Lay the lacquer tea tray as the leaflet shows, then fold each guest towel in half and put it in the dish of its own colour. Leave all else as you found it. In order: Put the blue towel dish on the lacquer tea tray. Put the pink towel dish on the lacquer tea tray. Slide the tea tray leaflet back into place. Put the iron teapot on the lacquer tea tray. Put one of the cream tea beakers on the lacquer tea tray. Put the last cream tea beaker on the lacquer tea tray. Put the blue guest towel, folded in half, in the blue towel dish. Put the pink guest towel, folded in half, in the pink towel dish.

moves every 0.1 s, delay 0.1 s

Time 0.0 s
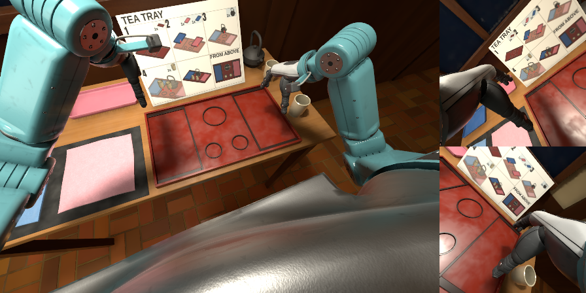C561 R541592346500600500463500593096t515488623i521606624m504606625e591593289 L448572335500600500537500407096t515512623i521394624m504394625e411565273 E478561

hold
E508499
E528497
E558493
E590489
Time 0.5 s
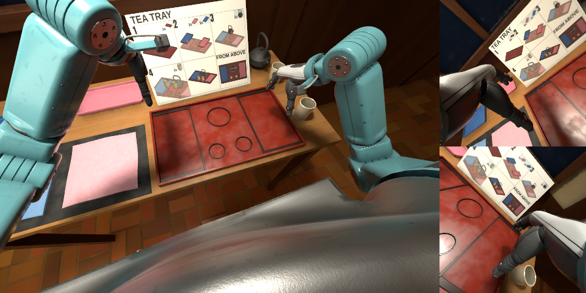C560 R548592343500600500469500595096t515488623i521606624m504606625e594593283 L454572338500600500531500405096t515512623i521394624m504394625e414565279 E482561

E619486
E639483
E651482
E652482
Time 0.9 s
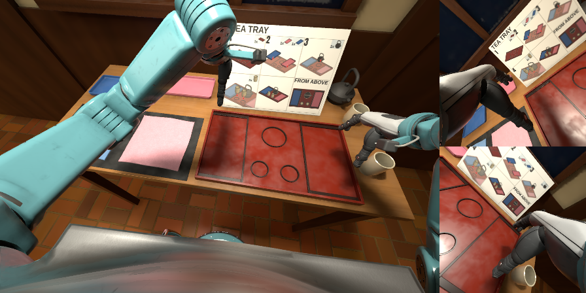C557 R595593303500600500520500598096t515488623i521606624m504606625e605594229 L510573345500600500480500402096t515512623i521394624m504394625e446566313 E511557

E643483
E624485
E596488
E563492
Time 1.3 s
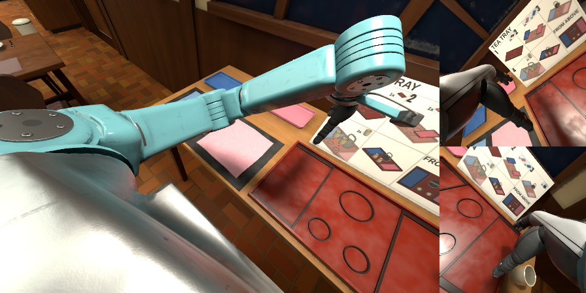C552 R617594235500600500572500569096t515488623i521606624m504606625e583595168 L571574317500600500428500431096t515512623i521394624m504394625e501568328 E546553

hold
hold
hold
hold
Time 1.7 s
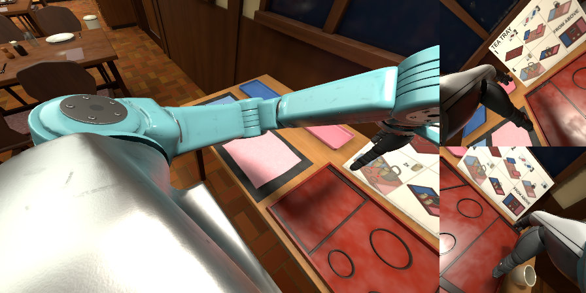C551 R616595216500600500582500557096t515488623i521606624m504606625e571595155 L584574304500600500418500443096t515512623i521394624m504394625e516568326 E555552

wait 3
B500502500
B500507500
B501515500
B501522500
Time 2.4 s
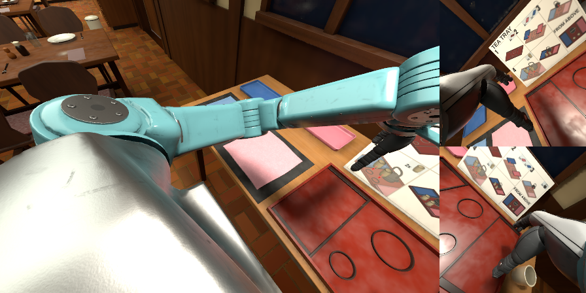C551 R616595216500600500582500557096t515488623i521606624m504606625e571595155 L584574304500600500418500443096t515512623i521394624m504394625e516568326 E555552

B502529500
B502536500
B502542500
B502548500
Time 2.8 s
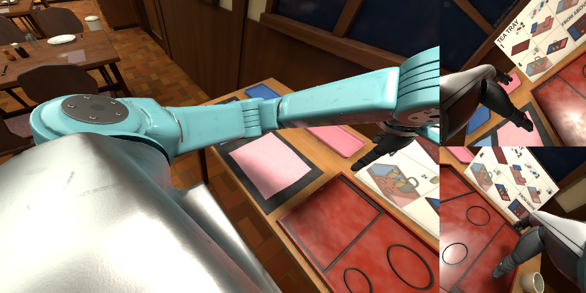C551 R616595216500600500582500557096t515488623i521606624m504606625e571595155 L584574304500600500418500443096t515512623i521394624m504394625e516568326 E555552

B503553500
B503558500
B503562500
B504565500
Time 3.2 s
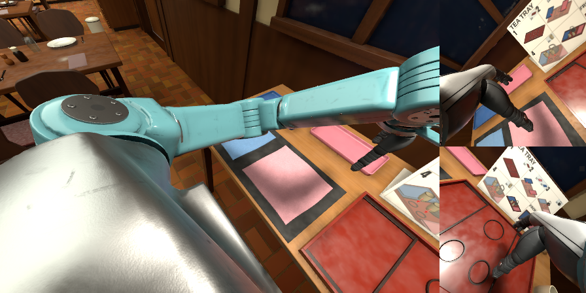C551 R616595216500600500582500557096t515488623i521606624m504606625e571595155 L584574304500600500418500443096t515512623i521394624m504394625e516568326 E555552

B504568500
B504570500
B503571499
B503571499
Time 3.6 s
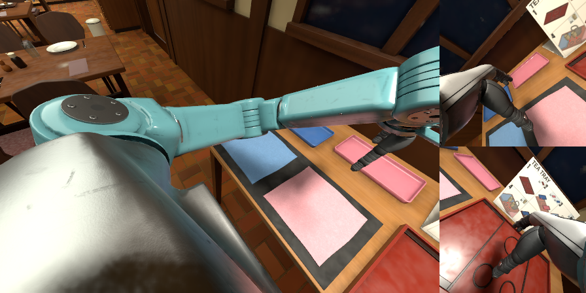C551 R616595216500600500582500557096t515488623i521606624m504606625e571595155 L584574304500600500418500443096t515512623i521394624m504394625e516568326 E555552

B504571500
B504570500
B504569500
B503566500
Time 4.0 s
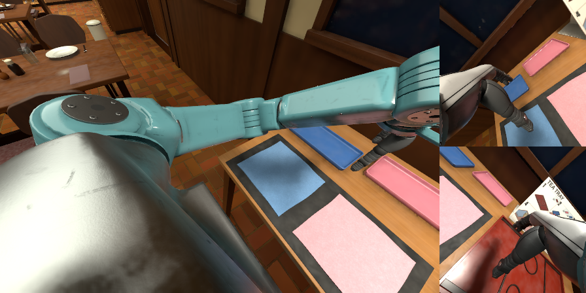C551 R616595215500600500582500557096t515488623i521606624m504606625e571595155 L584574304500600500418500443096t515512623i521394624m504394625e516568326 E555552

B503563500
B503559500
B503554500
B503549500
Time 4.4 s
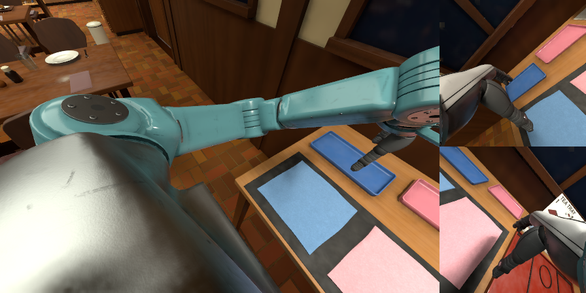C551 R616595215500600500582500557096t515488623i521606624m504606625e571595155 L584574304500600500418500443096t515512623i521394624m504394625e516568326 E555552

B502543500
B502537500
B502531500
B501524500
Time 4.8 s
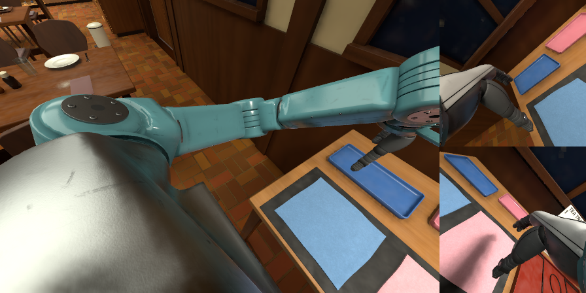C551 R616595215500600500582500557096t515488623i521606624m504606625e571595154 L584574304500600500418500443096t515512623i521394624m504394625e516568326 E555552

B501517500
B500509500
hold
hold
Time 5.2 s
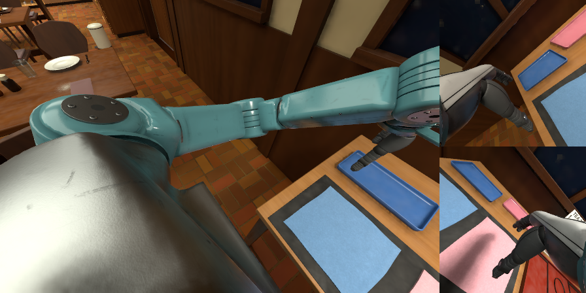C551 R616595215500600500582500557096t515488623i521606624m504606625e571595154 L584574304500600500418500443096t515512623i521394624m504394625e516568326 E555552

hold
hold
hold
hold
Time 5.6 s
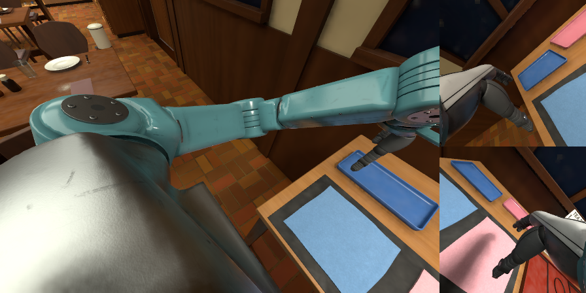C551 R616595215500600500582500557096t515488623i521606624m504606625e571595155 L584574304500600500418500443096t515512623i521394624m504394625e516568326 E555552

E499500
E487501
E463503
E430505
E398506
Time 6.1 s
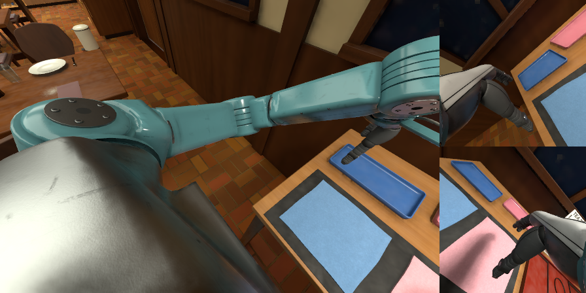C552 R617595226500600500577500563096t515488623i521606624m504606625e578595161 L577574311500600500423500436096t515512623i521394624m504394625e508568327 E550552

E373508
E359509
E358509
E370508
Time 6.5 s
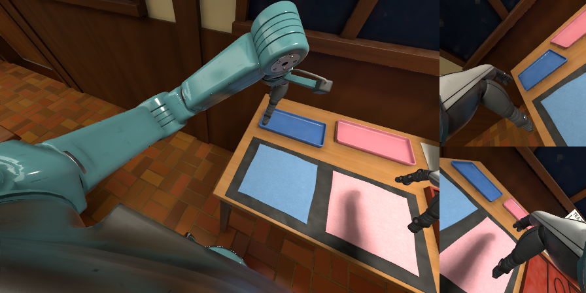C554 R603594288500600500533500594096t515488623i521606624m504606625e603594213 L526574341500600500467500406096t515512623i521394624m504394625e458567319 E519554

E394507
E428505
hold
hold
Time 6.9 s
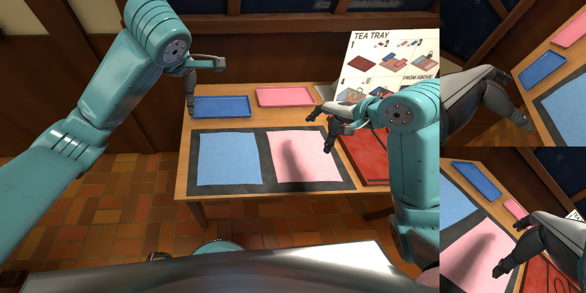C555 R570594329500600500490500600096t515488623i521606624m504606625e602594260 L477573343500600500510500401096t515512623i521394624m504394625e425567294 E494556

hold
hold
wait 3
R496500502t500505501i500495501m500494500e501498503 L497500499
R491500505t500511501i500489501m500489500e503495506 L494501498e490497499
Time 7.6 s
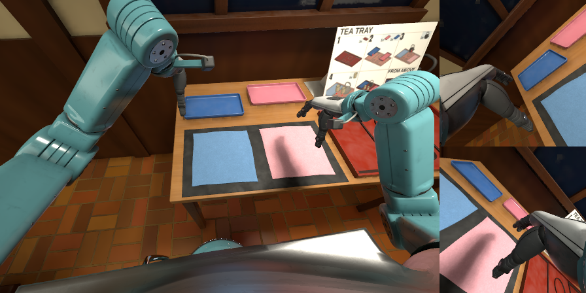C555 R567594331500600500487500599096t515488623i521606624m504606625e601594264 L473573342500600500513500401096t515512623i521394624m504394625e423567292 E492556

R483500508501500500500t500511501i500488501m500488500e502493511 L488502497501500500500e481494497
R476500511502501500500t500513500i500488500m500488500e494497516 L483501495502500500500e475493495
R468501515t500512500i500489500m500488500 L478502493502500500500e470493492
R463502518502500501500t500512500i500489500m500488500 L475503492502500500500e467493489
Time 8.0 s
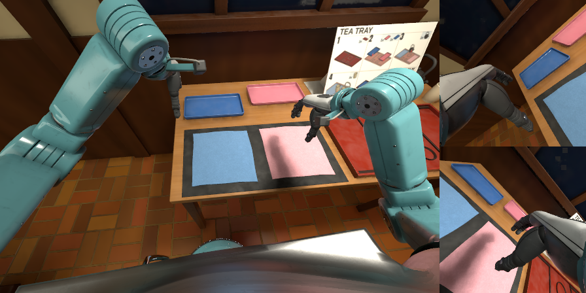C555 R560594334500600501487499599078t515500624i521592626m504594625e600592268 L469574341500600502513502401096t515512623i521394624m504394625e416565291 E492556

R461502520503500501500t500513500i500489500m500488500 L472503492502500500500e466493487
R461502520503501500500t500512500i500489500m500488500 L472503491502500501500e465492485
R460503520503501500500t500510500i500488500m500488500 L472503491502500501500e466491482
R460504521503501501500t500509500i500488500m500488500 L471503492502500500500e469495480
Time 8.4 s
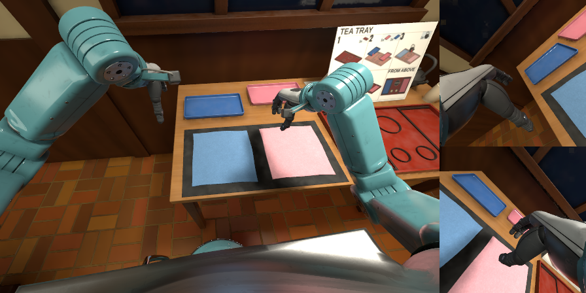C555 R545594342500600504488496599049t515515624i521579626m504579625e589593279 L458575338499600505513505401096t515512623i521394624m504394625e402562285 E492556

R461505521503501501500t500509500i500492500m500490500 L471503491502500500500e472500478
R463506521503500501500t500509500i500494500m500495500 L471504491502500500500e475502477
R464506521503500500500t500503500i500496500m500497500 L472504491502500500500e476501476
R465506521503501500500i500499500 L472503491502500500500e476500475
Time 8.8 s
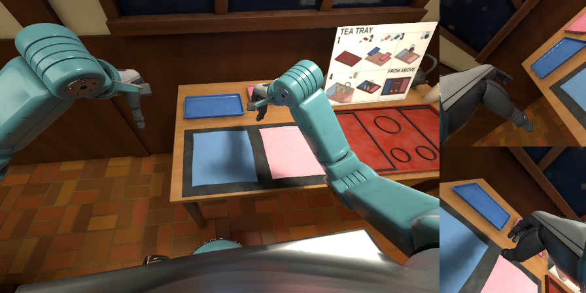C555 R529596351499600508489492599026t515526625i521567626m504566625e577593286 L446576334499600508513508401096t515512623i521394624m504394625e390561276 E492556

R465508521503501501500t500505499i500495499m500497499 L471504491502500501500e477499473
R465511521503500501500t500502500i500499500m500499500 L471504492503500501500e478497471
R466515522503500501500t500504499i500497499m500498499e478495508 L472503491
R467518522503500501500t500499500i500502500m500501500e484491511 L472503491502500500500
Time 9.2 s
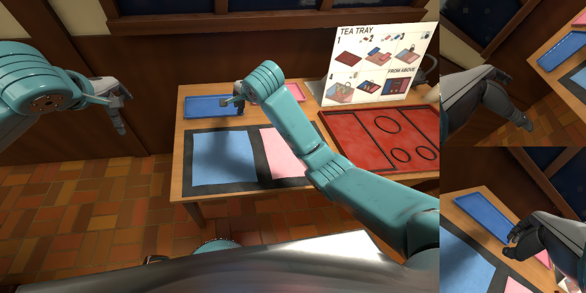C555 R514600361499599511490489599019t515529624i521563625m504564625e565592291 L434578331498599512513512402096t515512623i521394624m504394625e380561265 E492556

R469521522503501501500e489487514 L473504492502500500500e483498469
R471523521503501501500e487488511 L473503492503499500500
R475521518503500501500e484493506 L477502493
R480518515 L480502495502500500500
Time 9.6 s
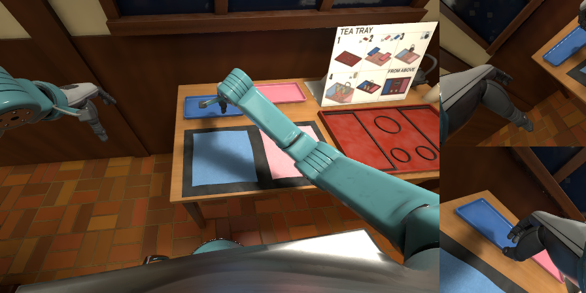C555 R501608370499599515491485599021t515529624i521565625m504565625e559587296 L422579328498599515513515402096t515512623i521394624m504394625e372559252 E492556

R487514511502500501500 L486502497
R492509507 L492501498
R496504503 L497501498
L499500499
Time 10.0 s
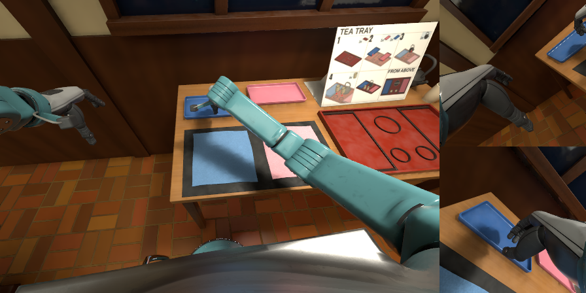C555 R494614375499599517491483598021t515529624i521565625m504565625e553586297 L416580326498599517513517402096t515512623i521394624m504394625e369556245 E492556

hold
R500500500
hold
R500503501
R500507502
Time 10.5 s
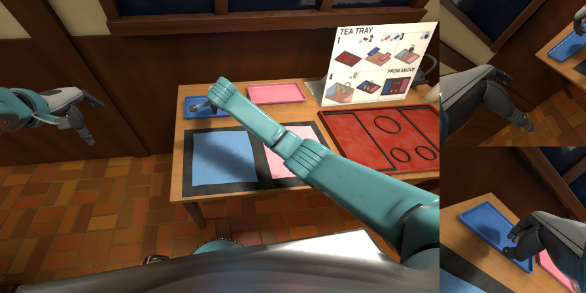C555 R494615375498598517491482598021t515529624i521565625m504565625e553586297 L416580326498599517513517402096t515512623i521394624m504394625e369556245 E492556

R500511502500501500500
R500514502
R500516502
R500517502
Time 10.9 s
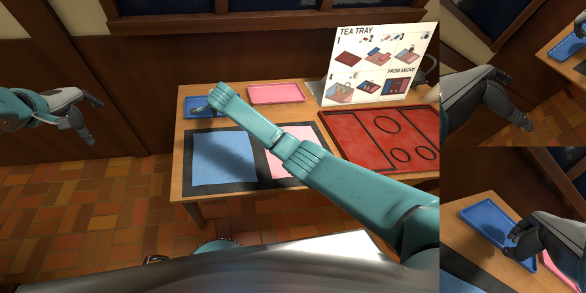C555 R494619376498598517492482598021t515529624i521565625m504565625e552587296 L416580326498599517513517402096t515512623i521394624m504394625e369556245 E492556

R500516502
R500513501
R500509500
hold
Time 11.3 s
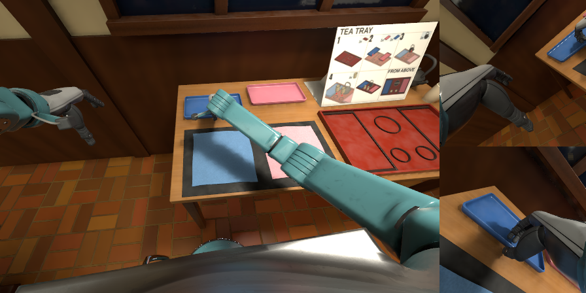C555 R494625377499598517492483598021t515529624i521565625m504565625e551588295 L416580326498599517513517402096t515512623i521394624m504394625e369556245 E492556

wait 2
Rt500502500i500498500m500498500
Rt500504500i500496500m500496500
Ri500496500
Rt500504500i500496500m500496500
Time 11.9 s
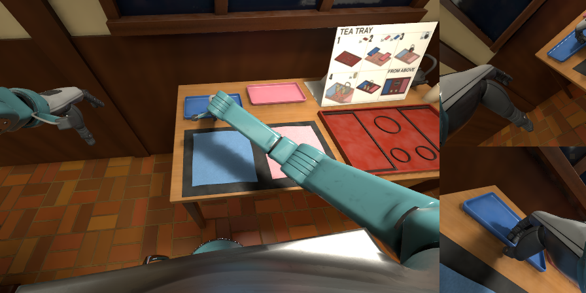C555 R494626377498598517492483598017t515531624i521563625m504563625e551588295 L416580326498599517513517402096t515512623i521394624m504394625e369556245 E492556

Rt500503500i500495500m500496500
Rt500503500m500496500
Rt500503500i500495500m500496500
Rt500503500i500495500m500496500
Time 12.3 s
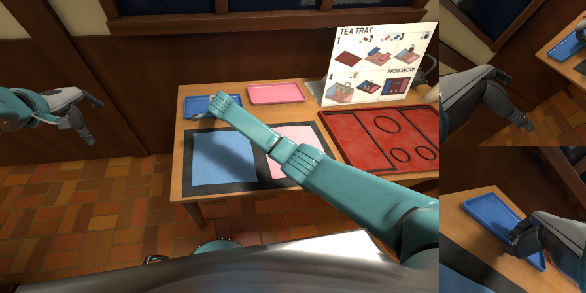C555 R494626377498598517492482598008t515535624i521557625m504558625e551588295 L416580326498599517513517402096t515512623i521394624m504394625e369556245 E492556

Rt500504500i500495500m500496500
Rt500504500i500495500m500495500
Rt500504500i500500499m500495500
Rt500505498i500495498m500499499
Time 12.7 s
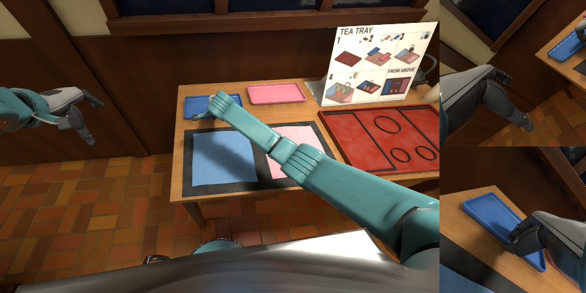C555 R494626377498598518492482598002t515537624i521554626m504554625e551588295 L416580326498599517513517402096t515512623i521394624m504394625e369556245 E492556

Rt501516494i499488495m500496497
Rt503526488i498482492m501492495
Rt503527487i498481491m501491495
Rt503527487i497481491m501490495
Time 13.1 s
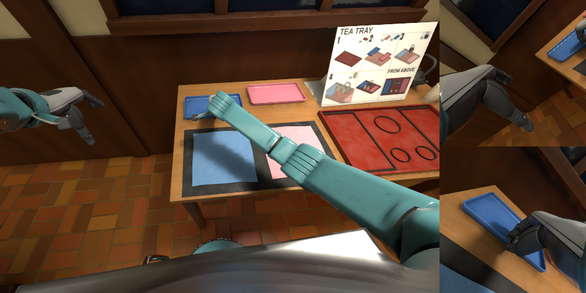C555 R494626377498598517492483598000t516539624i524552625m504553625e551588295 L416580326498599517513517402096t515512623i521394624m504394625e369556245 E492556

hold
Ri498480490
R501500500500500499500
hold
hold
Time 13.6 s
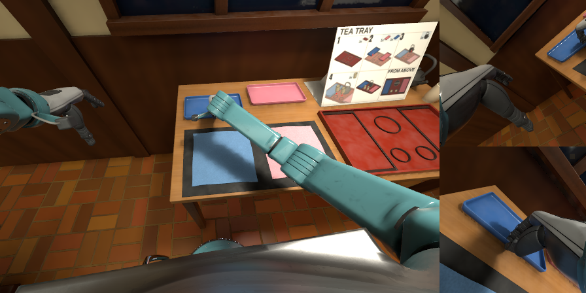C555 R494626377499598517492483598000t515540624i520552625m505553625e551588295 L416580326498599517513517402096t515512623i521394624m504394625e369556245 E492556

R500498500
R500496500
R500493501
R500491501
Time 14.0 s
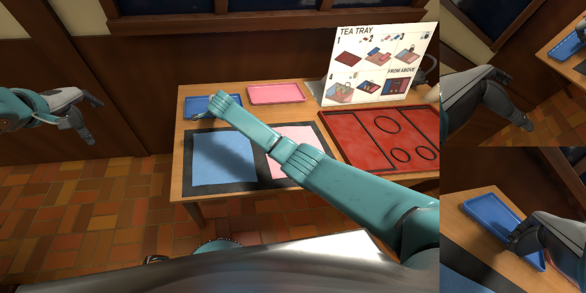C555 R494625377499598517492483598000t515540624i520552625m505553625e551588295 L416580326498599517513517402096t515512623i521394624m504394625e369556245 E492556

R500490500
R500490500
R500490500
R500490500
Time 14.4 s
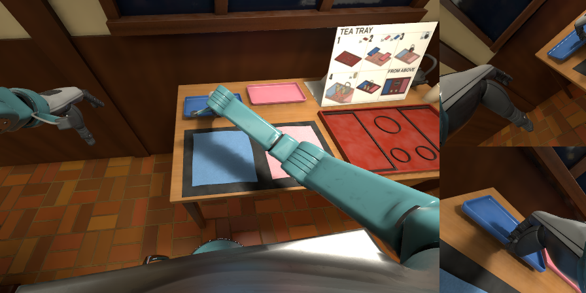C555 R494621377499598517492483598000t515540624i520552625m505553625e551587296 L416580326498599517513517402096t515512623i521394624m504394625e369556245 E492556

R500492500
R500494500
hold
Rt505526487
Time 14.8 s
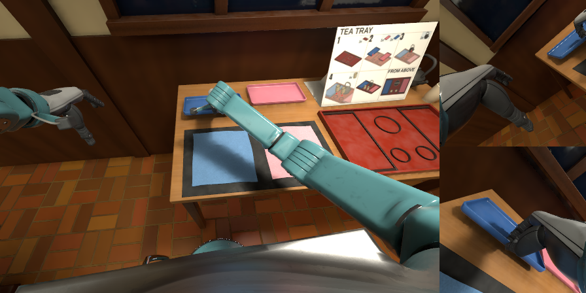C555 R494619377499599517492483598000t515540623i520553625m505554625e551586296 L416580326498599517513517402096t515512623i521394624m504394625e369556245 E492556

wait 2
R500497500
R500495500
R500494500
R500494500
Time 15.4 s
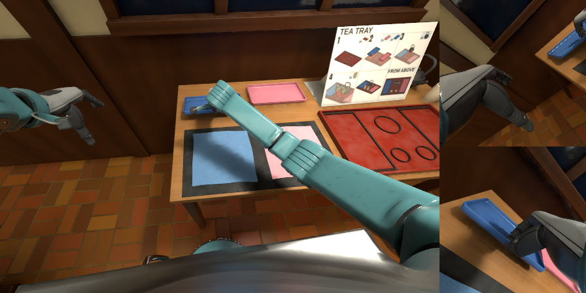C555 R494618377499599517492483598000t515540623i520553625m505554625e551586297 L416580326498599517513517402096t515512623i521394624m504394625e369556245 E492556

R500493500
R500494500t505525488m499489493
hold
hold
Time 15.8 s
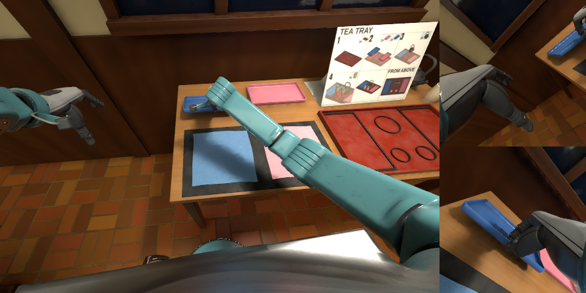C555 R494616377499599517492483598000t515540623i520553625m505554626e551585297 L416580326498599517513517402096t515512623i521394624m504394625e369556245 E492556

Rm502490494
hold
hold
R500501500
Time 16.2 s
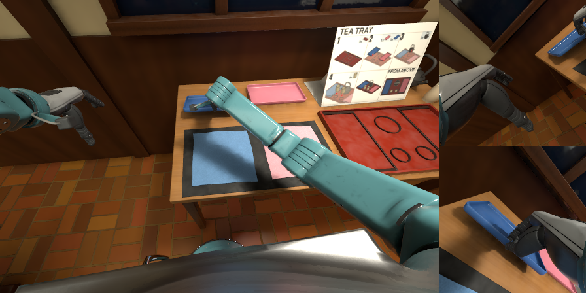C555 R494615377499599517492483598000t515540623i520553626m504554625e551585297 L416580326498599517513517402096t515512623i521394624m504394625e369556245 E492556

R500503499
R500506499501500500500
R499508499
R500509499
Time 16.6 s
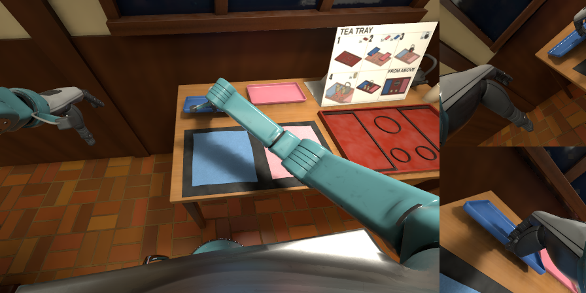C555 R494617377499599517492483598000t515540623i520553626m504554625e551586297 L416580326498599517513517402096t515512623i521394624m504394625e369556245 E492556

R500510499
R500510500
R500510500e503501500
R500510499500499501500
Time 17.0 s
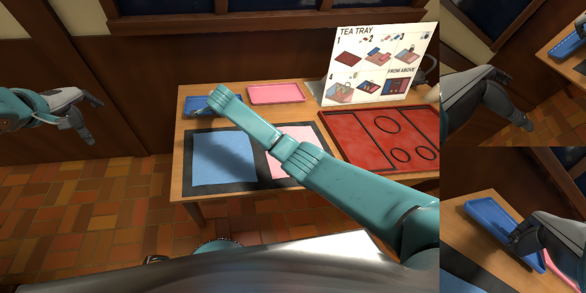C555 R494621377499598518492482598000t515540623i520553625m504554625e551587296 L416580326498599517513517402096t515512623i521394624m504394625e369556245 E492556

R501510500
R500508499
R500505499
hold
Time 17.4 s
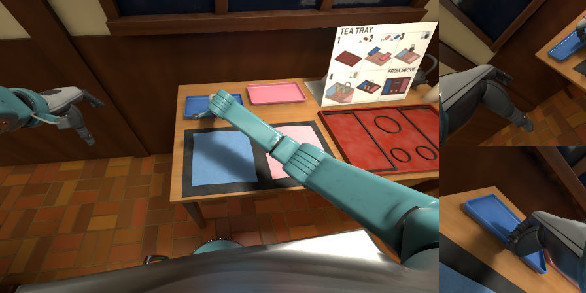C555 R494625376498598518492482598000t515540623i520553625m504553625e552588295 L416580326498599517513517402096t515512623i521394624m504394625e369556245 E492556

R500501500
hold
hold
hold
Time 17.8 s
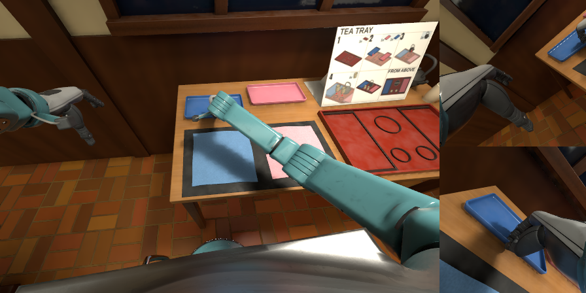C555 R494626376498598518491482598000t515540623i520553625m504553624e552588295 L416580326498599517513517402096t515512623i521394624m504394625e369556245 E492556

Rt502513496i500489496m500495498
Rt500499500i500499500m500499500
Ri500501500m500501500
Rt500499500i500502500m500502500
Rt500499499i500502499m500503499
Rt500498500i500503500m500503500
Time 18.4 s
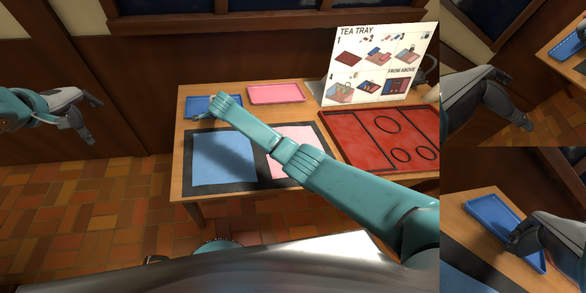C555 R494626376498598518491482598003t515537624i520555626m504555625e552588295 L416580326498599517513517402096t515512623i521394624m504394625e369556245 E492556

Rt500491500i500510500m500508500
Rm500508501
Rt500494501i501507500
hold
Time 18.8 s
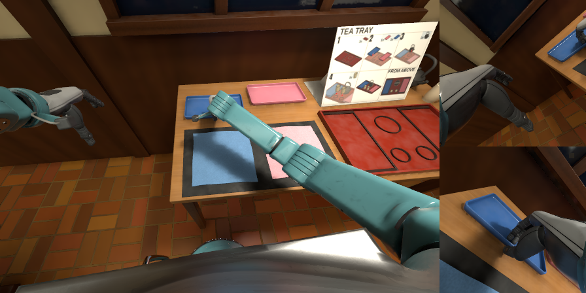C555 R494626376498598518491482598018t515530624i520563626m504563625e552588295 L416580326498599517513517402096t515512623i521394624m504394625e369556245 E492556

hold
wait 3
R500494500
R500487501
R500481502500501500500
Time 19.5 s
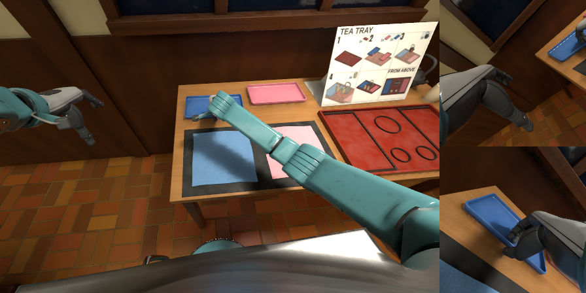C555 R494625376498598518491482598021t515529625i521565626m504564625e552588295 L416580326498599517513517402096t515512623i521394624m504394625e369556245 E492556

R500480503498501499500
R499483508495501499500
R499488515492502499500
R499493523491502500500
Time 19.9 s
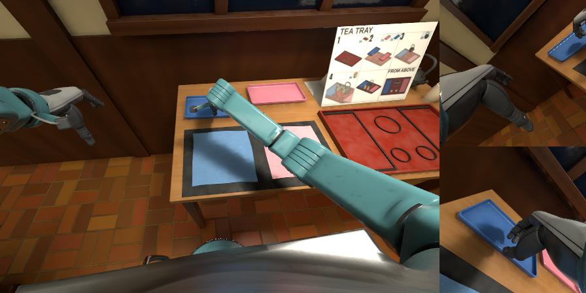C555 R494617378499599515493485599021t515529625i521565626m504564625e550584298 L416580326498599517513517402096t515512623i521394624m504394625e369556245 E492556

R498494528491502500500
R498496527493501500500e477462517
R499497521495501500500e481464514
R501499513e490478508
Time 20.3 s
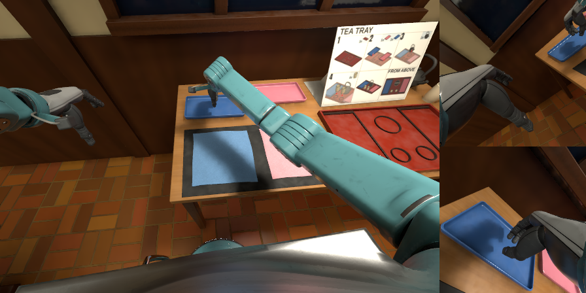C555 R493615388500600502495498600021t515529625i521565626m504564625e541571305 L416580326498599517513517402096t515512623i521394624m504394625e369556245 E492556

hold
hold
hold
hold
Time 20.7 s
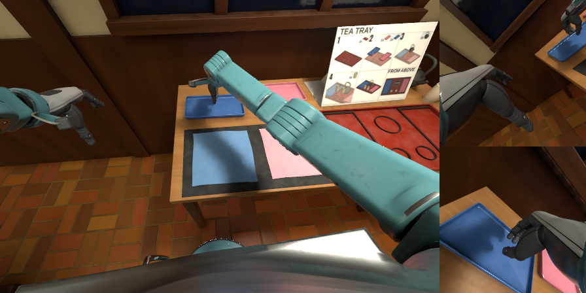C555 R494615391500600500496500600021t515529625i521565626m504564625e538565307 L416580326498599517513517402096t515512623i521394624m504394625e369556245 E492556

R500499500
Re502504502 L500499500e500503502
R500498500e504510503 Le499506504
Re506515505 Le499509506
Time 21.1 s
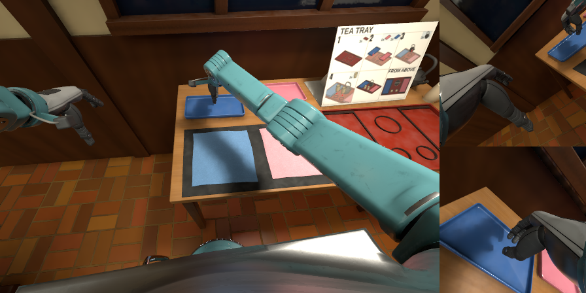C555 R494614391500600500496500600021t515529625i521565626m504564625e539565307 L416579326498599517513517402096t515512623i521394624m504394625e369555245 E492556

Re506517506 Le498511507
Re506519508 Le498512509
Re506520509 Le498513510
Re506521509 Le499514511
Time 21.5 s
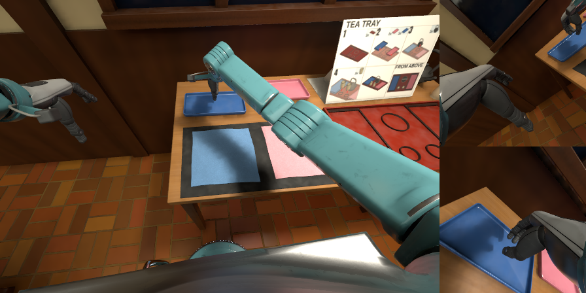C555 R494606388500600500496500600021t515529625i521565626m504564625e542565307 L416572323498599517513517402096t515512623i521394624m504394625e368553245 E492556

Re505519509 Le499515512
R500500500e504518509 Le499514512
Re502516508 L500500500e499512511
R500501500e501513507 Le500511509
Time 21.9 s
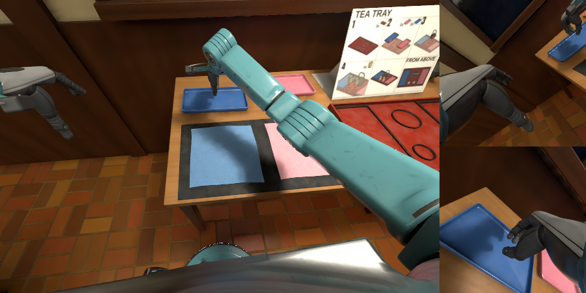C555 R495598384500600500496500600021t515529625i521565626m504564625e545565306 L417563319498599517513517402096t515512623i521394624m504394625e368550245 E492556

Re501509505 L500501500e500508507
R501501500 Le500505505
hold
R500501500
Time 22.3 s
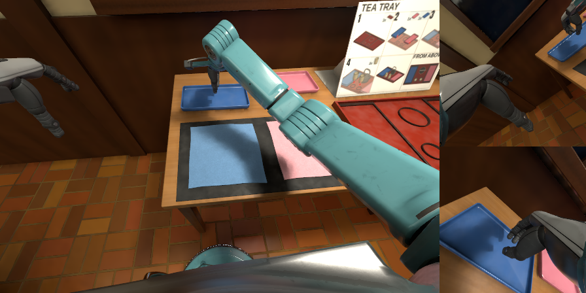C555 R495594382500600500496500600021t515529625i521565626m504564625e546565307 L417559317498599517513517402096t515512623i521394624m504394625e369549246 E492556

hold
hold
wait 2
Rt500497500i500505500m500502500
Rt500481502i501523500m499514501
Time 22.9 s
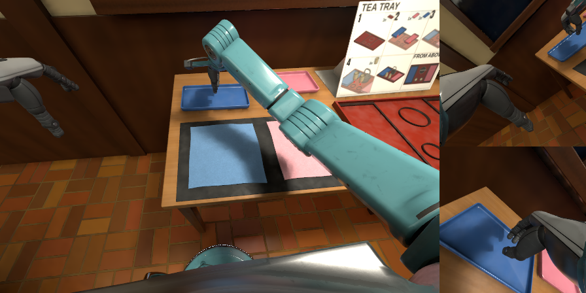C555 R495594382500600500496500600021t515529625i521565626m504564625e546565307 L417559317498599517513517402096t515512623i521394624m504394625e368549246 E492556

Rt499460498i500546493m499536498
Rt500446488i500553486m500550491
Rt500455484i499543482m500550484
Rt499471484m501532486
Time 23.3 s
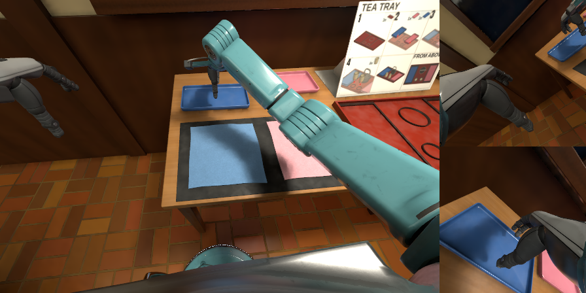C555 R495594382500600500496500600091t514494624i521606621m503596624e546565307 L417559317498599517513517402096t515512623i521394624m504394625e368549246 E492556

Rt500487489i500510492
Rt501494495m500507495
Rt501497497
R500501501
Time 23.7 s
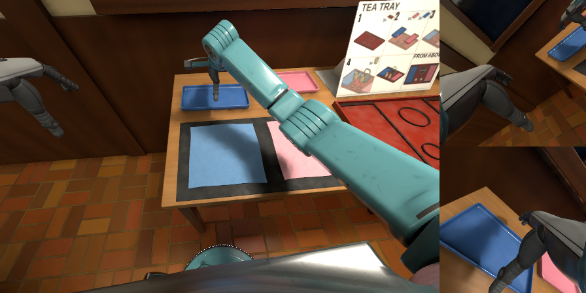C555 R495594382500600500496500600096t515465608i521629607m504628610e546565307 L417559317498599517513517402096t515512623i521394624m504394625e368549246 E492556

R499503502
R499507503500499499500
R498511504
R498513504500499500500
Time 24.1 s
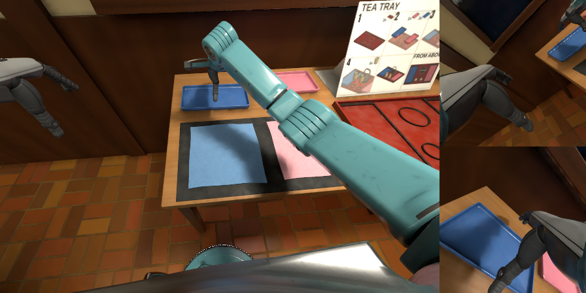C555 R495595382500600500495500600096t515464607i521629607m504630608e545565307 L417559317498599517513517402096t515512623i521394624m504394625e368549246 E492556

R499513503
R500513501500499500500
R500514500
R499514500
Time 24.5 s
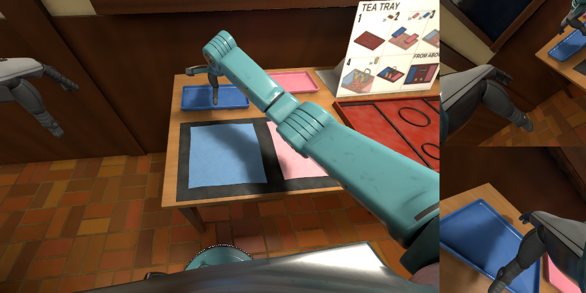C555 R494601384500600500494500600096t515464607i521629607m504630608e544566306 L417559317498599517513517402096t515512623i521394624m504394625e368549246 E492556

R499513500
R500511500
R500509500
R500505500
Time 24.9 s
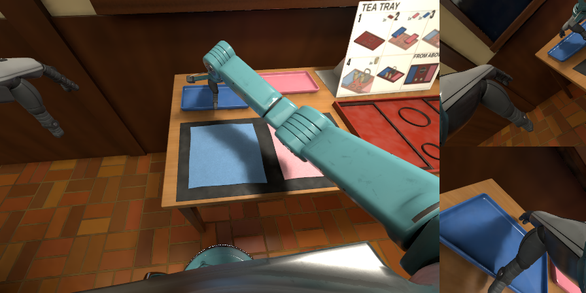C555 R494606384500600500494500600096t515464607i521629607m504630608e544568305 L417559317498599517513517402096t515512623i521394624m504394625e369549246 E492556

R500502500
hold
hold
Rt500503503i500497503m500496503
Rt500505505i500495505m500495505
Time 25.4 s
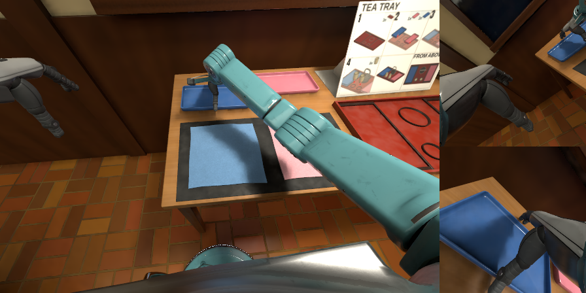C555 R494607384500600500494500600096t515464607i521629607m504630608e544569305 L417559317498599517513517402096t515512623i521394624m504394625e368549246 E492556

Rm500495504
Rt500504503i500495504m500495504
R500501500t500498498i500495504m500494504
Rt500498497i500495504m500495504
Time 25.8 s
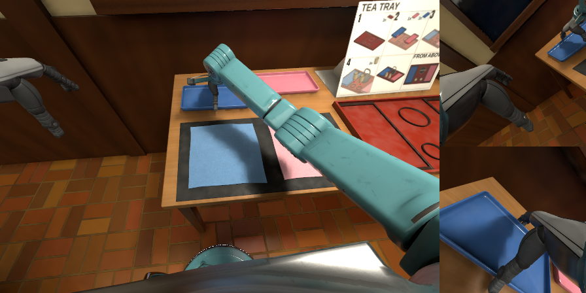C555 R494607384500600500494500600096t515468611i521624612m504624614e544569305 L417559317498599517513517402096t515512623i521394624m504394625e368549246 E492556

Ri500500499m500495504
Rt500507505i500498501m500499500
Rt500515510i500491504m500496500
Rt500519511i500487506m500494500
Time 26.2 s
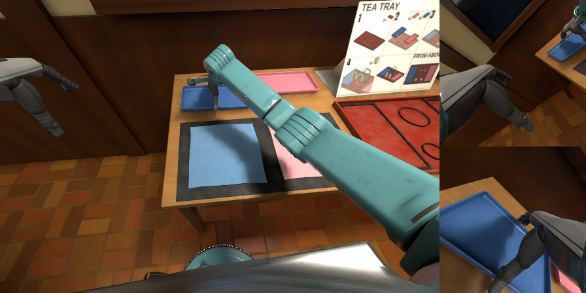C555 R494607384500600500494500600096t515467609i521622613m504621617e544569305 L417559317498599517513517402096t515512623i521394624m504394625e368549246 E492556

Rt500512507i500491504m500495501
Rt500511506i500491504m500494502
hold
R500502500m500493502
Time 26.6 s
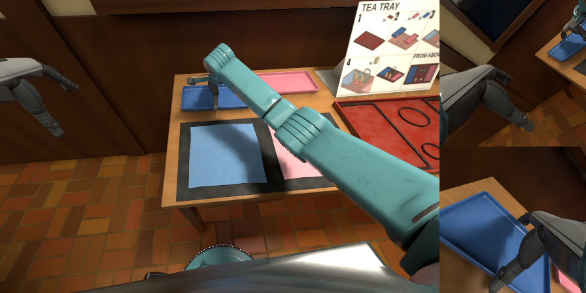C555 R494607384500600499494501600096t516470612i521621614m504620616e544569305 L417559317498599517513517402096t515512623i521394624m504394625e368549246 E492556

Ri500490505
Ri500488506m500491503 L500500501
Rt499509504i500486506m500490503
hold
R500501501t499510505i499485506m500489503
R500499501
R500496501i500484506m500488503
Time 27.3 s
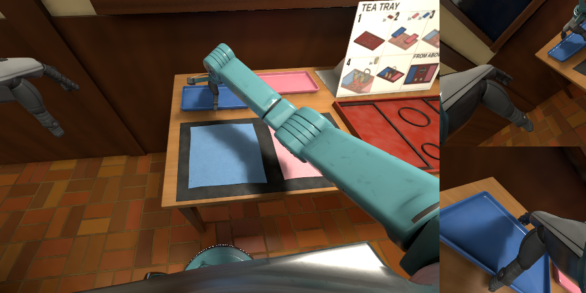C555 R494607384500600499494501600096t516472613i521621614m504621616e544569305 L417559317498599517513517402096t515512623i521394624m504394625e369550246 E492556

R500493500t499512506i500484507
R500491500
R500492500t499516508i500485506m500489504
R500495500t501523509i499489504m500496502
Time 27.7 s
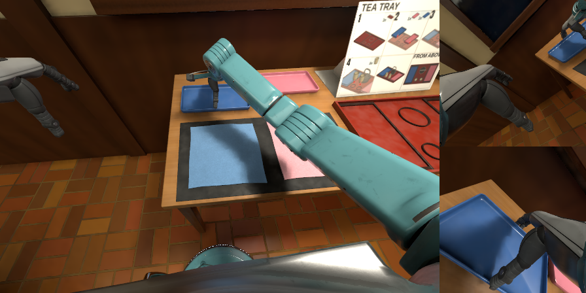C555 R494604384500600500494500600096t515478617i521609620m504611619e544568305 L417559317498599517513517402096t515512623i521394624m504394625e369550246 E492556

R500494500t501520506i499491503m500497502
R500495500t501518504i500492503m500497502
Rt500512502i500489505m500491505
Rt500513501i500488505m500489505
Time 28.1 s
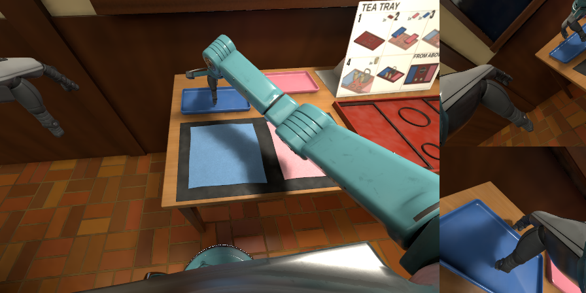C555 R494602384500600500494500600086t516501625i521598624m504606622e544567306 L417559317498599517513517402096t515512623i521394624m504394625e369550246 E492556

Rt500512501i500489504m500490503
Rt501520500i500482501m500483500
Rt501517499i500482498
Rt501514499i500484498m500489499
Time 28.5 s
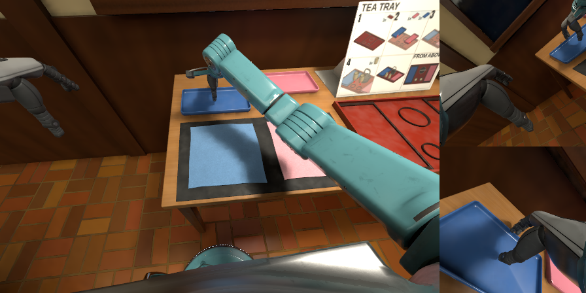C555 R494601384500600501494499600055t516518626i520586628m504590625e544567306 L417559317498599517513517402096t515512623i521394624m504394625e369550246 E492556

Rt500508499i500491499
Rt500504500i500496500
hold
hold
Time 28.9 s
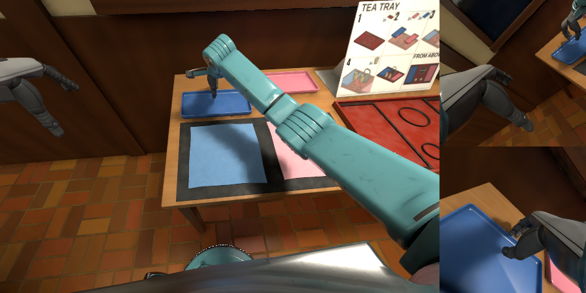C555 R494601384500600501494499600036t516529625i520576626m504583625e544567306 L417559317498599517513517402096t515512623i521394624m504394625e369550246 E492556

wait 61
R500500499t500498500i500498500
R500498499t499487501i500506501m500506501
R500495500t499473501i501517500m500512501
R500492500t499468499i501523499m500515500
R500494497m500511500
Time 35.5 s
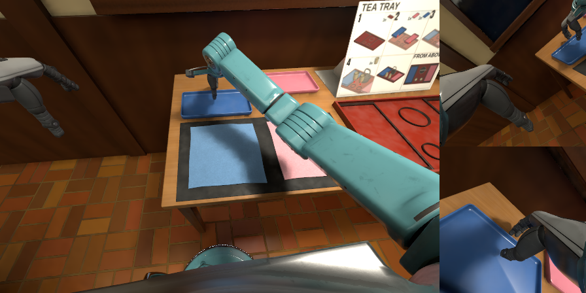C555 R494601384500600500494500600052t516518626i521582627m504588625e544567306 L417559317498599517513517402096t515512623i521394624m504394625e369550246 E492556

R501498494
R502500490
R502500487499501500500
R502500486
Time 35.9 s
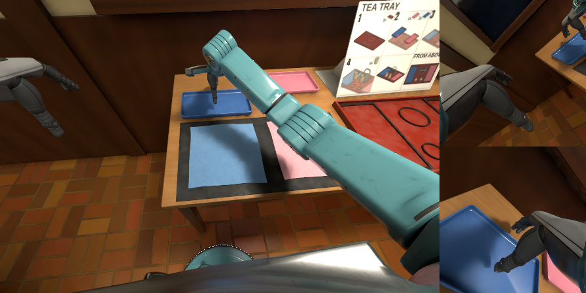C555 R494599381500600500494500600089t515495624i521599626m504599625e545568305 L417559317498599517513517402096t515512623i521394624m504394625e369549246 E492556

R502500487
R501503489
R501505492
R501505494
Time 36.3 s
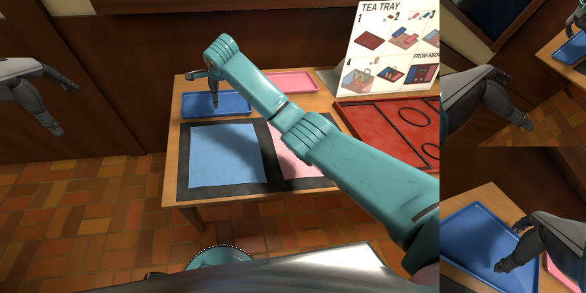C555 R495599376500600500494500600089t515495624i521599626m504599625e548572304 L417559317498599517513517402096t515512623i521394624m504394625e369550246 E492556

R501505496
hold
hold
hold
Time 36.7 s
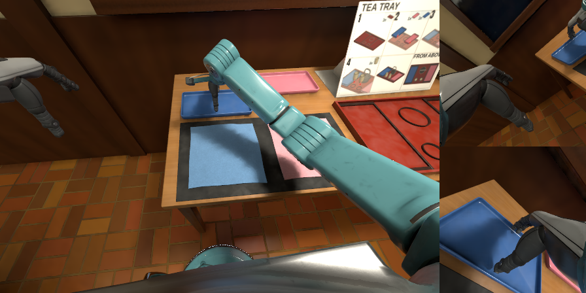C555 R495601374500600499495501600089t515495624i521599626m504599625e549574303 L417559317498599517513517402096t515512623i521394624m504394625e369550246 E492556

R499502500500499500500
R499505500
R500507500500499500500
R500507500500499501500
R500507501501499501500
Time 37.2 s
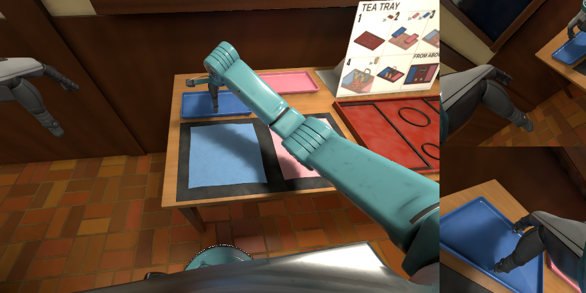C555 R495603374500600499493501600089t515495624i521599626m504599625e549574303 L417559317498599517513517402096t515512623i521394624m504394625e369550246 E492556

R500506501501499500500e504500500
hold
hold
hold
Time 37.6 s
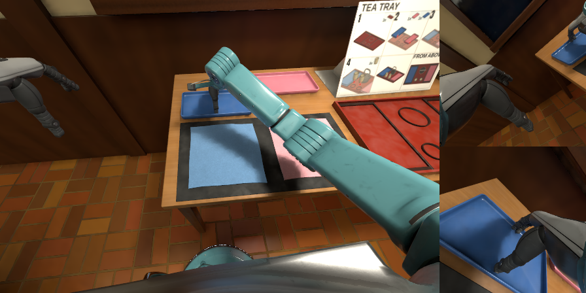C555 R495605375500600500492500600089t515495624i521599626m504599625e550575303 L417559317498599517513517402096t515512623i521394624m504394625e369550246 E492556

Rt500495499i500505499m500506500
Rt500489497i500511497m500513498
Rt500488495i500512495m500517495
Rt500489495m500516494
Rt500487495m500517494
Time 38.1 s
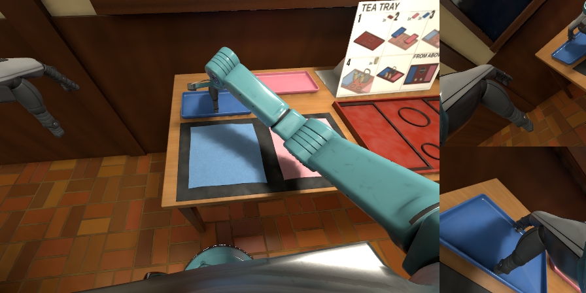C555 R495605375500600500492500600096t515492624i521607624m504604625e550575303 L417559317498599517513517402096t515512623i521394624m504394625e369550246 E492556

R500501500t500483494i500505497m500516494
Rt502480493i499506497m500517494
Rt501478492m500517494
Rt501481493i499507497m500513496
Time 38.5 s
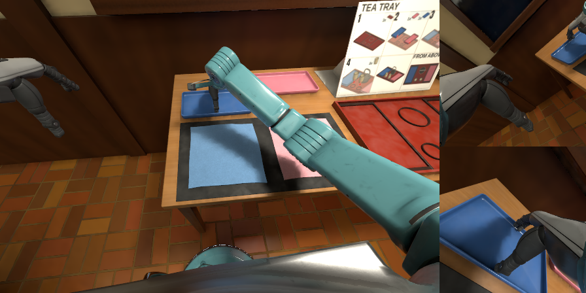C555 R495605375500600500492500600096t515494623i522608621m504607623e550575303 L417559317498599517513517402096t515512623i521394624m504394625e369550246 E492556

Rt501493498i500501500m500505500
Rt500505500i499495502m500500501
Rt500517501i499487503m500495501
Rt500519501i499486503m500494501
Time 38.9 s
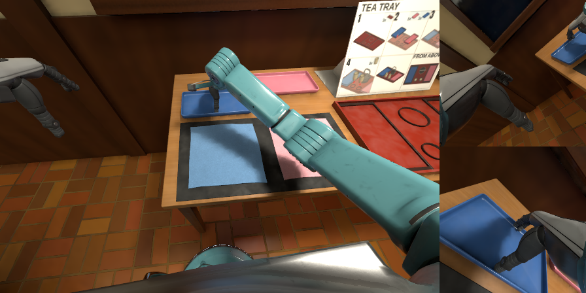C555 R495605375500600501492499600096t515495624i521608622m504607623e550575303 L417559317498599517513517402096t515512623i521394624m504394625e369550246 E492556

Ri500490502
Rt500476495i501514497m500509499
R500498500t498473495
R500497500t500474495
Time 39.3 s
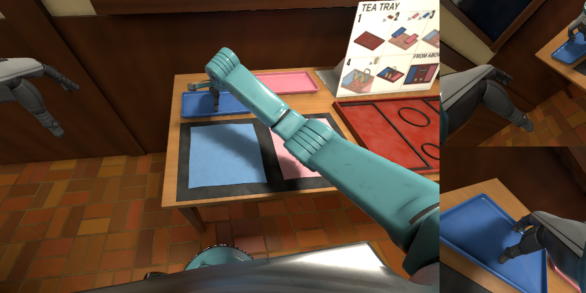C555 R495605374500600500492500600077t515508625i521597625m504603624e550575302 L417559317498599517513517402096t515512623i521394624m504394625e369550246 E492556

R500496500t496488496
R500494500t501482493m500507498
R500493500t501481492i500504498m500508498
R500493500t501479490i500506497m500508498
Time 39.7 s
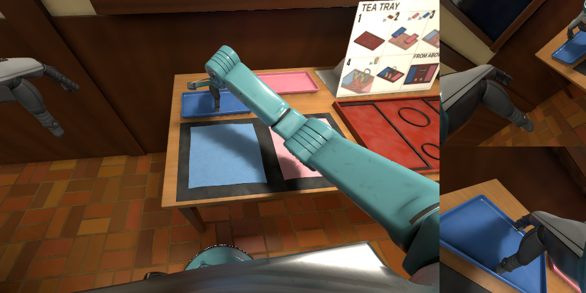C555 R495604374500600500492500600096t513493623i521607623m504607623e550574303 L417559317498599517513517402096t515512623i521394624m504394625e369550246 E492556

R500494500t503477489i500508497m500511498
R500494500t498475487i500510496m500513497
Rt502473486i500511496m499515497
Rt497471484i499513495m499516496
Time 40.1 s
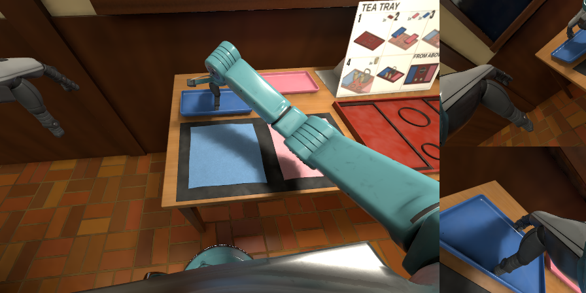C555 R495602374500600500492500600096t515490622i521605623m504604624e550574303 L417559317498599517513517402096t515512623i521394624m504394625e369550246 E492556

Ri499515494m499518495
Rt503470483i500517493m499520494
Rt505470482i500518492m500522493
Rt505469481i500519491m500523492
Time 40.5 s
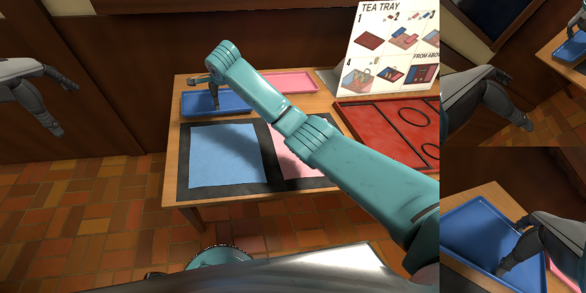C555 R495601374500600500492500600096t512490623i521604624m504604624e550574303 L417559317498599517513517402096t515512623i521394624m504394625e369550246 E492556

Rt502468481i500520491m500524492
Rt502466480i500520491m500525492
Ri500520490m500525491
Ri500520489m500525491
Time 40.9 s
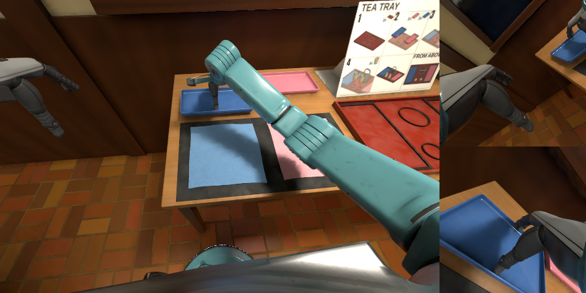C555 R495601374500600500492500600096t515493624i521607623m504607623e550574303 L417559317498599517513517402096t515512623i521394624m504394625e369550246 E492556

Rt502464479i500520488m500525490
Ri500522486m500525490
Rt503462479i500523486m499525490
Ri500523485m499525490
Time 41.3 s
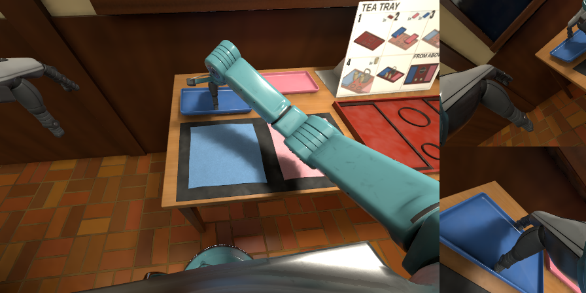C555 R495601374500600500492500600096t515495625i521609623m504610622e550574303 L417559317498599517513517402096t515512623i521394624m504394625e369550246 E492556

Rt502461478i500523484m499525490
Rt502460478i500520486m499525490
Ri500518487
Ri500517487
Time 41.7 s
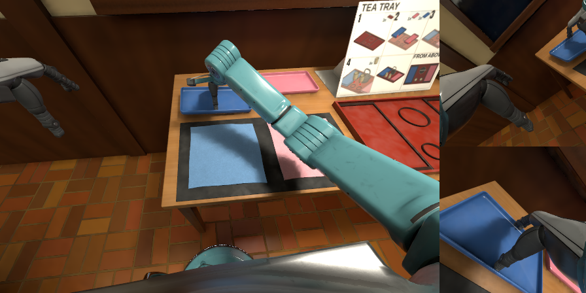C555 R495601374500600500492500600096t516498626i521612622m504612622e550574303 L417559317498599517513517402096t515512623i521394624m504394625e369550246 E492556

Ri499513489
Rt503460478
Rt503460478i499512494m498525490
Ri500511496
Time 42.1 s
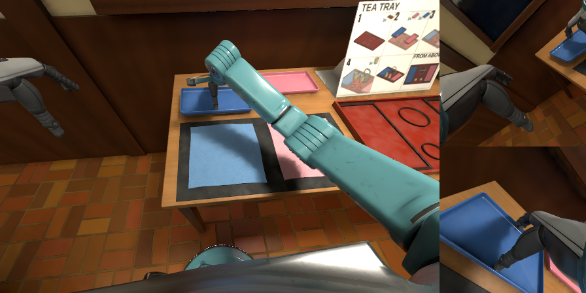C555 R495601374500600500492500600096t516497626i521612617m505611622e550574303 L417559317498599517513517402096t515512623i521394624m504394625e369550246 E492556

Ri500511497m498526489
Ri500510497m498527489
Ri500510497
Rt501461478i500509497
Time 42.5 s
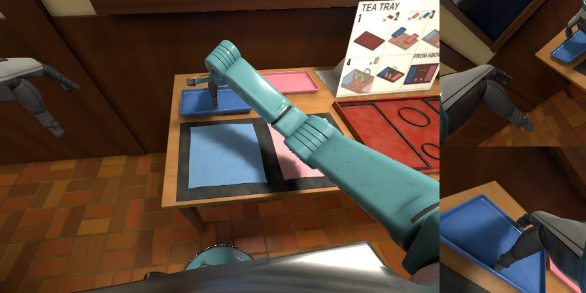C555 R495601374500600500492500600096t517496625i521612619m505610623e550574303 L417559317498599517513517402096t515512623i521394624m504394625e369550246 E492556

Ri500508498m498526489
Rt498506504i500494504m501487505
Rt497515509i500491505m501480509
R500500500500499500500t497528514i500490505m501478509 L500500501t500496501i500505501m500505500
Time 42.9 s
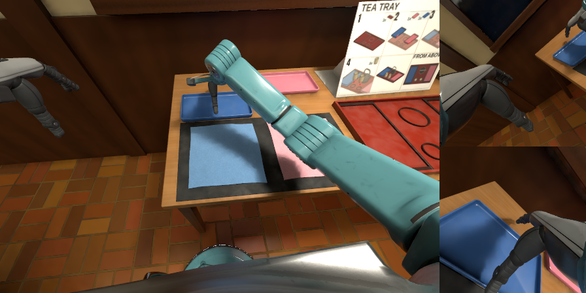C555 R495601375500600500492500600096t518464610i521620617m503634613e550573303 L417559317498599517513517402096t515512623i521394624m504394625e369550246 E492556

R501498500500498500500t498528511i500489506m501482507 L501501503t500490501i500510501m500511500
R502495500500497500500t499513505i500487505m500483505 L503502506t500489501i500512501m500512500
R502492500500495500500t500494497i500488503m500486503 L506502509t500488500i500512500m500512500
R503489500500492500500t500490497i500491502m500489501 L508503512499500501500t500488500i500511500m500512500
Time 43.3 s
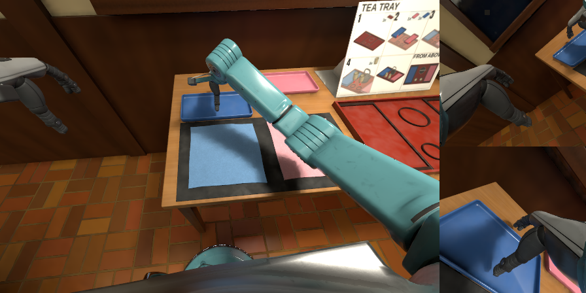C555 R496600374500600500490500599096t515493624i521606624m504608624e551573304 L418560318498599517513517402085t515503624i521404626m504403625e369550248 E492556

R504486499500490500500t500498500i500491500m500489500 L511504517t500488500i500511500m500512500
R506485499500488500500i500488500m500488500 L513506521499501500500t500487500i500511500m500512500
R507487499499486500500t500510503i500489500m500488500 L515508524t500488500i500512500m500512500
R508491498499485500500t500510502i500488500m500488500 L516509525499500500500t500489500i500512500m500512500
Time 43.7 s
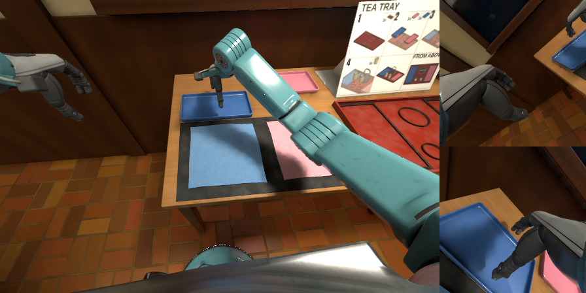C555 R497595374500600501476499597091t515487622i521592625m504593625e555572305 L422561325498599515513516402057t515490624i521418626m504417625e374553256 E492556

R510496498500485500500t500510501i500488500m500488500 L517509526499500500500t500490500i500512500m500512500
R510499498500484500500t500512501i500488500m500488500 L517509526499501500500t500491500m500511500
R510500497500484500500t500513500i500488500m500488500 L517509526499501500500t500491500i500506500m500505500
R511500497500484500500t500512500i500488500m500488500 L517510525499501500500t500497500i500504500m500504500
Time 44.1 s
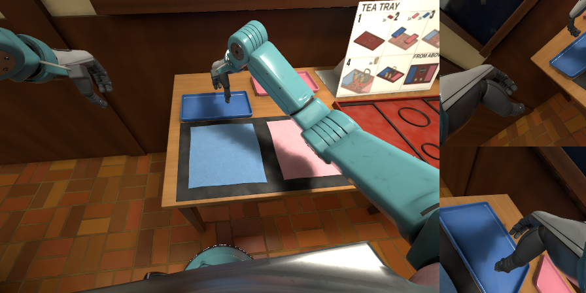C555 R501592373500600500455500589064t515499624i521577625m504578625e560571305 L429565336498599513512514402031t515477624i521432626m504432625e381556267 E492556

R511501497499484500500t500511500i500495500m500495500 L517511525499500500500t500496500
R511500497499484500500t500512500i500495500m500494500 L517511525499500500500t500496499i500505499m500503499
R511500496500485501500t500512500 L518512525499501500500t500499500i500501500m500501500
R512500496500485501500t500512500 L518512524499501499500t500499500i500499500
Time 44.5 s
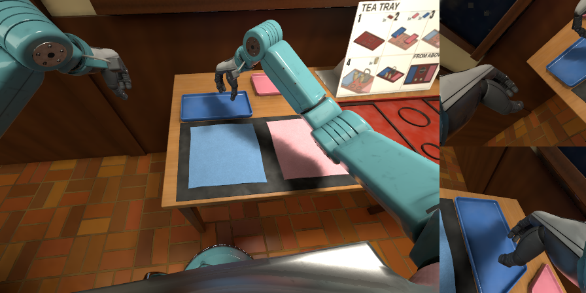C555 R505592372500600500436500577040t515513625i521568626m504568626e566571305 L436570346498599511511511401021t515472624i521436625m504436625e389558275 E492556

R511501496500484500500t500512500 L518512524499500499500i500498500m500499500
R511501497500484500500t500506499i500495499m500498499 L518512524499500500500
R512501496500484500500t500501500i500499500m500500499 L517512524499501500500
R513501495500484500500t500502500i500499500 L518513523499501500500
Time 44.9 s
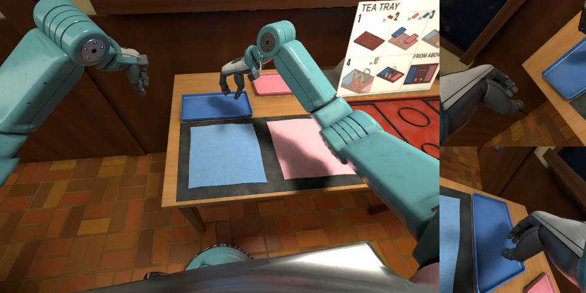C555 R510593370500600500420499560023t515526624i521565625m504565625e570571304 L444575356499600509511509401020t515471624i521436625m504436625e398559282 E492556

R513501495499484500500t501511497i500495498m500497499 L518514523499500500500
R513502495499485500500t500501500i500501500m500501501 L518514523499500500500
R513502494500485500500t500500501m500501501 L518514523499501500500
R513503493500484500500t499496501 L518514523499501500500
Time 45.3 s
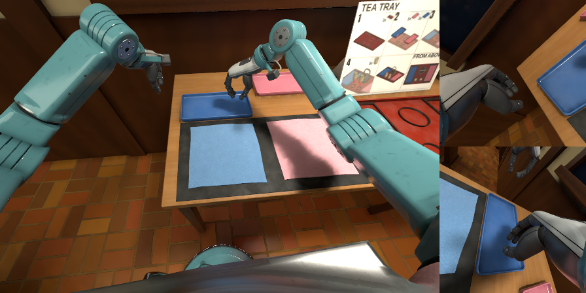C555 R515593368500600500409500540014t516532623i521561624m504563624e573569304 L451581366499600506510506401021t515471624i521435625m504435625e408559287 E492556

R514502494500484500500 L518516522499500500500
R515502494500484500500 L517517521498500499500
R515503493500484499500 L517517520
R513503494500485499500 L517516519499501500500
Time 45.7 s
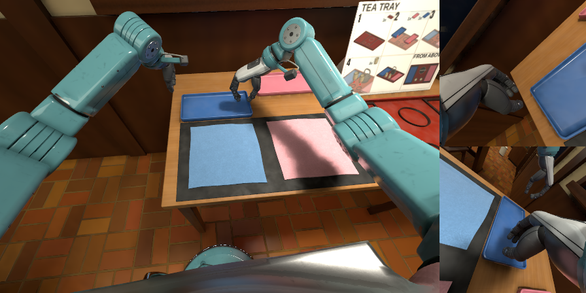C555 R521594365499600500402499518021t515528624i521564625m504565625e576568304 L459587375499600503509503400021t515471624i521435625m504435625e419558292 E492556

R512503495499487500500 L516515517499501500500
R511503495499489500500 L513513515
R509502495500491500500 L510510512500500500500
R507501496500493500500 L507508509500500500500
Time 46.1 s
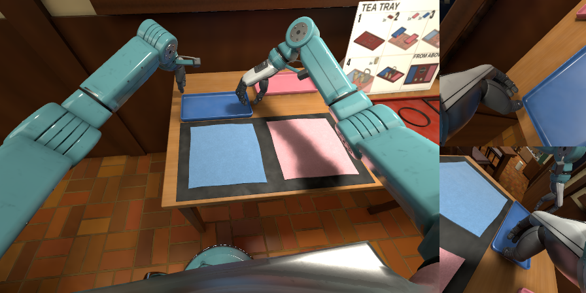C555 R526595363500600500400500499021t515528624i521564625m504565625e577567305 L465593382499600501508501400021t515471624i521435625m504435625e430556295 E492556

R505501498500496500500 L505506506
R503501499500497499500 L503504503500500500500
hold
hold
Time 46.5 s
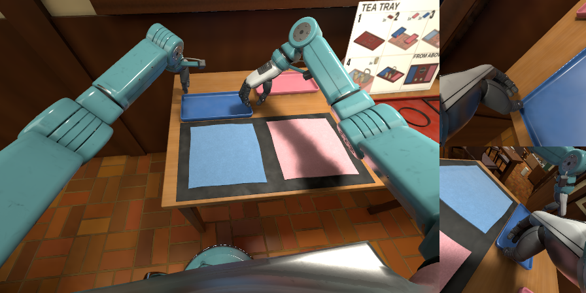C555 R529596362500600500400500491021t515528624i521564625m504565625e578566305 L467596385499600500508501400021t515471624i521435625m504435625e435555296 E492556

hold
R500502500 L500502501
R500505500 L500505501
R500508500 L501508501
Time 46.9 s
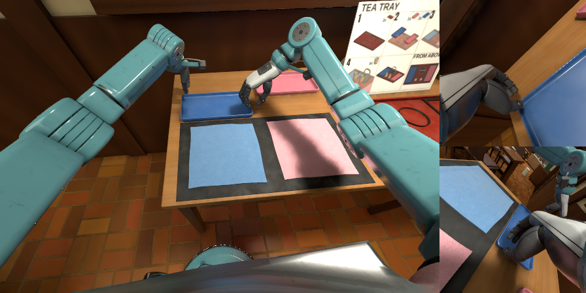C555 R529596362500600500400500491021t515528624i521564625m504565625e578566305 L468597385499600501508501400021t515471624i521435625m504435625e436555296 E492556

R500510500500501500500 L500510500
R500511500 L500510500499500499500
R501511500 L500511501
R501511500 L501511501
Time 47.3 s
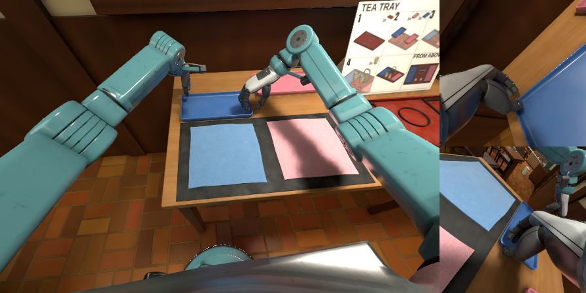C555 R529601362500600500400500492021t515528624i521564625m504565625e578568304 L468601385500600500508500400021t515471624i521435625m504435625e437556295 E492556

R501511500 L501510500
R500509500 L500508500
R500506500 L500506501
hold
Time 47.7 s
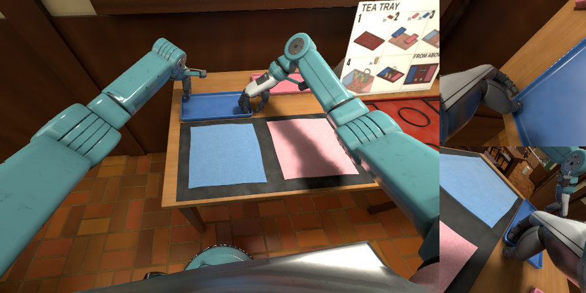C555 R529605362500600500400500492021t515528624i521564625m504565625e577570303 L468604385500600500508500400021t515471624i521435625m504435625e438557295 E492556

R500501500
Ri500501500
hold
Ri501501500
Rt500504500i500496500m500495500 Lt500495500i500504500m500504500
hold
Rm500495500 Lt500495500i500504500m500504500
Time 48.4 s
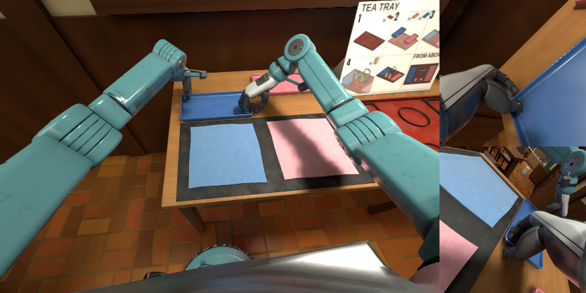C555 R529605362500600500400500492018t515530624i521563625m504563625e577570303 L468605385500600500508500400017t515469625i521437625m504437625e438557295 E492556

Rt500503500i500495500m500495500 Lt500495500i500505500m500505500
Rt500503500m500495500 Lt500495500
Ri500495500m500495500 Lt500495500i500505500m500505500
Rt500503501i500495500m500495500 Lt500495500i500505500m500505500
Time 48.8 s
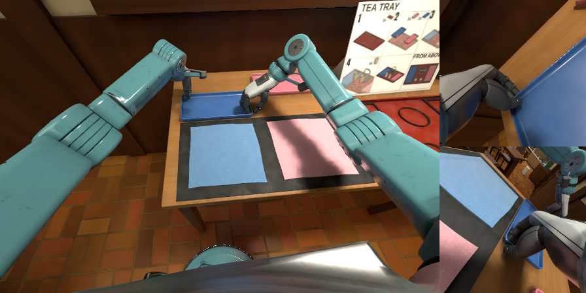C555 R529605362500600500400500492009t515534624i521558625m504557625e577570303 L468605385500600500508500400006t515463625i521442625m504442625e438557295 E492556

Rt500503501i500495500m500499500 Lt500495500i500505500m500505500
Rt500504500i500495500 Lt500498500i500503500m500501500
Rt500506500i500499500 Lt501489496i499507497m500503498
Rt500506500 Lt502478490i499513494m500506496
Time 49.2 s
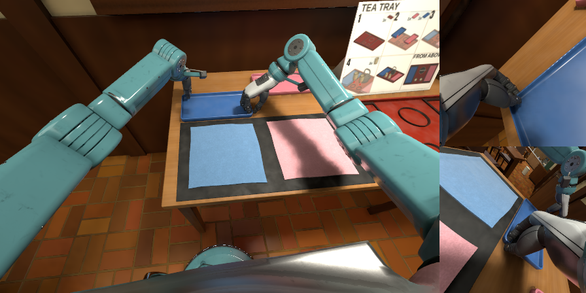C555 R529605362500600500400500491003t515537625i521554626m504555626e577570303 L468605385500600500508500400001t516461625i521445626m504445626e438557295 E492556

R501501500499500500500t500501499i500497499m500499499 Lt503471485i499518491m500510495
Rt501511495i499489496m500495497 Li499518491
Rt502521490i498481492m501491496 L500500500t503472486i499519491m501510495
Rt504528486i498478489m501489495
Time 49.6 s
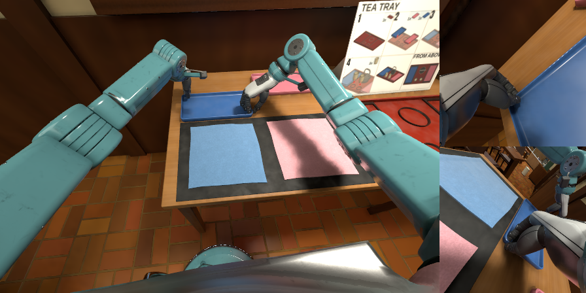C555 R529605362500600499400500491000t515539624i521554626m504555625e577570303 L468605385500600500508500400000t514459624i517446625m503446625e438557295 E492556

Ri499479490
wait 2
R500498500 L500498500
R500496500 L500496500
R500493500 L500493500
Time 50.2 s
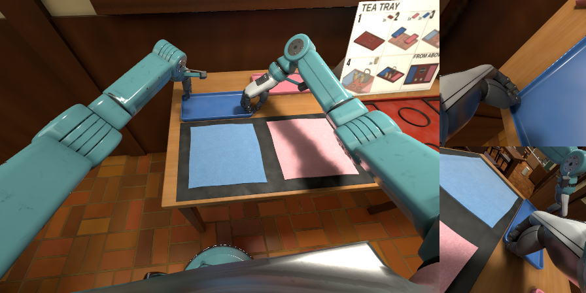C555 R529605362500600499400500492000t515540624i520553626m505554625e577570303 L468605385500600500509500400000t516459624i522446625m504446625e438557295 E492556

R500491500 L500491500
R500491500 L500491500
R500492500 L500491500
R500493500 L500492500
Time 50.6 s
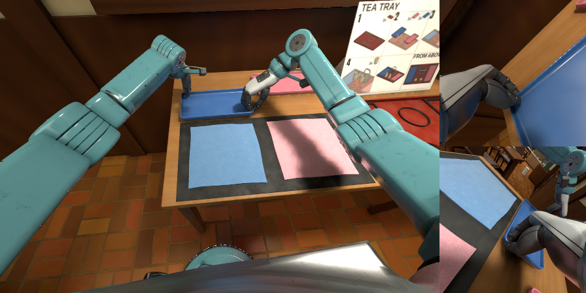C555 R529602362500600499400500492000t515540624i520553626m505554625e577569304 L468602385500600500509500400000t516459624i522446625m504446625e438556295 E492556

R500494500 L500494500
L500497500
hold
Lt504478489i498516492m500506497
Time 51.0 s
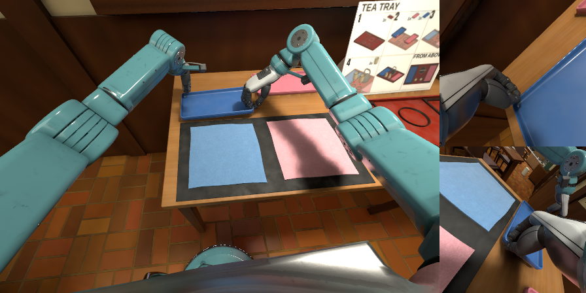C555 R529600362500600499400500491000t515540624i520553626m505554625e577568304 L468599385500600500508500400000t514454622i522448624m504449623e437555295 E492556

hold
R500499500
L501500500t505481491i500514493m501504498
R500501500 L502500500t504495497i501504497m500497500
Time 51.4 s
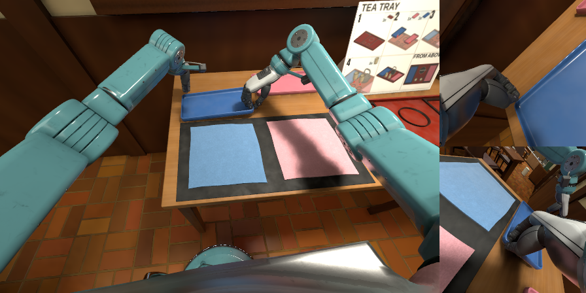C555 R529600362500600499400500491000t515540624i520553626m505554625e577568304 L468600385500600500508500400000t513453622i519448624m504449623e437555295 E492556

R500502500 L503500500499500500500t502512501i501492500m500491501e502494502
R500503500 L503501500498500500500t501518502i500488501m500491501e504492502
R500504500 L503502500498500499500m500490502e505492503
R500504500 L503503500497500499500m500493501
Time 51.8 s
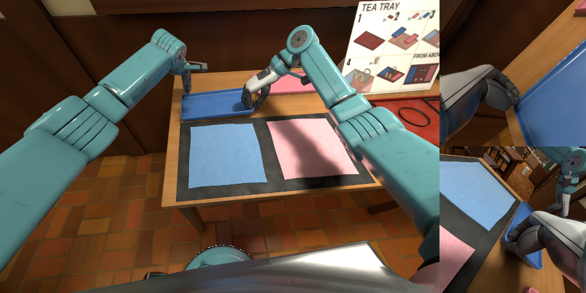C555 R529600362500600499400500492000t515540624i520553626m505554625e577568304 L469600385500600498508498400004t515461623i521442624m504443624e439553296 E492556

R500504500 L501503501
R500504500 L501504501499500500500
R500505500 L500506500
R499505500 L500508500e500499500
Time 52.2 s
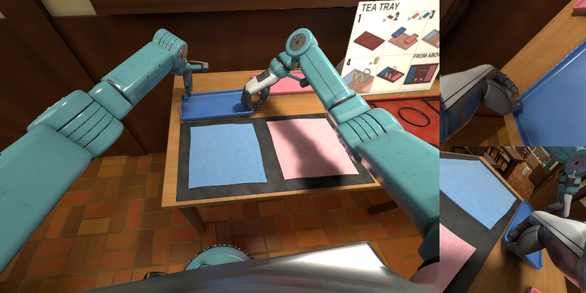C555 R529602362500600499400500491000t515540624i520553626m505554625e577569304 L470601385501600495508495400021t515471624i521435625m504436625e442552296 E492556

R499504500 L500508500e500498501
R500504500 L499507500e500499500
R500503500 L500506499
R500502500 L500504500
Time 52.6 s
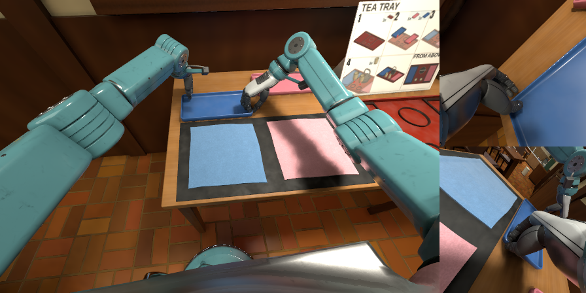C555 R529604362500600499400500491000t515540624i520553626m505554625e577570303 L470604385501600495508495400021t515471624i521435625m504436625e442551296 E492556

R500502500 L500503500
hold
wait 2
Lt500496500i500505500m500504500
hold
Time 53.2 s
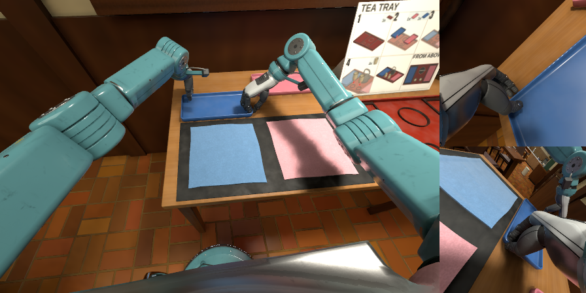C555 R529605362500600499400500492000t515540624i520553625m505553625e577570303 L470605385501600495508495400021t515471624i521435625m504436625e442552296 E492556

Li500505500m500504500
Lt500496500i500506500m500504500
Lt500496500i500505500m500504500
Lt500496500i500506500m500504500
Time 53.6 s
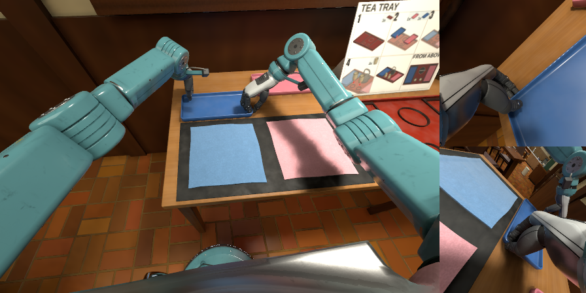C555 R529605362500600499400500492000t515540624i520553625m505553625e577570304 L470605385501600495508495400013t515469624i521441626m504440625e442552297 E492556

Lt500495500i500502499m500505500
Lt500495500i500501499m500505500
Lt500495500m501500500
Lt500494500
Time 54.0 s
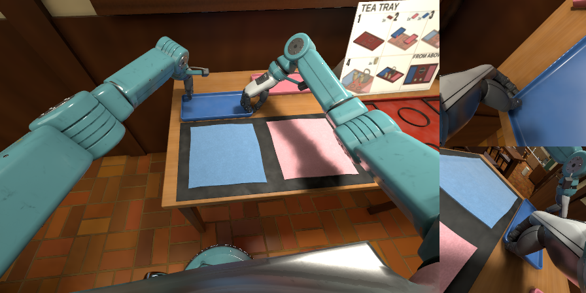C555 R529605362500600499400500492000t515540624i520553625m505553625e577570303 L470605385501600495508495400007t515466625i521444626m504444626e442552296 E492556

Lt500494499
Lt500493499
Lt501489496i500507498m500505498
Lt503480491i499514494m500508496
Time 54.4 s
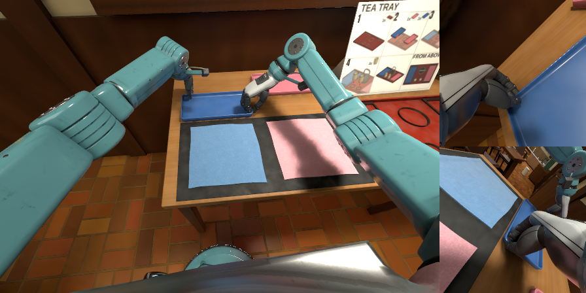C555 R529605362500600499400500492000t515540624i520553625m505553625e577570303 L470605385501600495508495400003t515461625i521443625m505443626e442552296 E492556

Lt504473486i499519491m500511495
L500501501e499496501
Le499495502
L501500500i494516492
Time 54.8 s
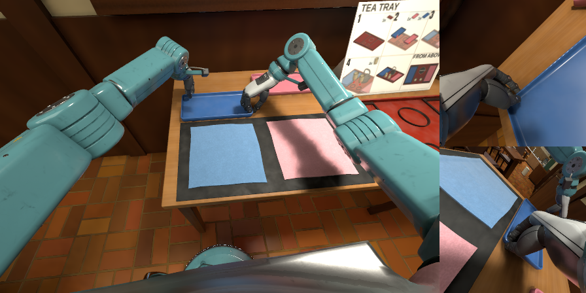C555 R529604362500600499400500491000t515540624i520552625m505553625e577570303 L470605386501600495509495400000t516459624i526446625m504445625e442551297 E492556

R500501500 Lt502473487
L501500500
hold
hold
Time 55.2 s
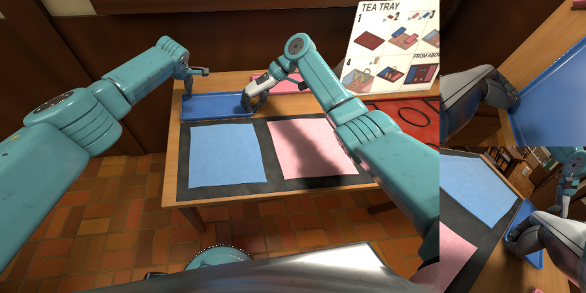C555 R529604362500600499400500491000t515540624i520552625m505553625e577570303 L470605385501600495508495400000t515459623i517446624m504445625e441550297 E492556

R500500500 L500499500e500495501
R500499500 L499498500e499494502
R500498500 L499497500e499495501
R500497500 L500497500e500496501
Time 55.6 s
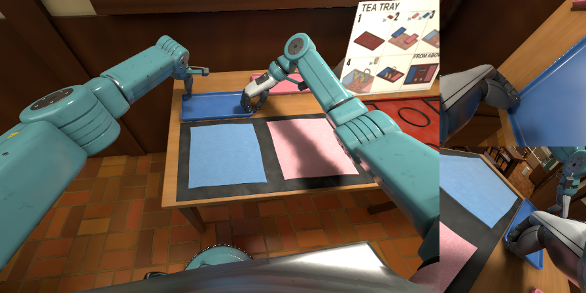C555 R529605362500600499400500491000t515540624i520553625m505553625e577570303 L470605385501600495508495400000t514459624i517446624m504445625e441549297 E492556

R500497500 L500497500e500497501
R500497500 L500497500
R500497500 L500497500
R500497500 L500496500t503474487i503517493
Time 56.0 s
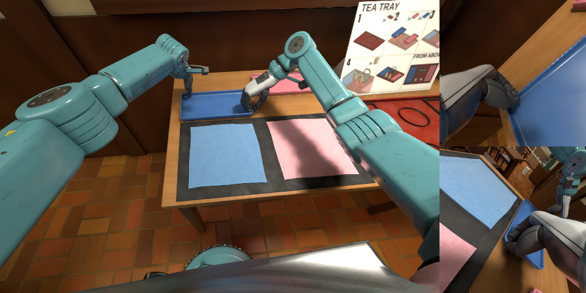C555 R529603362500600499400500491000t515540624i520552625m505553625e577569303 L470604385501600495508495400000t514459624i517446624m504445625e441548297 E492556

R501497500
R501497500 L500497500
R500497500 L500497499
L500497499t501473487i497515493
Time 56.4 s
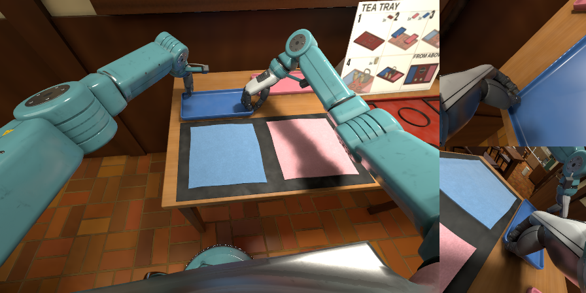C555 R529602362500600499400500492000t515540624i520552625m505553625e577569304 L470603385501600495509495400000t516459624i523446625m504445625e440548297 E492556

R499499500
L500499500
Li501517492
hold
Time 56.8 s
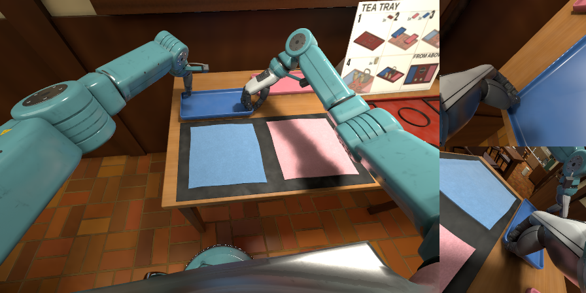C555 R529602362500600499400500491000t515540624i520552625m505553625e577569304 L470602385501600495508495400000t514459624i518446625m504445625e440547297 E492556

hold
R500498498500501500500 L501498500t501473487i494514493
R499496497500502500500 L502496499500502500500
R499493495500502500500 L502493499500503500500
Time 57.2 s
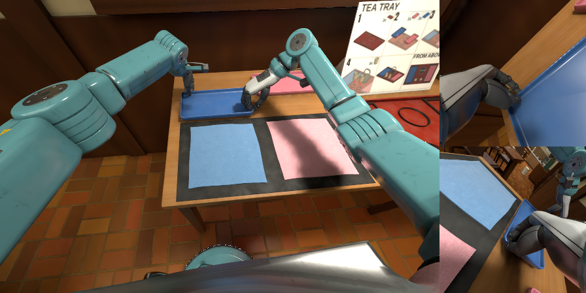C555 R529602361500600499400500492000t515540624i520552625m505553625e577569303 L470602385501600496509495400000t515459624i524446625m504446625e440547297 E492556

R499491493500503500500 L500491499500503500500i498516493
R498490490500504500500 L500490498499504500500
R498491488500505500500 L501490497499505500500
R497493485500506500500 L501493497500506500500
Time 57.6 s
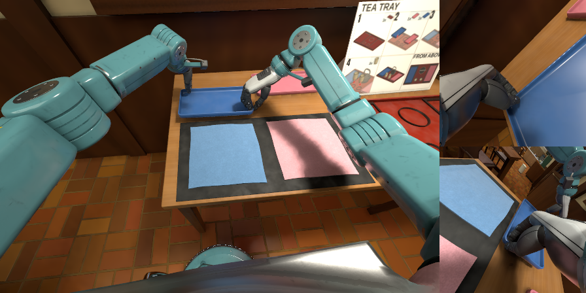C555 R528598358500600500400500497000t515540624i520553625m505553625e580570302 L470598385500600495503495400000t513459624i516446624m504446625e438546297 E492556

R496496483500507500500e514508490 L501496498500507500500
R495498482499508500500 L501498498500508500500
R495499481499508500500 L502497497500508500500
R494498481500508500500 L502498496500508500500i503517492
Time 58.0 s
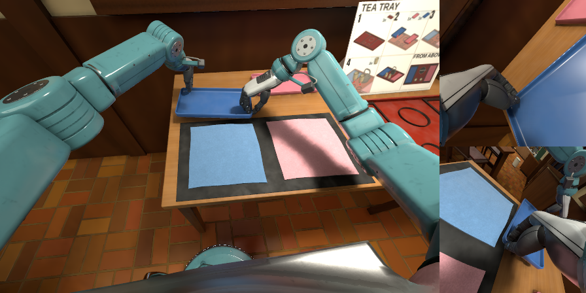C555 R526596351500600500400500508000t515540624i520553626m505553625e585574298 L471596384500600495492495400000t513459624i516446624m504446625e435546297 E492556

R494498481500508500500 L502498496500508500500
R493498482500508500500 L502498497500508500500
R493498483500508500500 L503498497499508500500i498515493
R491498482500508501500 L503499496499508500500
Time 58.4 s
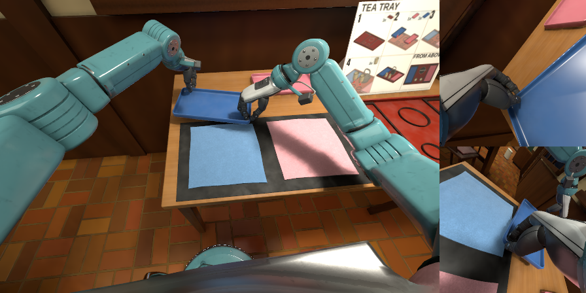C555 R523596344500600500402500519000t515540624i520553625m505553625e588577294 L472596382499600496481496402000t515459624i523447625m504446625e432546297 E492556

R491499482499508500500 L504499495500508500500
R492499482499508500500 L503498496500508500500
R492499483499508500500t503527488m500492496 L503498496500508500500
R491499483500508500500 L503498496500508500500
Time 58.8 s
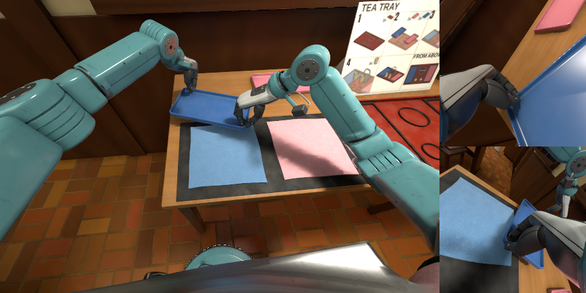C555 R519595336499600500405500531000t515540624i520553626m505553625e590580290 L474595381499600495470495405000t514459624i519446624m504446625e431547297 E492556

R490499483500508500500 L503498496500508500500
R490499484500508500500 L503498496500508500500
R490499484500508500500 L503499495500508500500
R490499484500508500500 L503499495500508500500t502473487i501516492
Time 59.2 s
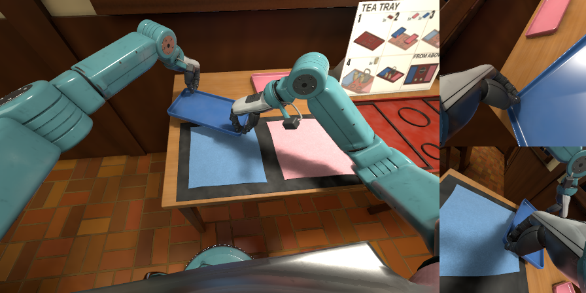C555 R515595330499600500409499542000t515540624i520553625m504554625e590583288 L475595379498600496459495409000t514459624i518446624m504446625e430547297 E492556

R489499484500508500500 L503499495499508500500
R489499484499508500500 L503499495499508500500
R488500484499508500500 L503499495500508500500
R488500485500508500500 L502499495500508500500
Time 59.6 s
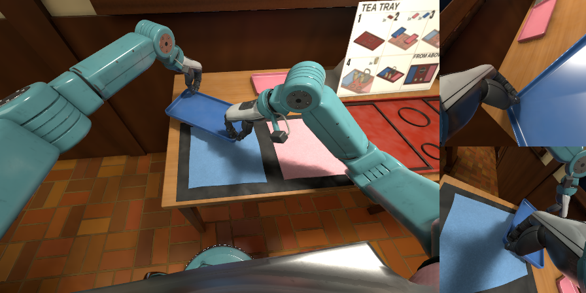C555 R511594323499600500415499552000t515540624i520553626m504554625e587585287 L477594377498600496448495414000t513459624i517446624m504446625e429548296 E492556

R488499485500508500500 L503499495500508500500
R488499486500508500500 L503500494500508500500
R487500486500508500500 L503500494500508500500
R487501487500507500500 L502499494500508500500e497498500
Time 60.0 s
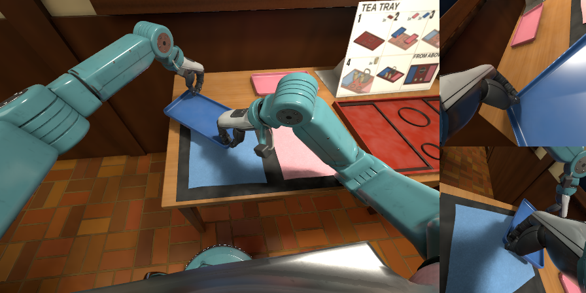C555 R506594317499600500421499562000t515540624i520553626m504554625e583588287 L478594374497600496439495421000t513459624i517446624m504446625e428549296 E492556

R488500487500507500500 L503499495500507500500e498497500
R489499489500506500500 L502499495500506500500
R490499491499505500500 L502500496499506500500
R492499493499505500500 L501499497499505500500
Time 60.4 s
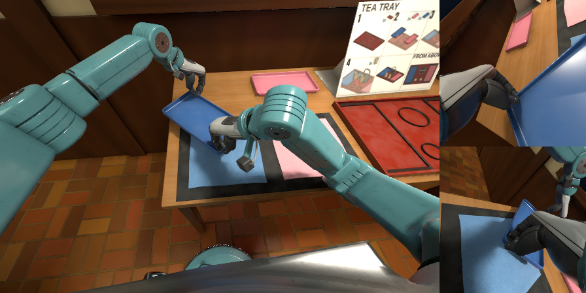C555 R501595313499600500428499569000t515540624i520553626m504554625e577590288 L479594372497600497431495428000t513459624i517446624m504446625e426548296 E492556

R494500495500504500500 L502499498500503500500
R495500496 L501500498500502500500t502473487i503517492
R497500497500501500500 L500500498
L500500499500501500500
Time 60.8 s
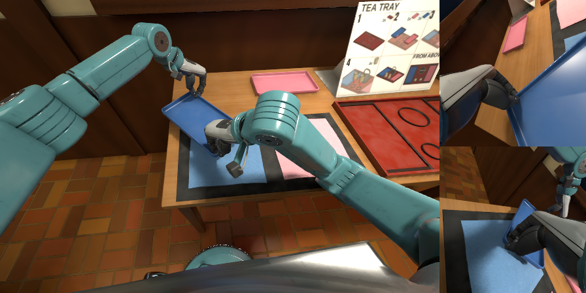C555 R498595311499600500431499572000t515540624i520553626m504554625e573591288 L479594371497600496428495431000t513459624i517446624m504446625e426549296 E492556

hold
hold
hold
R499499500e503495505 L500499500
Re512484514
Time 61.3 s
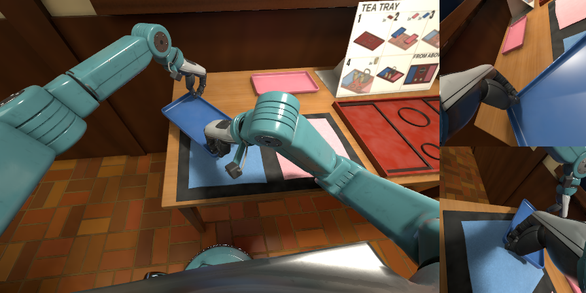C555 R498595310499600500431499573000t515540624i520553626m504554625e572591288 L479595371497600497427495431000t513459624i517446624m504446625e426549296 E492556

Re519475519
Re520471520
Re518469519
Re516468517
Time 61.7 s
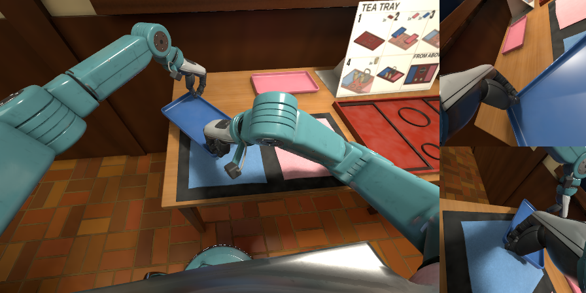C555 R498594310499600500431499573000t515540624i520553626m504554625e578582294 L479594371497600497427495431000t513459624i517446624m504446625e426549296 E492556

Re511475512
hold
hold
R500500500
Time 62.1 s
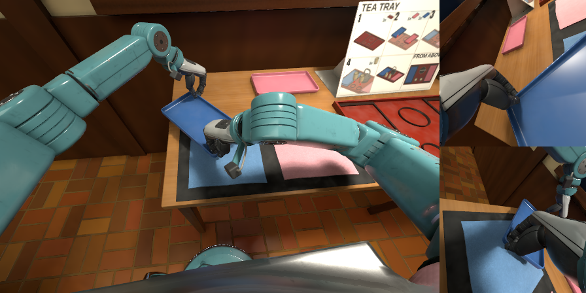C555 R498594310499600500431499573000t515540624i520553626m504554625e583573299 L479594371497600497427495431000t513459624i517446624m504446625e426549296 E492556

hold
hold
Lt501473487i503518492 B500498500
B499491500
B499480500
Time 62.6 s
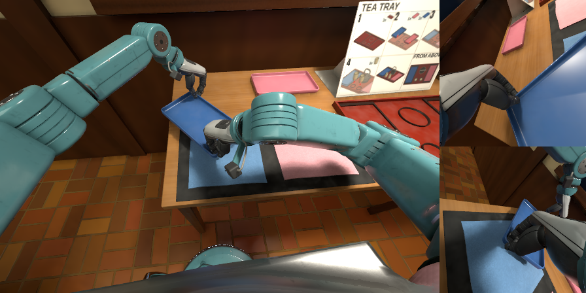C555 R498594310499600500431499573000t515540624i520553626m504554625e584573299 L479594371497600497427496431000t513459624i517446624m504446625e426549296 E492556

B498469500
B497458500
B497449500
B497443500
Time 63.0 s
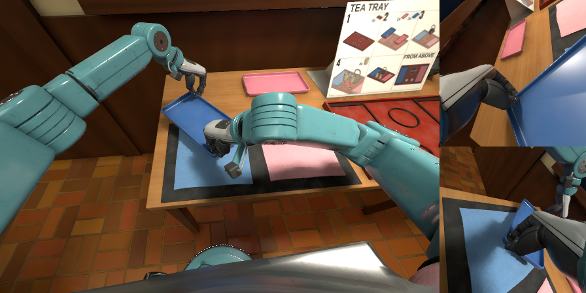C555 R498594310499600500431499573000t515540624i520553626m504554625e584573299 L479594371497600496427496431000t513459624i517446624m504446625e427549296 E492556

B496438500
B496436500
B496435500
B496437500
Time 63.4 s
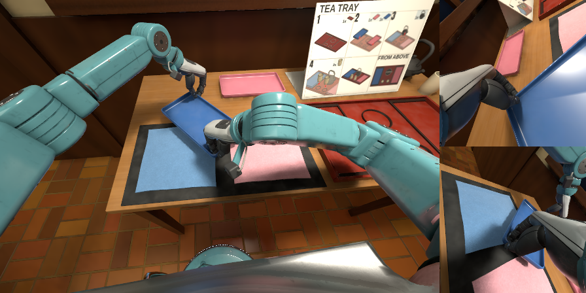C555 R498594310499600500431499573000t515540624i520553626m504554625e583573299 L479594371497600496427495431000t513459624i517446624m504446625e426549296 E492556

B496440500
B496446500
B497454500
B498464500
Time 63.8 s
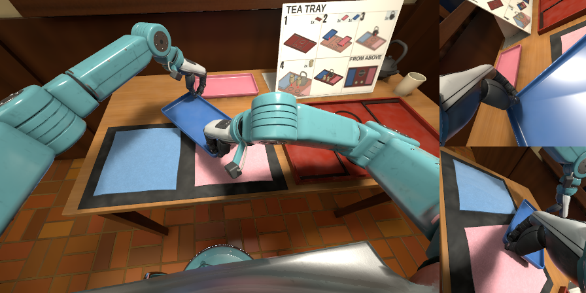C555 R498594310499600500431499573000t515540624i520553626m504554625e583573299 L479594371497600496427495431000t513459624i517446624m504446625e426549296 E492556

B498474500
B499485500
B500495498
B500500490
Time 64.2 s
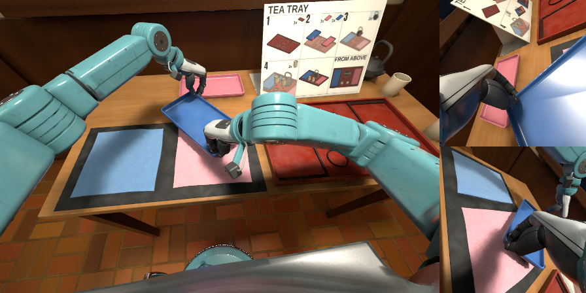C555 R498594310499600500431499573000t515540624i520553626m504554625e583573299 L479594371497600496427495431000t513459624i517446624m504446625e426549296 E492556

B500501478
B500500464
B500499452
B500499443
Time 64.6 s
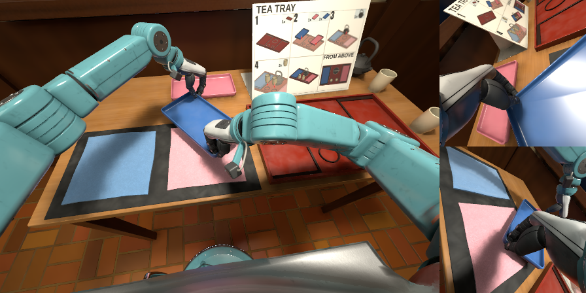C555 R498594310499600500431499573000t515540624i520553626m504554625e583573299 L479594371497600497427496431000t513459624i517446624m504446625e426549296 E492556

B500500435
B500500429
B500500426
B500500425
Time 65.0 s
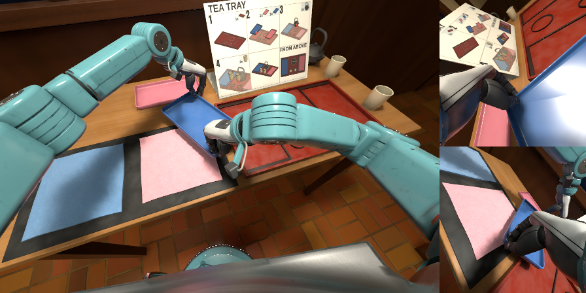C555 R498594310499600500431499573000t515540624i520553626m504554625e583573299 L479594371497600496427495431000t513459624i517446624m504446625e426549296 E492556

B500500426
B500500431
B500500437
B500500446
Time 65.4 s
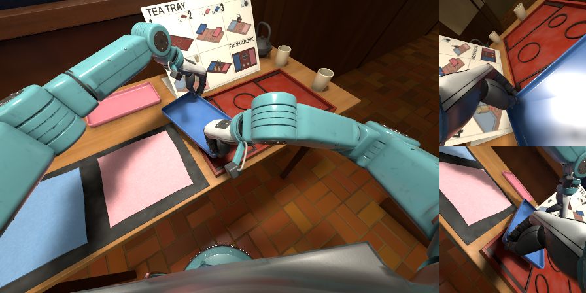C555 R498594310499600500431499573000t515540624i520553626m504554625e583573299 L479594371497600496427495431000t513459624i517446624m504446625e426549296 E492556

B500500456
B500500468
B500500481
hold
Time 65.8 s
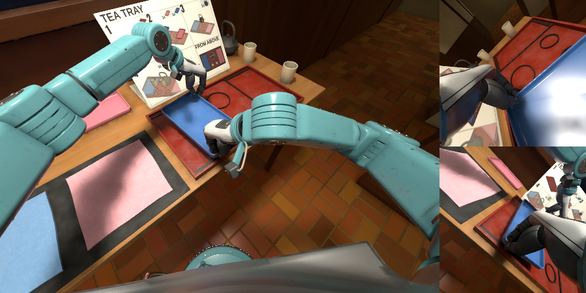C555 R498594310499600500431499573000t515540624i520553626m504554625e583573299 L479594371497600496427495431000t513459624i517446624m504446625e426549296 E492556

hold
R497500499 L497500499 B500500500
R494501498 L495501498500501500500
R489501497500501500500 L492502498
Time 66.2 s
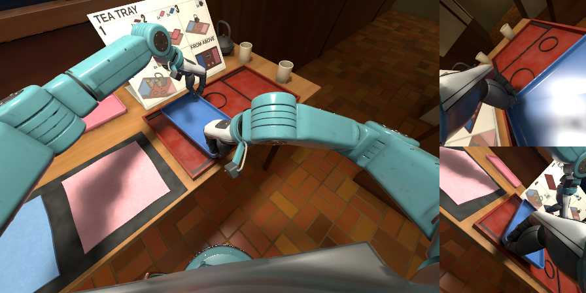C555 R497594310499600500431499573000t515540624i520553626m504554625e583573299 L479594371497600497427495431000t513459624i517446624m504446625e426549296 E492556

R486502496500502500500 L489502497500501500500
R484502495 L487502496500502500500
R484503495500501500500 L487503496
R483503495500501500500 L487503496
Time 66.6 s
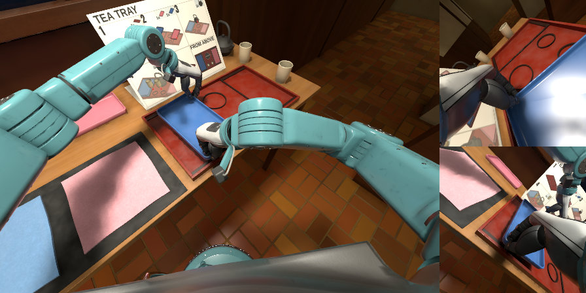C555 R492595309499600500433499574000t515540624i520553626m504554625e577575300 L475595370497600497426496433000t513459624i517446624m504446625e422550295 E492556

R484503495500502500500 L487503496500501500500
R484502495 L487502496500502500500
R485502496500501500500 L487502497
R488502496500501500500 L490501497499502500500
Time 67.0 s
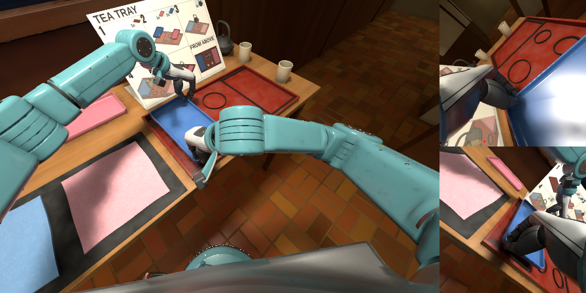C555 R485597307499600500434499575000t515540624i520553626m504554625e569576301 L469597368497600497425496434000t512459624i517446624m504446625e417552293 E492556

R492501498 L492501498
R496501499
R498500499
hold
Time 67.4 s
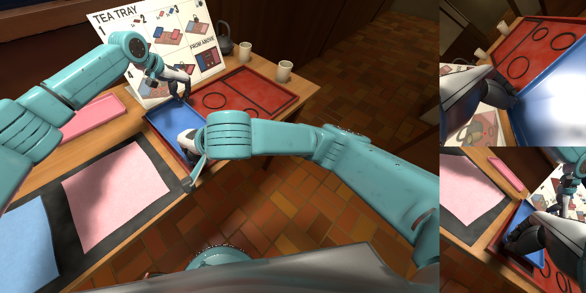C555 R482597306499600500435499576000t515540624i520553626m504554625e565577301 L466597367497600496424495435000t512459624i517446624m504446625e415552292 E492556

hold
hold
R501501500 L500501500
R501502500 L501502500
R501504500500501500500 L501504499
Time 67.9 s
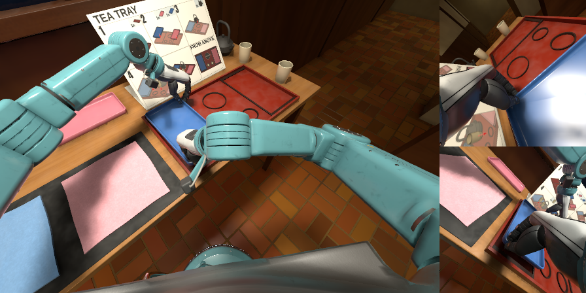C555 R481598306499600500435499576000t515540624i520553626m504554625e565577301 L466598367497600496424495435000t512459624i517446624m504446625e415552292 E492556

R501505500 L502504500
R501506500 L501505500
R501506500 L501506500
R500507500 L500506499
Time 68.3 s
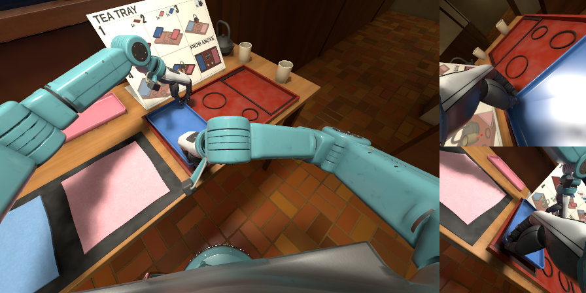C555 R482600306499600500435499576000t515540624i520553626m504554625e565578301 L467600367497600496424495435000t512459624i517446624m504446625e415553292 E492556

R500506500 L500506499
R500506500 L500506500
R500506500 L501506500
R500505500 L501505500
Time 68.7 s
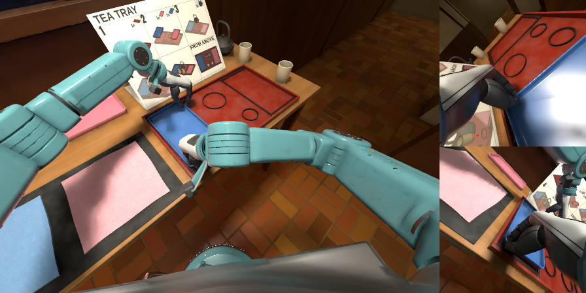C555 R482602306499600500435499576000t515540624i520553626m504554625e566579300 L467602367497600496424496435000t512459624i517446624m504446625e416555292 E492556

R501505500 L500506500m500507497
hold
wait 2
R501502500 L500504500m501506497
R501500500 L500502500
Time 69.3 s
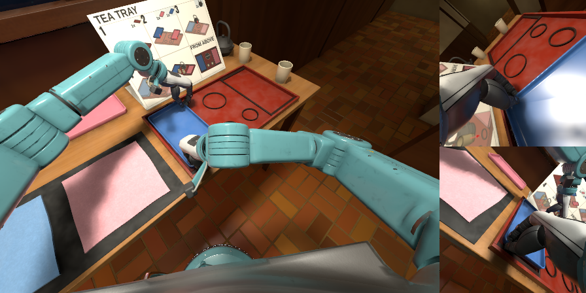C555 R482603306498600501435498576000t515540624i520553626m504554625e567580300 L467602368497600497424496435000t512459624i517447624m503446624e416555292 E492556

R500499499 L500501499
R500498498 L499499498
R500498498 L499499497
R500499498 L499499498
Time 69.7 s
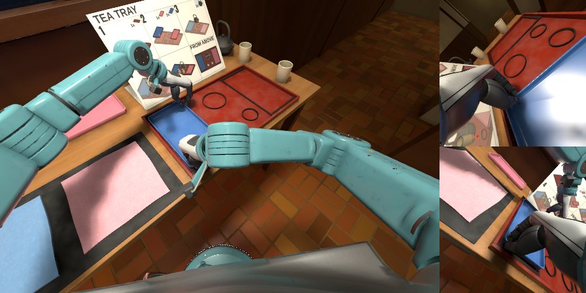C555 R482602305499600500435499576000t515540624i520553626m504554625e566579300 L467602367497600496424495435000t512459624i517446624m503446625e415555292 E492556

R500500499 L500501499
R500501500 L500502499
R500501500 L500503500
R500501500 L500502500
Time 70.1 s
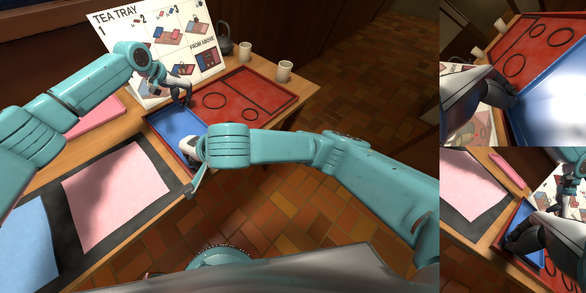C555 R482602305499600500435499576000t515540624i520553626m504554625e566579299 L466602366497600496424495435000t512459624i517446624m503446625e415555291 E492556

hold
L500501500
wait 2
Rt500499500i499507501m500507500
Rt501500500m501507500
Rt500501500i498507501m501507500
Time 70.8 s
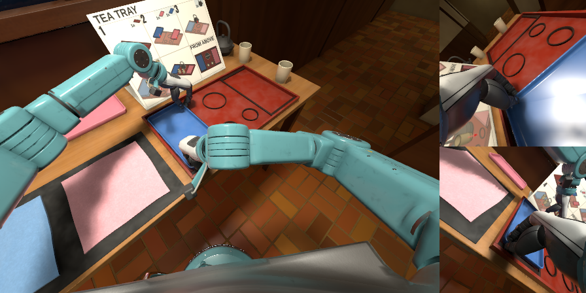C555 R482603305499600500435499576000t515540624i520553626m504554625e566580299 L466603366497600496424495435000t512459624i517446624m503446625e415555291 E492556

Rt500501500i498507500m501507499
Ri500507500m500507500
R500501500i501505500m499504501
Ri502502500m499502501
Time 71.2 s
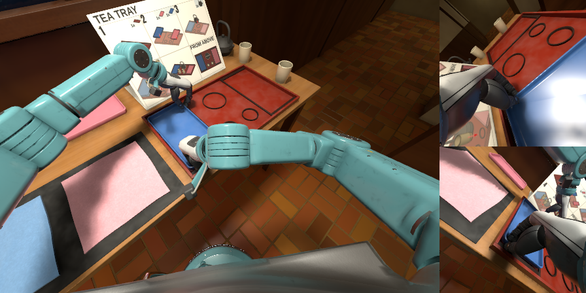C555 R482603305499600500435499576009t516539625i518562626m505564624e566580299 L466603366497600496424495435000t512459624i517446624m503446625e415555291 E492556

hold
hold
R500497500 L500498500t500486495i502510496m501503499
R500493501 L500494500t500499500i500501500m500501500
R499487501e497491506 L500487500t500501500i500499500m500499500
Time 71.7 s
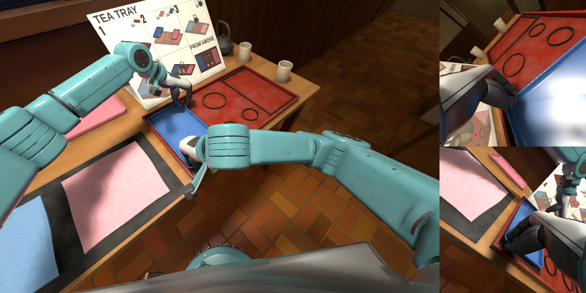C555 R482602305499600500435499576011t516539624i520564626m504566625e566580299 L466603366497600496424495435000t512459624i517446624m503445625e415555291 E492556

R499482501 L500481499501500500500t500501500i499498500m500498500
R499479501500499500500 L500480499501498500500t500501499i499498499m500497499
R499480502i500501500 L499482499501496500500t500502500i499497500m500497500
R501482505500497500500 L498484498500494500500t501509500i501491500m500492500e491490499
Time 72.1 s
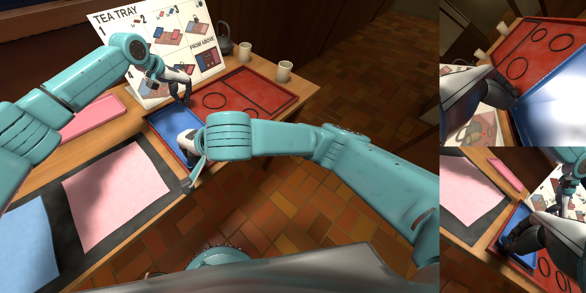C555 R482596306499600500435499576010t515540624i520564626m504566625e564576302 L466596366497600497424496435003t512462624i517444624m503444625e414553292 E492556

R502484508500496500500i501501499 L497486496501493500500t502509501i502493501
R505486512500496500500 L496487494501492499500i503494500
R507487514500496499500 L495488492501492499500t502503500i503498501m501498501
R509488517500496499500i500501500 L493489491501492499500
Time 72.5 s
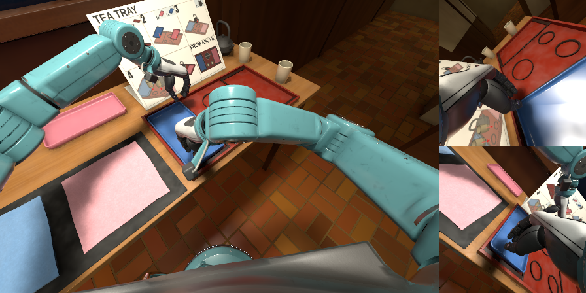C555 R482589308499600500432499573010t515540624i521565625m504566625e565572304 L465590365498600498431497427019t514470625i518437625m503436625e409549290 E492556

R511490521500496500500 L492490489501492499500
R513492524500496500500 L491491487501492499500i501500500
R515493526500496500500 L490493486501492500500
R516494526500497500500 L489495486500493500500
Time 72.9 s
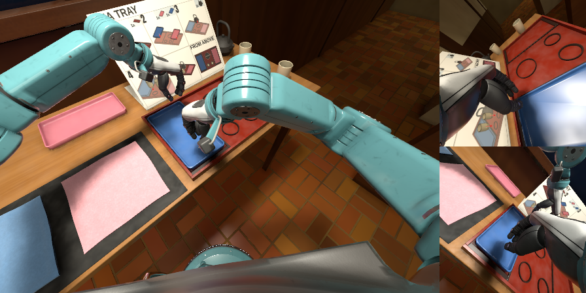C555 R487584317500600500427500569011t515540624i521566625m504566625e571568305 L462586360499600500440499420020t515471624i521436625m504435626e402548287 E492556

R516496525500497500500 L490497486500494500500
R512498519 L492498489500495499500
R508499513500499500500 L495500492500497499500
R504500507 L498500496500498500500
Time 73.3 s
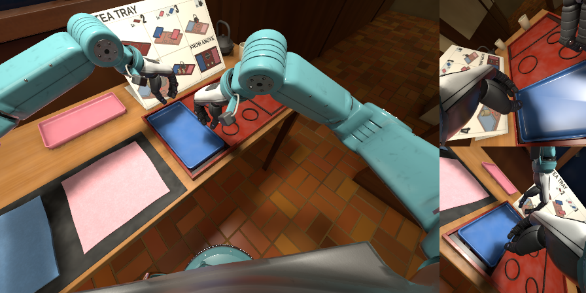C555 R493582326499600500424500565011t515540624i521566625m504566625e577566305 L458584355499600501448500415020t515471624i521436625m504435626e396549283 E492556

hold
hold
hold
hold
B500499505
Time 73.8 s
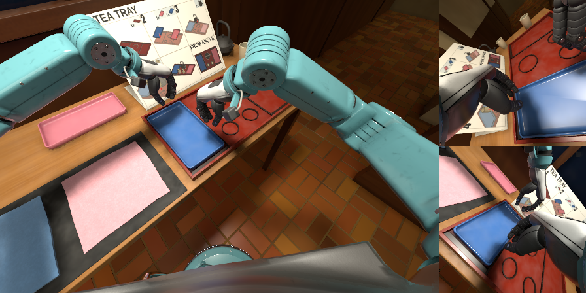C555 R494582328500600500424500565011t515540624i521566625m504566625e578566305 L458584354499600501450500414020t515471624i521436625m504435626e395549282 E492556

B501498514
B502497525
B503495535
B504493545
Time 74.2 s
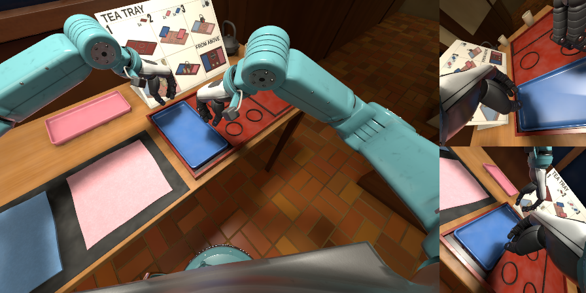C555 R494582328500600500424500565011t515540624i521566625m504566625e578566305 L458584354499600501449500414020t515471624i521436625m504435626e395549282 E492556

B505492553
B505492560
B506491566
B506490572
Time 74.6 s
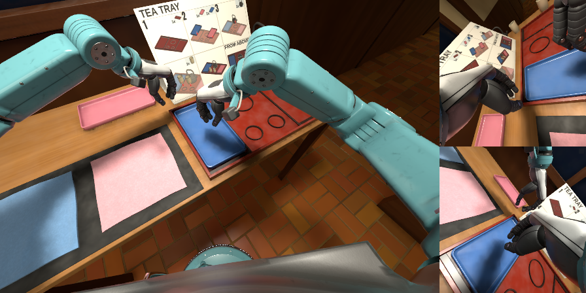C555 R494582328500600500424500565011t515540624i521566625m504566625e578566305 L458584354499600501449500414020t515471624i521436625m504435626e395549282 E492556

B507490576
B507489578
B507489579
B507489579
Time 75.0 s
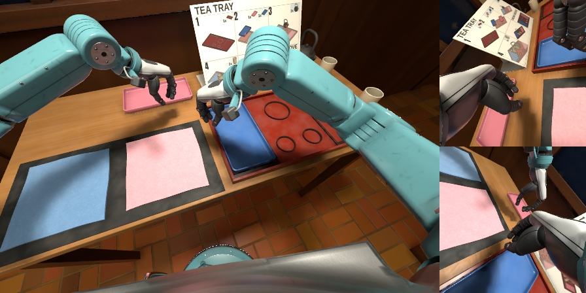C555 R494582328500600500424500565011t515540624i521566625m504566625e578566305 L458584354500600501449500414020t515471624i521436625m504435626e395549282 E492556

L500500500 B507490577
B506490574
B506491570
B505491564
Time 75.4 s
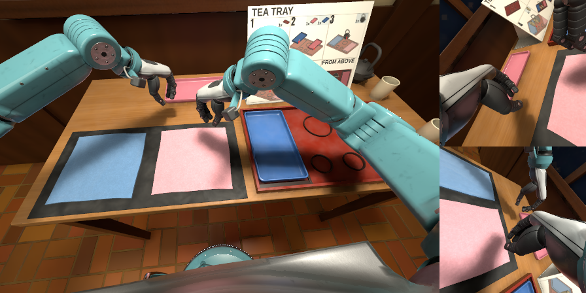C555 R494582328500600499424500565011t515540624i521566625m504566625e578566305 L458584354500600501449500414020t515471624i521436625m504435626e395549282 E492556

B505492557
B504493549
L500500500 B503494540
B502496531
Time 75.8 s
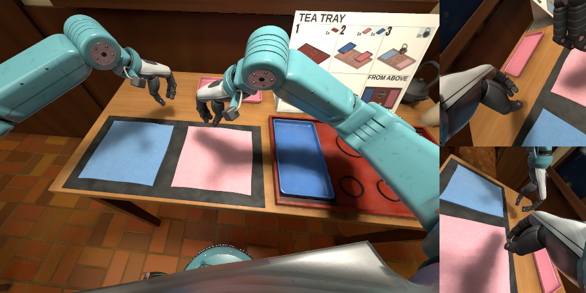C555 R494582328500600500424500565011t515540624i521566625m504566625e578566305 L458584354500600501449500414020t515471624i521436625m504435626e395549282 E492556

B502497521
B501498511
hold
hold
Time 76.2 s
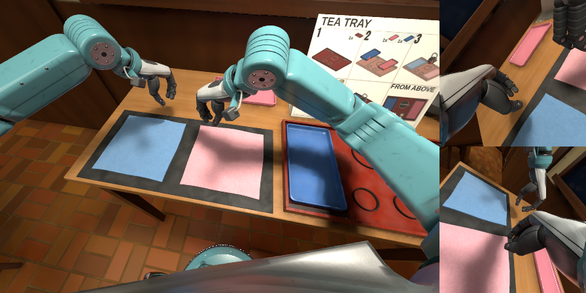C555 R494582328500600500424500565011t515540624i521566625m504566625e578566305 L458584354500600501449500414020t515471624i521436625m504435626e395549282 E492556

hold
hold
R505500500500499500500t500490500i500498500m500498500 L504500504500499500500
R512499500500497500500t500489500i500499500m500499500 L508500508500498500500
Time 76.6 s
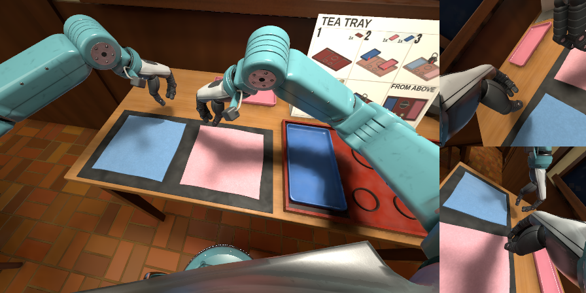C555 R494582328500600500424500565011t515540624i521566625m504566625e578566305 L458584354499600500449500414020t515471624i521436625m504435626e395549282 E492556

R522499501500495500500 L515501513501496500500
R531499502500494500500 L521503518501494499500
R537498502500493500500 L526504521501493499500
R539498501500492500500 L528505522501492499500
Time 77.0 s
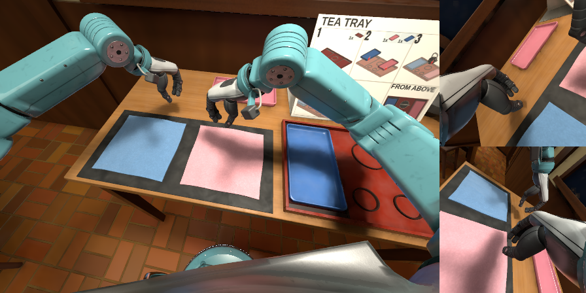C555 R502582329500600500420500561020t515529624i521565625m504565625e586566302 L463585359500600501454501411020t515471624i521436625m504435626e401549287 E492556

R539498501500491500500 L528506521502492500500
R540498502500491500500 L527507521502492500500
R540498502499492500500 L527507520502492499500
R539498503499492500500 L527508519502492499500
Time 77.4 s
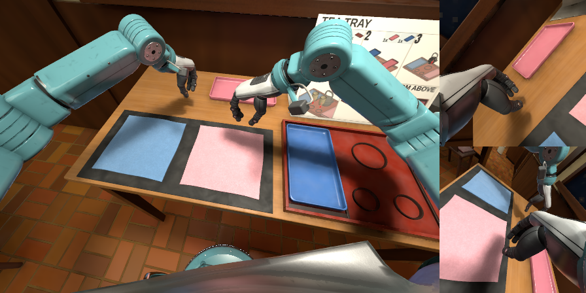C555 R519581329500600500413499550021t515529624i521565625m504565625e601563294 L475587368501600502465502407020t515471624i521436625m504435626e415549293 E492556

R539498502500492500500 L527511518502493500500
R539497502500492500500 L527514517502493500500
R538497502500492499500 L526516515502494499500
R535498502500493499500 L524516512502494499500e532497503
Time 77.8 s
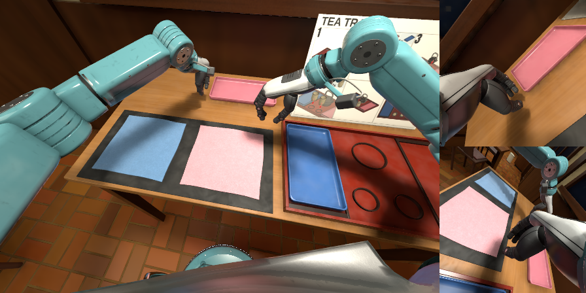C555 R535580330499600500408499540021t515529624i521565625m504565625e613560285 L486591376501600504475504403020t515471624i521436625m504435626e430550296 E492556

R526499502500495500500 L518512509502496500500e524494502
R517499501500496500500 L512507506502497500500e516495501
R508499500 L505504503
hold
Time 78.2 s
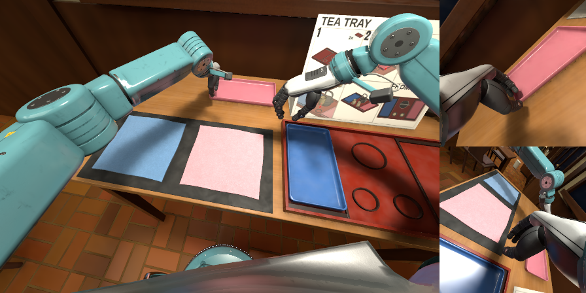C555 R546579330499600500405499532021t515529624i521565625m504565625e618556279 L494597380501600506481507402020t515471624i521436625m504435626e441549297 E492556

L500500500
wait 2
L501503501
L502506502
L503510503e509499500
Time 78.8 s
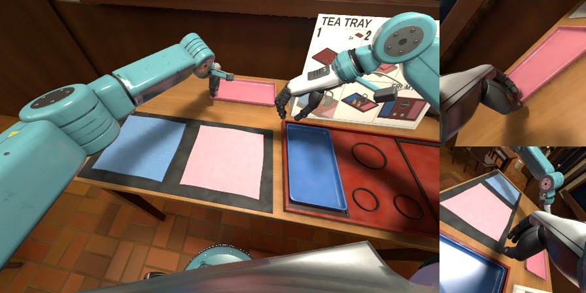C555 R547579330500600500405500531021t515529624i521565625m504565625e619556279 L495597380502600507482507402020t515471624i521436625m504435626e442549297 E492556

L503511503500500501500e509498500
L502511502e507501499
L500512501
L499510500
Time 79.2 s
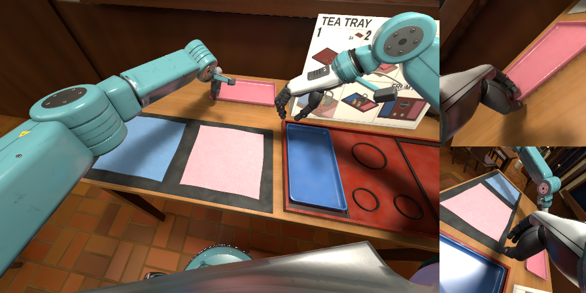C555 R547579330500600500405500531021t515529624i521565625m504565625e619556279 L496601381501600507481507402020t515471624i521436625m504435626e445549297 E492556

L500508499
L501505500
hold
L500500500
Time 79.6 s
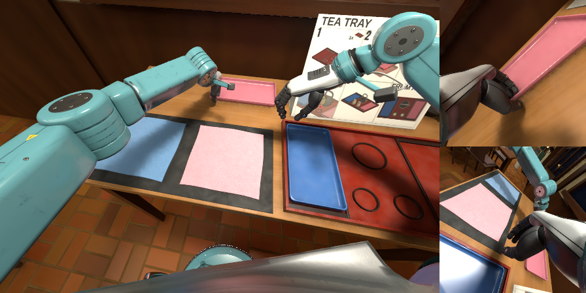C555 R547579330500600500405500531021t515529624i521565625m504565625e619556279 L495605381501600507482507402020t515471624i521436625m504435626e446551296 E492556

hold
hold
Lt500496500i500505500m500506500
hold
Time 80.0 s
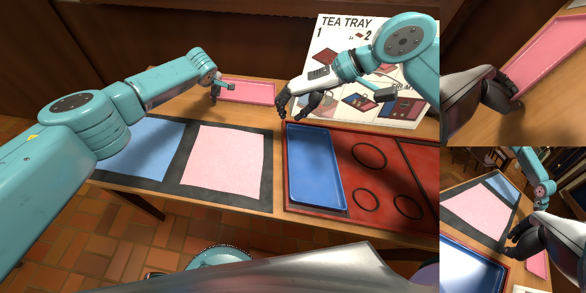C555 R547579330500600500405500531021t515529624i521565625m504565625e619556279 L495605381501600507481507402020t515471624i521436625m504436626e446551296 E492556

Lt500496500i500505500
Lt500496500i500505500m500506500
Lt500496500i500505500m500506500
Lt500496500i500505500m500506500
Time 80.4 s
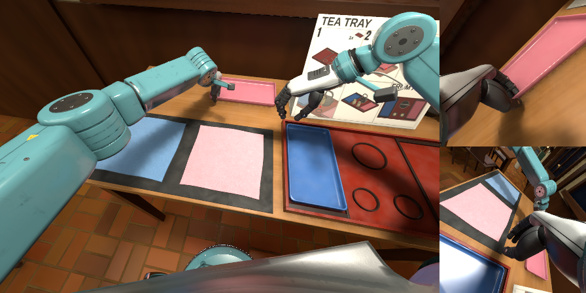C555 R547579330500600500405500531021t515529624i521565625m504565625e619556279 L495605381501600507482507402008t515466624i521442626m504443626e446550296 E492556

Lt500496500i500506500m500505500
Lt500496500i500505500m500500499
Lt500496499i500504499m500503499
Lt502485494i499509495m500506496
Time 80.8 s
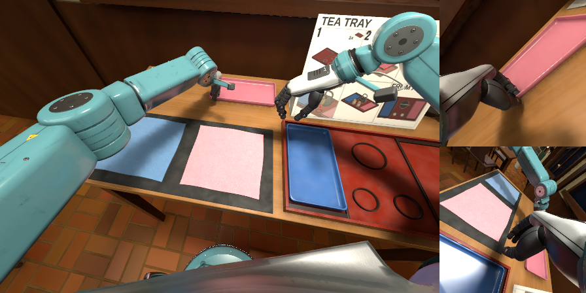C555 R547579330500600500405500531021t515529624i521565625m504565625e619556279 L495605381501600507481507402001t515463625i521447626m504446626e446550296 E492556

Lt503475488i498516491m501510495
Lt504472487i498518491m501510495
Lm501510495
R500500501
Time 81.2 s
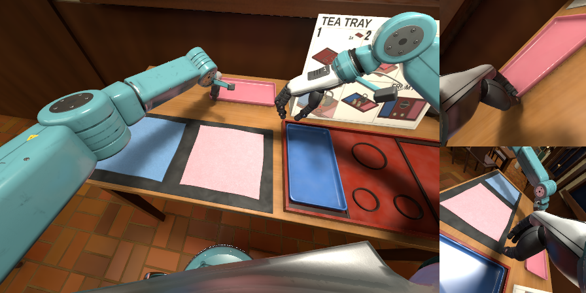C555 R547579330500600500405500531021t515529624i521565625m504565625e619556279 L495605381501600507481507402000t515461624i519448625m505448625e446551296 E492556

R499501502 L499500499
R496501504 L497499498t503473487m500510495
R492500507499499500500 L493499497
R489500510 L489498495
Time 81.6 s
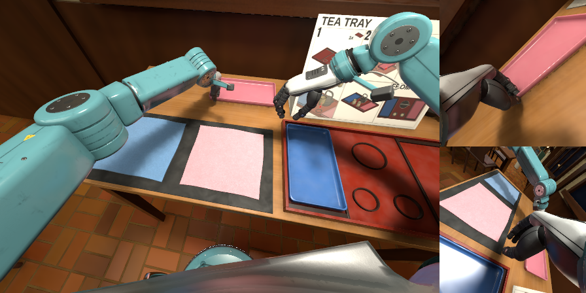C555 R546579331500600500405500531021t515529624i521565625m504565625e618557280 L495605380501600507482507402000t516461624i522448625m505448625e445551296 E492556

R486501514500499500500 L486498493
R484501518501498500500 L483498492
R482501520500498500500 L481498491
R482501520500498499500 L480498491
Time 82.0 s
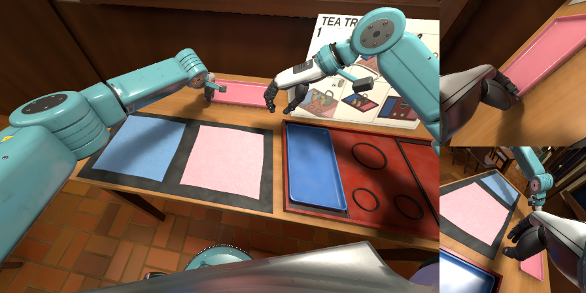C555 R540580338499600500404500529021t515529624i521565625m504565625e612559286 L488604378501600507482507402000t516461624i522448625m505448625e436551296 E492556

R483501520500498500500 L481499490
R484502520500498500500 L481499490
R484502521501498500500 L481499490e476497495
R484502521501498500500 L480500490
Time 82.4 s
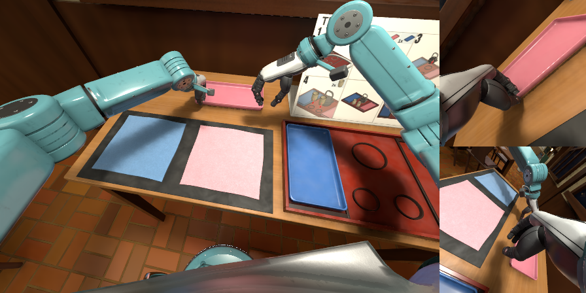C555 R533580346500600499403500526021t515529624i521565625m504565625e602560294 L480604374501600507482507402000t516461624i522448625m505448625e425552295 E492556

R485503521 L481500490
R485504521500499500500 L481500490
R486507520500498500500 L480499491
R487508520501498500500 L480500490
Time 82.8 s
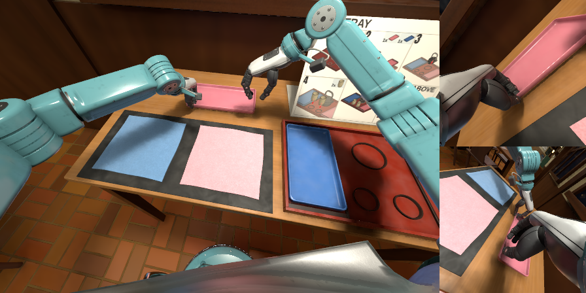C555 R527582355500600499403500524021t515529624i521565625m504565625e593560301 L472604370501600507482507402000t516461624i522448625m505448625e415552292 E492556

R487510521 L481500490
R487511521501499500500 L481500490
R487513521 L481499491
R488513521500498500500 L481499491
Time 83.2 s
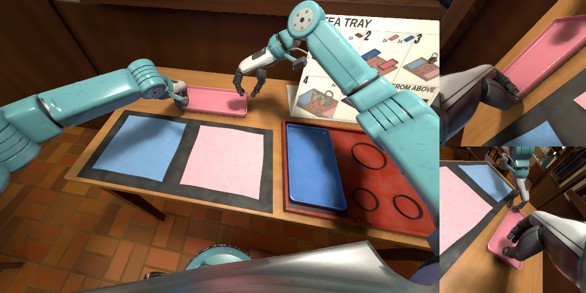C555 R522587364500600499402500522021t515529624i521565625m504565625e584559305 L464604365501600507482507402000t516461624i522448625m505448625e407552289 E492556

R489514521 L481499490e482496491
R490515520501499500500 L482500491e483496491
R492513517501499500500 L485500492t502474487e486497492
R494511513 L488500494
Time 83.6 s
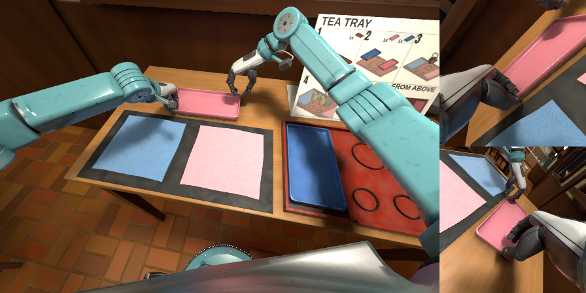C555 R517592372500600499402500520021t515529624i521565625m504565625e574557309 L457604362501600507482507402000t516461624i522448625m505448625e399551285 E492556

R496507509 L491499496
R497505506 L494499497
hold
L499500499
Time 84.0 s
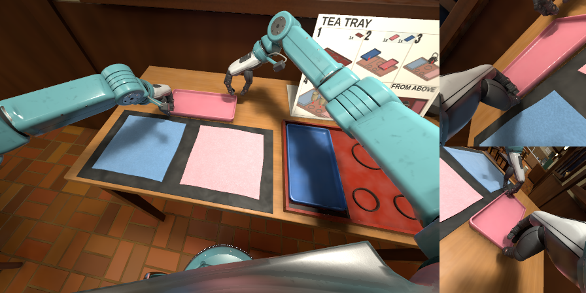C555 R516595376500600499402500519021t515529624i521565625m504565625e568556311 L453604360501600507481507402000t516461623i522448625m505448625e395551282 E492556

hold
hold
R500500500500499500500
hold
hold
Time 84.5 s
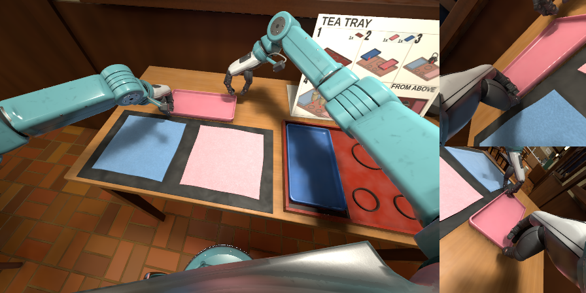C555 R516595376500600499402500518021t515529624i521565625m504565625e568556311 L453604360501600507482507402000t516461623i522448625m505448625e395551282 E492556

hold
R500502501
R500504501
R499507501
R498510501501499500500
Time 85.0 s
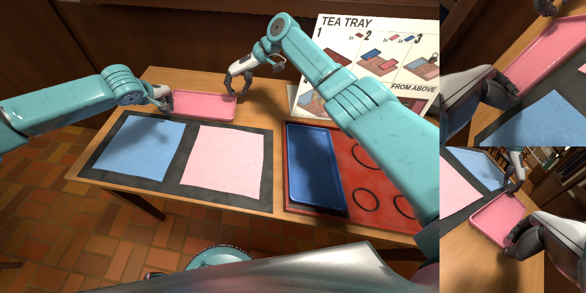C555 R516596376500600499402500518021t515529624i521565625m504565625e567556311 L453604360501600507482507402000t516461623i522448625m505448625e395551282 E492556

R498512501
R499512501
R500511500
R500511500
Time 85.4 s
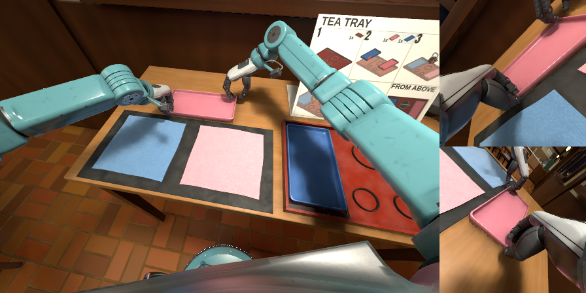C555 R515601377500600500402500517021t515529624i521565625m504565625e566557310 L453604360501600507482507402000t516461623i522448625m505448625e395551282 E492556

R500509500
R500506501
R500503500
hold
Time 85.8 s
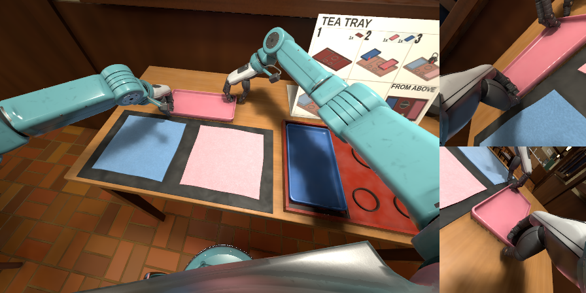C555 R515604377500600500402500517021t515529624i521565625m504565625e565559310 L453604360501600507482507402000t516461623i522448625m505448625e395551282 E492556

Lt501474488
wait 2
Rt500505500i500495500m500495500
hold
Rt500505500i500495500m500495500
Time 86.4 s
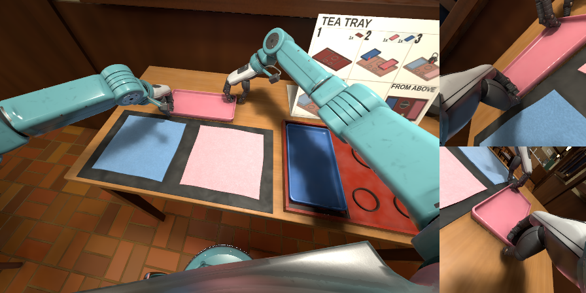C555 R515604377500600500402500517017t515531624i521563625m504563625e565559310 L453604360501600507482507402000t516461623i522448625m505448625e395551282 E492556

Rt500505500i500495500m500495500
Rt500504500i500495500m500495500
Rt500504500i500495500m500495500
Rt500504500i500494500m500495500
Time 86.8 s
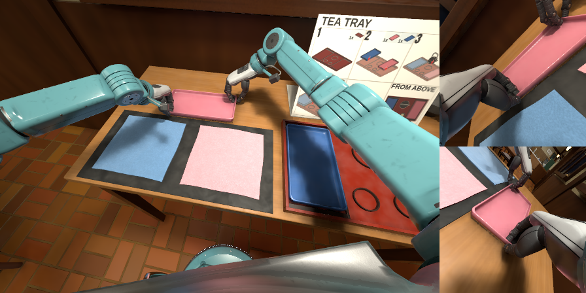C555 R515604377500600500402500517005t515536624i521557626m504556625e565559310 L453604360501600507482507402000t516461624i522448625m505448625e395551282 E492556

Rt500504500i500494500m500495500
Rt500501499i500498499m500499499
Rt501511495i499493496m500496497
Rt502522490i499486492m500493495
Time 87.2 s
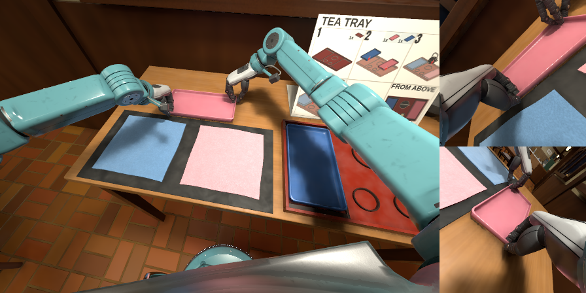C555 R515604377500600500402500517001t515537625i521553626m504554626e565559310 L453604360501600507482507402000t516461624i522448625m505448625e395551282 E492556

Rt503529486i499482490m500491495
Rt503528487
hold
Rt504526488 L500499500
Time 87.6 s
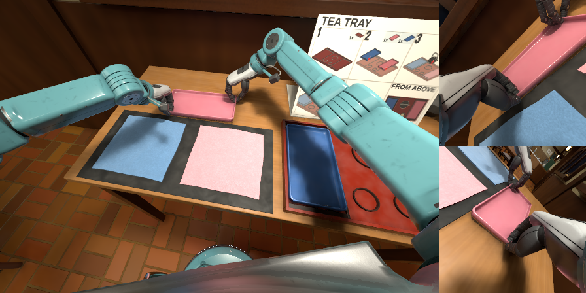C555 R515605377500600500401500517000t514540623i518553625m503553625e565559310 L453604360501600507482507402000t516461623i522448625m505448625e395551282 E492556

R500498500 L500498500
R500496500 L500497500
R500495500 L500496500
R500495500 L500496500
R500495500 L500497500
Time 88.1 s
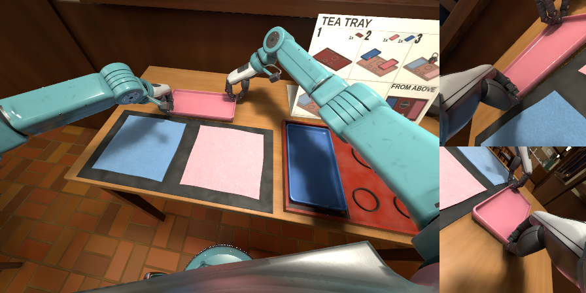C555 R515603377500600500401500517000t514540623i518553625m503553625e565558310 L453603360501600507482507402000t516461623i522448625m505448625e395550282 E492556

R500495500 L500497500
R500495500 L500496500
R500495500 L500496500
R500495500 L500497500
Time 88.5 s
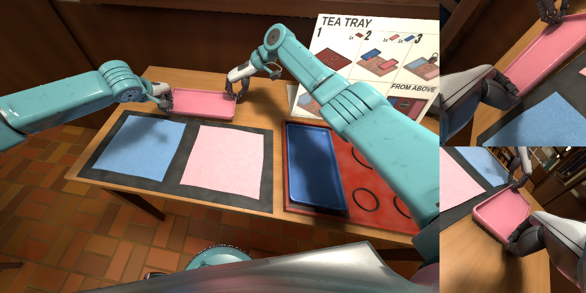C555 R515602377500600500401500517000t514540623i518553625m503553625e565558310 L453602360501600507482507402000t515461623i522448625m505448625e395550282 E492556

L500497500
R501497500
hold
L500499500
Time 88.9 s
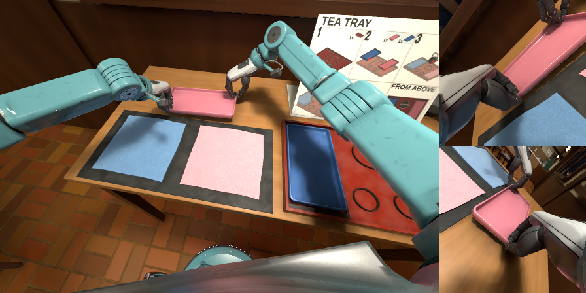C555 R515600377500600500401500517000t514540623i518553625m503553625e566557310 L453601360501600507482507402000t516461623i522448625m505447625e395549282 E492556

R500500501
hold
Lm500511494
hold
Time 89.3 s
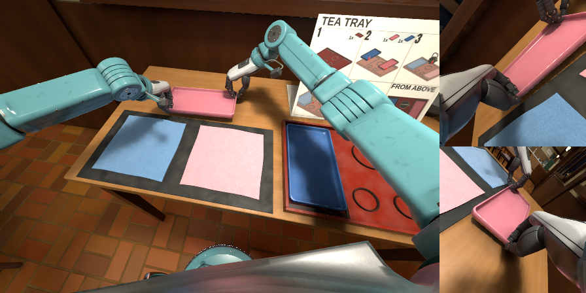C555 R515600377500600500401500517000t514540623i518553625m503553625e565557310 L453600360501600507482507402000t516461623i522448625m505447625e395549282 E492556

R500499499 L499499499
R500497497 L499497499500501500500
R500494495500502500500 L498494499500502500500
R500491494500503500500 L498491499500503500500
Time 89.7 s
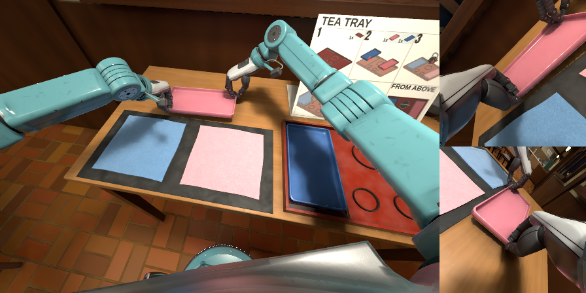C555 R515600376500600500401500517000t514540623i518553625m503553625e566557310 L453600360501600507481507402000t515461623i522448625m503448625e395549282 E492556

R500490492500504500500e515501497 L497489498500503500500
R500489489500504500500t503526488i501482491 L496488498500504500500
R499490485500505500500 L495490497500505500500
R498494482500507500500 L494494497500507500500
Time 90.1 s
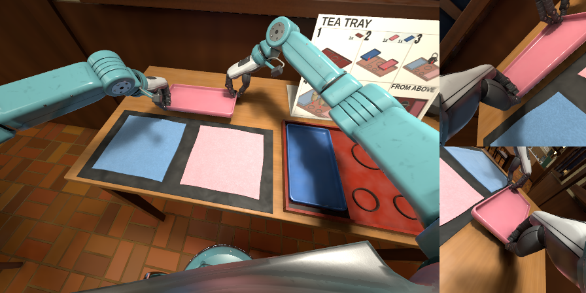C555 R515596373500600500402500522000t514540623i519553625m503554625e572559309 L452596360501600507476507403000t515461623i522448625m503448625e393547281 E492556

R497497479500508500500i497483492 L494496496500508500500
R497498477500508500500 L493497496500508500500
R496497477500508500500 L493497496500508500500
R495497478499508500500 L494497496500508500500
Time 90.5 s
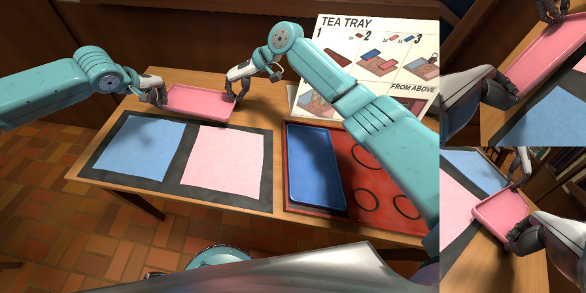C555 R513594365500600501405500533000t516540624i523553625m503553625e580563305 L450594358502600507466507406000t515461623i522448625m503448625e390546279 E492556

R495498478499508500500 L494498495500508500500
R495498477500508500500 L494498495500508500500
R495498477500508500500 L494498495500508500500
R494498477500508500500 L495497495500508500500
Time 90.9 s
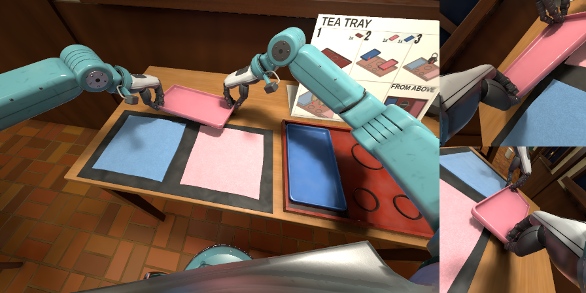C555 R511593355500600501410500544000t516540624i523553625m503553625e585566302 L447594356503600506455507411000t515461623i522448625m503448625e387546277 E492556

R494498476499508500500 L495498495500508500500
R494498476500508500500 L495498495500508500500
R493499476500507500500 L495498495500508500500
R492499476500507500500 L495498495500508500500e495497496
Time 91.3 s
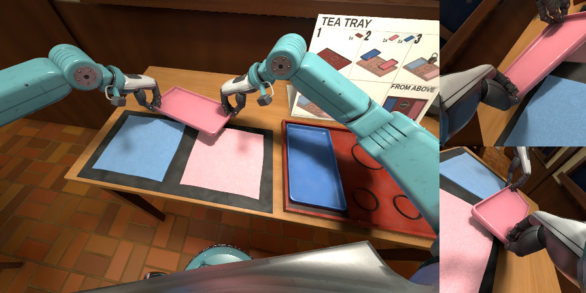C555 R509593346500600501416500554000t516540624i523553625m503553625e588568300 L445593354504600506445507417000t515461623i522448625m503448625e385545275 E492556

R492499476499508500500e501503499 L496499494500508500500e496497496
R492499476499508500500 L496499494500508500500e496498496
R492498476500508500500i496482491m502491495 L496498493500509500500
R491499475500508500500 L496499493500509500500
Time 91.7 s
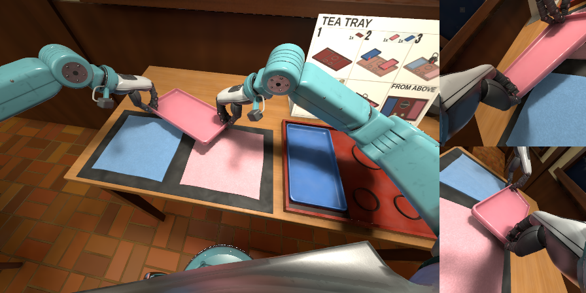C555 R505592336500600500423500563000t516540624i523553625m503553625e589569299 L443592352504600506436507424000t515461623i522448625m503448625e383544273 E492556

R491499475500508500500 L496500492500508500500
R491500475499508500500 L496500492500508500500
R491500474499508500500 L496499491500508500500
R490500474500508499500 L496498492500508500500t501474488m502512493
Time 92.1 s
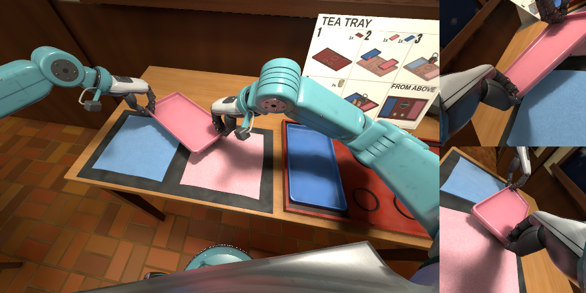C555 R502592325500600500431500572000t516540624i522553625m505554625e585572299 L442592348505600505427507432000t515461623i522448625m503448625e382545271 E492556

R490499475500508499500 L497499491500508500500
R489499476500507500500 L496500491500508500500
R490499477500507500500 L497500491500507500500m499511494
R490499479500506499500 L498499492500506500500
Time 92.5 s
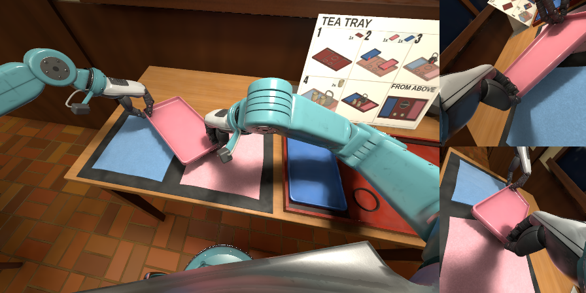C555 R497592315500600500440500580000t516540624i522553625m505554625e578575300 L440592345506600505420507441000t516461624i522448625m507448625e380546269 E492556

R492500482500505499500 L498499493500506500500
R493500486500504500500e488498504 L499500495500505500500
R495500490500503500500e493494505 L499500496500503500500
R497499493500502500500e495493505 L499500497499502500500
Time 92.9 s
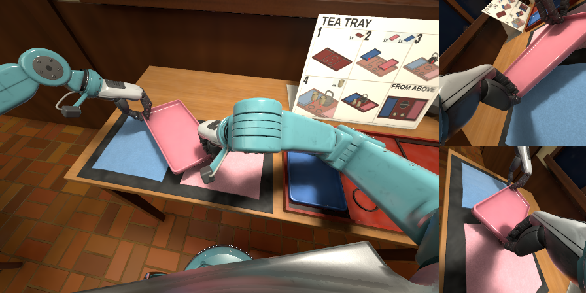C555 R494592307500600500446500584000t516540624i522553625m505554625e571577301 L440592342506600504415507448000t515461623i522448625m505448625e379546268 E492556

R498500495e497495504
hold
L500499500
hold
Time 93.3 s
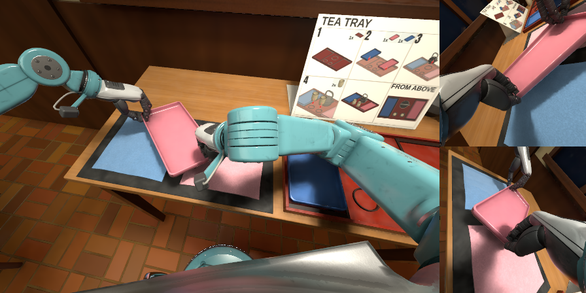C555 R493592305500600501448500585000t516540623i522553625m505554625e570574302 L439592341506600503414507449000t515461623i522448625m505448625e379546268 E492556

hold
hold
B500495495
R500500500500501500500 B499487487
B498477478
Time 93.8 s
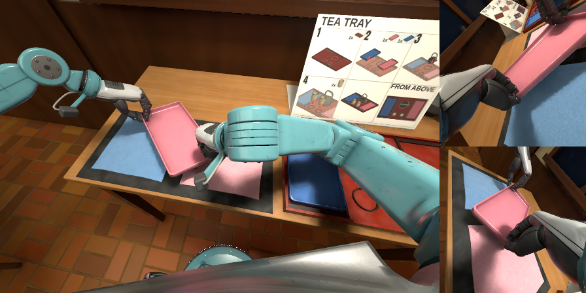C555 R493592305500600500448500585000t516540623i522553625m505554625e570574302 L439592341506600503414507449000t515461623i522448625m505448625e380546268 E492556

B498468470
R502499500 B497459462
B496452454
B495446448
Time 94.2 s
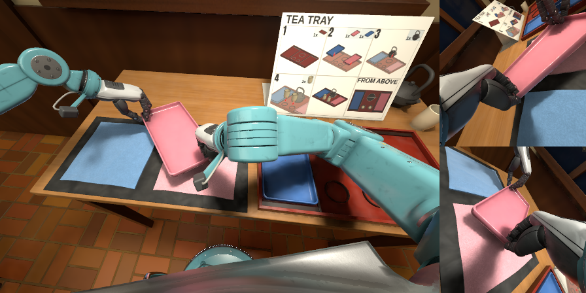C555 R493592305500600500448500586000t516540623i522553625m505554625e570574302 L439592341506600503414507449000t515461623i522448625m505448625e380546267 E492556

B495440443
B494436440
L501499500 B494434437
B493432435
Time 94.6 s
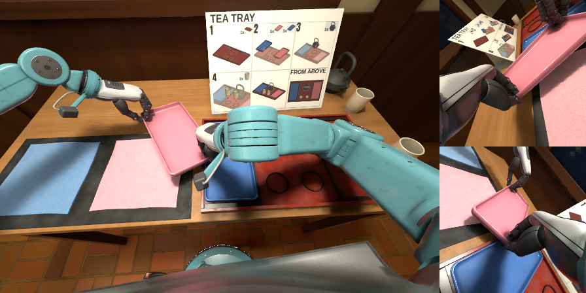C555 R493592305500600500448500586000t516540623i522553625m505554625e570574302 L439592341506600503414507449000t515461623i522448625m505448625e379546267 E492556

B493432435
B493433436
B494436438
L499499499501500500500 B494440442
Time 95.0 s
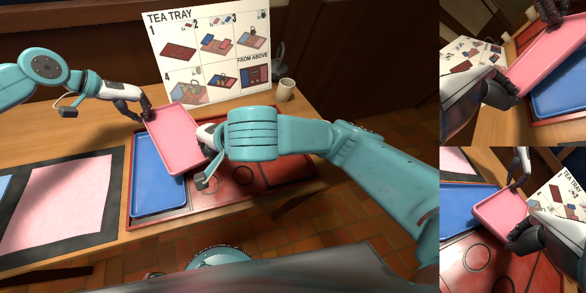C555 R493592305500600500448500586000t516541623i522553625m506554625e570574302 L439592341506600503414507449000t515462624i522449625m505449625e379546267 E492556

Rt503525488i498481490 L499499499 B495445447
B496451453
L499500500 B497458460
B497466467
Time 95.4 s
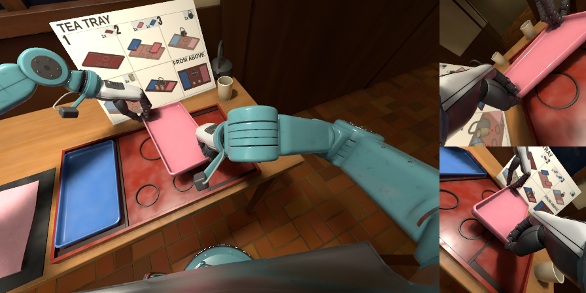C555 R493592305500600500448499586000t516540623i520553625m506554625e569574302 L439592341506600504414507450000t515462624i522449625m505449625e379546267 E492556

B498474476
R499500499500500499500 B499484485
R499500500 B500493493
hold
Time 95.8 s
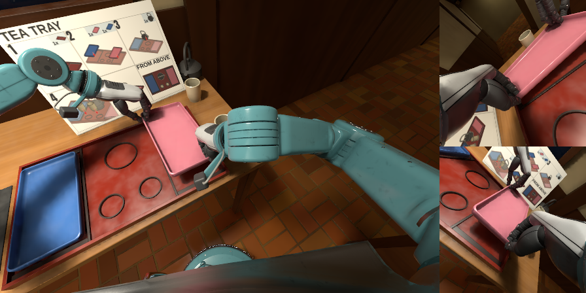C555 R493592305500600500448500586000t515541623i520553625m506554625e569575302 L439592341506600504414507449000t515462624i522449625m505449625e379546267 E492556

hold
hold
hold
R501501498500501500500 L501501500500501500500
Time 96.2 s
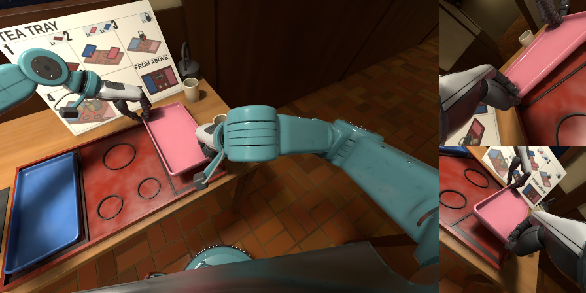C555 R493592306500600500448500586000t515541623i520553625m506554625e569574302 L439592341506600504414507450000t515462624i522449625m505449625e379546267 E492556

R501503496e502496502 L503503499
R501505494500502500500e502495503 L504505499500502500500
R502505494500503500500e502495503 L505506499500503500500t502472487i498516492
R502505495e501496502 L504505499
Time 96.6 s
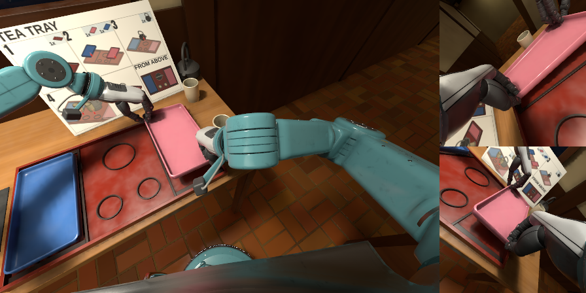C555 R493593304500600500450500587000t515541623i520553625m506554625e570573303 L441593341506600504413507451000t515462624i522449625m505448625e380547268 E492556

R502504496500502500500e502496502 L504504499500502500500
R501503497e501497501
hold
hold
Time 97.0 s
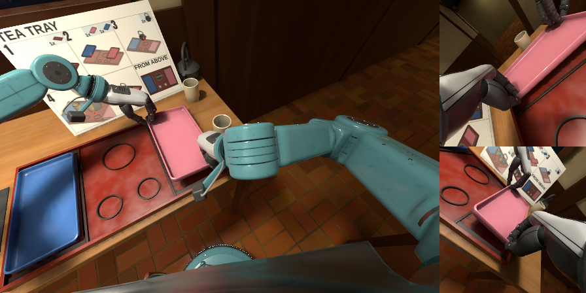C555 R493595302500600501452499588000t515541623i520553625m506554625e570572303 L442595340506600503412507454000t515461624i520448625m505448625e380548269 E492556

hold
R501501499 L500501499
R501502498 L500503498
R500504498 L500505498
R500505498 L499506498
R500506499 L499506499
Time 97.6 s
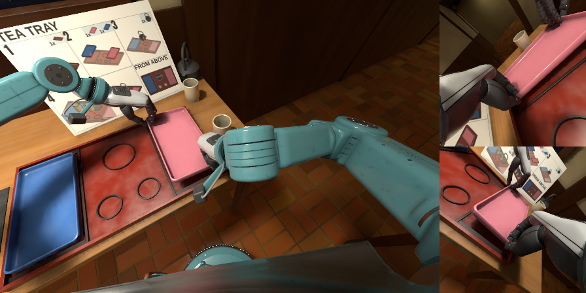C555 R494596302500600500452500588000t515541623i520553625m506554625e571573303 L442596340506600503412507454000t514461624i519448625m505448625e380548268 E492556

R501506499 L500506500
R501506499 L500506500
R500506499 L500506500
R500505500 L499505500
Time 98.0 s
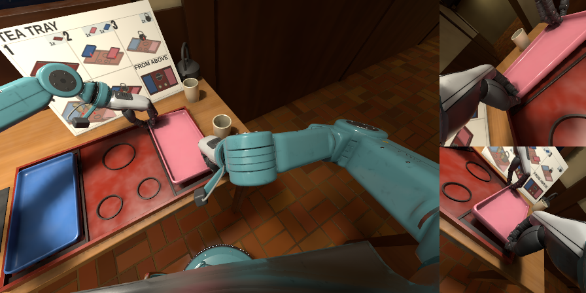C555 R494599302500600500452500588000t515541623i520553625m506554625e572574302 L442599339506600503412507454000t515461624i519448625m505448625e380550268 E492556

R500505500 L500505500
R501505500 L500505500
R501504500 L500505500
R501503500 L500504501
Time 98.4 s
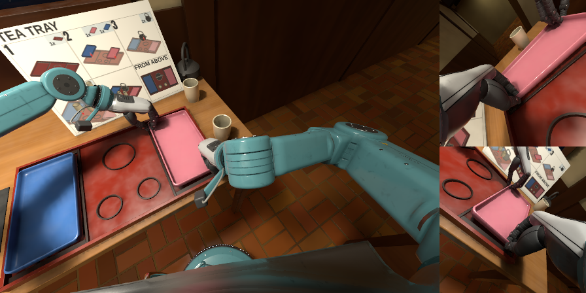C555 R494601302500600501452500588000t515541623i520553625m506554625e572575301 L442601339506600503412507454000t515461624i519448625m505448625e380551268 E492556

R500503500 L499504501
hold
hold
hold
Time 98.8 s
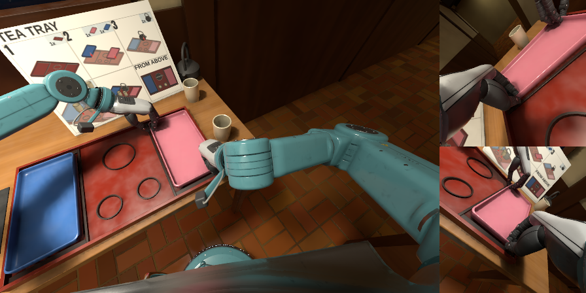C555 R494602302500600501452499588000t515540623i520553625m506554625e573575301 L442603340506600504412507454000t515461624i519448625m505448625e381551268 E492556

R500501500
hold
R500501500
R500501501 L499502501
R500501501
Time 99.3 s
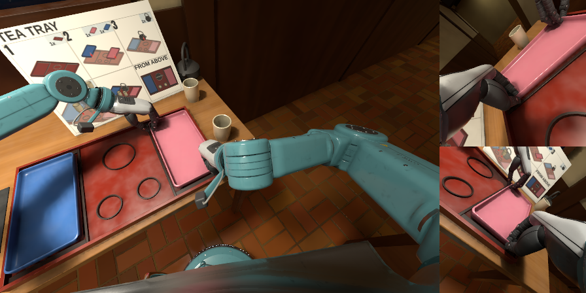C555 R494603302500600501452500588000t515540623i520553625m506554624e573576301 L442603340506600504412507454000t515461624i519448625m505448625e381551268 E492556

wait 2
Rt500501500i499507500m501507499
Rt500499500i498507500
Rt501500500i498507500m502507499
Rt501500500i498507500m501508499
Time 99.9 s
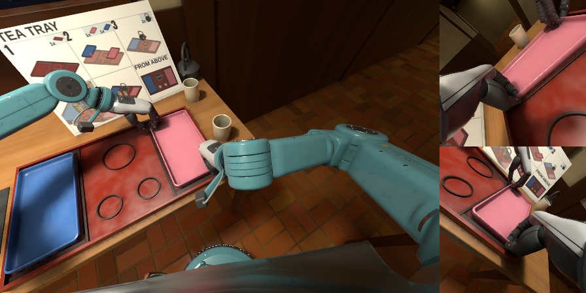C555 R494603302500600501452500588002t515540624i519557625m506558624e573576301 L442603340506600504412507454000t515461624i519448625m505448625e381551268 E492556

Rt500501500i500507500m500507501
Ri501505500m500504501
hold
hold
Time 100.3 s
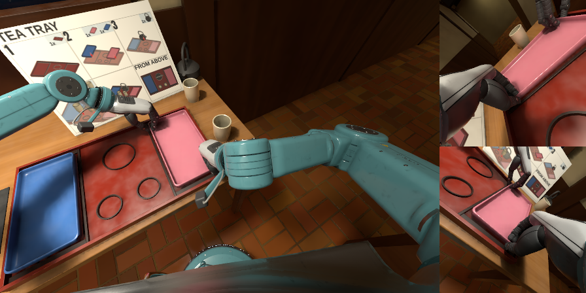C555 R494603302500600500452500588011t515540624i518564625m506567624e573576301 L442603340506600504412507454000t515461624i519448625m505448625e381551268 E492556

Rm500499500
hold
R500501500
Rm500499500
hold
R500499501 L500501500t501486495i500508497m500505498
R500497501 L501499500t501500500i500501500m500501500
R500493500 L501493500t500501500i500499500m500499500
R499488500 L501484500t500501500i500499500m500498500
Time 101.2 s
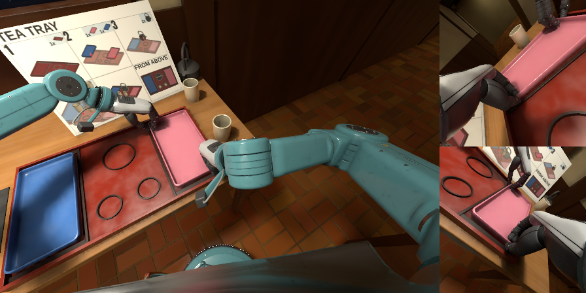C555 R494602302500600500452500588010t515540624i519565625m507566625e573575301 L442602340506600504412507453000t514462624i519447625m504448625e381551268 E492556

R499483500 L500479500500499500500t500501499i500498499m500497499
R499480501e493485510 L499481499500497500500t500502500i500497500m500497500
R499479502i501501501m499500501e494478513 L498484498499494500500t500508500i500490500m500490500
R499480503m498500501e496474514 L496486496499492501500i501490500
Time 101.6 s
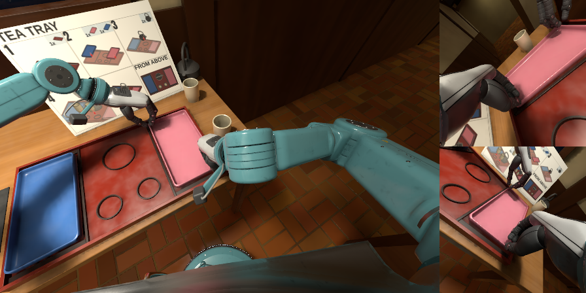C555 R493596302500600500452500588010t515540624i519565625m507566625e571572303 L442595340506600504413507452004t515464624i519446625m504445625e380548268 E492556

R501481503i501501501e499473512 L494487493499491501500i501492500m500492500
R502482505i501500500e503472510 L492488491499491501500
R504482508e506471508 L489490488499491501500
R505482510e509471506 L487491486499491501500
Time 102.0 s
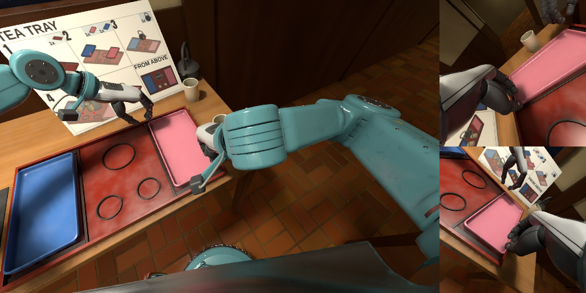C555 R494588303500600501452500588011t515540624i520566626m505566625e570561309 L440590337504600503419505441020t515471624i520436625m504436625e377545264 E492556

R506483511500501500500e511471505 L485492484498491501500i501500500
R507483512e512475503 L483492482498491501500
R509484513e513483500 L481493479498491501500
R510484515499500500500 L479494477499491501500
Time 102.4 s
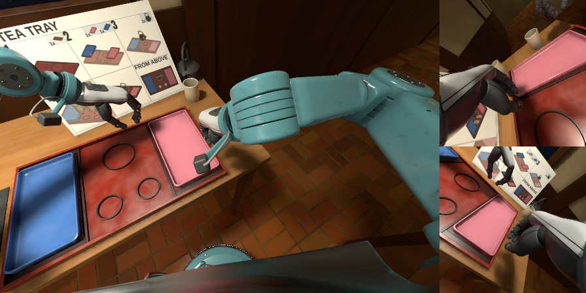C555 R496581308500600501453499588010t515541624i521566625m505566625e575550311 L433586331502600501428503431021t515471624i521436625m504435625e372542257 E492556

R510486515 L479496477499492501500
R510488515 L480498478499493501500
R508491513 L483498482499494501500
R506494509 L488499486499496501500
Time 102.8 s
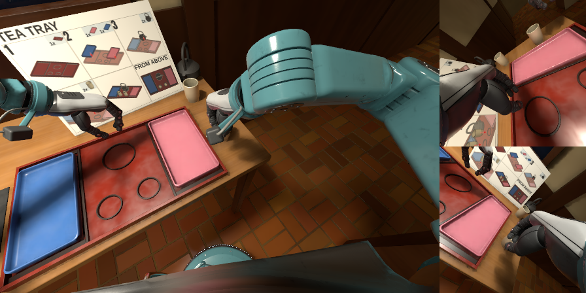C555 R500575314500600500453500588010t515541624i521566625m505566625e581546310 L425584321501600501436501423021t515471624i521436625m504435625e367540245 E492556

R503496505 L493500492
L497500497499499500500
hold
hold
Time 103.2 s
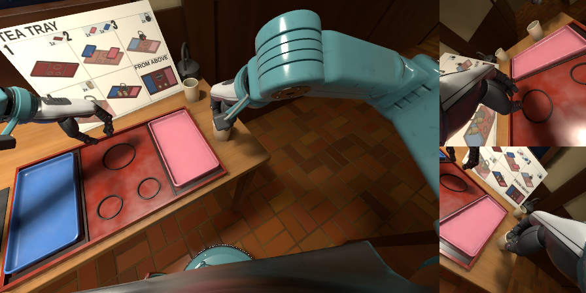C555 R502573317500600500453500588010t515541624i521566625m505566625e583545309 L421584317500600500440500420021t515471624i521436625m504435625e365539240 E492556

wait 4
R499501499 L499500500
hold
R500500500
hold
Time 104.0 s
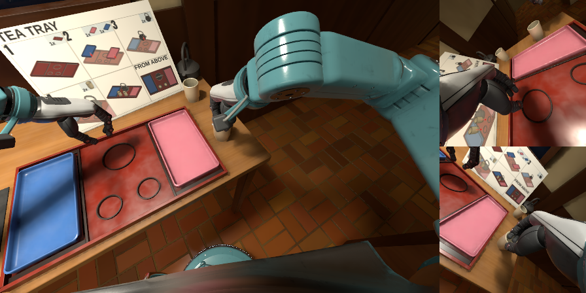C555 R502573316500600500453500588010t515541624i521566625m505566625e582545309 L421584317500600499440500420021t515471624i521436625m504435625e365539240 E492556

hold
hold
Le500506500
Le501511501
Le501515500
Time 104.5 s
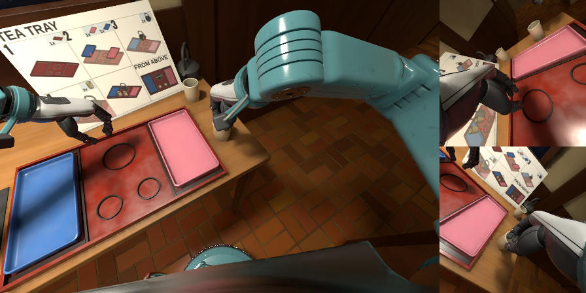C555 R502573316500600500453500588010t515541624i521566625m505566625e583545309 L421584317500600499440500420021t515471624i521436625m504435625e365540240 E492556

Le502515501
Le502516501
Le503517502
Le504519502
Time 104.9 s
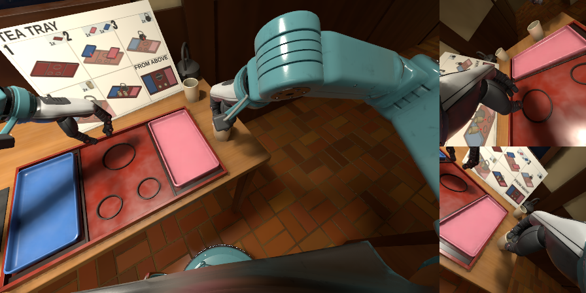C555 R502573316500600500453500588010t515541624i521566625m505566625e583545309 L421584317500600499440500420021t515471624i521436625m504435625e366546240 E492556

Le505520503
Le506522503
Le507524504
Le509526505
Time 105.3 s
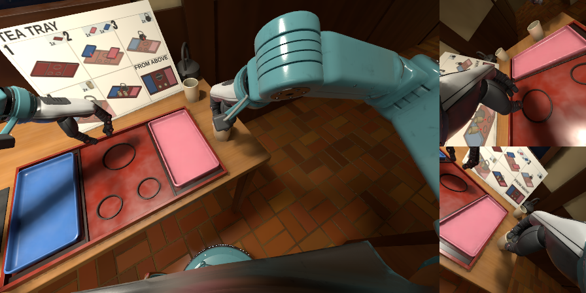C555 R502573317500600500453500588010t515541624i521566625m505566625e583545309 L421584317500600499440500420021t515471624i521436625m504435625e368554241 E492556

Le512528506
Le515530507
Lt500504500i500496500m500496500e516529508
L498500499500499500500t500509500i500490500m500491500
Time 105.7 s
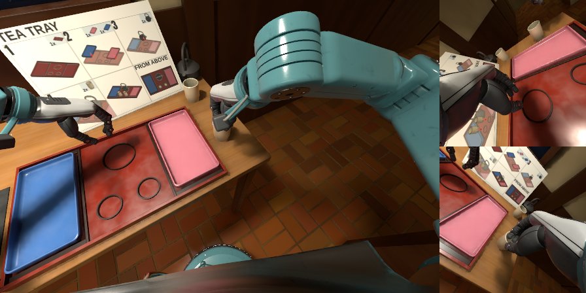C555 R502573317500600500453500588010t515541624i521566625m505566625e583545309 L421584318501600499440500420021t515471624i521436625m504435625e373566243 E492556

L496499498500498499500t500510500i500490500m500490500
L492498496499497497500e498500493
L489498495499497495500m500497500
L485498494498495494500
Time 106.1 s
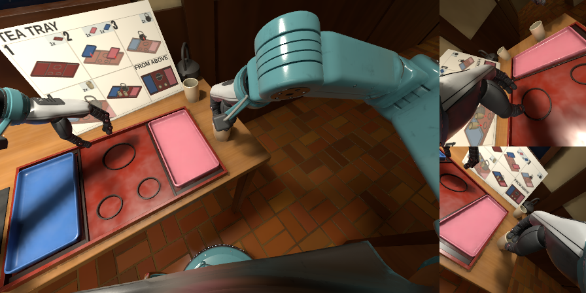C555 R502573317500600500453500588010t515541624i521566625m505566625e583545309 L418584316504600499442501418041t515481624i521426625m504425625e375570243 E492556

L482497492497494493500
L478496491497492491500
L475496491497491489500
L472495490497490487500
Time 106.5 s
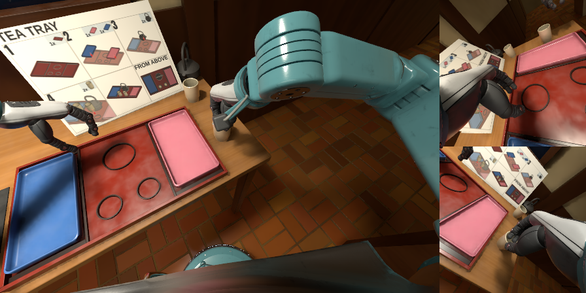C555 R502573317500600500453500588010t515541624i521566625m505566625e583545309 L411582313515599496451504413042t515482624i521425625m504425625e372568235 E492556

L470495490496489487500
L470496491496489487500
L470496493496489487500
L471497494496489486500
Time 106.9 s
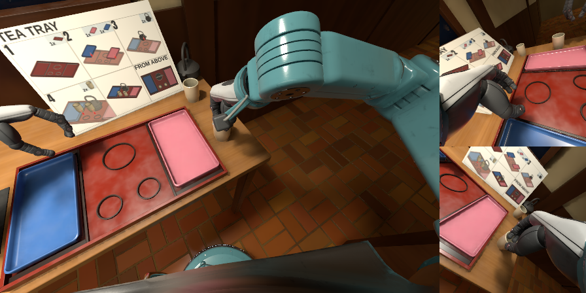C555 R502573317500600500453500588010t515541624i521566625m505566625e583545309 L399580309535594495466508406042t515482624i521425625m504425625e371568226 E492556

L472497495496489486500
L473498497496489486500
L474498498496489487500
L476499499496489487500
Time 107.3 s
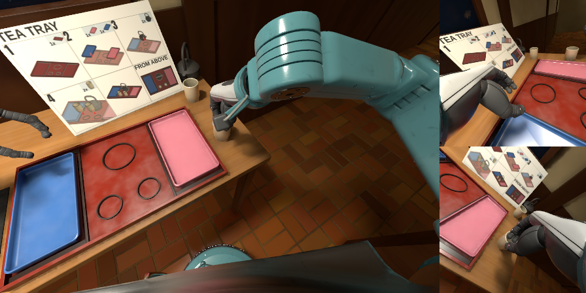C555 R502573317500600500453500588010t515541624i521566625m505566625e583545309 L388578308554584497483508402042t515482624i521425625m504425625e371570222 E492556

L478499500495489487500
L479500502496488487500
L480499504496488487500
L482501505496489486500
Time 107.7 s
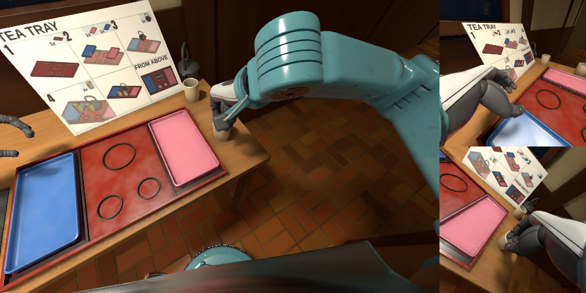C555 R502573317500600500453500588010t515541624i521566625m505566625e583545309 L380578308569572503501503400042t515482624i521425625m504425625e372571222 E492556

L484501506496489486500
L486501508496489486500
L488500509496489487500
L489501511496489487500
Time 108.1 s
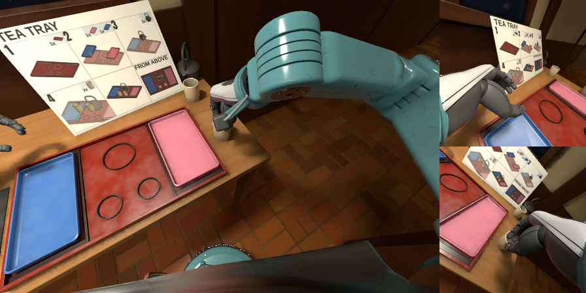C555 R502573317500600500453500588010t515541624i521566625m505566625e583545309 L373577311581557511516495401042t515482624i521425625m504425625e372572223 E492556

L490502512496488487500
L490503513496488486500
L490503514497488486500
L490503516497489487500
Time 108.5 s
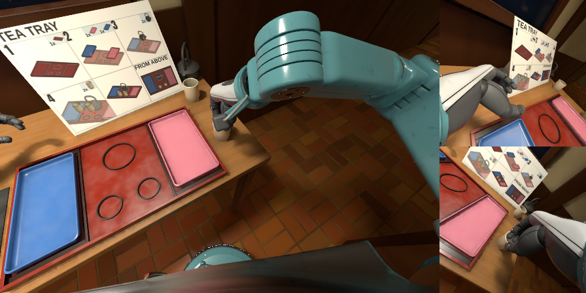C555 R502573317500600500453500588010t515541624i521566625m505566625e583545309 L369577317588541522531485406042t515482624i521425625m504425625e373573226 E492556

L489504517496489487500
L489504518496488486500
L489505520496488486500
L489505522496488487500
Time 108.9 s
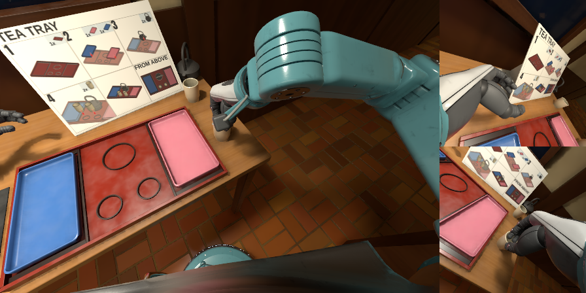C555 R502573317500600500453500588010t515541624i521566625m505566625e583545309 L365578325590525535541472413042t515482624i521425625m504425625e375575230 E492556

L490505523496489487500
L492505522497489488500
L493504521497490489500
L494504519497491490500
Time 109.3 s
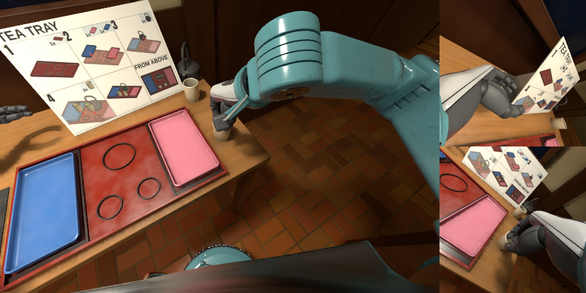C555 R502573317500600500453500588010t515541624i521566625m505566625e583545309 L361580335587511548548460422042t515482624i521425625m504425625e376576235 E492556

L495504517498493491500
L497504513498494493500
L498502510498495495500
L498501508499496496500
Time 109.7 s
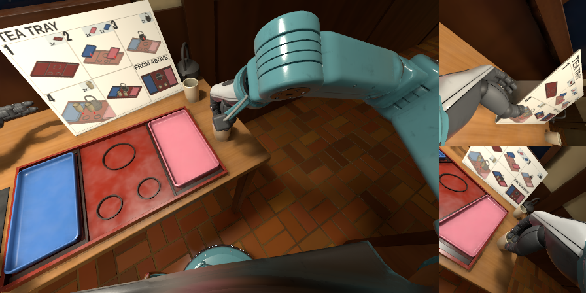C555 R502573317500600500453500588010t515541624i521566625m505566625e583545309 L359581341583502556550451428042t515482624i521425625m504425625e378576240 E492556

L499501506
L500501503500499499500
hold
hold
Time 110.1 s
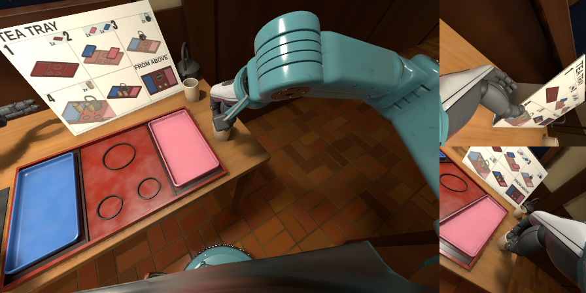C555 R502573317500600500453500588010t515541624i521566625m505566625e583545309 L359581343581500558550449430042t515482624i521425625m504425625e378577242 E492556

L502500502
L505500504
L509500506
L512500507499500500500
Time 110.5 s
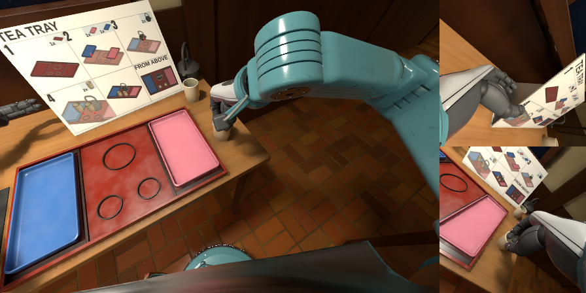C555 R502573317500600500453500588010t515541624i521566625m505566625e583545309 L360581344581500558550449430042t515482624i521425625m504425625e379577242 E492556

L513500508
L513499509
L513500509
L513500509500499499500
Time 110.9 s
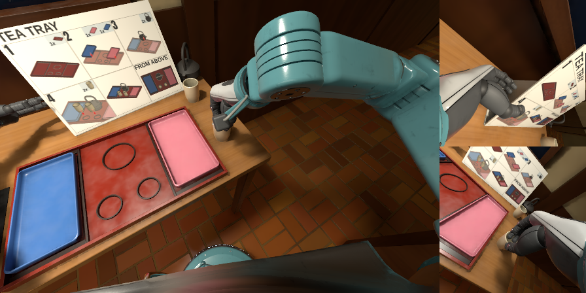C555 R502573317500600500453500588010t515541624i521566625m505566625e583545309 L366581348581500558550449430042t515482624i521425625m504425625e380578242 E492556

L511500508
L508500505
L504499503
hold
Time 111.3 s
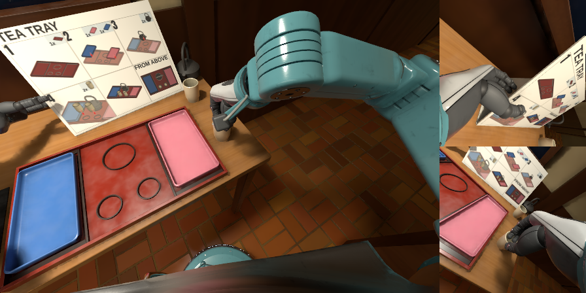C555 R502573317500600500453500588010t515541624i521566625m505566625e583545309 L370581351581500559550448431042t515482624i521425625m504425625e381580243 E492556

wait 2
Lt501495500i500504500m500505500
hold
Lt500495500m500505500
Lt500496500i500504500m500505500
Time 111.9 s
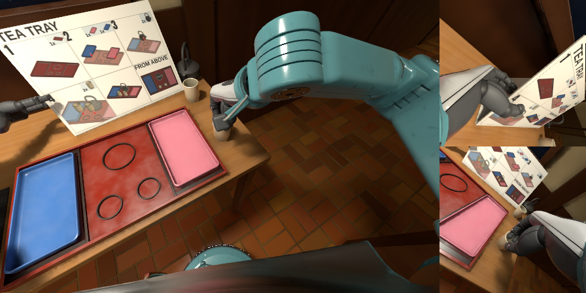C555 R502573317500600500453500588010t515541624i521566625m505566625e583545309 L370581351581500559550448431036t515479624i521428625m504428625e381580243 E492556

Li500504500m500505500
Lt500497500m500505500
Lt500497500i500504500m500505500
Lt500497500i500504500m500505500
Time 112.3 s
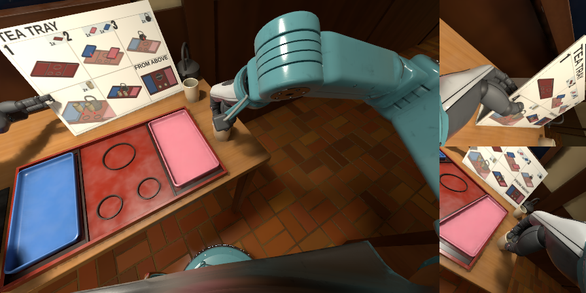C555 R502573317500600500453500588010t515541624i521566625m505566625e583545309 L370581351581500559550448431027t515475624i521432625m504434625e381580243 E492556

Lt500497500m500505500
Lt500496500i500504500m500505500
Li500504500m500505500
Lt500496500m500505500
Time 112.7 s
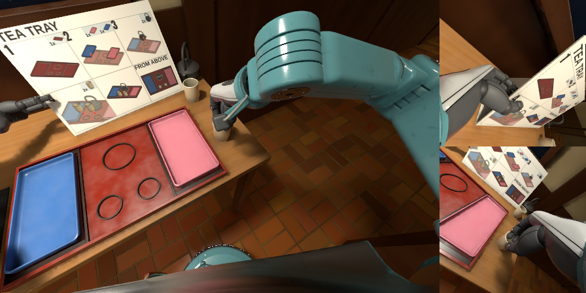C555 R502573317500600500453500588010t515541624i521566625m505566625e583545309 L370581351581500559550448431019t515471624i521436625m504440625e381580243 E492556

Lt500496500i500504500m500505500
Lt500496500i500504500m500505500
Lt500496500i500504500m500501500
Lt500496500i500504500
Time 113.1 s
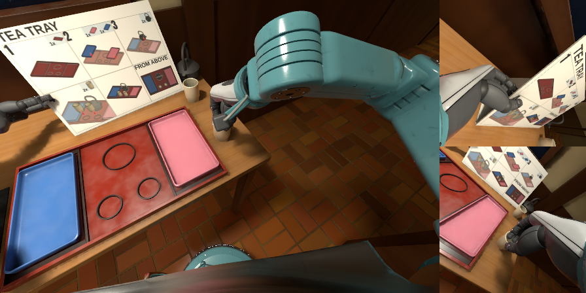C555 R502573317500600500453500588010t515541624i521566625m505566625e583545309 L370581351581500559550448431009t515467624i521441625m504445626e381580243 E492556

Lt500496500i500504500
Lt500496500i500504500
Lt500496500i500505500
Lt499496500
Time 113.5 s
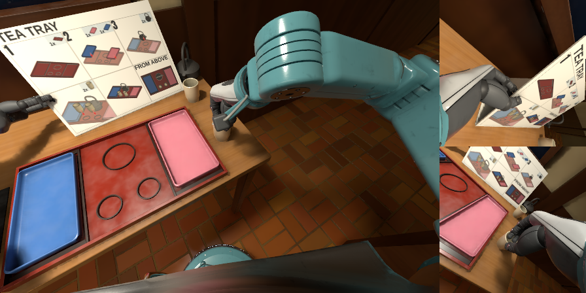C555 R502573317500600500453500588010t515541624i521566625m505566625e583545309 L370581351581500559550448431002t516463624i521445625m504445626e381580243 E492556

Lt500495498i499503498m500503499
Lt501484493i499510495m500506497
Lt503474487i498517491m500509495
Lt503473487i498518491m500509495
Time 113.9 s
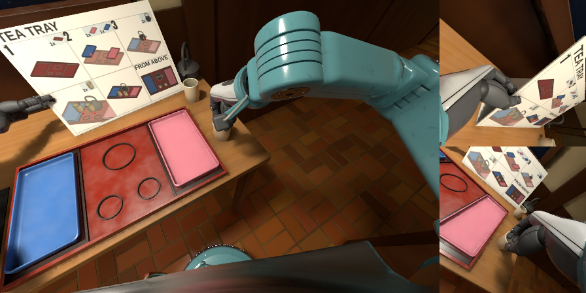C555 R502573317500600500453500588010t515541624i521566625m505566625e583545309 L370581351581500559550448431000t515461624i521447625m504446625e381580243 E492556

hold
Lm501509496
L498500499
L496500497500501500500
L493500495500502500500
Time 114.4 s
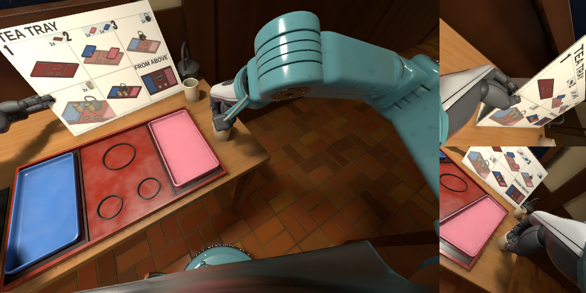C555 R502573317500600500453500588010t515541624i521566625m505566625e583545309 L370581351581500559550448431000t516460624i524448625m504447625e381580243 E492556

L490500493500502500500
L488499491500503500500
L487499490500503500500
L487500490500503500500
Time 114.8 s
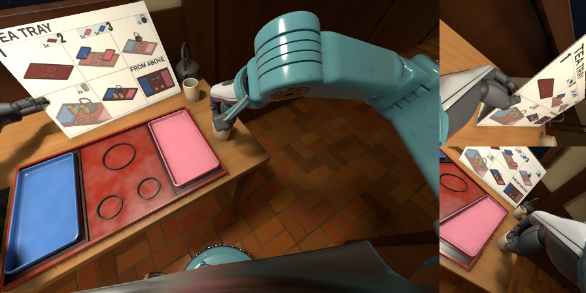C555 R502573317500600500453500588010t515541624i521566625m505566625e583545309 L366581348583500556548448429000t516460624i524448625m504447625e380578244 E492556

L487500489500503500500
L487500488500503500500
L487500488500503500500
L488500488
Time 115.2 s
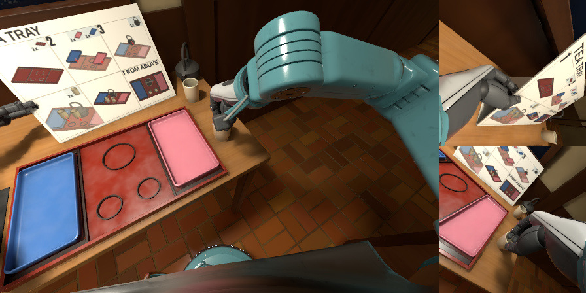C555 R502573317500600500453500588010t515541624i521566625m505566625e583545309 L361581343585500553545448428000t516460624i524448625m504447625e378575244 E492556

L489500488500502500500
L489500487500503500500
L489499487500503500500
L490499486500503500500
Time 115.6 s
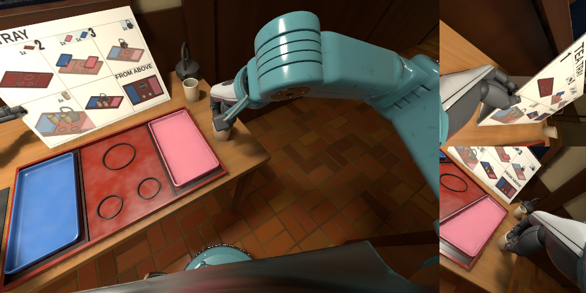C555 R502573317500600500453500588010t515541624i521566625m505566625e583545309 L356581338587500550543448426000t516460624i524448625m504447625e377572245 E492556

L490499486500503500500t504474487i496518491
L491499487
L493500489500502500500
L495500492500502500500
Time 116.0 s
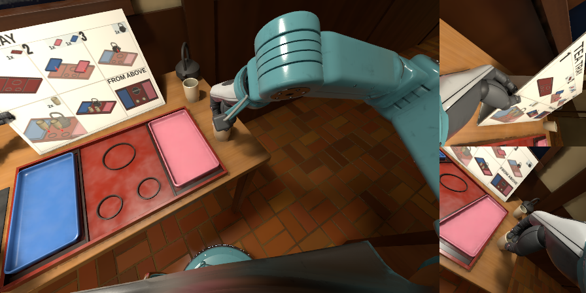C555 R502573317500600500453500588010t515541624i521566625m505566625e583545309 L352581333588500547540448425000t515460623i521448625m504447625e375569244 E492556

L497500495
L498500497
hold
hold
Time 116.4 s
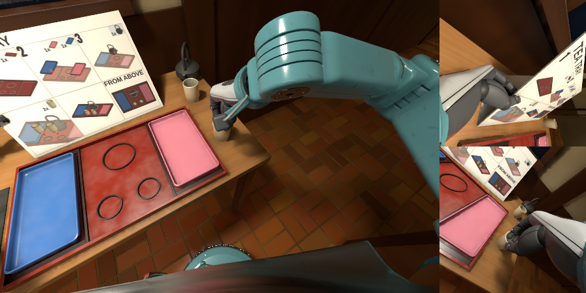C555 R502573317500600500453500588010t515541624i521566625m505566625e583545309 L350581330589500546539448424000t515460623i520448624m504447625e374568245 E492556

hold
L500500502
L499500503500498500500
L499500504500497500500i500517492
L499500504500496500500
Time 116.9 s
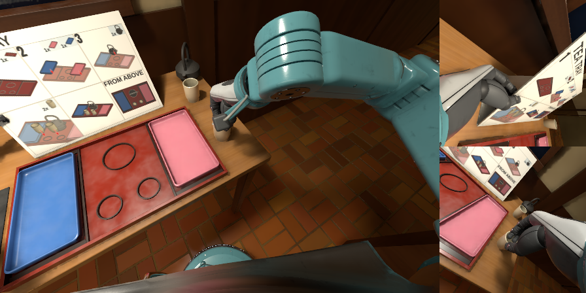C555 R502573317500600500453500588010t515541624i521566625m505566625e583545309 L350581331588500547540448424000t515460623i520448624m504447625e374568245 E492556

L498501505500497500500
L498501504500497500500
L499501503
hold
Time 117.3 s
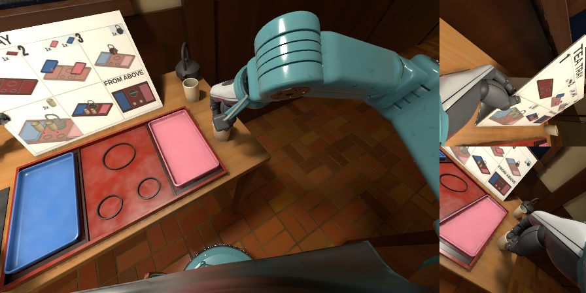C555 R502573317500600500453500588010t515541624i521566625m505566625e583545309 L349581333586500551543448426000t515460623i517448624m504447625e375569244 E492556

hold
hold
L497501498t502486495i502509497m500504498
L492501496t500499500i500500501m500501500
L484500491t500501500i500499500m500499500
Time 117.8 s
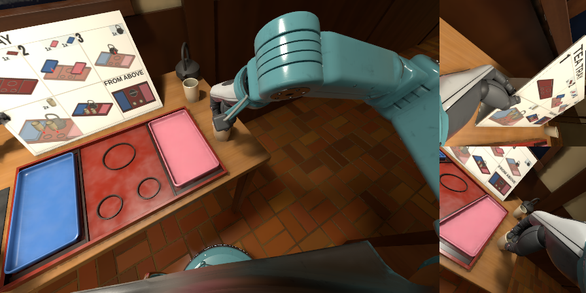C555 R502573317500600500453500588010t515541624i521566625m505566625e582545309 L349581333586500551544448427000t515460624i517448624m504447625e375569244 E492556

L478500487t500501500i499498500m500498500
L477500487500500502500t500501499i499498499m500497499
L485499491t500502499i499497499e495457526
L495498495500501501500t500508500i500491500m500492500e498468518
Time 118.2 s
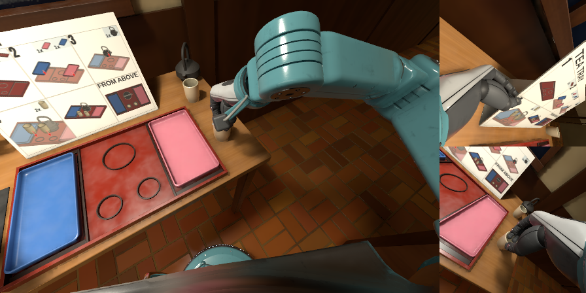C555 R502573317500600500453500588010t515541624i521566625m505566625e583545309 L341581328586500551544449427003t515463624i517446625m504445625e373560249 E492556

Lt500514500i501487500m500490500
Lt500517501i503485501m500486501
L500500500500500500500i502486501
Li503491501m500490501
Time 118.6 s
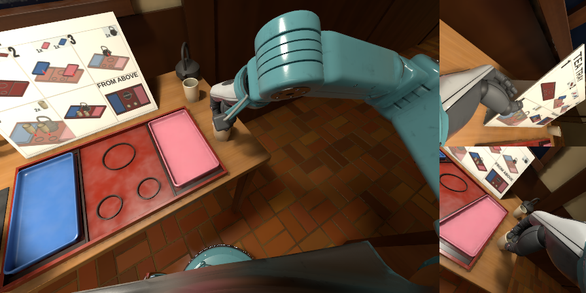C555 R502573316500600500453500588010t515541624i521566625m505566625e583545309 L340580327586501551544449426025t515475624i518434624m504435625e372552254 E492556

hold
hold
Li501499500
L500501502e500510493
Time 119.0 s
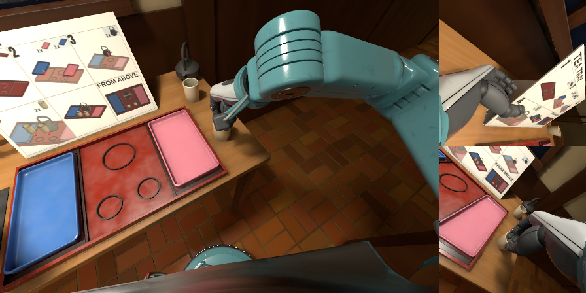C555 R502573316500600500453500588010t515541624i521566625m505566625e583545309 L340580327586501551544449426041t514482624i521426625m504425626e372552254 E492556

L503501504e502527483
L510501505e502534478
L510499505e504527482
L509499504e503516490
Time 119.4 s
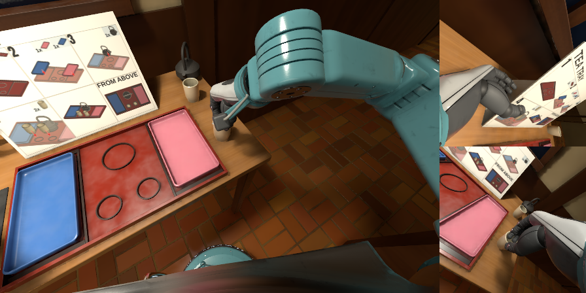C555 R502573316500600500453500588010t515541624i521566625m505566625e583545309 L341580328586501551544449426042t515482624i521425625m504425626e372560248 E492556

L504500502e502507497
Le501501499
L500500500
hold
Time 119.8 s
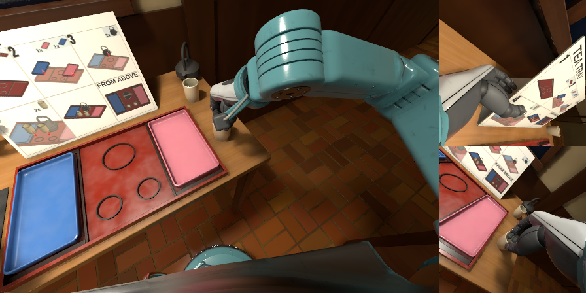C555 R502573316500600500453500588010t515541624i521566625m505566625e583545309 L344580329586501551544449426042t515482624i521425625m504425626e373564246 E492556

Lt501496500i500503500m500504500
Lt501494500i500505500m500506500
Li500505500
Lt500495500i500505500m500506500
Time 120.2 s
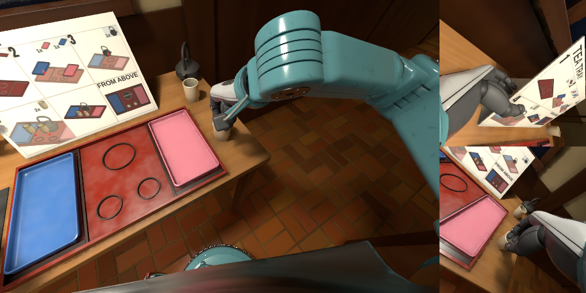C555 R502573316500600500453500588010t515541624i521566625m505566625e583545309 L344580329586501551544449426037t515479624i521427625m504428626e373564246 E492556

Lt500496500i500505500m500506500
Lt500496500i500505500m500506500
Lt500495500i500505500m500506500
Lt500495500i500505500m500506500
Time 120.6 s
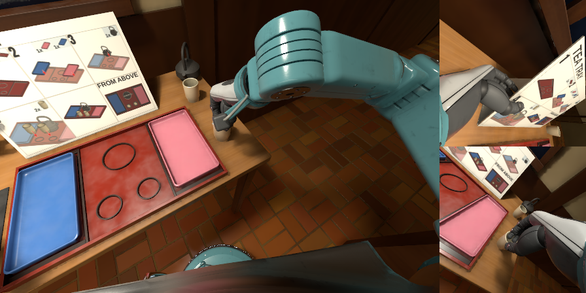C555 R502573316500600500453500588010t515541624i521566625m505566625e583545309 L344580329586501551544449426025t515474625i521433625m504435626e373564246 E492556

Lt500495500i500505500m500506500
Lt500495500i500505500m500506500
Lt500495500i500506500m500506500
Lt500495500i500506500m500506500
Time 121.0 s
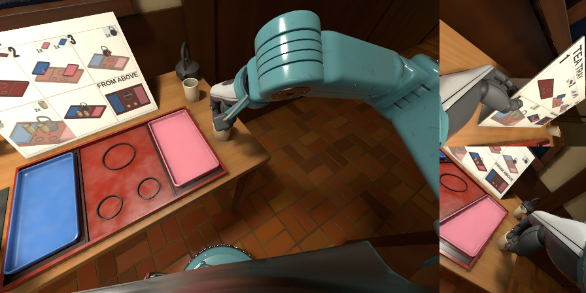C555 R502573316500600500453500588010t515541624i521566625m505566625e583545309 L344580329586501551544449426013t516469625i521439626m504442626e373564246 E492556

Lt499495500i500506500m500506499
Lt499495500i500506500m500501499
Lt500495500i500505500
Lt501495498i500504498m501504498
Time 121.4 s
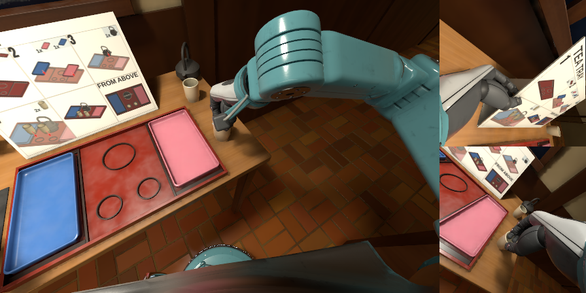C555 R502573316500600500453500588010t515541624i521566625m505566625e583545309 L344581329586501551544449426002t515463625i521446626m504447626e373564246 E492556

Lt502484494i499510495m501509497
Lt503475488i498516491m501512495
Lt504472486i498517491m501511494
Lt504472486m501511494
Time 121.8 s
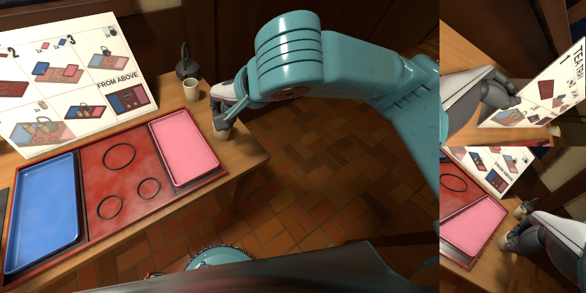C555 R502573316500600500453500588010t515541624i521566625m505566625e582545309 L344581329586501551544449426000t515461624i521449625m504449626e373564246 E492556

L501500501
L503499502t503472487
L506499503m498511494
L508499504
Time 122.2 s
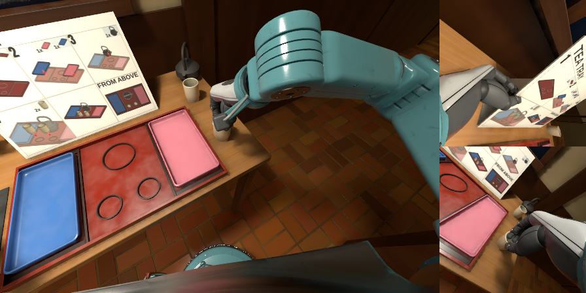C555 R502573316500600500453500588010t515541624i521566625m505566625e583545309 L344581330586501551544449426000t516461624i523449625m507449625e373565246 E492556

L509500505
L509500505
L508500504
L506500503
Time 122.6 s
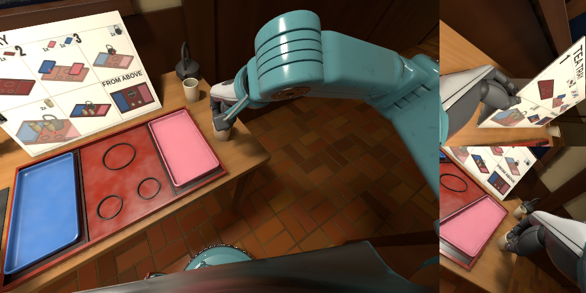C555 R502573316500600500453500588010t515541624i521566625m505566625e583545309 L348580332586501551544449426000t515461624i522449624m503449625e374568244 E492556

L503500503
hold
hold
hold
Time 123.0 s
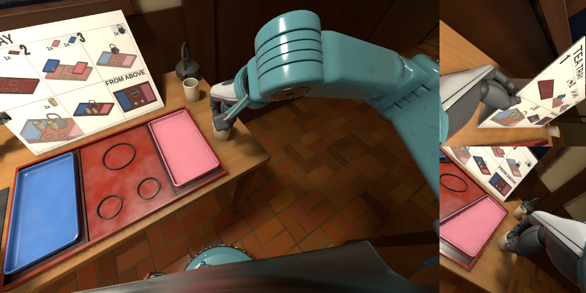C555 R502573316500600500453500588010t515541624i521566625m505566625e583545309 L349581333586501551544449426000t515461624i522449624m503449625e375569244 E492556

Lt502485495i498508497m501506498
Lt499500500i500501500m500501500
Lt500501500i500499500m500499500
Lt500501499i501498499m500498499
Lt500501499i500498499m500498499
Lt500502500i500497500m500497500
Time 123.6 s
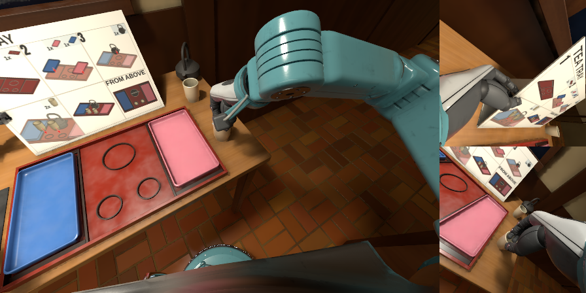C555 R502573316500600500453500588010t515541624i521566625m505566625e582545309 L349580333586501551544449426002t515464624i523448624m502447625e375569244 E492556

Lt501508500i500491501m500489500
Lt501513500i500485501m501488500
Lt500517500i499481501m501484500
Lt500515500i499483500m501484500
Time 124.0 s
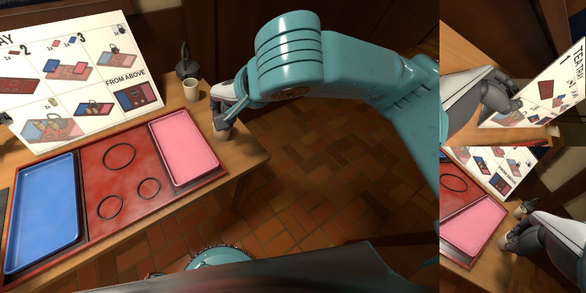C555 R502573316500600500453500588010t515541624i521566625m505566625e583545309 L349580333586501551544449426021t516473624i523437625m503437625e375569244 E492556

Lt500509500i499489500
Lm501493500
hold
hold
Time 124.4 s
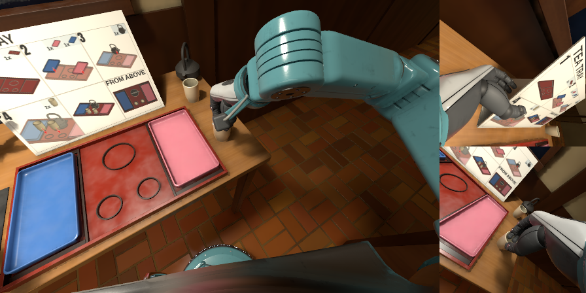C555 R502573316500600500453500588010t515541624i521566625m505566625e583545309 L349580333586501551544449426047t515484624i522423625m504423625e375569244 E492556

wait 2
L497500498
L493500496
L489500493
L487499492
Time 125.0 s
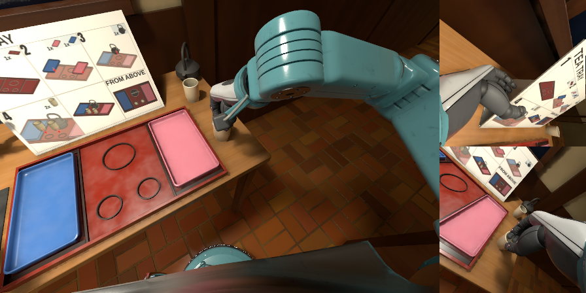C555 R502573316500600500453500588010t515541624i521566625m505566625e583545309 L347580332586501551544449426047t515485624i522423625m504423625e374568244 E492556

L485500491
L485500489
L491498483
L498495475500500501500
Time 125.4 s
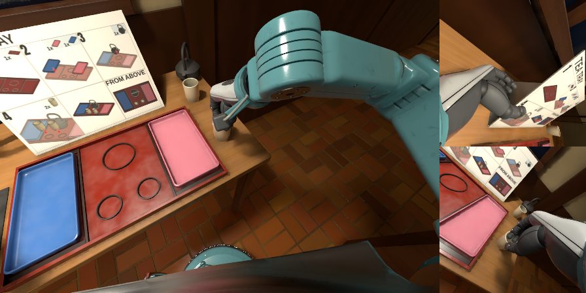C555 R502573316500600500453500588010t515541624i521566625m505566625e583545309 L341580327586501551544449426047t515485624i522423625m504423625e373562247 E492556

L507492468502503503500
L513488465504507506500
L517486465505510509500
L518486466507512511500
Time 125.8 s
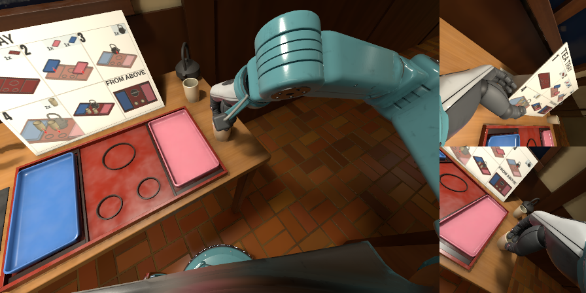C555 R502573316500600500453500588010t515541624i521566625m505566625e583545309 L345577314589505546543454422047t515485624i522423625m504423625e371568233 E492556

L517487470507513511500
L515490476507513511500
L514491482508513512500
L514492486508513512500
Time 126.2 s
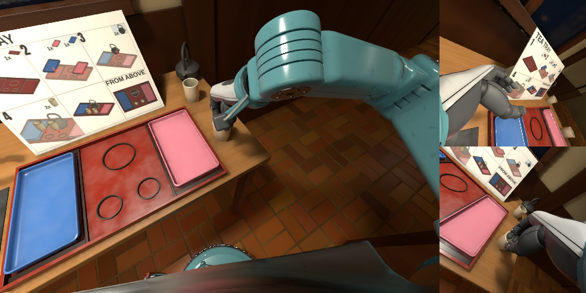C555 R502573316500600500453500588010t515541624i521566625m505566625e583545309 L351572302594516531535469411047t515485624i522423625m504423625e371570223 E492556

L514493488507513512500
L515493490507513512500
L516493492507513511500
L516493493507513511500e498496498
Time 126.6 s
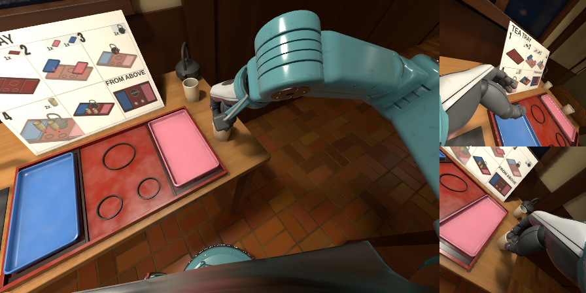C555 R502573316500600500453500588010t515541624i521566625m505566625e583545309 L358570296594531516522484404047t515485624i522423625m504423625e371569222 E492556

L516493495507513512500
L517494496507512512500
L517494497507512512500
L518495497507512511500
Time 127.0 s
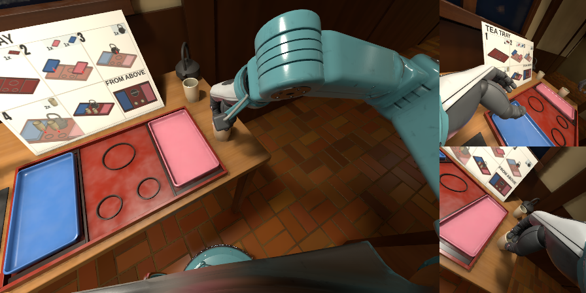C555 R502573316500600500453500588010t515541624i521566625m505566625e582545309 L364567294589545504506497400047t515485624i522423625m504423625e371568221 E492556

L518495498507512511500
L518495499507513512500
L519495499507513512500
L519496499507512512500
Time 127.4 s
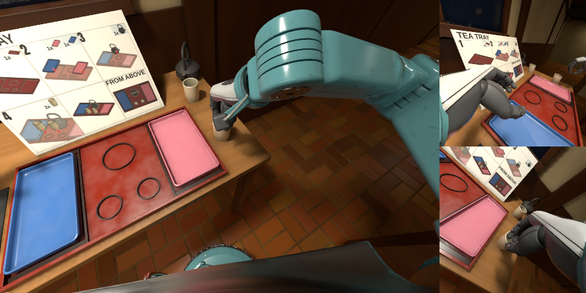C555 R502573316500600500453500588010t515541624i521566625m505566625e582545309 L372566293579560494487507401047t515485624i522423625m504423625e371568222 E492556

L520497498507512511500e498495497
L520496499507512511500e496490494
L522497500507512511500e497493497
L523498501507512512500e498496501
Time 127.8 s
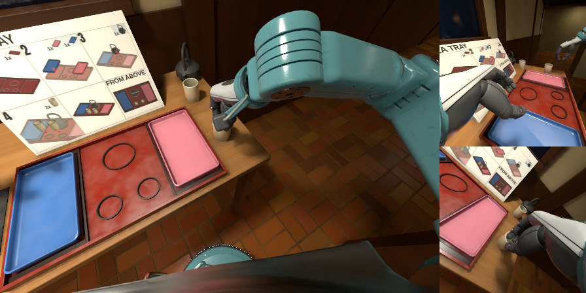C555 R502573317500600500453500588010t515541624i521566625m505566625e583545309 L379565292566574488468513406047t515485624i522423625m504423625e370566221 E492556

L524498502507512512500
L525497503507512512500
L527497504507513511500
L528498505507513511500
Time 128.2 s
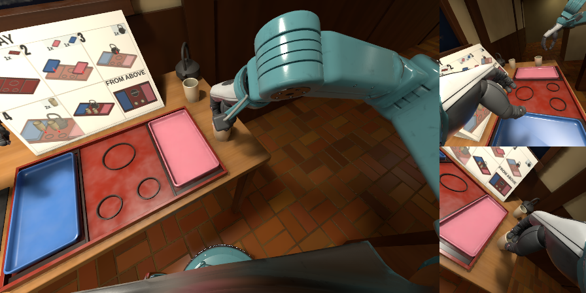C555 R502573316500600500453500588010t515541624i521566625m505566625e582545309 L389565293550586485450515415047t515485624i522423625m504423625e369564222 E492556

L530498506507512511500
L531498506507512512500
L532498507507512512500
L532499508508512511500
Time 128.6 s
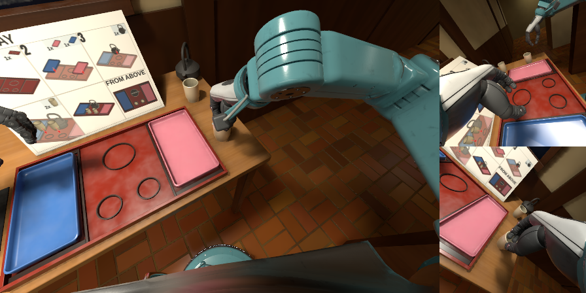C555 R502573316500600500453500588010t515541624i521566625m505566625e582545309 L401564295531594487433512427047t515485624i522423625m504423625e368561225 E492556

L531499509508512510500
L530499509507511510500
L528499509506510509500
L526499508505509508500
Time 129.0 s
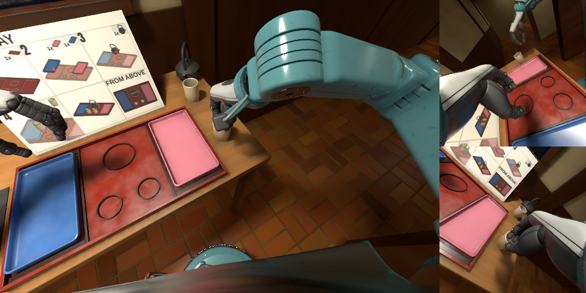C555 R502573316500600500453500588010t515541624i521566625m505566625e582545309 L413564299514599493420507441047t515485624i522423625m504423625e367558233 E492556

L522499507504507507500
L519499506504506506500
L515500505504505505500
L512500504503504504500
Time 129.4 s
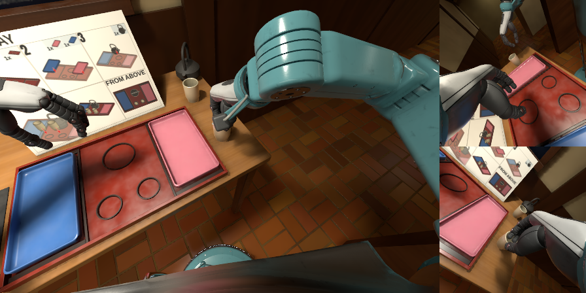C555 R502573316500600500453500588010t515541624i521566625m505566625e582545309 L422564302504600498414502450047t515485624i522423625m504423625e370559243 E492556

L509500503502503502500
L506500502501502501500
L503500501
hold
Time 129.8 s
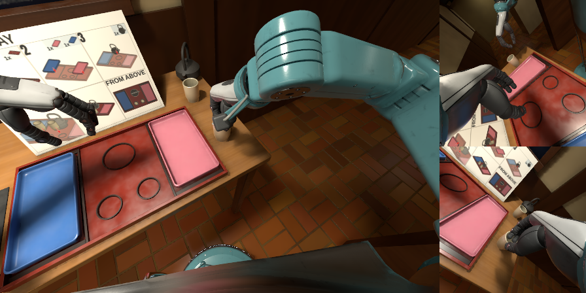C555 R502573316500600500453500588010t515541624i521566625m505566625e582545309 L425564303500600500412500453047t515485624i522423625m504423625e372559247 E492556

hold
hold
B500499505
B500497513
B501493522
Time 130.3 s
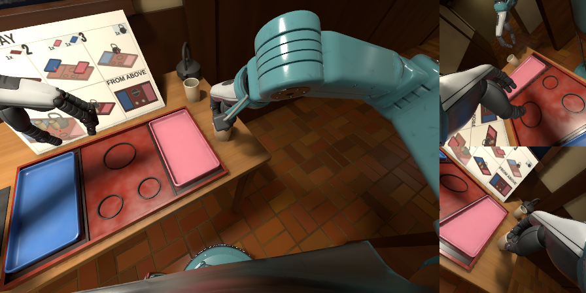C555 R502573316500600500453500588010t515541624i521566625m505566625e583545309 L425564303500600500412500453047t515485624i522423625m504423625e372559248 E492556

B501490531
B501487539
B502485547
B502483554
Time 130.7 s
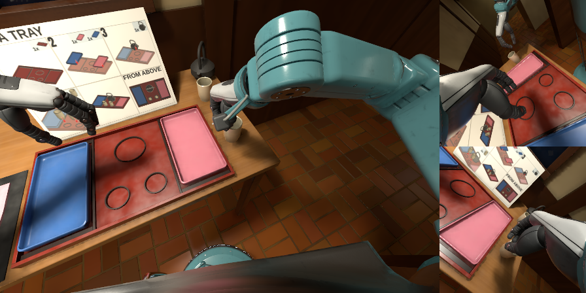C555 R502573316500600500453500588010t515541624i521566625m505566625e584545308 L425564303501600500412501453047t515485624i522423625m504423625e372559250 E492556

B502481561
B503479567
B503478572
B503476575
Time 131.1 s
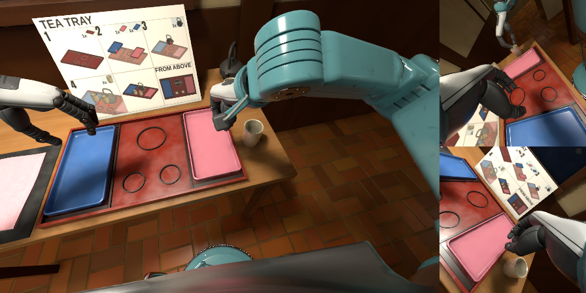C555 R502573317500600500453500588010t515541624i521566625m505566625e584545307 L425564303501600500412501453047t515485624i522423625m504423625e372559251 E492556

B504475578
L501500500500500501500 B504475580
B504475581
B504475581
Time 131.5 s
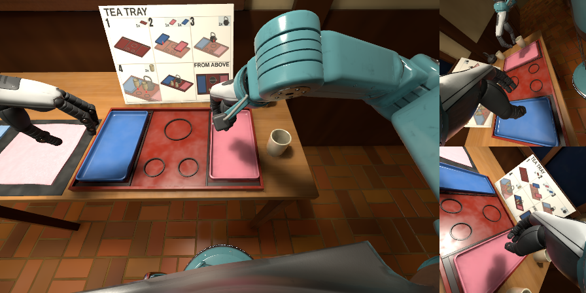C555 R502573316500600500453500588010t515541624i521566625m505566625e584545306 L425564303500600500412500453047t515485624i522423625m504423625e372559251 E492556

B504475580
L500500500 B503476578
B503477574
B503478570
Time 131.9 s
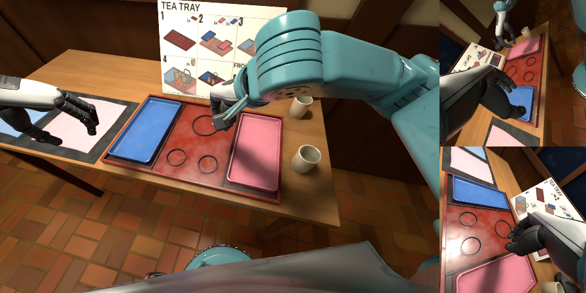C555 R502573316500600500453500588010t515541624i521566625m505566625e584545307 L425564303500600500412500453047t515485624i522423625m504423625e372559251 E492556

B503479565
B502481559
B502484552
B502486544
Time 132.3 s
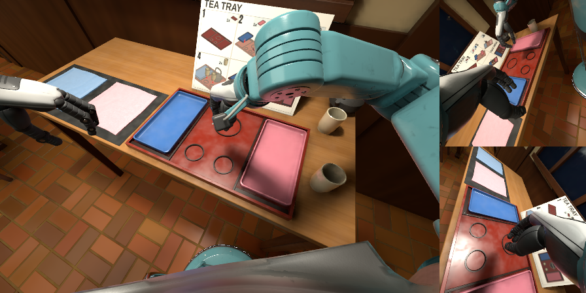C555 R502573316500600500453500588010t515541624i521566625m505566625e584545308 L425564303500600500412500453047t515485624i522423625m504423625e372559250 E492556

B501489536
B501491528
B500494520
B500497511
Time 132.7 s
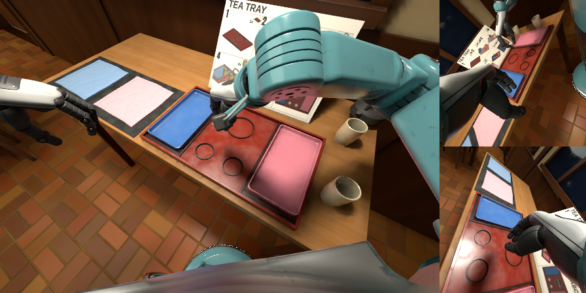C555 R502573317500600500453500588010t515541624i521566625m505566625e583545309 L425564303500600500412500453047t515485624i522423625m504423625e372559249 E492556

hold
hold
hold
hold
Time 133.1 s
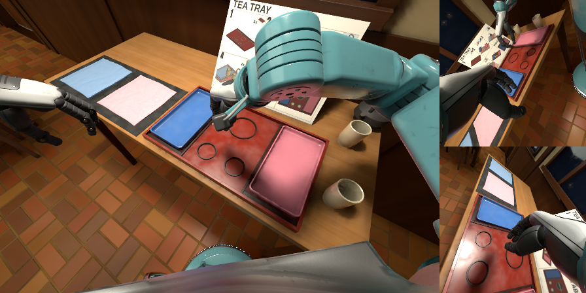C555 R502573316500600500453500588010t515541624i521566625m505566625e582545309 L425564303500600500412500453047t515485624i522423625m504423625e372559248 E492556

E498499
E481492
E452480
E423468
E408462
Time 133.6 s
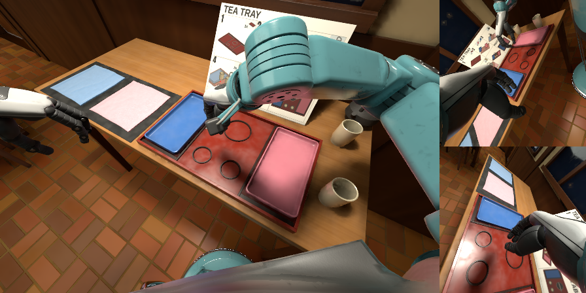C554 R496573316500600500447500585010t515541624i521566625m505566625e577545315 L420564297500600500415500447047t515485624i522423625m504423625e371560238 E488554

E415465
E442476
hold
hold
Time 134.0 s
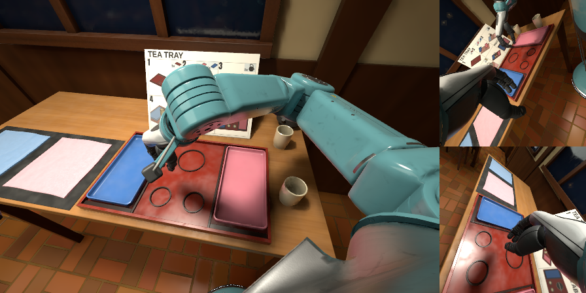C545 R467576308500600500421500561010t515541624i521566625m505566625e543548335 L403567264500600500439500420047t515485624i522423625m504423625e377562191 E467546

hold
hold
hold
hold
R503499501t500490501i500498500m500497500
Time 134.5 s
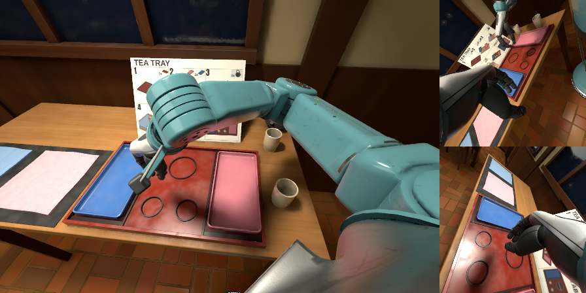C544 R464576306500600500418500557010t515541624i521566625m505566625e539548337 L402567260500600500443500418047t515485624i522423625m504423625e379563186 E465545

R506497503t500484501i500503500m500503500
R511496506t500480501i500509500m500509500
R515494508499501499500t500481500i500514500m500514500
R521492510
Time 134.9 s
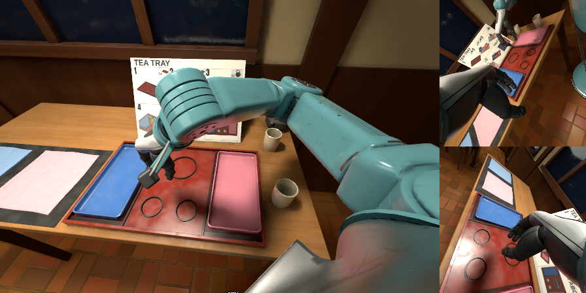C544 R466575308500600500418500557026t515527625i521568625m505568625e542548337 L402567260500600500443500418047t515485624i522423625m504423625e379563186 E465545

R526490513499501498500
R532489516499501498500
R536488519499501498500
R539488521498501498500
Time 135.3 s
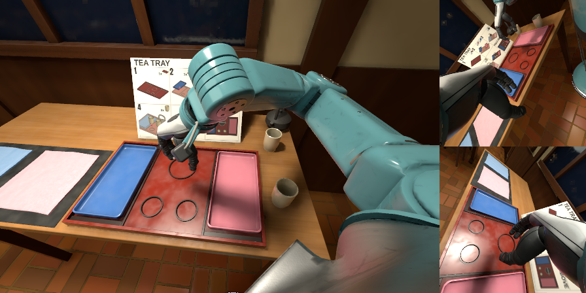C544 R479571314502600498419503559049t515515624i521579625m505579626e554546337 L402567260500600500443500418047t515485624i522423625m504423625e379563186 E465545

R540488522498501497500
R539489523498501497500
R538490524
R538492525499501498500
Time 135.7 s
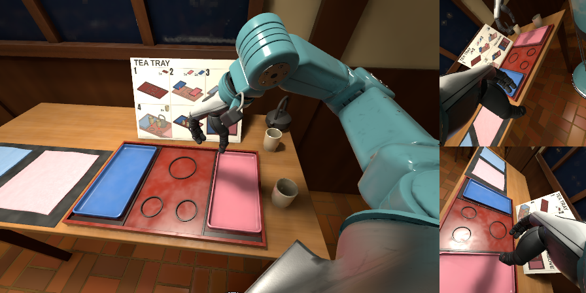C544 R495566323505600496420507560049t515515624i521579625m505579626e574543334 L402567260500600500443500418047t515485624i522423625m504423625e379563186 E465545

R538493526498501497500
R537495527498501497500
R538497527499501498500
R539497526499501498500
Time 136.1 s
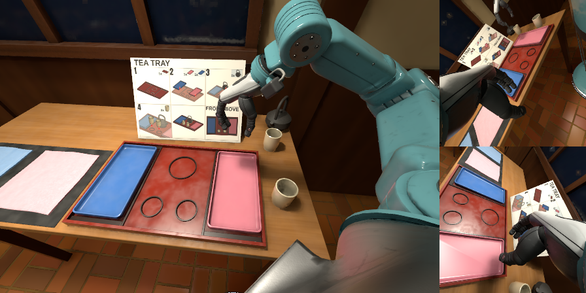C544 R511563333508599493421511560049t515515624i521579625m505579626e592541325 L402567260500600500443500418047t515485624i522423625m504423625e379563186 E465545

R540497526499501498500
R539497527498501498500
R539497528498501497500
R538497529
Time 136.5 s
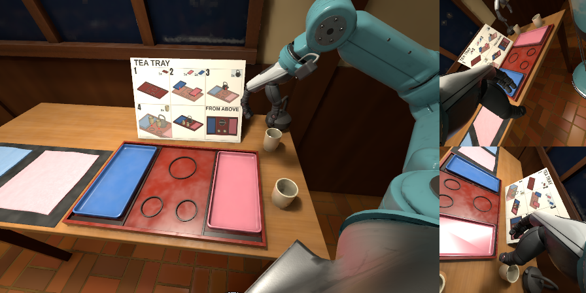C544 R528562344511599491422514561049t515515624i521579625m505579626e605538314 L402567260500600500443500418047t515485624i522423625m504423625e379563186 E465545

R538497530499501498500
R537498531499502498500
R535499532499502497500
R531500534499501497500
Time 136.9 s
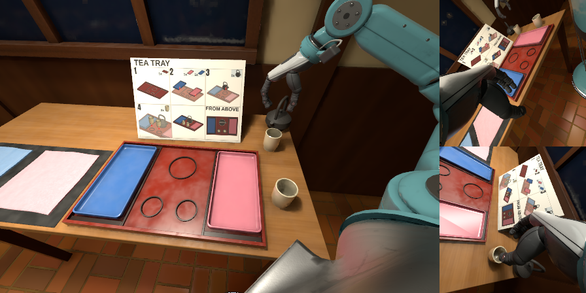C544 R544561357513598489424517562049t515515624i521579625m505579626e610535308 L402567260500600500443500418047t515485624i522423625m504423625e379563186 E465545

R528500535499500498500
R524502536
R522503538500501499500
R519504540
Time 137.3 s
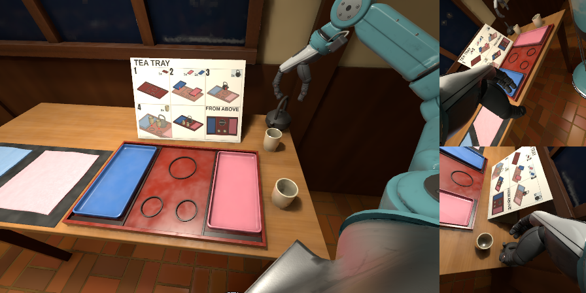C544 R556561371515598487424520562049t515515624i521579625m505579626e607537311 L402567260500600500443500418047t515485624i522423625m504423625e379563186 E465545

R516506539e481505520
R513507536e481501518
R511507533501500499500e480501517
R508506527
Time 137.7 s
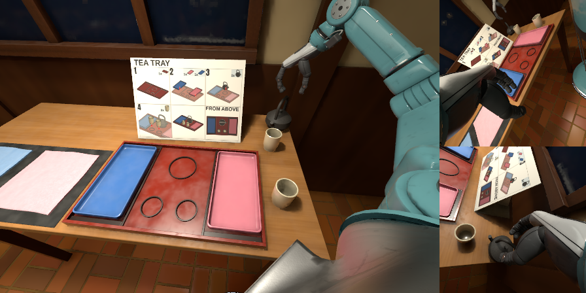C544 R562564387515598486425520562049t515515624i521579625m505579626e600539319 L402567260500600500443500418047t515485624i522423625m504423625e379563186 E465545

R505505521
R503503515
R502502510
R501501505
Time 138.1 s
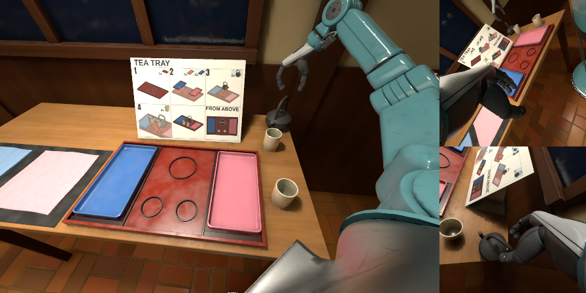C544 R565566395515598487425521562049t515515624i521579625m505579626e593539324 L402567260500600500443500418047t515485624i522423625m504423625e379563186 E465545

hold
hold
R500500500
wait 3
R500499501
hold
hold
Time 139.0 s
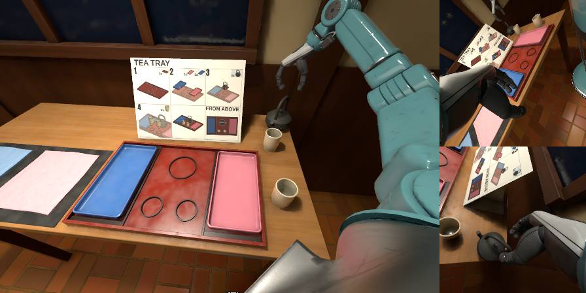C544 R565566396516598487425520563049t515515624i521579625m505579626e592539325 L402567260500600500443500418047t515485624i522423625m504423625e379563186 E465545

hold
R500503501
R499506502
R498510502
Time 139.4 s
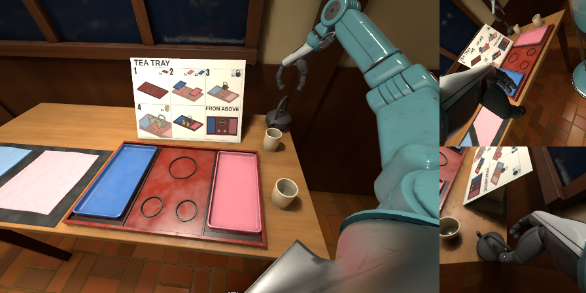C544 R565566396516598487425521563049t515515624i521579625m505579626e592539325 L402567260500600500443500418047t515485624i522423625m504423625e379563186 E465545

R497513502
R498514502
R499515502
R500515501
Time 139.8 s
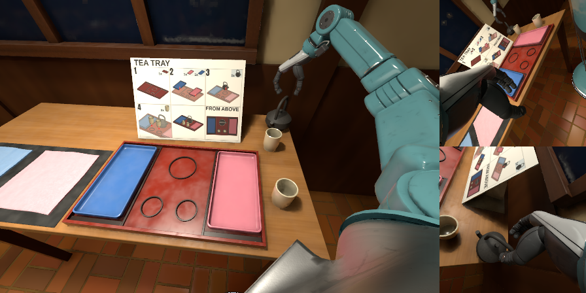C544 R564572397516598487425521563049t515515624i521579625m505579626e592541325 L402567260500600500443500418047t515485624i522423625m504423625e379563186 E465545

R500514501
R500511500
R499508500
R500505500
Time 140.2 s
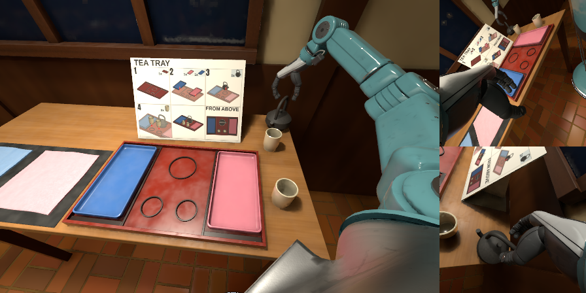C544 R564577397516598487425521563049t515515624i521579625m505579626e593543324 L402567260500600500443500418047t515485624i522423625m504423625e379563186 E465545

hold
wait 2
Rt500506500i500495500m500495500
hold
Ri500495500m500495500
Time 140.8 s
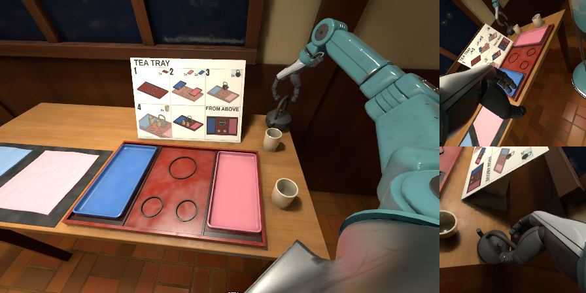C544 R564578397516598487425521563048t515515624i521578625m505578626e593543324 L402567260500600500443500418047t515485624i522423625m504423625e379563186 E465545

Rt500504500i500495500m500495500
Rt500504500i500495500m500495500
Rt500504500i500495500m500495500
Rt500504500i500495500m500494500
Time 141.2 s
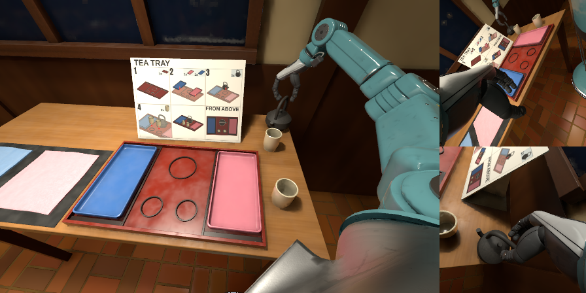C544 R564578397516598487425520563035t515521624i521571625m505571626e593543324 L402567260500600500443500418047t515485624i522423625m504423625e379563186 E465545

Rt500504500i500495500m499495500
Rt500504500i500495500m499494500
Rt500505500i500495500m500494500
Rt500505500i500495500m500494500
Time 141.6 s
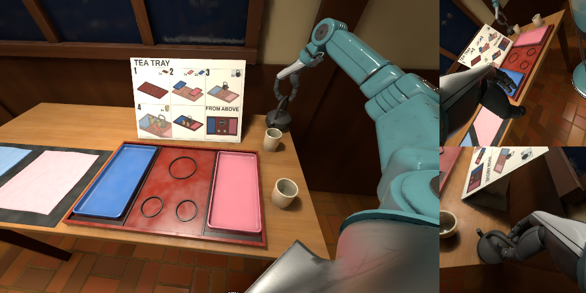C544 R564578397516598487425520563024t516526625i521566626m504565626e593543324 L402567260500600500443500418047t515485624i522423625m504423625e379563186 E465545

Rt500505500i500494500m500494500
Rt499505500i500494500m500499500
Rt499505500i500499500m500500499
Rt500505500
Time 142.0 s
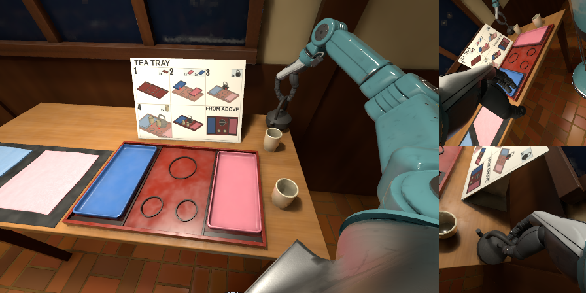C544 R564578397516598487425520563014t516532625i521560626m504560626e593543324 L402567260500600500443500418047t515485624i522423625m504423625e379563186 E465545

Rt500505500
Rt500505500
Rt500505500
Rt500506498i500494498m500497499
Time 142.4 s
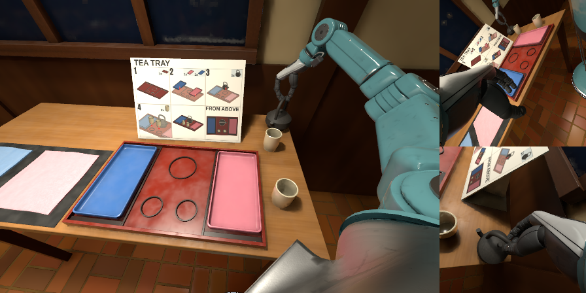C544 R564578397516598487425520563010t515537625i521562626m504562626e593543324 L402567260500600500443500418047t515485624i522423625m504423625e379563186 E465545

Rt502516493i499486495m500493497
Rt503526488i499480492m501490496
Rt503528486i499479491m501489495
R500499500
Rt503527487
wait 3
R499498499
hold
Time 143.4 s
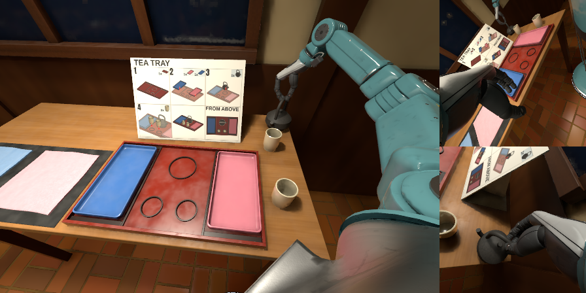C544 R564578397516598487425521563006t515539624i522560625m504560625e593543324 L402567260500600500443500418047t515485624i522423625m504423625e379563186 E465545

hold
hold
R500496500
R500494500
R499490500
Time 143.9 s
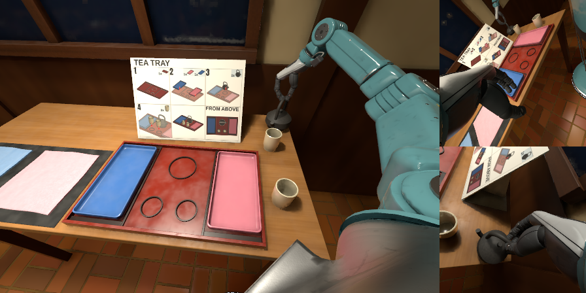C544 R564578397516598487425521563006t515539624i522560625m505561625e593543324 L402567260500600500443500418047t515485624i522423625m504423625e379563186 E465545

R499487499
R499487499
R498485499
R497485499
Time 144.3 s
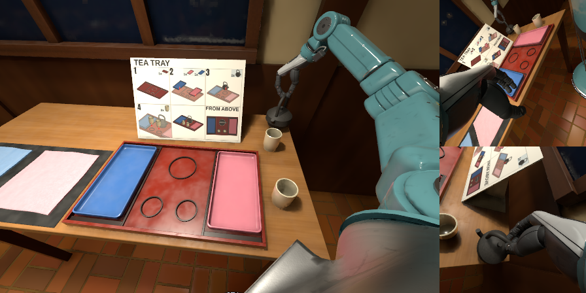C544 R564574397516598487425521563006t515539624i522560625m505561625e592542325 L402567260500600500443500418047t515485624i522423625m504423625e379563186 E465545

R496486499
R496489499
R497492499
R498495499
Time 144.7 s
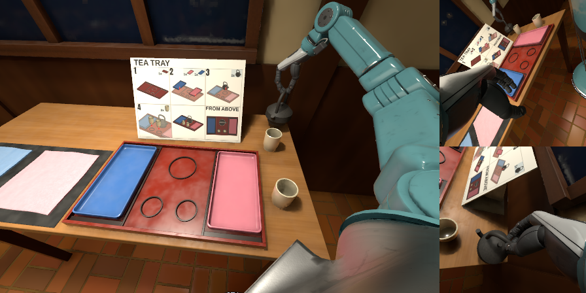C544 R562570397516598487425521563006t515539624i522560625m505561625e591541326 L402567260500600500443500418047t515485624i522423625m504423625e379563186 E465545

hold
hold
Rt504527487
hold
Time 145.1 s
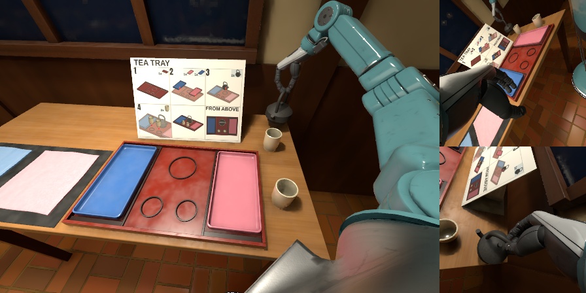C544 R562569397516598487425521563006t515539624i522560625m505561625e591541326 L402567260500600500443500418047t515485624i522423625m504423625e379563186 E465545

hold
hold
hold
R500495499
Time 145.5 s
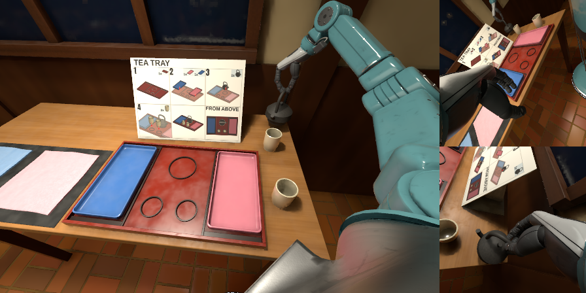C544 R562569397516598487425521563006t516539624i522560625m505560625e591541326 L402567260500600500443500418047t515485624i522423625m504423625e379563186 E465545

R500491498
R499487498500499500500
R499485498
R499481497500499500500
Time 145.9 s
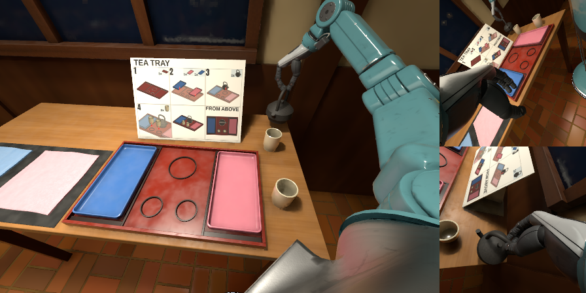C544 R562566396516598487424521562006t516539624i522560625m505560625e590540326 L402567260500600500443500418047t515485624i522423625m504423625e379563186 E465545

R498477496500499500500
R497476494500498500500
R496479492500497500500
R496484488500494500500
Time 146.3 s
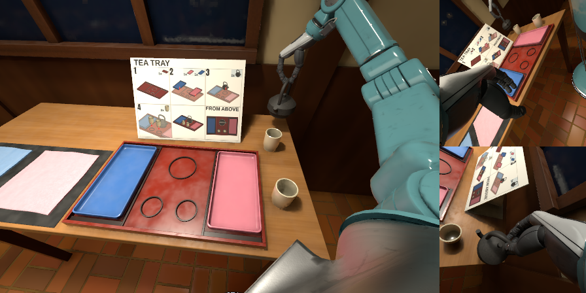C544 R561558395516598487423520560006t516539624i522560625m505560625e588538327 L402567260500600500443500418047t515485624i522423625m504423625e379563186 E465545

R494488484500491500500
R492491477500488500500
R489493470500486500500
R487494464500485500500
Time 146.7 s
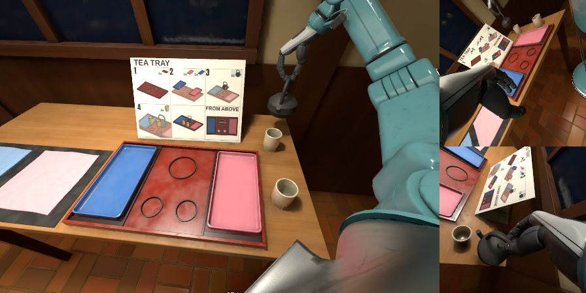C544 R558554387518598490415520549006t516539624i522560625m505560625e591537326 L402567260500600500443500418047t515485624i522423625m504423625e379563186 E465545

R485495462499484500500
R484496463499484500500
R484497466499485500500
R484497470499485501500
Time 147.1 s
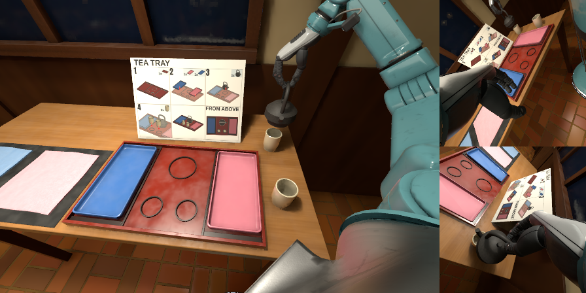C544 R552553372521598495407521529006t516539624i522560625m505560625e597538321 L402567260500600500443500418047t515485624i522423625m504423625e379563186 E465545

R483497473499485501500
R481498476499485500500e501498499
R480499477500485500500
R479499477500485501500
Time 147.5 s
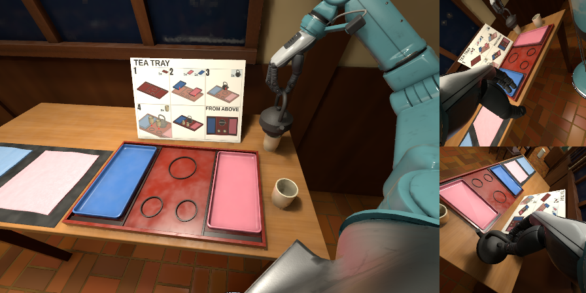C544 R545554362521598499403521508006t516539624i522560625m505560625e599538319 L402567260500600500443500418047t515485624i522423625m504423625e379563186 E465545

R478499478499485501500
R477499479499485500500
R477499479499484500500
R477500480500484500500
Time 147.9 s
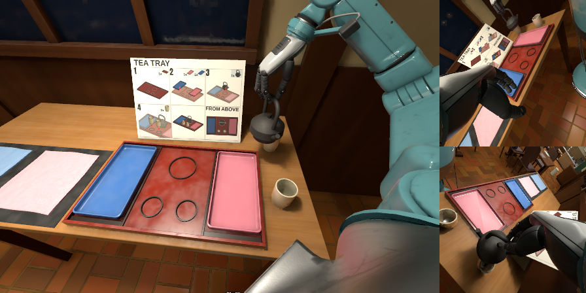C544 R536554353521598503403521486006t516539624i522560625m505560625e597539321 L402568260500600500443500418047t515485624i522423625m504423625e379563186 E465545

R477500482500485500500
R475500483500485500500
R475500484500485501500
R475500486499485501500
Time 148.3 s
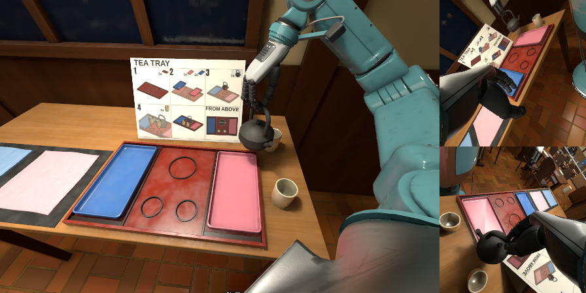C544 R526555346520598508409521465006t516539624i522560625m505560625e591540326 L402568260500600500443500418047t515485624i522423625m504423625e379563186 E465545

R475500488499485500500
R475501491500485500500
R475501492500485500500
R475501492500485500500e475500510
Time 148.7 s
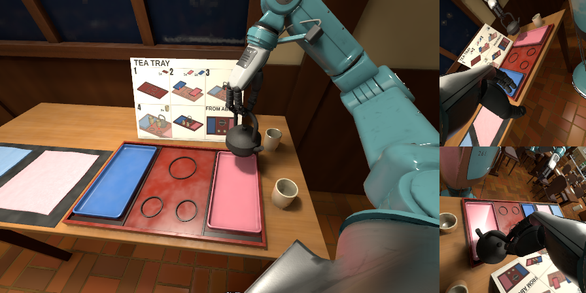C544 R515556342517598512418521446006t516539624i522560625m505560625e581542331 L402568260500600500443500418047t515485624i522423625m504423625e379563186 E465545

R474501492500485500500e475499509
R473501493500485500500t505527487e474497508
R472501494500485500500e474495507
R471502495500484501500e474493506
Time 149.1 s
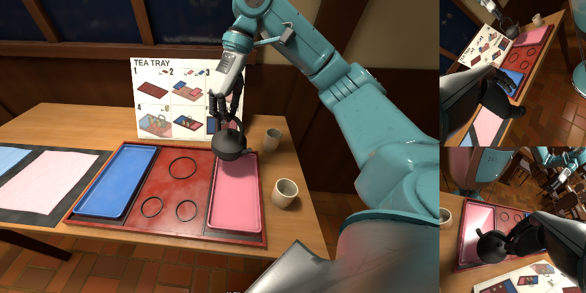C544 R504558339515598515432521429006t516539624i522560625m505560625e570542335 L402567260500600500443500418047t515485624i522423625m504423625e379563186 E465545

R471503495500484501500e474491505
R471503496500485500500e471493504
R471503496501485500500e470492503
R471504496501485500500e470491502
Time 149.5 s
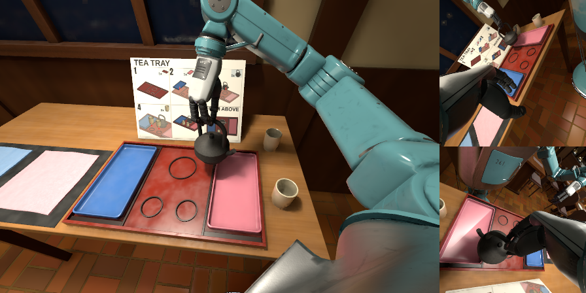C544 R492560338511598517450521416006t516539624i522560625m505560625e559539337 L402567260500600500443500418047t515485624i522423625m504423625e379563186 E465545

R471504497500485500500e470493500
R473504498500486501500e471493499
R475505499500487501500e474492498
R478507500501489500500e477494497
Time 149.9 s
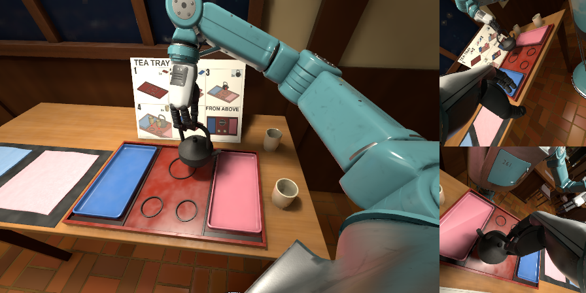C544 R480563337507598519468520407006t517539624i522560625m505560625e546536338 L402567260500600500443500418047t515485624i522423625m504423625e379563186 E465545

R480508501501490500500e477499497
R482509500500492500500e479502497
R485510500500493500500e483503497
R488509500500495500500e487503497
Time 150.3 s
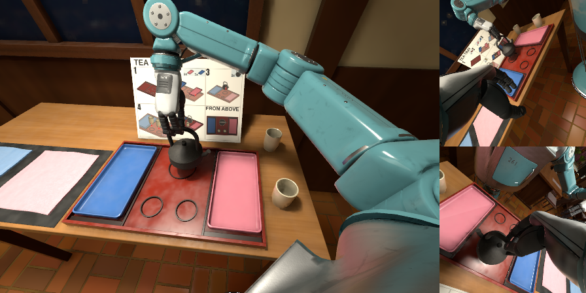C544 R472567338504598520481521404006t517539624i522560625m505560625e537535336 L402567260500600500443500418047t515485624i522423625m504423625e379563186 E465545

R492506499500496500500e492502497
R494504499500497500500
R495502500
R497500500501499500500
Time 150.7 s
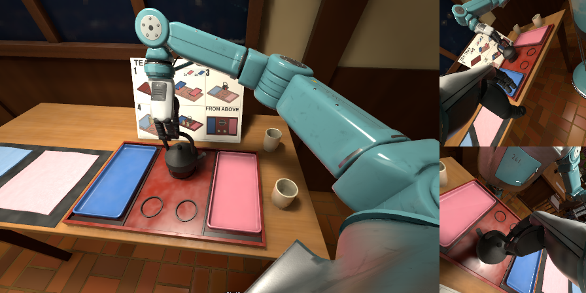C544 R468571338503598520487520403006t517539624i522560625m505560625e532537336 L402568260500600500443500418047t515485624i522423625m504423625e379563186 E465545

hold
hold
R500498499
R500500499500499500500t503526487i498479491
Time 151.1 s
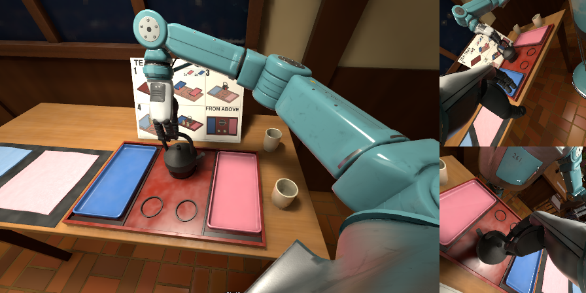C544 R468571338503598521487521403006t517539624i522560625m505560625e531537335 L402568260500600500443500418047t515485624i522423625m504423625e379563186 E465545

R500502500500498500500
R500503500500498500500
R500504499500498500500
R500504499500498500500
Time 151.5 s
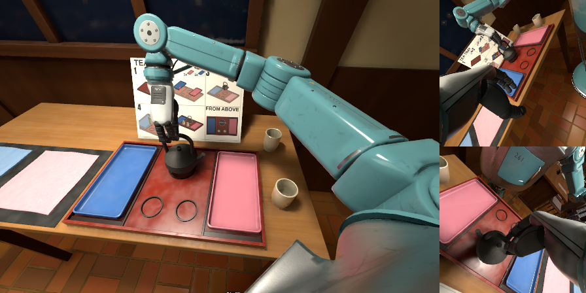C544 R468573338502598521489521403006t517539624i523559625m505560625e531537335 L402568260500600500443500418047t515485624i522423625m504423625e379563186 E465545

R501504499
R500504499
R500503500500499500500
R500501500
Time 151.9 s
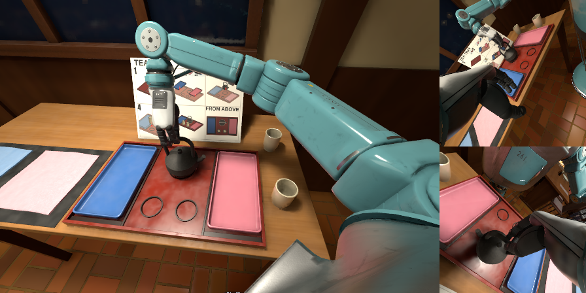C544 R468576338502598521491521403006t517539624i523559625m505560625e531539335 L402568260500600500443500418047t515485624i522423625m504423625e379563186 E465545

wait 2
R500502499t501514495i498490496m500495498
Rt500501500i500501500m500500501
Rt500499500m500501500
R500501500t500499500i501502500m500502500
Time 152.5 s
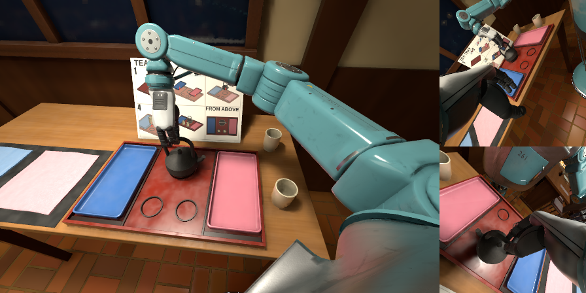C544 R468576338502598521492521403007t516537624i523559625m505560625e531539336 L402568260500600500443500418047t515485624i522423625m504423625e379563186 E465545

Rt500499499i500502500m500503499
Rt500499499i500503500m500503500
Rt500490499i499508500m500509500
Rt499482500i499513500m500513501
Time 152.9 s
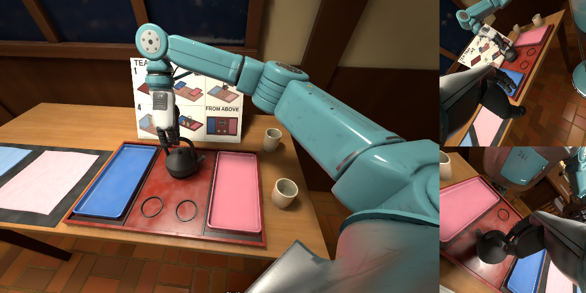C544 R468576338502598521492521403013t516535624i523562625m505563625e531539336 L402568260500600500443500418047t515485624i522423625m504423625e379563186 E465545

Rt499479500i499517500m500515500
Ri499514500m500514500
Rt500492500m500508500
hold
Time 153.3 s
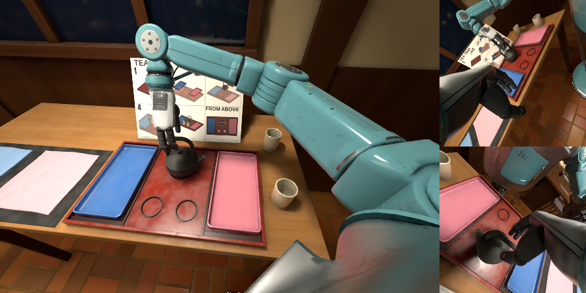C544 R468577338502598521492521403048t515515624i522578625m504578625e531540336 L402568260500600500443500418047t515485624i522423625m504423625e379563186 E465545

hold
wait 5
R500500501
hold
hold
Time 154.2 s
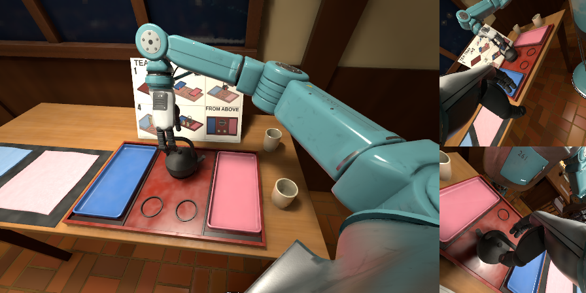C544 R468577338502598521492521403055t515512624i522582625m504582625e531539336 L402568260500600500443500418047t515485624i522423625m504423625e379563186 E465545

hold
R500495500t500495500i500505500m500505500
R501489500t500489500i500511500m500510500
R501480499499500500500t500484500i500515500m500515500
R503475499t500485500i500514500m500514500e501482500
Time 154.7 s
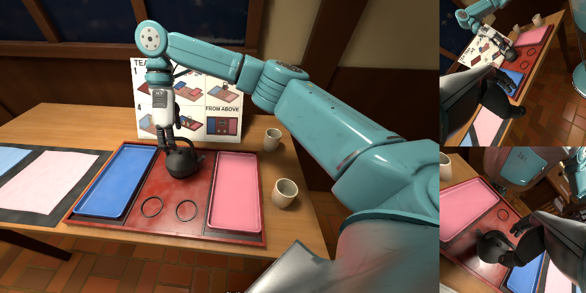C544 R468574338502598521492521403063t515508624i522586626m504586625e531539335 L402568260500600500443500418047t515485624i522423625m504423625e379563186 E465545

R507481497498500501500e507482502
R514490496498501501500t500496500e516491504
R527496493497501500500e528501506
R540499489496501500500e541506507
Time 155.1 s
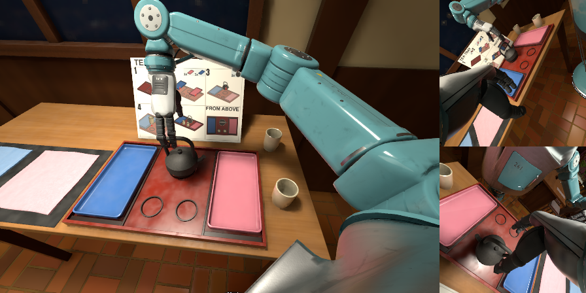C544 R471567337501598519491519402091t515493624i522600625m504600625e534533336 L402567260500600500443500418047t515485624i522423625m504423625e379563186 E465545

R548500486495500500500e549508505
R549501485494500500500e551508501
R546502485495500500500
R542503485496501500500
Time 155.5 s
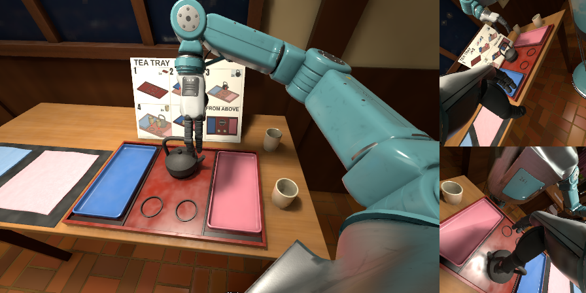C544 R489567331501599513491513401091t515494624i522600626m504600625e553535338 L402567260500600500443500418047t515485624i522423625m504423625e379563186 E465545

R541505484496501500500
R540507483496500500500
R540509483496500499500
R539511483496500499500
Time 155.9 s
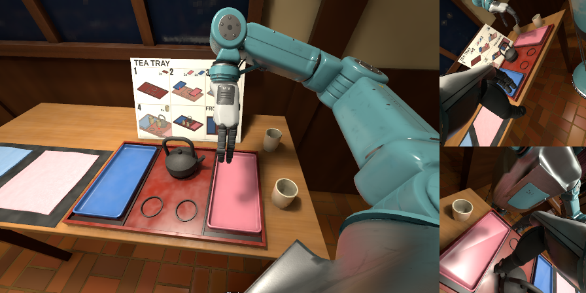C544 R506569324500600508490508401091t515494624i522600626m504600625e571539335 L402568260500600500443500418047t515485624i522423625m504423625e379563186 E465545

R539513482496501500500
R539515482496501500500
R538516483496500500500
R536517484496500500500
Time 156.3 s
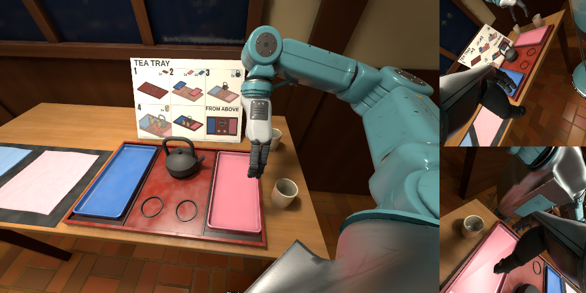C544 R522574317500600504489504401091t515494624i522600626m504600625e588541328 L402568260500600500443500418047t515485624i522423625m504423625e379563186 E465545

R534518486
R532518487
R527518490
R520517493
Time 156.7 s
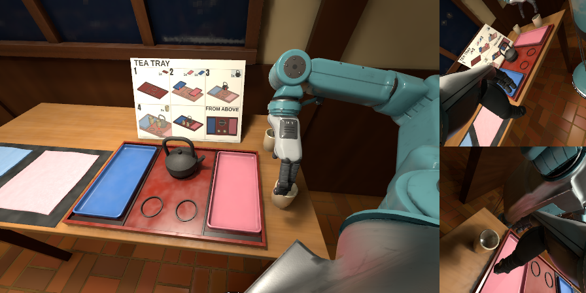C544 R536581310499600500489500401091t515494624i522600626m504600625e603540316 L402568260500600500443500418047t515485624i522423625m504423625e379563186 E465545

R514513496
R508508498
R504504499
hold
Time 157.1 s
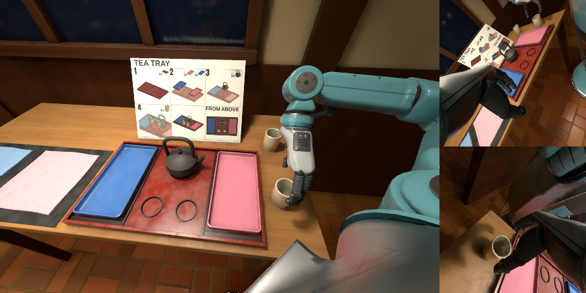C544 R543587308499600500489500401091t515494624i522600626m504600625e608539310 L402568260500600500443500418047t515485624i522423625m504423625e379563186 E465545

hold
hold
R500504500
R500508500
R500513499499500500500
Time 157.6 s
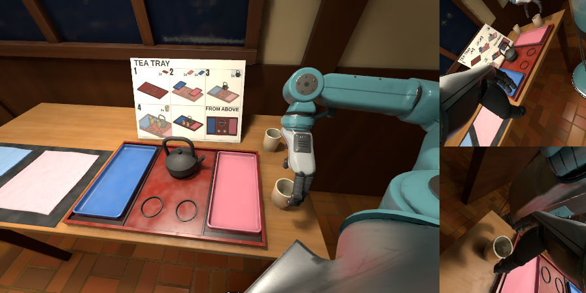C544 R543588308500600500489500401091t515494624i522600626m504600625e608539310 L402568260500600500443500418047t515485624i522423625m504423625e379563186 E465545

R500515499
R500516500
R500516500
R500513500
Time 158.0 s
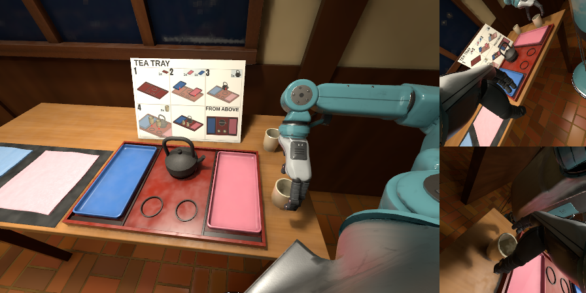C544 R543594308500600499489499401091t515494624i522600626m504600625e608540310 L402568260500600500443500418047t515485624i522423625m504423625e379563186 E465545

R500510500
R500505500
hold
hold
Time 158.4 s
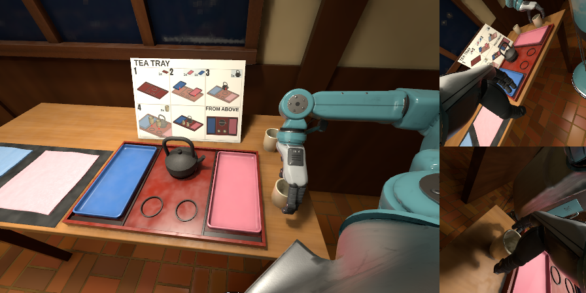C544 R543598308500600499489499401091t515494624i522600626m504600625e608540311 L402568260500600500443500418047t515485624i522423625m504423625e379563186 E465545

Rt500504500i499498500m500497500
Rt500506500i499495500m500495500
Rt500506500
Rt500506500i500496500m500495500
Rt500506500i500496500m500495500
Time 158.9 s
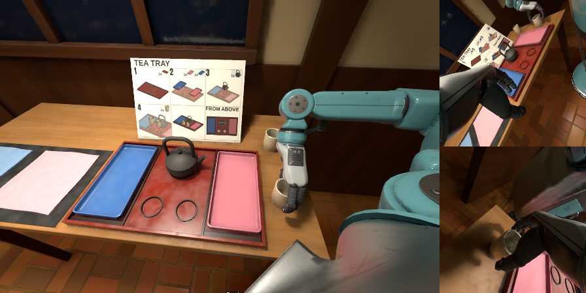C544 R543598308500600499489499401081t515500624i521595626m504596625e608540311 L402568260500600500443500418047t515485624i522423625m504423625e379563186 E465545

Rt500506500i500496500m500495500
Rt500506500i500496500m500495500
Rt500505500i500496500m500495500
Rt500505500i500496500m500495500
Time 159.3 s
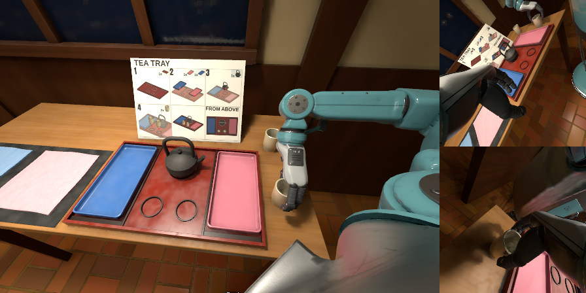C544 R543598308500600499489499401069t515506624i521591626m504590625e608540311 L402568260500600500443500418047t515485624i522423625m504423625e379563186 E465545

Rt500505500i500496500m500495500
Rt500505500i500496500m500495500
Rt500504500i500496500m500495500
Rt500504500i500496500m500495500
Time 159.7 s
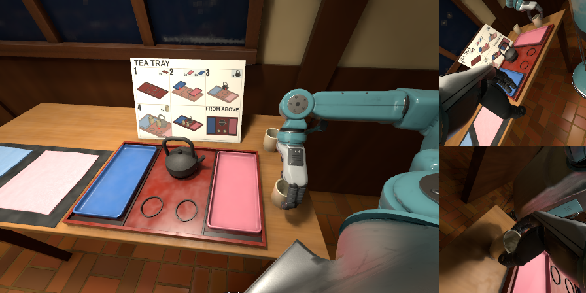C544 R543598308500600499489499401058t515512624i521586626m505584625e608540311 L402568260500600500443500418047t515485624i522423625m504423625e379563186 E465545

Rt500499500i500496500m500495500
Ri500496500m500495500
Ri501495500m500499500
Ri501495500
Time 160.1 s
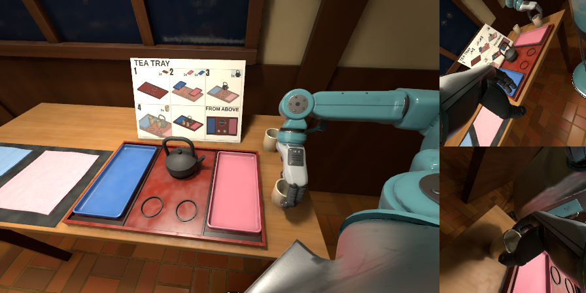C544 R543598308500600499489499401053t515512624i521581626m505579626e608540311 L402568260500600500443500418047t515485624i522423625m504423625e379563186 E465545

Ri500495500
Ri500495500
Rt500503500i500498500m500499500
Rt500510499i500495499m500497499
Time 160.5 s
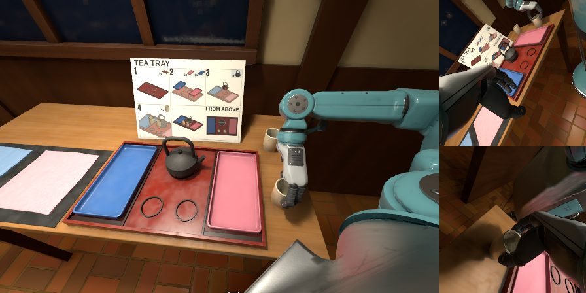C544 R543598308500600499489499401052t515511624i521577626m505579626e608540311 L402568260500600500443500418047t515485624i522423625m504423625e379563186 E465545

Rt501516499i500492499m500495499
R500498500t501517498i499490498m500495499
R500494500t501517498i499488498m500494499
R500490500m500493499
R500487500
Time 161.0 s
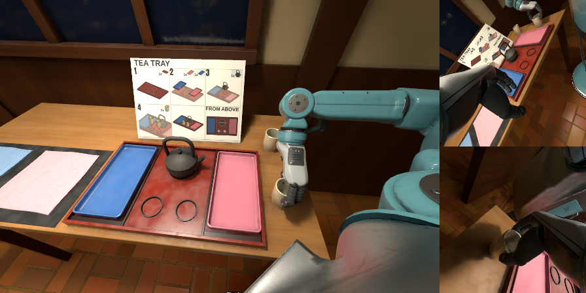C544 R543597308500600499489499401048t515514624i521576625m505578625e608540311 L402568260500600500443500418047t515485624i522423625m504423625e379563186 E465545

R499484500
R498484500
R498486500
R498488501
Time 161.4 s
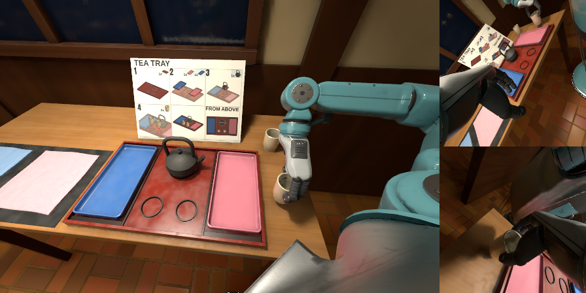C544 R543591308500600499489499401048t515513624i521576625m504577625e608539310 L402568260500600500443500418047t515485624i522423625m504423625e379563186 E465545

R498492501
R499496500
hold
hold
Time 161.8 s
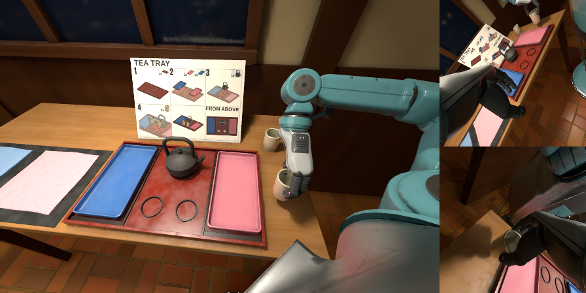C544 R542588308500600499489499401048t515513624i521576625m504577625e608539311 L402568260500600500443500418047t515485624i522423625m504423625e379563186 E465545

hold
R496499500500501500500t501515498i500490498m500495499
R491498499500502500500t501514499i500491499
R484497498500503500500t500513499i500492499m500496499
R478495497500504500500t500512499
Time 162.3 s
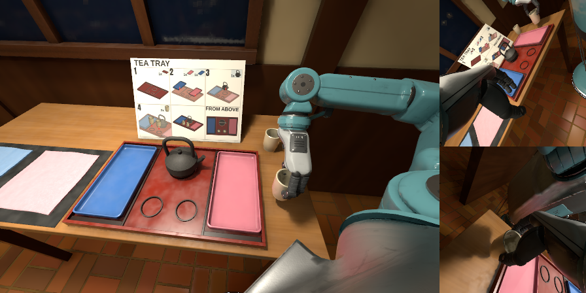C544 R541587308500600499487499401048t515513624i521576625m504577625e607540312 L402568260500600500443500418047t515485624i522423625m504423625e379563186 E465545

R470494496500506500500
R464494495500508500500t501511499
R460496495500509500500e474505522
R458498496500510501500i500493499
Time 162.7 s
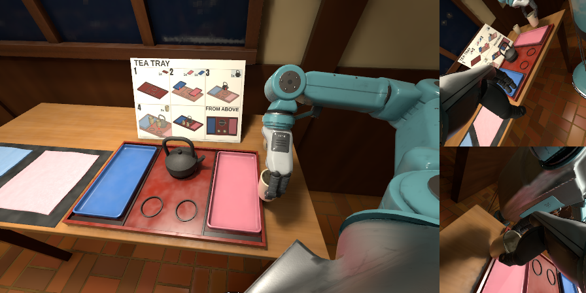C544 R529585306500600499479499402048t515513625i521576626m504577625e599543320 L402568260500600500443500418047t515485624i522423625m504423625e379563186 E465545

R458499497500510501500t500511499
R458500496500510500500m500497499
R458501497500511500500
R458501498500511501500
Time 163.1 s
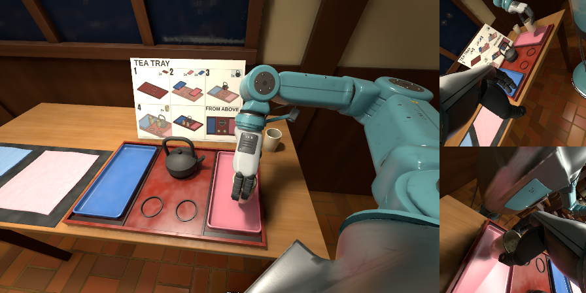C544 R512585305500600499466500406049t515513625i521576626m504577625e586545328 L402568260500600500443500418047t515485624i522423625m504423625e379563186 E465545

R458501498500511501500e468502513
R458501498500510501500e467501512
R458502498500511501500e467501509
R458502498500511501500
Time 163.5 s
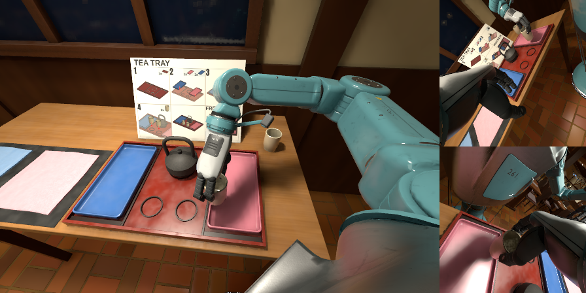C544 R494585304500600499452499412049t515513625i521576626m504577625e572546334 L402567260500600500443500418047t515485624i522423625m504423625e379563186 E465545

R459502497501511501500
R459503498501510500500
R458503499500510500500
R459504499500509501500
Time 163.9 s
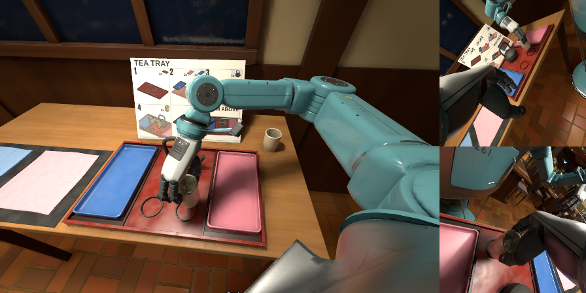C544 R476586303500600500439500421049t515513625i521576626m504577625e558548337 L402568260500600500443500418047t515485624i522423625m504423625e379563186 E465545

R460507498500508501500
R462508498500508501500e469500499
R467508498501507501500
R474506499501506501500
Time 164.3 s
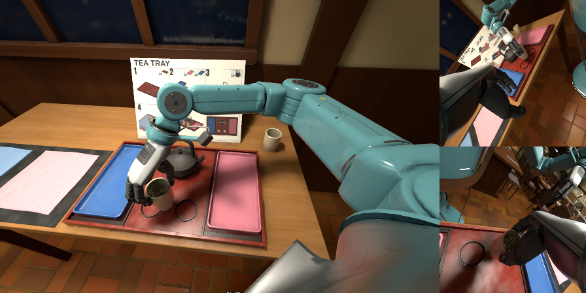C544 R462589302500600499431499428049t515513625i521576626m504577625e543548337 L402568260500600500443500418047t515485624i522423625m504423625e379563186 E465545

R482504500500504501500
R489503500500502500500
R495502500500501500500
hold
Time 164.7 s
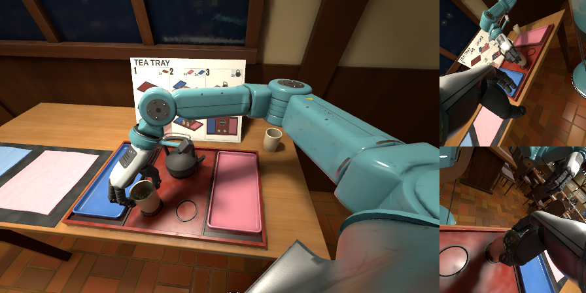C544 R451591302500600499425499433049t515513625i521576626m504577625e537549336 L402567260500600500443500418047t515485624i522423625m504423625e379563186 E465545

R500500500
hold
hold
R500501500
R500502501t502510499
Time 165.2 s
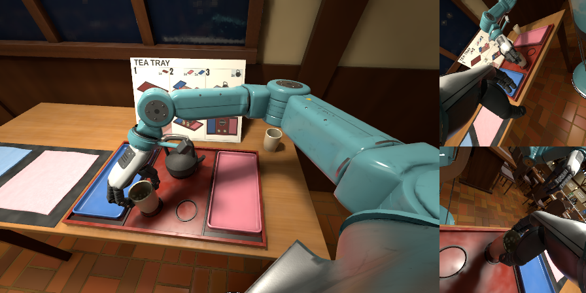C544 R451591302500600499425499434049t515513625i521576626m504577625e536549336 L402567260500600500443500418047t515485624i522423625m504423625e379563186 E465545

R500504501
R500505501
R500505501
R500505501
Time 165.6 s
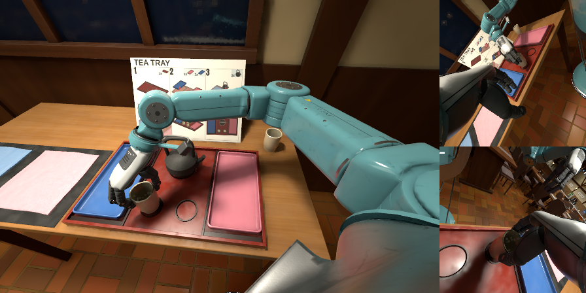C544 R451593302500600499425499434049t516513625i521576626m504577625e536550336 L402567260500600500443500418047t515485624i522423625m504423625e379563186 E465545

R500505501
R500505500
R500504500
R500503500
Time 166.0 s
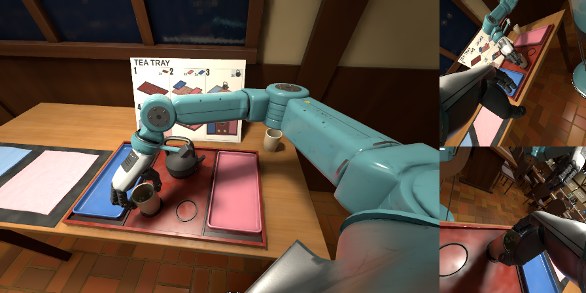C544 R451595303500600499425499434049t516513625i521576626m504577625e537551336 L402567260500600500443500418047t515485624i522423625m504423625e379563186 E465545

Rt500511499m500497500
hold
hold
R500501500t500505500i500496500m500498500
Rt501500500i500499500m500500499
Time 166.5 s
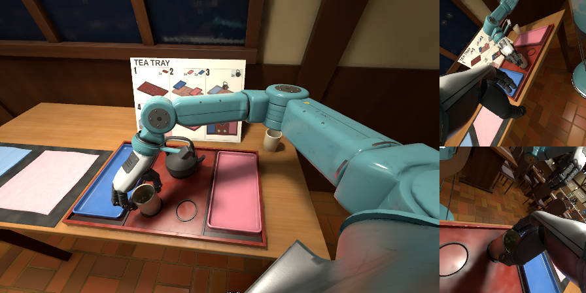C544 R451596303500600499425499434049t516513625i521576626m504577625e537551336 L402567260500600500443500418047t515485624i522423625m504423625e379563186 E465545

Rt500499500i500501500m500501500
Rt500498500i500502500m500502500
Rt500498500i500502500m500503500
Rt500497500i500503500m500503500
Rt500493500i500510500m500509500
Rt499488500i500515500m500513500
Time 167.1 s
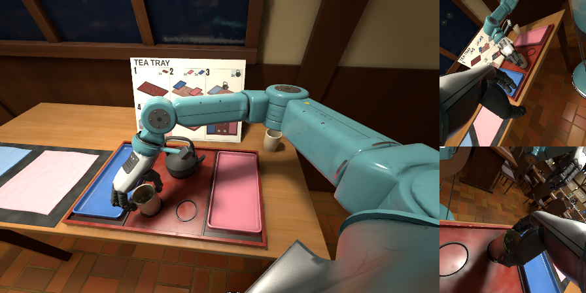C544 R451596303500600499425499434055t516510625i522579626m504580625e537551336 L402567260500600500443500418047t515485624i522423625m504423625e379563186 E465545

Rt499484500i500518500m500517500
Rt499489500m500513500
Ri500507499
hold
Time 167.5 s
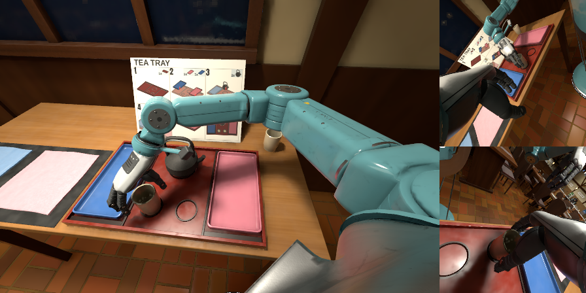C544 R451596303500600499425499434088t515494625i522598626m504597626e537551336 L402567260500600500443500418047t515485624i522423625m504423625e379563186 E465545

hold
hold
R500496500
R500491499
R500485499
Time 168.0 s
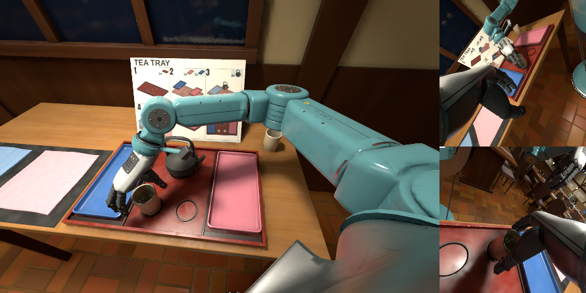C544 R451595303500600499425499434091t515494625i522600625m504600625e537551336 L402567260500600500443500418047t515485624i522423625m504423625e379563186 E465545

R500480499501500500500
R501478500
R503479500
R511482501500499500500e509488502
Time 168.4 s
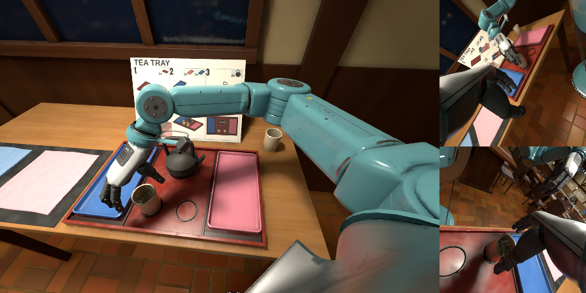C544 R451588302500600500425500434091t515494625i522600625m504600625e536547336 L402567260500600500443500418047t515485624i522423625m504423625e379563186 E465545

R522485501500498500500
R536488502500498500500
R547491503500498499500
R553493505500498499500
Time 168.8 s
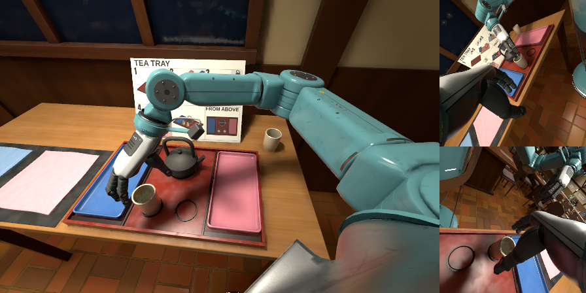C544 R459582303499600501426500432091t515494625i522600625m504600625e544544338 L402568260500600500443500418047t515485624i522423625m504423625e379563186 E465545

R555495505499498500500
R551498506499498500500e552498493
R546499508500498499500e547496491
R543499512e543497488
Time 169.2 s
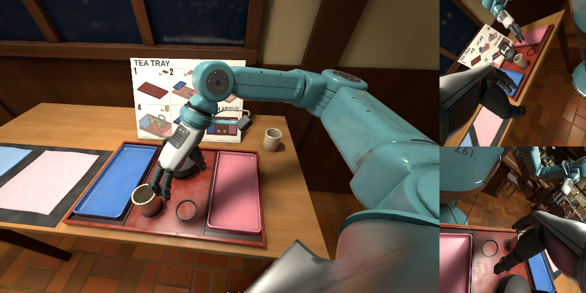C544 R481579305499600500428499430091t515494625i522600625m504600625e566544336 L402567260500600500443500418047t515485624i522423625m504423625e379563186 E465545

R542499515500499499500e543498485
R542500519e541497482
R541500521499499499500
R540500524
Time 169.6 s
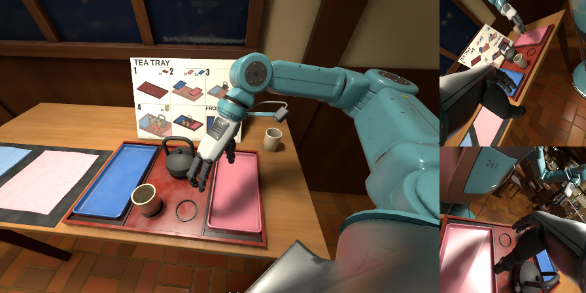C544 R499579310499600501429500429091t515494625i522600625m504600625e584542330 L402567260500600500443500418047t515485624i522423625m504423625e379563186 E465545

R539500526500499499500
R537500528
R535500529500499500500
R534501530500499500500
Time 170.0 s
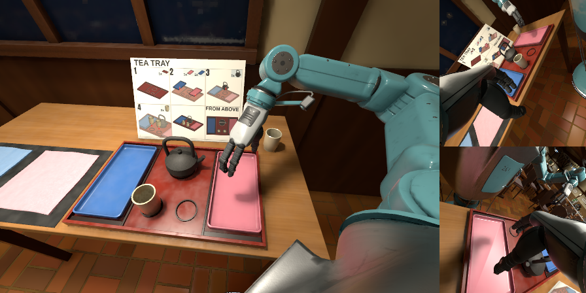C544 R516579321500600500430500429091t515494625i522600625m504600625e597541321 L402567260500600500443500418047t515485624i522423625m504423625e379563186 E465545

R533501530500499499500
R531501531
R528501532
R527503535
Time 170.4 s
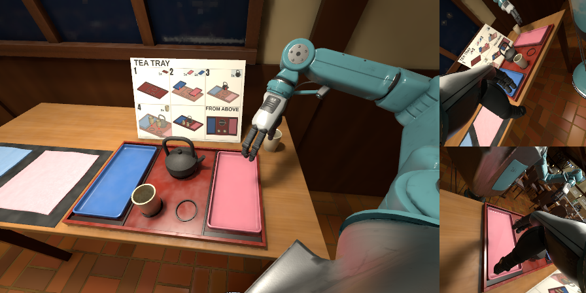C544 R529579333499600500431499428091t515494625i522600625m504600625e602540317 L402567260500600500443500418047t515485624i522423625m504423625e379563186 E465545

R525505537
R523507537
R521509536
R518509532
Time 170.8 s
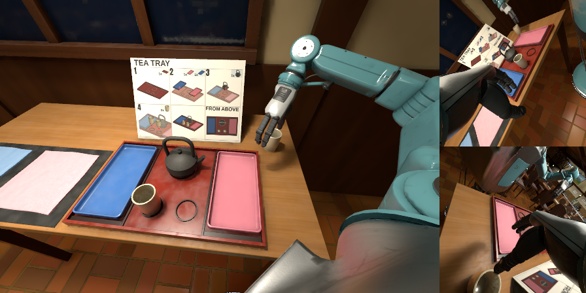C544 R540581348499600499431499428091t515494625i522600625m504600625e601541317 L402567260500600500443500418047t515485624i522423625m504423625e379563186 E465545

R514510527
R509510521e491500507
R506511516
R504508512
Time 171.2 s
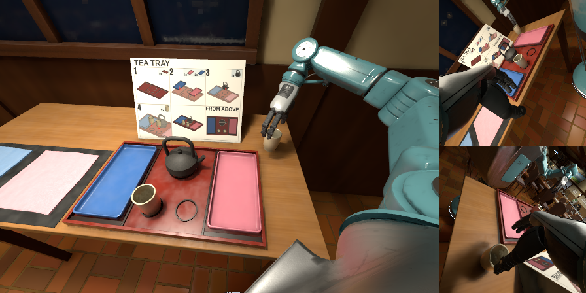C544 R547585360500600499431499428091t515494625i522600625m504600625e597542321 L402567260500600500443500418047t515485624i522423625m504423625e379563186 E465545

R503507507
hold
R500501501
hold
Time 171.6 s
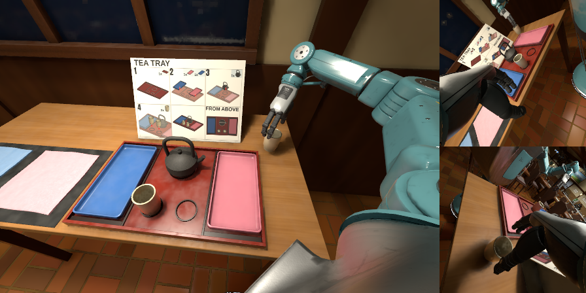C544 R548588363500600500431500428091t515494625i522600625m504600625e595543322 L402567260500600500443500418047t515485624i522423625m504423625e379563186 E465545

hold
R500504500
R500508500
R500512500
R500514501
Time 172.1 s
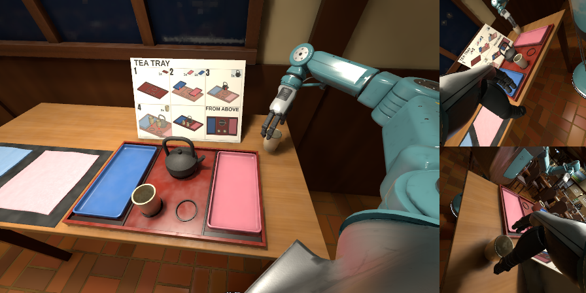C544 R548589363500600500431500428091t515494625i522600625m504600625e595543323 L402567260500600500443500418047t515485624i522423625m504423625e379563186 E465545

R499515501
R499514500
R500513500
R500510500
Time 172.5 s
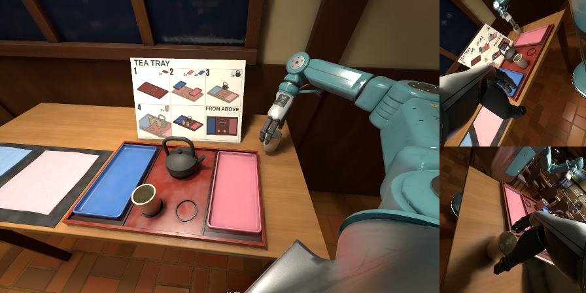C544 R548595363500600500431500428091t515494625i522600625m504600625e595545323 L402567260500600500443500418047t515485624i522423625m504423625e379563186 E465545

R500506500
hold
hold
hold
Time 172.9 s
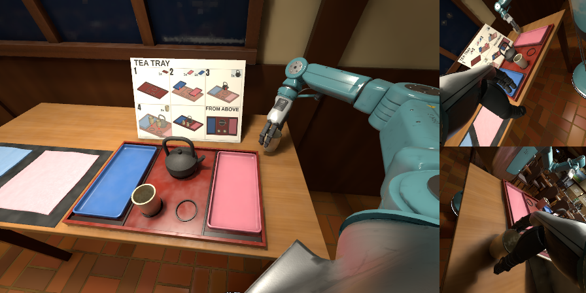C544 R548598363500600500431500428091t515494625i522600625m504600625e595545323 L402567260500600500443500418047t515485624i522423625m504423625e379563186 E465545

Rt500503500i499494500m500495500
hold
Ri500494500
Rt500503499i500495500m500495500
Ri500494500m500495500
Rt500503500i500494500m500495500
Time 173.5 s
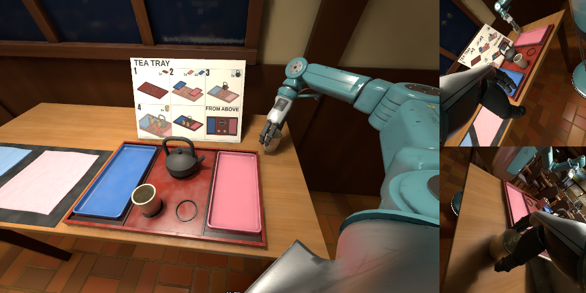C544 R548598363500600500431500428081t515497625i521593625m504594625e595545323 L402567260500600500443500418047t515485624i522423625m504423625e379563186 E465545

Rt500505500i500494500m500495500
Rt500506500i500494500m500495500
Ri500494500m500495500
Rt500505500i500495500m500495500
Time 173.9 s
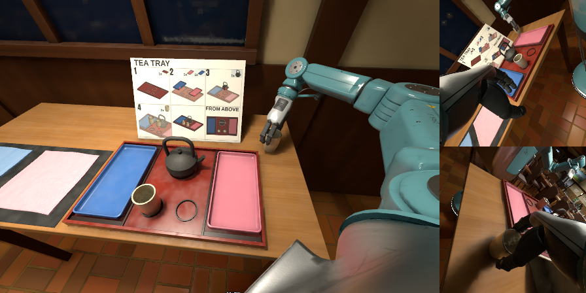C544 R548598363500600500431500428069t515503624i521585625m504588625e595545323 L402567260500600500443500418047t515485624i522423625m504423625e379563186 E465545

Rt500505500i500495500m500495500
Rt500505500i500495500m500495500
Rt500505500i500495500m500495500
Rt500505500i500501500m500495500
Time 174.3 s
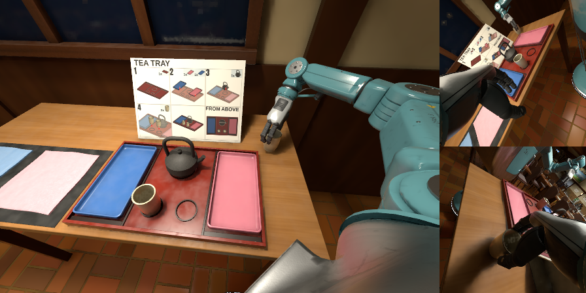C544 R548598363500600500431500428057t515508624i521579625m504582626e595545323 L402567260500600500443500418047t515485624i522423625m504423625e379563186 E465545

Rt500501500i500501500m500495500
Rm500495500
Rt500499500m500495500
Rt500503500i500499500m500499500
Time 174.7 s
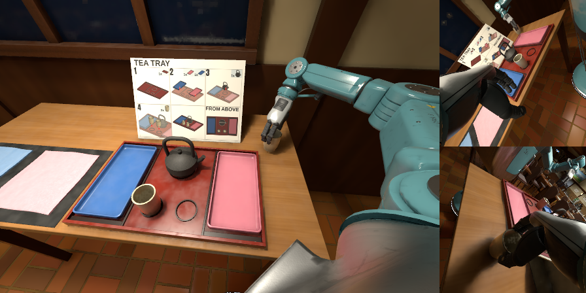C544 R548598363500600500431500428053t515510624i521580625m504576626e595545323 L402567260500600500443500418047t515485624i522423625m504423625e379563186 E465545

Rt500509500i500496500m500499499
Rt501514499i500493499m500498499
Ri500493499m500497499
R500499500t501513499i500492499m500494499
R500496500i500491499
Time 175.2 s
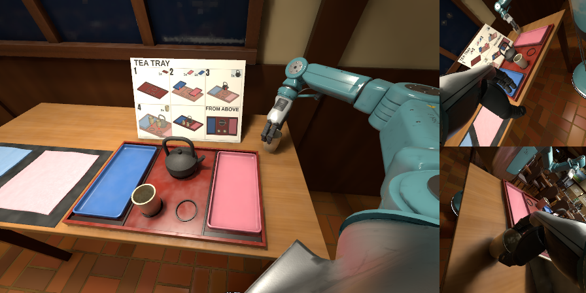C544 R548598363500600500431500428049t515513624i521578625m504576625e595545323 L402567260500600500443500418047t515485624i522423625m504423625e379563186 E465545

R500492500
R500487500
R500483499
R497479493
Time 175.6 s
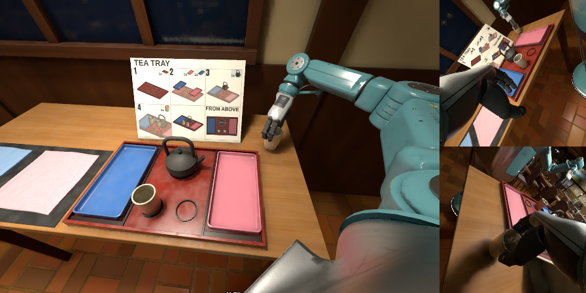C544 R548594363500600500431500428049t515513625i522578625m504575625e595545323 L402567260500600500443500418047t515485624i522423625m504423625e379563186 E465545

R494477486
R489481476
R484488470500499500500
R481494466
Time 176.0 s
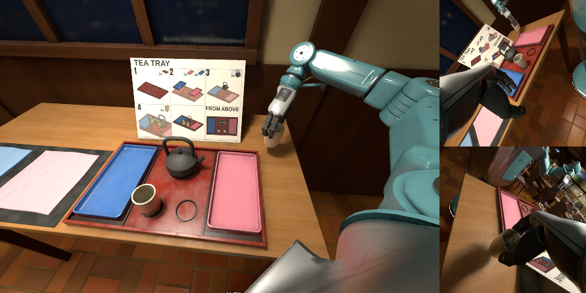C544 R544586356500600500431501428049t515512625i522578625m504575625e598542320 L402567260500600500443500418047t515485624i522423625m504423625e379563186 E465545

R480497466
R478499465499499501500
R477499465
R476499465
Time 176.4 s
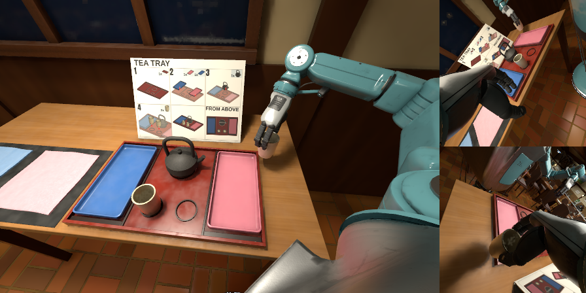C544 R535585342500600501432501427049t515512625i522578625m504575625e602541317 L402567260500600500443500418047t515485624i522423625m504423625e379563186 E465545

R475500466500499500500
R474500467
R473499469499499501500
R472499471499499501500e489500510
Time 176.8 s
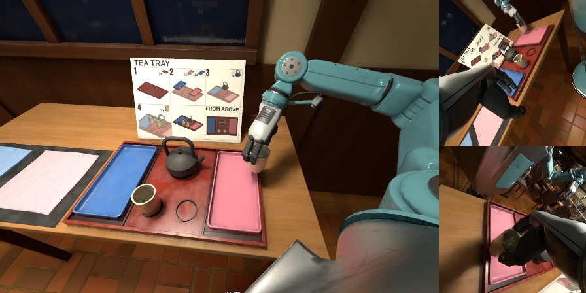C544 R525585328501600501433501426049t515512625i522577625m504575625e602542317 L402567260500600500443500418047t515485624i522423625m504423625e379563186 E465545

R471500473
R470500475500498500500
R469500475
R467501476500498501500
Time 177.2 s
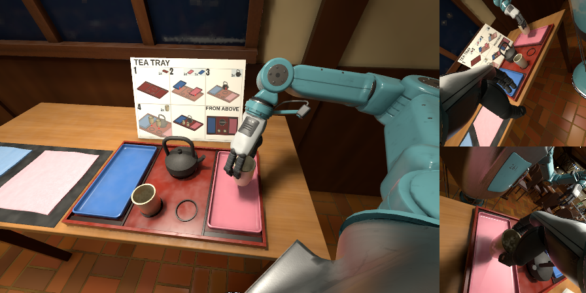C544 R513584317501600500435501424049t515513625i522577625m504575625e596542322 L402567260500600500443500418047t515485624i522423625m504423625e379563186 E465545

R465502477
R464503479499498501500
R463504481
R463505483500499500500t499513498i499492499
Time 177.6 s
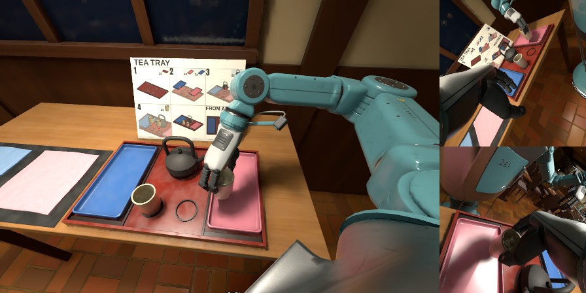C544 R498586308500600500437500423049t515513625i522577625m504575625e583545330 L402567260500600500443500418047t515485624i522423625m504423625e379563186 E465545

R464505484500499500500
R467505487e464503509
R470507490500499501500e469502506
R476507493
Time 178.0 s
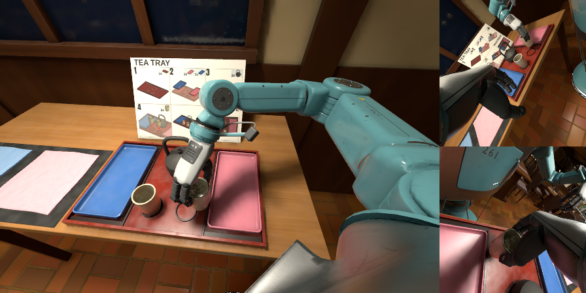C544 R483588302501600500437500422048t514513624i521577625m504575625e567548335 L402567260500600500443500418047t515485624i522423625m504423625e379563186 E465545

R481507495
R487506497
R491504499
R496501500
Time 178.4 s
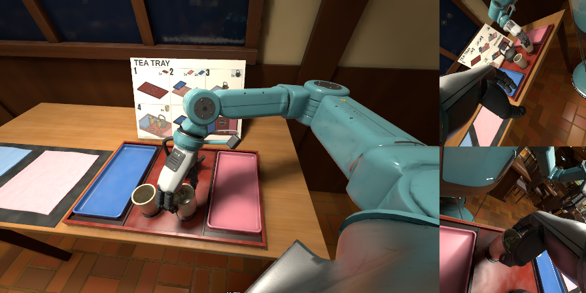C544 R476591300500600500438500422048t514513624i521577625m504575625e558550337 L402567260500600500443500418047t515485624i522423625m504423625e379563186 E465545

Rt501513499
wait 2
R500501500
R499502500
R500504501
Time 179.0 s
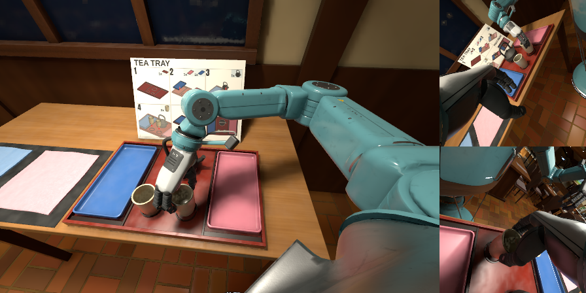C544 R475592300500600500438500422048t515513624i521577625m504575625e557550337 L402567260500600500443500418047t515485624i522423625m504423625e379563186 E465545

R500504501
R500505501
R500506501
R500506501
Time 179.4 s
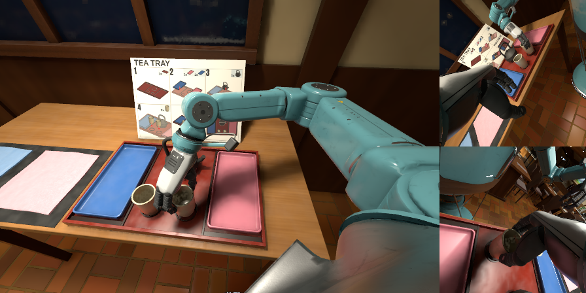C544 R475593300500600500438500422048t515513624i521577625m504575625e557551337 L402567260500600500443500418047t515485624i522423625m504423625e379563186 E465545

R500505501
R500504500
R500503500
hold
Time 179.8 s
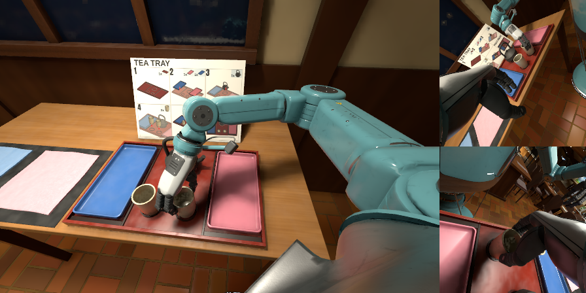C544 R475596301500600500438500422048t515513624i521577625m504575625e557552336 L402567260500600500443500418047t515485624i522423625m504423625e379563186 E465545

hold
Rt501510499i499494499m500497499
Rt500503500i500498500m500499500
Rt500499500i500501500m500501500
Rt500499500i500501500m500501500
Rt500498500i500502500m500502500
Rt500498500i500502500m500503500
Rt500494500i500506500m500507500
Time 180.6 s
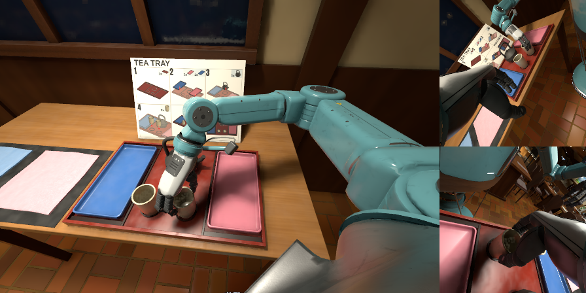C544 R475596301500600500438500422053t515510624i521580625m504577626e557552336 L402567260500600500443500418047t515485624i522423625m504423625e379563186 E465545

Rt500490500i500511500m500513500
Rt500487500i500515500m500517500
Rt500491500
hold
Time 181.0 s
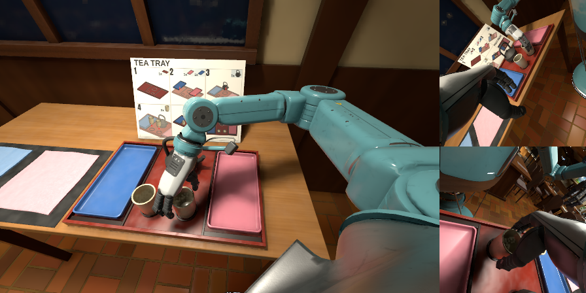C544 R475596301500600500438500422078t515499625i521593626m504592626e557552336 L402567260500600500443500418047t515485624i522423625m504423625e379563186 E465545

hold
hold
Rt501501500
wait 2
R500498500 L500497500
R501491499501500500500e500505495 L500491499e501490498
R501482499e500505490 L501482499e503480496
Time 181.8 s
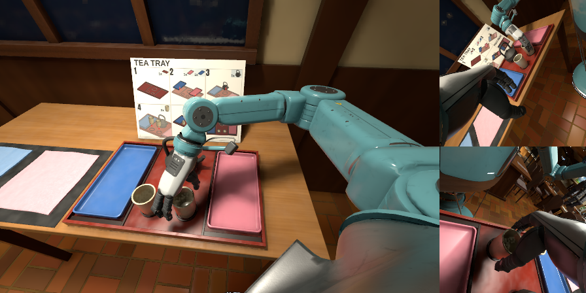C544 R475596301500600500438500422083t515498624i521596625m504596626e557552336 L402567260500600500443500418047t515485624i522423625m504423625e379563186 E465545

R501475499e499499488 L501475499501500501500e504473496
R500472500e498494489 L501472499e503473499
R500474500e497492490 L500474500500500500500e503475501
R500477500e498491490 L500476501e503477501
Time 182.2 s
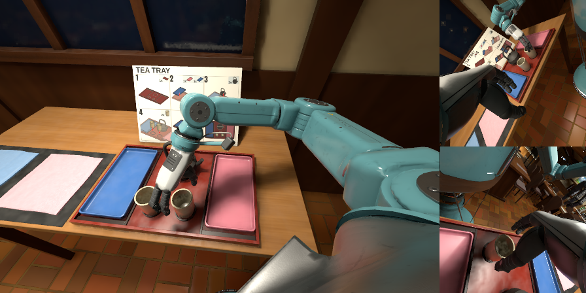C544 R473594304500600501438500422083t515498624i521596625m504596626e554560336 L400566263499600501443500418047t515485624i522423625m504423625e378561189 E465545

R500479500e498490490 L500479501e504477500
R499483501e498491489 L499483501e504479498
R499489500e498495489 L499489501e504483496
R500496500e498502493
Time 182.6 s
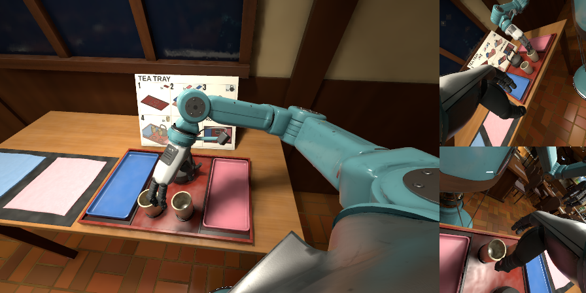C544 R471595307500600501438500422083t515498624i521596625m504596626e551566335 L397566266499600501443500418047t515485624i522423625m504423625e377561192 E465545

R500500500 L500501500499500499500
hold
R499499501500500500500 L499499500500500500500
hold
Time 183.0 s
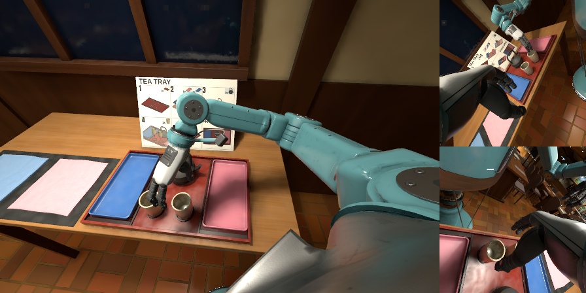C544 R470597308500600501438500422083t515498624i521596625m504596626e550569333 L397568267500600500443500418047t515485624i522423625m504423625e377562192 E465545

L500499500
B501502499
B502506497
B504511495
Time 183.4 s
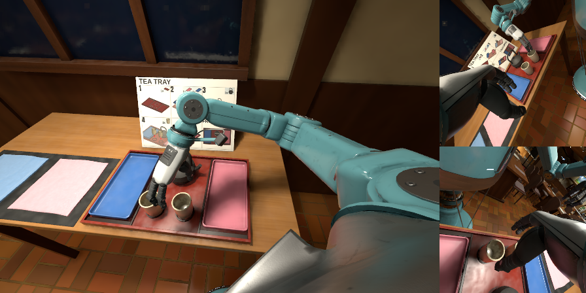C544 R470597308500600500438500422083t515498624i521596625m504596626e550569334 L397568267500600500443500418047t515485624i522423625m504423625e377562192 E465545

B505516493
B507521490
B509525488
B511529486
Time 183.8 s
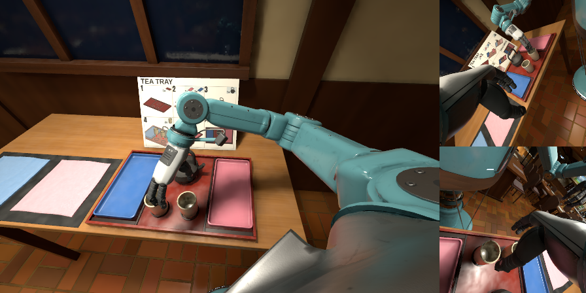C544 R470596308500600500438500422083t515498624i521596625m504596626e550569334 L397568267500600500443500418047t515485624i522423625m504423625e377562192 E465545

R500500500 B512534484
B514538481
B515542480
B517546478
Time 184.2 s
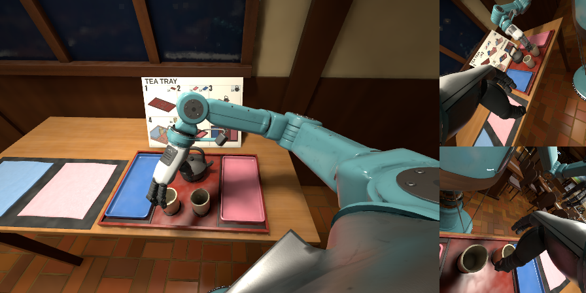C544 R470596308500600501438500422083t515498624i521596625m504596626e550569334 L397568267500600500443500418047t515485624i522423625m504423625e377562193 E465545

B518550476
B520553475
B521556473
B522558472
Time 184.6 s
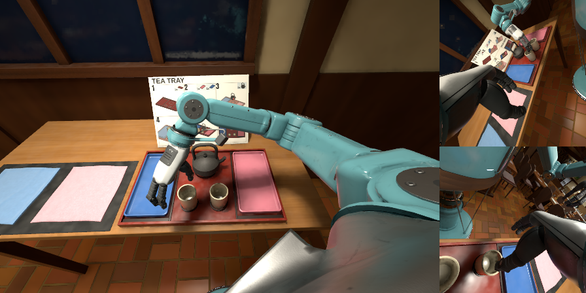C544 R470596308500600501438500422083t515498624i521596625m504596626e550569334 L397568267500600500443500418047t515485624i522423625m504423625e377562193 E465545

B522561471
B523563470
B525565468
B526566468
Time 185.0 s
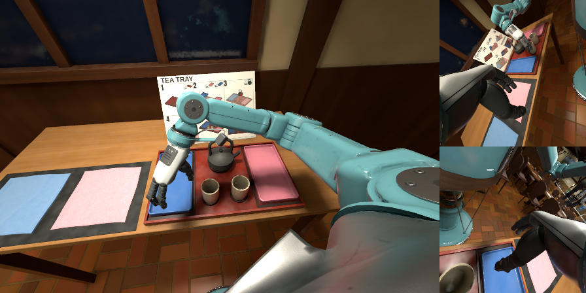C544 R470596308500600501438500422083t515498624i521596625m504596626e550569334 L397568267500600500443500418047t515485624i522423625m504423625e377562193 E465545

B526568467
B525569467
B526569467
B526569467
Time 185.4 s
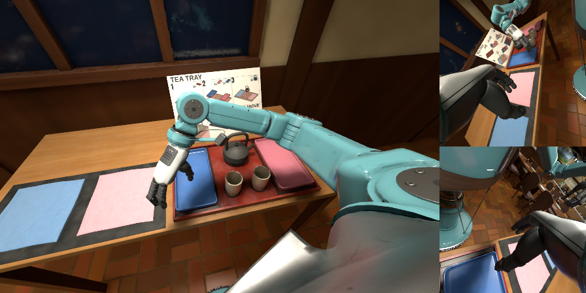C544 R470596308500600500438500422083t515498624i521596625m504596626e550569334 L397568267500600500443500418047t515485624i522423625m504423625e377562193 E465545

B526569466
B526569467
B526568467
B525567468
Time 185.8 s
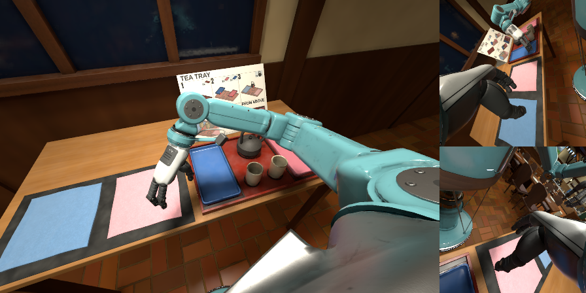C544 R470596308500600501438500422083t515498624i521596625m504596626e550569334 L397568267500600500443500418047t515485624i522423625m504423625e377562193 E465545

B525565469
B524564469
B523562470
B522559472
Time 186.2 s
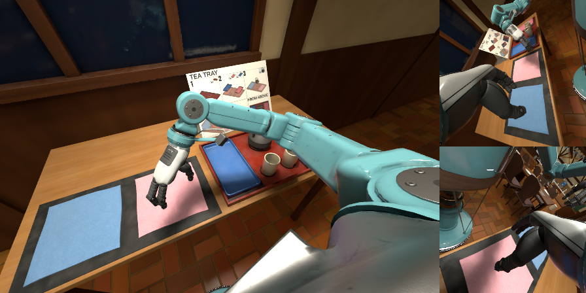C544 R470596308500600501438500422083t515498624i521596625m504596626e550569334 L397568267500600500443500418047t515485624i522423625m504423625e377562193 E465545

B521556473
B520553474
B518550476
B517547478
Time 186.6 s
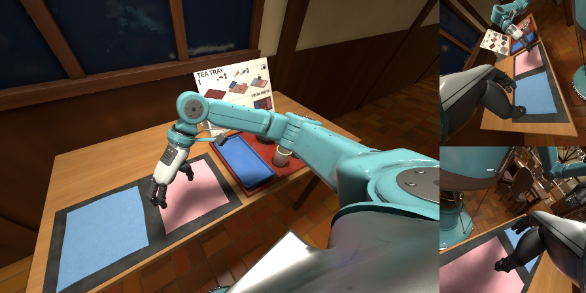C544 R470596308500600501438500422083t515498624i521596625m504596626e550569334 L397568267500600500443500418047t515485624i522423625m504423625e377562193 E465545

B516544479
B514540481
B512535483
B511530485
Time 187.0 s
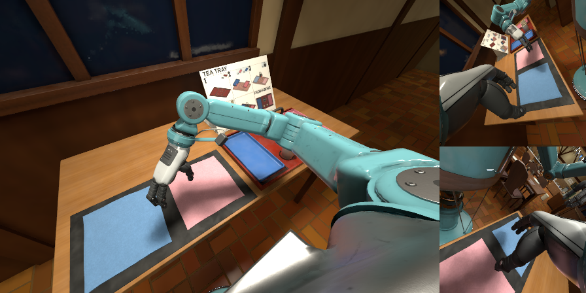C544 R470596308500600500438500422083t515498624i521596625m504596626e550569334 L397568267500600500443500418047t515485624i522423625m504423625e377562193 E465545

B510526487
B508522490
B506517492
B504512494
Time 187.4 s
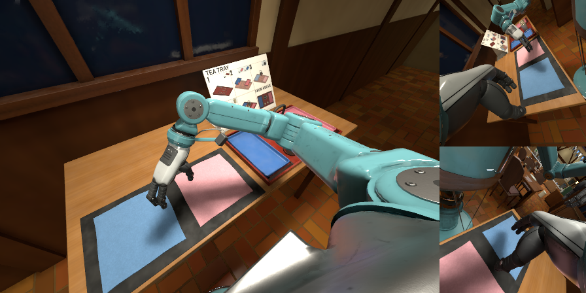C544 R470597308500600500438500422083t515498624i521596625m504596626e550569334 L397568267500600500443500418047t515485624i522423625m504423625e377562192 E465545

B502507496
hold
hold
hold
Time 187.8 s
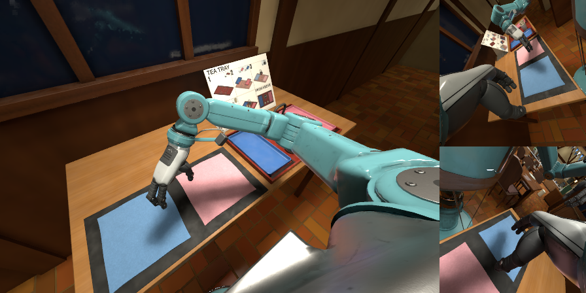C544 R470596308500600501438500422083t515498624i521596625m504596626e550569334 L397568267500600500443500418047t515485624i522423625m504423625e377562193 E465545

E510503
E536510
E567518
E589523
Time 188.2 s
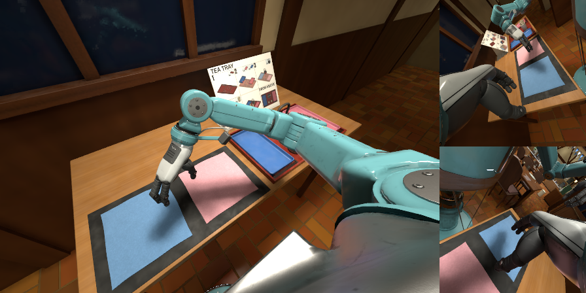C545 R474596309500600500434500425083t515498624i521596625m504596626e555569331 L398568272500600500439500421047t515485624i522423625m504423625e376561198 E468546

E591523
E570518
hold
hold
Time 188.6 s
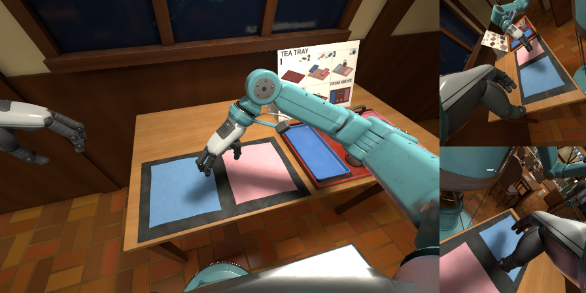C550 R503595314500600500412500453083t515498624i521596625m504596626e587567306 L419566306500600500415500448047t515485624i522423625m504423625e372560245 E489551

hold
hold
hold
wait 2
R498501499t500505500i500494500m500495500 L503503502500501500500t500504500i500496500m500495500
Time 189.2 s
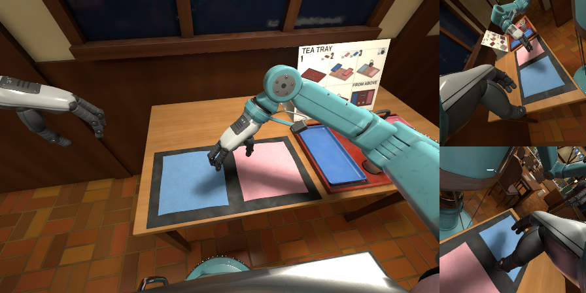C551 R508594314500600500409500458083t515498624i521596625m504596626e591567301 L424566311500600500412500453047t515485624i522423625m504423625e373559253 E492552

R495502497500501500500t500511500i500489500m500489500 L507506504
R490503494500503500500t500512500i500488500m500489500 L513511508500502500500m500496500
R486505492500504500500t500501500i500499500m500500499 L518515510500504500500
R482507490500504501500t500505500i500497500m500499499 L522521513500505499500
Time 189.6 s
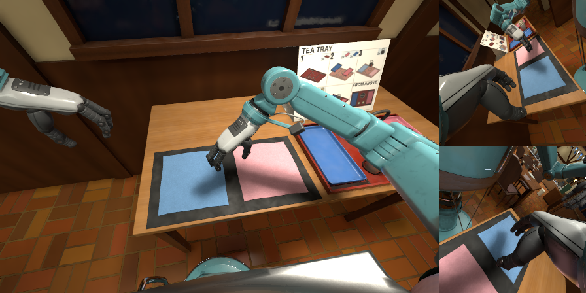C551 R506595313500600501408501460065t515506625i521586625m504587626e590567301 L427568312500600500411500455054t515488624i522419625m504418625e374561255 E492552

R480509489500505501500t500503500i500497500m500496500 L526525515500506499500
R479510489500505501500t500503500m500495500 L528528516501506500500
R479511489499505501500t500502500m500495500 L528528516501506500500
R481512490499505501500t500504500i500497500m500499500 L527529515500506499500
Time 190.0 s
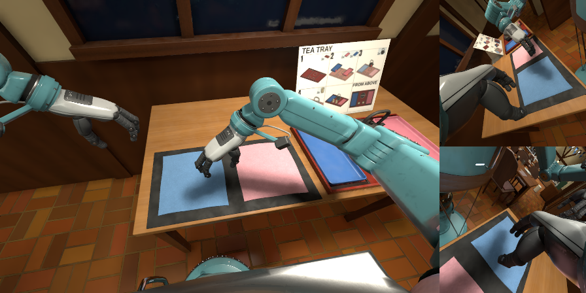C551 R498598309500600500406500466058t515510625i521583625m504584625e585571301 L437578318500600500408500462055t515488624i522419625m504418625e381567262 E492552

R482513490500506500500t500501500i500499500m500499500 L527530514500506499500
R483514491500506500500t500503500i500497500m500499500 L527530514501506500500
R483514491500505501500t500499500i500501500 L526530514501505500500
R484515491500505501500 L525531513501505499500
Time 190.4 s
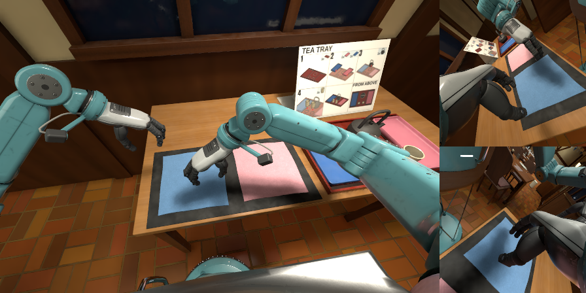C551 R490604305500600500403499474055t515512625i521581625m504583625e581575301 L449590324501600500405501470055t515488624i522419625m504418625e389573267 E492552

R485515491500505501500 L525531513501506499500
R486516492500504501500 L525531513501506500500
R487518493500504500500 L524532513500505500500
R488520493500503500500 L523533512500504500500
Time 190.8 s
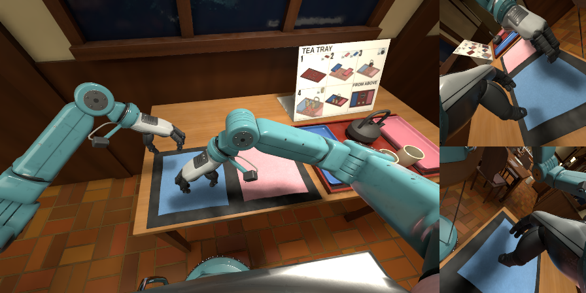C551 R484610301498600499402498481055t515512625i521582625m504582625e577579299 L459603330502600500402502478055t515488624i522419625m504418625e398578272 E492552

R489520493500502500500 L522533511500504500500
R491519494500502500500 L520529509501503500500
R493516495 L516524507501503500500
R495512496501501500500 L511517505
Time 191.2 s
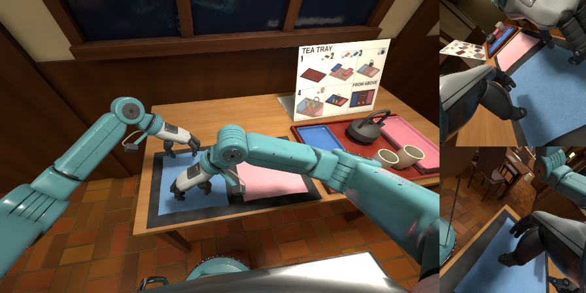C551 R479618298499600499401499484055t515512625i521582625m504582625e573584297 L468617334502600499401501484055t515488624i522419625m504418625e407582275 E492552

R497508498501501500500 L507511504
R498503499500501501500 L504505502
hold
hold
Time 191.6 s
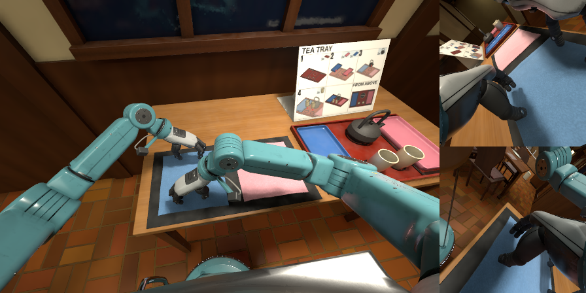C551 R478622297498600500401498486055t515512625i521582625m504582625e572586296 L472622336501600500401501485055t515488624i522419625m504418625e410584276 E492552

hold
R500502501 L500501500
R500504501 L500503501
R500506501 L500505501
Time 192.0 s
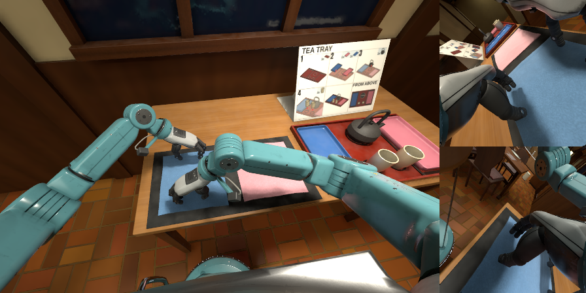C551 R478622298498600500401498486055t515512625i521582625m504582625e572586295 L472622336502600500401502485055t515488624i522419625m504418625e410584276 E492552

R500506501 L500507501500501500500
R500507501 L500507501
R500507500 L500507500
R500506500 L500506500
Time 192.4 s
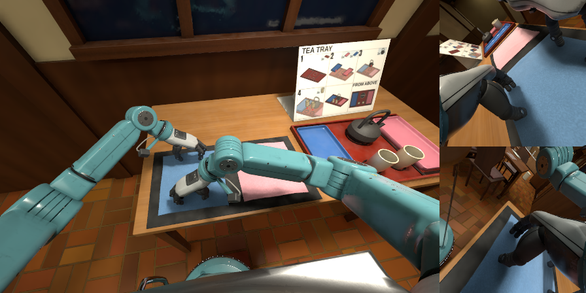C551 R478625298498600500401498486055t515512625i521582625m504582625e572587295 L472625337502600500401502486055t515488624i522419625m504418625e411584276 E492552

R500505500 L500505500
hold
hold
Li499499500
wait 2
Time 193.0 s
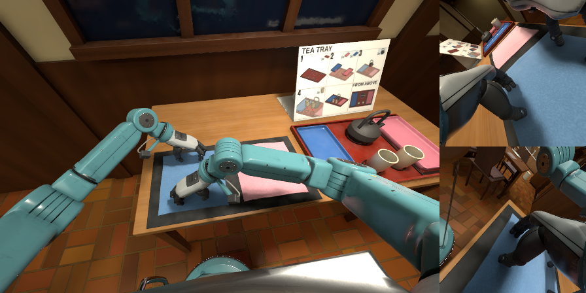C551 R477626298498600500401498486055t515511625i521582625m504582625e572587294 L472626337501600500401501486055t515489624i521418625m504418625e411585276 E492552

R501502500t500505500i500495500m500495500 Lt500494500i500505500m500505500
hold
R500503500i500495500 L500502500
Rt500505500i500495500m500495500 Lt500495500i500505500m500505500
Rt500500499i500495500m500495500 Li500505500m500505500
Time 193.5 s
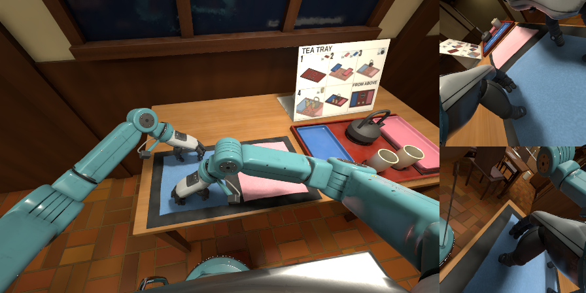C551 R477626298498600500401498486051t515512625i521578625m504578625e572587294 L472626337501600500401501486049t515486624i521422625m504422625e411585276 E492552

Ri500495500
Ri500495500m500495500 Lt500495500i500505500m500505500
Rt500501500i500494500m500495500 Li500505500m500505500
Ri500494500m500495500 Lt500495500i500505500m500505500
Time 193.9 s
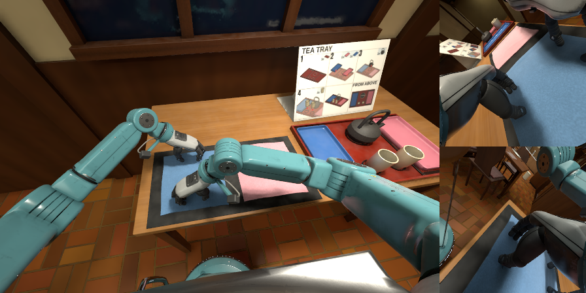C551 R477626298498600500401498486048t515510624i521574626m504573625e572587294 L472626337501600500401501486043t515485624i521427625m504426625e411585276 E492552

Ri500494500m500495500 Lt500494500i500505500m500505500
Ri500493500m500495500 Li500505500m500505500
Ri500493500m500494500 Lt500494500i500506500m500505500
Ri500492499m500494499 Lt500494500i500506500m500506500
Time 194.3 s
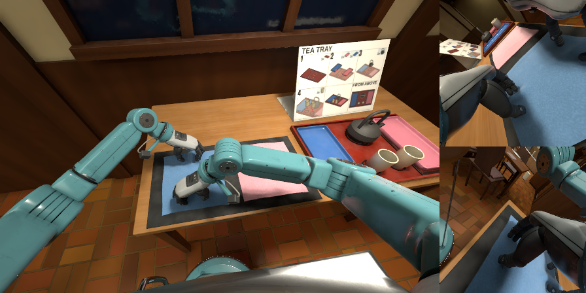C551 R477626298498600500401498486044t515510624i521568626m504569626e572587294 L472626337501600500401501486037t515483625i521431626m504431626e411585276 E492552

Ri500491499m500494499 Lt500493500i500507500m500506500
Ri500491499m500494499 Lt500493500i500507500m500506500
Rm500495500 Lt500492499i500508499m500506499
Ri500493499m500496500 Lt500492499i500508499m500507499
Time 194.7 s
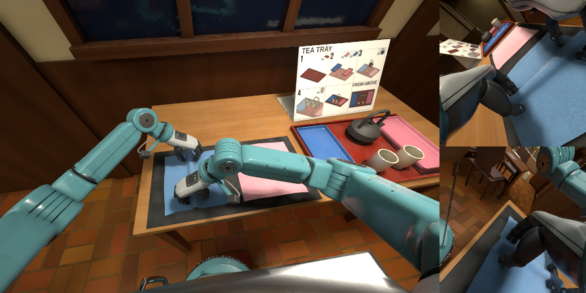C551 R477626298498600500401498486037t515510624i521561626m504563625e572587294 L472626337502600500401502486028t515480625i521437626m504437626e411585276 E492552

Ri500492499m500495500 Lt500492499i500508499m500506499
Rm500495500 Li500507500m500505500
Ri500493499m500495500 Lt500494500i500507500m500505500
Ri499493499m500495500 Lt500494500i500508499m500505500
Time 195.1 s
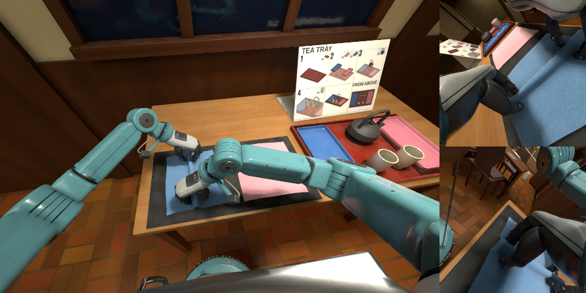C551 R477626298498600500401498486031t515511624i522556626m504558625e572587294 L472626337502600500401502486016t515474625i521443627m504443626e411585276 E492552

Ri499493499m500495500 Lt500494500i500509498m500506500
Ri500494499m500494500 Lt500493500i500508498m500506500
Ri500494498m500494499 Lt500492499m500506499
Rt500507500i500497499m500498499 Lt500491499m500507499
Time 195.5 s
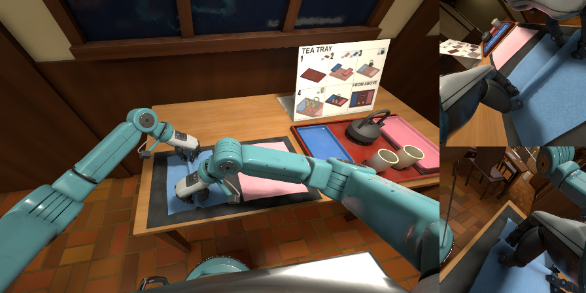C551 R477626298498600500401498486027t515511624i521550626m504554626e572587294 L472626337502600500401502486006t515470625i522451625m504447627e411585276 E492552

Rt501512500i499496499m501497498 Lt500494499m500503499
Rt501516499i499495498m501496498 Lt500490497i499505498m500503498
Rt501515499i499494498 Lt501486496i499508497m500505497
Rt501515499i500495498m500495499
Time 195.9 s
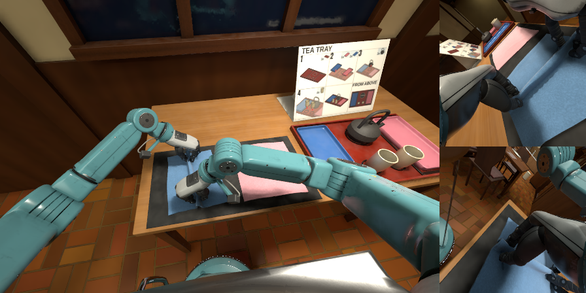C551 R478626298498600500401498486016t515516624i520543623m505551625e572587294 L472626337502600500401502486003t515468625i522451625m504450626e411585276 E492552

Rm500496499
Rt501512498m500496499 Li498508497
Rt501512498m500496500
Rt501514497i499498499m500496499 Lt501484495i498509496m501504498
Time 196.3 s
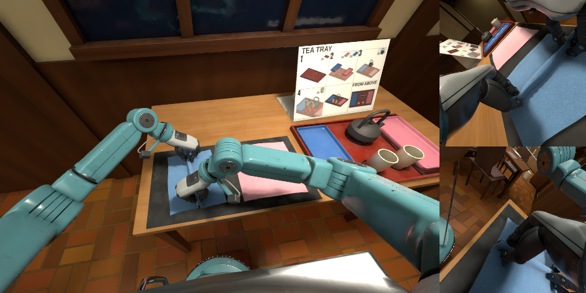C551 R478627298499600500401499486007t515522624i521541622m505546624e572587294 L472626337502600500401502486002t515468625i522451625m504451625e411585276 E492552

Rt501519496i499494497m500495498 L499501501t502478493i498514494m501506497
R500501500t502522495i499492496m500495498 Lt502475491i498515493m501507496
R500500500t502522495 Li498516493
Rt502521494 L500500500
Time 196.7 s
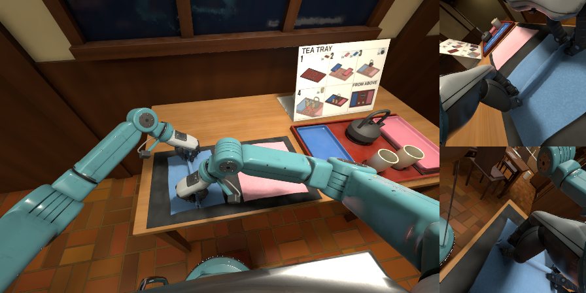C551 R478626298498600500401498486001t515526624i519543623m504543623e572587294 L472626337501600500401501486000t515467625i522451625m504452625e411585276 E492552

Rm501497498
Rt502521494i500490495
R499500499
hold
hold
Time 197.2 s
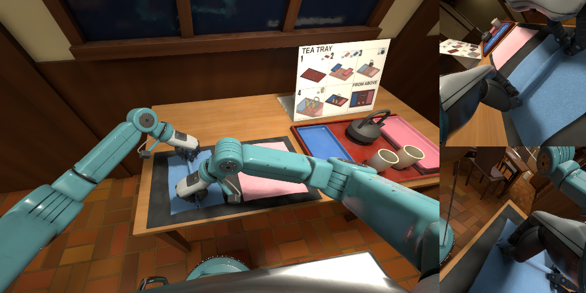C551 R478626298498600500401498486001t515527624i520543623m505542623e572587294 L472626336501600500401501486000t515467625i520451625m504452625e411585276 E492552

hold
R500499500 L499499501
R500497500 L499497501
R500496500 L500496501
R500495500 L500494500
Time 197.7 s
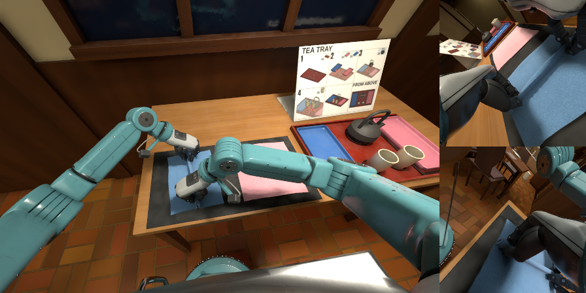C551 R478625298498600500401498486000t515528624i521543623m505543623e572587294 L472625337501600500401501486000t515467625i520451625m504452625e411585276 E492552

R501493500i498490495 L500493500
R500492500 L500492500
R500491500 L500491500
R500489500 L500490500
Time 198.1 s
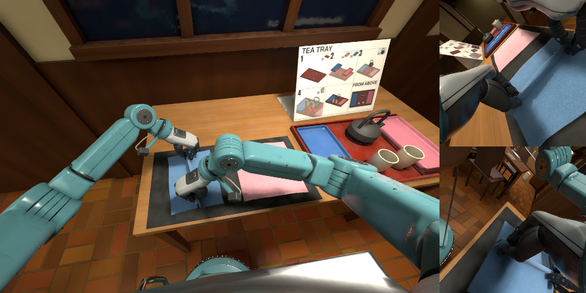C551 R478623298498600500401498486000t515528624i521543623m505543624e572586295 L472622336501600500401501486000t515467625i520451625m504452625e411584276 E492552

R500488500 L500489500
R500488500 L500488500
R500488500 L500487500
R500489500 L500488500
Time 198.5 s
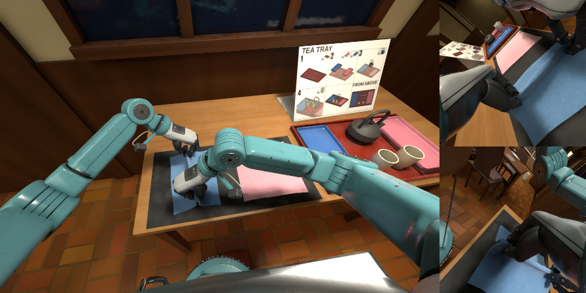C551 R478618298498600500401498486000t515528624i521543623m505543624e572584297 L472618336502600500401502486000t515467625i520451625m504452625e410582277 E492552

R500489500 L500489501
R500490500 L500491501
hold
L500498500
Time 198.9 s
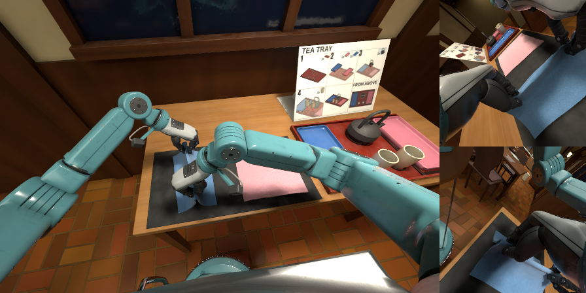C551 R478613298498600500401498486000t515528624i521543623m505543624e572583298 L472613337502600500401502486000t515467625i520451625m504452625e410581278 E492552

R500500499
L500500500
hold
hold
R499497500 L500497500
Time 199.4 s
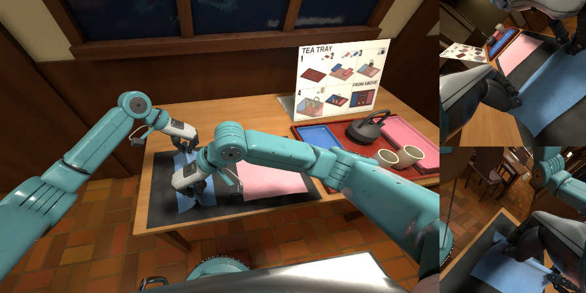C551 R478613298498600500401498486000t515528624i521543623m505543624e571583298 L472613337502600500401502486000t515467625i520451625m504452625e410581278 E492552

R499494500 L500494500
R498490500 L500490500
R498487499 L501487500
R498484499 L501484500
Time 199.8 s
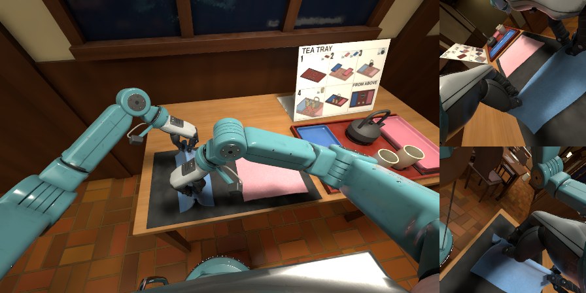C551 R477610298498600500401498486000t515528624i521543623m505543624e571582299 L472610336501600500401501486000t515467625i520451625m504452625e410580279 E492552

R498482499 L502481500
R498480500 L501480500
R497478500 L502479501
R497479499 L501479501
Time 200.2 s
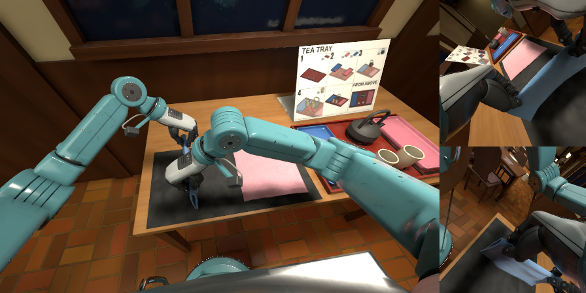C551 R476603297498600500401498486000t515528624i521543623m505543623e569579302 L473602336501600500401502486000t515467625i520451625m504452625e409577281 E492552

R497481499 L501481500
R498483499 L501483500
R498485500 L502485500
R499488500 L502488501
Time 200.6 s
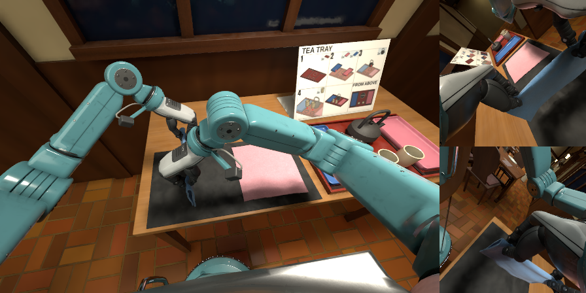C551 R475595297498600500401498486000t515528624i521543623m505543623e566575304 L473595337501600500401501486000t515467625i520451625m504452625e410574283 E492552

R499492500 L501492501
R499496500 L500496500
hold
R500500500
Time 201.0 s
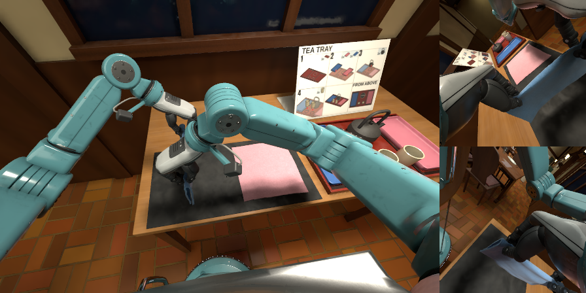C551 R475592297498600500401498486000t515528624i521543623m505543623e565573306 L474592337502600500401502486000t515467625i520451625m504452625e410572284 E492552

hold
hold
hold
hold
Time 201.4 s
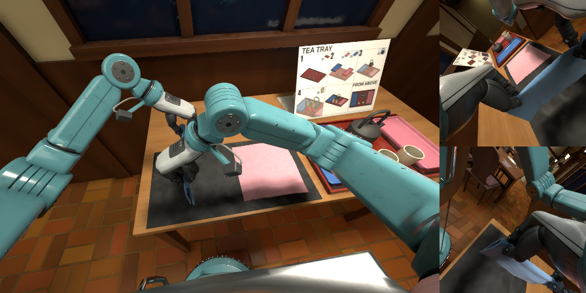C551 R475592297498600500401498486000t515528624i521543623m505543623e565573306 L474592337502600500401502486000t515467625i520451625m504452625e410572284 E492552

hold
hold
hold
hold
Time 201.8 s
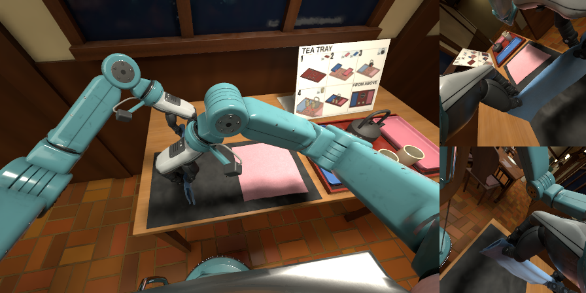C551 R475592297498600500401498486000t515528624i521543623m505543623e565573306 L473592337502600500401502486000t515467625i520451625m504452625e410572284 E492552

hold
hold
hold
hold
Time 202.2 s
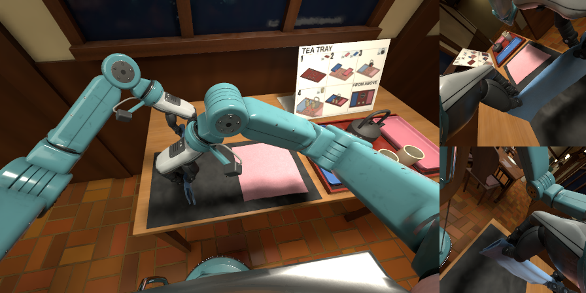C551 R475592297498600500401498486000t515528624i521543623m505543623e565573306 L473592337502600500401502486000t515467625i520451625m504452625e410572284 E492552

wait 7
B500498500
B500491500
B501482500
B501472500
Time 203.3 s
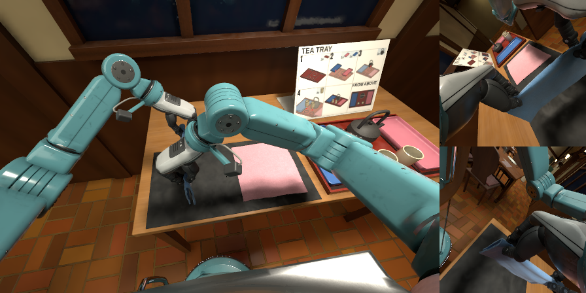C551 R475592297498600500401498486000t515528624i521543623m505543623e565573306 L474592337502600500401502486000t515467625i520451625m504452625e411572284 E492552

B501463500
B501455500
B501449500
B502443501
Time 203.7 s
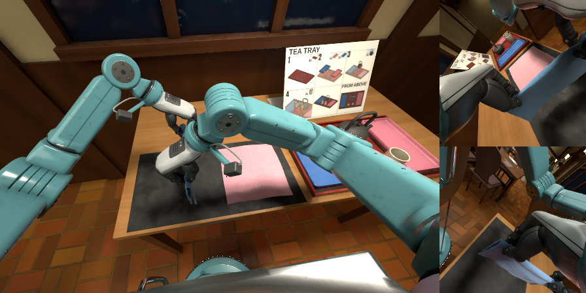C551 R475592297498600500401498486000t515528624i521543623m505543623e565573306 L474592337502600500401502486000t515467625i520451625m504452625e410572284 E492552

B502438501
B502435501
B502432500
B502431500
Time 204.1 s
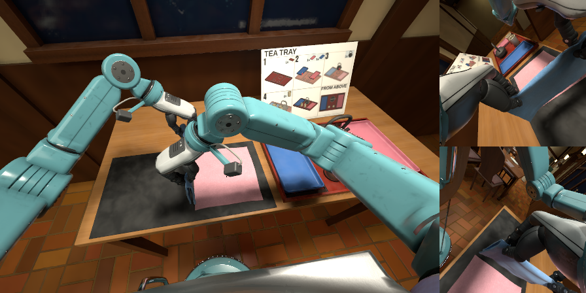C551 R475592297498600500401498486000t515528624i521543623m505543623e568573306 L474592337502600500401502486000t515467625i520451625m504452625e414572285 E492552

B501431500
B501433501
B502436501
B502440500
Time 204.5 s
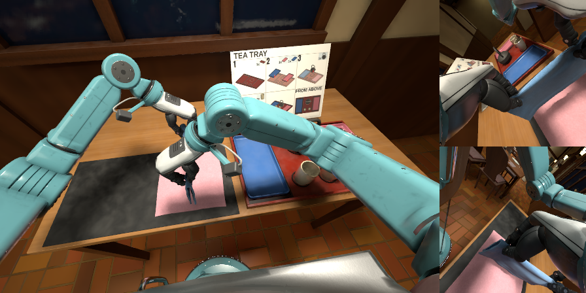C551 R475592297498600500401498486000t515528624i521543623m505543623e564573306 L473592337501600500401501486000t515467625i520451625m504452625e410572284 E492552

L499500501 B502445500
B501451500
B501457501
B501465501
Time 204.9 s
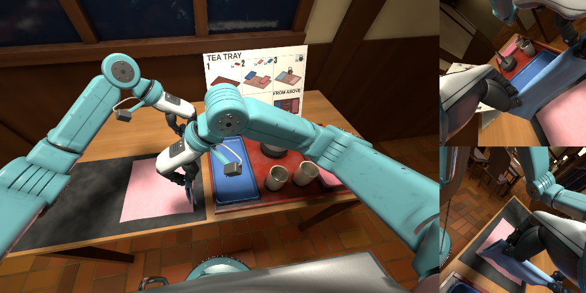C551 R475592297498600500401498486000t515528624i521543623m505543623e564573305 L473592337501600500401501486000t515467625i520451625m504452625e410572284 E492552

B501474500
B500484500
B500493500
hold
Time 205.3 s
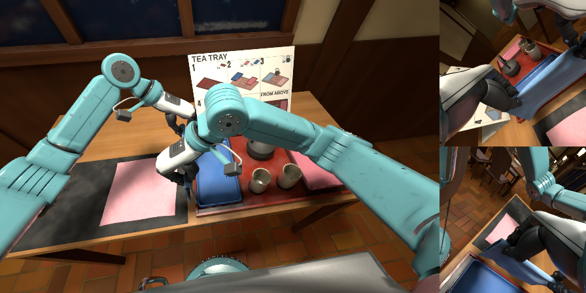C551 R475592297498600499401498486000t515528624i521543623m505543623e564573305 L473592337501600500401501486000t515467625i520451625m504452625e410572284 E492552

hold
hold
hold
hold
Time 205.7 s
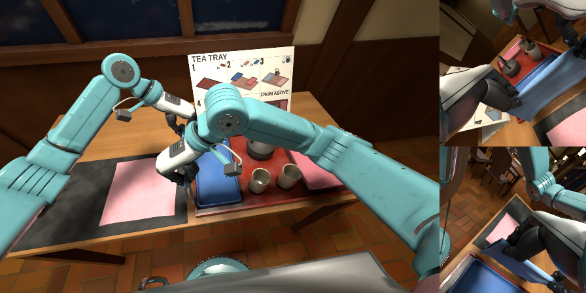C551 R475592297498600500401498486000t515528624i521543623m505543623e565573305 L473592337502600500401502486000t515467625i520451625m504452625e410572284 E492552

hold
hold
hold
hold
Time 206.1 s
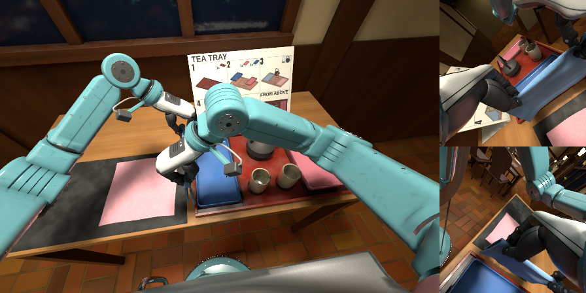C551 R475592297498600500401498486000t515528624i521543623m505543623e565573305 L473592337502600500401502486000t515467625i520451625m504452625e410572284 E492552

hold
hold
hold
hold
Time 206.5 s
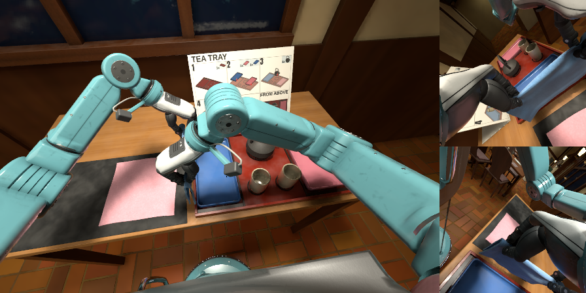C551 R475592297498600500401498486000t515528624i521543623m505543623e565573305 L473592337502600500401502486000t515467625i520451625m504452625e410572284 E492552

hold
hold
hold
hold
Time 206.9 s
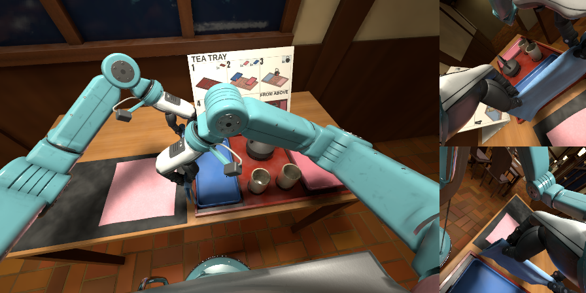C551 R475592297498600500401498486000t515528624i521543623m505543623e565573305 L473592337502600500401502486000t515467625i520451625m504452625e410572284 E492552

hold
hold
hold
hold
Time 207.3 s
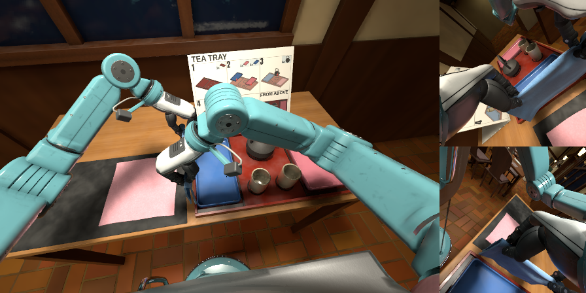C551 R475592297498600500401498486000t515528624i521543623m505543623e565573306 L473592337502600500401502486000t515467625i520451625m504452625e410572284 E492552

hold
R500501501 L500501501
R501503503 L501503503
R502506505 L502505505
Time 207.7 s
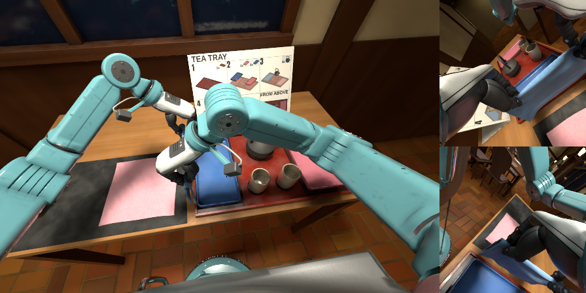C551 R475592297498600500401498486000t515528624i521543623m505543623e565573306 L473592337502600500401502486000t515467625i520451625m504452625e410572284 E492552

R503507507 L503507507
R504509507 L504509508
R505510507 L505511508
R506511507 L507511507
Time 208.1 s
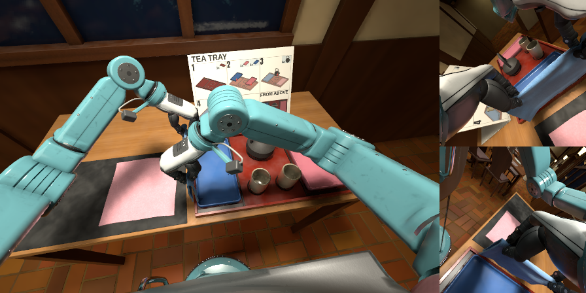C551 R476595300498600500401498486000t515528624i521543623m505543623e567574305 L475595339501600500401501486000t515467625i520451625m504452625e412572285 E492552

R507511506 L507510506
R508511504 L508510505
R508511503 L509510504
R509510503 L509511503
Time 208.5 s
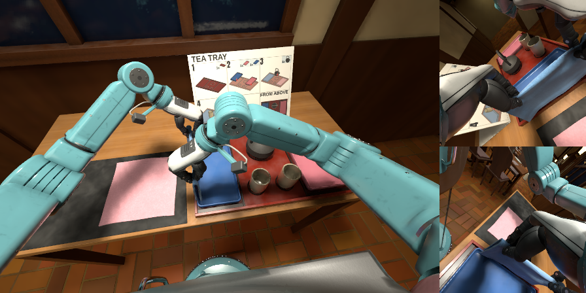C551 R479599302498600499401498486000t515528624i521543623m505543623e570576303 L478599342502600500401502486000t515467625i520451625m504452625e415573286 E492552

R509510503 L509510503
R510510503 L510510503
R511510502 L511510502
R511509502 L511510501
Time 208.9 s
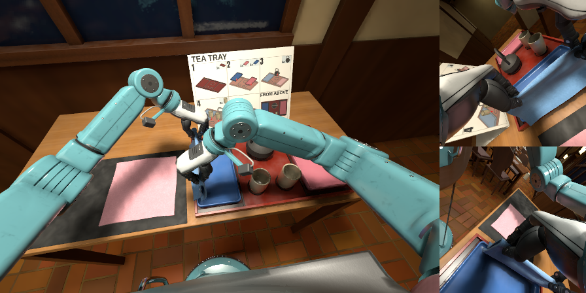C551 R483604304498600500401498486000t515528624i521543623m505543623e575578301 L482603343502600500401501486000t515467625i520451625m504452625e419574286 E492552

R511509502 L511509501
R510508502 L510508502
R509507501 L509507501
R507504501 L506504501
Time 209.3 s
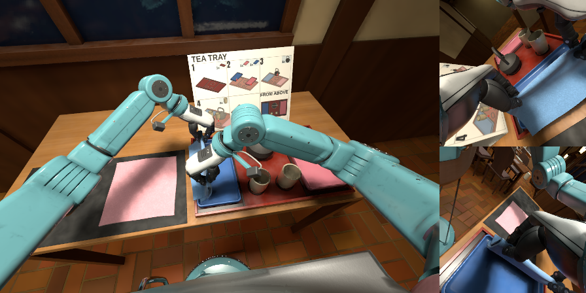C551 R487607304498600500401498486000t515528624i521543623m505543623e579579299 L486607344502600500401502486000t515467625i520451625m504452625e422575287 E492552

R505503500 L504502501
L502501500
hold
R500500500 L500500500
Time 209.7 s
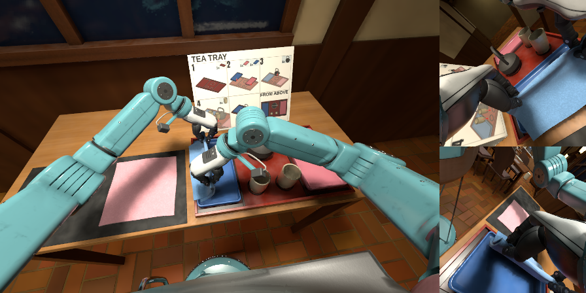C551 R489609304498600500401498486000t515528624i521543623m505543623e582579298 L488608344501600500401501486000t515467625i520451625m504452625e424576287 E492552

hold
hold
R501500501 L502501500
R503501501500500501500 L504502501500500501500
R507504501500500503500 L507504501500500503500
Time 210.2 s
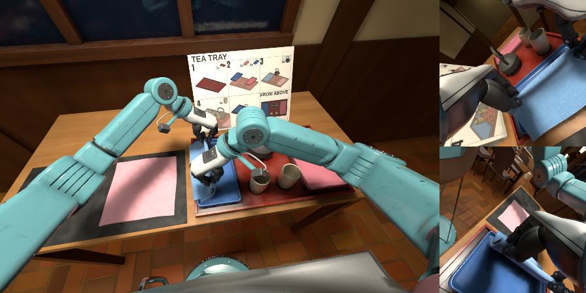C551 R490609305498600500401498486000t516528624i521543623m505543623e582579298 L489609344501600500401501486000t515467625i520451625m504452625e424576287 E492552

R510506501499500504500 L509505502500500504500
R512507501499500504500 L511507501499500504500
R512507502500500504500 L511507501499500504500
R511507502500500504500 L511508502500500504500
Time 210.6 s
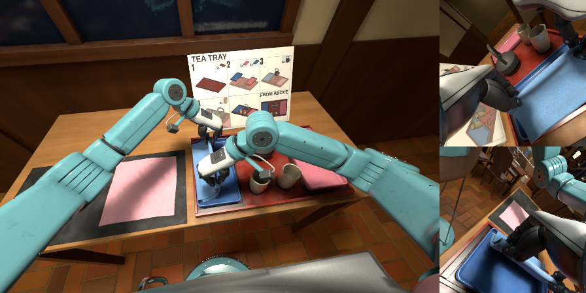C551 R493611305493600499401492486000t516528624i521543623m505543623e587580294 L492611344496600499401496486000t515467625i520451625m504452625e428575288 E492552

R510507502499500504500 L511508502500500505500
R511508502499500504500 L511509502499500505500
R511509502499500504500 L511509501499500505500
R510509501499500505500 L511509501500500504500
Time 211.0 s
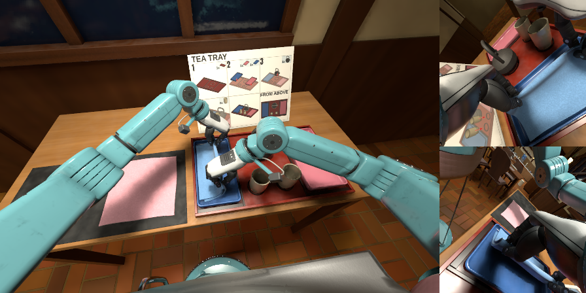C551 R498614306487599498402486486000t516528624i521543623m505543623e593581290 L497615345489599498402489486000t515467625i520451625m504452625e434573290 E492552

R510509501499500505500 L510509502500500504500e512493504
R509509501500500504500 L509509502500500504500e511491505
R508509501500500504500 L508508502500500504500e511491504
R506507501499500503500 L506507501499500503500e509493503
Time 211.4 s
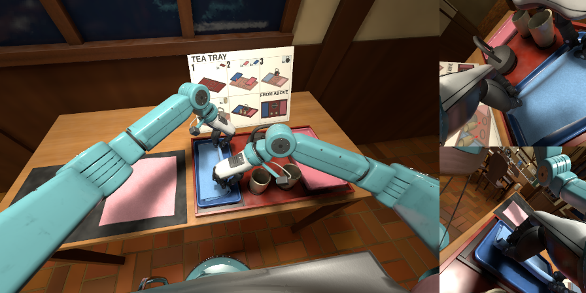C551 R501618306480598497403480486000t516528624i521543623m505543624e598582285 L500619346483599498402483486000t515467625i520451625m504452625e439570291 E492552

R504504501499500502500 L504505501500500502500e506495503
R501502500500500501500 L501503501500500501500e502497501
hold
hold
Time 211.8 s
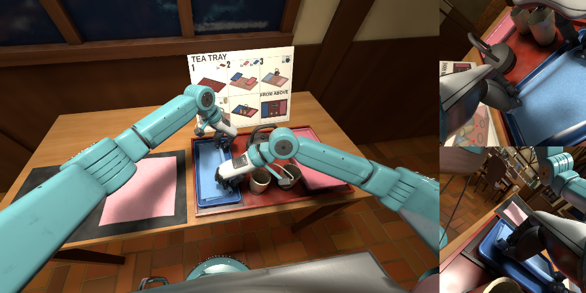C551 R503620307477597497404477486000t516528624i522543623m505543624e600582283 L501620346481598497403481486000t515467625i520452625m504452625e442568292 E492552

hold
Ri498491495m500497498 L500500500i499515493
R500500500t501514496i499499499m500504500 Lt502482494i500508496m500501498
Rt500503499i500513503m499514502 Lt501495498i501494500m500490500
Rt500494501i501524502m500527504 Lt500503499i501485501m500483501
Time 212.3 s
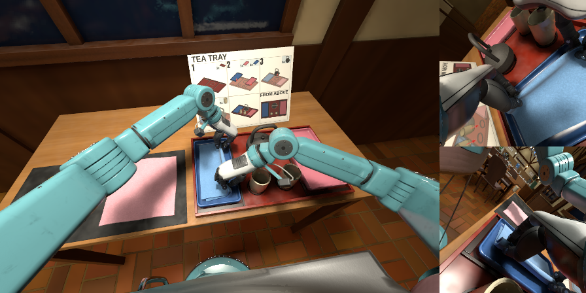C551 R503620306477597497404477486001t515530624i521546624m504545624e600582283 L502620346481598497403481486001t515467625i521451625m504451625e442568292 E492552

Rt500491501i500524501m500521501 Lt500506500i499484500m500484501
Ri500518499 Lt500508500i499485499
Rt500496500i500508499m500506498 Lt500504501i500494500m500496500
Rt500499500i500502500m500503500 Lt500501500i500499500
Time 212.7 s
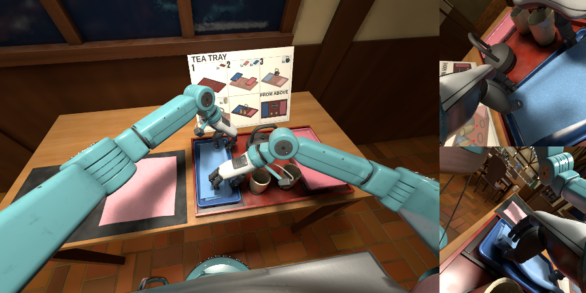C551 R503620306477597497404477486032t515523624i521571625m504568625e600582283 L501620346481598497403481486023t515471624i521434625m504434625e442568292 E492552

Lm500501500
Li500502500
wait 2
R501498500t500495500i500505500m500506500 L501498500t500506500i500494500m500494500
R502496500500500499500t500494500i500506500 L501495500t500508500i500492500m500492500
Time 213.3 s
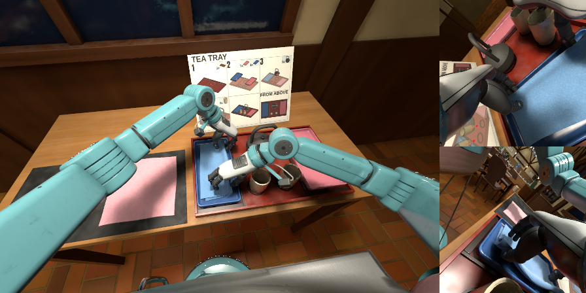C551 R503620306477597497404477486034t515522624i521571625m504571625e600582283 L502620346481598497403481486022t515471624i521435625m504435625e442568292 E492552

R502492500500500498500t500495500 L501491500500500499500e496493504
R501489500500500497500 L500488500e492490505
R499486500501500495500m500501500 L499486500500500497500e489491504
R498485500501500494500 L499485500501500495500e486492503
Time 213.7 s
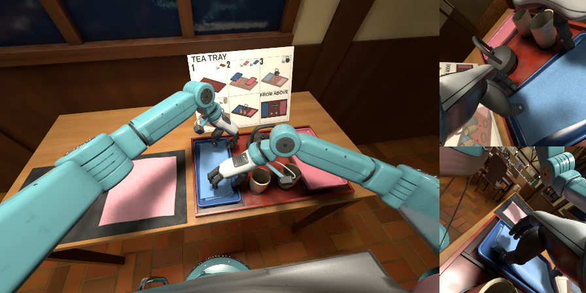C551 R503617306480598497403480486045t515517624i521577625m504577625e600581284 L502617346482598498403481486037t515479624i521427625m504427625e440565294 E492552

R497485500501500494500 L497485500501500495500
R496486499501500494500 L496486499500500495500
R494488499501500495500 L494488498500500494500
R492488499501500496500 L492489498501500494500
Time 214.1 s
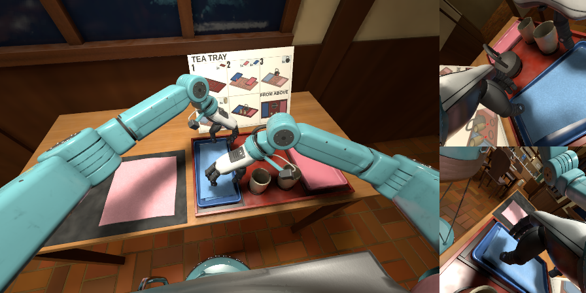C551 R503611306488599498402488486046t515517624i521577625m504577625e597578289 L501611346488599499402488486037t515479624i521427625m504427625e435563294 E492552

R490489498500500497500 L490489498501500495500
R488490496500500496500 L489489498500500495500
R487491497500500496500 L488490497500500495500
R487492497501500497500 L487492497501500496500
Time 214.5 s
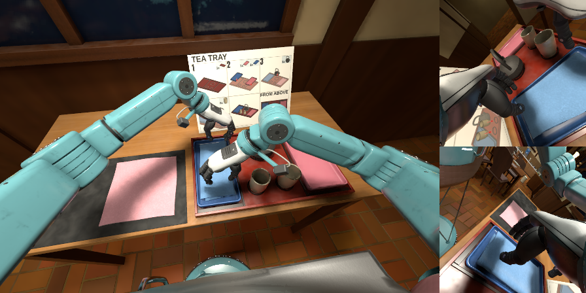C551 R499606306494600499401494486046t515517624i521577625m504577625e592577294 L498606345496600500401496486037t515479624i521427625m504427625e428565293 E492552

R489494498500500498500 L489494498501500497500
R493496498 L493496498500500498500
R496498499500500499500 L496498499
hold
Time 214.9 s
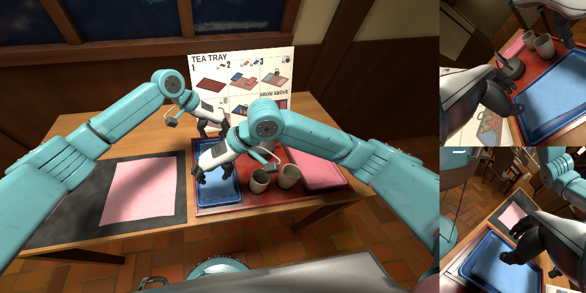C551 R495604305498600499401497486046t515517624i521577625m504577625e586576298 L493603344501600501401501486037t515479624i521427625m504427625e422566291 E492552

hold
hold
R496501498t500497500i500502500m500503500 L496500498t500503500i500498500m500498500
R490501496t500495500i500505500m500505500 L490501496t500508500i500492500m500492500
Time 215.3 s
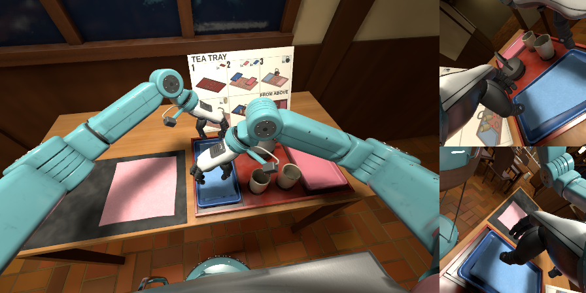C551 R494604305498600500401498486046t515517624i521577625m504577625e586576298 L493603344501600500401501486037t515479624i521427625m504427625e422566291 E492552

R481500493 L480501493t500509500i500492500m500492500
R474500491 L472501490
R467501489 L465501488i500497500m500497500
R464503488 L462502487
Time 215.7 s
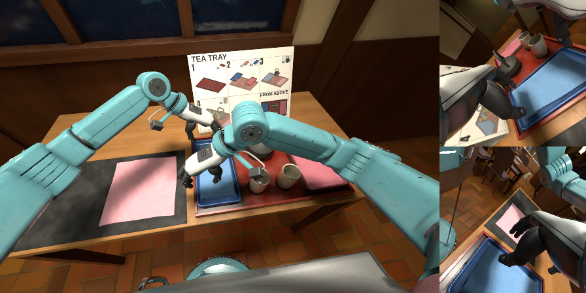C551 R485604301498600499401498486055t515512624i521582625m504582625e579577300 L484604341501600501401501486054t515488624i521419625m504419626e415567288 E492552

R463503488 L461503487e467501482
R463504489 L461504488
R464504490 L461505489
R465504490 L462505490499500499500
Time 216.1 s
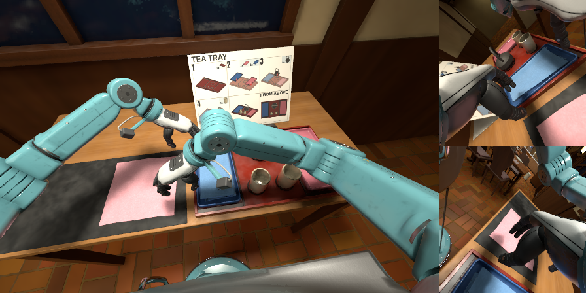C551 R470605297499600499401499486055t515512624i521582625m504582625e564579302 L468605336501600501401501486055t515488624i521418625m504418626e401568281 E492552

R465505491 L463505491
R465506492 L464506491
R466510493 L465509492
R467514494 L465514493
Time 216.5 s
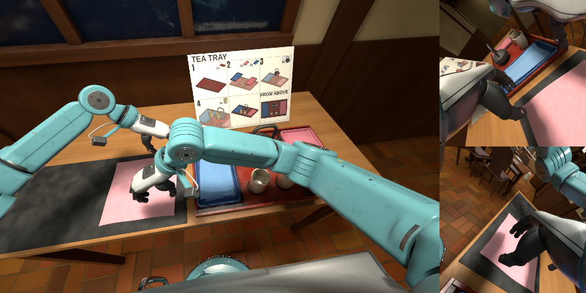C551 R455608293499600499401499486055t515512624i521582625m504582625e550580301 L452607332502600500401502486055t515488624i521418625m504418626e391569273 E492552

R468519494e475495498 L466519494
R469522494e477488502 L467523495
R472523496e479485503 L470524496
R476521497e481486501 L474522497
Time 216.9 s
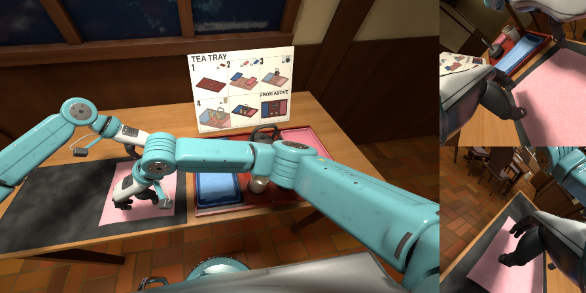C551 R442616291499600499401499486055t515512624i521582625m504582625e538578300 L438615330502600500401502486055t515488624i521418625m504418626e385570266 E492552

R484516499e486492499 L482516498
R490510499 L489510500
L495505500
R498501500
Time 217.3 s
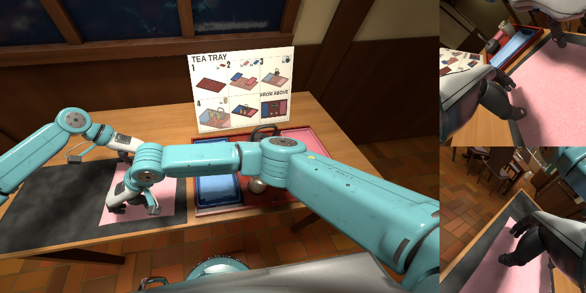C551 R436622290498600499401498486055t515512624i521582625m504582625e532574300 L431622329502600500401502486055t515488624i521418625m504418626e384572262 E492552

L500500500
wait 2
R500502500 L500502500
R500504500 L500504500
R500506500 L500506500
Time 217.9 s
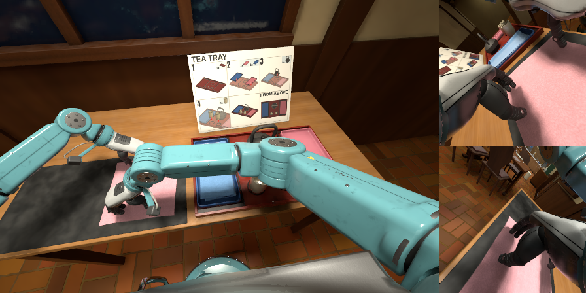C551 R435622290498600500401498486055t515512624i521582625m504582625e531575299 L431622329502600500401502486055t515488624i521418625m504418626e384572262 E492552

R500506500 L500507500
R500507500 L500507500
R500507500 L500507500
R500506500 L500507500
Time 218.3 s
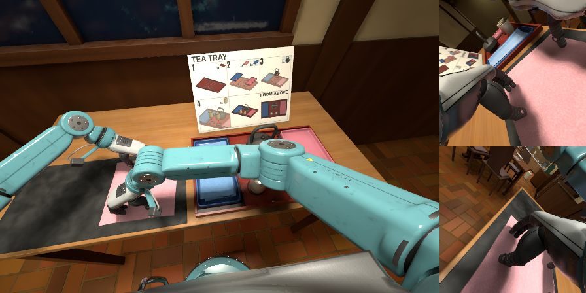C551 R435625291498600500401498486055t515512624i521582625m504582625e531576299 L431625329502600500401502486055t515488624i521418625m504418626e385573262 E492552

R500505500 L500505500
L500503500
hold
R500502500
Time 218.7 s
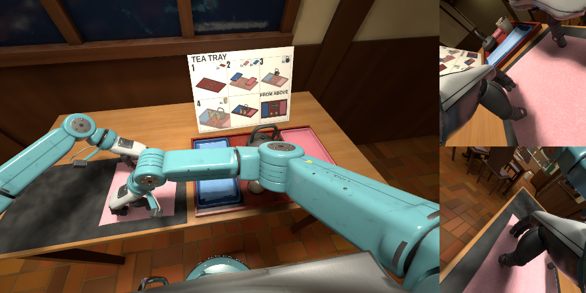C551 R435626291498600500401498486055t515512624i521582625m504582625e531576298 L431626329502600500401502486055t515488624i521418625m504418625e385574262 E492552

hold
L500501500
Rt500506500i500495500m500495500 Lt500494500i500505500m500505500
hold
Ri500495500m500495500 Li500505500m500505500
Ri500495500m500495500 Lt500495500i500505500m500505500
Rt500501500i500495500m500495500 Lt500495500i500505500m500506500
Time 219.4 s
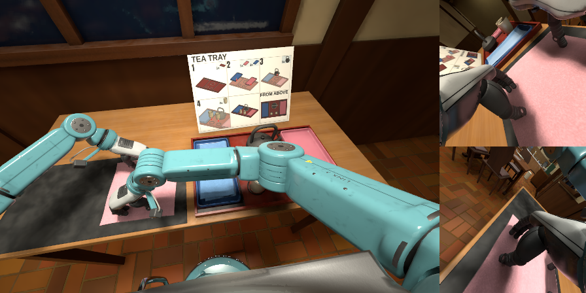C551 R435626291498600500401498486050t515513625i521578625m504579625e531576298 L431626329502600500401502486049t515486624i521422625m504422626e385574262 E492552

Ri500495500m500495500 Li500505500
Ri500495500m500494500 Li500505500m500506500
Ri500495500m500494500 Lt500495500i500506500m500506500
Ri500495500m500494500 Li500506500m500506500
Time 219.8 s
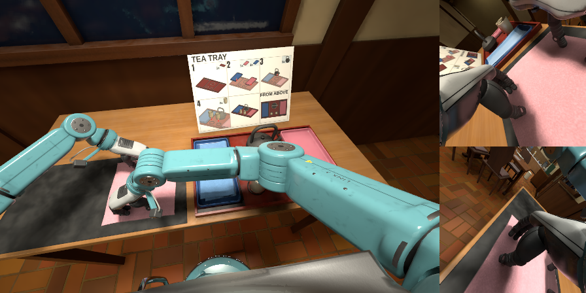C551 R435626290498600500401498486046t515512625i521573625m504574626e531576298 L431626329502600500401502486043t515485624i521427626m504426626e385574262 E492552

Ri500494500m500494500 Lt500494500i500506500m500506500
Ri500494500m500494500 Lt500494500i500506500m500507499
Ri500494500m500493499 Lt500494500i500506500m500507499
Ri500494500m500493499 Lt500493499i500507499m500507499
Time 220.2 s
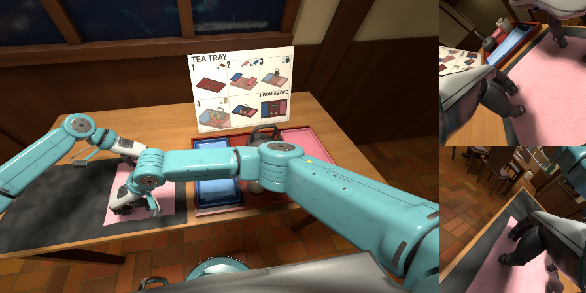C551 R435626290498600500401498486041t515512625i521567626m504569626e531576298 L431626329502600500401502486035t515482625i521433626m504432626e385574262 E492552

Ri500494500m500493499 Lt500493500i500507500m500506500
Ri500493500m500494500 Lt500492500i500507500m500505500
Ri500493500m500495500 Lt500493500i500506500m500505500
Rt501501500i500492499m500494500 Lt500497499i500508499m500506499
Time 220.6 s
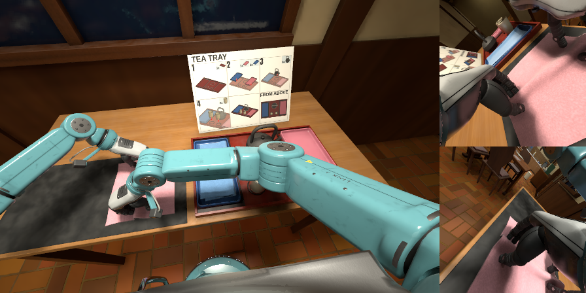C551 R435626290498600500401498486035t515512625i521562626m504562625e531576298 L431626329502600500401502486025t515479625i521440626m504439626e385574262 E492552

Ri500491499m500494500 Li500508499m500506500
Ri500491499m500494500 Li500507499m500506500
Ri500492499m500494500 Li500507499m500505500
Ri500492498m500493499 Li500506499m500506500
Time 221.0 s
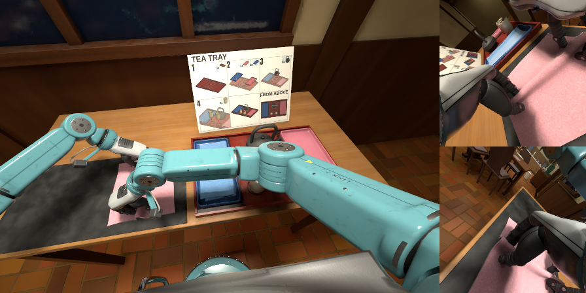C551 R435626290498600500401498486029t515512625i521555627m504556626e531576298 L431626329502600500401502486017t515478624i521447626m504445626e385574262 E492552

Rm500493499 Li500505498m500506499
Rt500506500i500498499m500496499 Lt500497500i500502499m500502499
Rt501511499i499496499 Lt500492499i499503499m500502498
Rt501516499i499494498m501497499 Lt501488498i499504499m501502498
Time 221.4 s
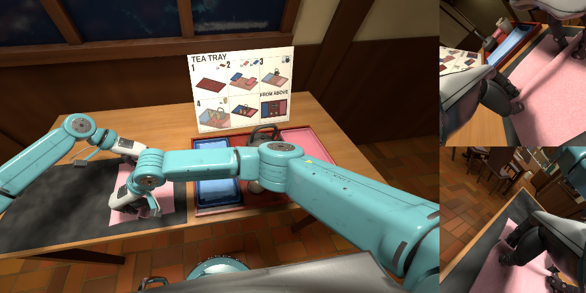C551 R435626290498600500401498486021t515512625i521547625m504549626e531576298 L431626329502600500401502486011t515477624i521453624m504450626e385574262 E492552

Rt501517498i499495498m501496498 Lt501487498i499506498m501503499
Rt501513498m501495498 Li499506498m500504499
Rt501510499m500495499 Lt501491498
Lt501490498m500503499
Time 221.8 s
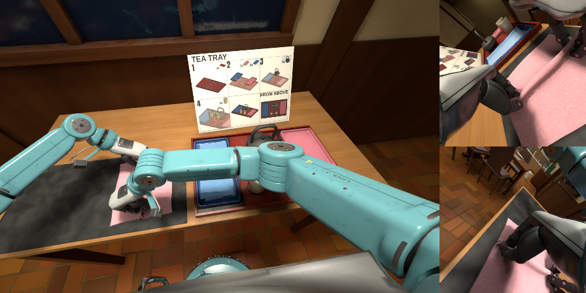C551 R435627291498600500401498486005t515524624i520543623m505547624e531576298 L431626329502600500401502486004t515472624i521454624m504452625e385574262 E492552

hold
Rt501510498
hold
Lm500502500
Li500507497
Lm500503499
Lt501490498
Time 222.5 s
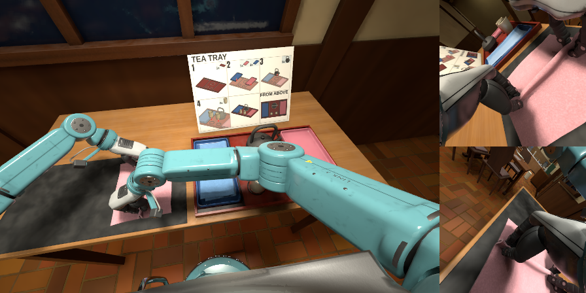C551 R435627291498600500401498486003t515526624i520544623m504544625e531576298 L431626329502600500401502486003t515471624i521453624m504453625e385574262 E492552

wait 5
Rt501511498i500495498m500498499 Lt501488497i498507497m500503499
R500500500t502518495i499491496m501496497 Lt501481494i498511495m501505497
Rt502520494i499490495m501495497 L500500500t502478493i497513494m501506497
Rt502520494i498490495 Lt502478493m501506497
R500500500 Lm500506497
Lt502478493
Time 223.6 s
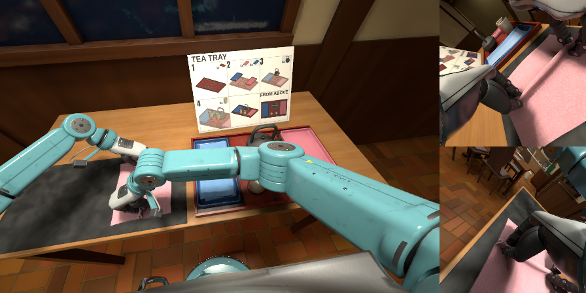C551 R435626290498600500401498486001t515528624i520544623m505544624e531576298 L431626329502600500401502486000t515470624i524455624m505455625e385574262 E492552

L500500500
R500500500
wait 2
R500499500 L500498500
R500497500 L500497500
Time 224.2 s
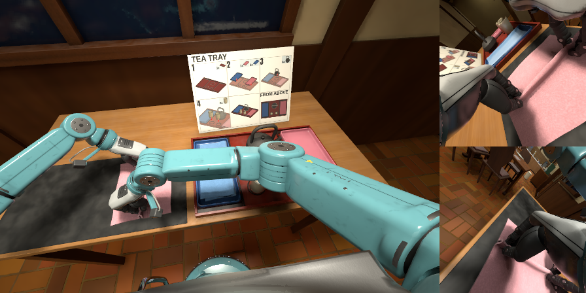C551 R435626290498600500401498486001t515528624i521544623m505544624e531576298 L431626329502600500401502486000t515469624i524455624m504455625e385574262 E492552

R500495500 L499495501
R500494500 L499494501
R500493500 L500493500
R500492500 L500492500
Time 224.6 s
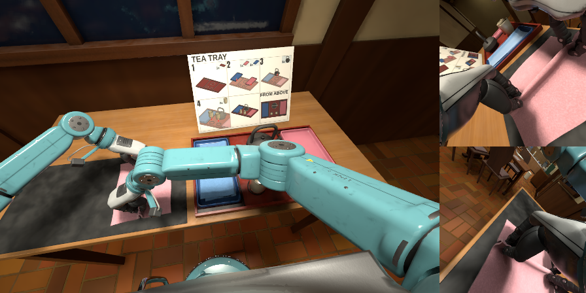C551 R435624291498600500401498486000t515528624i521544623m505544624e532576299 L431624329502600500401502486000t515469624i524455624m504455625e385573262 E492552

R500491500 L500491500
R500490500 L501490500
R500489500e500491506 L501489500
R500488500e499488507 L500488500e496492501
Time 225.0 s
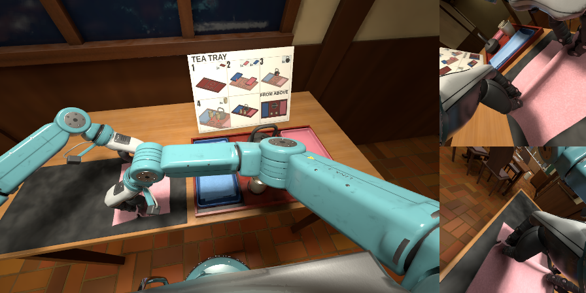C551 R435621291498600500401498486000t515528624i521544623m505544624e532574300 L431621329502600500401502486000t515469624i524455624m504455625e384572262 E492552

R500488500e499487507 L500488500
R500488500e499488506 L500488500
R500489500e499490505 L500489500
R500491500 L500491500
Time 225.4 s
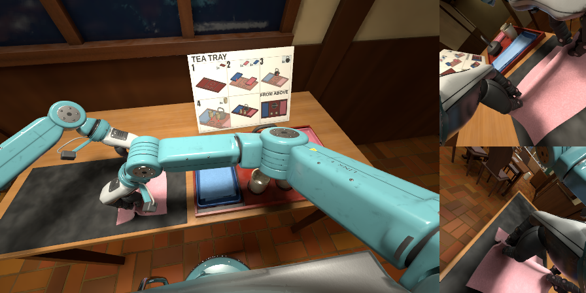C551 R435616291498600500401498486000t515528624i521544623m505544624e531569302 L431616329502600500401502486000t515469624i524455624m504455625e382569263 E492552

R500494500 L500495500
hold
R500500500
hold
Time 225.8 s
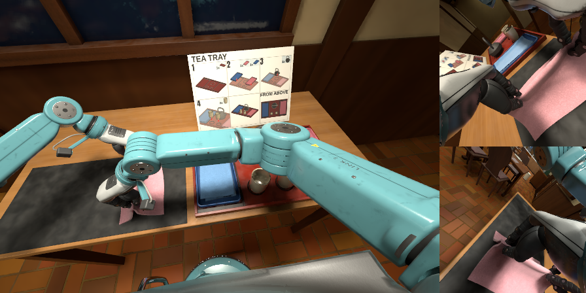C551 R435613291498600500401498486000t515528624i521544623m505544624e531567303 L431613329502600500401502486000t515469624i524455624m504455625e382568263 E492552

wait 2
R499498500 L500497500
R498494499 L500494500
R497489499 L500489501
R496484500e496486504 L501484501
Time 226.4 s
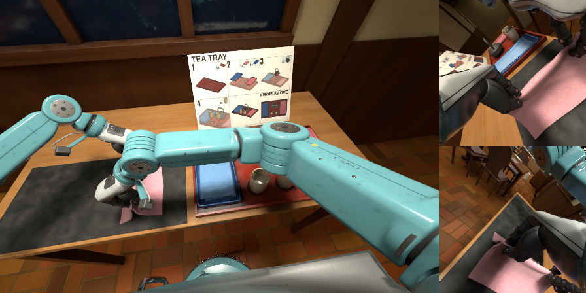C551 R435612290498600499401498486000t515528624i521544623m505544624e531567303 L431611329502600500401502486000t515469624i524455624m504455625e382568263 E492552

R496479500e496477507 L502479501
R497475500e496476507 L503475502
R499472501e498475507 L505472502
R501470503e500473508 L506471503
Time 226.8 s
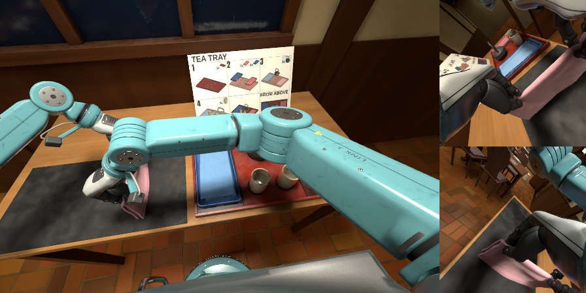C551 R433603290498600500401498486000t515528624i521544623m505544624e529559306 L432602330502600500401502486000t515469624i524455624m504455625e381565264 E492552

R505470504e502472508 L508471504
R508471505e508470509 L511471504
R512471505e513472509 L513471505
R516472505e515473508 L515472506
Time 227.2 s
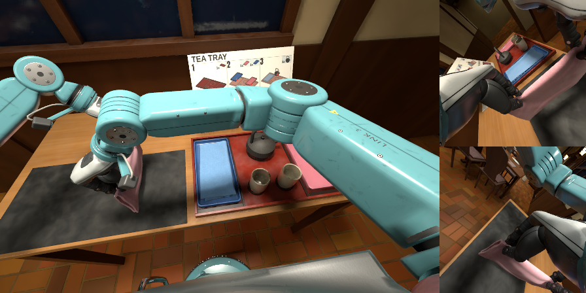C551 R436590292498600500401498486000t515528624i521544623m505544624e531548309 L436590331502600500401502486000t515469624i524455624m504455625e382560268 E492552

R517474506e517474507 L516473506
R518476506e517478506 L516475506
R518478505 L517478506
R519479505 L519479506
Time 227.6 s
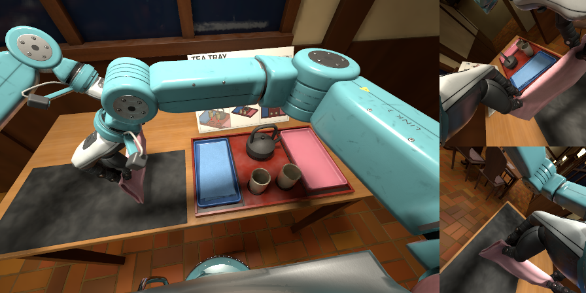C551 R443580294498600500401498486000t515528624i521544623m505544624e537537312 L442579334502600500401502486000t515469624i524455624m504455625e386556274 E492552

R520480506 L520480506
R521481507 L522480506
R523481507 L523481507
R524482507 L524483507
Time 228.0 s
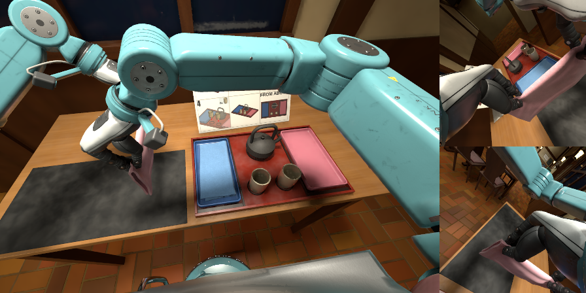C551 R452571297498600500401498486000t515528624i521544623m505544624e545533314 L451571336502600500401502486000t515469624i524455624m504455625e391552280 E492552

R525483507 L526484507
R526484506 L527484507
R527486506 L527485506
R526487506 L526488506
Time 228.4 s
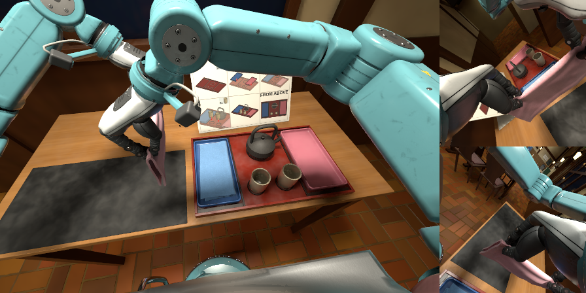C551 R462564299498600500401498486000t515528624i521544623m505544624e555531315 L462564339502600500401502486000t515469624i524455624m504455625e399548287 E492552

R523490506 L522491505501500500500
R518493504 L518493505
R512497503 L513496503
R508498502 L509498502
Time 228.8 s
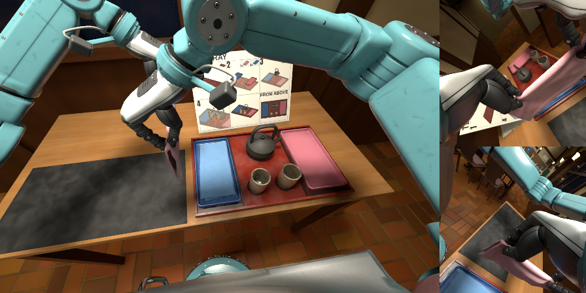C551 R471560301498600500401498486000t515528624i521544623m505544624e564530314 L471560341502600500401502486000t515469624i524455624m504455625e406545291 E492552

R504499501 L504499501
hold
hold
hold
hold
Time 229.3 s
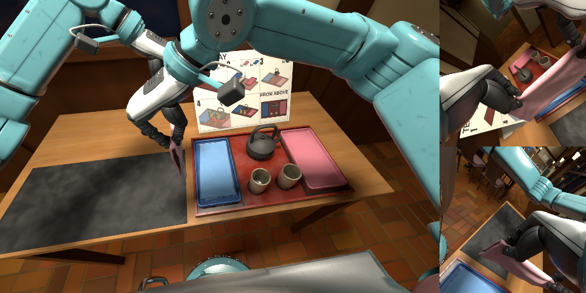C551 R473560302498600499401498486000t515528624i521544623m505544624e566530314 L472560341502600500401502486000t515469624i524455624m504455625e408544292 E492552

hold
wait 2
B500498500
B500491500
R501500500 B500481500
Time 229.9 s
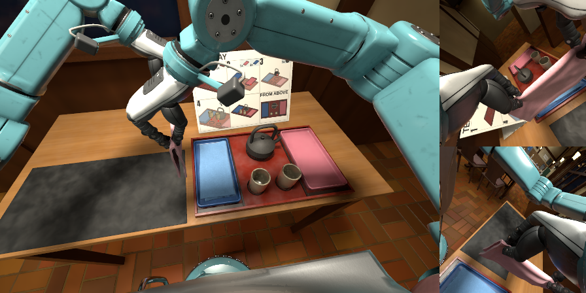C551 R473560302498600500401498486000t515528624i521544623m505544624e566530314 L472560341502600501401502486000t515469624i524455624m504455625e408544292 E492552

B500470500
B501461500
B501453500
B501446500
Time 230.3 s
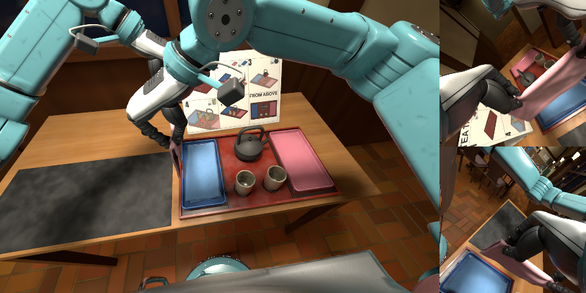C551 R473560302498600500401498486000t515528624i521544623m505544624e564530314 L472560341502600501401502486000t515469624i524455624m504455625e405545292 E492552

B500440500
B500436500
B501433500
B501432500
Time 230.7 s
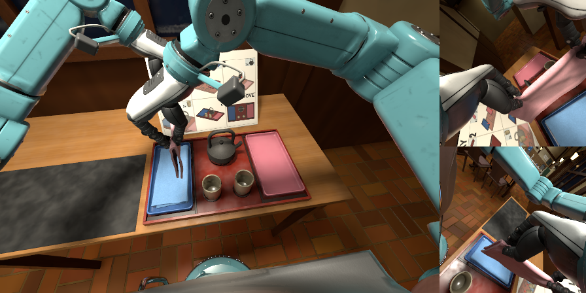C551 R473560302498600500401498486000t515528624i521544623m505544624e563530314 L472560341502600501401502486000t515469624i524455624m504455625e404545292 E492552

B501433500
B500435500
B500439500
B500444500
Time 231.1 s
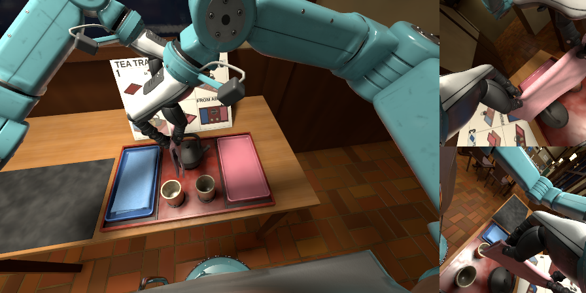C551 R473560302498600499401498486000t515528624i521544623m505544624e563530314 L472560341502600500401502486000t515469624i524455624m504455625e404544292 E492552

B501451499
B501459499
B500467500
B500476501
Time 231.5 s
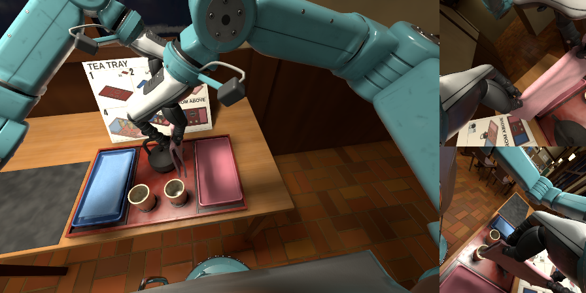C551 R473560302498600499401498486000t515528624i521544623m505544624e564530314 L472560341502600500401502486000t515469624i524455624m504455625e405544292 E492552

B500487500
hold
hold
hold
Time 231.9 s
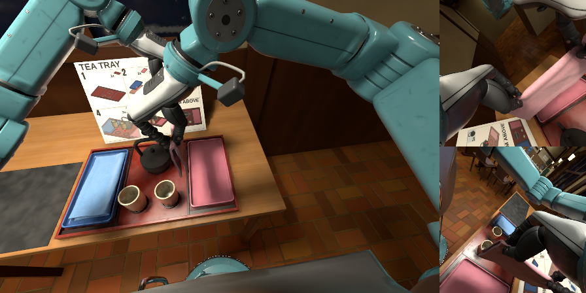C551 R473560302498600499401498486000t515528624i521544623m505544624e566530314 L472560341502600500401502486000t515469624i524455624m504455625e408544292 E492552

hold
hold
hold
hold
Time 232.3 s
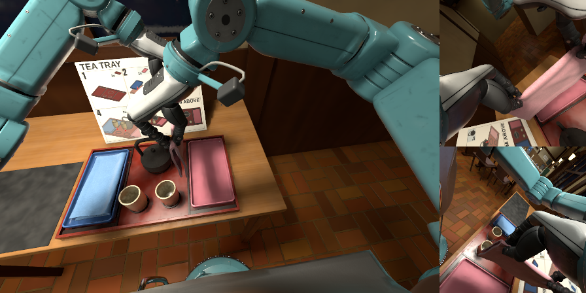C551 R473560302498600500401498486000t515528624i521544623m505544624e566530314 L472560341502600501401502486000t515469624i524455624m504455625e408544292 E492552

hold
hold
hold
hold
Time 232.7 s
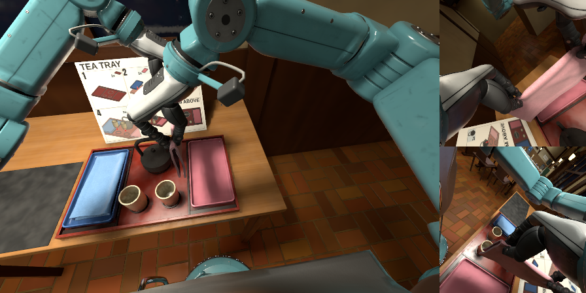C551 R473560302498600500401498486000t515528624i521544623m505544624e566530314 L472560341502600501401502486000t515469624i524455624m504455625e408545292 E492552

hold
hold
hold
hold
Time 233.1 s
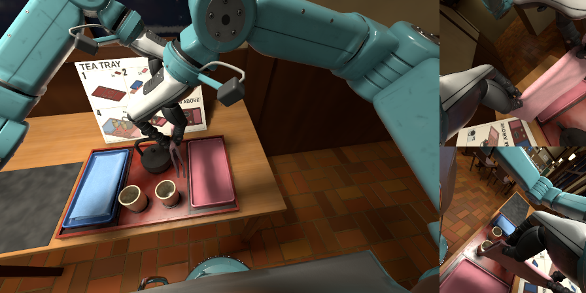C551 R473560302498600500401498486000t515528624i521544623m505544624e566530314 L472560341502600501401502486000t515469624i524455624m504455625e408544292 E492552

hold
hold
hold
hold
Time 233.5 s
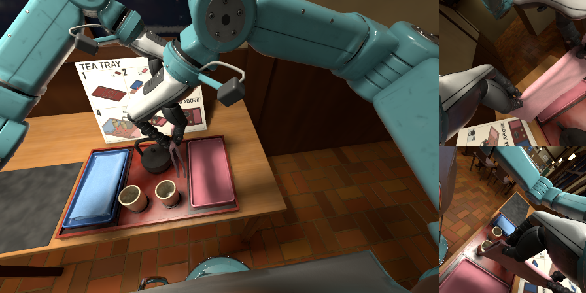C551 R473560302498600500401498486000t515528624i521544623m505544624e566530314 L472560341502600501401502486000t515469624i524455624m504455625e408544292 E492552

hold
hold
hold
hold
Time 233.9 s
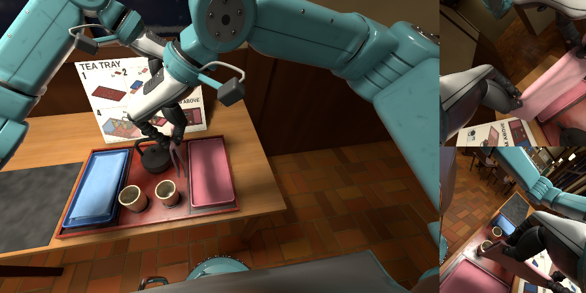C551 R473560302498600500401498486000t515528624i521544623m505544624e566530314 L472560341502600501401502486000t515469624i524455624m504455625e408544292 E492552

hold
hold
hold
hold
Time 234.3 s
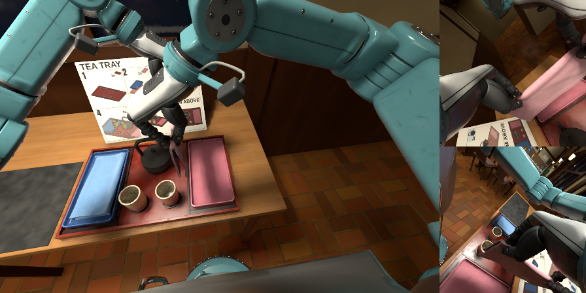C551 R473560302498600500401498486000t515528624i521544623m505544624e566530314 L472560341502600501401502486000t515469624i524455624m504455625e408544292 E492552

hold
hold
hold
hold
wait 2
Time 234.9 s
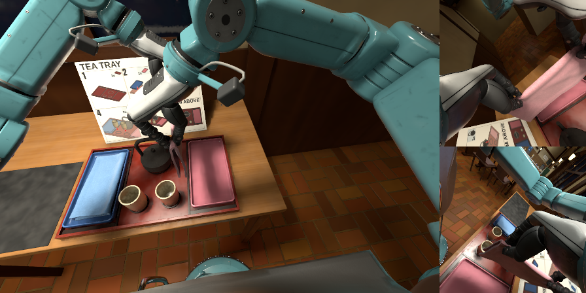C551 R473560302498600500401498486000t515528624i521544623m505544624e566530314 L472560341502600501401502486000t515469624i524455624m504455625e408544292 E492552

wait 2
R500506500 L500506500
R501512499 L501512500
R501519499 L501519500
R501523500 L501523499
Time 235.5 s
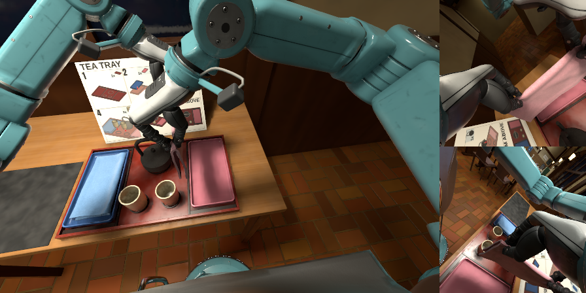C551 R473563302498600500401498486000t515528624i521544623m505544624e567532314 L472562341502600501401502486000t515469624i524455624m504455625e407546292 E492552

R500529500 L501528500
R501532499 L501532500
R501534499 L502534500
R502533500 L502535500
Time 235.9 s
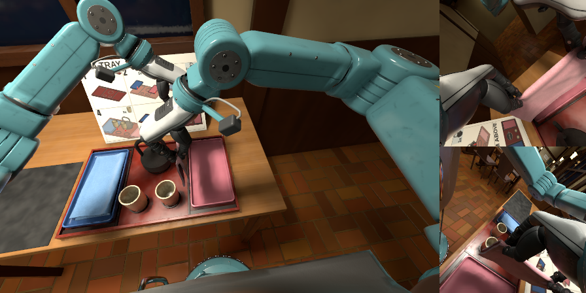C551 R473574302498600499401498486000t515528624i521544623m505544624e568538314 L473574341502600500401502486000t515469624i524455624m504455625e406553290 E492552

R502532500 L502533500
R502530501e504513498 L501529500
R502526501 L501525500
R502523500 L502523501
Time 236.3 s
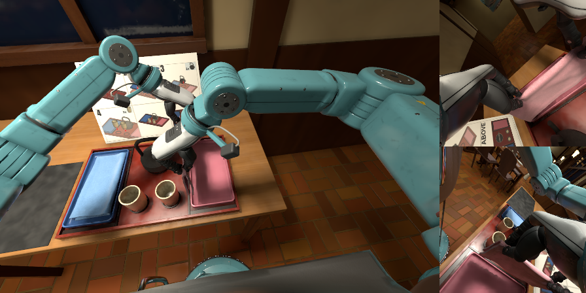C551 R474587302498600499401498486000t515528624i521544623m505544624e569546313 L474587341502600500401502486000t515469624i524455624m504455625e406560288 E492552

R503520500 L503520501
R504518501 L504518500
R506516501 L505516500
R508514501 L507514501
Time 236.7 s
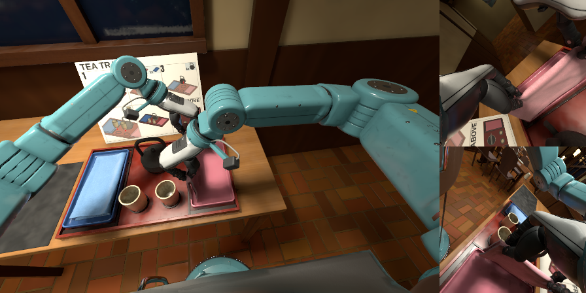C551 R475596302498600499401498486000t515528624i521544623m505544624e571550313 L475596341502600500401502486000t515469624i524455624m504455625e407564287 E492552

R509511501 L510512502
R510510502 L511511502
R511510502 L510511502
R511510501 L510510502
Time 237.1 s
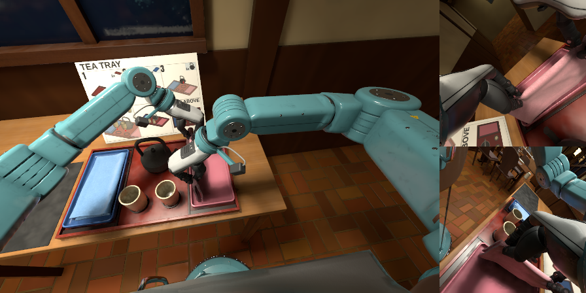C551 R478601303498600499401498486000t515528624i521544623m505544624e575553311 L478601342502600500401502486000t515469624i524455624m504455625e410567287 E492552

R510510501 L510510501
R510510501 L510509502
R510510502 L510509502e507500503
R510509502 L510508501
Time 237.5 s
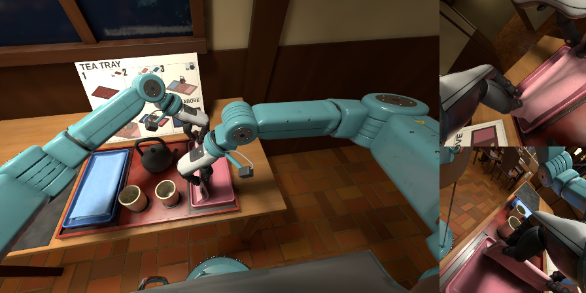C551 R483605303498600500401498486000t515528624i521544623m505544624e579555310 L483606343502600500401502486000t515469624i524455624m504455625e414568288 E492552

R507506501 L506505501
hold
hold
hold
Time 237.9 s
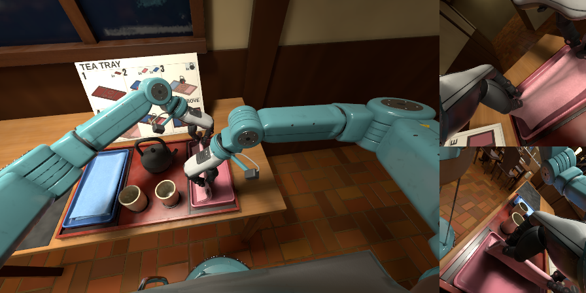C551 R486608304498600500401498486000t515528624i521544623m505544624e582557308 L485608343502600500401502486000t515469624i524455624m504455625e415568288 E492552

R500501501 L501501500
R501502501500500501500 L501503501500500501500
R502505501 L502506501
R504507501500500502500 L503508502500500502500
R505509502499500503500 L505509501499500503500
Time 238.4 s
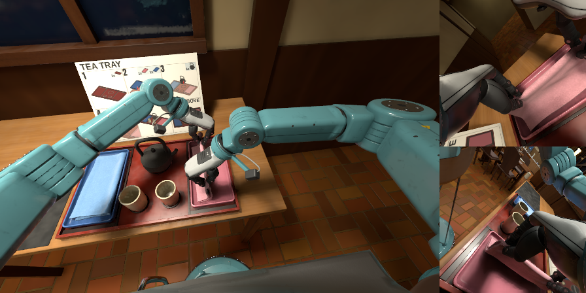C551 R486609304497600500401497486000t515528624i521544623m505544624e583557308 L486609343501600500401501486000t515469624i524455624m504455625e416568289 E492552

R507509502499500504500 L507508501499500504500
R508508502500500504500 L508508502500500504500
R509507501500500504500t502519494 L508508502500500504500
R509507502499500504500 L510508502500500504500
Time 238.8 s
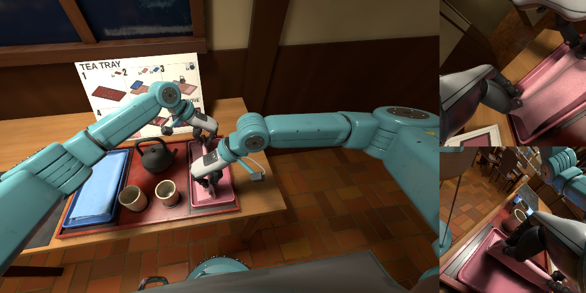C551 R488613305492600499401492486000t515528624i521544623m505544624e587560305 L488613344496600500401496486000t515469624i524455624m504455625e420568290 E492552

R509507502499500504500 L510507502500500504500
R510507502499500504500 L510507502499500505500
R510507502499500505500 L510507502499500505500
R510507502499500506500 L510507502499500506500
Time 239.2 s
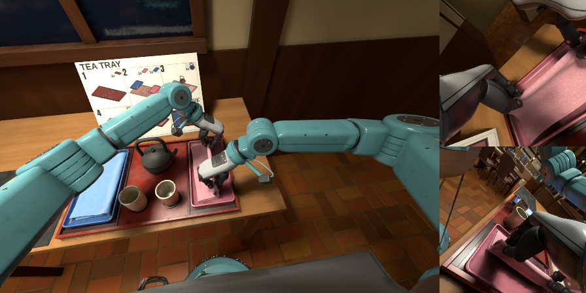C551 R492615305486599498402486486000t515529624i521544623m505544624e592562302 L492616345490599499401490486000t515469624i524455624m504455625e426568292 E492552

R510506502499500506500 L510507501499500506500
R510505502499500506500 L510507501500500506500
R509505502499500505500e511501492 L508506501500500505500
R507504501500500503500 L506504501500500504500
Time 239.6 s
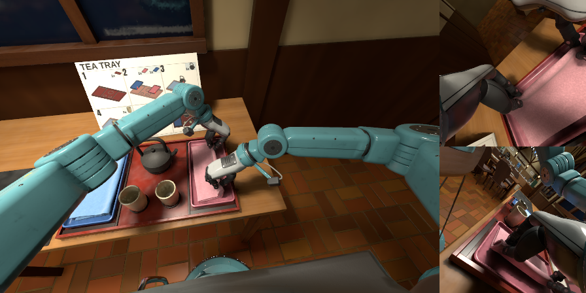C551 R496618306478597496403478486000t515529624i521544623m505544624e598564297 L496619345481598498403481486000t515469624i524455624m504455624e433566293 E492552

R504503500500500502500 L504503501
L502501500500500501500
hold
L500500500
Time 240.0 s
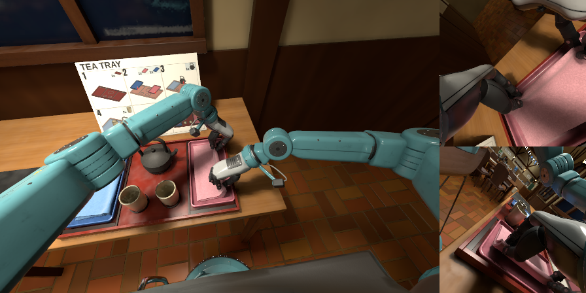C551 R498619306474597496404474486000t515529624i521544624m505544624e600565296 L497620345478597497404478486000t515469624i524455624m504455624e437565294 E492552

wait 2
Rt501516495i499492496m499498498 Lt502479494i496509496m501503498
Rt501507498i500506501m499511501 Lt501488497i497500499m500494500
Rt500496500i500522502m499519501 Lt500497499i499488501m500486501
Rt500491501i499525502m499529503 Lt501501500i500487501
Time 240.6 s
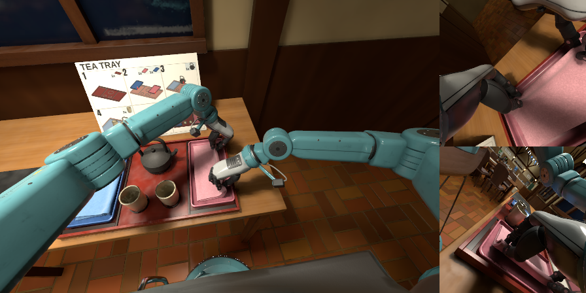C551 R498619306474597496404474487001t516530623i524545624m505546624e600564296 L497620345478597497404477486001t515469625i522454624m504453625e437565294 E492552

Rt499488501i498524500m500520500 Li499482500m500485500
Rt500493501i499513500 Li499485499m500492500
Ri499505500m500503499 Li499493500
Li500500501
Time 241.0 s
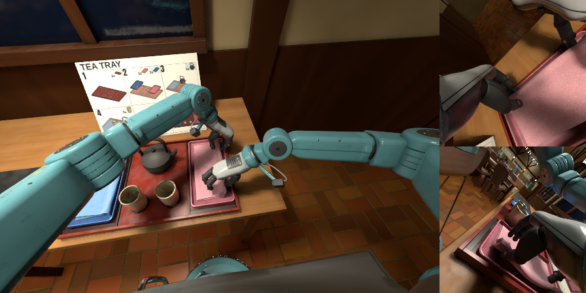C551 R498619306475597496404474487036t515521624i521572625m504572625e600564296 L497620345478597497404477486018t515469624i521436625m504437625e437565294 E492552

Rt500501500
Li500502500
hold
hold
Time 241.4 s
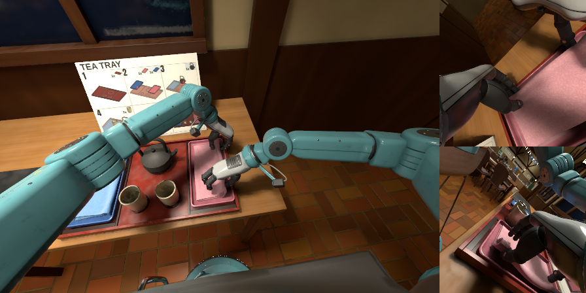C551 R498619306474597496404474487037t515521624i521573625m504573625e600564296 L497620345478597497404477486019t516470625i521436625m504436625e437565294 E492552

hold
R501498500t500494500i500506500m500505500 L501497500t500506500i500494500m500494500
R502495500m500506500 L501494500t500509500i500491500m500491500
R502491500500500498500 L501490501500500498500
R502488500501500496500 L500487501500500497500
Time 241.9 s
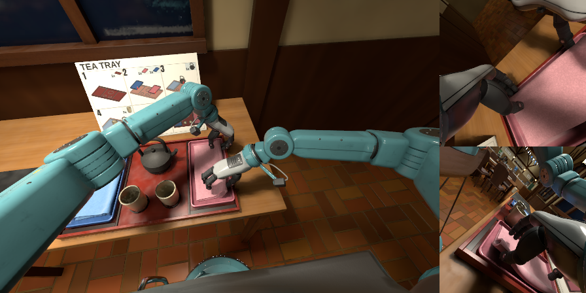C551 R498618306475597496404474487046t515516624i521578625m504577625e601564296 L498619345478597497403478486031t515476625i521430625m504430625e437565294 E492552

R500485501501500494500 L499485500500500495500
R499484500501500494500 L499484499501500494500
R498484500501500493500 L498484500501500493500
R499485500501500493500 L497484500501500493500
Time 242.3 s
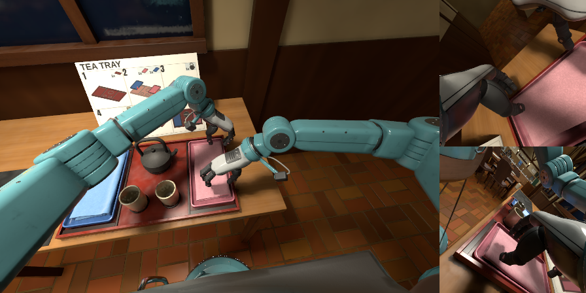C551 R499612306483598497403482486048t515515624i521578625m504579625e600560298 L498612346485599498402485486037t515479625i521427625m504427625e434564294 E492552

R500485500501500493500 L496484500501500493500
R500485500501500494500 L496484499501500493500
R500485500501500494500 L495484499501500493500
R501486500501500494500 L496485499501500494500
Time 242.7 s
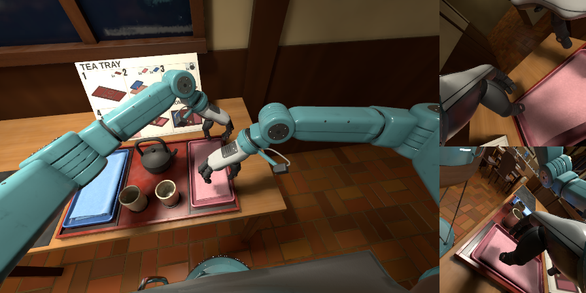C551 R499606306492600499401492486048t515515624i521578625m504579625e597555301 L497605345495600500401495486037t515479625i521427625m504427625e428565293 E492552

R501489500500500495500 L496489499500500495500
R500493500500500497500 L498493499500500497500
R500496501 L499496500
hold
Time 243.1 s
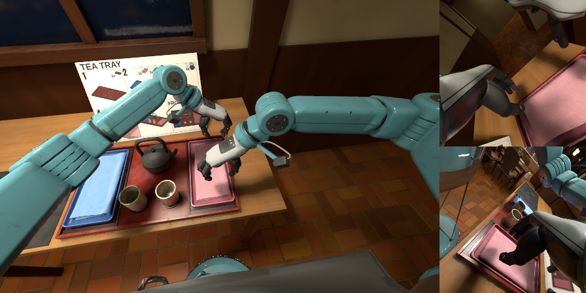C551 R499601306498600500401498486048t515515624i521578625m504579625e595551304 L496601345501600501401501486037t515479625i521427625m504427625e424565292 E492552

L500500500
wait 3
R500498499t500497500i500502500m500502500 L500496500t500502500i500498500m500498500
R500494499t500492500i500508500m500508500 L500491499t500508500i500492500m500492500e497493502
R501489499500501499500t500487500i500513500m500513500 L500483498t500513500i500487500m500487500
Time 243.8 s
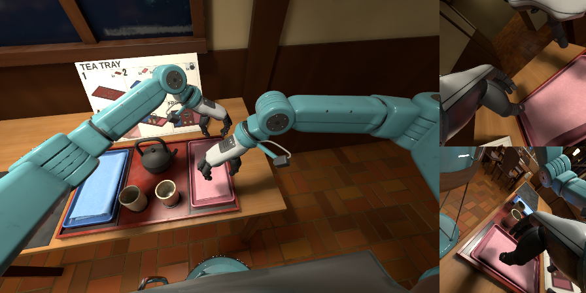C551 R499601306498600499401498486049t515515624i521579625m504579625e595551304 L495601345501600500401501486037t515479625i521427625m504427625e424565292 E492552

R502484499t500483500i500517500m500517500e501488502 L499477497500499500500t500517500i500483500m500483500
R504479499t500485500i500516500m500518500e504485501 L497469496t500519500i500482500m500482500
R506476499500501500500t500483498i500516498m500517499 L495464494500499501500t500519499i500485500m500482500
R508474500500502499500 L493463492499499501500t500516499i500486499m500484500
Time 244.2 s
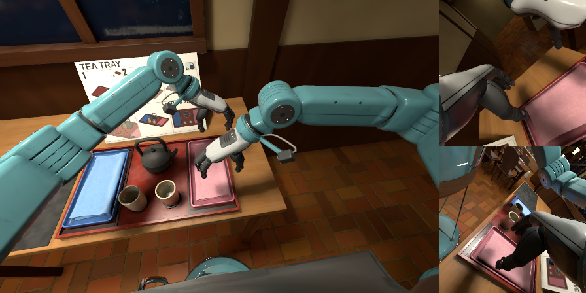C551 R500594306499600500401499487084t515498624i521597626m504597626e596546304 L495591344501600501401502485072t515496625i521409626m504409625e422560294 E492552

R509473500500502499500 L491465490499498501500t500510498i500491499
R510474501500503499500 L487469488500497501500t500505499i500495499
R512476501500503499500 L484474485500496501500
R516478501500503500500 L478476481499496500500
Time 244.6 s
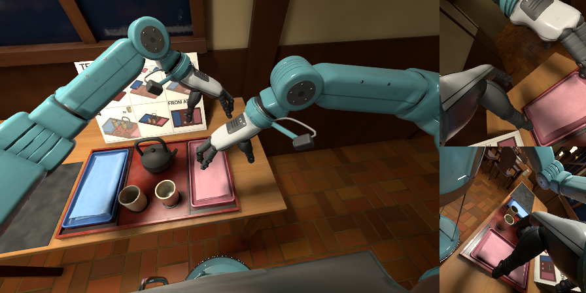C551 R504583306500600500400500491096t515487623i522607624m504608625e599541303 L491577340500600500402500482096t515512623i521395624m504394625e417554294 E492552

R520478503500504500500 L472477478499496500500
R523480503500504500500 L467479475500496500500e465493485
R525480503500504500500 L464482473500496500500
R527482504500504500500 L462485472499496500500
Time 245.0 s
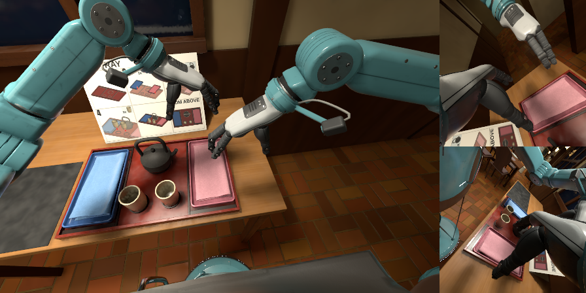C551 R512574307500600500400500496096t515487623i521607624m504608625e606537298 L480567331500600501403500476096t515512623i521395624m504394625e405551290 E492552

R529484505500504499500 L462488473499496500500
R529486505500504499500 L463492475499496500500
R529488504499504500500 L463496476499496500500
R528490504499504500500 L464498477499495500500
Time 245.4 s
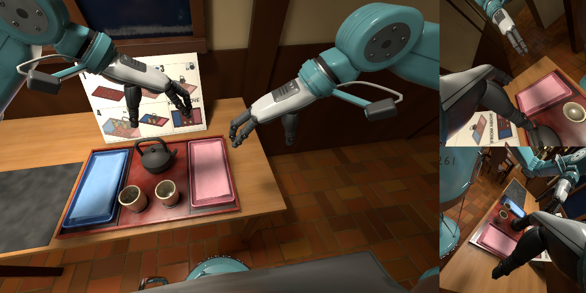C551 R524567309500600501400500502096t515487623i521607624m504608625e614535290 L464562320500600501405500470096t515512623i521395624m504394625e391551280 E492552

R528491505500505499500 L464498477499495500500
R528492505500505499500 L464498478499495500500
R528493505500505500500 L464498478499496500500
R529494505500506500500 L463499478499496501500
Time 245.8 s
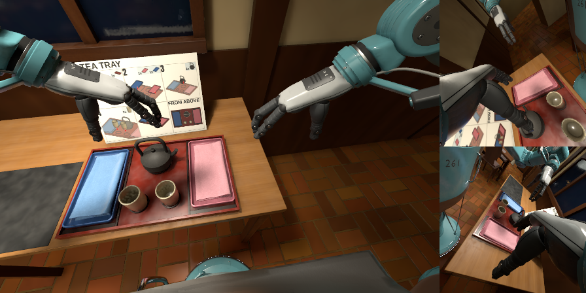C551 R536563310500600500400500508096t515487623i521607624m504608625e621534280 L449561311500600501407501463096t515512623i521395624m504394625e378551267 E492552

R529495505500506499500 L462499478499496501500
R528495505500505499500 L464499479500495500500
R526497506500504500500 L467500481500496500500
R522498505499504500500 L472500485499497500500
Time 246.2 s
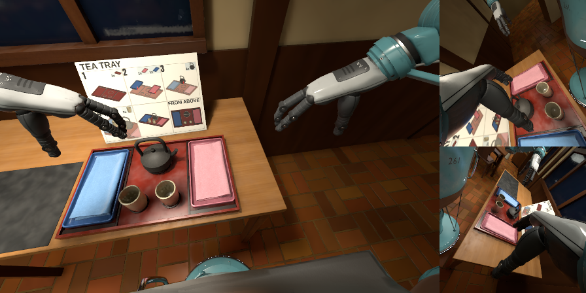C551 R548561312500600501401500516096t515487623i521607624m504608625e627534271 L434560302500600501410500457096t515512623i521395624m504394625e368548249 E492552

R518499504499503500500 L478500489499498500500
R512499503500502499500 L484500492
R508500502 L490500495500499501500
R504500502500501500500 L495500497
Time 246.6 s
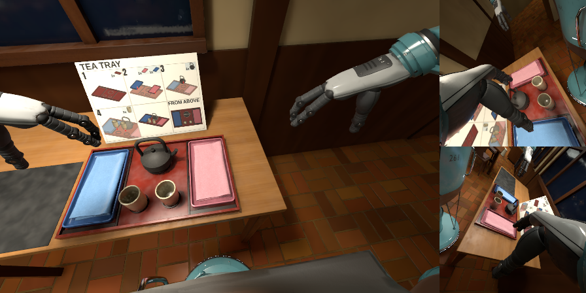C551 R555561314499600500402499520096t515487623i521607624m504608625e629535266 L424560297500600500411500454096t515512623i521395624m504394625e364544236 E492552

hold
hold
hold
hold
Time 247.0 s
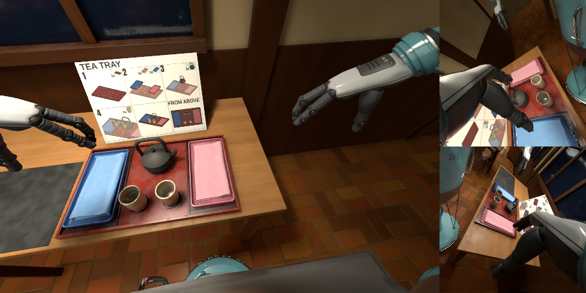C551 R556561314500600500402500521096t515487623i521607624m504608625e629535265 L423560296500600500411500454096t515512623i521395624m504394625e364543235 E492552

hold
hold
hold
hold
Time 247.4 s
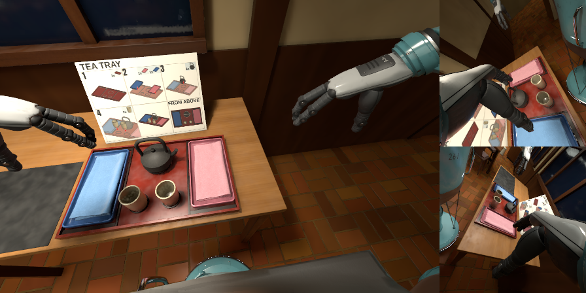C551 R556561314500600500402500521096t515487623i521607624m504608625e629535265 L423560296499600500411500454096t515512623i521395624m504394625e364544235 E492552

hold
hold
hold
hold
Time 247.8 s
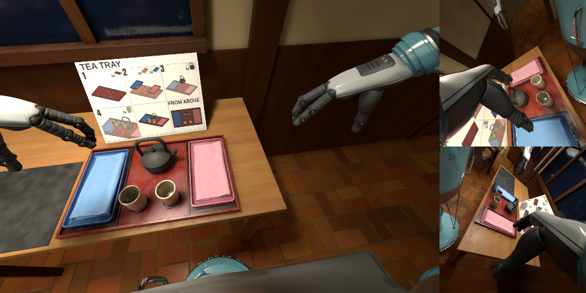C551 R556561314500600500402500521096t515487623i521607624m504608625e629535265 L423560296499600500411500454096t515512623i521395624m504394625e364544235 E492552

done
